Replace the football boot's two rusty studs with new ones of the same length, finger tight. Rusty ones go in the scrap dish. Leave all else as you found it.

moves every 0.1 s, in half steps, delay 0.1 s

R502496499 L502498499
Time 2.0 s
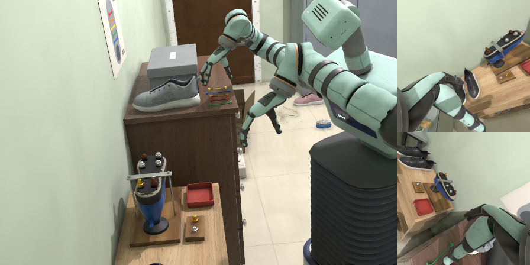C527 R506617581500600500408500462081t513490603i518589604m503589605e554608650 L528616468500600500592500539080t513510603i518411604m503410605e588588415

B501499496
B502497487
B504494474
B506491461
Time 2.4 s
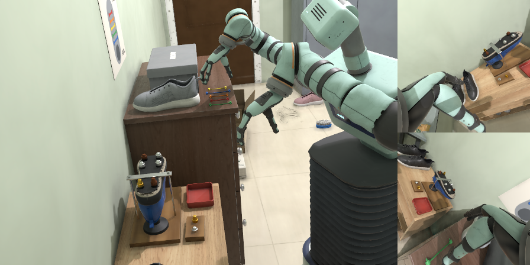C527 R507617584500600500407500464081t513490603i518589604m503589605e555608652 L526616471500600500593500536080t513510603i518411604m503410605e586588416

L501496504 B507488449
B509486440
B510484433
B510483428
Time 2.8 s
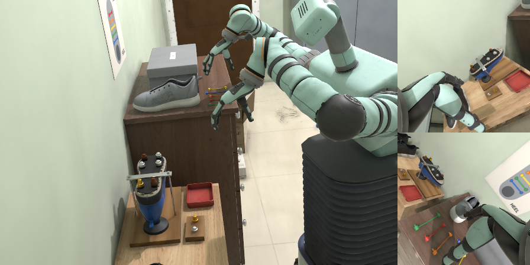C527 R511617614500600500402500483081t513490603i518589604m503589605e573608672 L508616499500600500598500518080t513510603i518411604m503410605e556588434

B510483425
B511482426
R504496499 B510483429
B509485434
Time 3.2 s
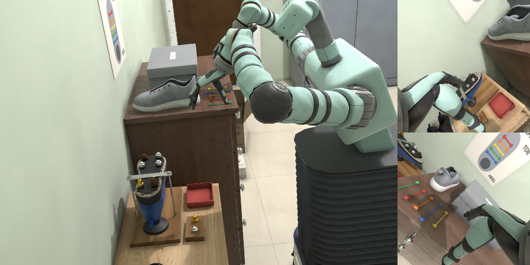C527 R524617647500600500400500505081t513490603i518589604m503589605e597608689 L495616535500600500600500495080t513510603i518411604m503410605e527588461

B508487442
B507488452
B506491464
B504495476
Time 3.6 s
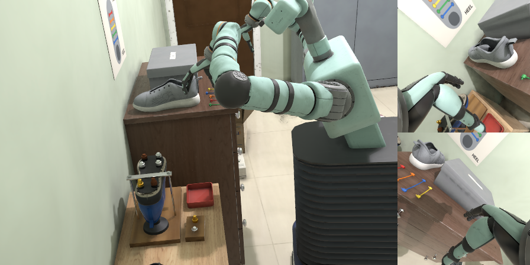C527 R537617667500600499402500520081t513490603i518589604m503589605e615608698 L492616561500600499598500481080t513510603i518411604m503410605e512588483

hold
hold
hold
hold
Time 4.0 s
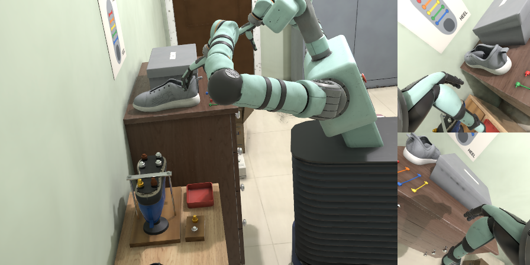C527 R538617668500600500402500521081t513490603i518589604m503589605e617608699 L492616563500600500598500479080t513510603i518411604m503410605e510588485

hold
hold
hold
hold
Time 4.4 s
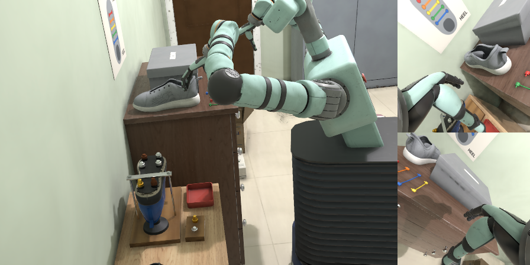C527 R538617669500600500402500521081t513490603i518589604m503589605e617608699 L491616564500600500598500479080t513510603i518411604m503410605e510588485

hold
hold
Li501500500m501500500
Li502500500m502500500
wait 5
L490506476500512500500t500496501i500508501m500505500
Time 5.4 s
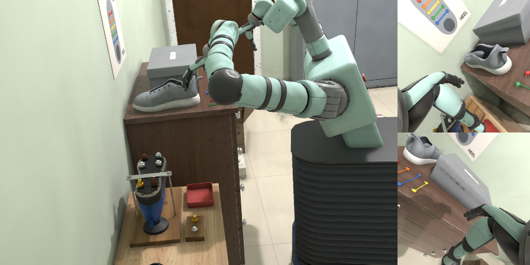C527 R538617669500600500402500521081t513490603i518589604m503589605e617608699 L491616563500600500598500479080t513510603i520411604m505410605e510588485

L477518451501526502500t500490501i500513501m500511500
L466528427501536502500t500488501i500513500m500512500
L458532412501544502500t500487500i500511500m500512500
L454536404502548501500t500489500i500512500m500512500
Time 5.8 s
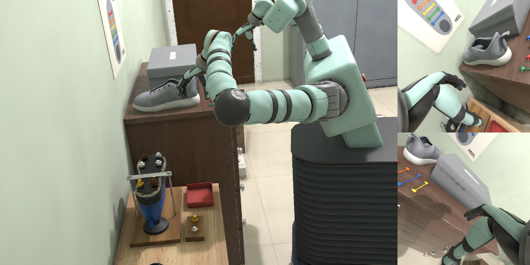C527 R538617668500600500402500521081t513490603i518589604m503589605e617608699 L486621552499600500591501458063t513500605i520425605m505422605e513597474

L452538402499552502500t500489500i500510500m500512500
L451538399499552502500t500495500i500505500m500505500
L451538399499552502500t500496500i500503500m500505500e546542451
L450540401501552502500t500497500
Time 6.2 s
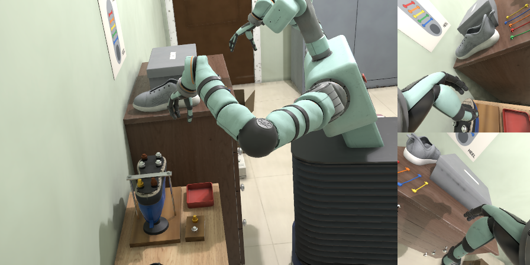C527 R538617668500600500402500521081t513490603i518589604m503589605e617608699 L473630528499600502565502424042t513489605i520436605m505434605e528611452

L450542401501552502500t500496500m500503500
L450540401499552502500t500496500i500503500m500502500
L452540402499552502500t501486497i500508499m500507498
L453540406498552499500t500499500i500499500m500501500
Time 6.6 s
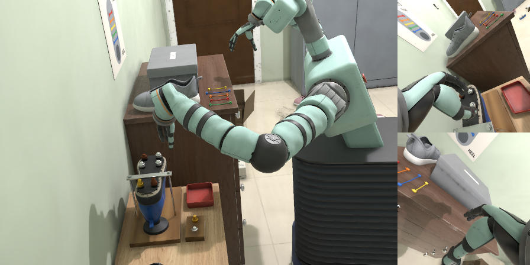C527 R538617668500600500402500521081t513490603i518589604m503589605e617608699 L463638509499600504535505407034t513485605i520438605m505437605e530617450

L458538412498550499500i500497500m500499500
L465530429499542502500m500497501
L474522448498530501500
L487510473496518501500
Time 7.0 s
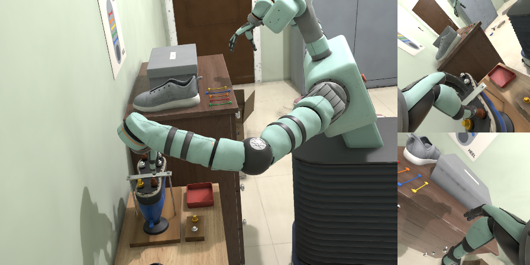C527 R538617668500600500402500521081t513490603i518589604m503589605e617608699 L454646491500600507503507400034t513484605i520437605m505437605e523622457

hold
hold
hold
L502498501
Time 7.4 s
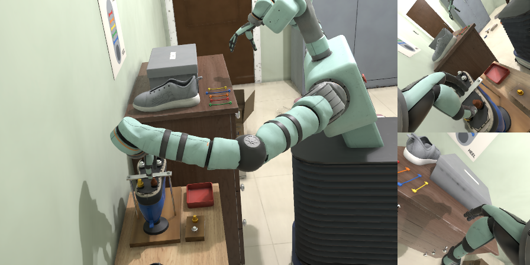C527 R538617668500600500402500521081t513490603i518589604m503589605e617608699 L453647489500600505498505400034t513484605i520437605m505437605e520622460

hold
hold
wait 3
L504494501
L506494502
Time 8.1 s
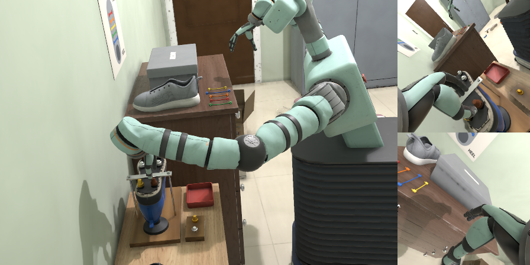C527 R538617668500600500402500521081t513490603i518589604m503589605e617608699 L453647489500600505498505400034t513484605i520437605m505437605e519622461

hold
L502496499
L502496499
L502498499t500496500i500502500m500502500
L505512497t500495500i500505500m500505500
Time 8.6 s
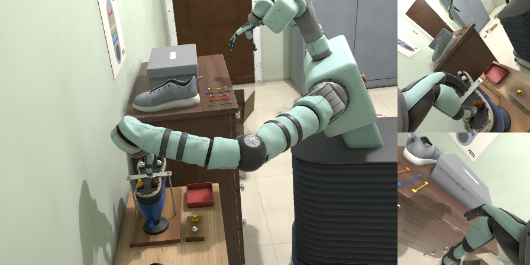C527 R538617668500600500402500521081t513490603i518589604m503589605e617608699 L453647489500600505498505400034t513484605i520437605m505437605e520622460

L507526496
L506530495i500501500m500501500
L502526499t501490498i500503500m500504499
L504518501t500498500i500501500m500501500
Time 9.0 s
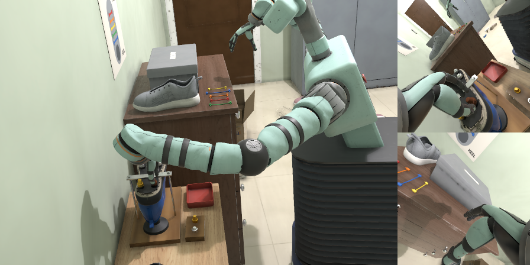C527 R538617668500600500402500521081t513490603i518589604m503589605e617608699 L454653489500600505498505400023t513478604i520441605m505442605e521625459

L504510501t500492498i500505499m500505499
Lt499500500i500503500m500503500
Li500504500m500504500
Lt500504501i500503501m500504501
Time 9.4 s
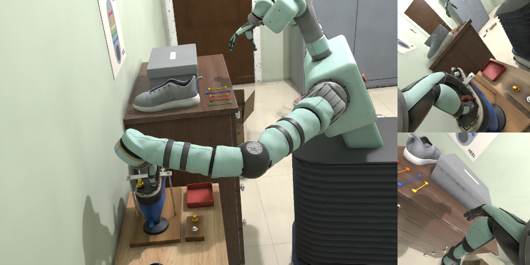C527 R538617668500600500402500521081t513490603i518589604m503589605e617608699 L454655489500600505498505400016t513474604i520445605m505446605e521626459

Li500504500m500504500
Li500505500m500499500
Lt500501500i500506500m500499500
Li500505500m500499500
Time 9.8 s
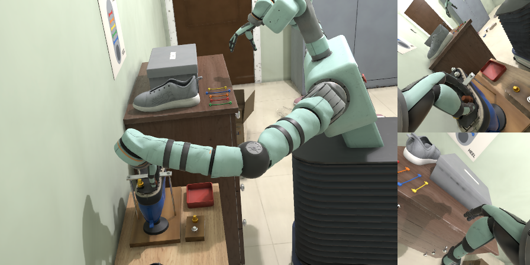C527 R538617668500600500402500521081t513490603i518589604m503589605e617608699 L454655489500600505498505400016t513477604i520450606m505447605e521626459

Lt500495499i500502499m500503499
Lt501486496i499506497m500507497
Lt502478492i498510495m499511495
Lt501484495i498508497m499508497
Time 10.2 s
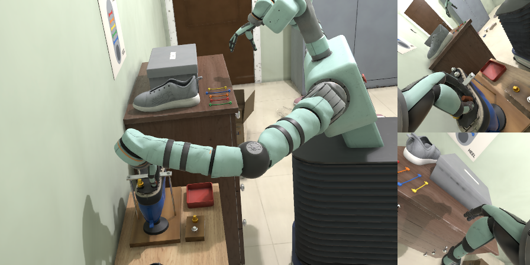C527 R538617668500600500402500521081t513490603i518589604m503589605e617608699 L454655489500600505498505400009t513472603i520452605m505449605e521626459

Lt501487496i498507497
Lt501485495i498508497m500508497
Lt501484494m500509496
Lt502481493i498510496m500510495
Lt502481492
L502496501500496500500
L502496501500474500500
L502496501500450500500
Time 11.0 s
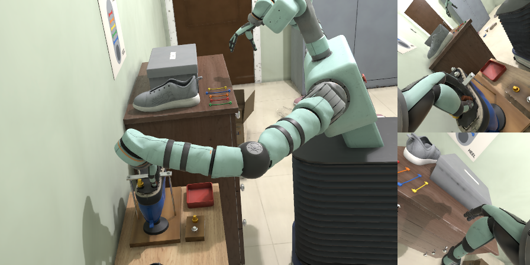C527 R538617668500600500402500521081t513490603i518589604m503589605e617608699 L454655489500600505502505400009t513472603i520452605m505449605e523626457

L501496498502436501500
L501498498501434502500
L500498500499434502500t504480492i497511496m499513494
L498496499502432501500
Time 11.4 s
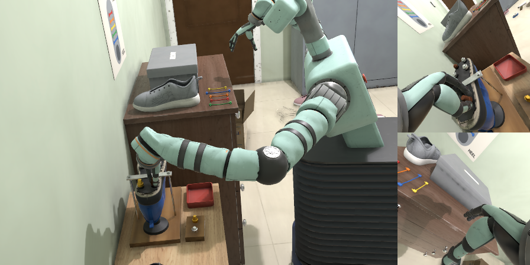C527 R538617668500600500402500521081t513490603i518589604m503589605e617608699 L454655489498600504541505409008t511472603i520454604m505448605e532625449

L499496498502432501500
L499496498502436501500
L499496498501458502500
hold
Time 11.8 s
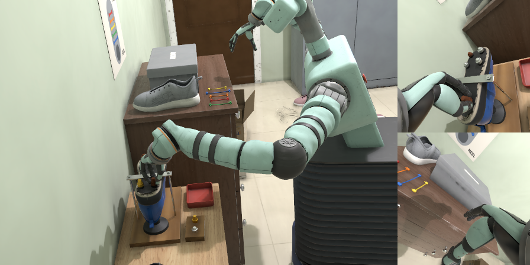C527 R538617669500600500402500521081t513490603i518589604m503589605e617608699 L454655489496600503579505439008t512472603i520454605m504450605e540618444

L501498496500496500500
hold
hold
L501498496498454499500
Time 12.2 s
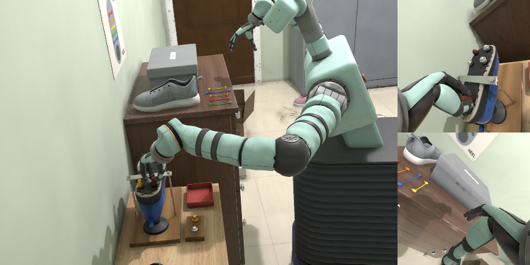C527 R538617668500600500402500521081t513490603i518589604m503589605e617608699 L454655489496600503584505445008t513472603i520454605m504450604e541616443

L501498496499408498500t502482493i498509496m501510496
L501498496500392500500t501484495i498508497m501509497
L501500496500388500500t501486496i498508497m501509497
L501498496499388502500t500487496m500509496
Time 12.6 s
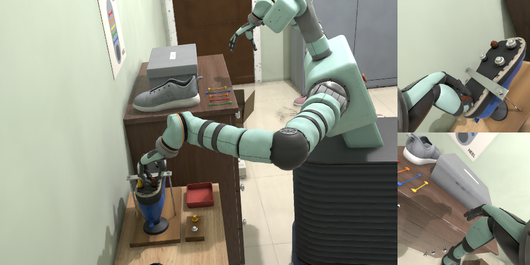C527 R538617669500600500402500521081t513490603i518589604m503589605e617608699 L454655489496600500600504496008t513472603i520453605m504449605e539612444

L501500496498388501500t500488496m500509496
L501500496498388499500t499489496i498508497
L503498497498404499500t499492497i498506497m500506497
L503492497498486501500t499497499i499502499m500502499
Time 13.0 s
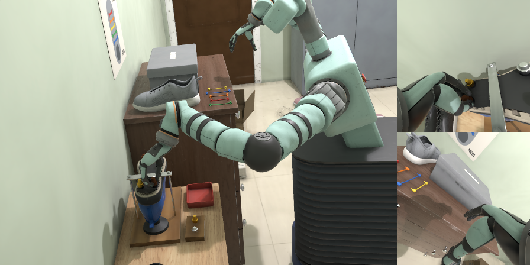C527 R538617669500600500402500521081t513490603i518589604m503589605e617608699 L453655489497600497563504578009t514472604i520452606m505449605e522618457

L506488495498572499500t499500500i500499500m500499500
L506486494498610499500t500501500m500498500
L506488495499618502500t500501500i500499500m500498500
L502494499499620502500t500502500i500498500m500497500
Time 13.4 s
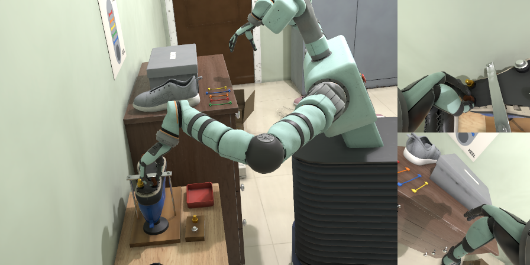C527 R538617668500600500402500521081t513490603i518589604m503589605e617608699 L454654489497600498587504549012t514473604i521450606m505448605e531617450

L501496498499620502500t500505500i500494499m500495500
L499496496501620502500t499504500i499493499m500496500
L499494496502618501500i500495500
L499496496502618501500i500498500
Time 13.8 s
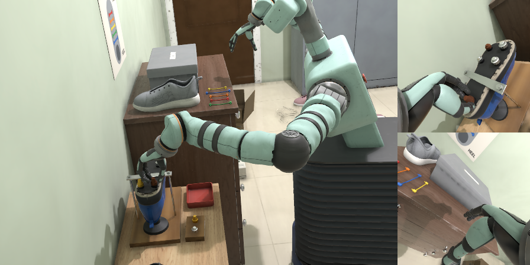C527 R538617668500600500402500521081t513490603i518589604m503589605e617608699 L454653489496600501588504452021t514477604i520444605m505443605e540617444

L501502498504620501500
L502508501502620499500
L503508503500612500500t499498500i500502500m501503500
L503502505501572502500t500496500i500504500m501505500
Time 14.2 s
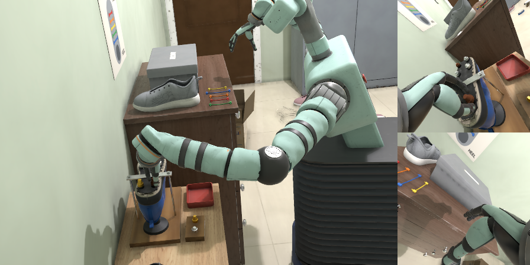C527 R538617668500600500402500521081t513490603i518589604m503589605e617608699 L454654488500600505519505402022t513478604i520443605m505443605e524627456

Li500504500
L504498501i500504500m500505500
L504498499498500499500t500497500i500504500m500505500
L502498501t500502501i500504501m499500500
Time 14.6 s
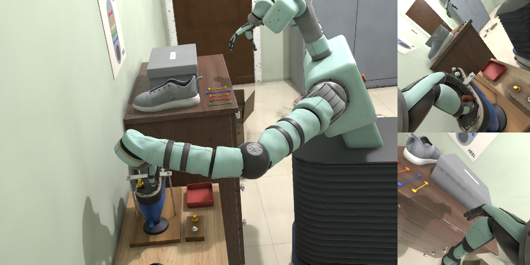C527 R538617668500600500402500521081t513490603i518589604m503589605e617608699 L454655489500600506498506400014t513475604i520448605m506448606e521627459

L502498501500492500500i500505500m500500499
L502498499500450500500t500502500i500506500
L503496497500406500500t500498500i499503500m500501500
L503496497500386500500t500492498i499504498m500503499
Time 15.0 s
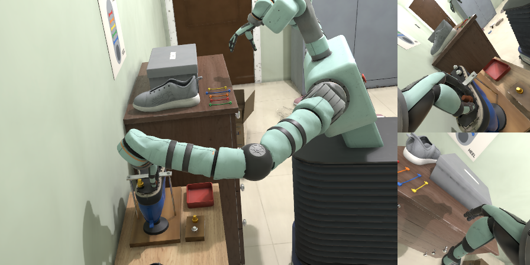C527 R538617668500600500402500521081t513490603i518589604m503589605e617608699 L453655489499600504524504403014t513477605i521451606m506448605e530626451

L502496499499382502500t501487497i498506497m499506498
L502498501501384502500t501486496i498508497m499508497
L502496501501388502500t501488496i498508497
L502496501501388502500i498508497
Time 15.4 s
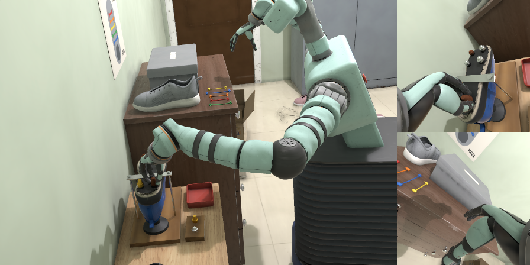C527 R538617668500600500402500521081t513490603i518589604m503589605e617608699 L454655489497600501585504447010t513472604i521451606m505449605e540616443

L501498498501388502500
L501498498501386502500
L501498498499382502500
L501498498500380500500
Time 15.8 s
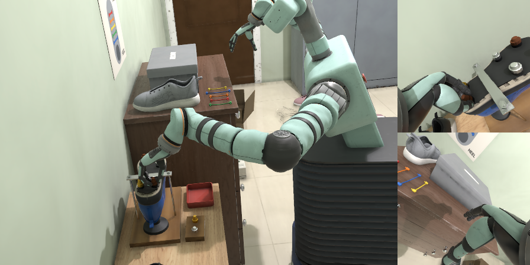C527 R538617669500600500402500521081t513490603i518589604m503589605e617608699 L454655489496600499596504529009t514472604i521451606m505449605e535615447

L501496498498388499500t500491497i498507498m500505498
L502492499496464501500t500496499i499503499m500502499
L505486497498556501500t500499500i500499500m500499500
L506486495502604501500t500501500i500498500m500498500
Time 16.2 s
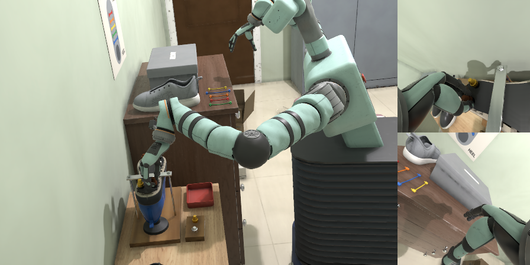C527 R538617669500600500402500521081t513490603i518589604m503589605e617608699 L453655489497600496565505576011t514473604i521451606m505449605e526619454

L504486495502618501500i500498500m500497500
L502492499499622502500t499502499i500499499m500497500
L500494500499622502500t500504500i500496499m500495500
L499494498501620502500t499503500i500493499e523510486
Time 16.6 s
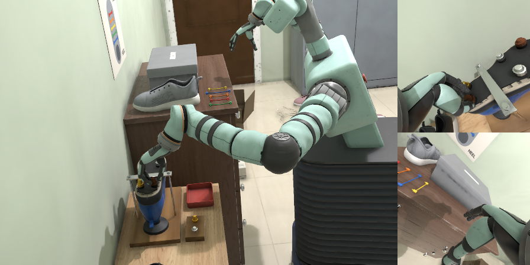C527 R538617668500600500402500521081t513490603i518589604m503589605e617608699 L454654489497600499600503500015t514475604i521448605m505446605e540614444

L499494496503620503500t499503500i499495500
L499496496504618501500t499502500m501499500
L501500498504618501500
L501504502504620501500
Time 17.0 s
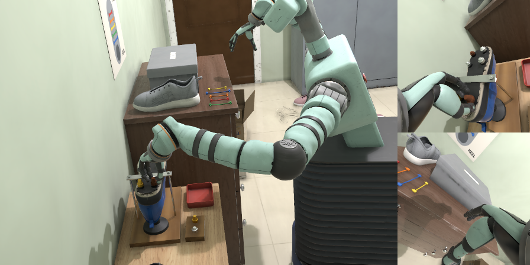C527 R538617668500600500402500521081t513490603i518589604m503589605e617607699 L454653488498600503563503422023t513478604i520442605m505443605e534624448

L501508504502618501500t500499500i500501500m500501500
L501502504501580502500t500496500i500505500m500505500
L501496502501532502500
Li500505500m500505500
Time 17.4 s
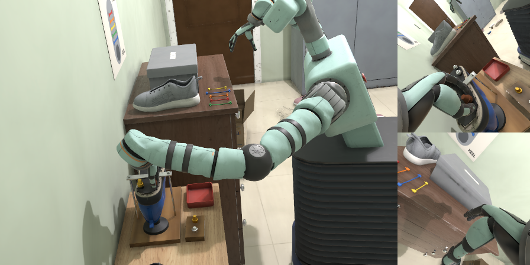C527 R538617668500600500402500521081t513490603i518589604m503589605e617608699 L453655489500600506499506400018t513476604i520445605m505445605e521627459

Lt500497501i500505500m500505500
L502498501i500505500m500500499
Lt500497500i500505500m500500499
Lt500498499i499501499m500502499
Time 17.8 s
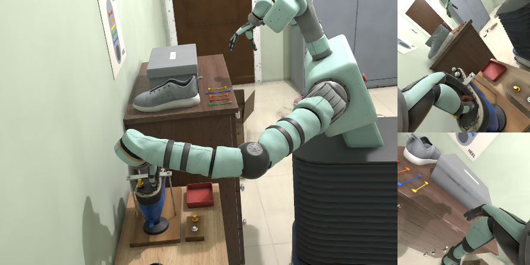C527 R538617668500600500402500521081t513490603i518589604m503589605e617607699 L454655489500600506498506400013t513474605i521450606m505447605e521627459

Lt500493498i499502499m500505499
L502498501500502500500t501490497i499504498m500507498
L502498501500498500500
L502498499498460499500t500491497
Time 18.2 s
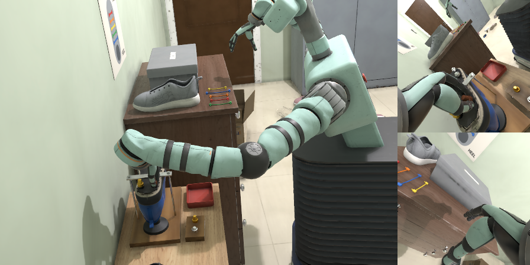C527 R538617668500600500402500521081t513490603i518589604m503589605e617607699 L454655489500600506498506400011t513473604i520451605m506449605e521627460

L502496499498412499500
L503496497500388500500t500490497
L503496497501382502500t500489497i498505499m499506498
L502496499501384502500t500488496i498506498m499507497
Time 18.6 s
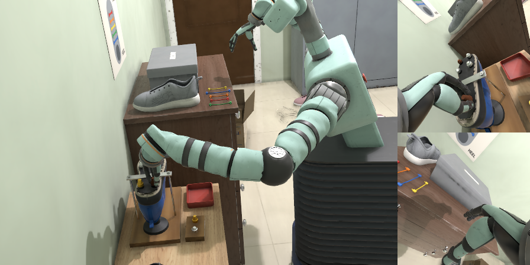C527 R538617668500600500402500521081t513490603i518589604m503589605e617607699 L454655489498600503568503427010t514472604i521450605m506448605e537622445

L502496501501388502500t500488496i498508497m499508497
L502498501501386502500e497472503
L502498499501384502500i499507498
L501498498501382502500
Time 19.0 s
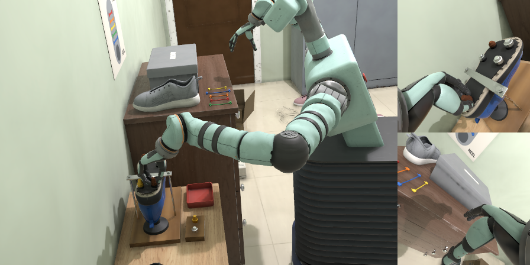C527 R538617669500600500402500521081t513490603i518589604m503589605e617607699 L454655489496600500600504504010t513472604i520450605m505448605e539614444

L501498498500380500500
L501498498498380499500
L501498498498382499500
L501496498496418501500
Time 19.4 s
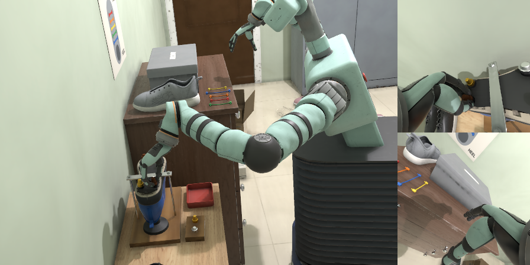C527 R538617669500600500402500521081t513490603i518589604m503589605e617607699 L453655489497600498559503581009t514472604i521450606m505449605e523619457

L501496498496466501500
L503496497
hold
L503496497498502499500t500489497i498506498m500505498
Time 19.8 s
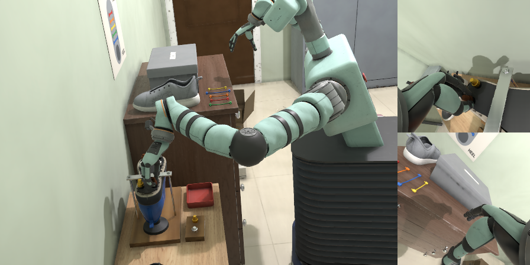C527 R538617668500600500402500521081t513490603i518589604m503589605e617607699 L453655489497600496546505589010t514473604i521451605m505450605e520618460

L503494497500536500500t500495499i499503499m500502499
L505488497502584499500t500500499i500499500m500499500
L506486495500610500500t500501500
L504486495499618502500t499502500i500499500m500499500
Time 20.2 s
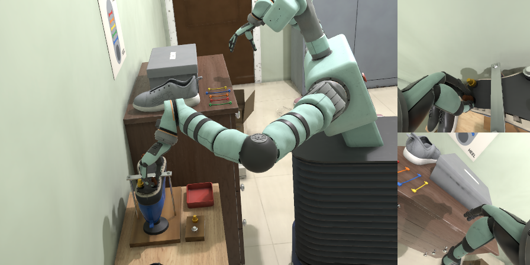C527 R538617668500600500402500521081t513490603i518589604m503589605e617607699 L454654489497600498577504564012t514474604i521449606m505448605e525619454

L502490499499622502500t500502500i500499500m500498500
L500494500501622502500t500504500i500497500m500496500
L499494498501620502500i499493499m500495500
L497494495501618502500t499502500i499495499
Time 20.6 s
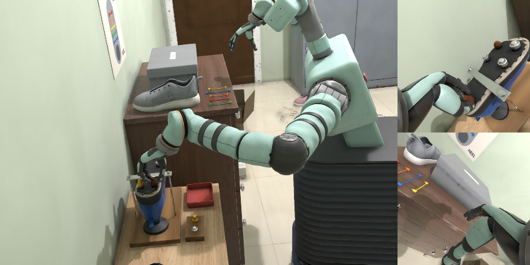C527 R538617668500600500402500521081t513490603i518589604m503589605e617607699 L454653489497600500598503479018t514477604i521447606m505446605e540615444

L499496496501618502500t499501500
L501498498504620501500
L502504501504620501500
L501508502502618501500t500499501m500501500
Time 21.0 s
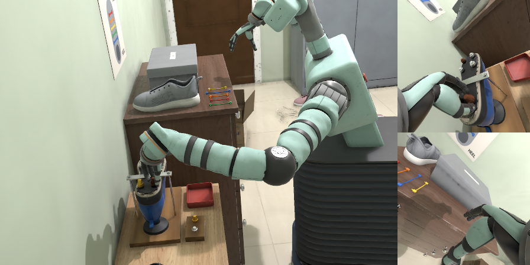C527 R538617668500600500402500521081t513490603i518589604m503589605e617607699 L454654488499600505536505407023t513478604i520443605m505443605e530627451

L501504502499586502500t500495501i500503501m500505500
L501498504499538502500t500495500
L504494501t500494500i500504500m500505500
Lt500494500i500506500m500506500
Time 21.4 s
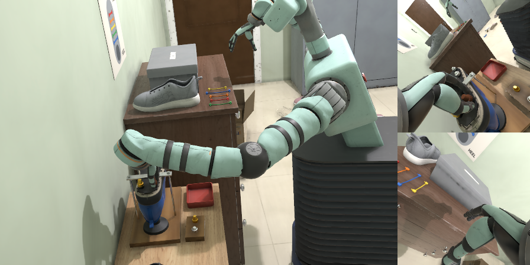C527 R538617668500600500402500521081t513490603i518589604m503589605e617607699 L454655488500600505498505400015t513474605i520446606m505447606e521627460

Lt500499500i500506500m500501500
L502498501t500500499i500506500
L502498501500464500500t500494498i500502499m500504498
L502498499500416500500t501488497i499503499m500507498
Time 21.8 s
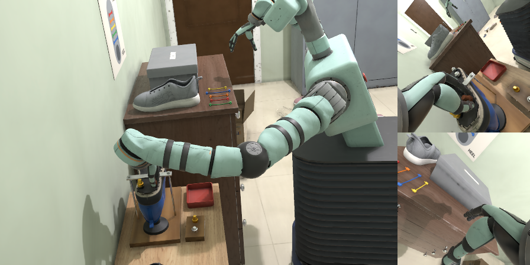C527 R538617668500600500402500521081t513490603i518589604m503589605e617607699 L453655489500600505509505400012t513474605i521450606m505448606e523627457

L503498497500390500500t501483495i499504498m500508497
L503496497499382502500t502483494i498507497m500509496e578470436
L502496501501382502500t502484495i498508497
L501496502501382502500t501486495i498509497
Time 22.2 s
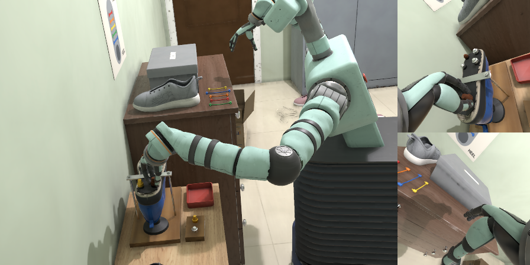C527 R538617668500600500402500521081t513490603i518589604m503589605e617607699 L454655488498600502574503433010t513471605i521448606m506448606e536624446

L502496501501382502500t501485495
L502498501501384502500
L502498501501382502500
L500498500501380502500
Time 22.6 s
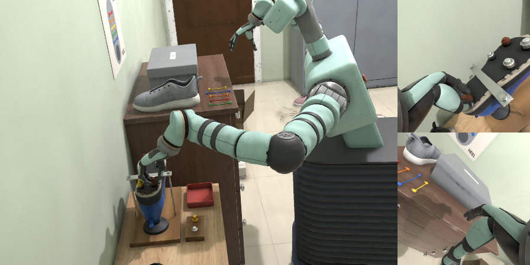C527 R538617669500600500402500521081t513490603i518589604m503589605e617608699 L454655489496600499596504527010t514471605i521449606m506449606e535616446

L500498500500382500500
L500498500498386499500t500485495i498507498m499506498
L501492498496454499500t500493498i499503499m500503499
L501488496498548499500t500499500i500499500m500499500
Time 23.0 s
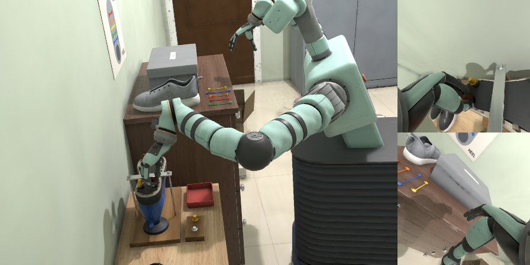C527 R538617669500600500402500521081t513490603i518589604m503589605e617608699 L453655489497600496557505582010t513472605i520450606m505450606e523619456

L504486495500602500500t501500500m501499500
L506486495500618500500t500500499i500498500m500498500
L503492497500620500500t500501499i500497500m500497500
L500496500500620500500t499505500i500495500m500495500
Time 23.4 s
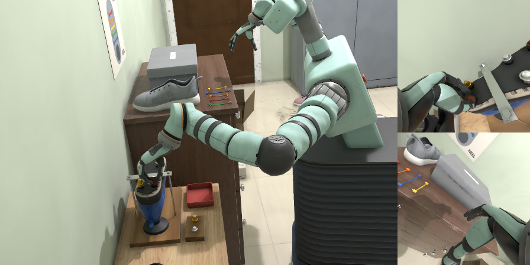C527 R538617668500600500402500521081t513490603i518589604m503589605e617608699 L454653488496600499599504513014t514474605i521447606m506448606e537616445

L501496498502620501500t499505500i500495500m500495500e526516485
L499496496504620501500i500497500
L499498496504618501500
L501500498504620501500
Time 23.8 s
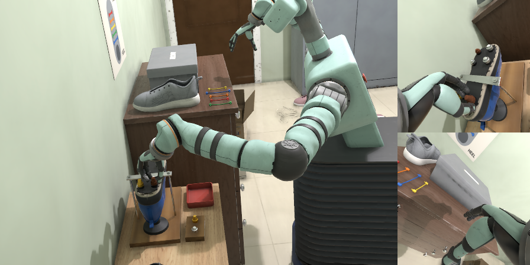C527 R538617668500600500402500521081t513490603i518589604m503589605e617608699 L454653488497600502573503431023t513478605i521443606m506443606e538623445

L502504501504620501500
L503508505502618501500t500497500i499502500m500502500
L503504505502586501500t500493500i499506500m500506500
L503496505502538501500
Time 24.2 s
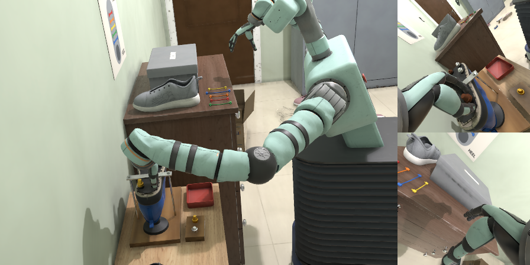C527 R538617668500600500402500521081t513490603i518589604m503589605e617608699 L453655488500600505507505400021t513477605i520444606m506444606e525628456

Lt500494500i500506500m500506500
L504496499i500506500m500500499
Lt500498500i500503500m500502499
Lt500493498i499503499m500506498
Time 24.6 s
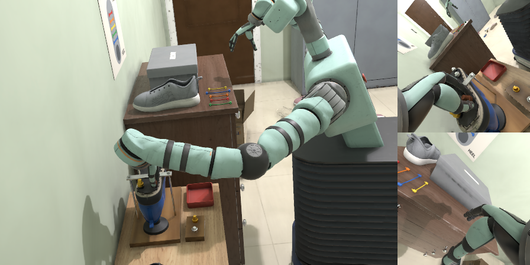C527 R538617668500600500402500521081t513490603i518589604m503589605e617608699 L454655488500600505498505400012t513473605i520449606m506447606e521627460

Lt501489496i499505497m499508497
hold
L502498499500466500500
L502496499500416500500i499504499
L503496497499388502500t500489497i499505499
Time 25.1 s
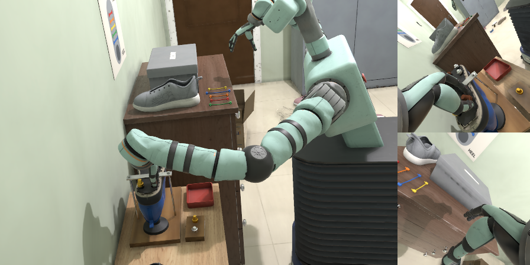C527 R538617668500600500402500521081t513490603i518589604m503589605e617608699 L454655488500600505518505402010t513472604i520450605m505448605e523628457

L502496499499382502500t500488496i499506498m500507497
L502496499501382502500t500487496i498508497m500508497e559448457
L502496501501384502500
L502498501502384501500
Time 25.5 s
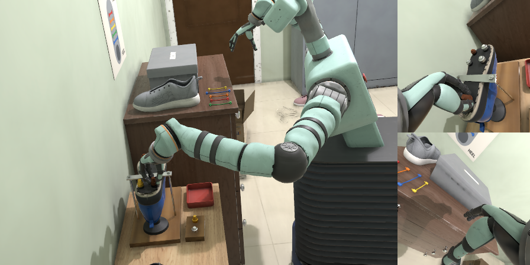C527 R538617668500600500402500521081t513490603i518589604m503589605e617607699 L454655489496600501592504461010t514471604i520449605m505448605e541617443

L501498498502382501500
L501498498499380502500
L501498498499380502500
L501498496498382501500
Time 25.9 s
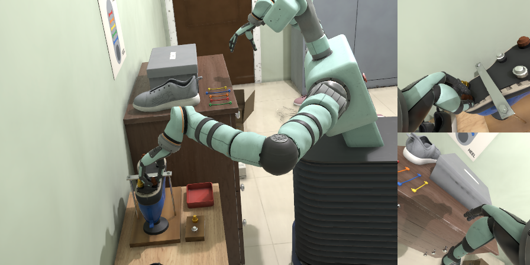C527 R538617669500600500402500521081t513490603i518589604m503589605e617607699 L454655489496600499593504537010t514471605i520449605m505448605e535617446

L501498496498384499500
L501496496496418501500
L501496496496466501500t497486495m500506498
hold
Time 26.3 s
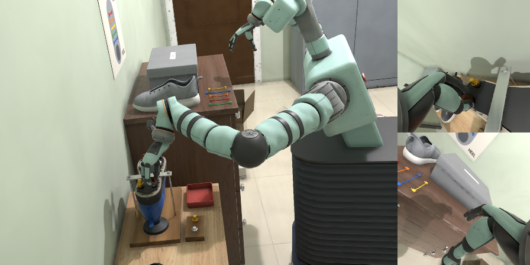C527 R538617669500600500402500521081t513490603i518589604m503589605e617607699 L453655489497600496547505588010t514472605i520450605m505450605e520618460

hold
L504492495501550498500t498487495i499506498m500505498
L504488495501598498500t499494498i500503499m500502499
L506486494499618502500t500501500i500499500m500500499
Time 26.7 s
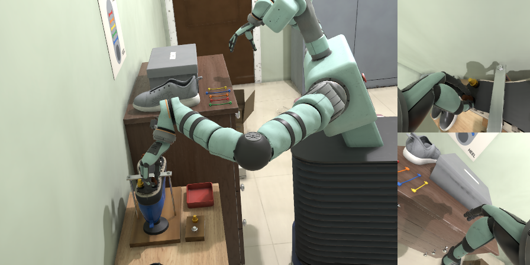C527 R538617669500600500402500521081t513490603i518589604m503589605e617607699 L453655489498600497567504575010t514472605i520450605m505449606e523620457

L506484495499620502500t500501500m500499500
L503488497499620502500t500502500i499499500m500498500
L500494500501622502500t500503500i500498500m500497500
L499494498501620502500t500504500i500497500m500496500e516528490
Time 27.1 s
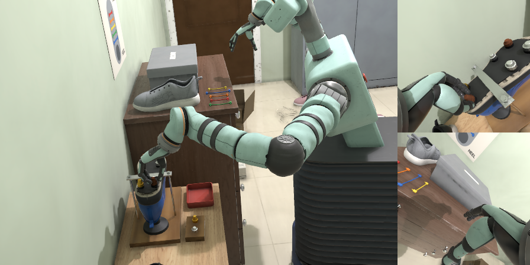C527 R538617668500600500402500521081t513490603i518589604m503589605e617607699 L454653489497600499600503495014t514474605i520447605m505448605e538617445

L497494495501618502500t499504500i500495500m500495500
L499498498502618501500i500497500m500497500
L502498501504620501500
L504504501504622501500
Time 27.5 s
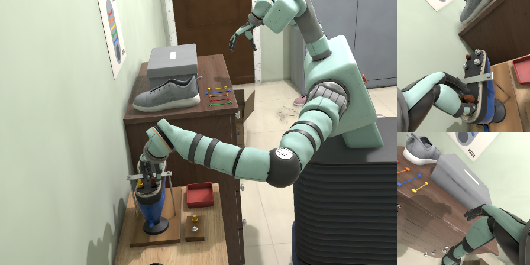C527 R538617668500600500402500521081t513490603i518589604m503589605e617608699 L454653488499600504550504414023t513478605i520443605m505443605e533627449

L501506502501614502500t499496500i500503500m500503500
L499502504501572502500t500493500i500505500m500505500
Li500505500m500505500
L504496501t500494500i500505500m500505500
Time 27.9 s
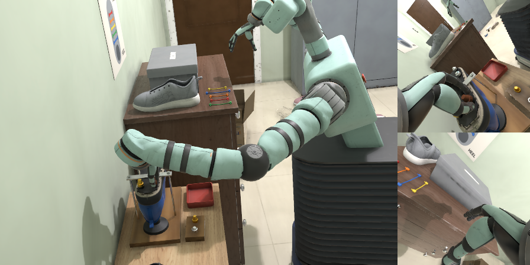C527 R538617668500600500402500521081t513490603i518589604m503589605e617608699 L453655489500600506498506400015t513474605i520447605m505447605e521628459

Lt500500499i500505500m500505500
Li500506500m500500499
Lt501494498i500502499m500502498
Lt501487497i499502498m500504498
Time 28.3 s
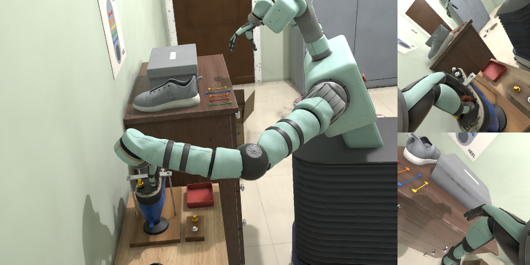C527 R538617668500600500402500521081t513490603i518589604m503589605e617608699 L454655489500600506498506400013t513475605i520451606m505448605e521628460

Lt501486496i499503498m500505498
Lt501487497
L504496501500492500500t501489497i499505499m500506498
L504496501498452499500
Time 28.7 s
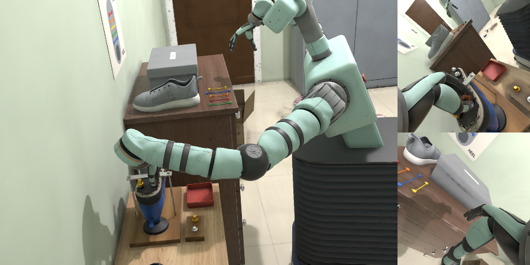C527 R538617668500600500402500521081t513490603i518589604m503589605e617608699 L454655489500600506501506400011t512473605i520450605m505449605e521628459

L502498499498406499500
L503496497499386502500
L502496499501382502500t501487496i499506498e574466443
L502496501501382502500t501486496i498507497m499508497
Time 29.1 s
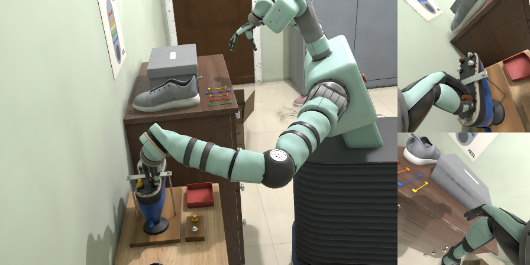C527 R538617668500600500402500521081t513490603i518589604m503589605e617608699 L454655489498600503563503422010t513472605i521450606m505448606e534627448

L502498501501382502500
L502498501501384502500i498507497
L502498501501382502500t502486495
L500498500501380502500
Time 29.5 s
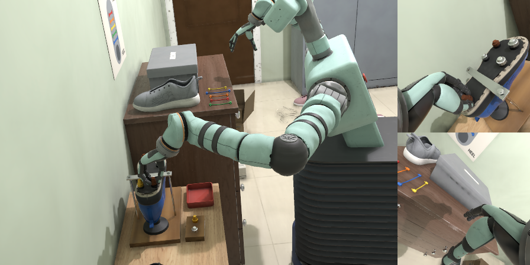C527 R538617669500600500402500521081t513490603i518589604m503589605e617607699 L454655489496600500599504511010t513471605i520449605m504449606e538616445

L501498498500380500500
L501498498498382499500
L501496498496400501500t500490497i499507498m500505498
L501490498498482501500t499496499i500502499m500501499
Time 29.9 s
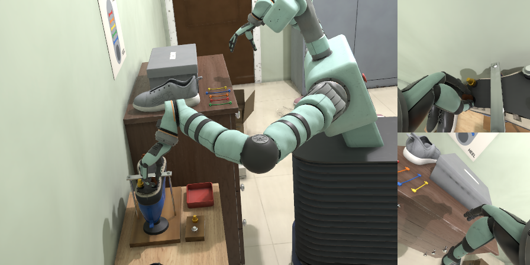C527 R538617669500600500402500521081t513490603i518589604m503589605e617607699 L454655489497600497558504582010t514472605i520449605m504450605e523619457

L503486497498568499500t499500500i500499500m500499500
L506486495500608500500t500501500i500498500m500498500
L503488497499620502500t500501500i500498500m500497500
L501492498499622502500t500502500i500498500m500497500e561492458
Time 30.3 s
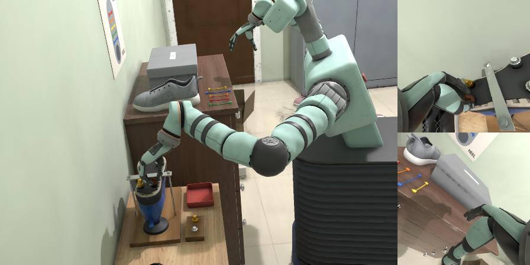C527 R538617668500600500402500521081t513490603i518589604m503589605e617608699 L454653489497600499592504539013t514473605i521448605m504448605e531619450

L501494498499620502500t500505500i500495500m500495500e544506472
L499494496501620502500
L499496496502620501500t499503500m501497500
L499496496502618501500i499499500m501499500
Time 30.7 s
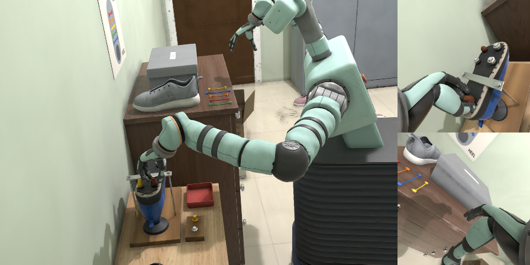C527 R538617668500600500402500521081t513490603i518589604m503589605e617608699 L454653489497600501588503452022t514478605i521443605m504443605e540620443

L502500499504618501500
L503506503504620501500
L501508504502614501500t500495500i500503500m500503500
L501502504499572502500t500493500i500505500m500505500
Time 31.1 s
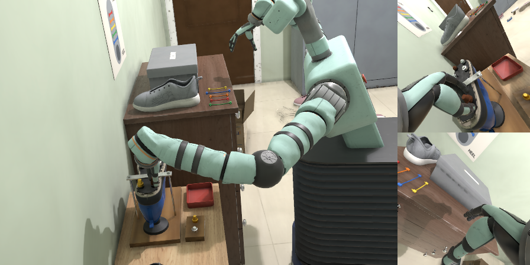C527 R538617668500600500402500521081t513490603i518589604m503589605e617608699 L454654488500600505519505402023t513478605i520443605m505443605e528629453

L501496502499526502500i500505500m500505500
Lt500494500i500505500m500505500
Lt500499499i500505500m500501500
Li500505500
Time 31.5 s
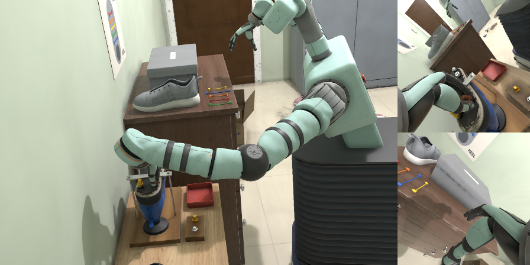C527 R538617668500600500402500521081t513490603i518589604m503589605e617608699 L454654488500600505498505400013t513473605i520449606m505447606e521628460

Lt500494498i500501499m500503498
Lt501488497i499502499m500506498
L502498501500492500500t501486496i499503498m500506498
L504498501500450500500
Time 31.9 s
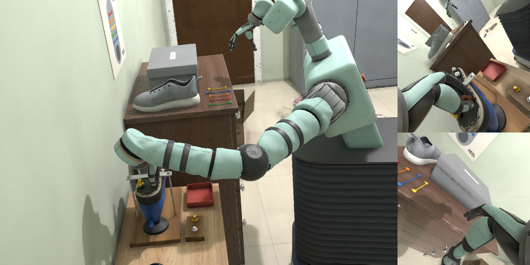C527 R538617668500600500402500521081t513490603i518589604m503589605e617608699 L454655488500600505499505400011t513472605i520449605m506448605e521628460

L504498499500406500500t500488497i499504499
L502496499500388500500t501487497i499504499e580494435
L502496499499384502500t501487496i499506498m499507497
L502496501501382502500t501486495m499508497
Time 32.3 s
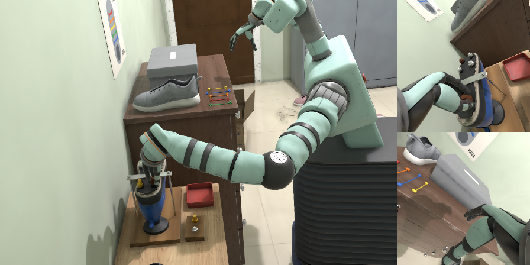C527 R538617668500600500402500521081t513490603i518589604m503589605e617607699 L454655489497600502571504430010t514471605i520449605m506447606e537626445

L501498502501382502500t500485495i499508498m499509497
L500498500501384502500e490470505
L500498500501382502500
L501498498502380501500m500508496
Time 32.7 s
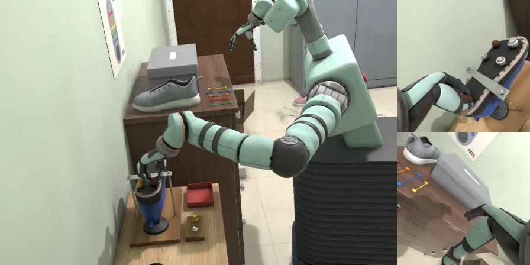C527 R538617669500600500402500521081t513490603i518589604m503589605e617607699 L454655489496600499599504511009t513471605i521450606m505448606e537618445

L501498498500380500500
L501498498498382499500
L501498498498390501500
L501496498498432501500
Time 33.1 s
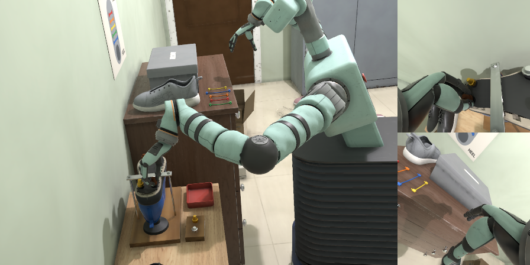C527 R538617669500600500402500521081t513490603i518589604m503589605e617607699 L454655489497600497555504583009t514471605i521449606m505449605e522620458

L501496496
hold
Lm500506498
L503496497500508500500t500488496i498505498m500504499
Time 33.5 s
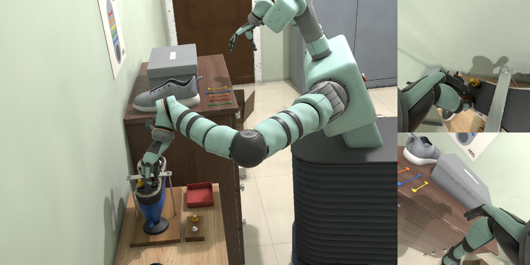C527 R538617669500600500402500521081t513490603i518589604m503589605e617608699 L453654489497600496546505588009t513472605i521450606m505449605e520619460

L504494495501548498500t500496499i499502499m500502499
L504488495501592498500t500501500i500499500m500500499
L504486495502614501500t500501500m500499499
L504488495501622502500t499501500i500499500m500498500
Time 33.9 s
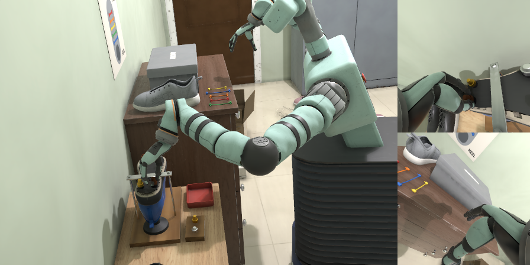C527 R538617668500600500402500521081t513490603i518589604m503589605e617608699 L454654489497600497581504559012t514473605i521448606m505449605e526621454

L501492496501622502500t499502500i500498500m500497501
L500494500501622502500t499506499i500495499m500494500
L498494499501620502500i499494499m500495500e515534492
L499494496501618502500i499496500m500498500
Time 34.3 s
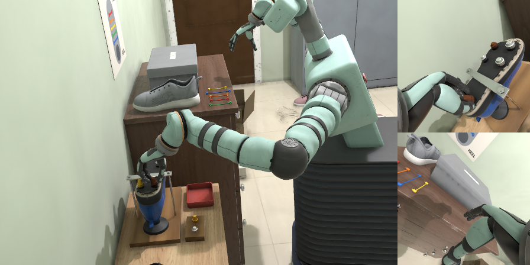C527 R538617668500600500402500521081t513490603i518589604m503589605e617608699 L454653489497600501592503462021t513477605i521444605m505443605e540621443

L499496496504618501500i499499500
L500498500504620501500m501500500
L501504502504620501500i500501500
L501506502503612503500t500497500i500502500m500502500
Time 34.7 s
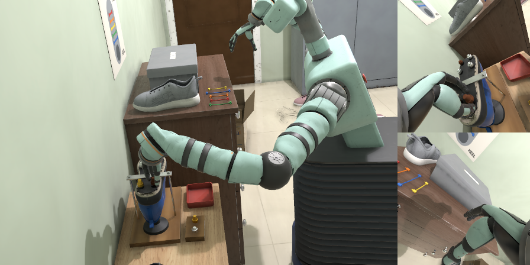C527 R538617668500600500402500521081t513490603i518589604m503589605e617608699 L454654488499600504539504408024t513479604i520443605m505443605e532629449

L501502504501570502500t500495500i500504500m500505500
L501496502499526502500i500505500
Lt500496500i500504500m500505500
Lt500496500i500505500m500503500
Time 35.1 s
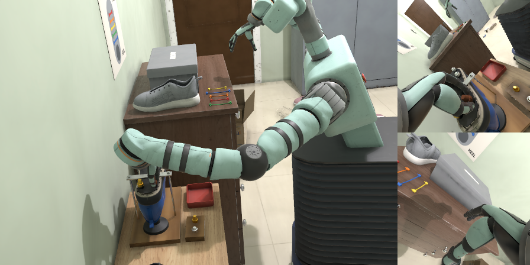C527 R538617668500600500402500521081t513490603i518589604m503589605e617608699 L454654488500600505497505400014t513474604i520447605m505447605e521628460

Lt499496500i500505500m500500499
L502498501500490500500t499501500i500505500m500500499
L502498499501450498500t500496499i500501499m500504499
L502498499500406500500t501491497i499502499m500506499
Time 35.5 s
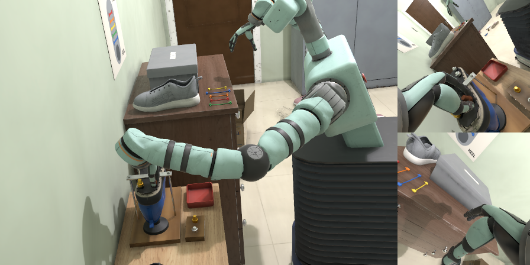C527 R538617668500600500402500521081t513490603i518589604m503589605e617608699 L454655489500600505514505401013t512474605i520450606m505447605e524629457

L503496497499386502500t502488496i499503498m500507498e582500431
L502496499501382502500t502488496i499505498
L502496501501382502500t501488496i498507497m499508496
L502496501501384502500
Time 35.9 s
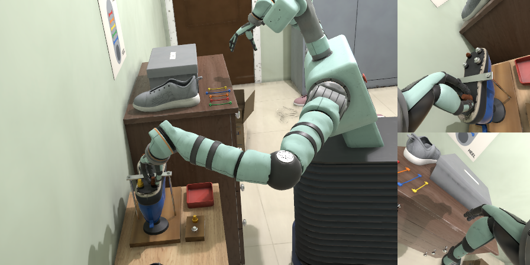C527 R538617668500600500402500521081t513490603i518589604m503589605e617608699 L454655489497600502579503438010t514472604i521449605m506448605e537627446

L502496501501384502500m499507497
L502496501501382502500i499507498
L501496498501380502500
L501498498500380500500
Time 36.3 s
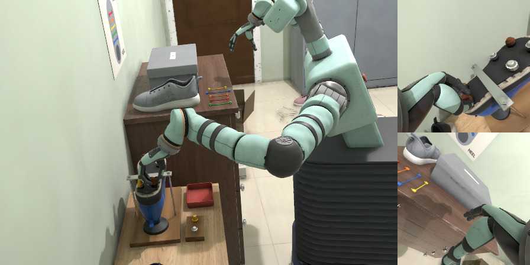C527 R538617669500600500402500521081t513490603i518589604m503589605e617607699 L454655489496600499594504533010t514472604i520449605m505449605e534619447

L501498498498382499500
L500496500498398501500t499491497i499506498m500504498
L501490498498482501500t499497499i499502499m500501499
L503486497500570500500t500500499i500499500m500499500
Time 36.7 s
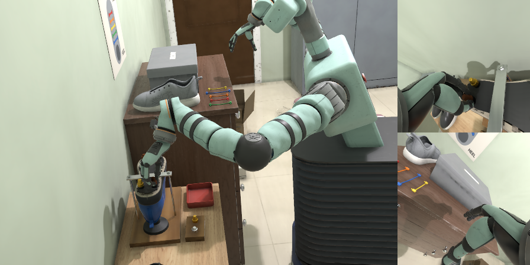C527 R538617669500600500402500521081t513490603i518589604m503589605e617608699 L453654489497600496561505579011t514473604i521449605m505450605e523621456

L504486493500610500500t501500500i500498500m500498500
L504488495499620502500t500501500i500498500m500497500e571498444
L502492499501620502500t500502500i500497500m500497500e561498458
L500494500501620502500t500504500i500496500m500496500e544508472
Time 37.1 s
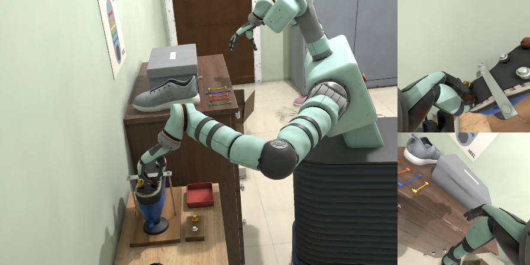C527 R538617668500600500402500521081t513490603i518589604m503589605e617608699 L454653489497600499600503506015t514474604i521446605m505447604e538620445

L499494498501620502500i500496500
L499496496504620501500t499502500i500498500
L499496498504618501500t499502500
L500498500503620503500m501499500
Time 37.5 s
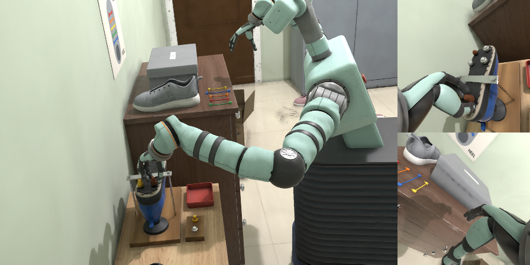C527 R538617668500600500402500521081t513490603i518589604m503589605e617608699 L454653488498600503568503426021t514477604i521443605m505444605e536628446

L501502502504620501500t499501500
L501506502502612501500t499498500i499502500m501501500
L501502502501570502500t499496500i499505500m500504500
L501496502501526502500
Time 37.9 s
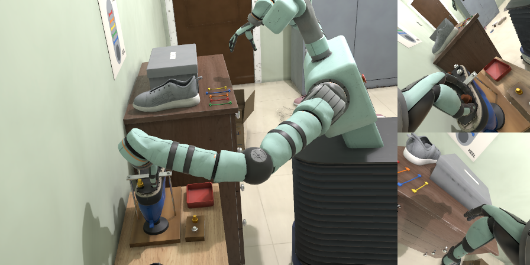C527 R538617668500600500402500521081t513490603i518589604m503589605e617608699 L454655488500600506500506400019t513476604i520445605m506445605e521629460

Lt500497501i500505500m500504501
Lt500497500i500505500m500504500
Lt500496500i500505500m500499500
L502498499500490500500t500499500i500501500m500501500
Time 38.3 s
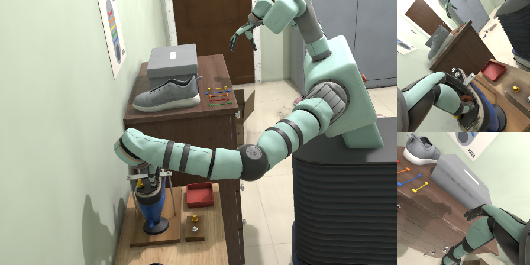C527 R538617668500600500402500521081t513490603i518589604m503589605e617608699 L454654489500600506497506400013t513474605i520450606m506447606e520629460

L502498499498450499500t500494499i500502499m500504499
L502500499498406499500t501490497i499504498m499506498e569518437
L503498497499386502500t501489496i499505498m499506497
L501496496501382502500t501489496i499505498m499507497
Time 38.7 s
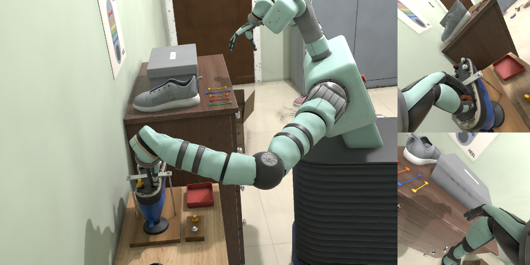C527 R538617668500600500402500521081t513490603i518589604m503589605e617608699 L454655489499600503544504410011t513472604i520450605m505448605e529631453

L501496498501382502500t501489496i498507497m500508497e554454460
L502496501501382502500i498508497m500507497
L502496501501382502500
L500498500501382502500
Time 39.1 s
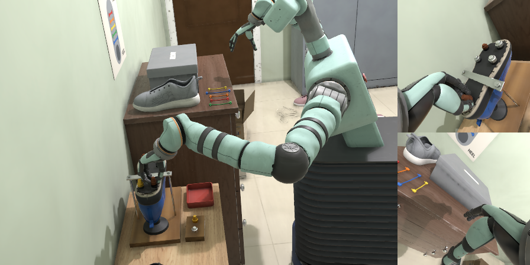C527 R538617668500600500402500521081t513490603i518589604m503589605e617607699 L454655489496600500599503488010t514471604i520449605m505448605e540619444

L501498498501382502500
L501496498499382502500
L501498498498380499500
L501496498498390501500t498489496m500505498
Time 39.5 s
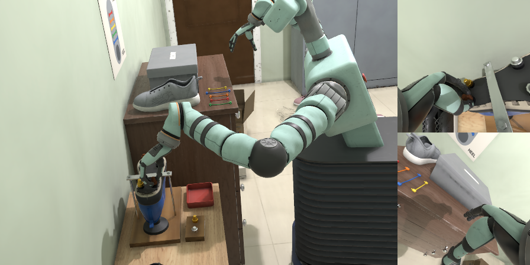C527 R538617669500600500402500521081t513490603i518589604m503589605e617607699 L454655489497600498578504562010t515472604i520449605m505449604e530621450

L501494498498434501500
L501496496498476501500
L504496495
hold
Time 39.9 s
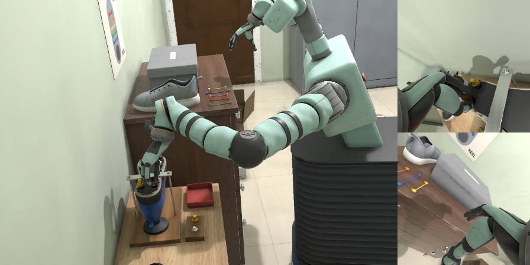C527 R538617669500600500402500521081t513490603i518589604m503589605e617608699 L453654489497600495546506589010t513473604i520450605m505449604e520619460

L503496497500508500500t500490497i499504499m500503499
L505492497502550499500t500497500i500501500m500501500e528512469
L506486495502594499500t500501500i500499500m500499500
L504486495501616502500t499502500
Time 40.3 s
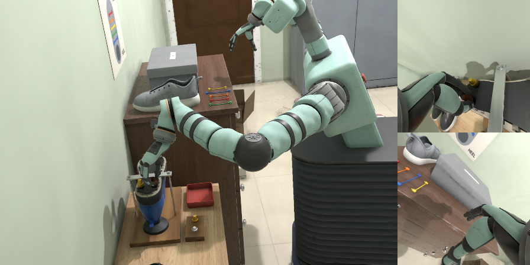C527 R538617668500600500402500521081t513490603i518589604m503589605e617608699 L454654489498600497574504567012t514474604i521448606m505449605e526621453

L503486497501620502500t499502499i500499499m500498499
L502490499499622502500t500503500i500498500m500497500
L501494498501622502500i500497500m500497500
L499494498503620503500
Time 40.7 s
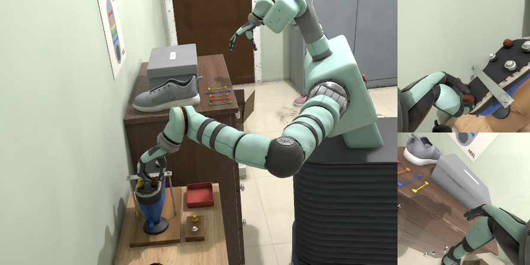C527 R538617668500600500402500521081t513490603i518589604m503589605e617608699 L454653489497600500599503483017t513476604i521446605m505446604e540617443

L497492495503618505500i500497500m500498500
L499496496503618503500t500501500
L500500500503620503500m500498501
L501504502501620502500t500501500
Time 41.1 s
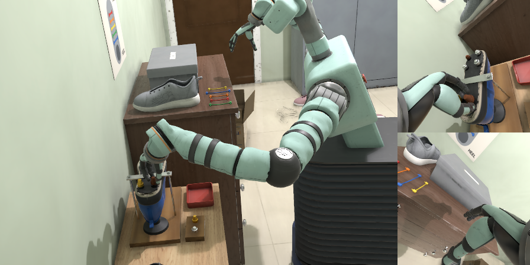C527 R538617668500600500402500521081t513490603i518589604m503589605e617608699 L454653488499600504549504413021t513477604i521444605m505444605e532628449

L501506502501612502500t500498500i499502500m500501500
L501502502501570502500t500496500i499504500m500505500
L501496502499526502500i500504500
Lt500496500i500504500m500505500
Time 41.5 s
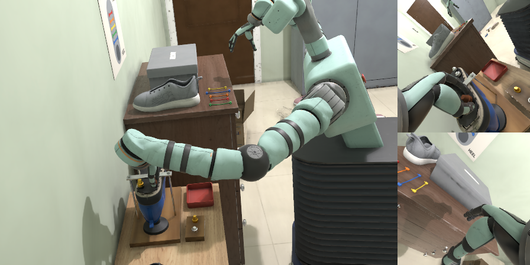C527 R538617668500600500402500521081t513490603i518589604m503589605e617608699 L454655489500600506498506400016t513475604i520446605m505446605e521628459

Lt500501500i500504500m500505500
Li500505500m501500500
L502498499500492500500i500505500
L502498499500450500500t500499500i500501500m500502499
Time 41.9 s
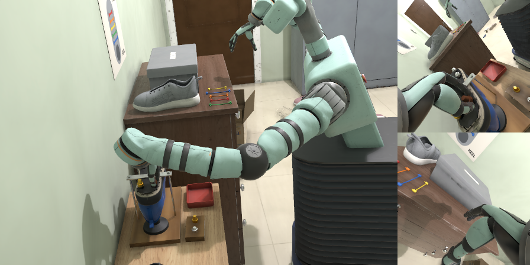C527 R538617668500600500402500521081t513490603i518589604m503589605e617608699 L454654489500600505500505400014t513476604i520451606m506448606e521628459

L503498497500404500500t500493499i499502499m500505499e570514435
L504496495499384502500t501488497i499504498m499507497
L503496497501382502500t501487496i499506497m499509496
L502496501501382502500t500490497i498507497
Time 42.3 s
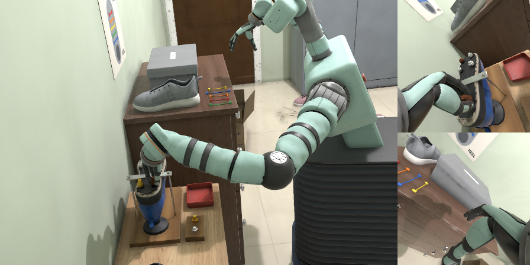C527 R538617668500600500402500521081t513490603i518589604m503589605e617608699 L454655489498600503563504422010t514472604i520450606m505448606e534628448

L502496501501382502500
L502496501501384502500
L502496499501382502500
L501496498501380502500
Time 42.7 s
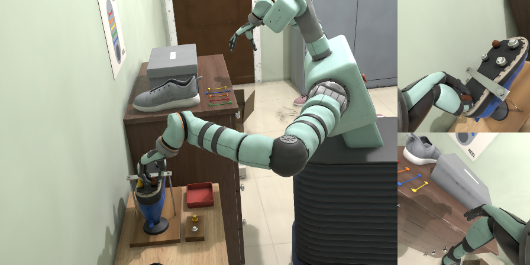C527 R538617669500600500402500521081t513490603i518589604m503589605e617608699 L454655489496600500600504499010t513472604i520450605m505449606e540617444

L501496498499380502500
L502498499498380499500
L502496499498398501500t499492498i499506499m500506498
L502490499498482501500t499497499i500502499m500502499
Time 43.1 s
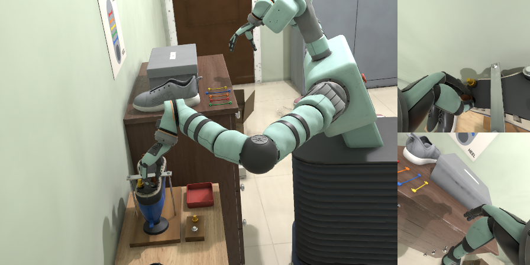C527 R538617669500600500402500521081t513490603i518589604m503589605e617608699 L453655489497600497563504577010t515472604i520450605m505450605e525620454

L505486497498570499500t499500500i500499500m500499500
L506486494500610500500t500501500i500498500m500498500
L504486495499620502500t499502500i499498500m500498500e574494443
L502490499499622502500t500502500m500497500e563494457
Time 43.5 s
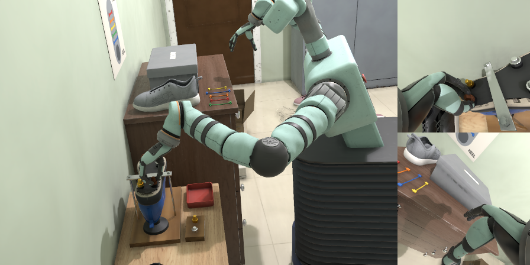C527 R538617668500600500402500521081t513490603i518589604m503589605e617608699 L454653489497600499596504528014t514474604i520447606m505448605e535619447

L500494500501620502500t500503500i500497500m500496500e544504472
L499496498501618502500
L497496495501618502500t499502500i500497500m500497500
L499496496503618503500
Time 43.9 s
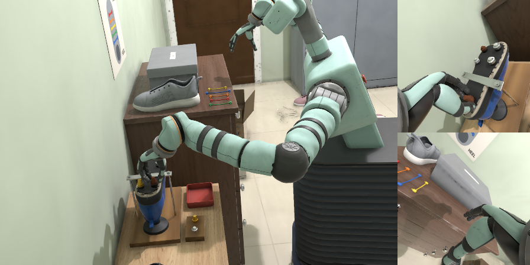C527 R538617668500600500402500521081t513490603i518589604m503589605e617608699 L454653488497600501582503443020t514477604i520444606m505444605e539623444

L502500501504620501500t499501500
L501504502502620501500t499501500
L501506502502612501500t499497500i500503500m501503500
L501502502501570502500t499495500i500506500m501505500
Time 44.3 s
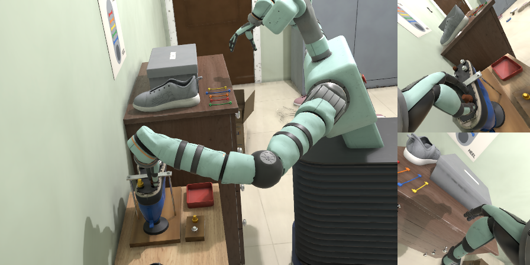C527 R538617668500600500402500521081t513490603i518589604m503589605e617608699 L454654488500600505519505402022t513478604i520443606m505443605e528630453

L501498502499526502500m500505500
L504496501t500496500i500506500m500506500
Lt500501500i500506500m500501500
Li500507500
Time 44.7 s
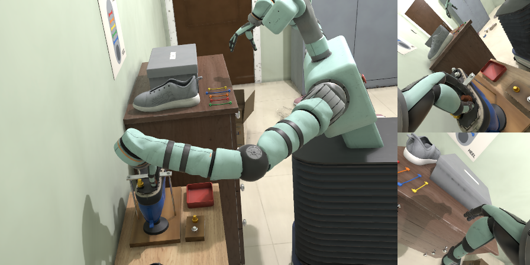C527 R538617668500600500402500521081t513490603i518589604m503589605e617608699 L454654489500600505498505400013t512474605i520449606m506448606e521629460

Lt501494498i500502498m500504498
Lt501489497i499503498m500506498
L502498499500492500500t501488497i499503498
L502496499500450500500t501490497
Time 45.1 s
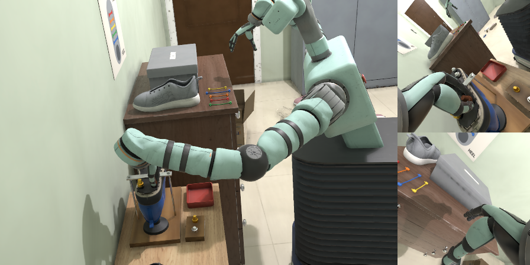C527 R538617668500600500402500521081t513490603i518589604m503589605e617608699 L454654489500600505499505400011t513473604i520451605m506448605e521629460

L502496499500406500500
L503496497500386500500t501490497i499505498m499507497e580496435
L503496497499382502500t501489497i498507498
L502496499499382502500t501488496i498508497m499508496
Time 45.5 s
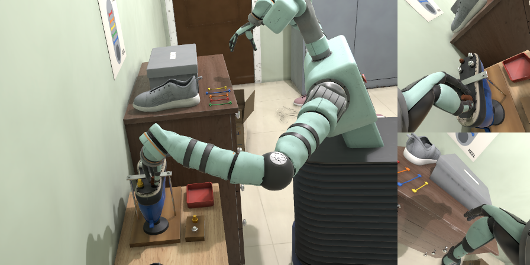C527 R538617668500600500402500521081t513490603i518589604m503589605e617608699 L454654489498600503563504422010t513472604i521450606m506448606e533629449

L502498501501384502500e525446480
L502498501501382502500
L502496499501382502500t500489496
L501496498501380502500
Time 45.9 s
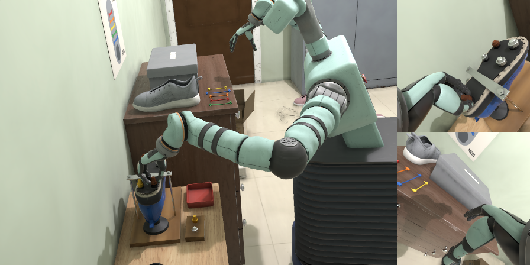C527 R538617669500600500402500521081t513490603i518589604m503589605e617608699 L454655489496600500600504500010t514471604i520450606m505448605e540618444

L501494498499380502500
L502492499498382499500
L501492498498392499500
L501490498496432501500t497488496m500506498
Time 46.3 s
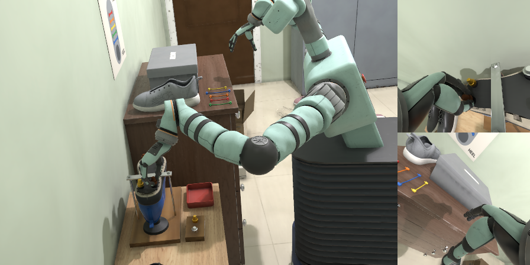C527 R538617668500600500402500521081t513490603i518589604m503589605e617608699 L453654489498600498563503578010t515472604i520450606m505449605e525621454

L503490497495476503500
L505494497499496502500
Lt499492498i499505498m500505498
Lt500492498
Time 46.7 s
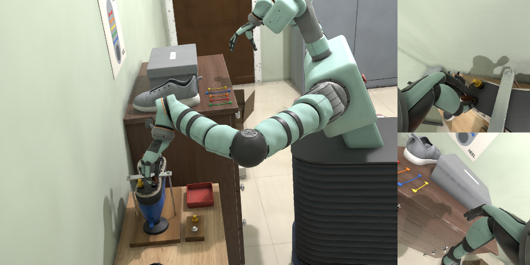C527 R538617668500600500402500521081t513490603i518589604m503589605e617608699 L454653488497600495546505589010t512473604i520451605m505448605e520618460

L500494500i499504499e496492505
L503486503t501490497e496482505
L510470509500504500500e496474505
L518462524500510500500e499466502
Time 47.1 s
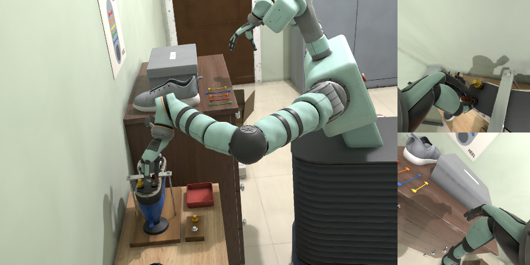C527 R538617668500600500402500521081t513490603i518589604m503589605e617608699 L454652489497600495547505588010t511473604i520451605m505449605e520616460

L536470555500522500500e499468504
L555486581500532500500e496480507
L565500597500538500500t502489497i499505498m500506498e493482510
L568512600501540498500t502487496i499506498m500507497e484496518
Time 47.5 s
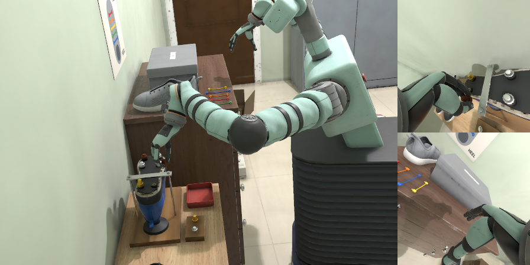C527 R538617668500600500402500521081t513490603i518589604m503589605e617608699 L462647503496600495562506578010t511473604i520451605m505448605e520609460

L564536593502538499500
L555562581502534499500
L542586567501526498500t502487496
L534602552501520498500
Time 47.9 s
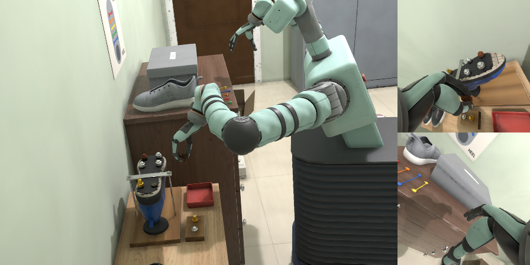C527 R538617668500600500402500521081t513490603i518589604m503589605e617608699 L475658522495600496581506559010t512473604i520452605m506449605e517612464

L531606543502518499500
L527600535502514499500e496586520
L521582527502512501500e503580518
L515558519502508501500e507560512
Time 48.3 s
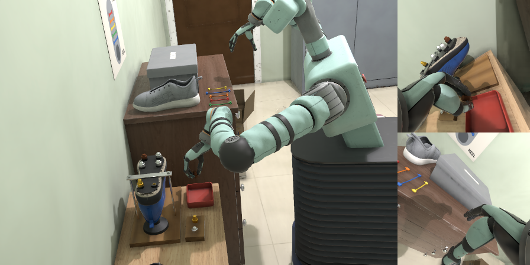C527 R538617668500600500402500521081t513490603i518589604m503589605e617608699 L481683532496600497588505548010t512473604i520452605m506449605e514632470

L510528509
L506508502500502500500t502491497i499504498m499505498
hold
hold
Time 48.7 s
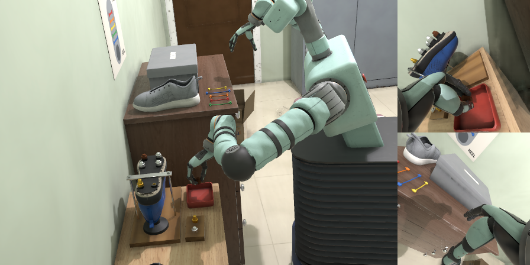C527 R538617668500600500402500521081t513490603i518589604m503589605e617608699 L482687533496600497589505546010t513473604i520451605m505448605e514635471

Lt501491498
hold
hold
hold
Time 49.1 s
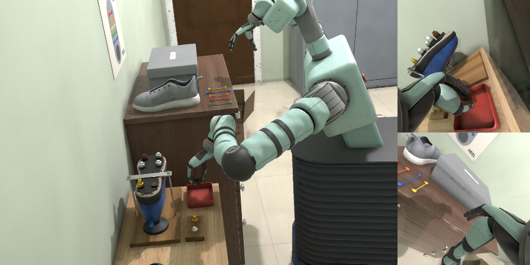C527 R538617668500600500402500521081t513490603i518589604m503589605e617608699 L482687533496600497589505546010t513473604i520451605m505449605e514635471

L501496498
hold
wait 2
L502516499
L502536499
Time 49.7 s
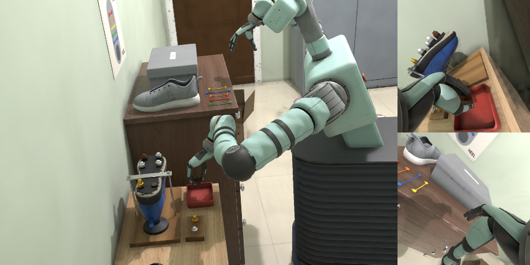C527 R538617668500600500402500521081t513490603i518589604m503589605e617608699 L482687533496600497589505546010t513473604i520451605m505449605e514635471

L500544500
L501540498t500493498i499503499m500504499
L502524499t500498500i500501500m500501500
Lt500501500i500499500m500499500
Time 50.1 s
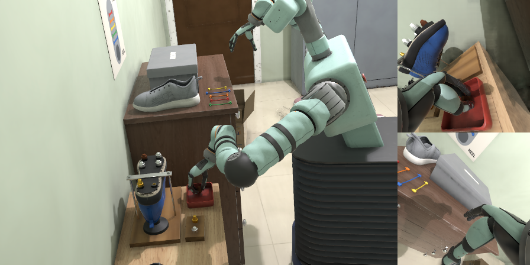C527 R538617668500600500402500521081t513490603i518589604m503589605e617608699 L482697533496600497589505546011t513473605i520451605m505448606e516642472

Lt500501500i500499500m500499500
Lt500502500i500498500m500498500
Lt500502500i500497500m500498500
Lt500505500i500493500m500494500
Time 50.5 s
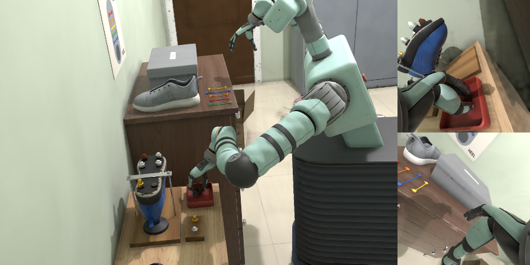C527 R538617668500600500402500521081t513490603i518589604m503589605e617608699 L482697533496600497589505546015t512475605i520448605m505446606e516642472

Lt500505500i500493500
Lm500497499
hold
hold
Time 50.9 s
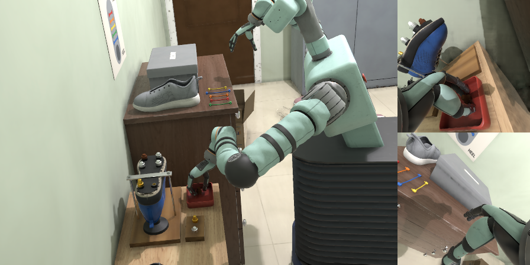C527 R538617668500600500402500521081t513490603i518589604m503589605e617608699 L482697533496600497589505546025t512480605i520442605m505442605e516642472

hold
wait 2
L503474497
L506452487502498499500t500502500i500498500m500498500
L518450455503494497500t500505500i500495500m500495500
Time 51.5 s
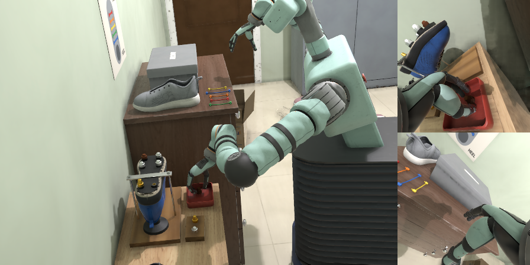C527 R538617669500600500402500521081t513490603i518589604m503589605e617608699 L482692532496600498589504546027t512480605i520441605m505441605e516639470

L531460419501490496500
L525472397501488496500
L507482387501486496500
L484488388501486496500
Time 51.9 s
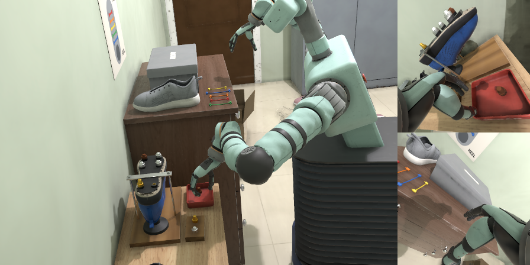C527 R538617668500600500402500521081t513490603i518589604m503589605e617608699 L487686511499600500584501554035t512485605i520437605m505437605e527626454

L468492398501488496500
L466494419501490496500
L471496443501492498500
L484496470
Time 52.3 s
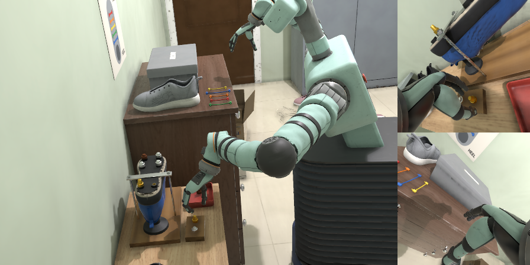C527 R538617668500600500402500521081t513490603i518589604m503589605e617608699 L480685494501600501580498560035t512485605i520437605m505437605e535618446

L497496491500498500500
hold
hold
hold
hold
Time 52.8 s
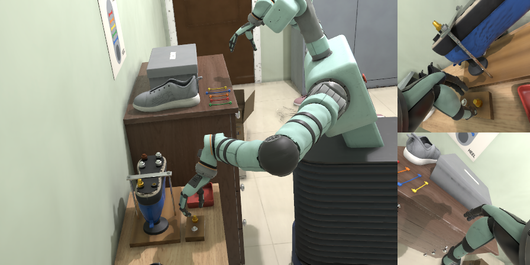C527 R538617668500600500402500521081t513490603i518589604m503589605e617608699 L479685492502600501579498561035t512485605i520437605m505437605e536617446

hold
L502500501
hold
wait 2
L502512501t500494500i500505500m500504500
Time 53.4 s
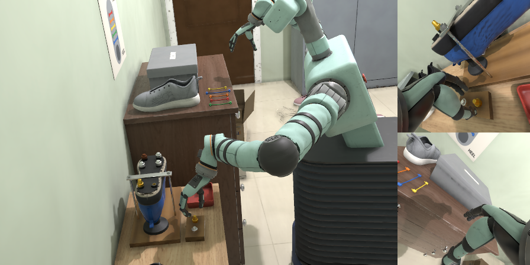C527 R538617668500600500402500521081t513490603i518589604m503589605e617608699 L479686493502600501579498561035t512485605i520437605m505437605e536618446

L501528502
L499534502i500505500m500504500
L500530500t501497499i499501500m500501500
L502520499t501493498i499503499m500502499
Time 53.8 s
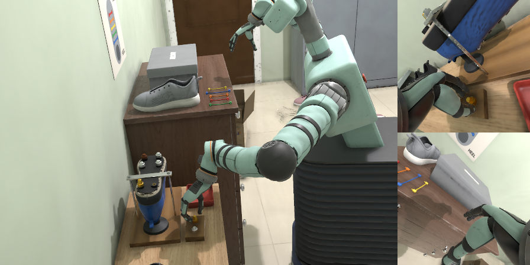C527 R538617668500600500402500521081t513490603i518589604m503589605e617608699 L479693493502600501579498561025t512479605i520442605m505441605e534622447

L502510499t500499500i499500500m501500500
L502506501t500497500i500502500m500502500
Lt500501501i500500501m500501501
Lt500497500i501504500m500504500
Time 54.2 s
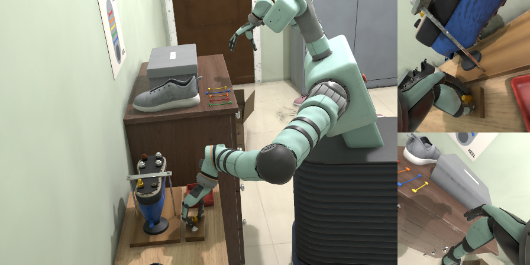C527 R538617668500600500402500521081t513490603i518589604m503589605e617608699 L479695493501600501579499561020t513476604i520443605m505442605e534624447

L502500499t500497500i500504500m500504500
Lt500496500i500505500m500505500
Lt500497500i500505500m500504500
Lt500497500i500506500m500505500
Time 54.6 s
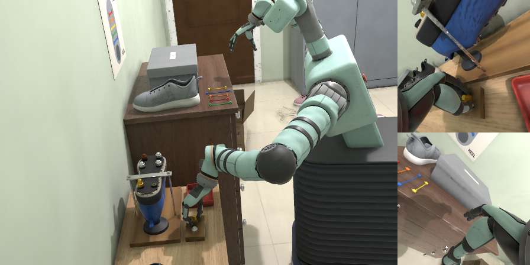C527 R538617668500600500402500521081t513490603i518589604m503589605e617608699 L479695493501600501579499561014t513473604i520447606m505447605e534623447

Lt500501500i500506500m500499500
Lt500499500i500502500m500501500
Lt500494499i499503499m500503499
Lt501490497i499504498m500505498
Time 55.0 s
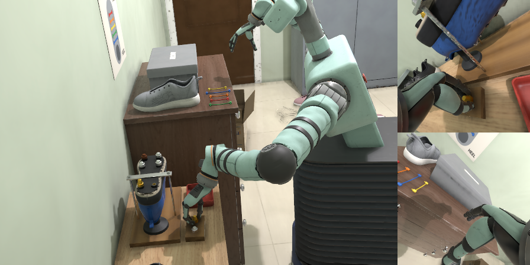C527 R538617668500600500402500521081t513490603i518589604m503589605e617608699 L479694493501600500579499561013t513474605i521449606m505447606e534623447

hold
L502500501t500491497i499506498m500505498
L502496501
L502494501
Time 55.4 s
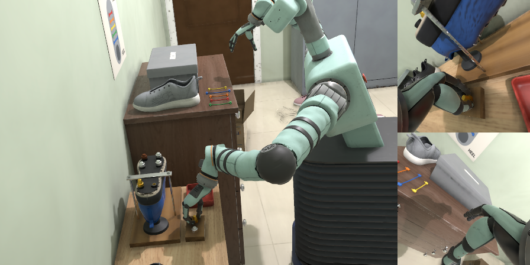C527 R538617668500600500402500521081t513490603i518589604m503589605e617608699 L479695493501600501579498561011t513472604i520449605m505448605e534623447

L502486499i499505499
L502478499t501492498i499504499
L501462498t501494499i499503499m500504499
L497444495
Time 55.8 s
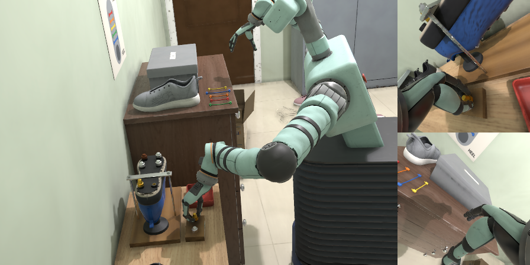C527 R538617668500600500402500521081t513490603i518589604m503589605e617608699 L479690493501600501579498561011t513473605i520450606m506448605e535621447

L494422486500496500500t501493498
L490404476500492500500
L486394471500490500500
L482392471500490500500t500492498i500504499
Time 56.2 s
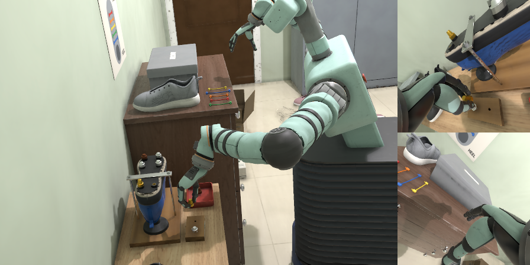C527 R538617668500600500402500521081t513490603i518589604m503589605e617608699 L477671488501600501576499565011t513473605i520449606m506448606e539609445

L470396476500486500500t500491497
L455404484500478500500t500490497m499505498
L434428499501468498500e436516539
L417452512500464500500t500491498i499505499
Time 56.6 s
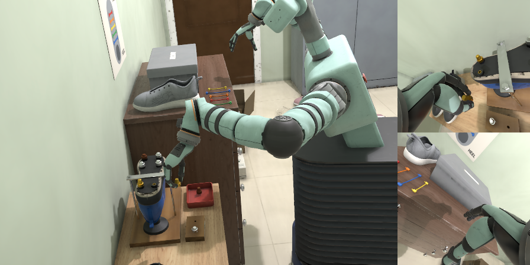C527 R538617668500600500402500521081t513490603i518589604m503589605e617607699 L466651485502600502564497576010t513472604i521450606m505448606e534606448

L425474521498468501500m500505498
L446490521498476501500
L473496513499486502500
L493498502
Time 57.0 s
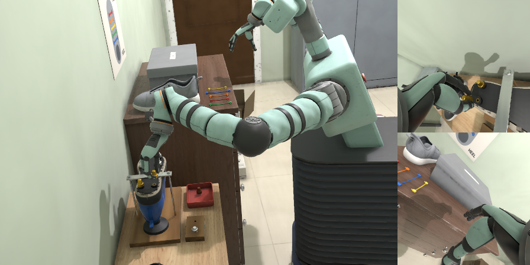C527 R538617668500600500402500521081t513490603i518589604m503589605e617607699 L454648489502600502549497587010t513472605i521450606m505448606e521610459

hold
hold
hold
L500508500
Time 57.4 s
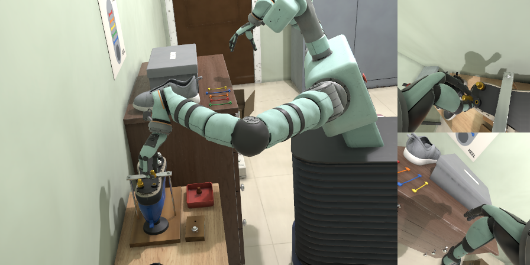C527 R538617668500600500402500521081t513490603i518589604m503589605e617607699 L454648489501600502549498587010t513472605i521450606m505448606e521610459

L500516500
L500516500
L502514501
L502510501
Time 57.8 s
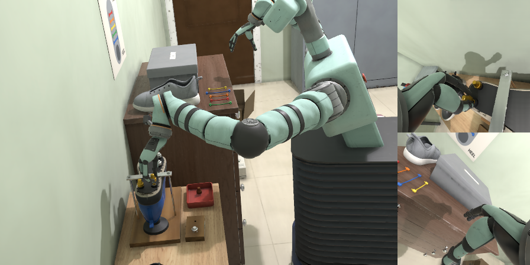C527 R538617668500600500402500521081t513490603i518589604m503589605e617607699 L453652489501600502549498587010t513472605i521450606m505448606e521612459

L502506499
L502504499
L502502501
L502500501
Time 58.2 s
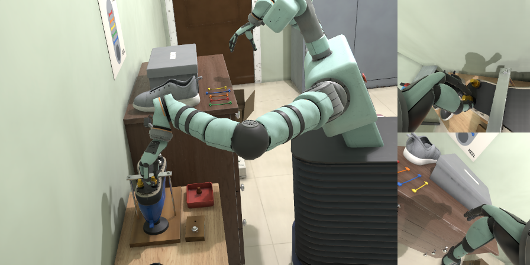C527 R538617668500600500402500521081t513490603i518589604m503589605e617607699 L453654489501600502549498587010t513472605i521450606m505448606e521612459

L502500499
hold
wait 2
L502500499500550500500
L504500499500598500500
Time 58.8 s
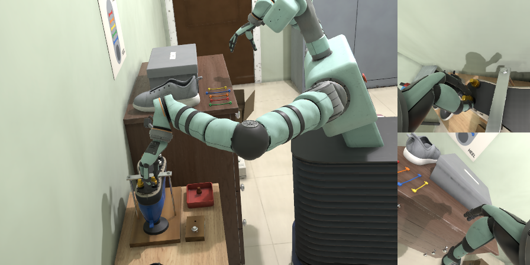C527 R538617669500600500402500521081t513490603i518589604m503589605e617607699 L453654489502600502561498579010t513472605i521450606m505448605e523613456

L505500497500616500500
L502500499500618500500
L502498499501618502500
L504498499501618502500
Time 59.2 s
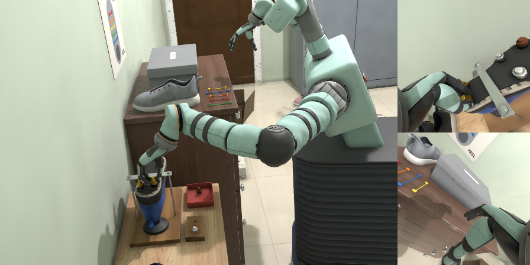C527 R538617668500600500402500521081t513490603i518589604m503589605e617607699 L454654489503600500600497504010t513472605i521450606m505448605e536610446

L503498497502618501500
L501498496502618501500
L501498496501616502500
L501500498502616501500
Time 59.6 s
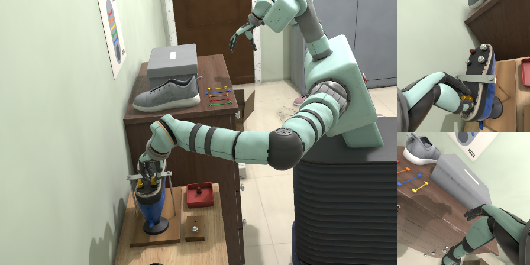C527 R538617668500600500402500521081t513490603i518589604m503589605e617607699 L454654489502600498567497425010t514471605i521450606m505448605e535616446

L502500499502618501500
L502500501502612501500
L502498501500570500500
L502498501
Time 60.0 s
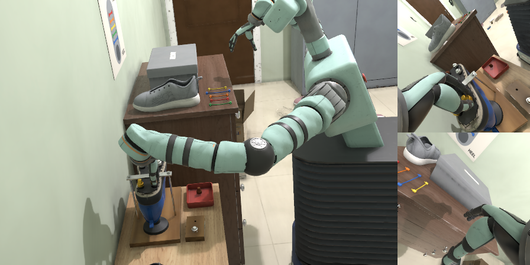C527 R538617668500600500402500521081t513490603i518589604m503589605e617607699 L454654489500600499503499400010t514472605i521451606m505448605e524622456

hold
hold
L502492499500452500500t500493498i499503499m500503499
L501486498502402501500t500498500i500501500m500501500
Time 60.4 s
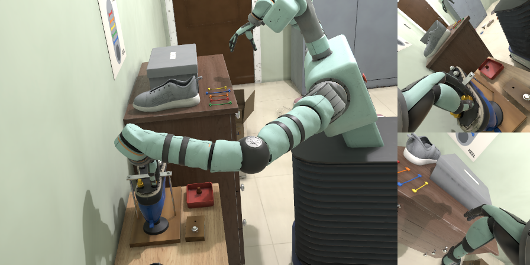C527 R538617668500600500402500521081t513490603i518589604m503589605e617607699 L454654489501600498503498400010t514472605i521451606m505448605e521622459

L502486499503384503500t500501500i500499500m500499500
L502488499503382505500i500499500
L502492501503382505500t500502500i499499500m500498500
L502496501503382505500t500503500i500498500m500497500
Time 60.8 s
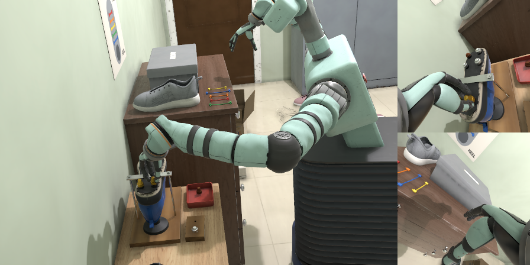C527 R538617668500600500402500521081t513490603i518589604m503589605e617607699 L454653489500600499585499447013t514473605i521449606m505447606e539611444

L501498502503382505500t500506500i500493500m500494500
L502496501503382505500i500494499m500496499
L500496500500380506500i499496499m500499499
L500500500498380506500t499501500m500501500
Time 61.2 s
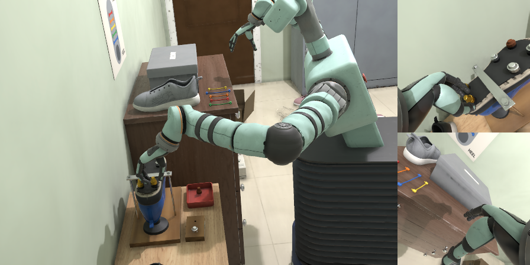C527 R538617668500600500402500521081t513490603i518589604m503589605e617607699 L454653489498600500594502533023t514478605i521443605m505442605e534611447

L499504502497380503500
L499506502493390502500t499495499i500503500m500502500
L499500502493432502500t500493499i500505500m500505500
hold
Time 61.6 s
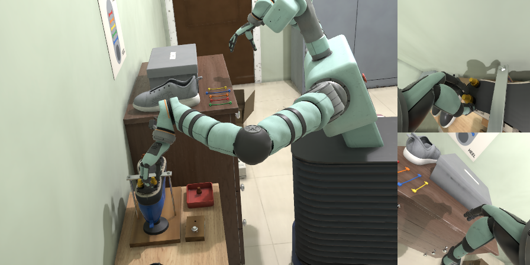C527 R538617668500600500402500521081t513490603i518589604m503589605e617607699 L453655489498600497551504586020t513476605i520444605m505444605e522615457

Lt501500500i500505500m500505500
Lt500501500i500505500m500505500
Li500505500m500505500
L502498501500508500500t500499500i500501500m500501500
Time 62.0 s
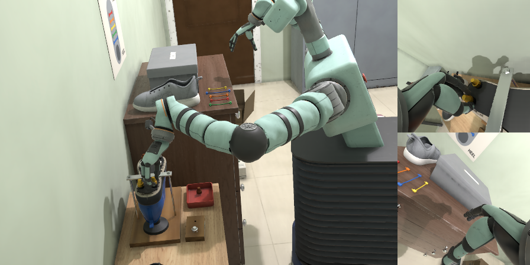C527 R538617668500600500402500521081t513490603i518589604m503589605e617607699 L453654489497600496547505588013t513476605i520449606m505450606e520615460

L502498501500548500500t500493499i499502499m500501499
L504498499500592500500t501488497i499504498m500504498
L503498497500614500500t501486496i499507498m500507497e574484437
L503496497500620500500t500488496i499507498m500507497
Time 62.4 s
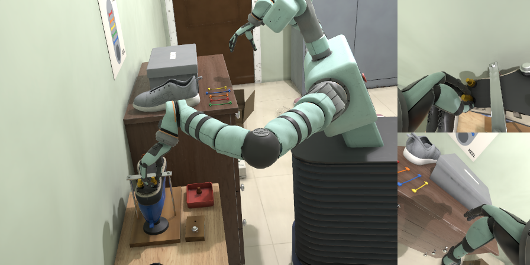C527 R538617668500600500402500521081t513490603i518589604m503589605e617608699 L453655489497600497587504549010t514473604i520450605m505450605e531614450

L502496499502618501500t500487496i498508498m500507497
L502496499502614501500t499488496i498508497
L501496498501610502500
L501496498503608503500
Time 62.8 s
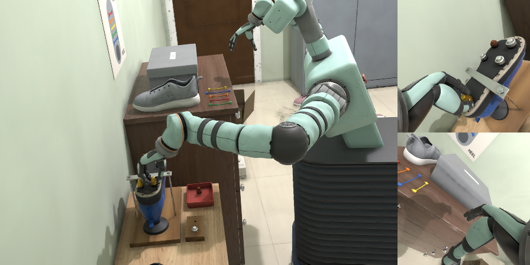C527 R538617668500600500402500521081t513490603i518589604m503589605e617608699 L454655489497600500597503475010t513472604i520450605m505449605e540608444

L499496496502610501500
L499496498502614501500
L501496498502618499500
L502496501502616499500t500489497i499507498
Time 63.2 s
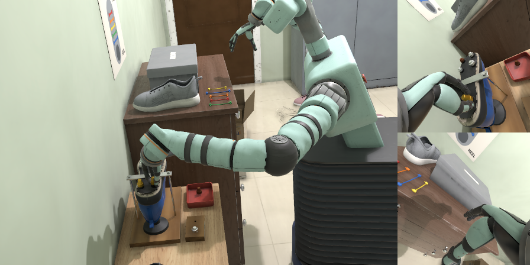C527 R538617668500600500402500521081t513490603i518589604m503589605e617608699 L453655489498600504546505411010t514473604i520450605m505450605e535617446

L502492501502550501500t500495499i499504499m500503499
L502486501500454500500t500501500i499500500m500501500
L505484497498396499500t500501500i500499500m500499500
L505484497499382502500t500501500i500499500m500498500
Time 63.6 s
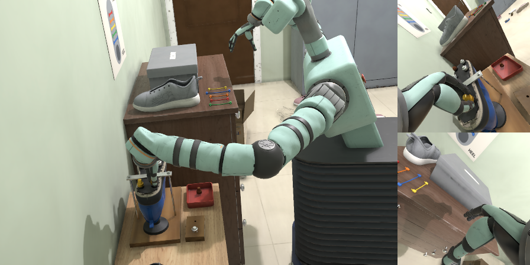C527 R538617668500600500402500521081t513490603i518589604m503589605e617608699 L453653488498600504548504412013t514474605i520448606m505449606e533619448

L504490501501386502500t500502500i500498500m500497500
L503496503502390501500t500504500i500496500m500495500
L503498505502392501500t499504500i500495500m500495500
L501498502502388501500
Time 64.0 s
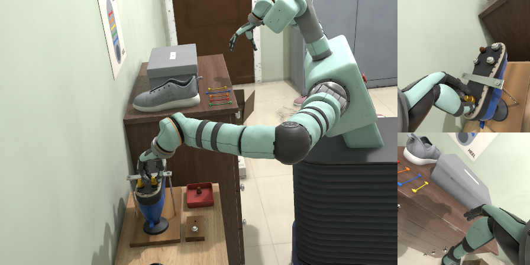C527 R538617668500600500402500521081t513490603i518589604m503589605e617608699 L454653489496600500597504477020t514477605i520445606m505445606e541607444

L502496501501384502500
L500496500499382502500
L500500500498380501500
L499506502498380501500
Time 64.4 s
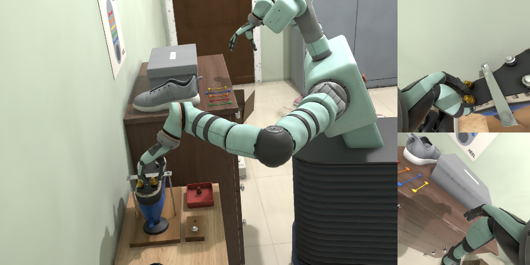C527 R538617668500600500402500521081t513490603i518589604m503589605e617608699 L454653489497600499586503551023t513478605i520443606m505443606e533612448

L499504502495404503500t500494500i500507500m500506500
L501498502496452501500
L502494501498486501500i500508499m500506499
Lt500495500i499508499m500506499
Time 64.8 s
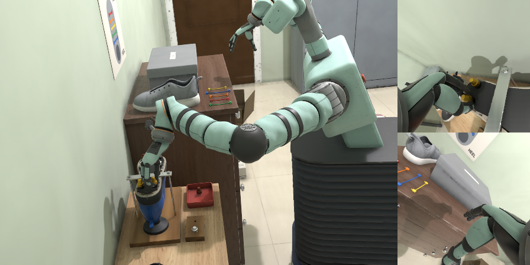C527 R538617668500600500402500521081t513490603i518589604m503589605e617608699 L453655489498600496547505588014t513474605i521448606m505448606e520615459

L502498499500520500500t500498499i499502499m500502499
L502500499501568498500t500492498i499504499m500503499e539504460
L503498497500604500500t501487496i499506498m500505498
L505496497499618502500t500486495i499507497m500507497
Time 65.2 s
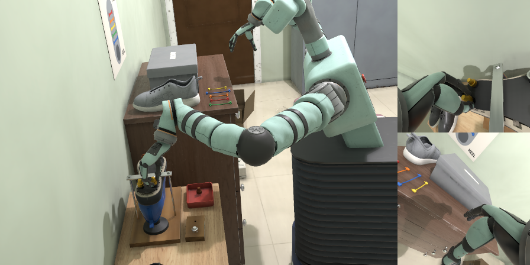C527 R538617668500600500402500521081t513490603i518589604m503589605e617608699 L453655489497600497580504560011t514473605i521450606m506449606e528614452

L503496497499618502500
L502498499502616501500t500486495i498508497m499508496
L502496499502614501500t500487496m499508497
L501494496502610501500
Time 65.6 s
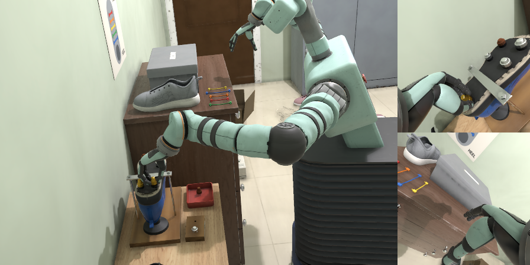C527 R538617668500600500402500521081t513490603i518589604m503589605e617608699 L454655489496600500597504476009t513472604i521451605m505449605e541608444

L499494496501608502500
L499496496502610501500
L499496498502616499500
L501498498502620499500
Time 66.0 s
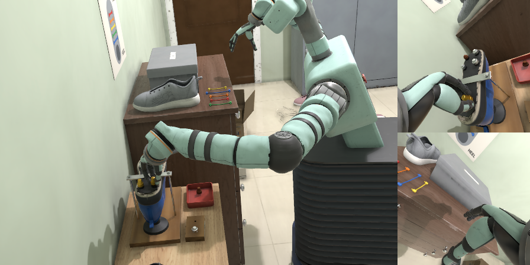C527 R538617668500600500402500521081t513490603i518589604m503589605e617608699 L454655489498600503557504418010t514472604i521451605m505449606e537615445

L500498500502608501500
L499496502502566501500
hold
hold
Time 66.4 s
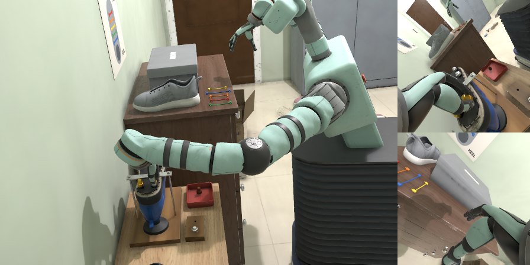C527 R538617668500600500402500521081t513490603i518589604m503589605e617608699 L453655489500600506498506400009t515472604i521450606m505450606e522623458

Lt497487496
L502496501500488500500t498491497i499506498m500505497
L502490501498446499500t499497499i500502499m500502499
L502484499498402499500t501500500i500499500m500499500
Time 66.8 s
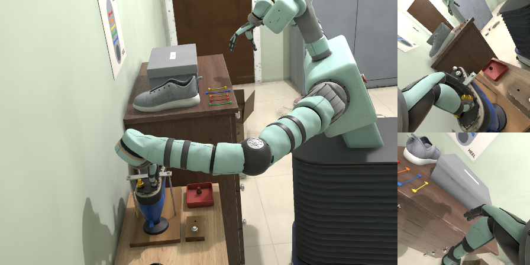C527 R538617668500600500402500521081t513490603i518589604m503589605e617608699 L453655489500600505507505400010t514473605i521451605m505450605e522623458

L502484499499384502500t501501500i499498500m500499500
L504488499501384502500t501502500i499498500m500498500
L504494501503388503500t500503500i500498500m500497500
L503496503504392501500t499505500i500494500m500494500
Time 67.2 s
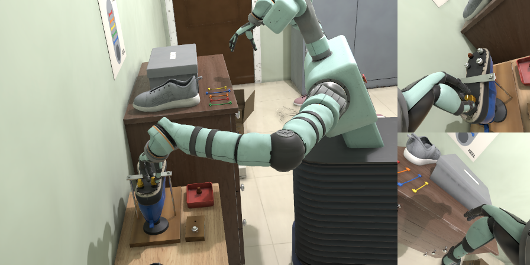C527 R538617668500600500402500521081t513490603i518589604m503589605e617608699 L453653488496600501585504447015t515475605i521448606m505447606e540610444

L503496505502390501500t499503500
L501496502501386502500t498502500i499497500m500497500
L500496500501384504500
L500498500499382502500
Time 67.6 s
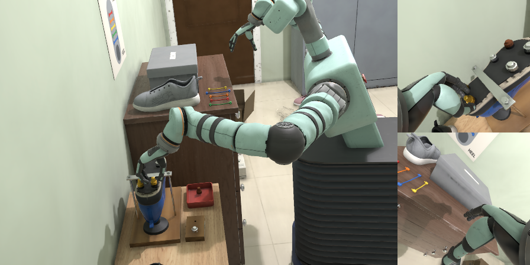C527 R538617668500600500402500521081t513490603i518589604m503589605e617608699 L454653489496600500598504518022t514478605i520443606m505443606e538609445

L499502502498380501500e413530566
L501506502498384501500t500497500i500503500m500502500
L501502502496422501500t500494500i500506500m500506500
L501496502496468501500i500506500
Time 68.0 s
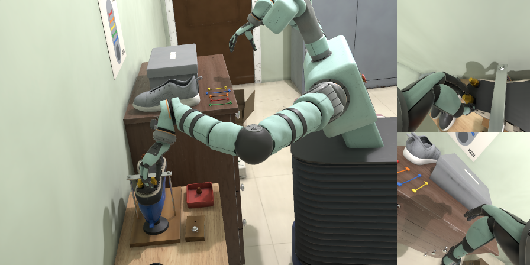C527 R538617668500600500402500521081t513490603i518589604m503589605e617608699 L453655489498600497553504585020t513477605i520445606m505444606e523614456

Lt500495500i500506500m500506500
Lt500500499i500506500m500506500
Lt500497499i500503499m500502499
Lt500491497i499504498m500503498
L502498501t501485496i498506497m500504497
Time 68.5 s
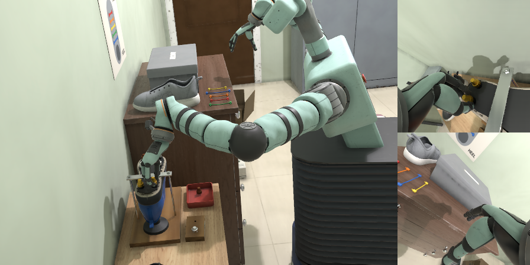C527 R538617668500600500402500521081t513490603i518589604m503589605e617608699 L453655489498600495546505588012t513474604i521450606m505449606e520614460

L502496501500504500500t501485495m500506497
L502498499500540500500i499507497
L503498497502586501500t502488497i499507498m500505498
L503498497502610501500t501490497i499505498
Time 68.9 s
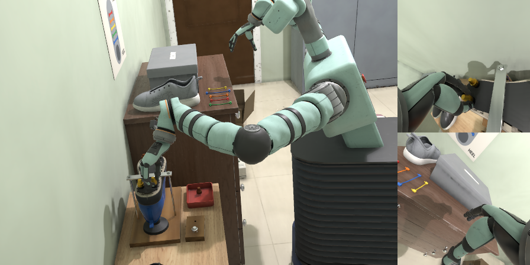C527 R538617669500600500402500521081t513490603i518589604m503589605e617608699 L453655489497600496564505577010t513472604i520450605m505449605e522615457

L503496497499618502500t501488497i498506498
L501498498499620502500t501487496i498507498m499506498
L502498499502616501500m499506497
L501496498502612501500
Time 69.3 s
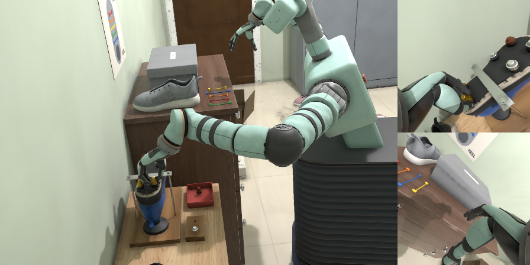C527 R538617668500600500402500521081t513490603i518589604m503589605e617608699 L454655489496600500599504489010t513472604i520449606m505449605e540609444

L499496498501608502500i499509497m500507497
L499496498502608501500i499508497
L499498498502614501500
L500498500504618501500
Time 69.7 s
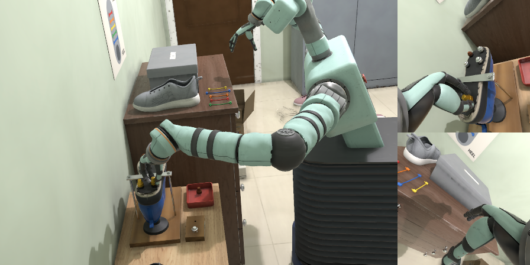C527 R538617668500600500402500521081t513490603i518589604m503589605e617608699 L453655489497600502567504426010t514472604i520450606m505450605e539613444

L502498501502618499500
L501494502500566500500t499493498i499504499m500503499
L502488501500472500500t500501500i500501500m500501500
L504484499498406499500t500501500i500499500m500499500e570460442
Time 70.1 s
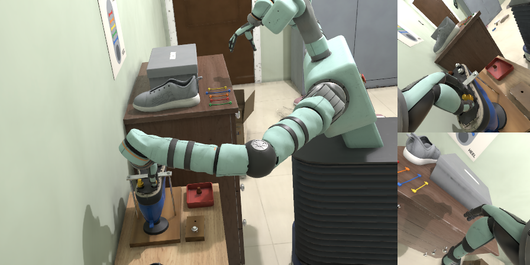C527 R538617668500600500402500521081t513490603i518589604m503589605e617608699 L453655489499600505516505401011t515473605i520449606m505450605e525623455

L504484499498384499500t500501500i500499500m500498500
L504490501502384501500t500502500i500498500m500497500
L503496503501388502500t500505500i500495500m500494500
L503500503502390501500t499504500
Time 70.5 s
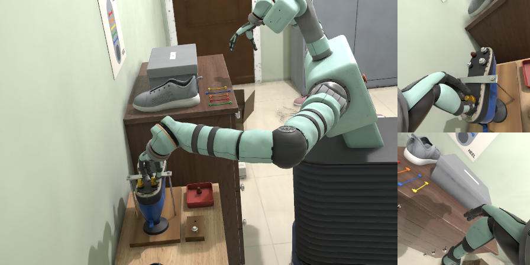C527 R538617668500600500402500521081t513490603i518589604m503589605e617608699 L453653488497600502584503445015t514475605i521447606m505447605e539611444

L503498503502390501500
L502496501499386502500
L500496500499382504500
L500500500499380504500
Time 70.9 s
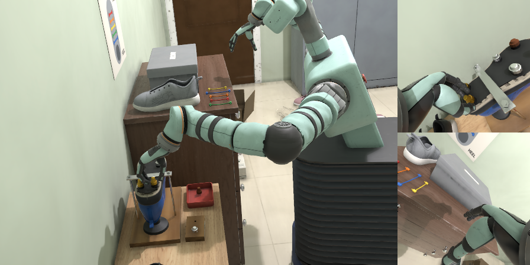C527 R538617668500600500402500521081t513490603i518589604m503589605e617608699 L454653489497600499596503526022t513478605i521443606m505443605e537609446

L499504502498380501500
L499504502496396501500t499495500i499506500m501504500
L499500502496442501500t499494500i499507500m501505500
L502496501496480501500t500494500i500507500m500505500
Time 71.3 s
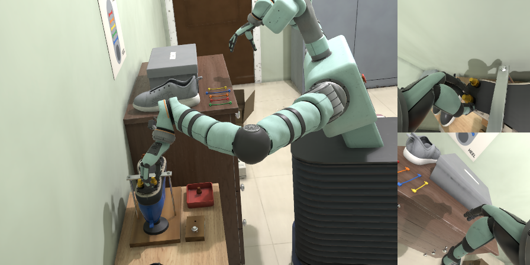C527 R538617669500600500402500521081t513490603i518589604m503589605e617608699 L453655489498600496548504588015t513475605i520447606m506446605e521614459

L502496499498496501500t500499500i500507499m500505500
Li500502499m500505500
Lt500495499i499503499m500501500
Lt501489497i499505498m500502498
Lt501486496i499507498m499503498
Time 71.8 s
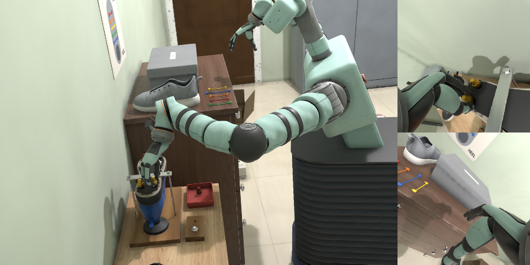C527 R538617668500600500402500521081t513490603i518589604m503589605e617608699 L453655489497600495546506588013t512475605i520450606m506450606e520614460

L502496499500514500500t501488496
L502498499502558499500m500504498
L503498497502598499500
L504496495499616502500t501487497i498507498m500505498
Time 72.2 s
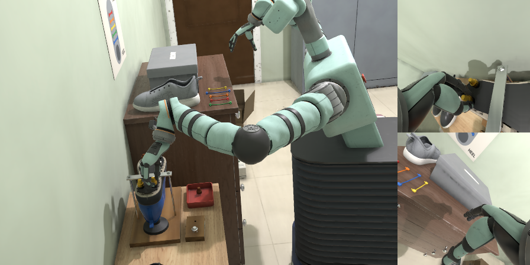C527 R538617669500600500402500521081t513490603i518589604m503589605e617608699 L453655489497600496562504578010t513473604i521451606m505449605e523615456

L503496497499620502500t501486496m500506498e577464446
L502498499500618500500i498508497
L501498498502614501500i498509497m500506497
L501496496503610503500m499507497
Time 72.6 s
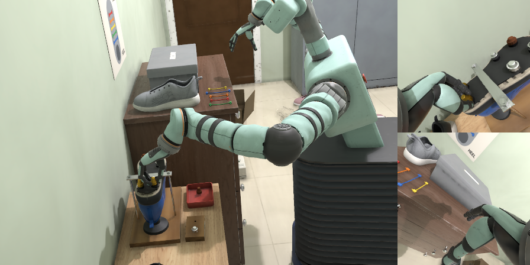C527 R538617668500600500402500521081t513490603i518589604m503589605e617608699 L454655489497600499600503491010t513472605i520451606m506448605e540608444

L499496496503608503500i498508497
L499496496502610501500
L499498498502616501500
L499498498502620501500
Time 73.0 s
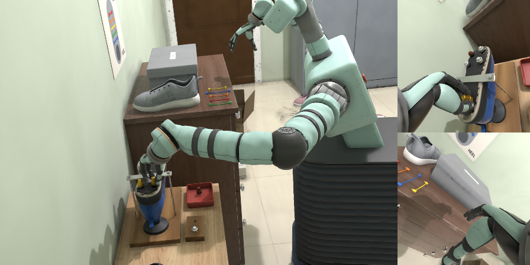C527 R538617668500600500402500521081t513490603i518589604m503589605e617608699 L454655489498600503561504421010t514472605i520450606m505450605e534618447

L500498500502614501500
L501496502500574500500
L501496502500530500500
hold
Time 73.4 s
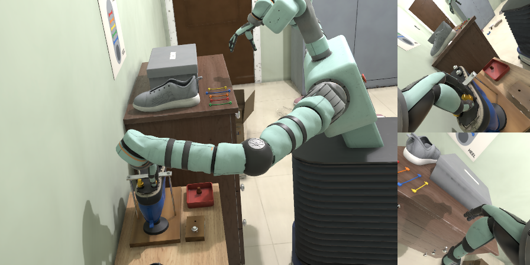C527 R538617668500600500402500521081t513490603i518589604m503589605e617608699 L453655489500600506500506400010t514472605i520450606m504450605e522623458

hold
Lt498489496m501504498
Lt498491497i499507498m501503499
L502494501500476500500t499495498i499504499m500502499
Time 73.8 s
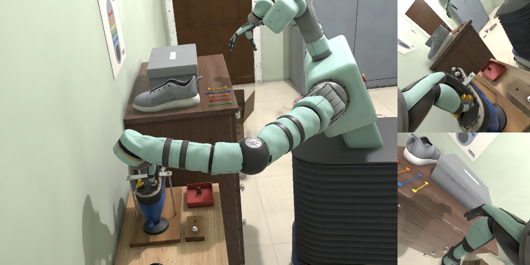C527 R538617668500600500402500521081t513490603i518589604m503589605e617608699 L453655489500600506497506400010t514473605i520450606m505450605e521623459

L502488499498430499500t500499500i499500500m499500500
L503484497498396499500t501500500i500498500m499499500
L502486499499384502500t501501500i500498500m500499500
L504490501501384504500t501502500i500499500m500498500
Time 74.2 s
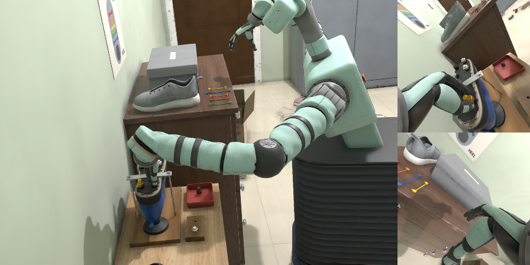C527 R538617668500600500402500521081t513490603i518589604m503589605e617608699 L453653488499600503552503415012t514474605i520448606m504449605e536616446

L504494501501388502500t500503500i500497500m500497500
L503498503502392501500t499504500i500494499m500495500
L503498503501392502500i500496499
L502496501501388504500
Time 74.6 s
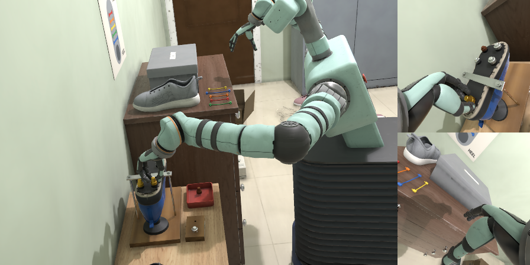C527 R538617668500600500402500521081t513490603i518589604m503589605e617608699 L454653489497600501596503472018t514477605i520445606m505446605e541608444

L500496500499382502500m501499500
L500500500499380502500
L500504500498380501500
L500506500496392501500t500495500i500503500m500503500
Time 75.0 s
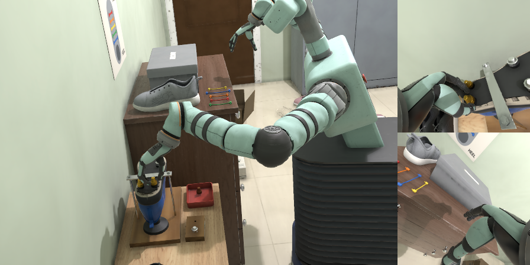C527 R538617668500600500402500521081t513490603i518589604m503589605e617608699 L454654489497600499577503564022t513478605i520443605m505443605e526615454

L499500502494438500500t500494500i500505500m500504500
L502496501496480501500t500494500m500505500
Lt500494500i500505500m500505500
Lt500500499i500505500m500505500
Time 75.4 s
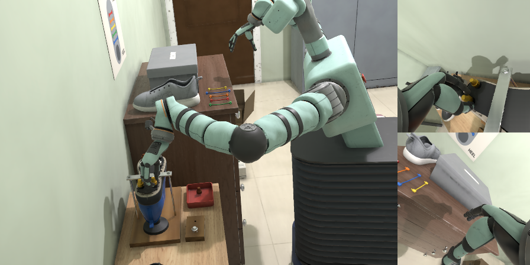C527 R538617668500600500402500521081t513490603i518589604m503589605e617608699 L453655489497600496547505588014t513474605i520448605m506447605e520615459

Li500503500m500499500
Lt500492498i499502499m500502499
Lt500486496i499503498m500504498
L502496501500510500500t501485496i499504498m499506498
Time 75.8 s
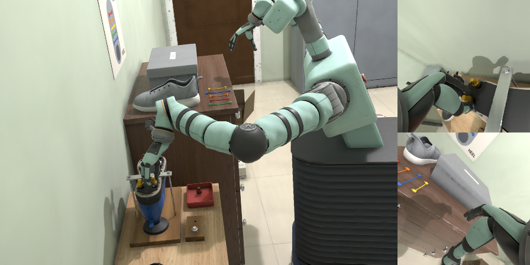C527 R538617668500600500402500521081t513490603i518589604m503589605e617608699 L453655489497600495547505588013t513474605i521450606m506448605e520615460

L502498499500552500500t500488497i499504499m499504498e530504469
L503498497500596500500m500505498
L504498495500616500500
L501498496500620500500t500488496i499506498m500506497
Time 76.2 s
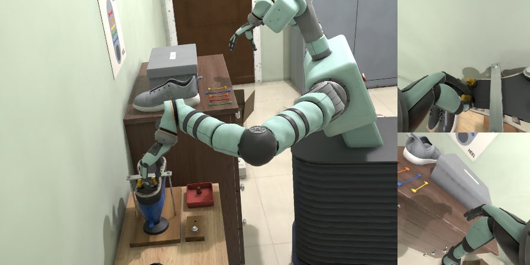C527 R538617668500600500402500521081t513490603i518589604m503589605e617608699 L454655489497600497583505556010t514472605i520449605m505448605e531613449

L501498496502618501500t500487495m500507497
L501498496502614501500t500486495
L499496496501610502500
L499496498503608503500
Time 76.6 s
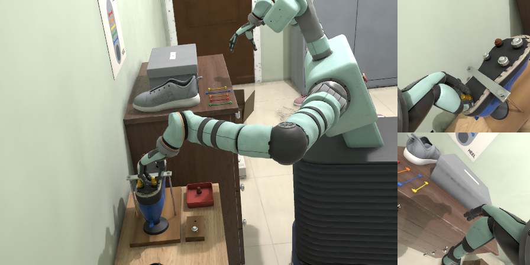C527 R538617668500600500402500521081t513490603i518589604m503589605e617607699 L454655489497600500598503483010t514471604i521449605m506448605e540608444

L499496498502610501500
L499496498502616501500
L498496499504620501500
L499496502502614501500t498489496m499506497
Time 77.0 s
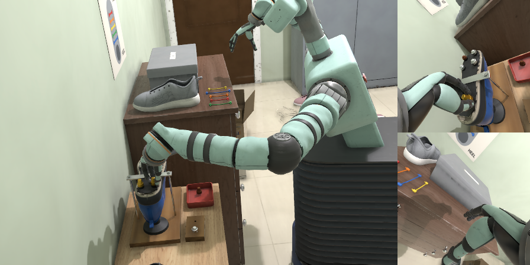C527 R538617668500600500402500521081t513490603i518589604m503589605e617607699 L453655488498600504543505410010t515471604i521449605m506448605e530621450

L501492502500538500500t499495499i499503499m500503499
L501486502500444500500t500501500i500499500m501500500
L504484499500394500500t500501500m500498500e575452437
L504486499499384502500t500501500i500498500m500497500
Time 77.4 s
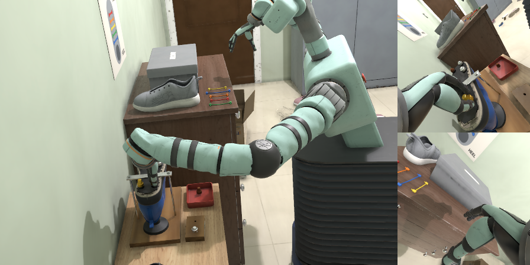C527 R538617668500600500402500521081t513490603i518589604m503589605e617608699 L453654488498600504540504409013t515473605i521448605m506448605e534618447

L504492501499386502500t500502500i500498500m500497500
L503496503502390501500t499505500i500495500m500496500
L503498505504392501500
L501496502501388502500t499503500
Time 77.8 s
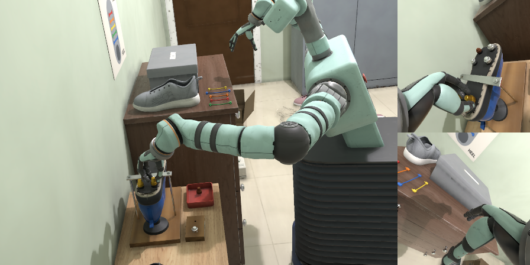C527 R538617668500600500402500521081t513490603i518589604m503589605e617607699 L453653489497600501592503460017t514475605i521446605m506445605e541607444

L500496500499384502500i499499500
L500496500499382502500t499501500
L499500502499382502500
L501506502498380501500
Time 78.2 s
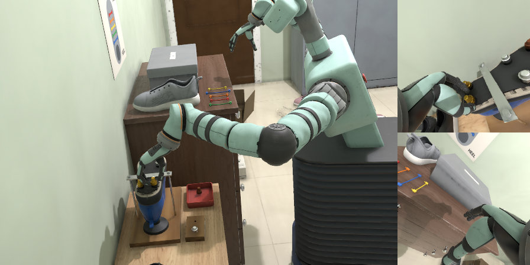C527 R538617668500600500402500521081t513490603i518589604m503589605e617608699 L454653489497600499590503543022t513478605i520443605m506443605e533612449

L501504502496408501500t499494500i500505500m500505500
L499498502493456502500
Lt500494500i500505500m500505500
Lt500499500i500505500m500505500
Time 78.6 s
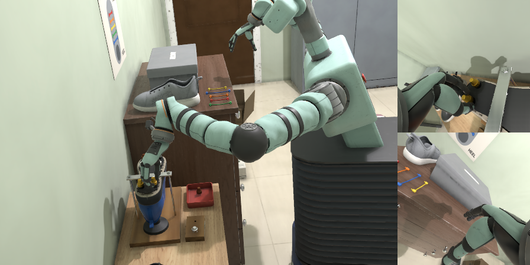C527 R538617668500600500402500521081t513490603i518589604m503589605e617608699 L453655489497600495546505588015t512475605i520447605m506447605e520614460

L502496499500500500500i500505500m500505500
Lt500497499i500501500m500501500
Lt501491498i499502499m499502499
Lt501486496i499504498m499504497
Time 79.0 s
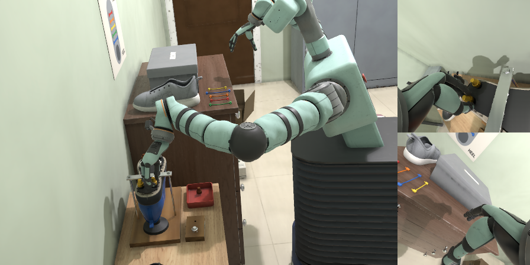C527 R538617668500600500402500521081t513490603i518589604m503589605e617608699 L453655489497600495546506588013t513475605i520450606m506449606e520614460

Lt501483495i499506498m499506497
Lt501485495i499506498
L502498499500526500500i499507498m500506497
L503498497502574499500
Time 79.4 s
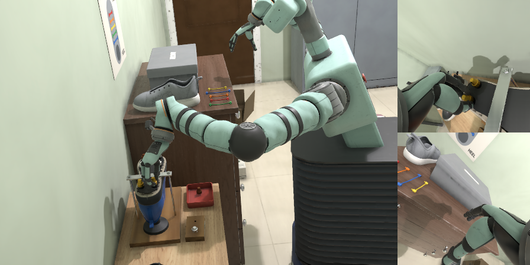C527 R538617668500600500402500521081t513490603i518589604m503589605e617608699 L453655489497600495549505587010t512472605i520449605m505449605e520614460

L503498497502606501500m500507497
L501498496499616502500
L501498496499618502500
L502498499502618501500
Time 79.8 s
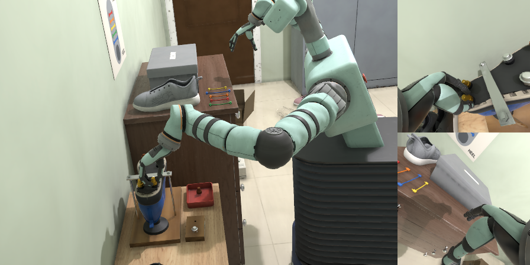C527 R538617668500600500402500521081t513490603i518589604m503589605e617608699 L454655489496600498596504528010t513472604i520450605m505449605e533613448

L501498498502614501500
L501496498501610502500
L499496496501608502500e481532507
L499496498502612501500
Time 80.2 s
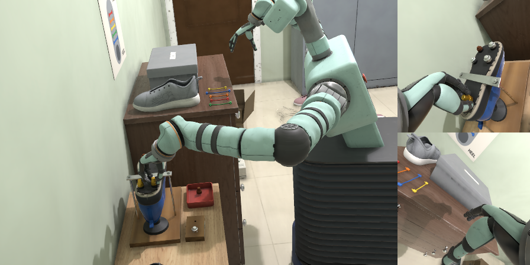C527 R538617668500600500402500521081t513490603i518589604m503589605e617608699 L454655489496600502585504447010t513472604i520450606m505449605e541609443

L500498500502616501500
L500498500502618499500
L502498501502604501500
L501498502500562500500
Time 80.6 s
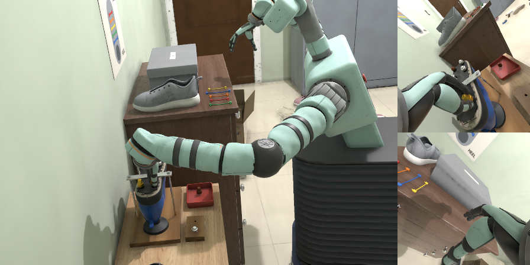C527 R538617668500600500402500521081t513490603i518589604m503589605e617608699 L453655488499600505515505401010t514472604i520449606m505449605e528621452

hold
L504496501500504500500
hold
hold
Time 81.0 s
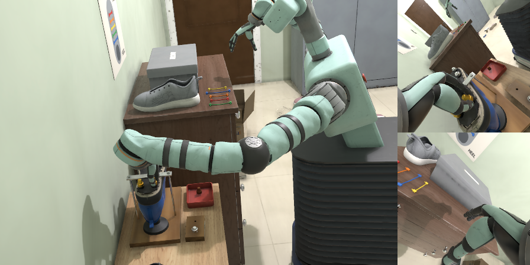C527 R538617668500600500402500521081t513490603i518589604m503589605e617608699 L453655489500600506497506400010t513472604i520449606m505450605e521623459

L502492501498450499500t499491497i499505498m500504498
L502486501498400499500t500498500i500501500m500501500
L504484499499382502500t500501500i500499500m500499500
L504486499501382502500i500499500m500498500
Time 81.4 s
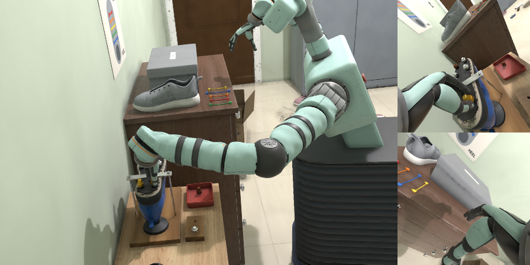C527 R538617668500600500402500521081t513490603i518589604m503589605e617608699 L453654489499600503544503410012t513473605i521448606m505449605e530621450

L504492501501388502500t500502500i500498500m500497500
L503496503501392502500t500504500i500495500m500496500
L503498503502392501500t500505500i500495500m500495500
L501496502501392502500
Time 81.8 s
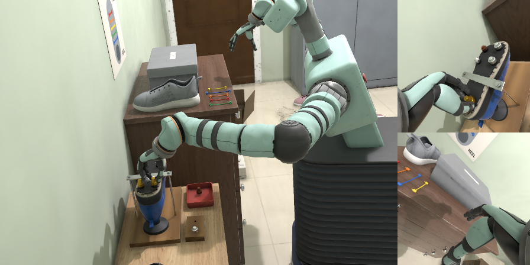C527 R538617668500600500402500521081t513490603i518589604m503589605e617607699 L454653489497600501598503483019t513476605i521445606m505445605e541607444

L498496499501388504500i499498500
L498498499499384502500
L500502500498380501500
L502506501496380501500t500499500i500502500
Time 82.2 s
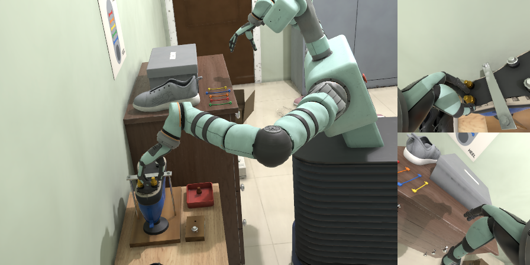C527 R538617668500600500402500521081t513490603i518589604m503589605e617607699 L453654489497600499577503564023t513478605i520443606m505443605e528614452

L501502502496412501500t500494500i500506500m500504500
L499496502496462501500i500507500
Li500507499m500505500
Lt499499500i500507499m500505500
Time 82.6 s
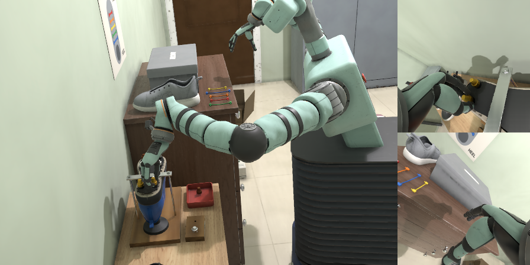C527 R538617668500600500402500521081t513490603i518589604m503589605e617608699 L453655489497600496546505589014t513474605i520449606m505447605e520614460

L502498499t499500499i500502499m500505500
Lm500503500
L502498501500530500500t500493498i499503499m500501499
L504500499500578500500t501488497i499506498m500503498e548504452
L505498497502608501500t501488497
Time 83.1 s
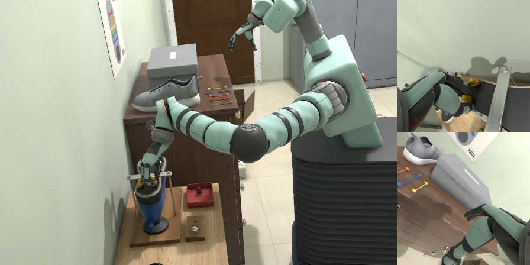C527 R538617668500600500402500521081t513490603i518589604m503589605e617608699 L453655489497600496561505579012t513474604i520450605m505449605e525615455

L503496497502618501500t500488497i499507498m500505498
L503496497499618502500t500488496i498508497m500506497
L502498499500616500500t500487496
L501496498502614501500t501488496i498509497
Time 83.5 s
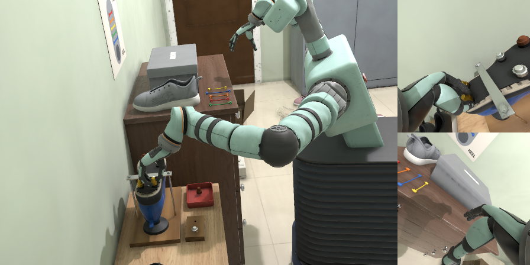C527 R538617668500600500402500521081t513490603i518589604m503589605e617607699 L454655489496600499599504515010t513472604i521450605m505449605e537610446

L499496496503610503500m500507497
L499496496501608502500i499508498
L499496498502612501500
L499496498502618499500
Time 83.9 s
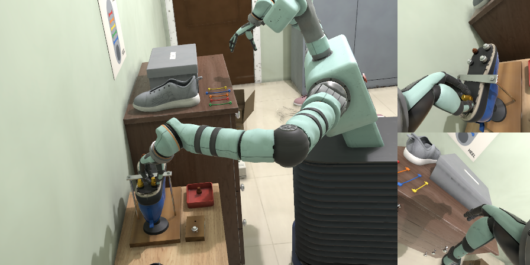C527 R538617668500600500402500521081t513490603i518589604m503589605e617607699 L454655489497600502570504429010t514472604i521450606m506449605e537616446

L500498500502618499500
L501496502502582501500t500493498i498505498m499504498
L502488501500492500500t500499500i500501500m500501500
L504484499498414499500t500501500i500499500m500499500e561464445
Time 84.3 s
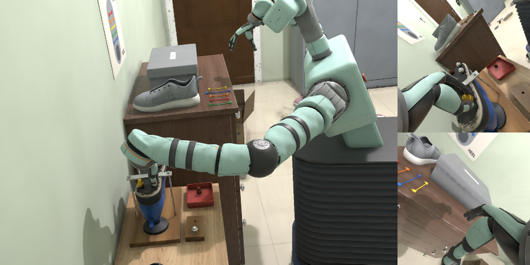C527 R538617668500600500402500521081t513490603i518589604m503589605e617608699 L453655489499600506513506401011t515473604i521450606m505450604e527622453

L504484499500384500500t499501500i500499500m500498500e581438439
L504490501501382502500t500502500i500499500m500497500
L504494501501388502500t500504500i500496500m500496500
L503498503502392501500t499504500i499494499m500496500
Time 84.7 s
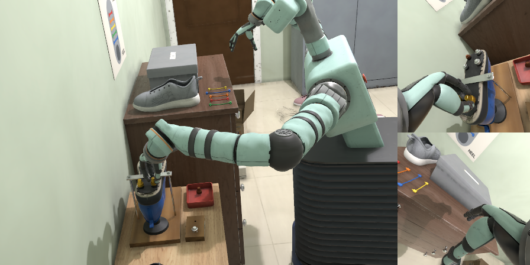C527 R538617668500600500402500521081t513490603i518589604m503589605e617608699 L453653489497600502575504434013t514474604i521448606m505447605e539611444

L503498503502392501500
L501496502501392502500
L500496500501386502500
L500498500499382502500
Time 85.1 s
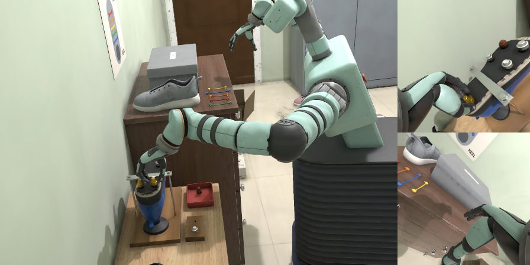C527 R538617668500600500402500521081t513490603i518589604m503589605e617608699 L454654489496600500598504520022t513478604i520443605m505444605e535610447

L500502500498380501500
L499506502496386501500t499498500i500501500m500501500
L499502502496426501500t499495500i500504500m500504500
L501496502496472501500t500495500
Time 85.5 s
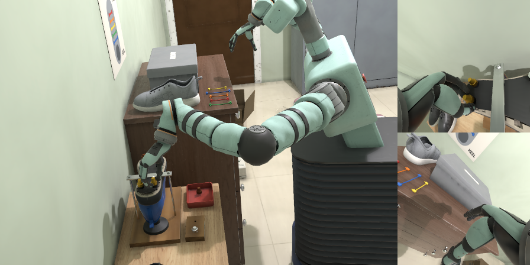C527 R538617668500600500402500521081t513490603i518589604m503589605e617608699 L453655489498600497557504582022t513478604i520443605m505444605e523615457

Lt500496500i500504500m500504500
Lt501500500i500504500m500504500
Lt500501500i500504500m500504500
L501498498500504500500i500505500m500499500
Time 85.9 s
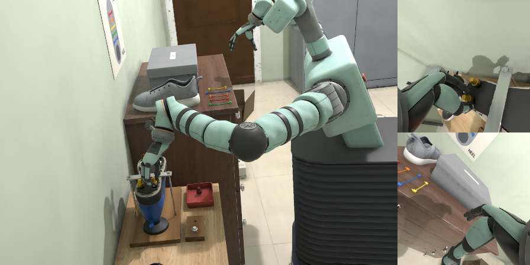C527 R538617668500600500402500521081t513490603i518589604m503589605e617608699 L453655489498600495547505588014t513475605i520448605m505448605e520614460

L502498499502544501500t500497500i499500500m500501500
L502498499502590501500t501491498i499501499m500503499
L503496497500612500500t501487496i499504498m500506498
L503496497499620502500t500487495i499507497m499507497e575466445
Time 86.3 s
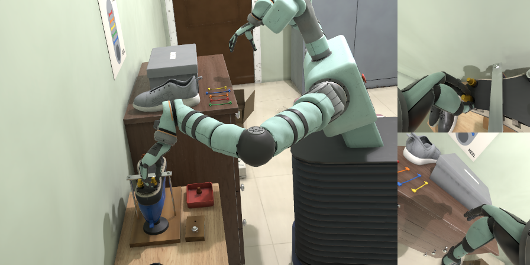C527 R538617668500600500402500521081t513490603i518589604m503589605e617608699 L453655489497600497580504560012t514473605i520449605m506449605e530614450

L502496499501616502500t499487496
L502496499502612501500
L501494496502610501500i499506498m500507497
L499494496501606502500
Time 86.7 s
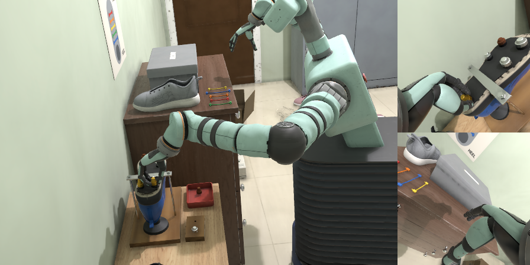C527 R538617668500600500402500521081t513490603i518589604m503589605e617607699 L454655489497600500599503488010t513472604i520450604m504449605e540608444

L499494496501608502500
L499494498504614501500
L499496498504618499500
L500496500502618501500
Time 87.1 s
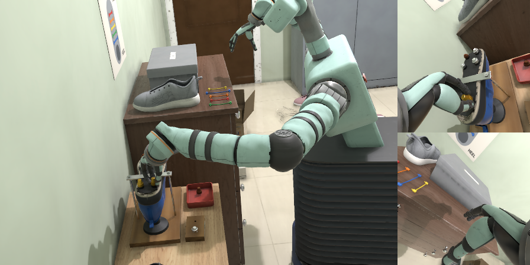C527 R538617668500600500402500521081t513490603i518589604m503589605e617607699 L454655489498600503558504419010t514472604i520450605m505449605e536616446

L501496502499594502500
L501496502500546500500
L501496502500512500500t497489496
hold
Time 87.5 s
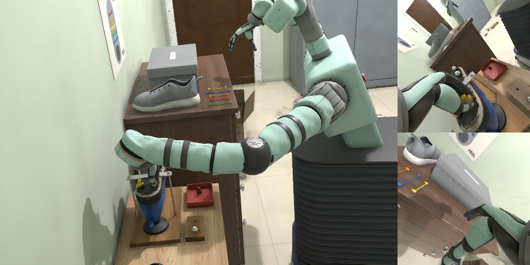C527 R538617668500600500402500521081t513490603i518589604m503589605e617607699 L453655488500600506499506400010t514472604i521450605m505449605e522623458

Lt497490497i499505499
L502492501500474500500t499494499i499502500m500503499
L502486501500426500500t501500500i500499500m500500501
L502484499500392500500t501500500m500499500
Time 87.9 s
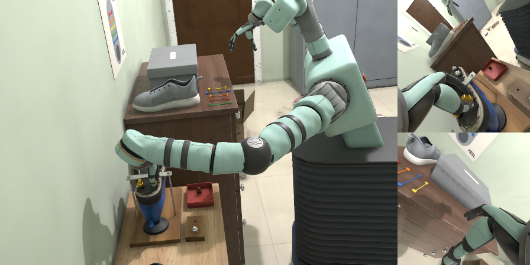C527 R538617668500600500402500521081t513490603i518589604m503589605e617607699 L453655489500600505506505400011t513473605i521450605m505449605e524623456

L502486499500382500500t501501499i500499499m500498499
L504490501501384502500t501501500i500498500m500497500
L503494503501390502500t500504500i500495500m500495500
L505498504502394501500t499504500
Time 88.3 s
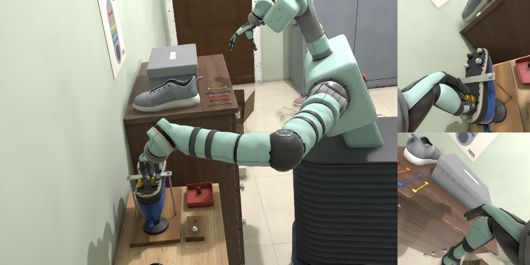C527 R538617668500600500402500521081t513490603i518589604m503589605e617607699 L453653489497600501584503446015t514474605i521447605m505447605e541608444

L503498503502392501500m500497500
L500494500501390504500t499502500
L498496499499386504500i500499501
L500500500499380502500
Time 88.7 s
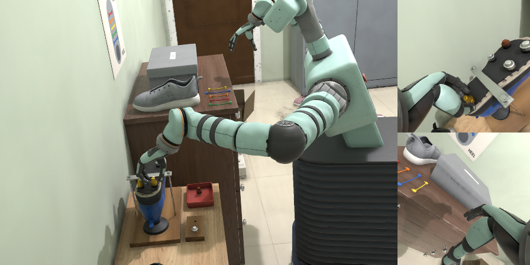C527 R538617668500600500402500521081t513490603i518589604m503589605e617607699 L454654489496600500599504513022t513478604i520444605m505443605e538609445

L501504502498380501500
L499504502496392501500t499496500i499503500m501503500
L499500502496438501500t500494500i499506500m501505500
L502496501496478501500i500506500m500505500
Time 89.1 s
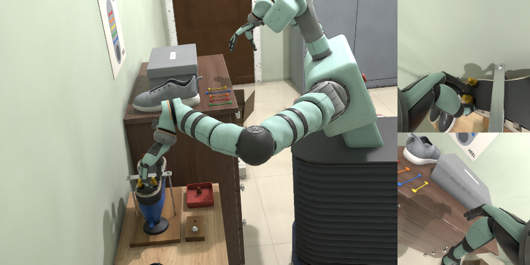C527 R538617668500600500402500521081t513490603i518589604m503589605e617607699 L453655489498600497554504584021t513478605i520444606m505444605e522615458

Lt500497500i500506500m500505500
Lt500501500i500506500m500505500
Lt500498499i500502499m500501499
Lt500492498i499503499m500502499
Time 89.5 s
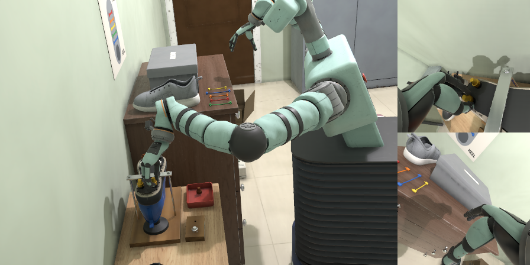C527 R538617668500600500402500521081t513490603i518589604m503589605e617607699 L453655489498600495546506589013t513475605i520450606m506449606e520614460

Lt501486496i499505498m499504498
L502498499502512501500t501484495i499507497m499506497
L502498499502554501500e531504466
L503498497502596501500i498507497
L503498497500616500500i498507498m500506498
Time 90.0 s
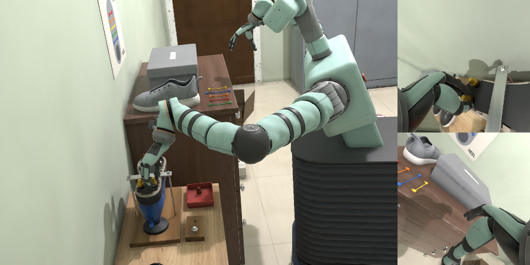C527 R538617669500600500402500521081t513490603i518589604m503589605e617608699 L453655489497600496561505579010t513473604i521451605m505450605e523615456

L503496497499618502500
L503496497499614502500
L501498496500610500500
L501496496502608501500
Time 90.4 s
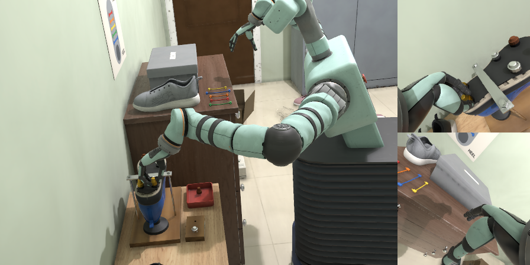C527 R538617668500600500402500521081t513490603i518589604m503589605e617608699 L454655489496600499600504495010t514472604i520450606m505449605e540608444

L499496496503608503500
L499496496502610501500t500488496m500507497
L499496498502614501500
L499498498502618501500
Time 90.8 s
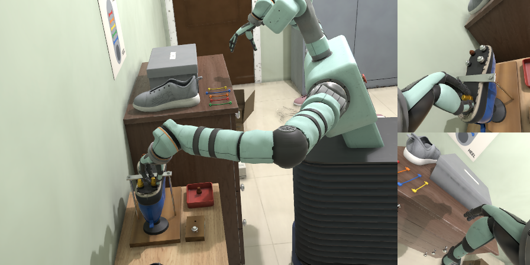C527 R538617668500600500402500521081t513490603i518589604m503589605e617608699 L454655489498600503564504423010t515472604i520450606m505449605e535617446

L500498500502616501500t498489496
L500492500500550500500t499495499i499504499m500503499
L500486500500454500500t500501500i500500499m501500500
L502484499500398500500t500501500i500499500m500499500
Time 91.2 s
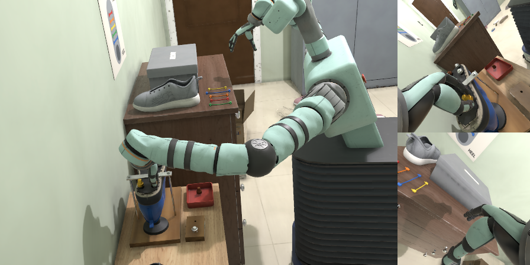C527 R538617668500600500402500521081t513490603i518589604m503589605e617608699 L453655489500600505512505401010t515473604i520450606m505450605e525622454

L505486497499382502500t500501500i500499500m500497500e576430448
L504492501499384502500t500502500i500498500m499497500
L503496503502390501500t500504500i500495500m500495500
L503498503502394501500t499504500i499495500m500496500
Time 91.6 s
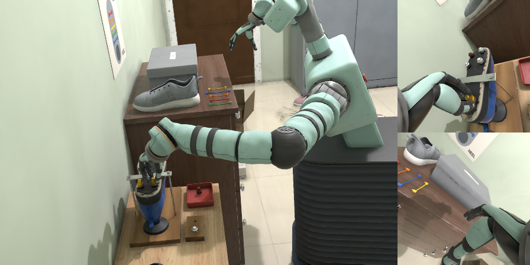C527 R538617668500600500402500521081t513490603i518589604m503589605e617607699 L453653488497600501581503441014t515474604i521448606m505447605e540609444

L501496502501392502500m501497500
L500496500501390504500t498502500
L500496500499384502500
L500500500499380502500
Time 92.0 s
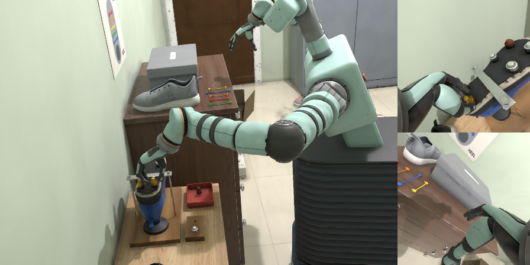C527 R538617668500600500402500521081t513490603i518589604m503589605e617607699 L454654489496600500598504518022t514478604i520443606m505443605e537609446

L501504502498380501500
L501504502496400501500t500495500i500506499m500504500
L499498502496448501500i500507499m500505500
L500496500496484501500t500495500m500505500
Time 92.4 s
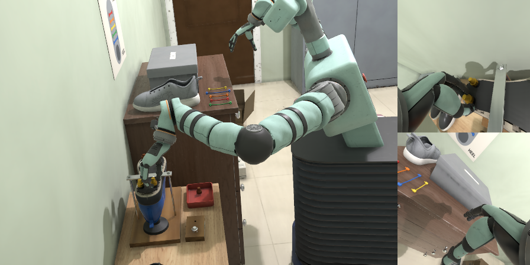C527 R538617668500600500402500521081t513490603i518589604m503589605e617607699 L453655489498600497552504585021t513478604i520444606m505444605e522614458

Lt500498500i500505500m500505500
Lt500501500i500501500m500505500
Lt500499500m500501500
Lt500493498i500502499m500501499
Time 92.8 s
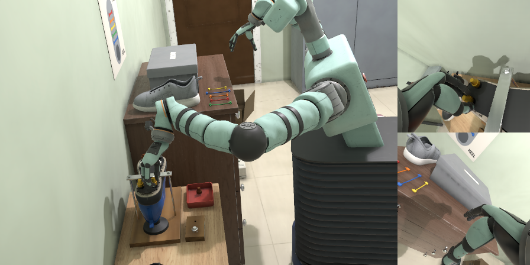C527 R538617668500600500402500521081t513490603i518589604m503589605e617607699 L453655489498600495546506588014t513476605i520449605m505450606e520614460

Lt501488497i499504499m500503498
L504498499500518500500m500504498
L502498499502564501500i499504499m500505498
L503498497502602501500i499505498
L503498497500616500500t500489497i499506498m499506498
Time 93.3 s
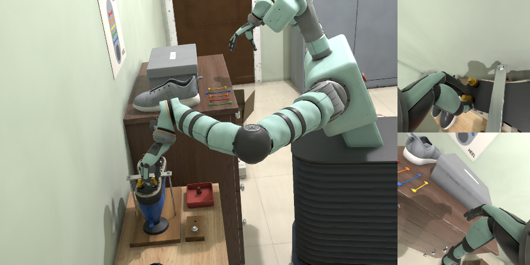C527 R538617669500600500402500521081t513490603i518589604m503589605e617607699 L453655489497600497572505570011t513473604i520450605m506449605e528614452

L502496499500618500500t500488496i499507498m499506497
L502496499502614501500t500487496
L503498497502610501500m500507497
L501496496501608502500
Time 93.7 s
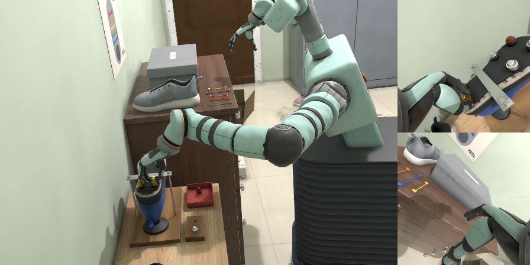C527 R538617668500600500402500521081t513490603i518589604m503589605e617607699 L454655489496600499600504501010t513472604i520450605m505449605e539609445

L499496498501608502500t500489496i499508497e489526503
L499496498502610501500
L499496498502616501500
L501496498504618501500
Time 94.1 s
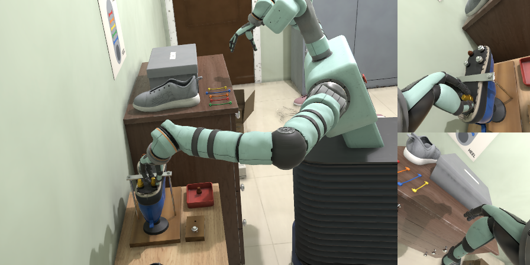C527 R538617668500600500402500521081t513490603i518589604m503589605e617608699 L453655489498600503561504421010t514473604i521450605m505450605e534618447

L502496501502614499500
L501496502500576500500
L504496501499530502500
L504496499t496488496m500505498
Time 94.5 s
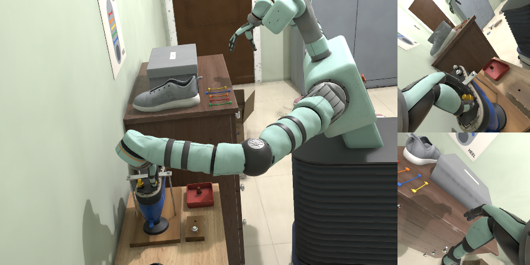C527 R538617668500600500402500521081t513490603i518589604m503589605e617608699 L453655489500600506500506400010t516472604i521449605m505451605e522623458

hold
L504496499500494500500t496490497i498506498m500503498
L504490499501456498500t499496499i499502499m500501499
L502482499499410498500t501500500i500499500m500499500e569470437
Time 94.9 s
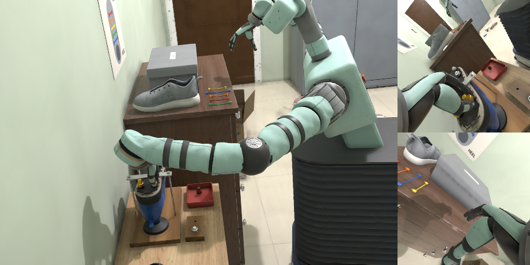C527 R538617668500600500402500521081t513490603i518589604m503589605e617608699 L453655489499600505500505400010t516472604i520449605m505451605e522623458

L502482499500386500500t501501500
L504488499501382502500t501502500i500499500m500499500
L504502501501388502500t500503500i500497500m500497500
L503510505501396502500t498502500i500497500m500496500
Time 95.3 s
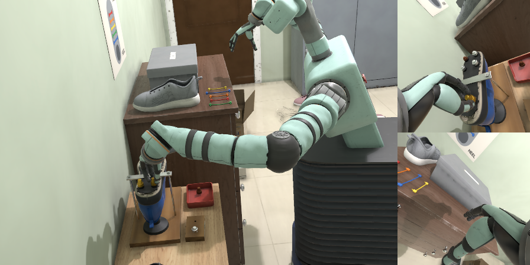C527 R538617668500600500402500521081t513490603i518589604m503589605e617608699 L453653488497600502577503436013t516474604i520448605m505449605e540609444

L501506504503424503500t497496500i500505500m501504500
L499498502503466503500t497496500i500505500m501504500
Lt498501500i500506500m500504500
Lt499501500i499506500m500499500
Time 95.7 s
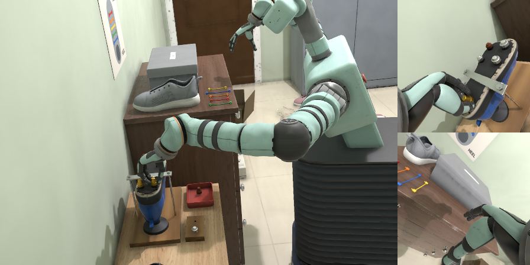C527 R538617669500600500402500521081t513490603i518589604m503589605e617608699 L453655489495600502597505475013t514475605i521450606m506449605e541607444

L502500499500526500500t500495499i499502499m500502499
L503500497498568499500t501488497i499503498m500504498
L504498495498596499500t501484495i498506497m499507497
L501496496502610501500i498508497
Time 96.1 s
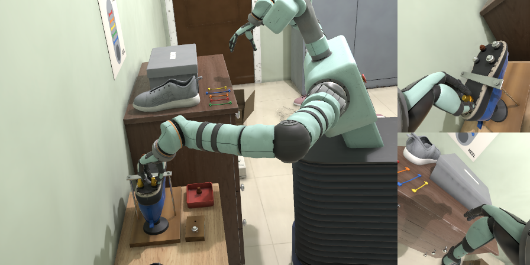C527 R538617668500600500402500521081t513490603i518589604m503589605e617608699 L453655489496600502588504453011t514474604i520450606m506450605e541608444

L501498498502618501500t498488496
L502498501502620501500t496489496i498510496
L503498503502602501500t495490497i498511496
L503496503499556502500t494490497
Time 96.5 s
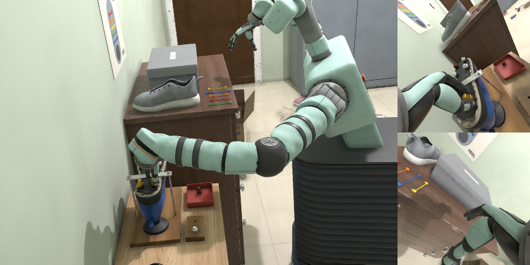C527 R538617668500600500402500521081t513490603i518589604m503589605e617608699 L453655488499600505523505403009t518471604i520448606m504451605e527621452

hold
L504496499500504500500t493489496i499510497
hold
Lt492488496m501505498
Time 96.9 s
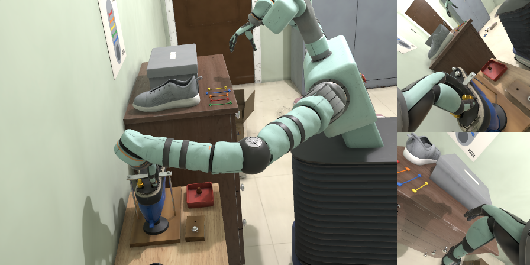C527 R538617668500600500402500521081t513490603i518589604m503589605e617608699 L453655489500600506498506400009t517472604i520450606m504451605e522622458

Lt495493498i499505498m500503499
Lt499499500i499501500m500501500
Lt500501500i500499500m500499500
Lt500501500i500498500m500498500
Lt500502500i500498500
Lt500502500i500497500m500498500
Lt499505500i500494500m500494500
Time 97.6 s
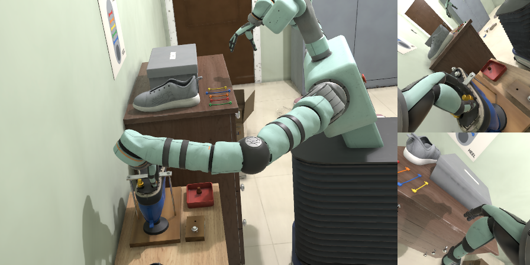C527 R538617668500600500402500521081t513490603i518589604m503589605e617608699 L453655489500600506498506400014t517475605i520447606m504449605e521622458

Lt497504500m501494500
Lt497502500i500497500
Lt497501500
L502496501500482500500
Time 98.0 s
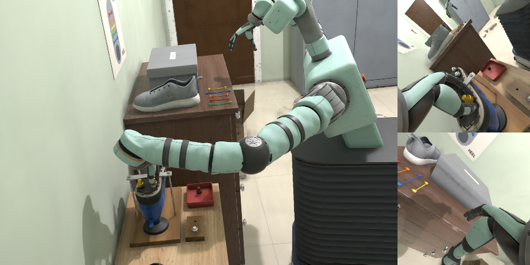C527 R538617668500600500402500521081t513490603i518589604m503589605e617608699 L453655489500600506498506400023t515478605i520442606m505443605e521622458

L502496499498436499500
L503494497498400499500t499500500e579466432
L505492497501388502500
L504494499501386502500
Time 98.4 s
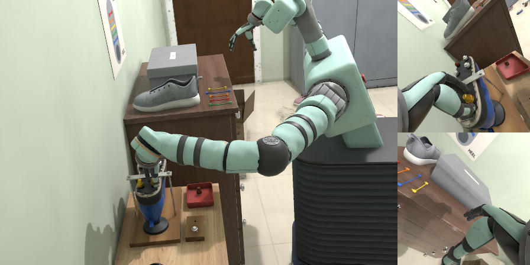C527 R538617668500600500402500521081t513490603i518589604m503589605e617607699 L453654488498600503558504419024t513479605i520442606m505442605e536615446

L503498503501390502500
L503498505501394502500
L503500503502396501500
L501500498501400502500t500497500i500504500m499502500
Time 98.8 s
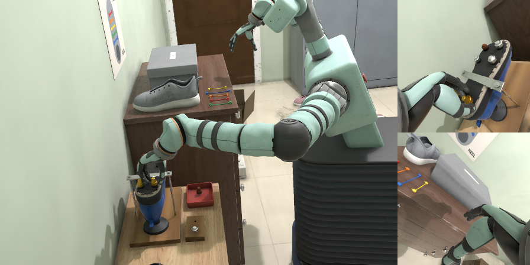C527 R538617669500600500402500521081t513490603i518589604m503589605e617607699 L454655489497600501597504476023t513479605i520442606m506443605e541607444

L497498495501434504500t500495500i500507500m499504501
Lt500495500i500507499m500500501
Lt500495500i500507499m500499500
Lt499500500i500506500
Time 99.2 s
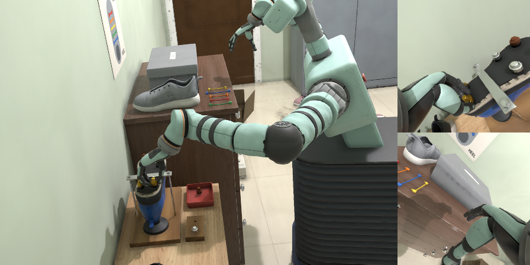C527 R538617668500600500402500521081t513490603i518589604m503589605e617607699 L453655489495600500599505515015t513475605i520449605m505445606e538608445

Lt500497499i499502500m500503499
L501498498500498500500t501490497i498505498m500507498
L502498499t501486496i498506497m500508498
L502498499500504500500t501490497i499504498m500504499
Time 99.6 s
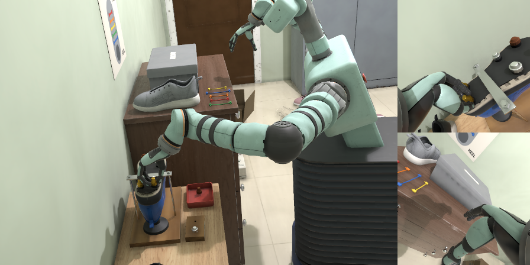C527 R538617668500600500402500521081t513490603i518589604m503589605e617608699 L453655489495600500599505516011t513473604i520450606m505449604e538608445

L502498499498540499500t501489497i499506498m500503499
L502498499499578498500t501487495i499507497m500504498
L501498498500598500500t501485495i498508497m499505498
L501498498502602501500t500484494i498510496m499507497
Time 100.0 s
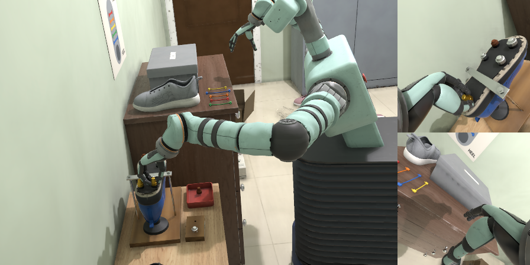C527 R538617668500600500402500521081t513490603i518589604m503589605e617608699 L454655489496600500597504477010t515472604i520449605m505449604e541607444

L499496498502602501500t498483494i498511496m500508497
L499496498502602501500t496483493
L499498498502602501500
L500498500502598501500t492484493m500507496
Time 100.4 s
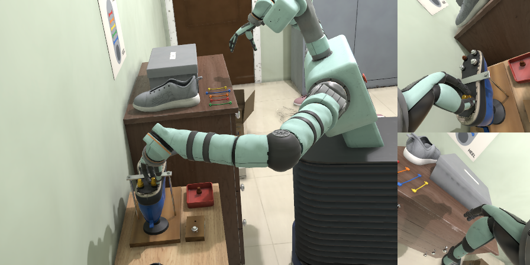C527 R538617668500600500402500521081t513490603i518589604m503589605e617608699 L453655489498600504554504416007t520470603i520450605m505450604e537614446

L500496500501566502500
Lt489486495m500508496
hold
Lt487487494
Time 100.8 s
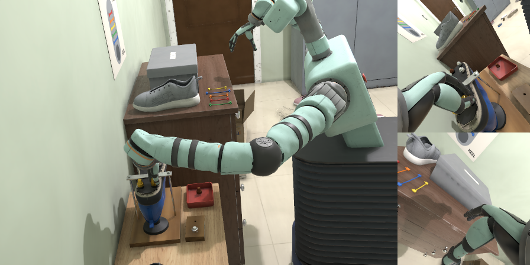C527 R538617668500600500402500521081t513490603i518589604m503589605e617608699 L454655489499600505519506402004t521468603i520452605m505450604e527621453

Lt492490496i498507497m500507497
Lt496496499i499503499m500503499
L499496498500502500500t500501500i500499500m500499500
Li500499500
Lt499502500i500499500m500498500
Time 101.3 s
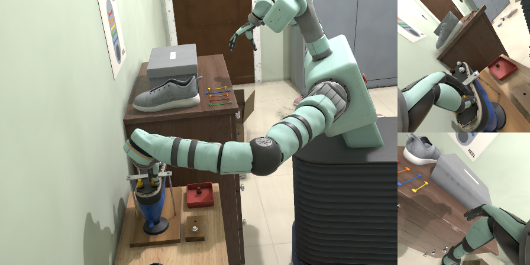C527 R538617668500600500402500521081t513490603i518589604m503589605e617607699 L453655489499600505519505402006t523469603i520450605m505450604e527621453

Lt498502500i500499500m500497500
L502498501t497506500i500495499m500494500
Lt493508501i500493500m500494501
Lt490509501i499494500m500497501
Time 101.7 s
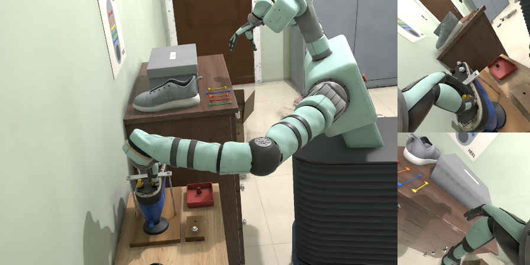C527 R538617668500600500402500521081t513490603i518589604m503589605e617608699 L453655489499600505518505402015t521473603i521446605m505445604e527621453

Lt493505501
L502494501
L502476501i500501500
L500456506t500502500i500498500m500497500
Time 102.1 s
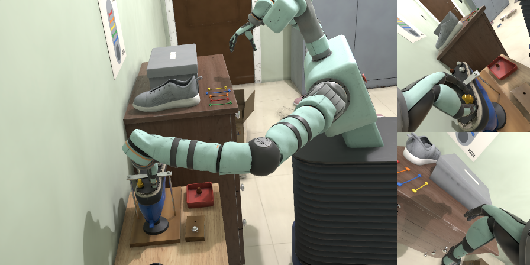C527 R538617668500600500402500521081t513490603i518589604m503589605e617608699 L453654489499600505518505402025t513480604i520442605m505443605e526620453

L493450536500504500500t500505500i500495500m500494500
L484456568500510500500
L476472593500514500500
L472486606500516500500
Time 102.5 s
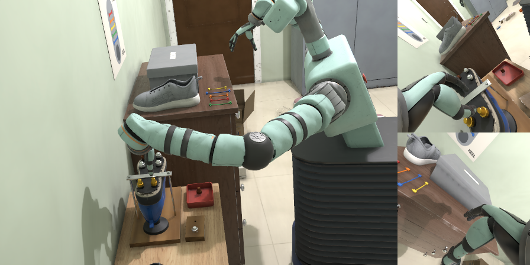C527 R538617668500600500402500521081t513490603i518589604m503589605e617607699 L450645499499600505513505401034t513484604i520437605m505437605e519619461

L471496608500516500500
L473500603499514502500
L479504583499512502500
L486506559502508501500
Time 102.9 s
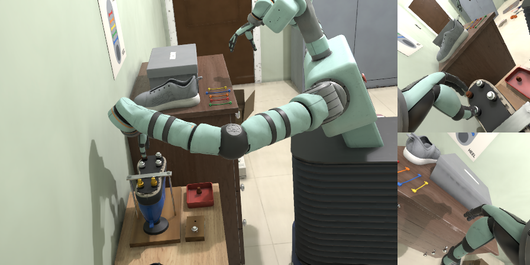C527 R538617668500600500402500521081t513490603i518589604m503589605e617608699 L444645519500600505503505400035t513485604i520437605m505437605e510620474

L493504529502504501500
L500500508
hold
hold
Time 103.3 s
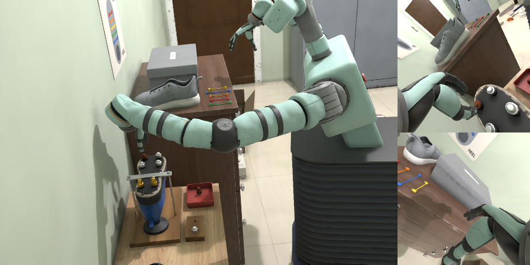C527 R538617668500600500402500521081t513490603i518589604m503589605e617608699 L442646528501600505499505400035t513485604i520437605m505437605e506620482

L502496499
hold
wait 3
L503496497
hold
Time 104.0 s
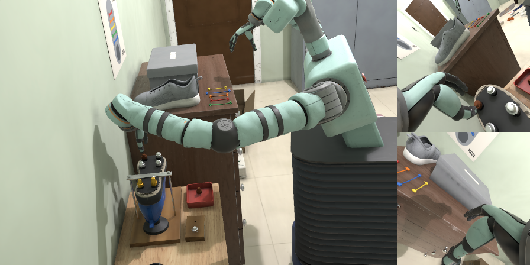C527 R538617668500600500402500521081t513490603i518589604m503589605e617608699 L442646528500600505499505400035t513485604i520437605m505437605e506620482

hold
hold
L503514497t500494500i500504500m500505500
L503530497
L502532499i500504500m500505500
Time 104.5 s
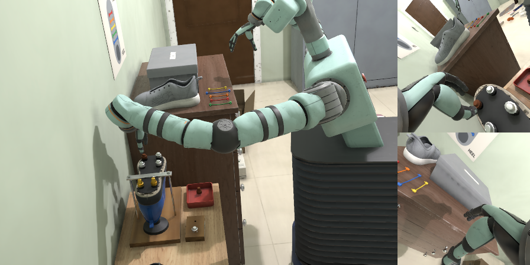C527 R538617668500600500402500521081t513490603i518589604m503589605e617608699 L442648527501600505499505400033t513484604i520438605m505438605e507621481

L502528499i500501500m500502499e500510500
L504518499t500490498i500504499m500505498e500506500
L504508499t499497500i500504500m500503500
L502502499t500497501m500503501
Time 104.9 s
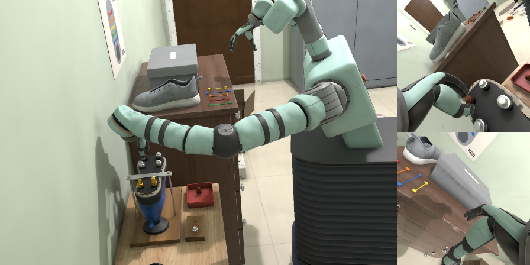C527 R538617668500600500402500521081t513490603i518589604m503589605e617608699 L442654527501600505499505400022t513477604i520442605m505443604e507623480

Lt500499501i500503501m500503501
Lt500497500i500504500m500505500
Lt500495500i500505500m500505500
Lt500499500i500505500m500500499
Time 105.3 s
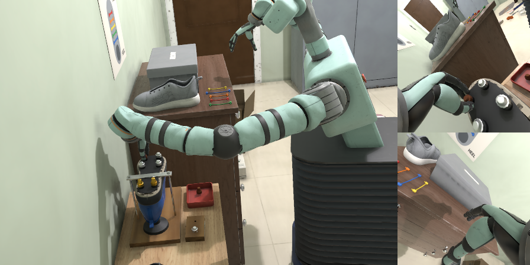C527 R538617668500600500402500521081t513490603i518589604m503589605e617608699 L442655527501600505499505400014t513474605i520446605m505447606e507624480

Li500503500m500499499
Lt501489497i499503499m500506498
Lt501482493i499506497m500510496
Lt501482493i499507497m500510496
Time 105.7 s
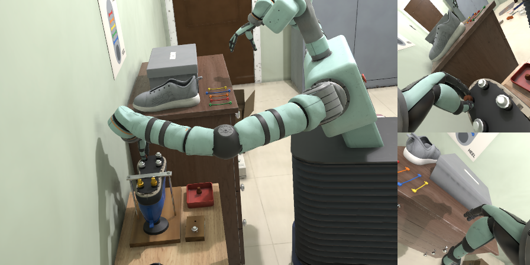C527 R538617668500600500402500521081t513490603i518589604m503589605e617608699 L442655527501600505499505400010t513471604i520449605m506448605e507624480

Li499508497m499510496
L504496499499496502500
L504496499499472502500
L502496501500446500500
L502496499502436501500
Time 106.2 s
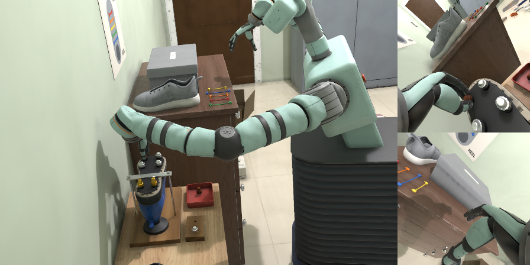C527 R538617668500600500402500521081t513490603i518589604m503589605e617608699 L442655527499600504513505401009t512471604i520450605m505448605e511624474

L502496499502434501500t503481493m500511496
L502496499502432501500t505480492i498508497m500512495
L502496501502432501500t507479492i498508497m500513494
L500496500500434500500t508477490i497509496m500514493
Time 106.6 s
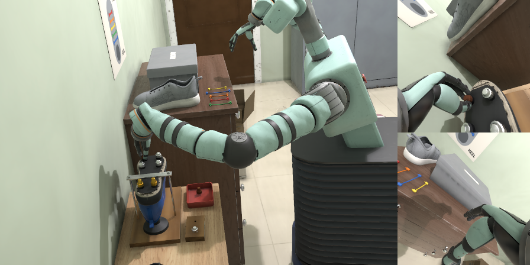C527 R538617668500600500402500521081t513490603i518589604m503589605e617608699 L442655527497600504560505420008t509471604i521451604m505448606e516622464

L500496500500440500500t509480492i498507497m500513494
L501496498502462501500m499512494
L501494498502486501500t510479491i498508497m498513494
Lt510477491
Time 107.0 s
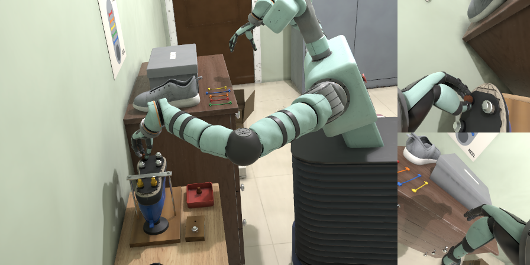C527 R538617668500600500402500521081t513490603i518589604m503589605e617608699 L442655527495600503584505446009t509471604i521451604m506449606e517619463

Lt509476490i497510497m499513494
L502496501500492500500t506477491i497511496m500511495
L504496501500458500500t503480492i497511496m500509496
L503498503501422498500t501482493i498510496m500507496
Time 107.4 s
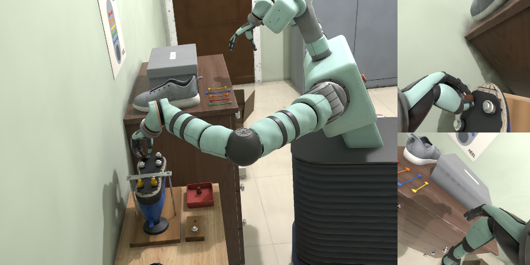C527 R538617668500600500402500521081t513490603i518589604m503589605e617608699 L442655527495600503588505452009t516471604i520448605m505451605e517618463

L503498505501404498500t501484494i498510497
L503498505500400500500t500484494m500506497
L501498504500400500500t500485495
L499498502500402500500i498509497e457486581
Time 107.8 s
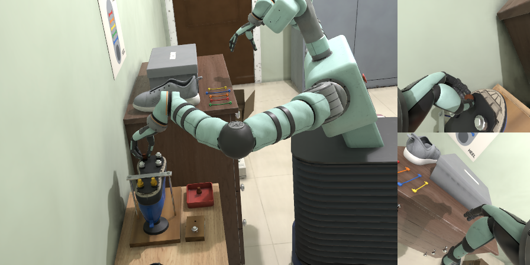C527 R538617668500600500402500521081t513490603i518589604m503589605e617608699 L442655527495600500598505521009t516471604i520448606m505450605e510616473

L499498502498402499500t500485495m500505498
L500496500498416499500t500488496i499506498m500504498
L502492501498488499500t500496499i500502500m500501500
L502488499498566499500t501500500i500499500m500499500
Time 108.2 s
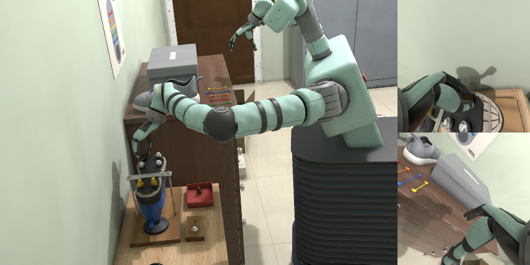C527 R538617669500600500402500521081t513490603i518589604m503589605e617608699 L442655528497600497568505573010t514472605i520449605m505450605e506613484

L503486497500604500500t501501500i500498500
L503488497500612500500t501501500i500498500m500499500
L503494497499612502500t500502500i500497500m500497500
L501496496502612501500t499505500i500495500m500494500
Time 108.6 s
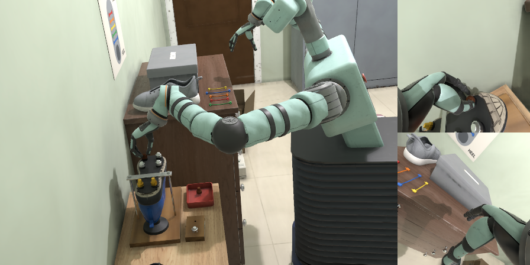C527 R538617668500600500402500521081t513490603i518589604m503589605e617608699 L442653528496600499600504507013t515474605i520447606m505449605e514617468

L501498496502612501500i500497500
L501498496502612501500t498503500i500498500
L501498496502612501500
L501500498502612499500
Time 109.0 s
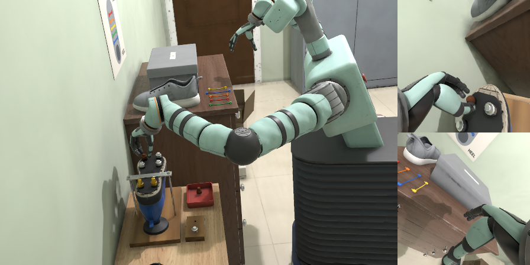C527 R538617668500600500402500521081t513490603i518589604m503589605e617608699 L442653527496600502579504439022t514478605i520443606m505444605e517620464

L502506501502612499500
L503510503502604499500t500495500i500503500m500503500
L503506503502566501500t500493500i500506500m500505500
Lt500493500
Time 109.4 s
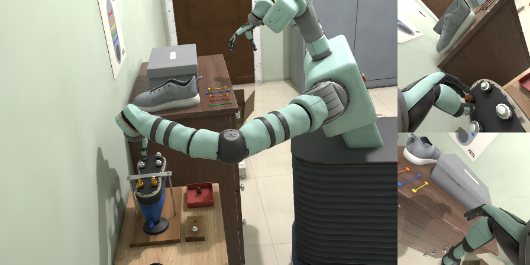C527 R538617668500600500402500521081t513490603i518589604m503589605e617608699 L442655527500600505504505400019t513476605i520444606m505445605e508624479

L506496500500504500500t500493500i500506500m500505500
L504496499t500499499i500506500m500505500
Lt500495498i500502499m500501499
Lt501490497i499503498m500503498
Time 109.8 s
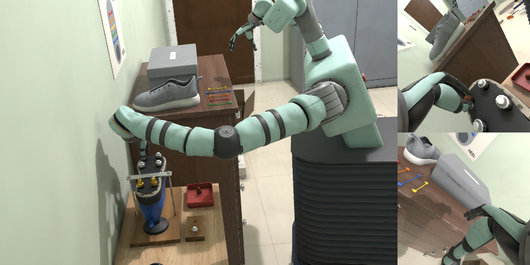C527 R538617668500600500402500521081t513490603i518589604m503589605e617608699 L442655527500600506499506400012t512473606i520449606m505448606e508624480

Lt502484495i499504498m500505497
L502496499500492500500t502484495i499505498
L502496499500454500500t501487496i499504499m500505498
L502496501500412500500t501488497
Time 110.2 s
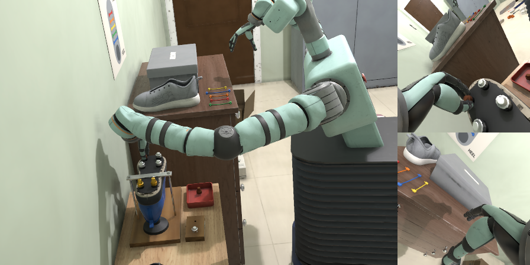C527 R538617668500600500402500521081t513490603i518589604m503589605e617608699 L442655527500600505501505400010t513472605i520450605m505448605e508624479

L504496499500394500500t501488496i499505498e544480425
L504496499502390501500t501486496i499506498
L502498501502390501500t501485495i499507497m500507497
L501498502502390501500i498508498
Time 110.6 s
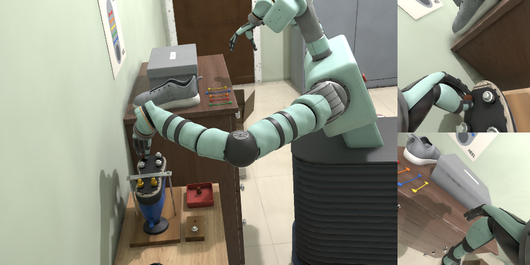C527 R538617668500600500402500521081t513490603i518589604m503589605e617607699 L442655527497600502575504434010t513471605i521449605m505448605e517618463

L501496502501390502500
L502496501499390502500t502485495
L500498500500388500500
L500498500500388500500
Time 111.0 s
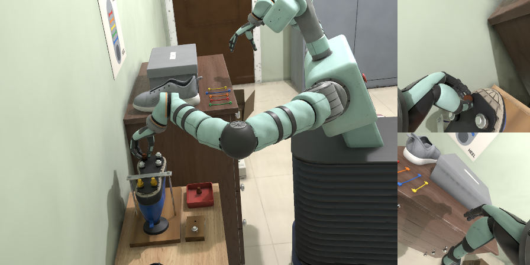C527 R538617668500600500402500521081t513490603i518589604m503589605e617607699 L442655528496600500599504512010t512471605i520449606m505448605e511615472

L501498498498388499500
L501496498496404501500t502489497i499506498m500505498
L501490498496482501500t500496499i500502499m500502499
L503486497498564499500t499500500i500499500m500499500
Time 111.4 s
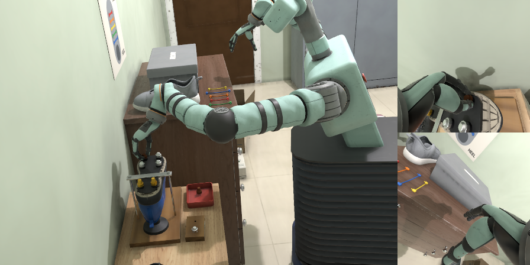C527 R538617669500600500402500521081t513490603i518589604m503589605e617608699 L442655528496600497568505573010t512472605i520449606m505448605e506613484

L504486493500602500500t500501500i500498500m500498500
L504488495500612500500t500501500i500498500m500498500e541514420
L501492496500614500500t500502499i500497500m500497500
L501496498499614502500t500506500i500494500m500494500
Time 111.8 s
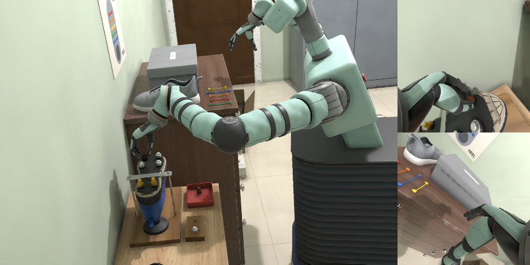C527 R538617668500600500402500521081t513490603i518589604m503589605e617608699 L442653527496600499598504518014t512473605i520447606m505446605e512615471

L501496498501612502500t500505500i500496500m500496500
L501496496502612501500m500499500
L499496496502612501500
L499500498504610499500
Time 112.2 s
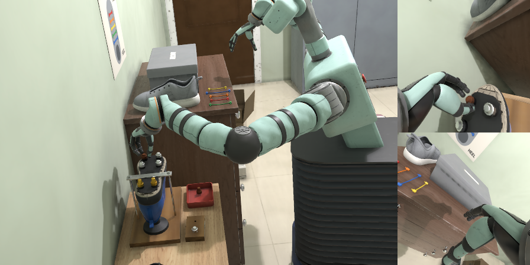C527 R538617668500600500402500521081t513490603i518589604m503589605e617608699 L442653527497600501579504438023t512478605i520443606m505442605e517619464

L500506500502612499500
L502508501502606501500t500495499i500504499m500503500
L503504503504566501500t500493499i500507499m500505500
L505498504502524501500i500506500m500505500
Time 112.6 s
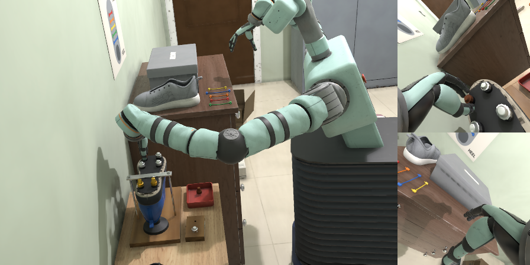C527 R538617668500600500402500521081t513490603i518589604m503589605e617608699 L442655527500600505509505401021t512478605i520443606m505443605e509624477

L504494499t500496500i500504500m500505500
Lt500501500i500505500m500505500
Li499505500m500500499
L502498501500492500500t501499500i499502500m500502499
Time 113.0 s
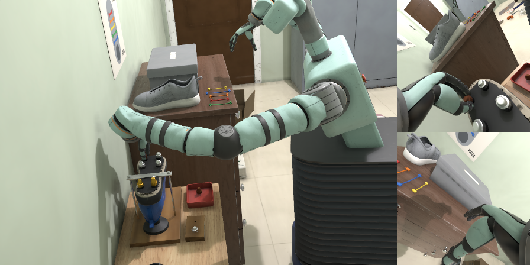C527 R538617668500600500402500521081t513490603i518589604m503589605e617608699 L442655527500600506499506400013t512474605i521450605m505448606e507624480

L502498499498454499500t501492498i499501499m500503498
L503498497498412499500t501487496i499502498m500506498
L503496497500392500500t501489497m500505498
L502496499501390502500i499505498m500506498
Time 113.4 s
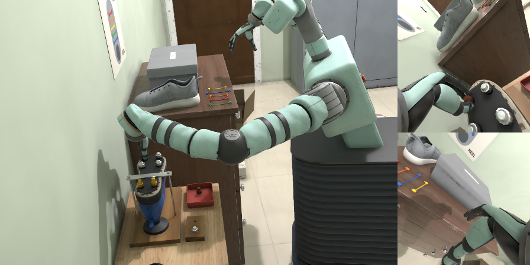C527 R538617668500600500402500521081t513490603i518589604m503589605e617608699 L442655527499600503542503410011t512473604i520450605m506448605e514623467

L502496499501390502500t501490497i499506498m499507497
L504496501501390502500t501489497i499507498m499508497
L502496501501390502500t501487496m499509497
L502496501501388502500t501488496
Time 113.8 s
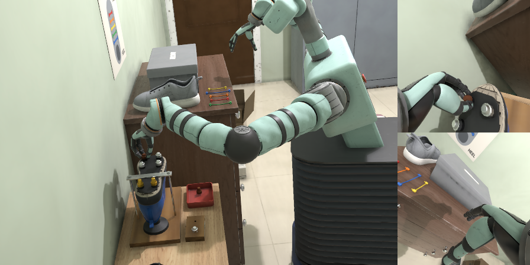C527 R538617669500600500402500521081t513490603i518589604m503589605e617608699 L442655528496600501592504461010t513472604i520450605m505448605e516617464

L502496499502388501500
L501498498500388500500m500509496
L501498498498388499500
L502496499496396501500e462474599
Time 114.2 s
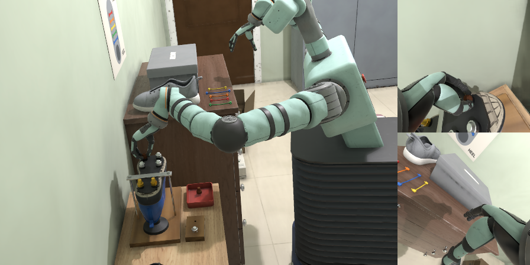C527 R538617669500600500402500521081t513490603i518589604m503589605e617608699 L442655528496600499591504542010t513472604i521450605m505449606e509615476

L502496499496436501500
L502496499498476501500
L503496497
hold
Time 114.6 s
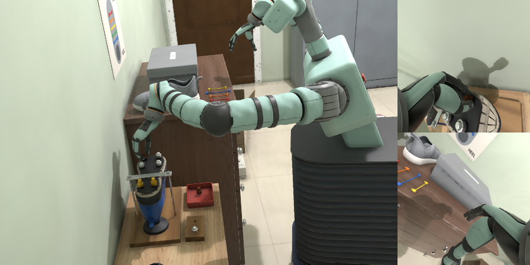C527 R538617669500600500402500521081t513490603i518589604m503589605e617608699 L442655528497600496559505581010t513472604i521450605m505449605e504611489

L503496497500508500500t500491497i498505498m500506497
L503490497500548500500t500497499i499502499m500502499
L503486497500588500500t500501500i500499500m500499500
L504484495500606500500t500501500i500499500m500499500
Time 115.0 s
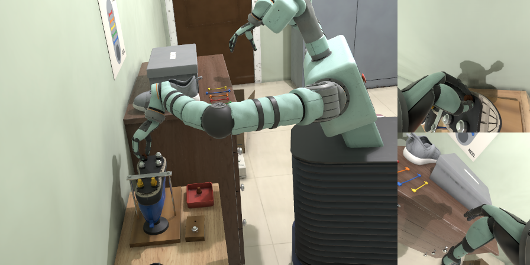C527 R538617669500600500402500521081t513490603i518589604m503589605e617608699 L442655528497600496571505571011t513472604i520449605m505449605e505612485

L503486497500612500500t500501500i500498500m500498500
L503492497502612501500t500502500i500497500m500497500
L501496496502612501500t500504500i500495500m500495500
L499496496501612502500t499504500
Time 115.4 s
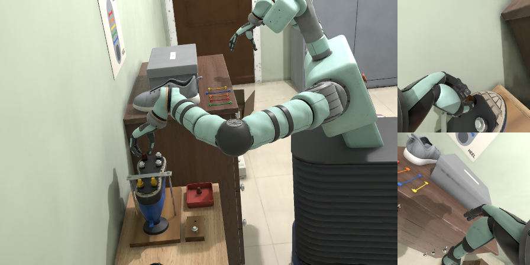C527 R538617668500600500402500521081t513490603i518589604m503589605e617608699 L443653528496600500600504497015t513474604i521447605m505446605e514616468

L499496496501612502500m500498500
L499496496502612501500
L499498498502612499500
L498504499504612499500
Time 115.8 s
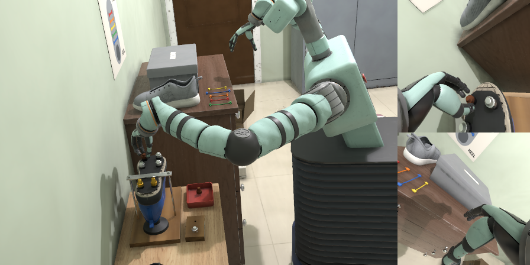C527 R538617668500600500402500521081t513490603i518589604m503589605e617608699 L442653527497600502564503424022t513478604i521443605m505443605e516621465

L501508502504604501500t500497500i499503500m500503500
L503504503502566501500t500495500i499505500m500505500
L504498501500524500500i500505500m500505500
Lt500496500i500505500m500505500
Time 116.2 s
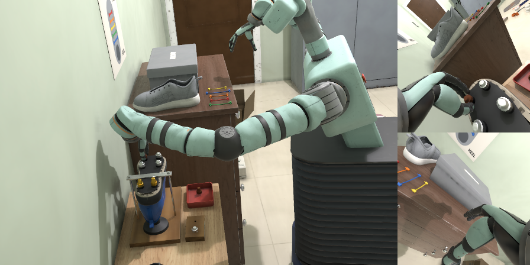C527 R538617668500600500402500521081t513490603i518589604m503589605e617608699 L442655527500600506501506400017t513476604i520446605m505445605e508624480

Lt500501500i500505500m500505500
Li500506500m500500499
Lt501496499i500502499m500502498
Lt501490497i499502498m500504498
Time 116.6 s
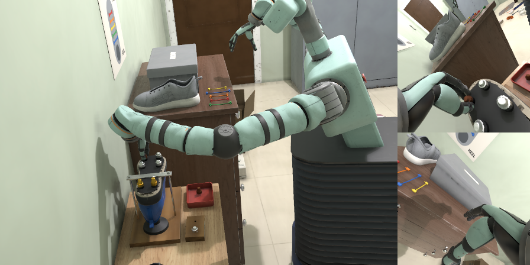C527 R538617668500600500402500521081t513490603i518589604m503589605e617608699 L442655528500600505499505400013t512476605i520451606m505449606e507624480

L503498497500492500500t501488497i499503498m500505498
L503496497500454500500t501490498
L502496499500412500500
L502496499499394502500t501490497i499505498m499506498
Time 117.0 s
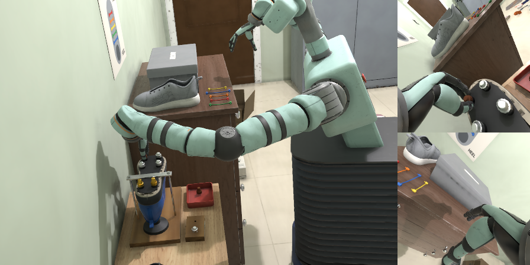C527 R538617669500600500402500521081t513490603i518589604m503589605e617608699 L442655527500600505514505401011t513473604i520450605m506449605e510624476

L502496499501390502500t501489497i498506498m499507498
L502496501501390502500t500488496i498507498
L502496501502390501500m500507497
L502498501502388501500
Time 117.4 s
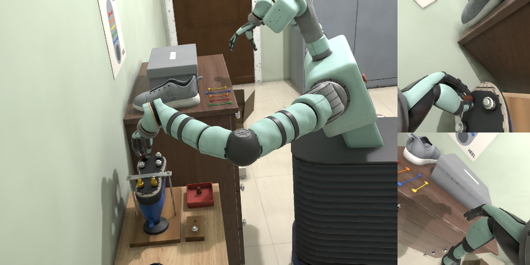C527 R538617668500600500402500521081t513490603i518589604m503589605e617608699 L442655528496600501587504451010t513472604i520450605m505449605e516618464

L502498501501388502500
L500498500499390502500e459484565
L501498498500390500500
L501498498498388499500
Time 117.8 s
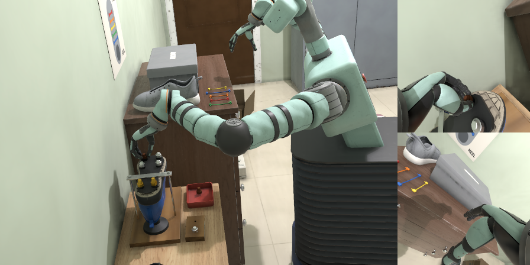C527 R538617669500600500402500521081t513490603i518589604m503589605e617607699 L442655528496600500597504522010t513472604i520450605m505449605e511615472

L501496498496404499500t500491497i499505498m500505498
L502490499498482501500t500497499i500502499m500501499
L503486497499566502500t501500500i500499500m500499500
L504484495500604500500t500501500i500498500m500499500
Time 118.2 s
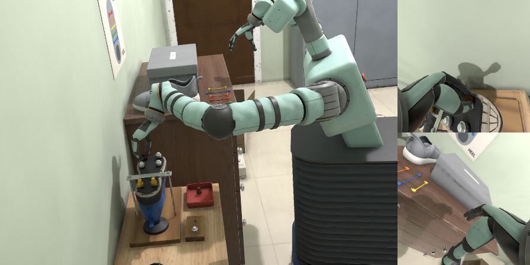C527 R538617669500600500402500521081t513490603i518589604m503589605e617608699 L442655528496600497572505570011t512473604i520450605m505449605e506612484

L504486495500612500500t500501500i500498500m500498500
L502494499500612500500t500502500i500496500m500497500
L501498498501612502500t500504500i500494500m500495500
L501496498502612501500
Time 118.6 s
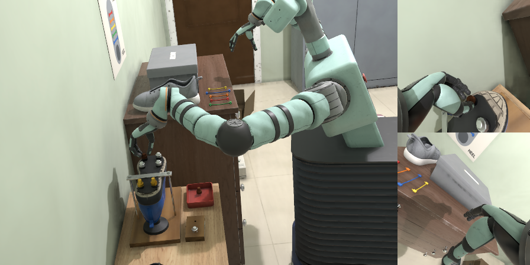C527 R538617668500600500402500521081t513490603i518589604m503589605e617608699 L442653528496600499600504497015t513475604i520448605m505447605e514616468

L501494496502612501500
L501496496504612501500
L501500498504612501500
L500504500502612501500
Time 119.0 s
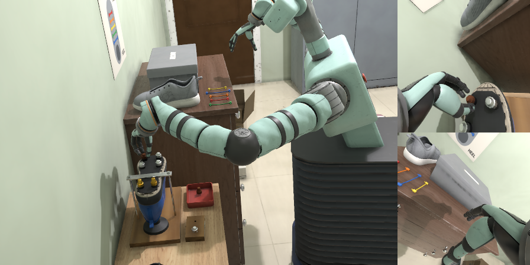C527 R538617668500600500402500521081t513490603i518589604m503589605e617608699 L442653527498600503565504424022t513478604i520443605m505443605e516621465

L501508502502606501500t500497500i500503500m500502500
L503504503504566501500t500495500i500505500m500505500
L503498503502524501500t500495500
Lt500496500i500505500m500505500
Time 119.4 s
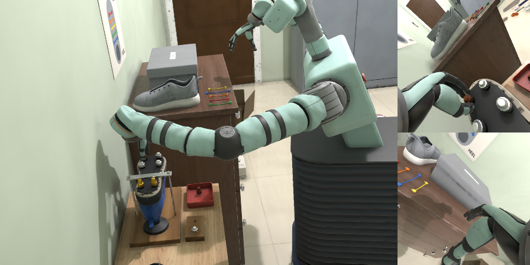C527 R538617669500600500402500521081t513490603i518589604m503589605e617608699 L442655527500600506500506400016t513475604i520446605m505446605e508624480

Lt499500500i500505500m500505500
Lt500501500i500505500m501500500
L502498499500492500500i500506500
L501498498500454500500t500495499i499501499m500503499
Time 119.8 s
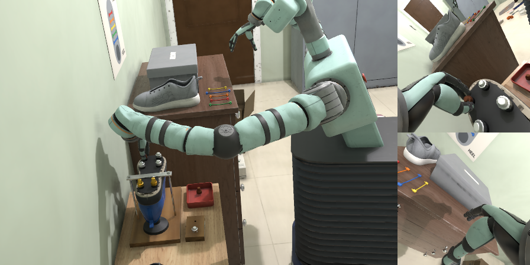C527 R538617668500600500402500521081t513490603i518589604m503589605e617608699 L442655528500600505500505400013t513475605i521451606m506448606e508624479

L503496497500412500500t501490497i498503498m499506498
L503496497499392502500t501485495i498505497m499508497e545478422
L502496499501390502500i498508497
L502496499502390501500t501488496
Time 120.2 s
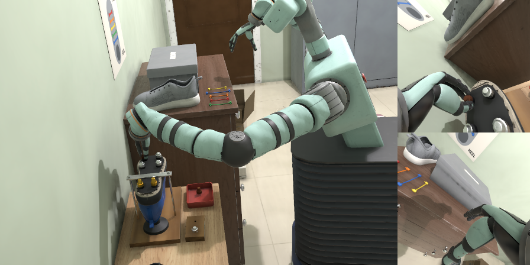C527 R538617668500600500402500521081t513490603i518589604m503589605e617608699 L442655527497600503560504420010t513472604i520450605m505449605e516620464

L502496501502390501500
L502496501501388502500
L502496499501388502500
L502496499499388502500
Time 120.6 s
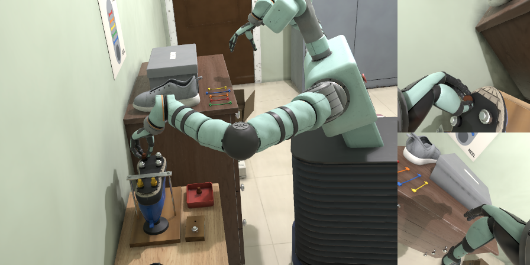C527 R538617669500600500402500521081t513490603i518589604m503589605e617608699 L442655528496600501600504491010t513472604i520451605m505449605e514615468

L502498499500388500500
L502498499498388499500t499489497
L502496499498396501500
L502496499498436501500
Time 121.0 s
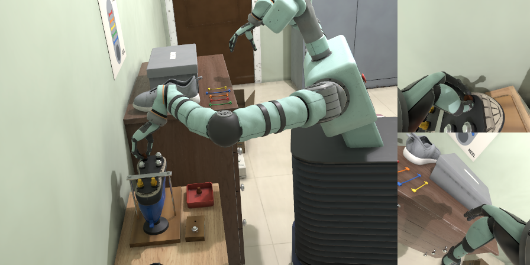C527 R538617669500600500402500521081t513490603i518589604m503589605e617608699 L442655528497600498573504568010t513472604i520450605m505449605e505612486

hold
L503496497498496499500
hold
hold
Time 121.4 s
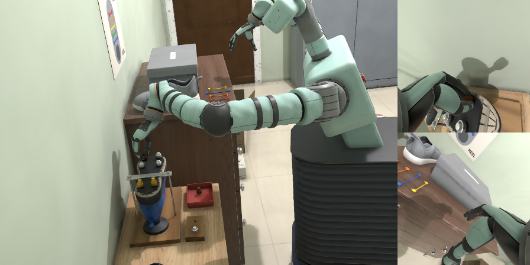C527 R538617668500600500402500521081t513490603i518589604m503589605e617608699 L442655528497600496559505580010t513473604i520451605m505449605e504611489

L505492497500546500500t500491497i499505498m500506497
L505486497500592500500t500497499i500502499m500502499
L506484495500610500500t500501500i500499500m500499500e539520412
L504486495500612500500t500501500m500499500e543512419
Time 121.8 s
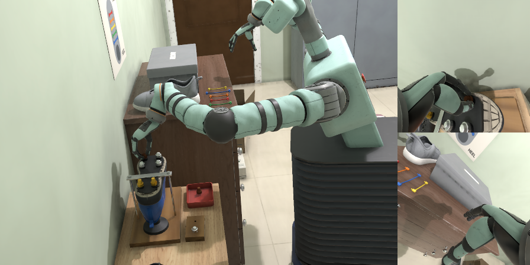C527 R538617669500600500402500521081t513490603i518589604m503589605e617608699 L442654528496600497582505556011t513473604i520450605m505449605e507613480

L503492497502614501500t500502500i500498500m500498500
L501496496502612501500t500506500i500493500m500494500
L499496496501612502500t500505500m500495500
L499496496501612502500t500503500
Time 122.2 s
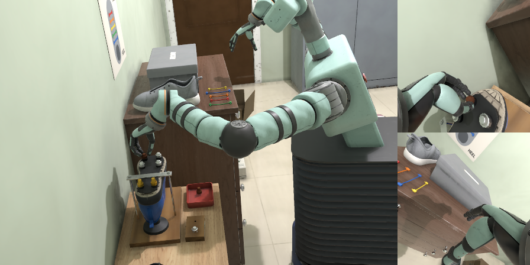C527 R538617668500600500402500521081t513490603i518589604m503589605e617607699 L442653528496600500597504476016t513475604i520448605m505446605e516616465

L499498496502610501500
L501500498502612499500
L502506501502612499500
L501508502504604501500t500497500i500502500m500503500
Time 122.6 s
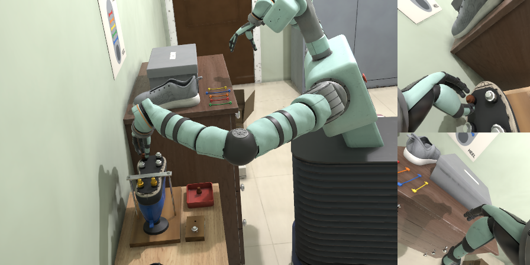C527 R538617668500600500402500521081t513490603i518589604m503589605e617607699 L442653527498600503547504412022t513478604i520443605m505443605e514621468

L503504503504566501500t500495500i500504500m500505500
L504498501500524500500i500504500m500505500
Lt500496500i500505500m500505500
Lt500496500i500505500m500505500
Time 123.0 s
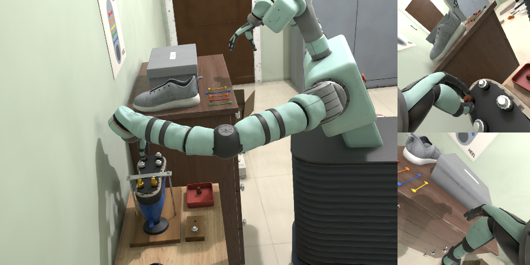C527 R538617668500600500402500521081t513490603i518589604m503589605e617608699 L442654527500600505499505400015t513475604i520447605m505447606e507623480

L502498499500500500500t500501500i500505500m500501499
L502498499500492500500t500499500i500502500m500502499
L502498499500454500500t500494498i499502499m500504498
L503498497500412500500t501488497i499503499m500506498
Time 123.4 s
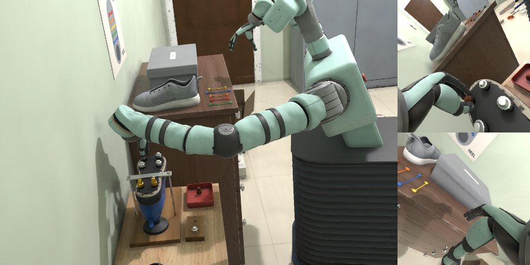C527 R538617669500600500402500521081t513490603i518589604m503589605e617607699 L442654527500600505501505400013t513475605i521450606m505448606e508623479

L503496497500392500500t502485495i498505498m500507497
L502496499501390502500t502487496i498506498m500508497
L504496501501390502500i498507497
L504496501502390501500m499508497
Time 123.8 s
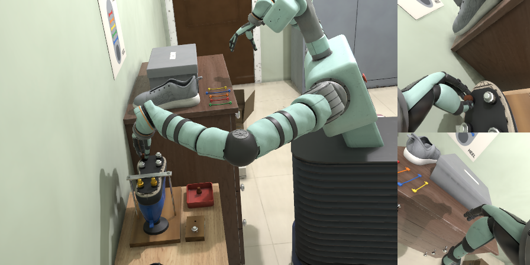C527 R538617668500600500402500521081t513490603i518589604m503589605e617607699 L442655527497600503568504427010t513472604i520449606m506449606e516620464

L502498501502390501500
L502496501501388502500
L502496501499388502500
L502498501499388502500
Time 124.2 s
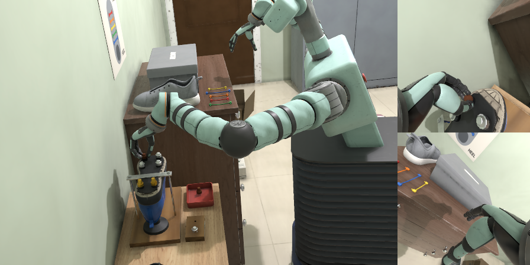C527 R538617668500600500402500521081t513490603i518589604m503589605e617607699 L442655528496600500600504501010t513472604i520449605m505449606e514615468

L502498501498388499500e454478597
L501496498498404499500t500491497i499506498m500505498
L502490499498482501500t500497499i500502499m500502499
L503486497498564501500t499500500i500499500m500499500
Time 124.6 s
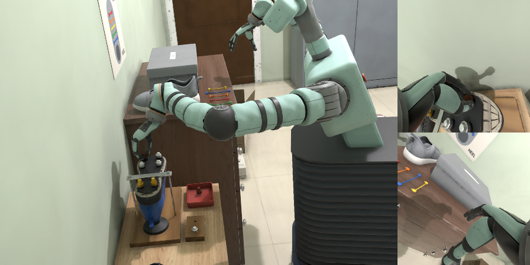C527 R538617669500600500402500521081t513490603i518589604m503589605e617607699 L442655528497600497569504572010t513472604i520449605m505450605e505611485

L504484495500602500500t500501500i500499500m500499500
L503486497500610500500t500501500i500498500m500498500
L502494499499612502500t500503500i500497500m500495500
L501496498501612502500t500504500i500495500m500495500
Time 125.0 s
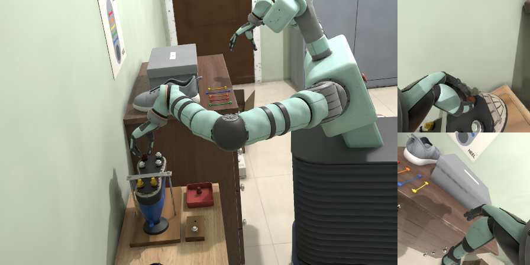C527 R538617668500600500402500521081t513490603i518589604m503589605e617608699 L442653528496600499600504508014t513474604i520447605m505448606e514615468

L499496496502612501500t500504500
L499496496502612501500
L499498496502610501500
L501500498502610499500
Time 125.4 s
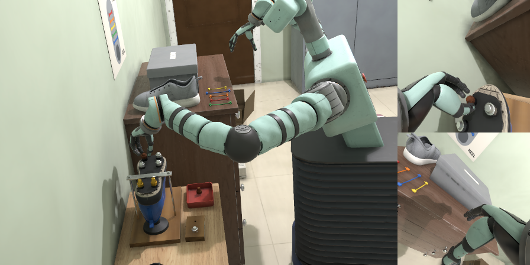C527 R538617668500600500402500521081t513490603i518589604m503589605e617608699 L442653527496600502579504438022t513478604i520443605m505443606e517618464

L502506501502612499500
L502508501504604499500t500497500i500502500m501504499
L503504503502566501500t500495500i500504500m501506499
L505498504500524500500i500504500m500505500
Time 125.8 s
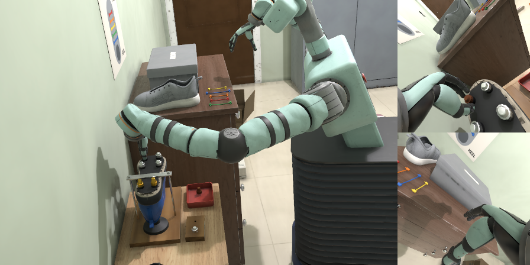C527 R538617668500600500402500521081t513490603i518589604m503589605e617608699 L442655527500600506504506400020t513477604i520444605m505445605e508623479

Lt500496500i500505500m500505500
L504496499500500500500t500501500i500505500m500499500
L502498499i500505500
L502498499500492500500i500505500m500499499
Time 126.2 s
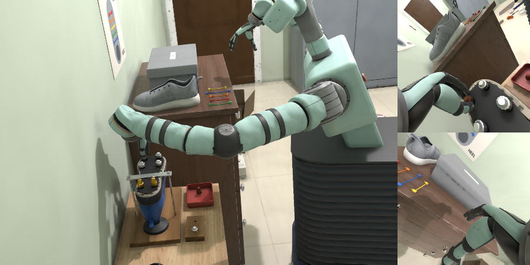C527 R538617668500600500402500521081t513490603i518589604m503589605e617608699 L442654527500600506499506400014t513475605i520449605m506448606e508623480

L502498499498454499500t500497499i500501499m500502499
L501496496498412499500t500493499i499502499m500504499
L503496497502392501500t501490498i499503499m500505499
L502496499501388502500t501491497i499505498m499506498
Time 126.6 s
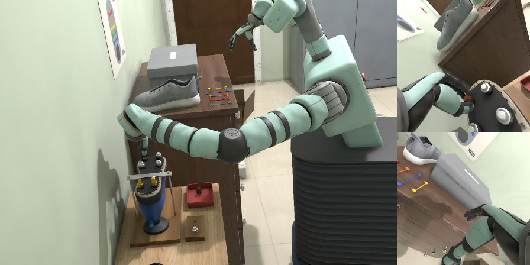C527 R538617668500600500402500521081t513490603i518589604m503589605e617608699 L442655527499600503542503409012t513473604i520450605m506448605e515622467

L502496499501390502500t501491497i499506497
L502496501502390501500t500490497i498507497m499507497
L502496501502390501500m500508497
L502496499501388502500t501490497
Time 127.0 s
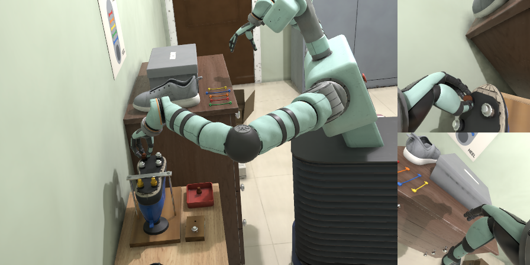C527 R538617669500600500402500521081t513490603i518589604m503589605e617607699 L442655528497600501595503470010t513472604i520450605m505448605e515616465

L501496498499388502500e457486566
L501496498499388502500
L502496499498388501500
L502496499498396501500
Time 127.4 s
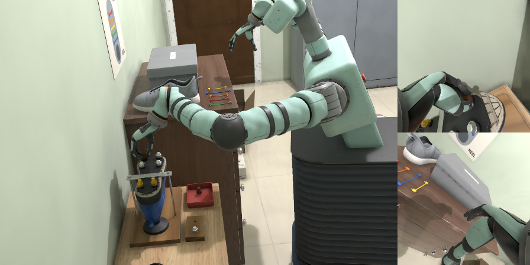C527 R538617669500600500402500521081t513490603i518589604m503589605e617608699 L442655528496600499586504551010t514472604i520450605m505449605e507612481

L502496499498436501500
L503496497498476501500
hold
Lt498489497
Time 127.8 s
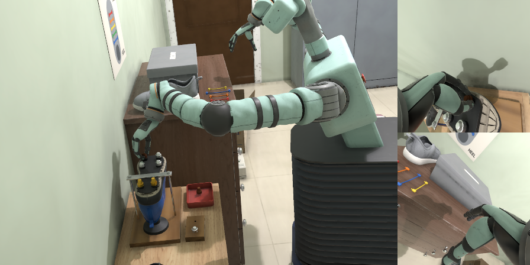C527 R538617669500600500402500521081t513490603i518589604m503589605e617608699 L442655528496600496559505580010t514472604i520450605m505449605e504610489

L505494497500508500500t498492497i499505498m500504498
L505490497501546498500t500497499i500502499m500502499
L503486497501588498500t500501500i500499500m500499500
L504484495500608500500t500502500e538518415
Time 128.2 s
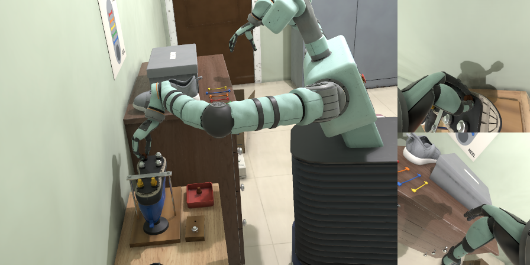C527 R538617669500600500402500521081t513490603i518589604m503589605e617608699 L442654528497600497577504564011t514473604i520449605m505448605e507613480

L504486495499612502500t500502500i500498500m500499500
L503492497501612502500t500503500i500497500m500497500
L499496496502612501500t499504500i500495500m500496500
L499496496502612501500m500496500
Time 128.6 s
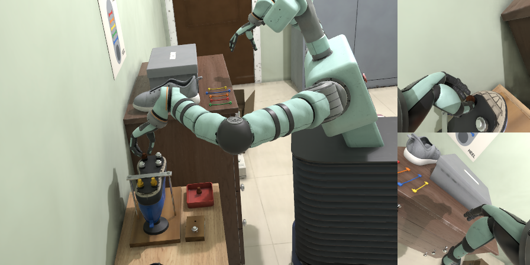C527 R538617668500600500402500521081t513490603i518589604m503589605e617608699 L443653528495600499600504496015t514475604i520447605m505447605e514615468

L499496496502612501500
L499496496502610501500
L499498498504610501500i500499500
L500504500504612501500
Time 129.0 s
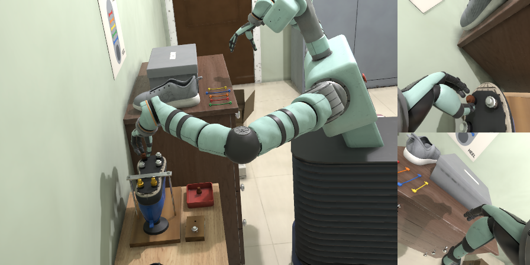C527 R538617668500600500402500521081t513490603i518589604m503589605e617607699 L442653527498600503556504417022t513478604i520444605m505443605e514621467

L502508501502604501500t499498500i500502500m500503500
L504504501502566501500t499496500i500504500m500505500
L504498501500524500500i500504500m500505500
Lt500497500i500504500m500505500
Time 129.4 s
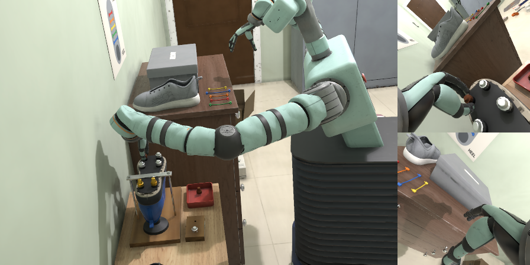C527 R538617669500600500402500521081t513490603i518589604m503589605e617608699 L442655527500600506499506400017t513476604i520446605m505446605e508623480

Lt500497500i500504500m500501499
L502498499500500500500i500504500m500500499
L502498499500492500500t500501500
L502498499500454500500t500497499i499501499m500504499
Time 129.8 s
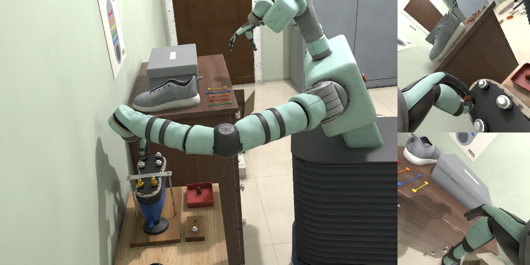C527 R538617668500600500402500521081t513490603i518589604m503589605e617608699 L442654527500600505500505400013t513474604i520449605m505447605e508623479

L502498499500412500500t501492498i499503499m500506499
L503496497500394500500t501490497i499504498m500506498
L502496499502390501500t501490497i499506498m499506498
L502496501501390502500t501490497m499507497
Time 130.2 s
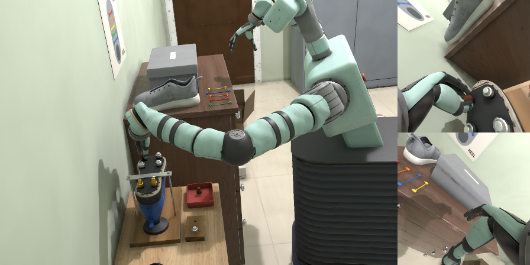C527 R538617668500600500402500521081t513490603i518589604m503589605e617607699 L442655527498600503560503420011t513472604i520449605m506448605e516620465

L502496501501390502500
L502496501501390502500
L502496501502388501500
L501496498502388501500t500490497
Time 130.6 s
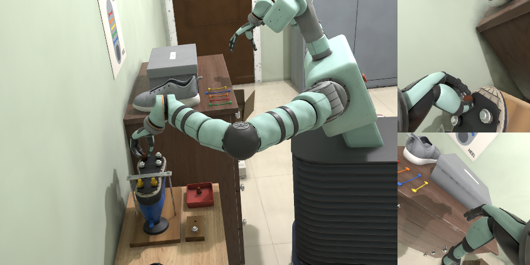C527 R538617669500600500402500521081t513490603i518589604m503589605e617607699 L442655528496600500599504491010t513472604i520450605m505449605e514615468

L501496498500388500500e455484580
L501498498498388499500
L501496498498404501500t500492498i499504499m500504499
L502490499498482501500t500497499i500501500m500501500
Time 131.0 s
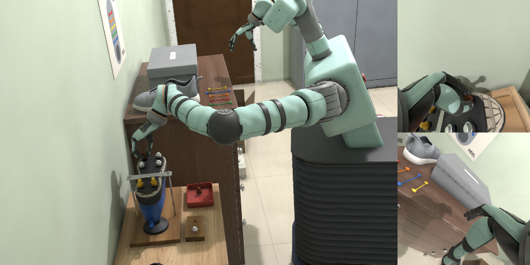C527 R538617669500600500402500521081t513490603i518589604m503589605e617608699 L442655528496600498574505567010t513473604i520450605m505450605e505611485

L503486497498564499500t501500500i500499500m500499500
L504486495500602500500t500501500i500498500m500499500
L504488495500612500500t500501500i500497500m500498500
L503494497500614500500t500503500i500495500m500496500
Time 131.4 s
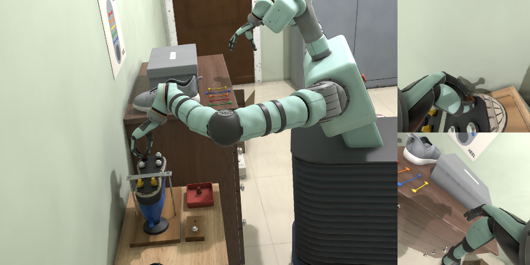C527 R538617668500600500402500521081t513490603i518589604m503589605e617608699 L442653527495600498596505529013t513474604i520449605m505449605e512614471

L501496498500614500500t500504500m500495500
L501496498502612501500i500497500
L501496498504612501500t499502500
L501496496504612501500
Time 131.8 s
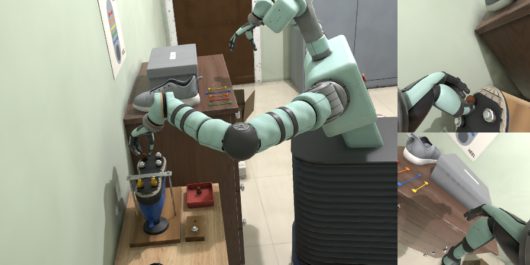C527 R538617668500600500402500521081t513490603i518589604m503589605e617608699 L442653527496600501590503457020t513477604i520444605m505444605e517616464

L501500498502612501500
L500506500502612499500
L501508502504604499500t500497500i500502500m501502500
L503504503504566501500t500495500i500504500m501505500
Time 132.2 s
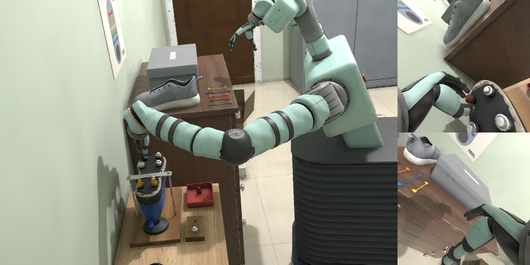C527 R538617668500600500402500521081t513490603i518589604m503589605e617608699 L442654527499600503528504404022t513478604i520444605m505443605e512623472

L503498503502526501500
Lt500496500i500504500m500505500
L504496499t500496500i500504500m499500500
Lt500501500i500504500
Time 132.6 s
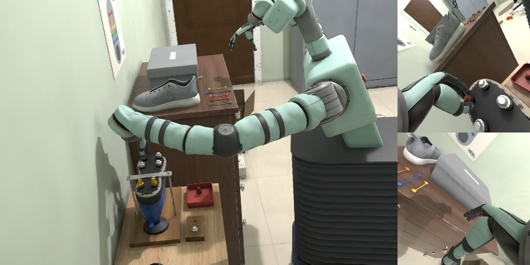C527 R538617668500600500402500521081t513490603i518589604m503589605e617608699 L442654527500600505498505400014t513474604i520448605m506447606e507623480

L502498499500492500500i499505500
L502498499500452500500t501496499i499501500m500503499
L502496499500412500500t501490497i499503498m500505498e541494420
L503496497499394502500t501486496i499505497m500507497
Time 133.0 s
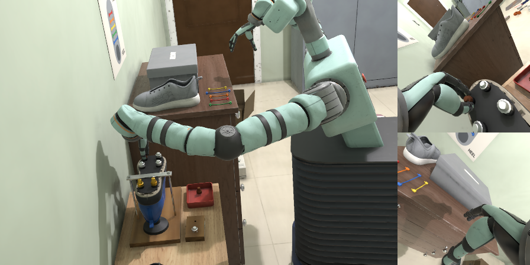C527 R538617669500600500402500521081t513490603i518589604m503589605e617608699 L442655527500600505514505401013t512475605i520450606m505447605e510624475

L502496499501390502500t501486496i498507497m500507497
L502494501502390501500t501488496
L502496501502390501500
L502496501501388502500i499507498
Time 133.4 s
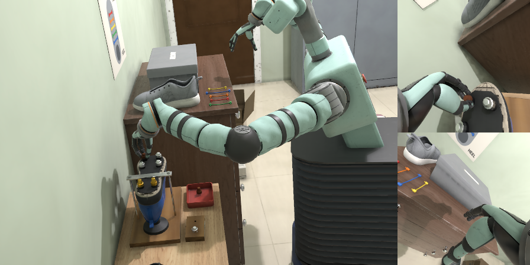C527 R538617668500600500402500521081t513490603i518589604m503589605e617608699 L442655528497600502582504442010t513471604i520450605m505448605e517617463

L500496500501388502500
L501496498501388502500
L501496498500390500500
L501496498498390499500
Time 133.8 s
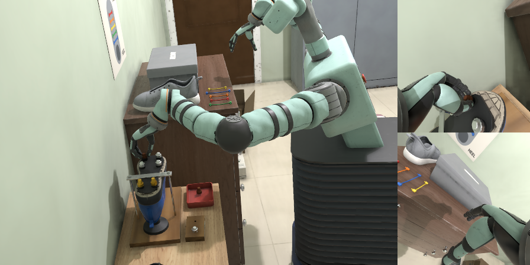C527 R538617669500600500402500521081t513490603i518589604m503589605e617608699 L442655528495600499594505533010t514472604i521450605m505448605e509613476

L501496498498396499500
L503496497498436501500
L503496497498478501500t499487496
hold
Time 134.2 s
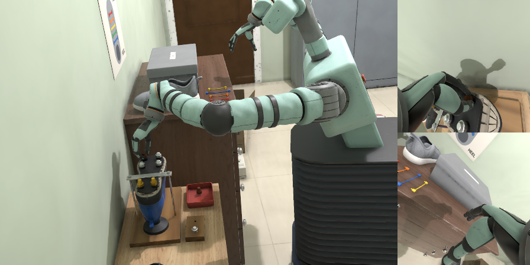C527 R538617669500600500402500521081t513490603i518589604m503589605e617608699 L442654528497600496560505580010t514472604i521450605m505449605e504609489

hold
L503492497502546501500t499490497i499504498m500504498
L504486495502594501500t500497499i500501499m500501499e529520419
L504484493502610501500t500501500i500499500m500499500
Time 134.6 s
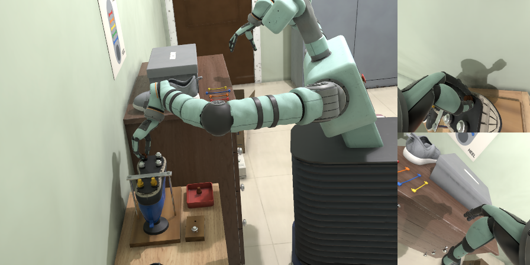C527 R538617669500600500402500521081t513490603i518589604m503589605e617608699 L442654528497600496569505572010t513472604i520450605m505449605e505611485

L504486495500614500500t500501500i500499500
L503494497499614502500t500503500i500497500m500497500
L501496498501614502500t500505500i500494500m500495500
L499494498504614501500
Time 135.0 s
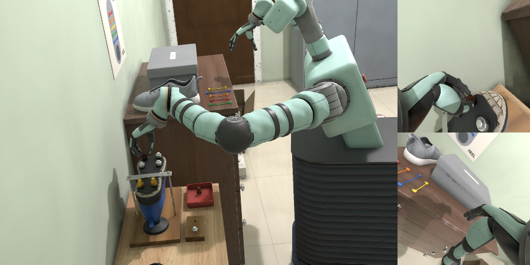C527 R538617668500600500402500521081t513490603i518589604m503589605e617608699 L442653527496600499600504497013t513474604i521449605m505448605e514614468

L499494496504612501500
L499496498503612503500t499502500
L501498498503612503500
L501504498504612501500
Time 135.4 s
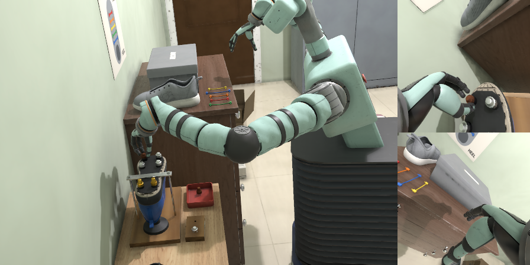C527 R538617668500600500402500521081t513490603i518589604m503589605e617608699 L442653527498600502564503424021t513478604i521444605m505443605e516619465

L500506500504604501500t500497501i499501501m500501501
L501504502501566502500t500495500i499504500m500504500
L504498501499524502500t500495500m500504500
Lt500494500i500505500m500505500
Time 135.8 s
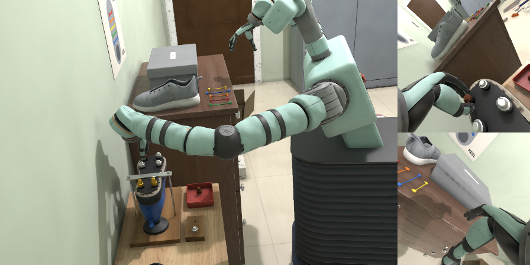C527 R538617669500600500402500521081t513490603i518589604m503589605e617608699 L442655527500600505499505400017t513475605i520446605m505446605e507623479

Li500504500m500504500
Lt500501500i500504500m500499500
L502498501500492500500t500497499i500501500m500502499
L501498498500454500500t501491497i500503499m500504498
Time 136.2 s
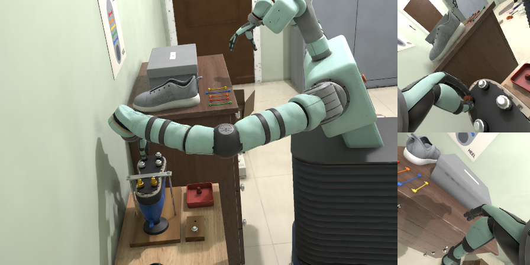C527 R538617668500600500402500521081t513490603i518589604m503589605e617608699 L442654527500600505499505400013t513474605i520449606m505447605e508623479

L501498496500412500500t501487496i499503498m500506498
L503496497500392500500t501490498m500504499
L504496499501390502500t501490497i499505498m500505498
L504496501501390502500t501490497i499507498
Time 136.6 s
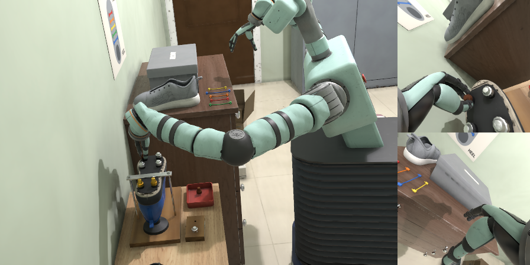C527 R538617668500600500402500521081t513490603i518589604m503589605e617608699 L442655527498600503552503414011t513471604i520448605m505448605e515621467

L501496502502390501500t501489496m500507497
L501496502501390502500t501487496i498508498
L502496501501388502500i498507498
L500496500499388502500e459484567
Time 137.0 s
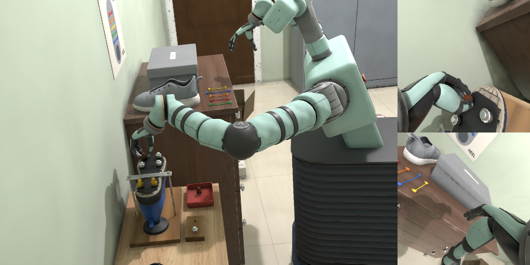C527 R538617668500600500402500521081t513490603i518589604m503589605e617608699 L442655527496600501598504480010t513471604i521449605m506448605e515615465

L500496500498388501500
L501498498498388501500
L501496498498404501500t501490496i499505498m499505498
L501490498498482501500t500496499i500502500m500501500
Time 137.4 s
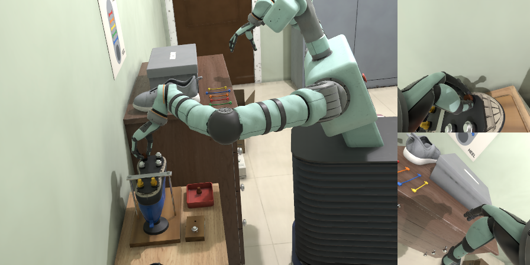C527 R538617669500600500402500521081t513490603i518589604m503589605e617607699 L442655528496600497574504567010t513472605i520449605m506448605e505610485

L501486496498564499500t500501500i500499500m500499500
L504484493500602500500t500501500i500498500m501498500
L504486495499612502500t500501500i500498500m500498500
L501492498501614502500t500502500i500497500m500497500e542512429
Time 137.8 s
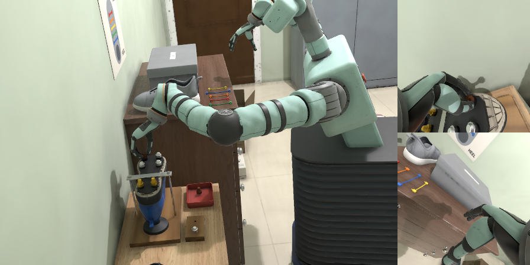C527 R538617668500600500402500521081t513490603i518589604m503589605e617608699 L442653527496600498596504529013t513473605i520447605m506447605e512614471

L501496498502614501500t500505500i500496500m500496500
L501496498502612501500m500497500
L499494496501612502500
L499496496501612502500
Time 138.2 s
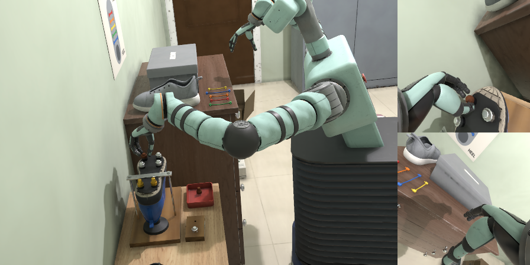C527 R538617668500600500402500521081t513490603i518589604m503589605e617608699 L442653528497600501590503456021t513477605i520444605m506443605e517615464

L501500498502612501500
L500506500502612499500
L501508502504604501500t500495500i500503500m500503500
L503504503504566501500t500493500i500505500m500505500
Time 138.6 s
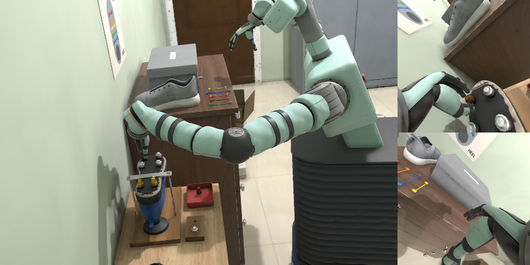C527 R538617668500600500402500521081t513490603i518589604m503589605e617608699 L442654527499600504528504404023t513478605i520443605m506443605e512622471

Li500505500
Lt500494500i500506500m500505500
Lt500500499i500506500m500501500
L502498499500502500500i500506500
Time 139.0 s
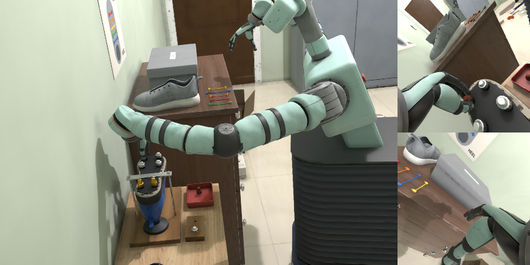C527 R538617668500600500402500521081t513490603i518589604m503589605e617608699 L442654527500600506499506400013t512473605i520449606m506447606e508622479

Lt501493498i499502499m499503499
L502496499t501487497i499502498m499505498
L502496499499492502500t501486497i498503498m499506498
L502496499498452499500
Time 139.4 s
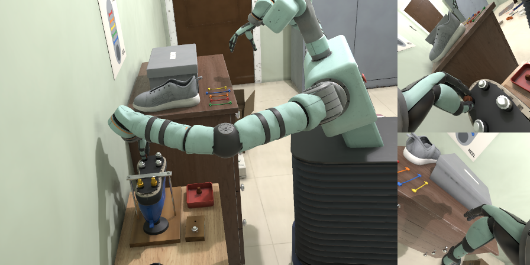C527 R538617668500600500402500521081t513490603i518589604m503589605e617608699 L442655527500600506499506400010t512472605i520451605m505448605e508623479

L502496499498410499500t501489497
L502496499499394502500t500489496i499506498
L502496501501390502500t500488496i499507498m500507497
L502498501504390501500t500486496
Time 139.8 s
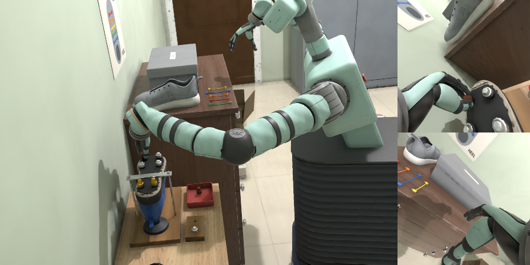C527 R538617668500600500402500521081t513490603i518589604m503589605e617608699 L442655527498600502560503420010t513471605i520450606m505447606e516619464

L502496501504390501500t500486495i498508497
L500496500502390501500m500508497
L500498500499388502500
L501498498499388502500
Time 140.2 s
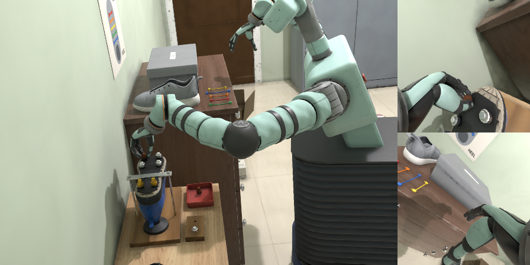C527 R538617669500600500402500521081t513490603i518589604m503589605e617608699 L442655528496600500600504491010t513471605i520450605m505448605e513614468

L501498498500388500500e454484582
L501498496500390500500
L501496496499398502500
L503496497498436501500
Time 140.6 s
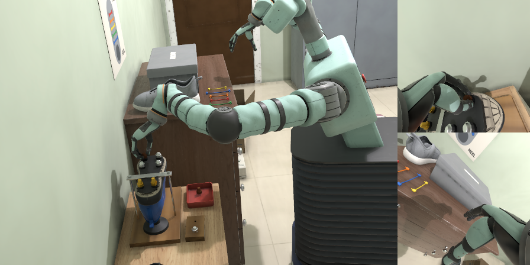C527 R538617669500600500402500521081t513490603i518589604m503589605e617608699 L442655528497600497574504567010t513471605i520450605m505448605e505610486

L504496495498476501500
hold
Lt498485495i499507498m500506497
L504496495500508500500t498489496i499505498m500505498
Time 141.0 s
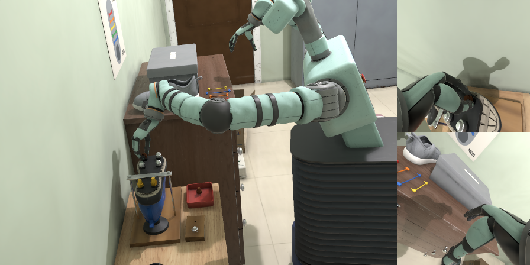C527 R538617669500600500402500521081t513490603i518589604m503589605e617608699 L442654528497600495559506580010t513472605i520450605m505449605e504609489

L504492495501548498500t499496499i500502499m500502499
L504486495502588499500t500501500i500499500m500499500
L504484495502608501500t500501500m500499500
L504488495501612502500t500501500i499498500m500498500
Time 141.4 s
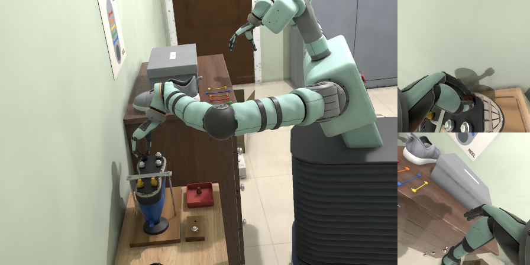C527 R538617669500600500402500521081t513490603i518589604m503589605e617608699 L442654528497600497582504557012t514473605i521449605m505448605e507611480

L503494497501614502500t500502500i499497500m500497500e542514429
L501494498502614501500t500506500i500494500m500495500
L499494498502614501500t499505500i500495500m500497500
L499494498503612503500i500497500
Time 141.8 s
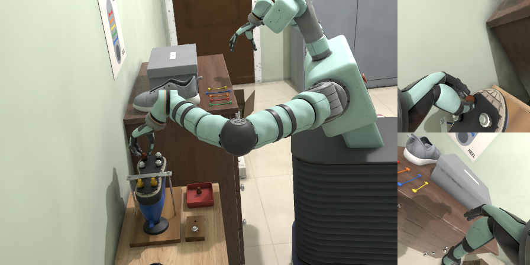C527 R538617668500600500402500521081t513490603i518589604m503589605e617608699 L442653527497600500594503466020t513477605i520445605m505444605e516615464

L499496498503612503500
L501498498504612501500
L501502498504612501500
L500506500504606501500t500495500i500503500m500503500
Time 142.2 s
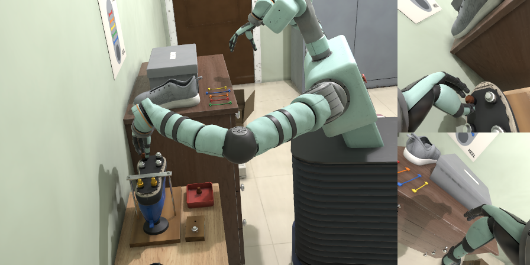C527 R538617668500600500402500521081t513490603i518589604m503589605e617608699 L442653527499600504538504408023t513479605i520443605m505443605e512622471

L502504501503566503500t500493500i500505500m500505500
L504498501501524502500t500493500i500505500m500505500
Lt500494500i500506500m500506500
Lt500499500i500506500m500501500
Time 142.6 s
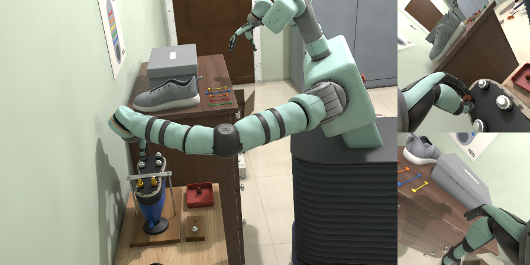C527 R538617668500600500402500521081t513490603i518589604m503589605e617608699 L442655527500600505498505400014t513474605i520448605m505447606e507622480

Li500506500
L501496498500492500500t500493498i500502499m500504498
L501496498500452500500t501488497i499502499m500506498
L502496499500412500500t501485496i499504498m500507498
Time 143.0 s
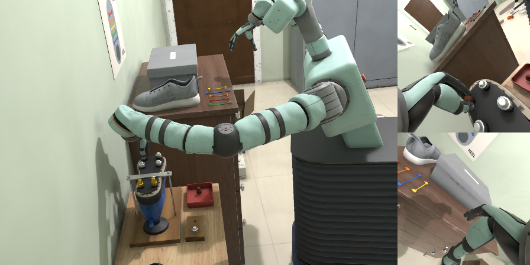C527 R538617669500600500402500521081t513490603i518589604m503589605e617608699 L442654527500600505501505400012t513474605i521451606m505448606e508622479

L503496497499394502500
L502496499501390502500t501485495i498506497m499507497
L502496501501390502500t501485495i498508497m499509496
L502498501502390501500
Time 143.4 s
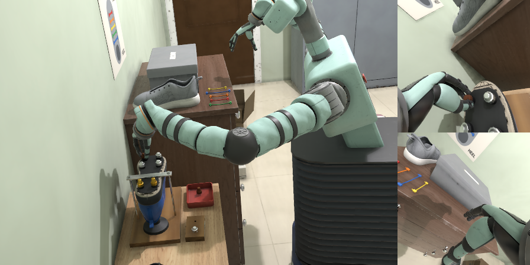C527 R538617668500600500402500521081t513490603i518589604m503589605e617608699 L442655527497600502575504434010t513472605i520450605m505448606e517617463

L502496501502388501500
L502496501502388501500
L500496500501388502500
L500494500499390502500e454482584
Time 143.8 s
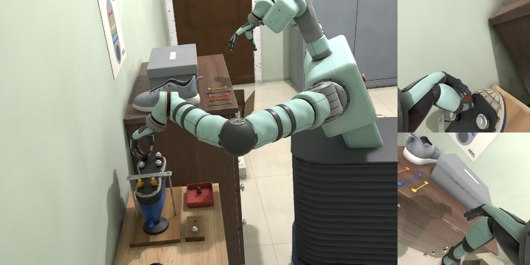C527 R538617669500600500402500521081t513490603i518589604m503589605e617608699 L442655528496600500599504512010t514472605i521450605m505449606e511613472

L502492501498390499500
L502492499498396499500t499484494m500507497
L502494499498434499500
hold
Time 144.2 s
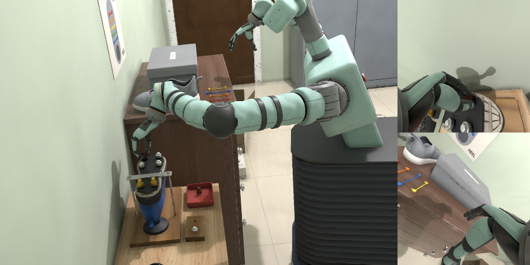C527 R538617669500600500402500521081t513490603i518589604m503589605e617608699 L442654527496600496563505578009t513472605i520450605m505449606e504608488

hold
hold
L502496499500500500500
hold
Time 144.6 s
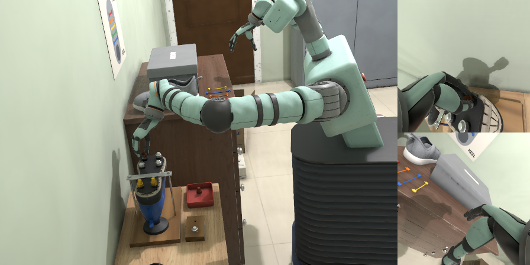C527 R538617668500600500402500521081t513490603i518589604m503589605e617608699 L442653527497600496560506580009t512471605i520451605m505448606e504608489

L502496499
L502492499
L507480496
L515464492500504500500
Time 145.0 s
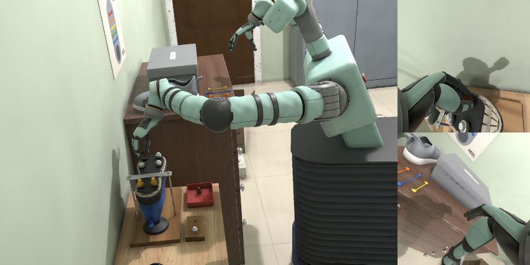C527 R538617669500600500402500521081t513490603i518589604m503589605e617608699 L442652528497600496559506580009t512471605i520451605m505448606e504608489

L535464481500512500500
L567478466501522498500
L591494456501528498500
L599510455501532498500
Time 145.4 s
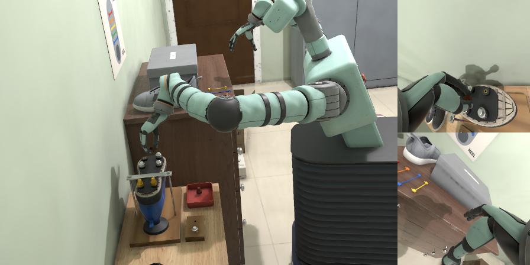C527 R538617669500600500402500521081t513490603i518589604m503589605e617608699 L452647522496600496569506572009t512471605i520451605m505448606e508603479

L595534464501532498500t502485495m500509496
L585562482501526498500
L567584499499520498500
L551598511499516498500
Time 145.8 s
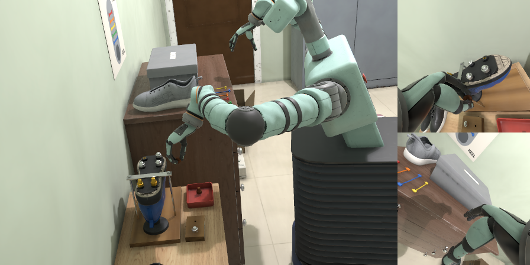C527 R538617668500600500402500521081t513490603i518589604m503589605e617608699 L471657517495600497583506556009t512472605i520451605m506448606e519605462

L542600519501512498500
L538598520502510499500
L533582516502508499500
L526562512500506500500
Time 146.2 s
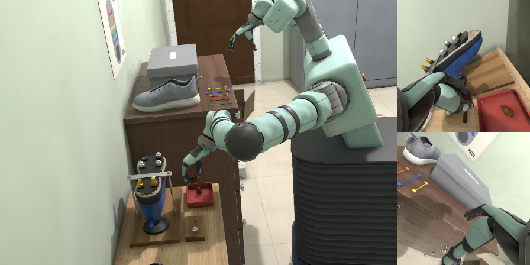C527 R538617668500600500402500521081t513490603i518589604m503589605e617608699 L480679521495600497587505548009t513472605i520451605m506448606e518615462

L516538509500504500500
hold
L502500499
hold
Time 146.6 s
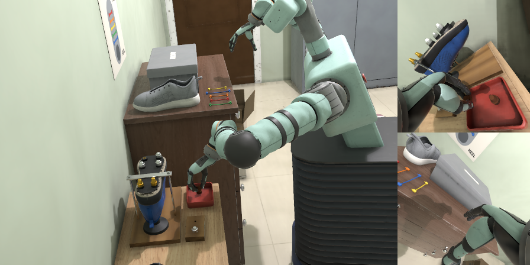C527 R538617668500600500402500521081t513490603i518589604m503589605e617608699 L483687522496600498589505546009t513472605i520451605m506448606e517621464

hold
hold
hold
L500498500
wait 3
L502516501
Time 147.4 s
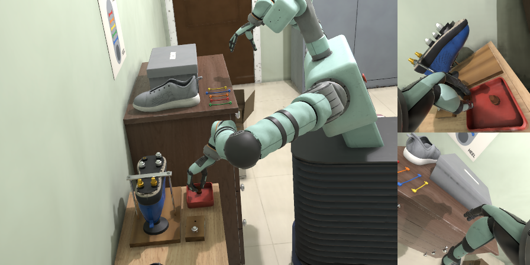C527 R538617668500600500402500521081t513490603i518589604m503589605e617608699 L482687522496600498589505546009t513472605i520451605m506448606e517621464

L502536501
L502544501
L500540500t502489496i498506498m499507497
L502524501t501496499i499502499m500502499
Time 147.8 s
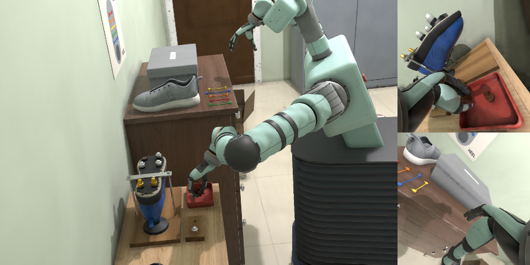C527 R538617668500600500402500521081t513490603i518589604m503589605e617608699 L482695523496600497589505546009t513472605i520451605m506448606e516627465

L502506499t500501500i500499500m500499500
Li500499500m501498500
Lt500501500i500498500m500498500
Lt500502500i500497500m500498500
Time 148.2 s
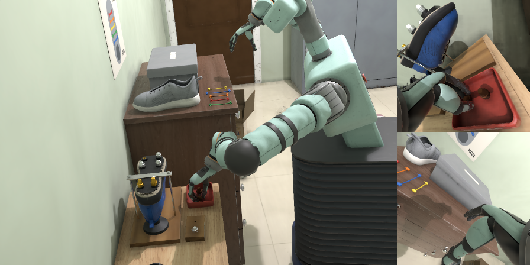C527 R538617668500600500402500521081t513490603i518589604m503589605e617608699 L482697523496600498589505546013t513474605i520449605m506446606e516628465

Lt500506500i500494500m500495500
Lt500507499i500493500m500494499
Li500495500m500497499
Lt500502500
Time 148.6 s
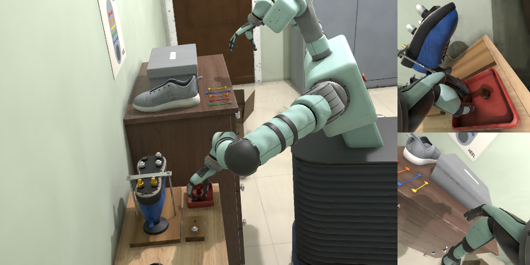C527 R538617668500600500402500521081t513490603i518589604m503589605e617608699 L482697523496600498589505546025t513479605i520443605m506441605e516628465

hold
hold
L502474494
L507452485501498498500t500502500i500498500m500498500
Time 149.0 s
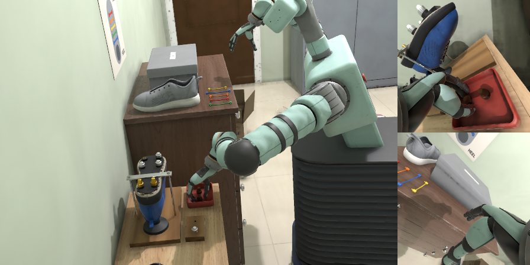C527 R538617668500600500402500521081t513490603i518589604m503589605e617608699 L482696523496600498589505546027t513480605i520441605m506441605e516628465

L518454453501494496500t500504500i500496500m500496500
L529466419503490497500
L522478394503488497500
L504484384501486496500
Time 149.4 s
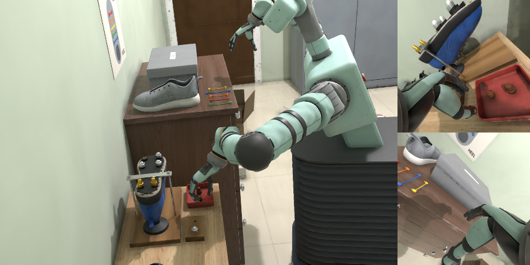C527 R538617668500600500402500521081t513490603i518589604m503589605e617608699 L486688510497600499586503551033t512484605i520438605m506437605e523619456

L482488388501486496500
L466488400501488496500
L466488425501490496500
L475490451
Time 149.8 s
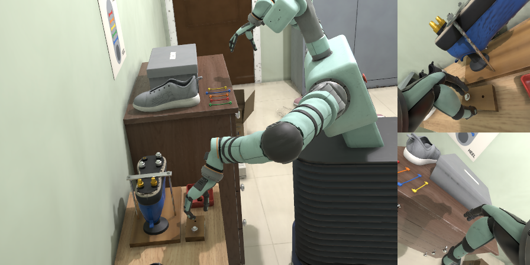C527 R538617668500600500402500521081t513490603i518589604m503589605e617608699 L482686487501600500581499559034t512484605i520437605m506437605e537609446

L485494473500496500500
L493496488
L497496495
hold
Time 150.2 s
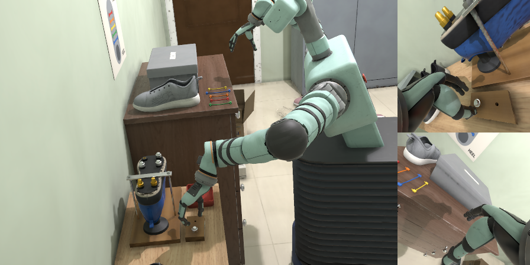C527 R538617668500600500402500521081t513490603i518589604m503589605e617608699 L478685482501600501579498561034t512484605i520437605m506437605e540606444

hold
hold
L502498499
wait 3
L502514499t500495500i500505500m500505500
L502530499
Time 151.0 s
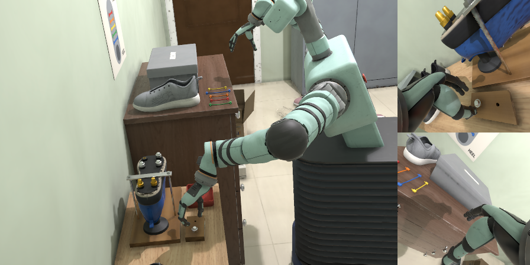C527 R538617668500600500402500521081t513490603i518589604m503589605e617607699 L479687482501600501579499561032t512483605i520438605m506438605e540607444

L502534501t500498500i500502500m500502500e484514506
L502530501t500494499i499502500m500502500
L500520500t500499500i500501500
L502512499
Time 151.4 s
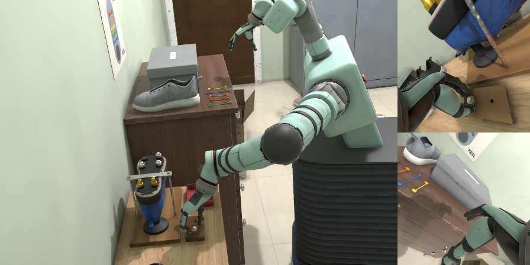C527 R538617668500600500402500521081t513490603i518589604m503589605e617608699 L479693482501600501579499561024t513478604i520442605m506441605e537609445

L502504499t500501500
L502500501t500497500i500503500m500503500
L502500501t500495500i500505500m500505500
Lt500495500i500505500m500505500
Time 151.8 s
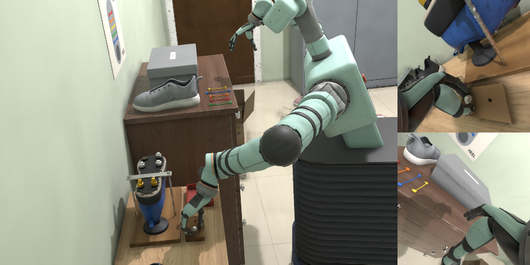C527 R538617668500600500402500521081t513490603i518589604m503589605e617608699 L479695482501600501579499561019t513476605i520444606m506445605e537611446

Lt500495500i500506500m500505500
Lt500495500i500506500m500505500
Lt500500499i500507500m500501500
Lt500497499i499503499m500502499
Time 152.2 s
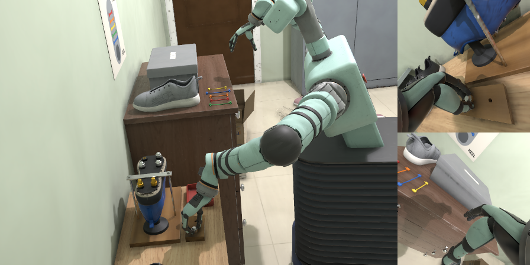C527 R538617668500600500402500521081t513490603i518589604m503589605e617608699 L479694482501600501579499561013t513474605i521448606m506448606e537611446

Lt501492497i499503498m499503498
Lt501489497i499504498m499504498
hold
hold
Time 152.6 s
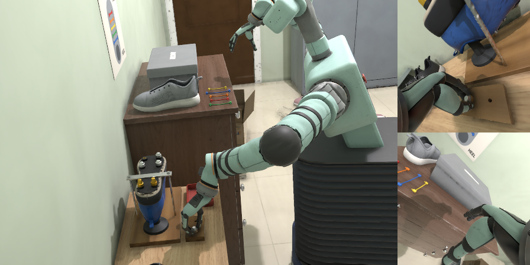C527 R538617668500600500402500521081t513490603i518589604m503589605e617608699 L479695482501600501579499561011t513472604i521449606m505449605e537611446

L502496499
L502492499
L502486501
L502476501
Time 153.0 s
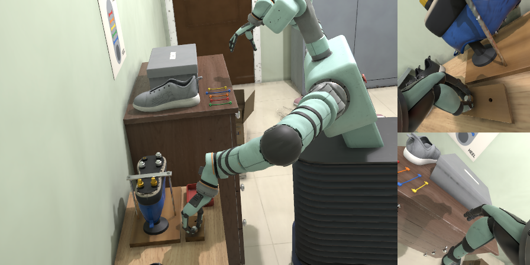C527 R538617668500600500402500521081t513490603i518589604m503589605e617608699 L479693482501600501579499561011t513472604i521449606m505449605e537610445

L501460502
L500440508
L497416524500498500500
L494400540500494500500
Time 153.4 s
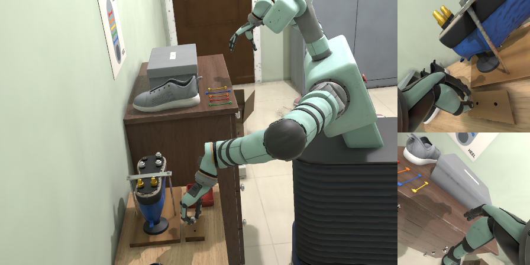C527 R538617668500600500402500521081t513490603i518589604m503589605e617608699 L478681484501600501579499561011t513472604i521449606m505449605e539605445

L492392546501494498500
L492390548501496498500
L488390553500494500500
L481396557500492500500
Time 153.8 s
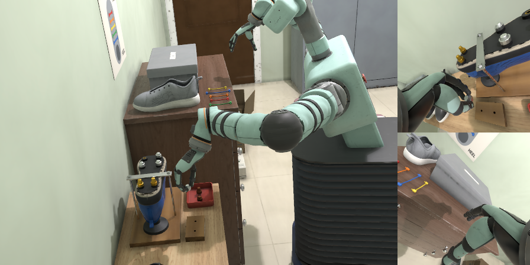C527 R538617668500600500402500521081t513490603i518589604m503589605e617608699 L477661493501600501577498564011t513472604i521449606m505449605e538602447

L461414566500492500500e432492552
L442438574500490500500e418494571
L424468577500486500500t501492498i498506498
L412498576500486500500
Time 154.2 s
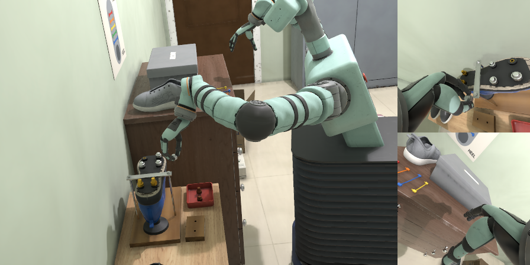C527 R538617668500600500402500521081t513490603i518589604m503589605e617608699 L464645510502600501571498571010t513472604i521449606m505449605e520600462

L409508573499488502500
L415512566499488502500
L431512554501490502500
L448510541501492504500
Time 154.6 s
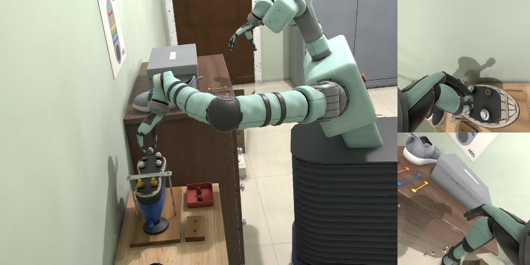C527 R538617669500600500402500521081t513490603i518589604m503589605e617608699 L445647525503600501564497577011t512472604i520449606m505449605e507604483

L473504521
hold
hold
hold
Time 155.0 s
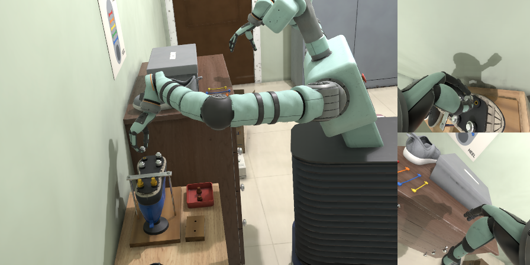C527 R538617668500600500402500521081t513490603i518589604m503589605e617608699 L442648528501600501562498578011t512472604i520449606m505449605e505605488

L501498498
hold
hold
hold
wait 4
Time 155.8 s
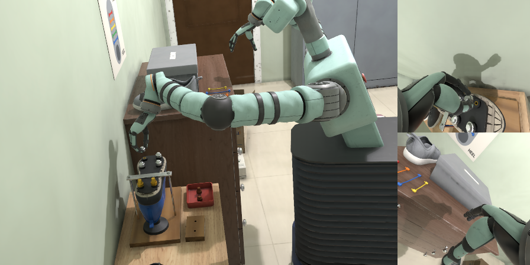C527 R538617668500600500402500521081t513490603i518589604m503589605e617608699 L441648528501600501562498578011t512472604i520449606m505449605e505606488

L505506497
L507516498
L504518499
L502514499
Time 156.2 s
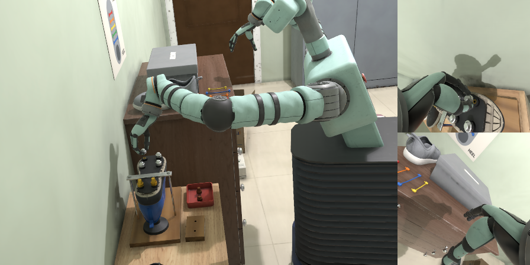C527 R538617668500600500402500521081t513490603i518589604m503589605e617608699 L442651528501600501562499578011t512472604i520449606m505449605e505606487

L502510499t500492498m501503499
L502506499
L502502499
L502502499
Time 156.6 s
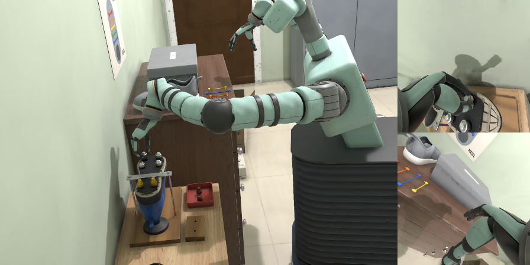C527 R538617668500600500402500521081t513490603i518589604m503589605e617608699 L442653528501600501562498578011t512473604i520449605m506449605e505608487

L502502499
hold
L502498499
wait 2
L504498499500544500500
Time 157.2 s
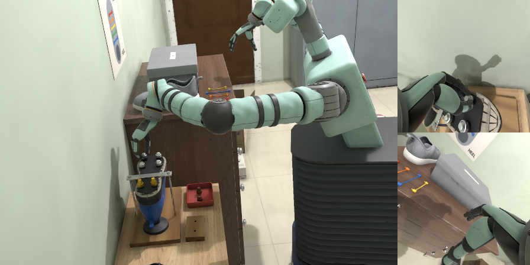C527 R538617668500600500402500521081t513490603i518589604m503589605e617608699 L442654528501600501562498578011t512472604i520449605m506449605e505608487

L504498499500590500500
L503498497500608500500
L503498497500612500500
L505498497502612501500
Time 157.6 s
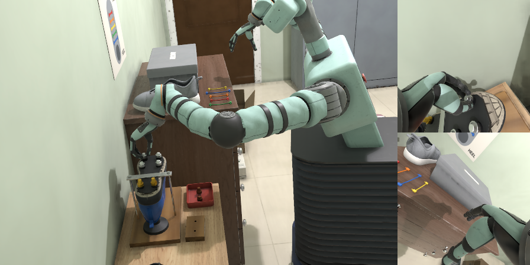C527 R538617668500600500402500521081t513490603i518589604m503589605e617608699 L442654528502600500599498515011t512472604i520449606m506448605e511614472

L503498497502610501500
L503498497502610501500
L503498497502610501500
L501498496502608501500t503493498m499506498
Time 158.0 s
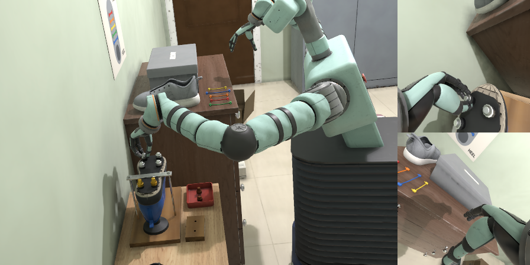C527 R538617668500600500402500521081t513490603i518589604m503589605e617608699 L442654527502600498578497437011t511472604i520449606m506447605e515619466

L501498496502608501500
L503498497500610500500
L502498499500602500500
L502498499502564501500
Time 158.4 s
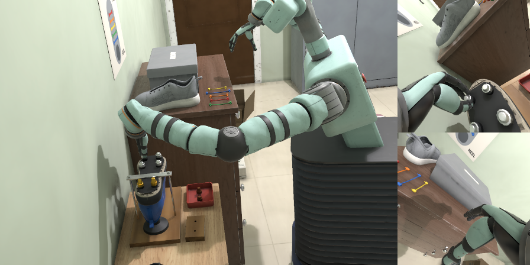C527 R538617669500600500402500521081t513490603i518589604m503589605e617608699 L442654527501600498518498402011t513472604i520448606m505448605e510622474

L504498499
hold
L503498497498500501500
hold
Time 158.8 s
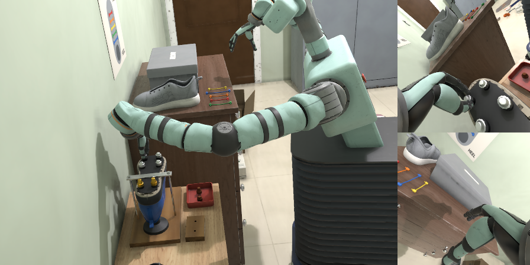C527 R538617668500600500402500521081t513490603i518589604m503589605e617608699 L442654527500600499498499400011t512472604i520449605m505449605e507622481

hold
L503492497500452500500t501494499i499504499m500503499
L503486497502404501500t500498500i500501500m500501500
L504486495504388501500t500501500i500499500m500499500
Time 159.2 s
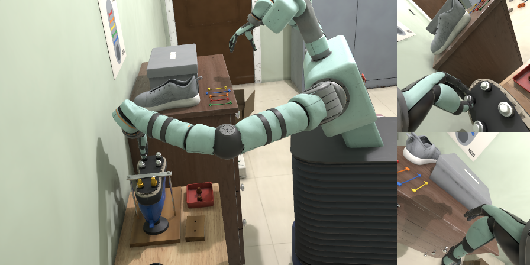C527 R538617669500600500402500521081t513490603i518589604m503589605e617608699 L442653527501600498532498405011t513472605i520448606m505448606e511622473

L503488497505388504500t500502500m500499500
L502494501505388504500t500503500i500498500m500498500
L501496502505388504500t500503500i500497500m500497500
L501496502503390505500t500505500i500495500m500496500
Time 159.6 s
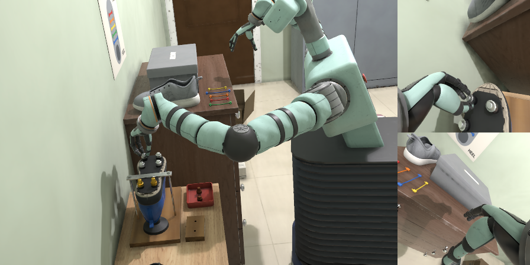C527 R538617668500600500402500521081t513490603i518589604m503589605e617608699 L442653527500600500592500461015t512474605i520447606m505446606e516616465

L503496503500388506500
L503496503500388506500
L501498502498388506500
L501504502497388503500
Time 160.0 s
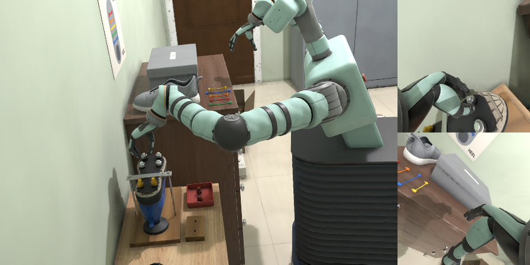C527 R538617668500600500402500521081t513490603i518589604m503589605e617608699 L442653527498600499591503542023t512478605i520443606m505443606e509613476

L501506502497396503500t500496500i500504500m500504500e463478595
L502502501496436505500t500494500i500506500m500506500
L502496499497478503500t500494500i500507500m500506500
Lt500495500i500507500m500506500
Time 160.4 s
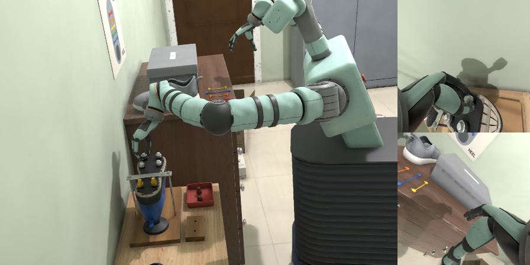C527 R538617669500600500402500521081t513490603i518589604m503589605e617608699 L442654527497600496560505580014t512475605i520448606m505448606e504609488

Lt500500499i500507500m500506500
L502498499t500498499i500503499m500502499
Lt501491498i499504498m500502498
Lt501486496i498506497m500504497
L502498499500506500500t502483495i498508497m500506497
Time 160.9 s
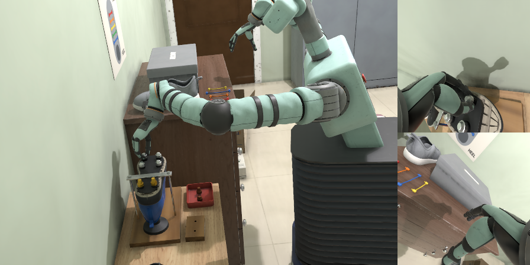C527 R538617668500600500402500521081t513490603i518589604m503589605e617608699 L442654527497600496560505580011t513474605i521450606m505451605e504609489

L502498499500546500500
L502498499502588501500t501485495i498509497
L503498497502606501500m500507497
L503498497500612500500
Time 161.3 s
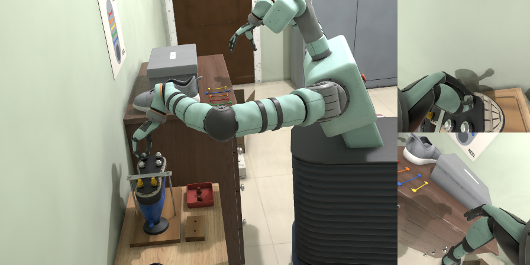C527 R538617668500600500402500521081t513490603i518589604m503589605e617608699 L442654527496600498588505547010t513472604i521450606m505450605e509614475

L502498499500612500500
L502498499502612501500
L502496499502612501500
L502498499502612501500
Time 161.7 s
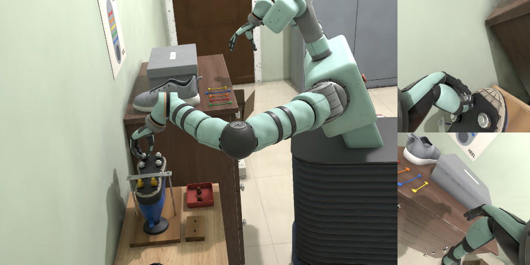C527 R538617668500600500402500521081t513490603i518589604m503589605e617608699 L442655527496600501594504466010t512472604i520450606m505450606e517617464

L501498498502610501500
L501496498502610501500t503487496
L501498498502612499500
L502496501502596499500t502490497i499507497m500506497
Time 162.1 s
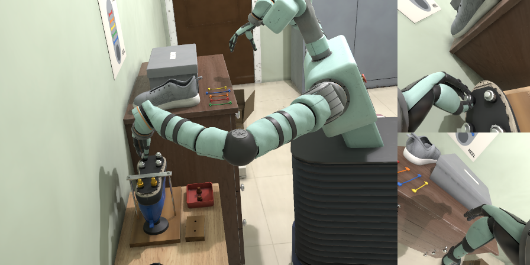C527 R538617668500600500402500521081t513490603i518589604m503589605e617608699 L442654527498600503547504412010t512472604i521450606m505450606e514622467

L504490501502518501500t500497499i499503499m500502499
L504486499500434500500t499500500i500499500m500499500
L505484497499396502500t499500499i500498500m500498500e542470429
L505486497499388502500t500501500i500498500m500498500e535458448
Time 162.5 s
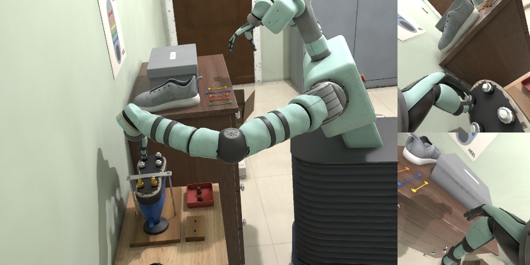C527 R538617668500600500402500521081t513490603i518589604m503589605e617608699 L442653527499600504542504409012t512473605i521448606m506448606e515620467

L504492501502388501500t500503500i500497500m500497500
L503498505502390501500t500505500i499494500m500494500
L501498502501390502500
L502496501501388502500i499498499m500497499
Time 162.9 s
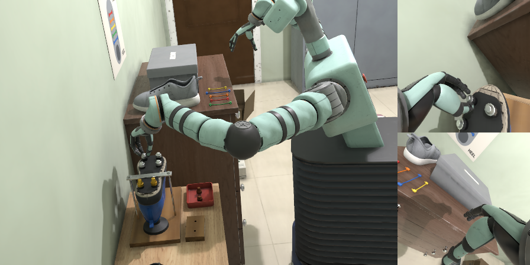C527 R538617668500600500402500521081t513490603i518589604m503589605e617608699 L442653527497600501595503470020t512476604i520444606m506444606e516613465

L501494502501386502500
L501496502499388502500
L501504502498388501500t501501500
L501506502497396503500t501498500i500502500m500502500
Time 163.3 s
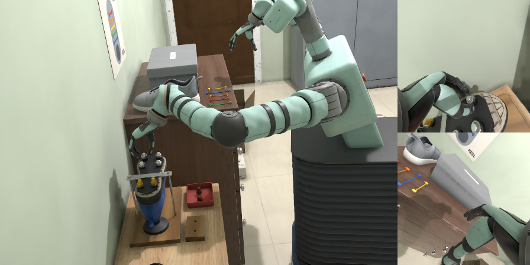C527 R538617668500600500402500521081t513490603i518589604m503589605e617608699 L442653527497600499586503551022t512478604i520443605m506442605e507611481

L500502500497434503500t500496500i500504500m500504500
L502496501498476501500
Lt500497500i500504500m500504500
L503496497t500497500i500504500m500504500
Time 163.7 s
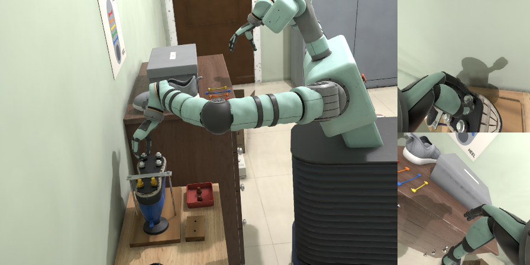C527 R538617669500600500402500521081t513490603i518589604m503589605e617608699 L442654528497600496560505580017t512475604i520446605m506446605e504609489

Li500502500m500504500
L502498499500508500500t500502500i500499500m500504500
L502498499500546500500t500501500i500501500m500500501
L502498499500588500500t501495499i500504499m500501499e526522427
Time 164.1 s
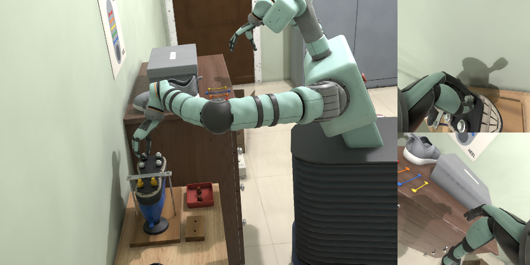C527 R538617669500600500402500521081t513490603i518589604m503589605e617608699 L442654527497600496561505579013t513474604i520447605m506449605e504609488

L503498497502606501500t501490498i499506499m499504498
L502496499502610501500t501486496i499507498m499506497
L501496498502612501500t501488496
L501496498502612501500i499508497m500507497
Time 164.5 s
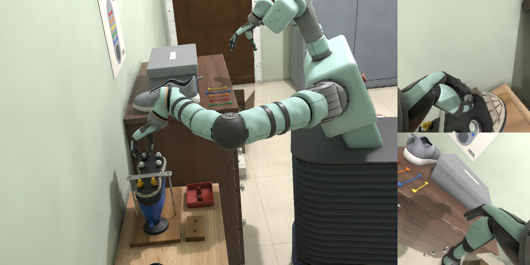C527 R538617668500600500402500521081t513490603i518589604m503589605e617608699 L442655527496600499600504507010t513472604i520448606m505449605e514614467

L501496496502612501500
L501496498502610501500
L501496498502610501500t500489497
L501496498502610501500
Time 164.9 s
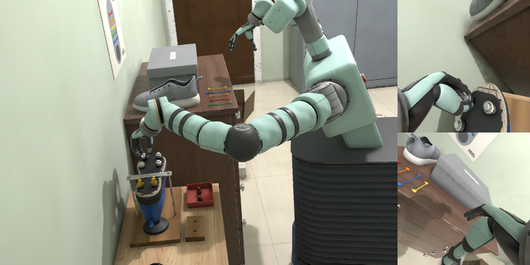C527 R538617668500600500402500521081t513490603i518589604m503589605e617608699 L442655527497600502572504430010t513472604i520449605m505450605e516619465

L502496501502610499500
L502496501502604499500
L504496501502566501500
hold
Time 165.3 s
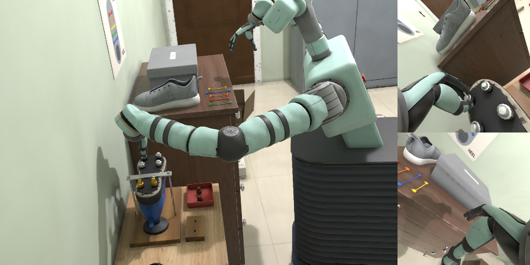C527 R538617668500600500402500521081t513490603i518589604m503589605e617608699 L442654527500600505509505401010t513472604i521449605m505450605e509622477

L504496499500504500500
hold
hold
L504490499499452498500t501491497i499505498m500504498
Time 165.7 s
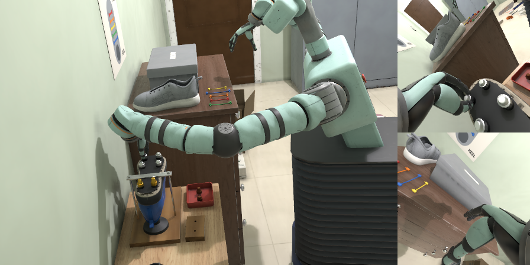C527 R538617668500600500402500521081t513490603i518589604m503589605e617608699 L442654527499600506498506400010t512472604i520449605m505450605e507622480

L504484499499406498500t500497499i500502499m500501499e544486417
L505484497499390502500t500501500i500499500m500499500
L504488499501390502500t500501500i500498500m500499500
L504494501504390501500t500504500i500497500m500498500
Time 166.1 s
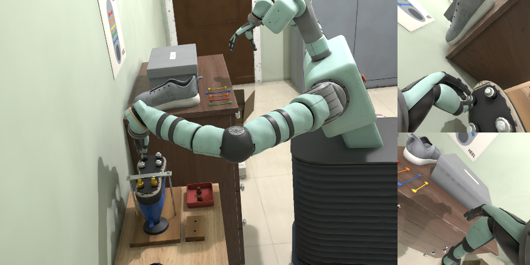C527 R538617668500600500402500521081t513490603i518589604m503589605e617608699 L442653527498600503551504414009t512471604i521450604m505449605e515618466

L503498503502390501500t500505500i500496500m500496500
L501496502502388501500t500505500i500496500m500495500
L501496502501388502500i500496501
L502498501499388502500
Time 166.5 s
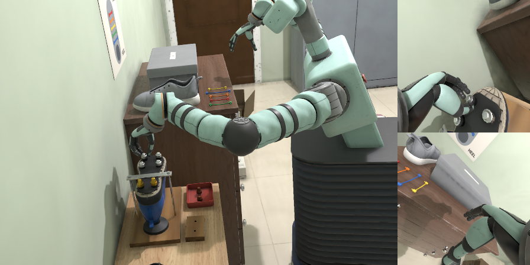C527 R538617668500600500402500521081t513490603i518589604m503589605e617608699 L442653527496600501598504480018t512477604i521445605m505445605e516612465

L500498500498388501500t501501500
L500504500498388501500
L499506502498394501500t501497501i499504500m500502501e461480601
L502500501498434501500t500496501i499506500m500504501
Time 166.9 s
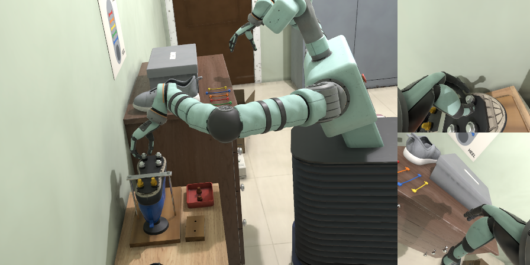C527 R538617668500600500402500521081t513490603i518589604m503589605e617608699 L442654527496600498580504560022t513478604i521443606m505444605e507610481

L502494499498476501500t500495500i500506500m500505500
Lt500494500i500506500m500506500
Lt500494500i500503500m500506500
Lt500499500i500501500m500505500
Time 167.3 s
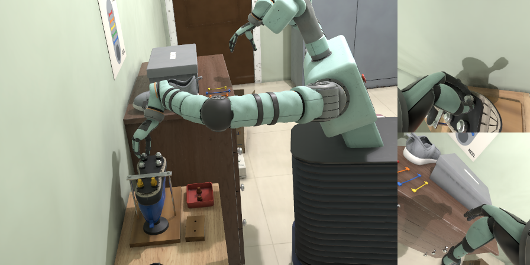C527 R538617668500600500402500521081t513490603i518589604m503589605e617608699 L442654527497600496559505580013t513474605i520449606m505449606e504607489

Lt500495499i499504499m500502499
Lt501489497i499507498m500503498
Lt501487496i499508497m500504497
hold
L502498499500508500500
L502498499500546500500m500505498
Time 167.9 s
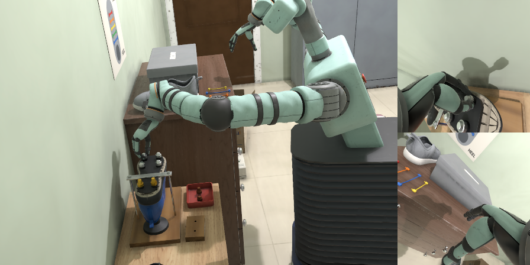C527 R538617669500600500402500521081t513490603i518589604m503589605e617608699 L442654527497600496559505580010t513473605i521450606m505450605e504607489

L502498499500588500500
L503498497500606500500t501488496
L503498497500612500500t502487496i498508498m500507497
L502498499502612501500t502486495i498509497
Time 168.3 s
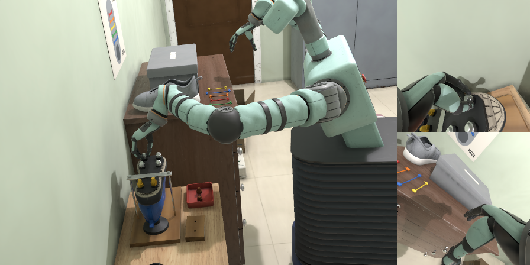C527 R538617668500600500402500521081t513490603i518589604m503589605e617608699 L442655527496600498596504528010t513472605i521450606m505450605e512612471

L502498499502612501500
L502498499502612501500
L501498498502612501500
L501496498502610501500
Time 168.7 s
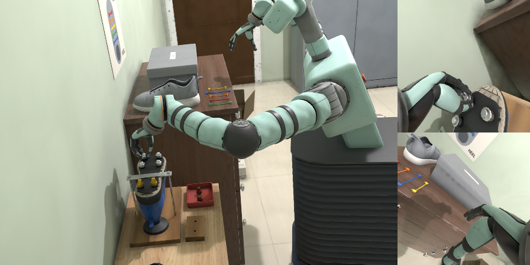C527 R538617668500600500402500521081t513490603i518589604m503589605e617608699 L442655527497600501585504447009t513472604i521450606m506449606e517616463

L501496498502610501500
L502498499502610501500
L504496501502596501500t501490497i498507498m499506497
L504490501502518501500t500497499i499502499m500502499
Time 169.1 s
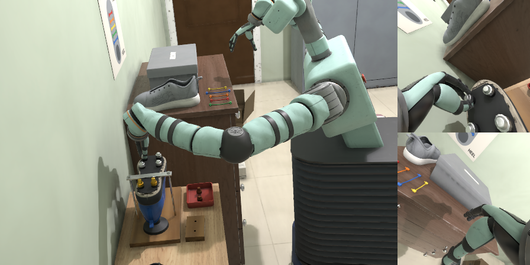C527 R538617668500600500402500521081t513490603i518589604m503589605e617608699 L442655527499600504528505404009t513472604i521450606m506449606e512621471

L504486499500434500500t500501500i500499500m500499500e525480451
L505484497498396499500i500498500
L505488497499390502500t501501500i500498500m500498500
L504494501501390502500t500503500i500496500m500497500
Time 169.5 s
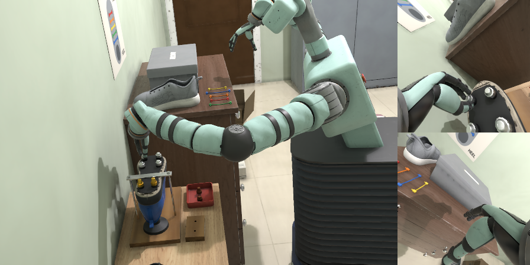C527 R538617668500600500402500521081t513490603i518589604m503589605e617608699 L442653527498600503560504420012t513473604i521448606m506448606e516615464

L501496504502388501500t500506500i500494500m500494500
L501496502501388502500t500504500i499495500m500496500
L501496502501388502500i499498500
L500496500499388502500t500501500
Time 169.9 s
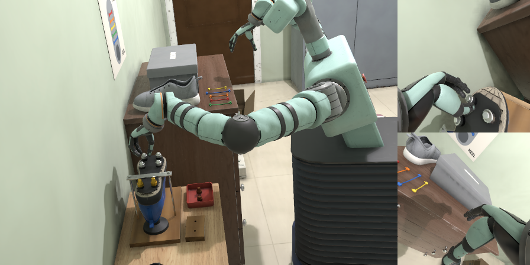C527 R538617668500600500402500521081t513490603i518589604m503589605e617608699 L442653527496600501599504491022t513478605i521443606m506443606e514610468

L500498500498388501500
L501504502497386503500
L501506502497394503500t500497500i500504500m500504500
L501500502497436503500t500495500i500507500m500506500
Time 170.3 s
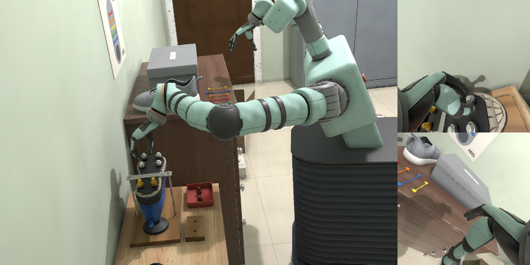C527 R538617668500600500402500521081t513490603i518589604m503589605e617608699 L442654527497600498574504568023t513478605i520443606m506443606e505607486

L502496501497478503500t500495500m500506500
Lt500495500i500507499m500506499
Lt500498500i499502499m500501499
Lt500495499i499504499m500503499
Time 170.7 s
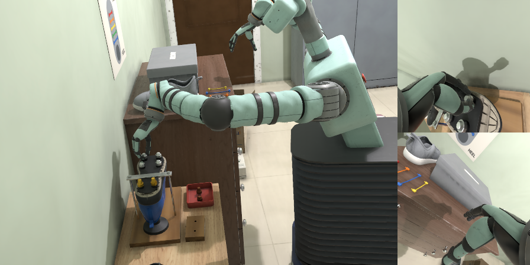C527 R538617668500600500402500521081t513490603i518589604m503589605e617608699 L442654527497600496560505580012t513474605i521449606m506449606e504607489

Lt500490497i498506498m499505498
Lt501486495i498508497m499507497
L503496497500506500500
L503496497501544498500i499509497m500507497e512510462
L503496497501588498500
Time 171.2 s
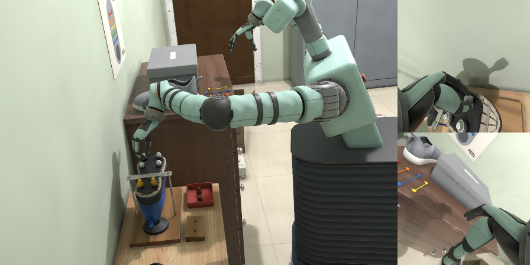C527 R538617669500600500402500521081t513490603i518589604m503589605e617608699 L442655528497600496565505576010t513472604i520449605m505450605e505607485

L503496497502608501500t501487496
L503496497501612502500
L503496497501612502500e542512431
L502498499502612501500
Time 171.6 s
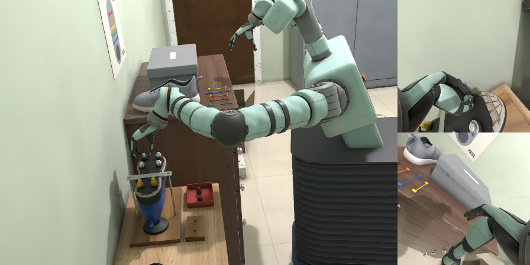C527 R538617668500600500402500521081t513490603i518589604m503589605e617608699 L442655527495600499600505507010t513472604i521450606m505450605e514611467

L502498499502612501500
L501496498502612501500
L501496498502612501500
L501496498502610501500
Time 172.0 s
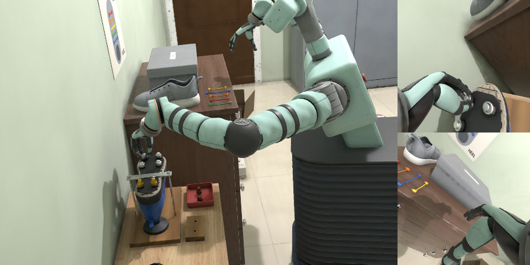C527 R538617668500600500402500521081t513490603i518589604m503589605e617608699 L442655527497600502572504431010t513472604i521450605m505449605e516616464

L501496498502612501500
L502498501502604501500
L504498501502564501500
L504496501502524501500
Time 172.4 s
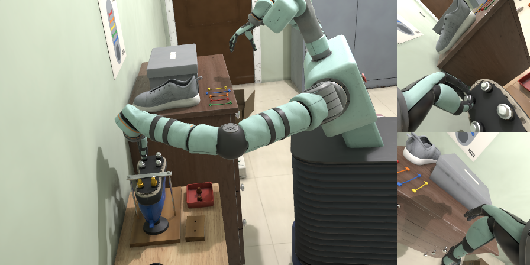C527 R538617668500600500402500521081t513490603i518589604m503589605e617608699 L442655527500600505503505400010t513472604i521450605m505450605e508620478

L504496499500504500500
hold
L504496499498492499500t501490497i498506498m500505498
L502490499498452499500t500497499i499502499m500502499
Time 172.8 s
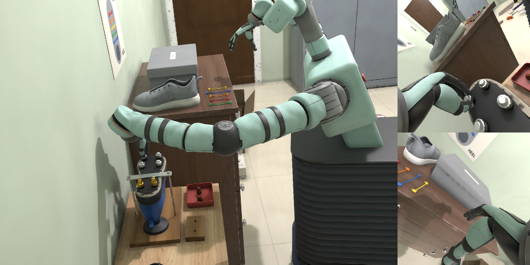C527 R538617668500600500402500521081t513490603i518589604m503589605e617608699 L442654527500600506498506400010t513472604i521450605m505450605e508620479

L502486499498410499500t500501500i500499500m500499500
L505484497500392500500t500501500i500499500m500499500
L504488499501390502500t500501500i500498500m500498500
L504494501501390502500t500503500i500497500m500497500
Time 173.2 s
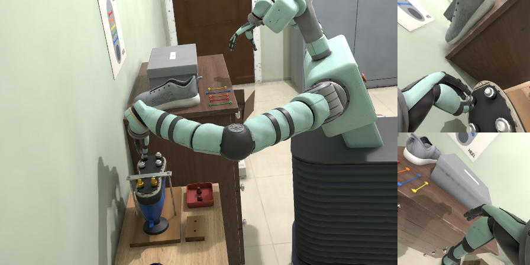C527 R538617668500600500402500521081t513490603i518589604m503589605e617608699 L442653527498600502560503420012t513474604i521449606m505449606e516615464

L503496503502390501500t500505500i500494500m500494500
L501496502501388502500t500504500
L499496502501388502500m500497500e466480550
L500496500501388502500i499499500
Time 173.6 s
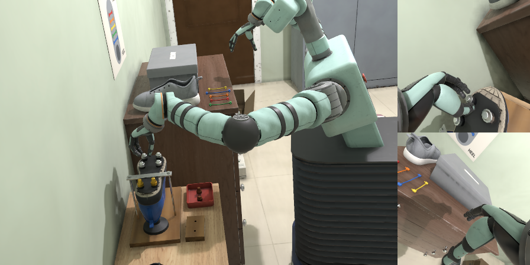C527 R538617668500600500402500521081t513490603i518589604m503589605e617608699 L442653527496600501599504491022t513478604i521443606m505443605e514609468

L500498500499388502500
L500502500498386501500
L502506501496396501500t500497500i500504500m500503500
L502502501495436503500t500495500i500506500m500506500
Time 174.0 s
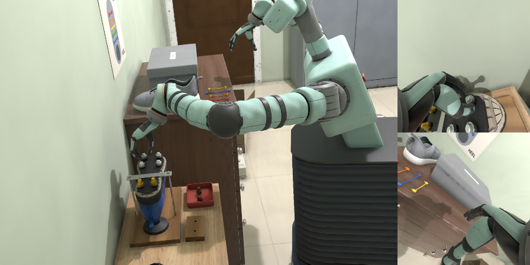C527 R538617668500600500402500521081t513490603i518589604m503589605e617608699 L442654527497600498574503568023t513478604i520443606m505443605e505606486

L502496501498476501500t500495500i500506500
Lt500496500i500506500m500506500
Lt500496500i500501500
Lt500498499i500503499m500502499
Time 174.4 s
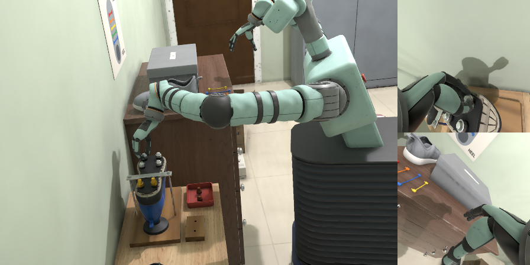C527 R538617668500600500402500521081t513490603i518589604m503589605e617608699 L442655528497600496559505580013t513474605i520448606m505448606e504605489

Lt500493498i499505498m500503498
Lt501491497i499507498m500505497
L502498499500508500500i499506498
L502498499500546500500t501491497i499506498
L503498497500586500500e527518425
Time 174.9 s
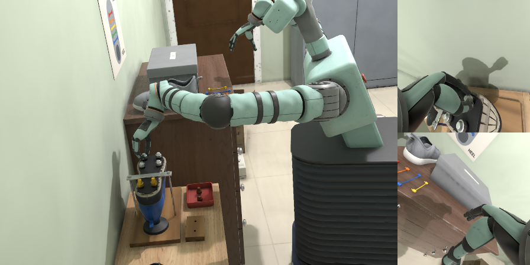C527 R538617669500600500402500521081t513490603i518589604m503589605e617608699 L442655528497600496565505576011t513473604i520449606m506449605e506606485

L503496497502606501500m500505498
L503496497502612501500t501489497i498507498m499506498
L502496499501612502500t501488497i498508498
L502496499501612502500t501488496m500507497
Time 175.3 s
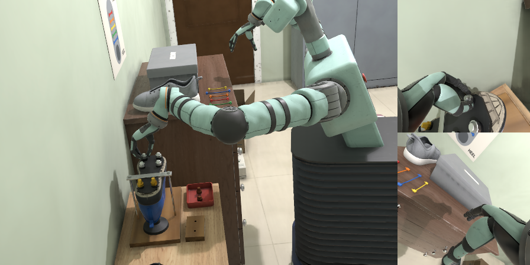C527 R538617668500600500402500521081t513490603i518589604m503589605e617607699 L442655527496600499598504518010t513472604i520449606m505449605e512609471

L501498498500612500500i499508497m500507497
L501498498500612500500
L501498498502610501500
L501496498504610499500
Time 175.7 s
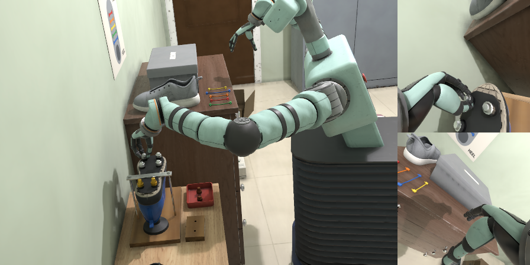C527 R538617668500600500402500521081t513490603i518589604m503589605e617607699 L442655527497600501579503438010t513472604i521450605m505449605e517613463

L501496498502612499500
L502496501502596501500t500491497i498506498m500505498
L502490501502518501500t500497499i499502499m500502499
L502484501500434500500t500501500i500499500m500499500e527480452
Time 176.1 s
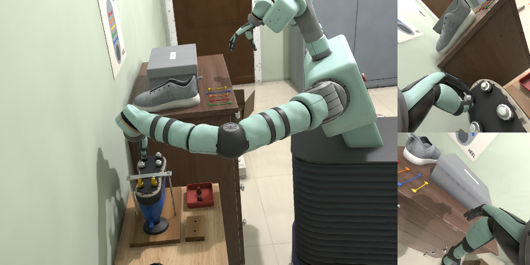C527 R538617668500600500402500521081t513490603i518589604m503589605e617607699 L442655527499600505511505401010t514472604i521450605m505450605e510620475

L505484497498396499500m500498500e541462435
L507488498500390500500t500501500i500498500m500497500e533456454
L503494503502390501500t500503500i500496500m500496500
L501498504502390501500t500504500i500494500m500495500
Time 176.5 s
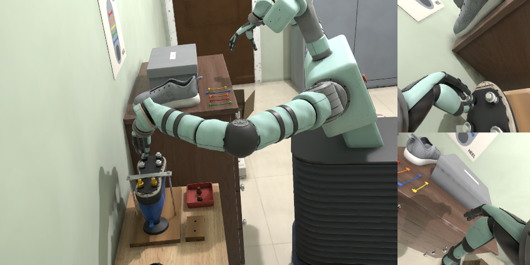C527 R538617668500600500402500521081t513490603i518589604m503589605e617608699 L442653527497600502575503434013t513474604i521448605m505447605e517611463

L501496502501388502500t499504500i500496500
L502494501501386502500
L502496501501386502500
L499498502499386502500
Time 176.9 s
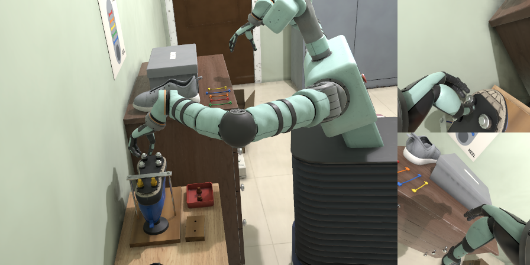C527 R538617668500600500402500521081t513490603i518589604m503589605e617608699 L442653527496600500600504501022t513478604i521443605m505443605e514607468

L499504502498388501500e452484603
L502506501496396501500t500498501i499503500m501502500
L502500501495434503500t500496501i499506500m500505500
L501496498497476503500t500496500m500505500
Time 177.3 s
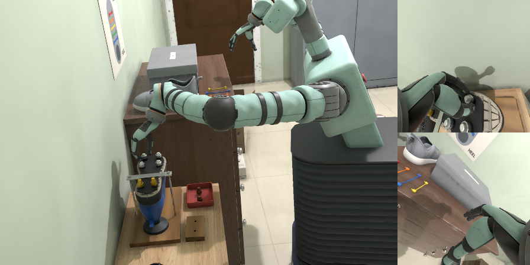C527 R538617669500600500402500521081t513490603i518589604m503589605e617608699 L442655527497600497568504574022t513478604i520443605m505443605e506604486

Lt500494500i500506500m500505500
L503496497t500494500i500506500m500505500
Lt500500499i500501500m500505500
L502498501500508500500t500496499i500504499m500501500
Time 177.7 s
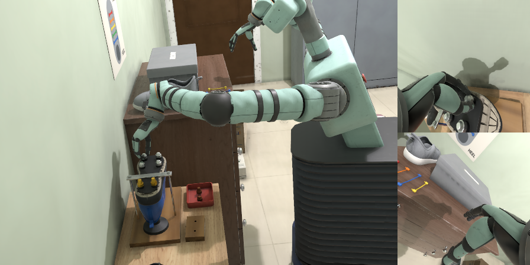C527 R538617668500600500402500521081t513490603i518589604m503589605e617608699 L442655527496600496559505580012t513474605i520449606m505449606e505603489

L502498499501546498500t501491497i499506498m500503498
L502498499501586498500t501486496i498508497m500505497
L503498497502606501500t501485495i498509496m500507496
L503496497501612502500i498509497
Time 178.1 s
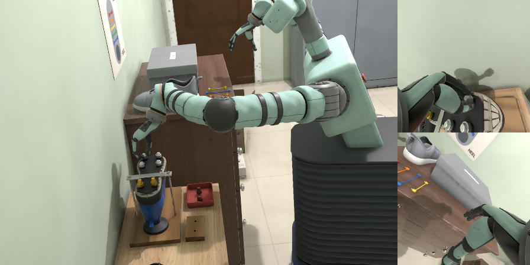C527 R538617669500600500402500521081t513490603i518589604m503589605e617608699 L442655528497600497583505556010t513473604i520450606m505449605e507606481

L502496499501612502500e539510432
L502496499500612500500
L503498497500612500500
L501498496502610501500
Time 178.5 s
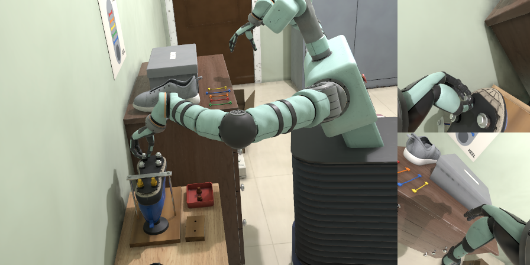C527 R538617668500600500402500521081t513490603i518589604m503589605e617608699 L442655527496600500594504466010t512472604i520450606m506449605e517610464

L499496498502610499500
L499496498502610499500
L501496498504612501500
L502498501504604501500
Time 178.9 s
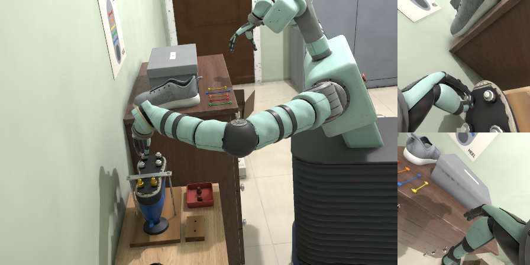C527 R538617668500600500402500521081t513490603i518589604m503589605e617608699 L442655527499600503538504407010t513472604i520450606m506449605e512618471

L504498501502566501500
L504496501
hold
hold
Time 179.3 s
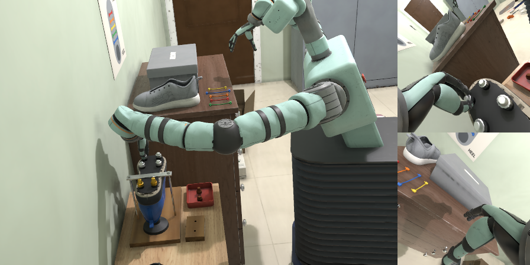C527 R538617668500600500402500521081t513490603i518589604m503589605e617608699 L442655527500600505499505400010t513472604i520450606m506449605e508619479

L502490499500454500500t501490497i499506498m499505498
L502486499498406499500t500497499i500502499m500502499
L505484497500390500500t500501500i500499500m500499500
L504486499502390501500t500501500i499499500m500498500
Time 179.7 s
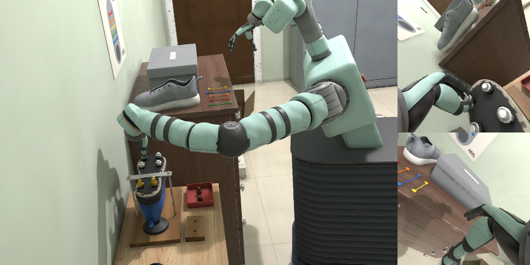C527 R538617668500600500402500521081t513490603i518589604m503589605e617608699 L442654527498600503543503410011t513473604i521449606m505449605e515615466

L504494501502390501500t500503500i499498500m500497500
L503496503501390502500t500504500i500495500m500496500
L501496502501390502500t500505500i500494499m500496500e484472526
L500494500501388502500m500497500
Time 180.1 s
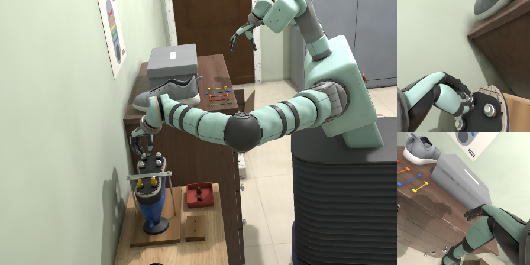C527 R538617668500600500402500521081t513490603i518589604m503589605e617608699 L442653527497600501595503470017t513476604i520446606m505446605e516607466

L500496500499388502500
L499498502498388501500i500499500
L501504502498388501500
L502506501498396501500t500497500i500501500m500502500
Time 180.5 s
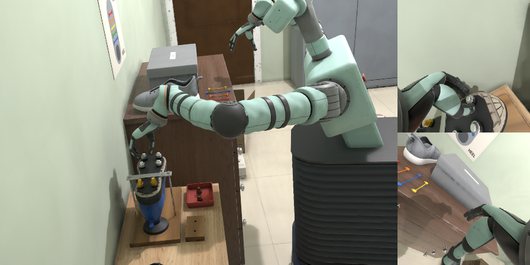C527 R538617668500600500402500521081t513490603i518589604m503589605e617608699 L442654527497600499586504551023t513478604i520443605m505444605e507604481

L502502501496434501500t500495500i500504500m500504500
L502496499
L503496497498496501500t500496500i500504500m500504500
Lt500496500i500504500m500504500
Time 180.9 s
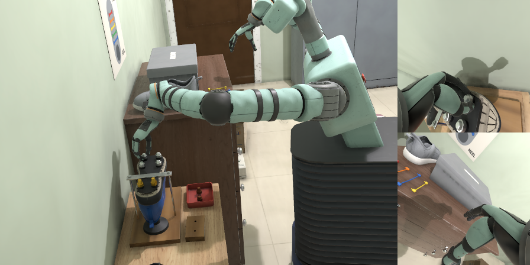C527 R538617669500600500402500521081t513490603i518589604m503589605e617608699 L442655528497600496560505580015t513474604i520446605m505447605e505603490

Lt500501500i500504500m500504500
L501496498500508500500t500499500i499500500m499500500
L502498499502546501500t500493498i499501499m500502499e512506460
L502498499502586499500t501488496i499503498m500504498
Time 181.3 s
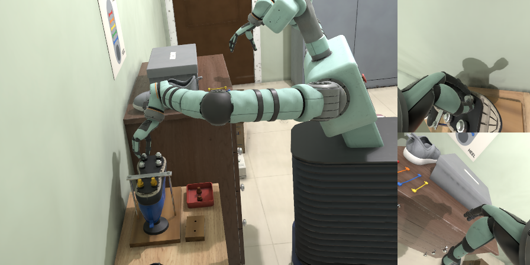C527 R538617669500600500402500521081t513490603i518589604m503589605e617608699 L442655527497600495561506579013t513475605i520448605m505449605e505603489

L503498497500606500500t501490497i500504499
L501496496500612500500t501490497i500505499m500505498
L501496498502612501500t500489497m500506498
L502498499502612501500t500488496i499506498m500506497
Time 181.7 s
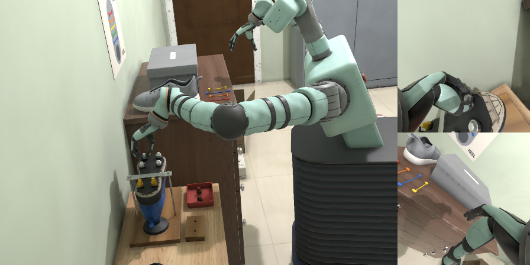C527 R538617668500600500402500521081t513490603i518589604m503589605e617608699 L442655527496600498598504518011t514472604i520448605m505449605e512607472

L503498497502612501500i499505498
L501496498502612501500
L499496498502610501500
L498496499502610501500
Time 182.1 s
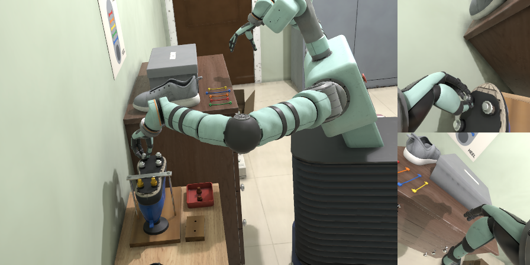C527 R538617668500600500402500521081t513490603i518589604m503589605e617608699 L442655527497600502578503438010t513471604i520448605m505448605e517611463

L500496500504610499500
L502496501504596499500t499492497i499504499m500505498
L504490501502520501500t500497499i500501499m500502499
L504484501498436499500t500501500i500499500m500499500e527474454
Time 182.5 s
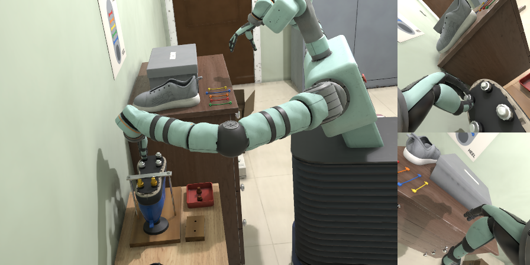C527 R538617668500600500402500521081t513490603i518589604m503589605e617608699 L442655527500600505512505401011t514472604i520448605m506449605e510618475

L504484499498396499500i500498500m500498500
L506488500502390501500t500501500i500498500m500497500
L504494501502390501500t500505500i500496500m500495500
L501498502502390501500t499505500
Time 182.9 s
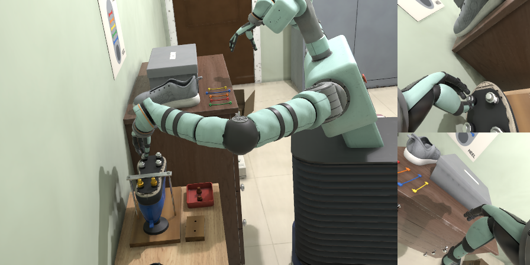C527 R538617668500600500402500521081t513490603i518589604m503589605e617608699 L442653527497600503568504427013t514473604i520446605m506447605e517611464

L501498502501388502500i500498501
L501496502499388502500
L500496500499388502500
L500498500499386502500
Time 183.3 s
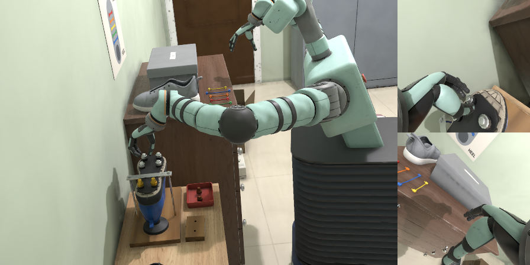C527 R538617668500600500402500521081t513490603i518589604m503589605e617608699 L442653527496600501600504501022t513477604i520443605m506443605e514605468

L500502500498386501500e454482603
L502506501496396501500t500498501i500503500m500502501
L502500501496434501500t500496501i500506500m500504501
L502498501t500496500m500504500
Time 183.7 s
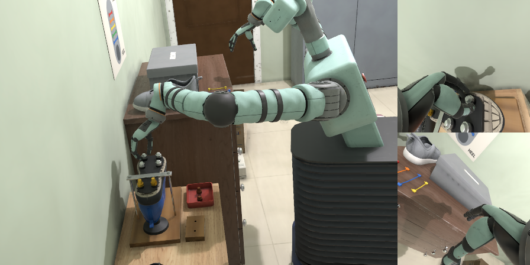C527 R538617669500600500402500521081t513490603i518589604m503589605e617607699 L442655528497600497563504577020t513477604i520445606m506444605e505601489

Lt500494500i500506500m500506500
Lt500495500i500501500m500506500
Lt499500500m500503500
Lt500495498i499505498m499502498
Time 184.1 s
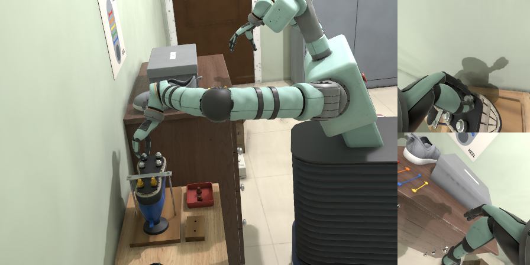C527 R538617668500600500402500521081t513490603i518589604m503589605e617607699 L442655528497600496560505580013t513474605i521448606m506449606e505601490

Lt501490496i499508497m499504497
L502496499499506502500i499507498
L502496499500546500500t501490497
L503496497500588500500
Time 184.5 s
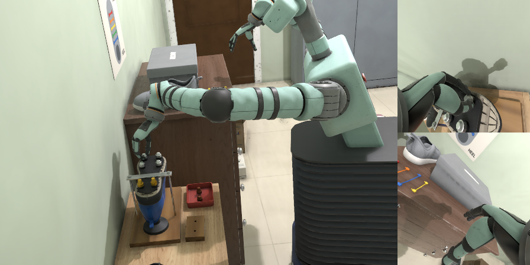C527 R538617669500600500402500521081t513490603i518589604m503589605e617607699 L442655528497600496571505571010t513472604i521450605m505449605e506602486

L504496495502606501500t501490497i498506498m500505498
L503496497502612501500t501489497i498507498
L501496496500612500500t501487496i498508497m500506497e540514431
L503498497500612500500m500506498
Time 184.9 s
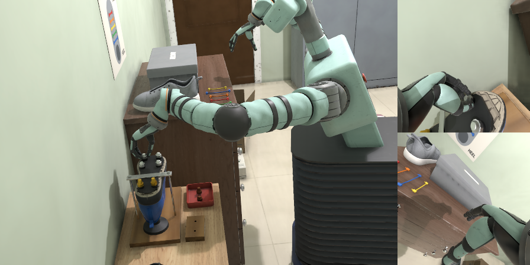C527 R538617668500600500402500521081t513490603i518589604m503589605e617607699 L442655528496600499600504507010t513472604i520449606m505449605e512606472

L502498499502612501500t500487496
L501496498502610501500t500488496
L499496496502610499500
L499496498502610499500
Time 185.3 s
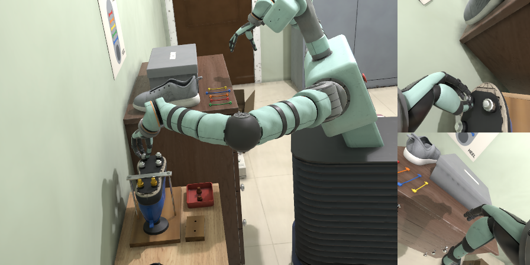C527 R538617668500600500402500521081t513490603i518589604m503589605e617607699 L442655527497600502564503424010t513472604i520449605m505449605e516611465

L500498500504612499500
L500496500504604501500
L502496501504566501500
L504498501
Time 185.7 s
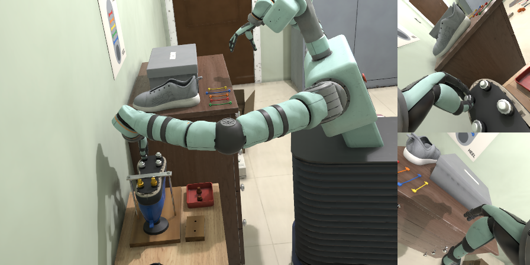C527 R538617668500600500402500521081t513490603i518589604m503589605e617607699 L442655527499600506503506400010t514472604i520449605m505450605e509617475

hold
hold
L502490499498454499500t500492498i499505499m500503499
L502486499498406499500t500497499i500502499m500501499
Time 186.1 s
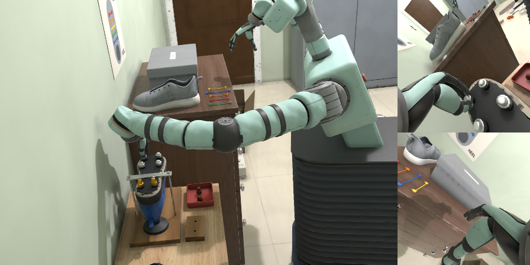C527 R538617668500600500402500521081t513490603i518589604m503589605e617607699 L442655527500600504513505401010t513472604i520449606m505450605e510617475

L504484499500390500500t500501500i500499500m500499500
L504486499502390501500m500499500
L504494501502390501500t500503500i500497500m500497500
L503498503501390502500t500506500i500494500m500494500
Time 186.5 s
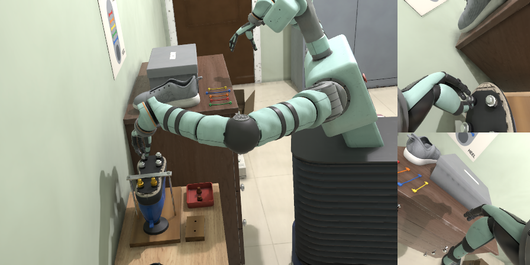C527 R538617668500600500402500521081t513490603i518589604m503589605e617607699 L442653527498600502575503434012t513473604i520449605m505449605e517611464

L502496501501388502500
L502494501501388502500
L500496500499388502500
L500500500498388501500e452482588
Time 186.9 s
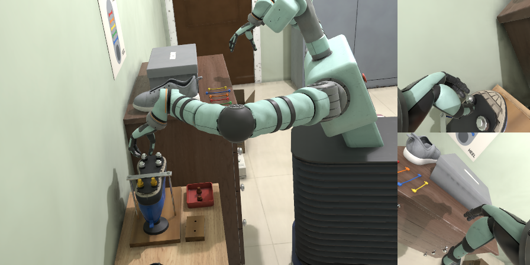C527 R538617668500600500402500521081t513490603i518589604m503589605e617607699 L442653527496600500597504522022t513478604i520443605m505443605e512605472

L502504501498388501500
L502506501496396501500t500497500i500503500m501503500
L502500501496436501500t500496500i500505500m501505500
L502496501498476501500t500496500i500505500m500505500
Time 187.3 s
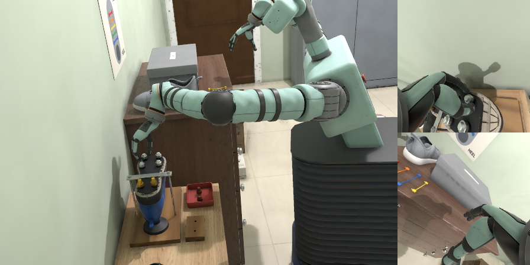C527 R538617669500600500402500521081t513490603i518589604m503589605e617608699 L442655527497600496561505579018t513476604i520446605m506445605e505601489

Lt500496500i500505500m500505500
Li500506500m500505500
Lt500501500i500501500m500501500
Lt500496499i499503499m500502499
Lt501490497i498505497m499504497
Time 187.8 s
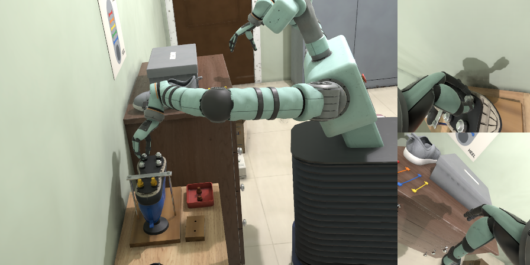C527 R538617668500600500402500521081t513490603i518589604m503589605e617608699 L442655527497600496559505580013t513475604i521449606m506449606e505601490

L502498499500508500500t501487496i498507497m499506497
L502498499500546500500
L503498497500588500500i499507498m500506498
L503498497500608500500
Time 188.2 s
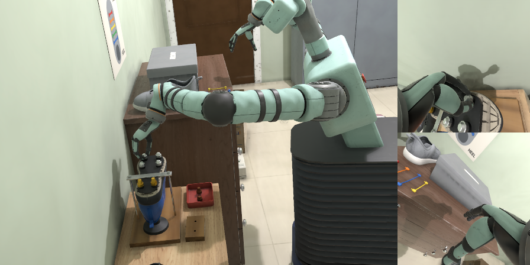C527 R538617669500600500402500521081t513490603i518589604m503589605e617608699 L442655528496600497583505556010t513472604i520449605m505450605e508604481

L503496497502610501500e543518415
L503496497502612501500
L502498499500612500500
L502498499500612500500
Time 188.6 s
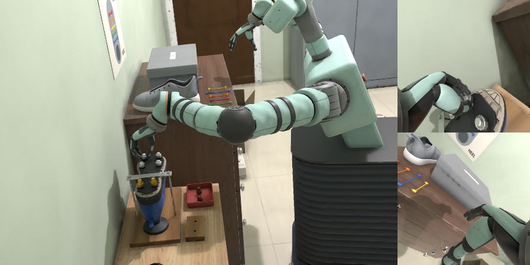C527 R538617668500600500402500521081t513490603i518589604m503589605e617608699 L442655527496600500599504486010t513472604i520449605m505449605e514606468

L501498496502612499500
L501498496502610499500
L501496498502610501500
L500498500504610501500
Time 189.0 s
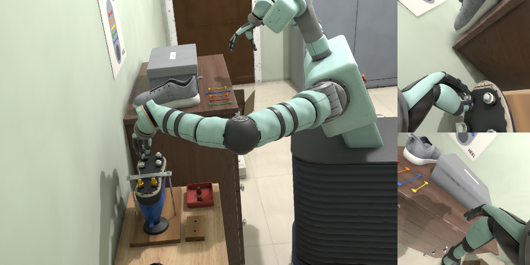C527 R538617668500600500402500521081t513490603i518589604m503589605e617608699 L442655527498600502556503417010t513472604i520449605m505449605e516611464

L502496501504596499500t500492498i499506498m500505498
L504490501502520499500t500497499i500502499m500501499
L504486501500436500500t499500500i500499500m500499500
L505484497498396499500t500500499i500498500m500498500
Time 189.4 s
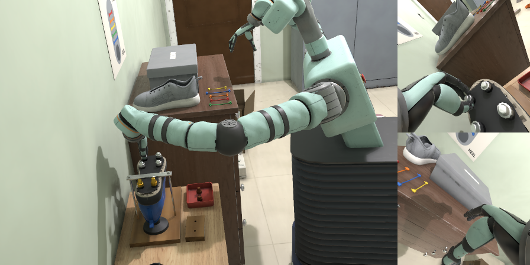C527 R538617668500600500402500521081t513490603i518589604m503589605e617608699 L442655527499600504523504403012t513473604i521449605m505449605e510617473

L505488497500388500500t500501500i500498500m500498500
L504494501502390501500t500504500i500495500m500495500
L503496505502390501500t500504501m500495500
L501496502501388502500t500504501
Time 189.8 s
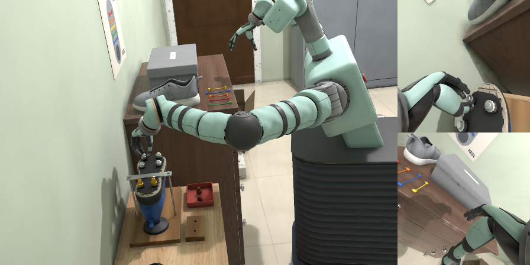C527 R538617668500600500402500521081t513490603i518589604m503589605e617608699 L442653527497600501592503460019t513476604i521444605m505444605e517607464

L499496502501388504500
L500496500499386502500
L500498500499386502500e452482588
L501504502498388501500
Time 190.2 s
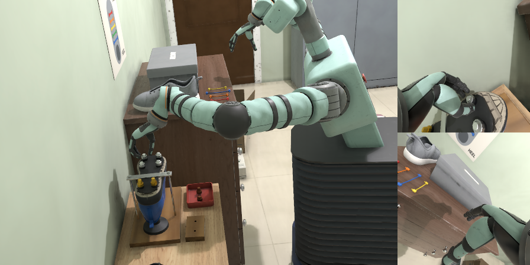C527 R538617668500600500402500521081t513490603i518589604m503589605e617608699 L442654527496600499591504542022t513478605i521443605m505443605e510603476

L501506502496396501500t500496500i499503500m500503500
L502500501496434501500t500494500i499505500m500505500
L502496499498476501500t500494500i500505500m500505500
Lt500494500i500505500m500505500
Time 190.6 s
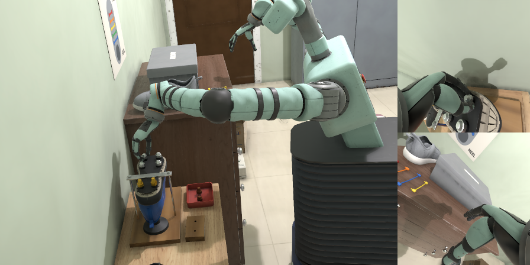C527 R538617669500600500402500521081t513490603i518589604m503589605e617608699 L442655528497600496560505580015t513474605i520446605m505446605e505601489

Lt500499500i500501500m500505500
Lm500505500
Lt500494498i499504499m500502499
Lt500488496i499506498m500503497
L502498499500508500500t501487496i499507498
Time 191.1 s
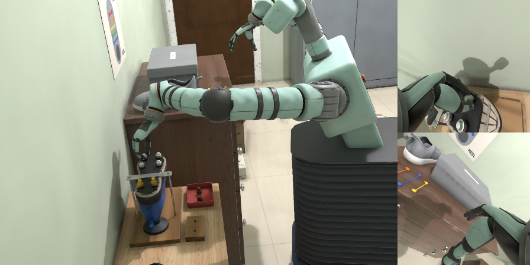C527 R538617669500600500402500521081t513490603i518589604m503589605e617608699 L442655528497600496560505580011t513473605i520448606m505449605e505601490

L501498498500546500500m500504498
L501498496502586501500t501489497
L503496497502606501500t501488496m500505498
L501496496500612500500t501487496i499507498m500506498e542516417
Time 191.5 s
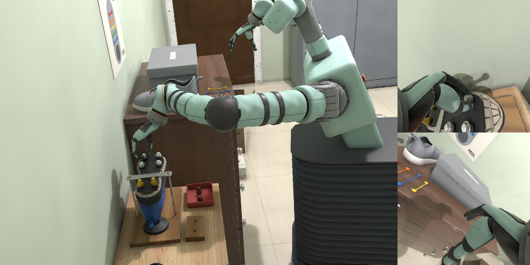C527 R538617668500600500402500521081t513490603i518589604m503589605e617608699 L442655528496600498592505538010t513472605i520448606m505449605e510605476

L501498496500614500500t501486495
L502498499502612501500t501485495i499508497
L502498499502612501500m500507497
L501496498502612501500
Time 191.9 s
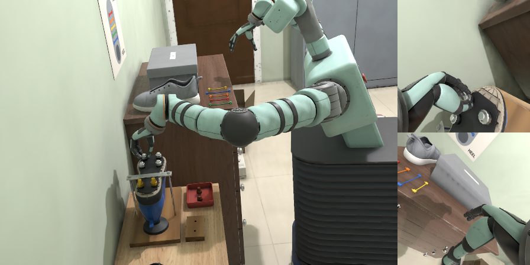C527 R538617668500600500402500521081t513490603i518589604m503589605e617608699 L442655527496600500594504466010t512471604i521449605m505448605e516607465

L501496498502610501500
L500496500504610501500
L500496500504612499500
L502496501502604501500
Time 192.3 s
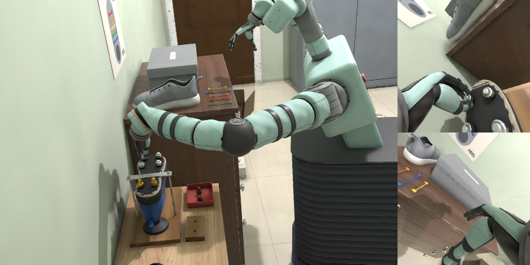C527 R538617668500600500402500521081t513490603i518589604m503589605e617608699 L442655527499600504528504404010t512471604i521449605m506448605e512616471

L503496503502566501500t503486496i498507498
hold
L504496501500504500500
hold
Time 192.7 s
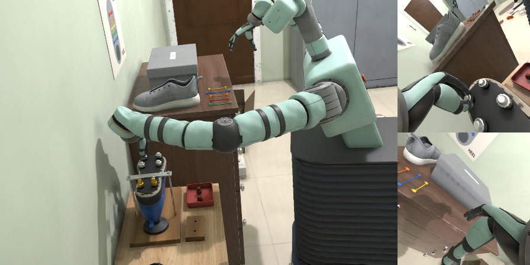C527 R538617668500600500402500521081t513490603i518589604m503589605e617608699 L442655527500600506498506400010t513472605i521449605m506449605e508618479

hold
L504490499498452499500t502489497i499505499m499505498
L504486499498404499500t501496499i500502499m500502499
L504484499500390500500t499500500i500500499m500499500
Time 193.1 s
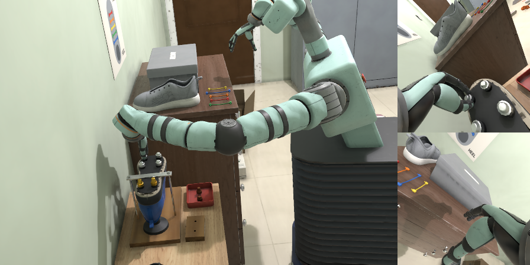C527 R538617668500600500402500521081t513490603i518589604m503589605e617608699 L442655527499600503532504405011t513472605i521448606m505449605e513616469

L504486501502390501500t499501500i500499500m500498500
L506492502502390501500t500503500i500498500m500497500
L503496503502388501500t500507500i500494500m500494500
L501496502501388502500i499495500m500496500
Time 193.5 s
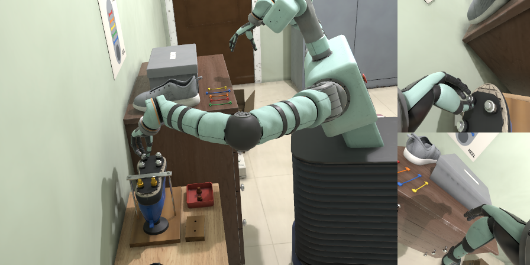C527 R538617668500600500402500521081t513490603i518589604m503589605e617608699 L442653527497600501592503460016t513475605i521447605m505446605e517607464

L499494502501388504500
L499494502499386504500m500499500
L500498500499386502500e452482588
L502504501498388501500
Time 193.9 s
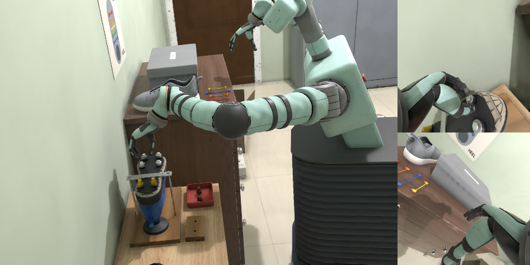C527 R538617668500600500402500521081t513490603i518589604m503589605e617608699 L442654527497600499591504542023t513479605i520443605m505443605e510604477

L502504501498396501500t500495499i500503500m500503500
L500500500497436503500t500493499i500505500m500505500
L500496500497476503500t500494500i500505500m500505500
Lt500496500i500505500m500505500
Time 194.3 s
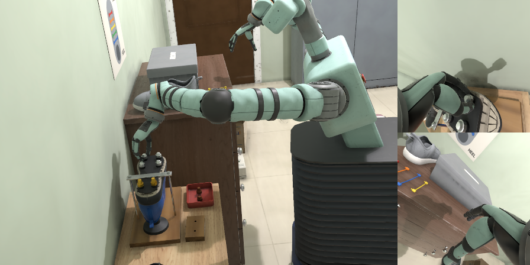C527 R538617669500600500402500521081t513490603i518589604m503589605e617608699 L442655528497600496560505580014t513474604i520447605m505447605e505601490

Lt500502500i500505500m500505500
Lt500498499i500501499m500501499
Lt501492498i499503499m500502499
Lt501486496i499504498m500503498
L502496499500508500500t502485495i499506498m500506497
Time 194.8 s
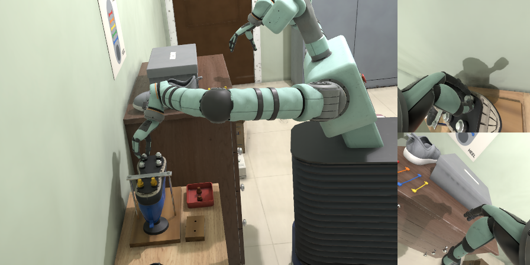C527 R538617668500600500402500521081t513490603i518589604m503589605e617608699 L442655527497600496560505580013t513474604i520449605m505449605e505601490

L503498497500546500500
L503498497500586500500t501487496i499507498
L501496496500606500500
L501496496500612500500e542516417
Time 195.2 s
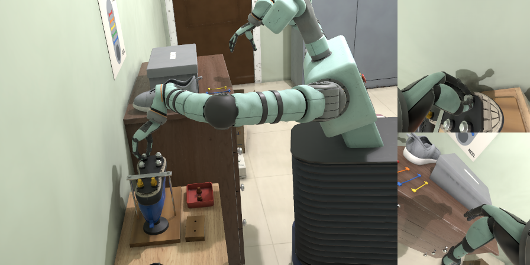C527 R538617668500600500402500521081t513490603i518589604m503589605e617608699 L442655528496600497588505548010t513472604i520449605m506449605e510605476

L503496497502612501500
L502498499502612499500
L502498499502612499500
L501496498502612501500
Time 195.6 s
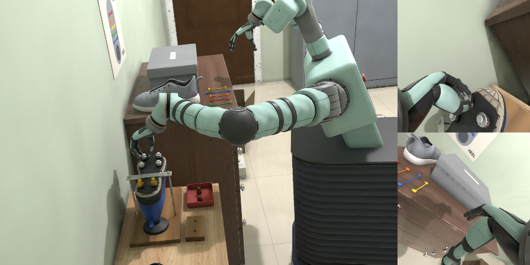C527 R538617668500600500402500521081t513490603i518589604m503589605e617608699 L442655527497600501594503466010t512471604i521449605m506448605e517608464

L501496498502610501500
L500496500502610501500
L502496501504612501500
L502496501504604501500
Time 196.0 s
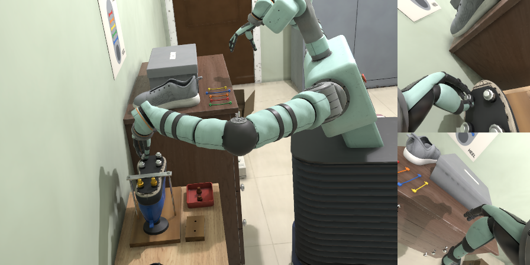C527 R538617668500600500402500521081t513490603i518589604m503589605e617608699 L442655527498600503547503412010t516471604i520449605m505449605e514614467

L504498501502566501500t495489496
L504498501
hold
Lt493488496i499505498
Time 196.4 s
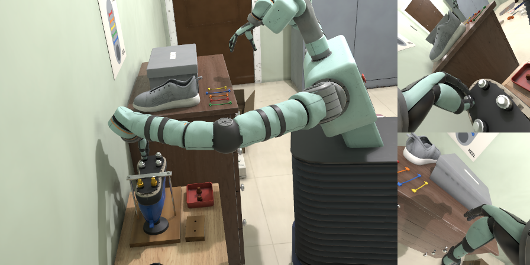C527 R538617668500600500402500521081t513490603i518589604m503589605e617608699 L442655527500600506499506400009t517471604i520451605m505449605e508618478

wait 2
Lt496494498i499502499m500503499
Lt501500500i500500501m500500501
Lt500501500i500499500m500499500
Lt500501500i500499500m500498500
Lt499502499i500498499m500498499
Lt499502500i500497500m500497500
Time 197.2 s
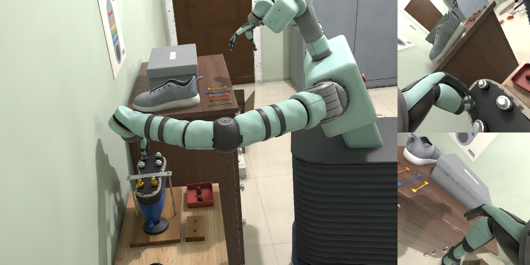C527 R538617668500600500402500521081t513490603i518589604m503589605e617608699 L442655527500600505499505400012t518473605i520449605m506447605e508618479

Lt497505500i500494500m500496500
Lt496505500
hold
hold
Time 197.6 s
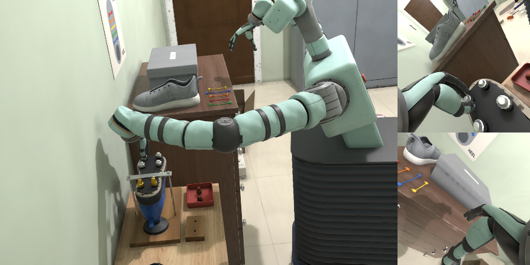C527 R538617668500600500402500521081t513490603i518589604m503589605e617608699 L442655527500600505499505400022t515478604i520444605m506443605e508618479

L502496499500474500500t499500500
L501494498500428500500
L501492496499396502500
L505492497499386502500t499500500
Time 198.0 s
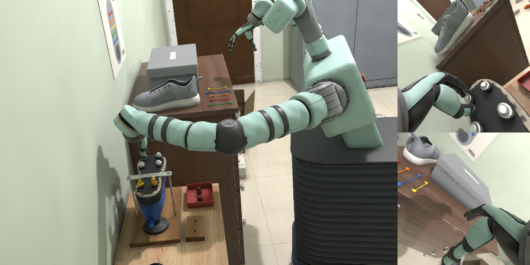C527 R538617668500600500402500521081t513490603i518589604m503589605e617608699 L442655527499600504534504406023t513479604i520443605m506443605e514615467

L506494500501386502500
L503496503503390503500
L503498503502390501500
L501498502502386501500
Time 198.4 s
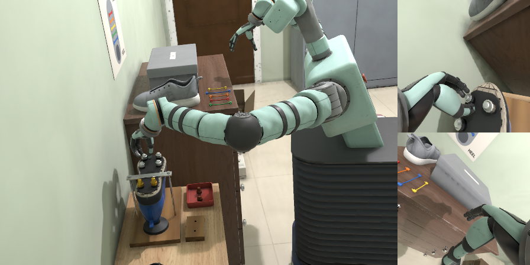C527 R538617668500600500402500521081t513490603i518589604m503589605e617608699 L442655527496600501593504463023t513479604i520443605m506443605e516607465

L500496500501406504500t500496500i500504500m500505500
L500494500499450504500
Lt500496500m500505500
Lt500496500i500504500m500505500
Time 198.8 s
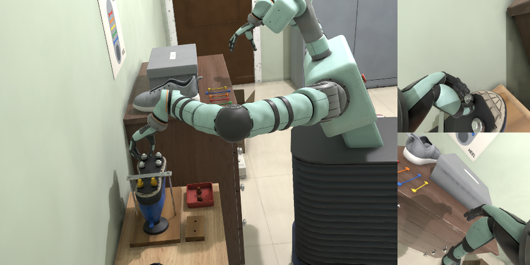C527 R538617669500600500402500521081t513490603i518589604m503589605e617608699 L442655527495600500599505516016t513476604i520446605m506447605e513606471

Lm500505500
Lt500501500i500504500m500501500
L502498499500518500500t500494498i499502499m500503498
L502498499500558500500t501486495i499505498m499506496
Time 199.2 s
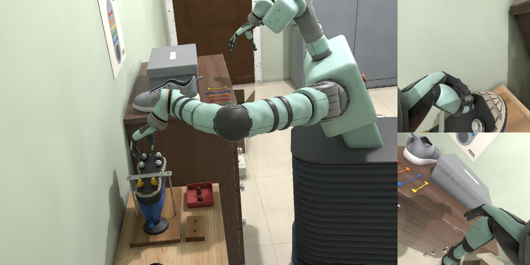C527 R538617668500600500402500521081t513490603i518589604m503589605e617608699 L442655527495600499599505516013t513475605i520448605m506449606e513606471

L503498497500590500500t502479492i498508497m499510495e527510460
L503496497500600500500i498509497
L501496498502602501500t500482493
L500496500502602501500t497484494i498511496
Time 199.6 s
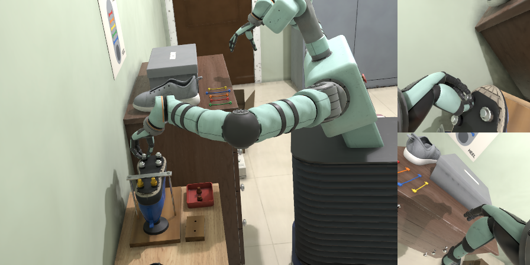C527 R538617668500600500402500521081t513490603i518589604m503589605e617608699 L442655527496600501591504460009t516471603i520447605m505451604e517608464

L501496502501602502500t495484494i499512496
L503496503501602502500t493484494m500506497
L505496504502584501500
L507496504500544500500t493484494i498513495m501503499
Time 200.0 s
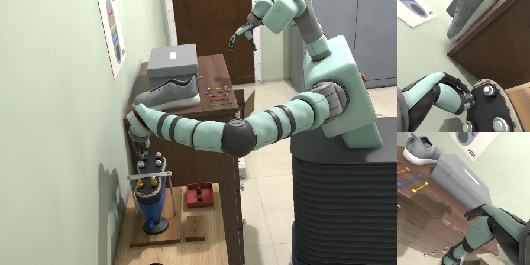C527 R538617668500600500402500521081t513490603i518589604m503589605e617608699 L441655527499600506531506405007t518470603i520446606m504455603e512617471

L507494504498514501500
Li498514495m501500500
Lt499483493i498516495m500502500
Lt502492497i499509498m500501500
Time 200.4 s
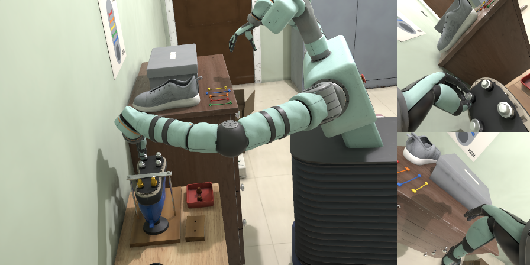C527 R538617668500600500402500521081t513490603i518589604m503589605e617608699 L441655527499600506520506402003t508468603i521447605m505456603e511617472

Lt505502501i499500500m500499500
Lt505503501i499498500m500498500
Lt505503501i499497500m500497500
Lt503503500i500497499m500496500
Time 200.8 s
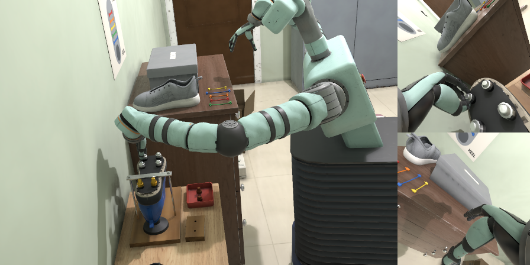C527 R538617668500600500402500521081t513490603i518589604m503589605e617608699 L441655527499600506520506402007t509471603i520445606m504456603e511617472

Lt502503500m500496500
Lt501506501i500496500m501488502
Li500497501m501485503
Li499500500m501484503
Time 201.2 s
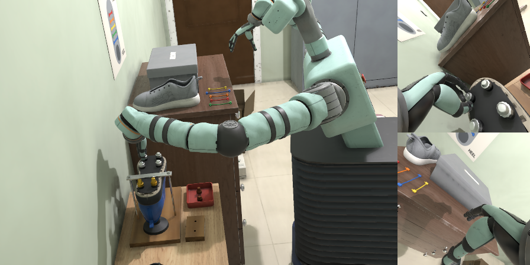C527 R538617668500600500402500521081t513490603i518589604m503589605e617608699 L441655527499600506520506402013t512474604i520442605m504454602e511617472

Lt501502501i500502500m501492502
L501498498500482500500t501502500m500500501
L501496498500444500500m500503500
L502494499498416499500e530464457
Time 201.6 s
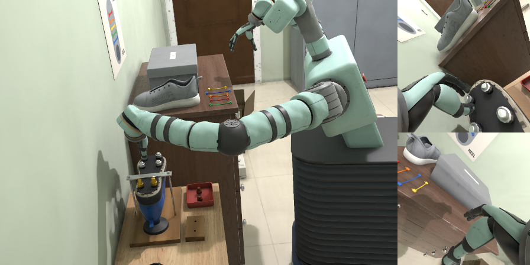C527 R538617669500600500402500521081t513490603i518589604m503589605e617608699 L442655527499600505531505405024t513478605i520443606m505440606e513616468

L504492499500406500500
L506494500502406501500
L504496501501406502500
L502496501499404502500
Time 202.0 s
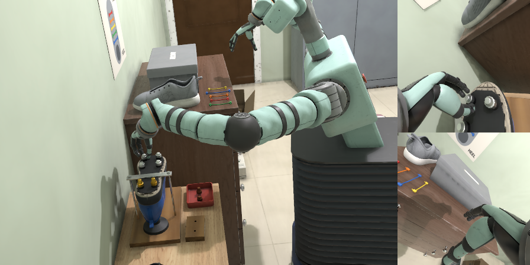C527 R538617668500600500402500521081t513490603i518589604m503589605e617608699 L442655527497600503585504447024t513479604i520443606m505442605e518607464

L502496501500406500500
L502496501499404502500
L502498501498404501500
L502498501498422501500t500496500i500506500m500505500
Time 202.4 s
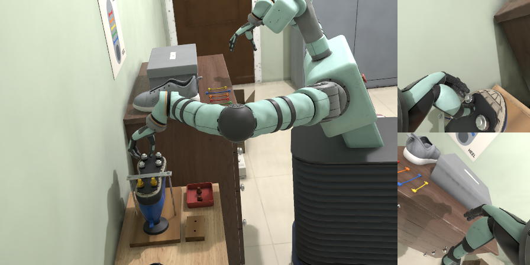C527 R538617668500600500402500521081t513490603i518589604m503589605e617608699 L442655527495600500599504516024t513479604i520443606m505442605e512604472

L502498501498460501500
Lt500496500i500506500m500505500
L503496497t500496500i500506500m500505500
Lt500496500m500505500
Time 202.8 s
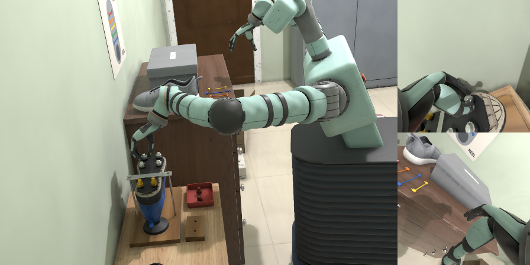C527 R538617669500600500402500521081t513490603i518589604m503589605e617608699 L442655527495600498591505541015t513476604i520448606m505447605e510604476

Lt500501500i499501499m500505500
L502498499500520500500t500497499i499505498m500501499
L502498499500558500500t500489496i498509497m500504497e520506462
L502498499500590500500t501481493i498512496m500508496
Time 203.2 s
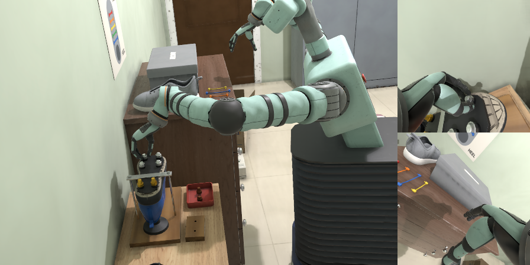C527 R538617669500600500402500521081t513490603i518589604m503589605e617608699 L442655527495600498593505536012t513475605i520449606m505450606e510604475

L503496497500600500500t501479492i497514495m499509496
L503496497502602501500
L502496499502604501500t498481493
L501496498500604500500i496515494m501508496
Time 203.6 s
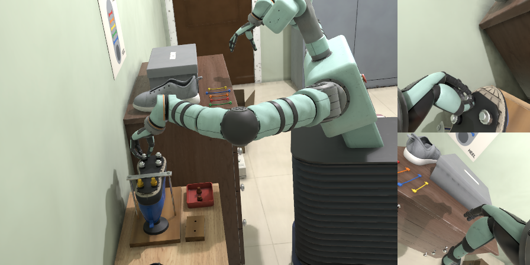C527 R538617668500600500402500521081t513490603i518589604m503589605e617608699 L442655527496600502590504458007t518471603i521449606m504452604e518607463

L500496500500602500500t493484494i496516494
L503494503504582501500
L505494504503544503500t489484494i497519493m501503498
hold
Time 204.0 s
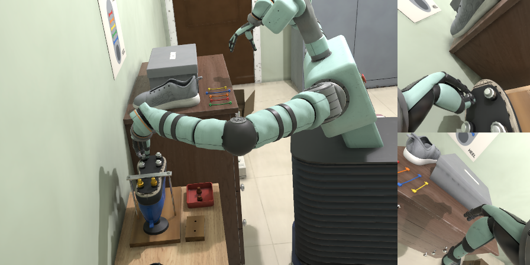C527 R538617668500600500402500521081t513490603i518589604m503589605e617608699 L441655527498600506546506412005t521470603i519447607m504456603e515614466

Lt488483493m500501499
hold
Lt494491497i499511497m500500499
Lt502499500i500501500m501500500
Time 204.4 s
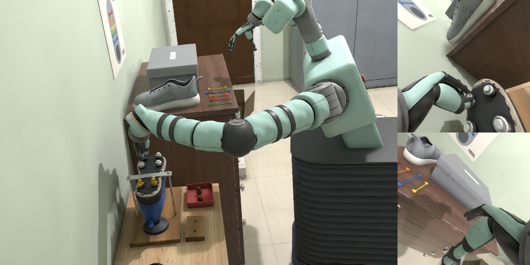C527 R538617668500600500402500521081t513490603i518589604m503589605e617608699 L441655527497600505545506411006t518470604i520447607m504456603e515614466

Lt507500500i500499500m500499500
Lt506501499m500498500
Lt503501499i499499499m500497500
Lt501502499i499498499m500496500
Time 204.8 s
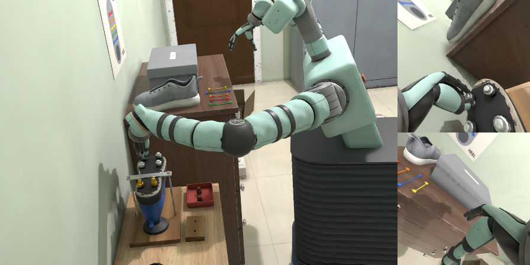C527 R538617668500600500402500521081t513490603i518589604m503589605e617608699 L441655527497600505544506411009t520472604i520445607m504456603e515614466

Lt498507501i499493499m501487502
Lt495506501i500495499m501484502
Lt494504501i501498499m501484502
Lt495502500i501502499m501494501
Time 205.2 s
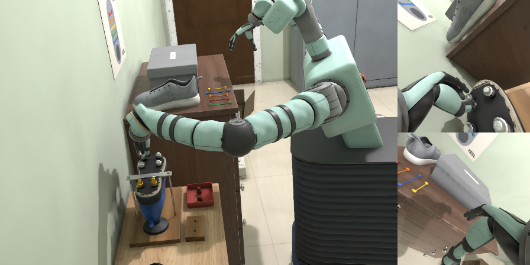C527 R538617668500600500402500521081t513490603i518589604m503589605e617608699 L442655527497600505544506410022t519477604i519440606m505445604e515614466

L501490498t497501500i501502500m501501501
L502470499
L515448500498488499500t499506500i500495500m500497500
L538434505498468499500t499512500i500489500m500490500
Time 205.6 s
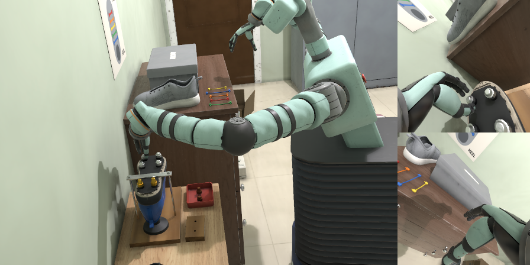C527 R538617668500600500402500521081t513490603i518589604m503589605e617608699 L442651527497600505545506411026t514479604i520441605m506441606e516611466

L560432510500450500500t499513500i500488500m500488500
L574438512501438498500
L574450512501438498500i500496500
L557462511502450499500
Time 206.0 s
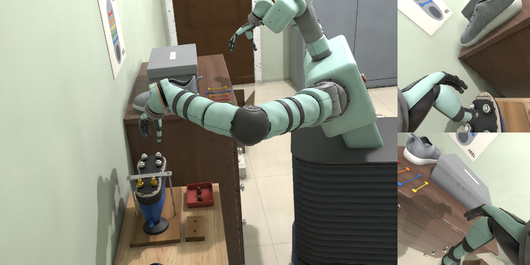C527 R538617668500600500402500521081t513490603i518589604m503589605e617608699 L455638529496600503576505435050t512492604i520429605m506429605e525599458

L538474507502468499500
L518488503501486498500e504486501
L504494499500496500500
hold
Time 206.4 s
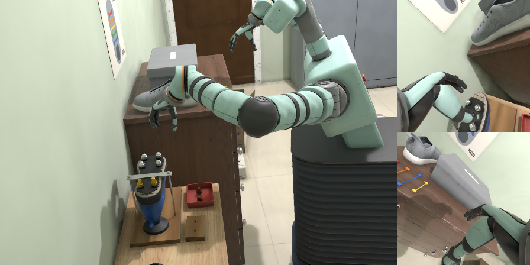C527 R538617668500600500402500521081t513490603i518589604m503589605e617608699 L462634531495600502587505452052t512493604i520428606m506428605e526596457

hold
L502498499
hold
hold
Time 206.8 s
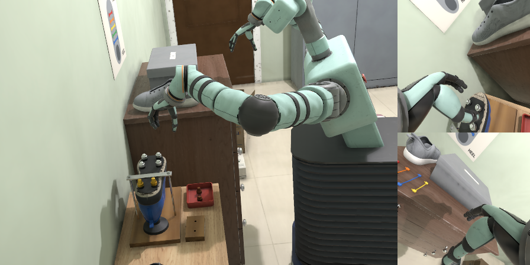C527 R538617668500600500402500521081t513490603i518589604m503589605e617608699 L462634531495600502588505452052t512493604i520428606m506428605e526596457

hold
hold
hold
hold
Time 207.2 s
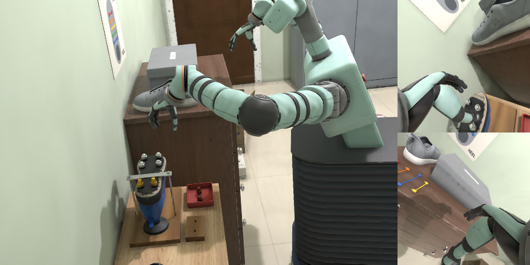C527 R538617668500600500402500521081t513490603i518589604m503589605e617608699 L462634531495600502588505452052t512493604i520428606m506428605e527596457

done
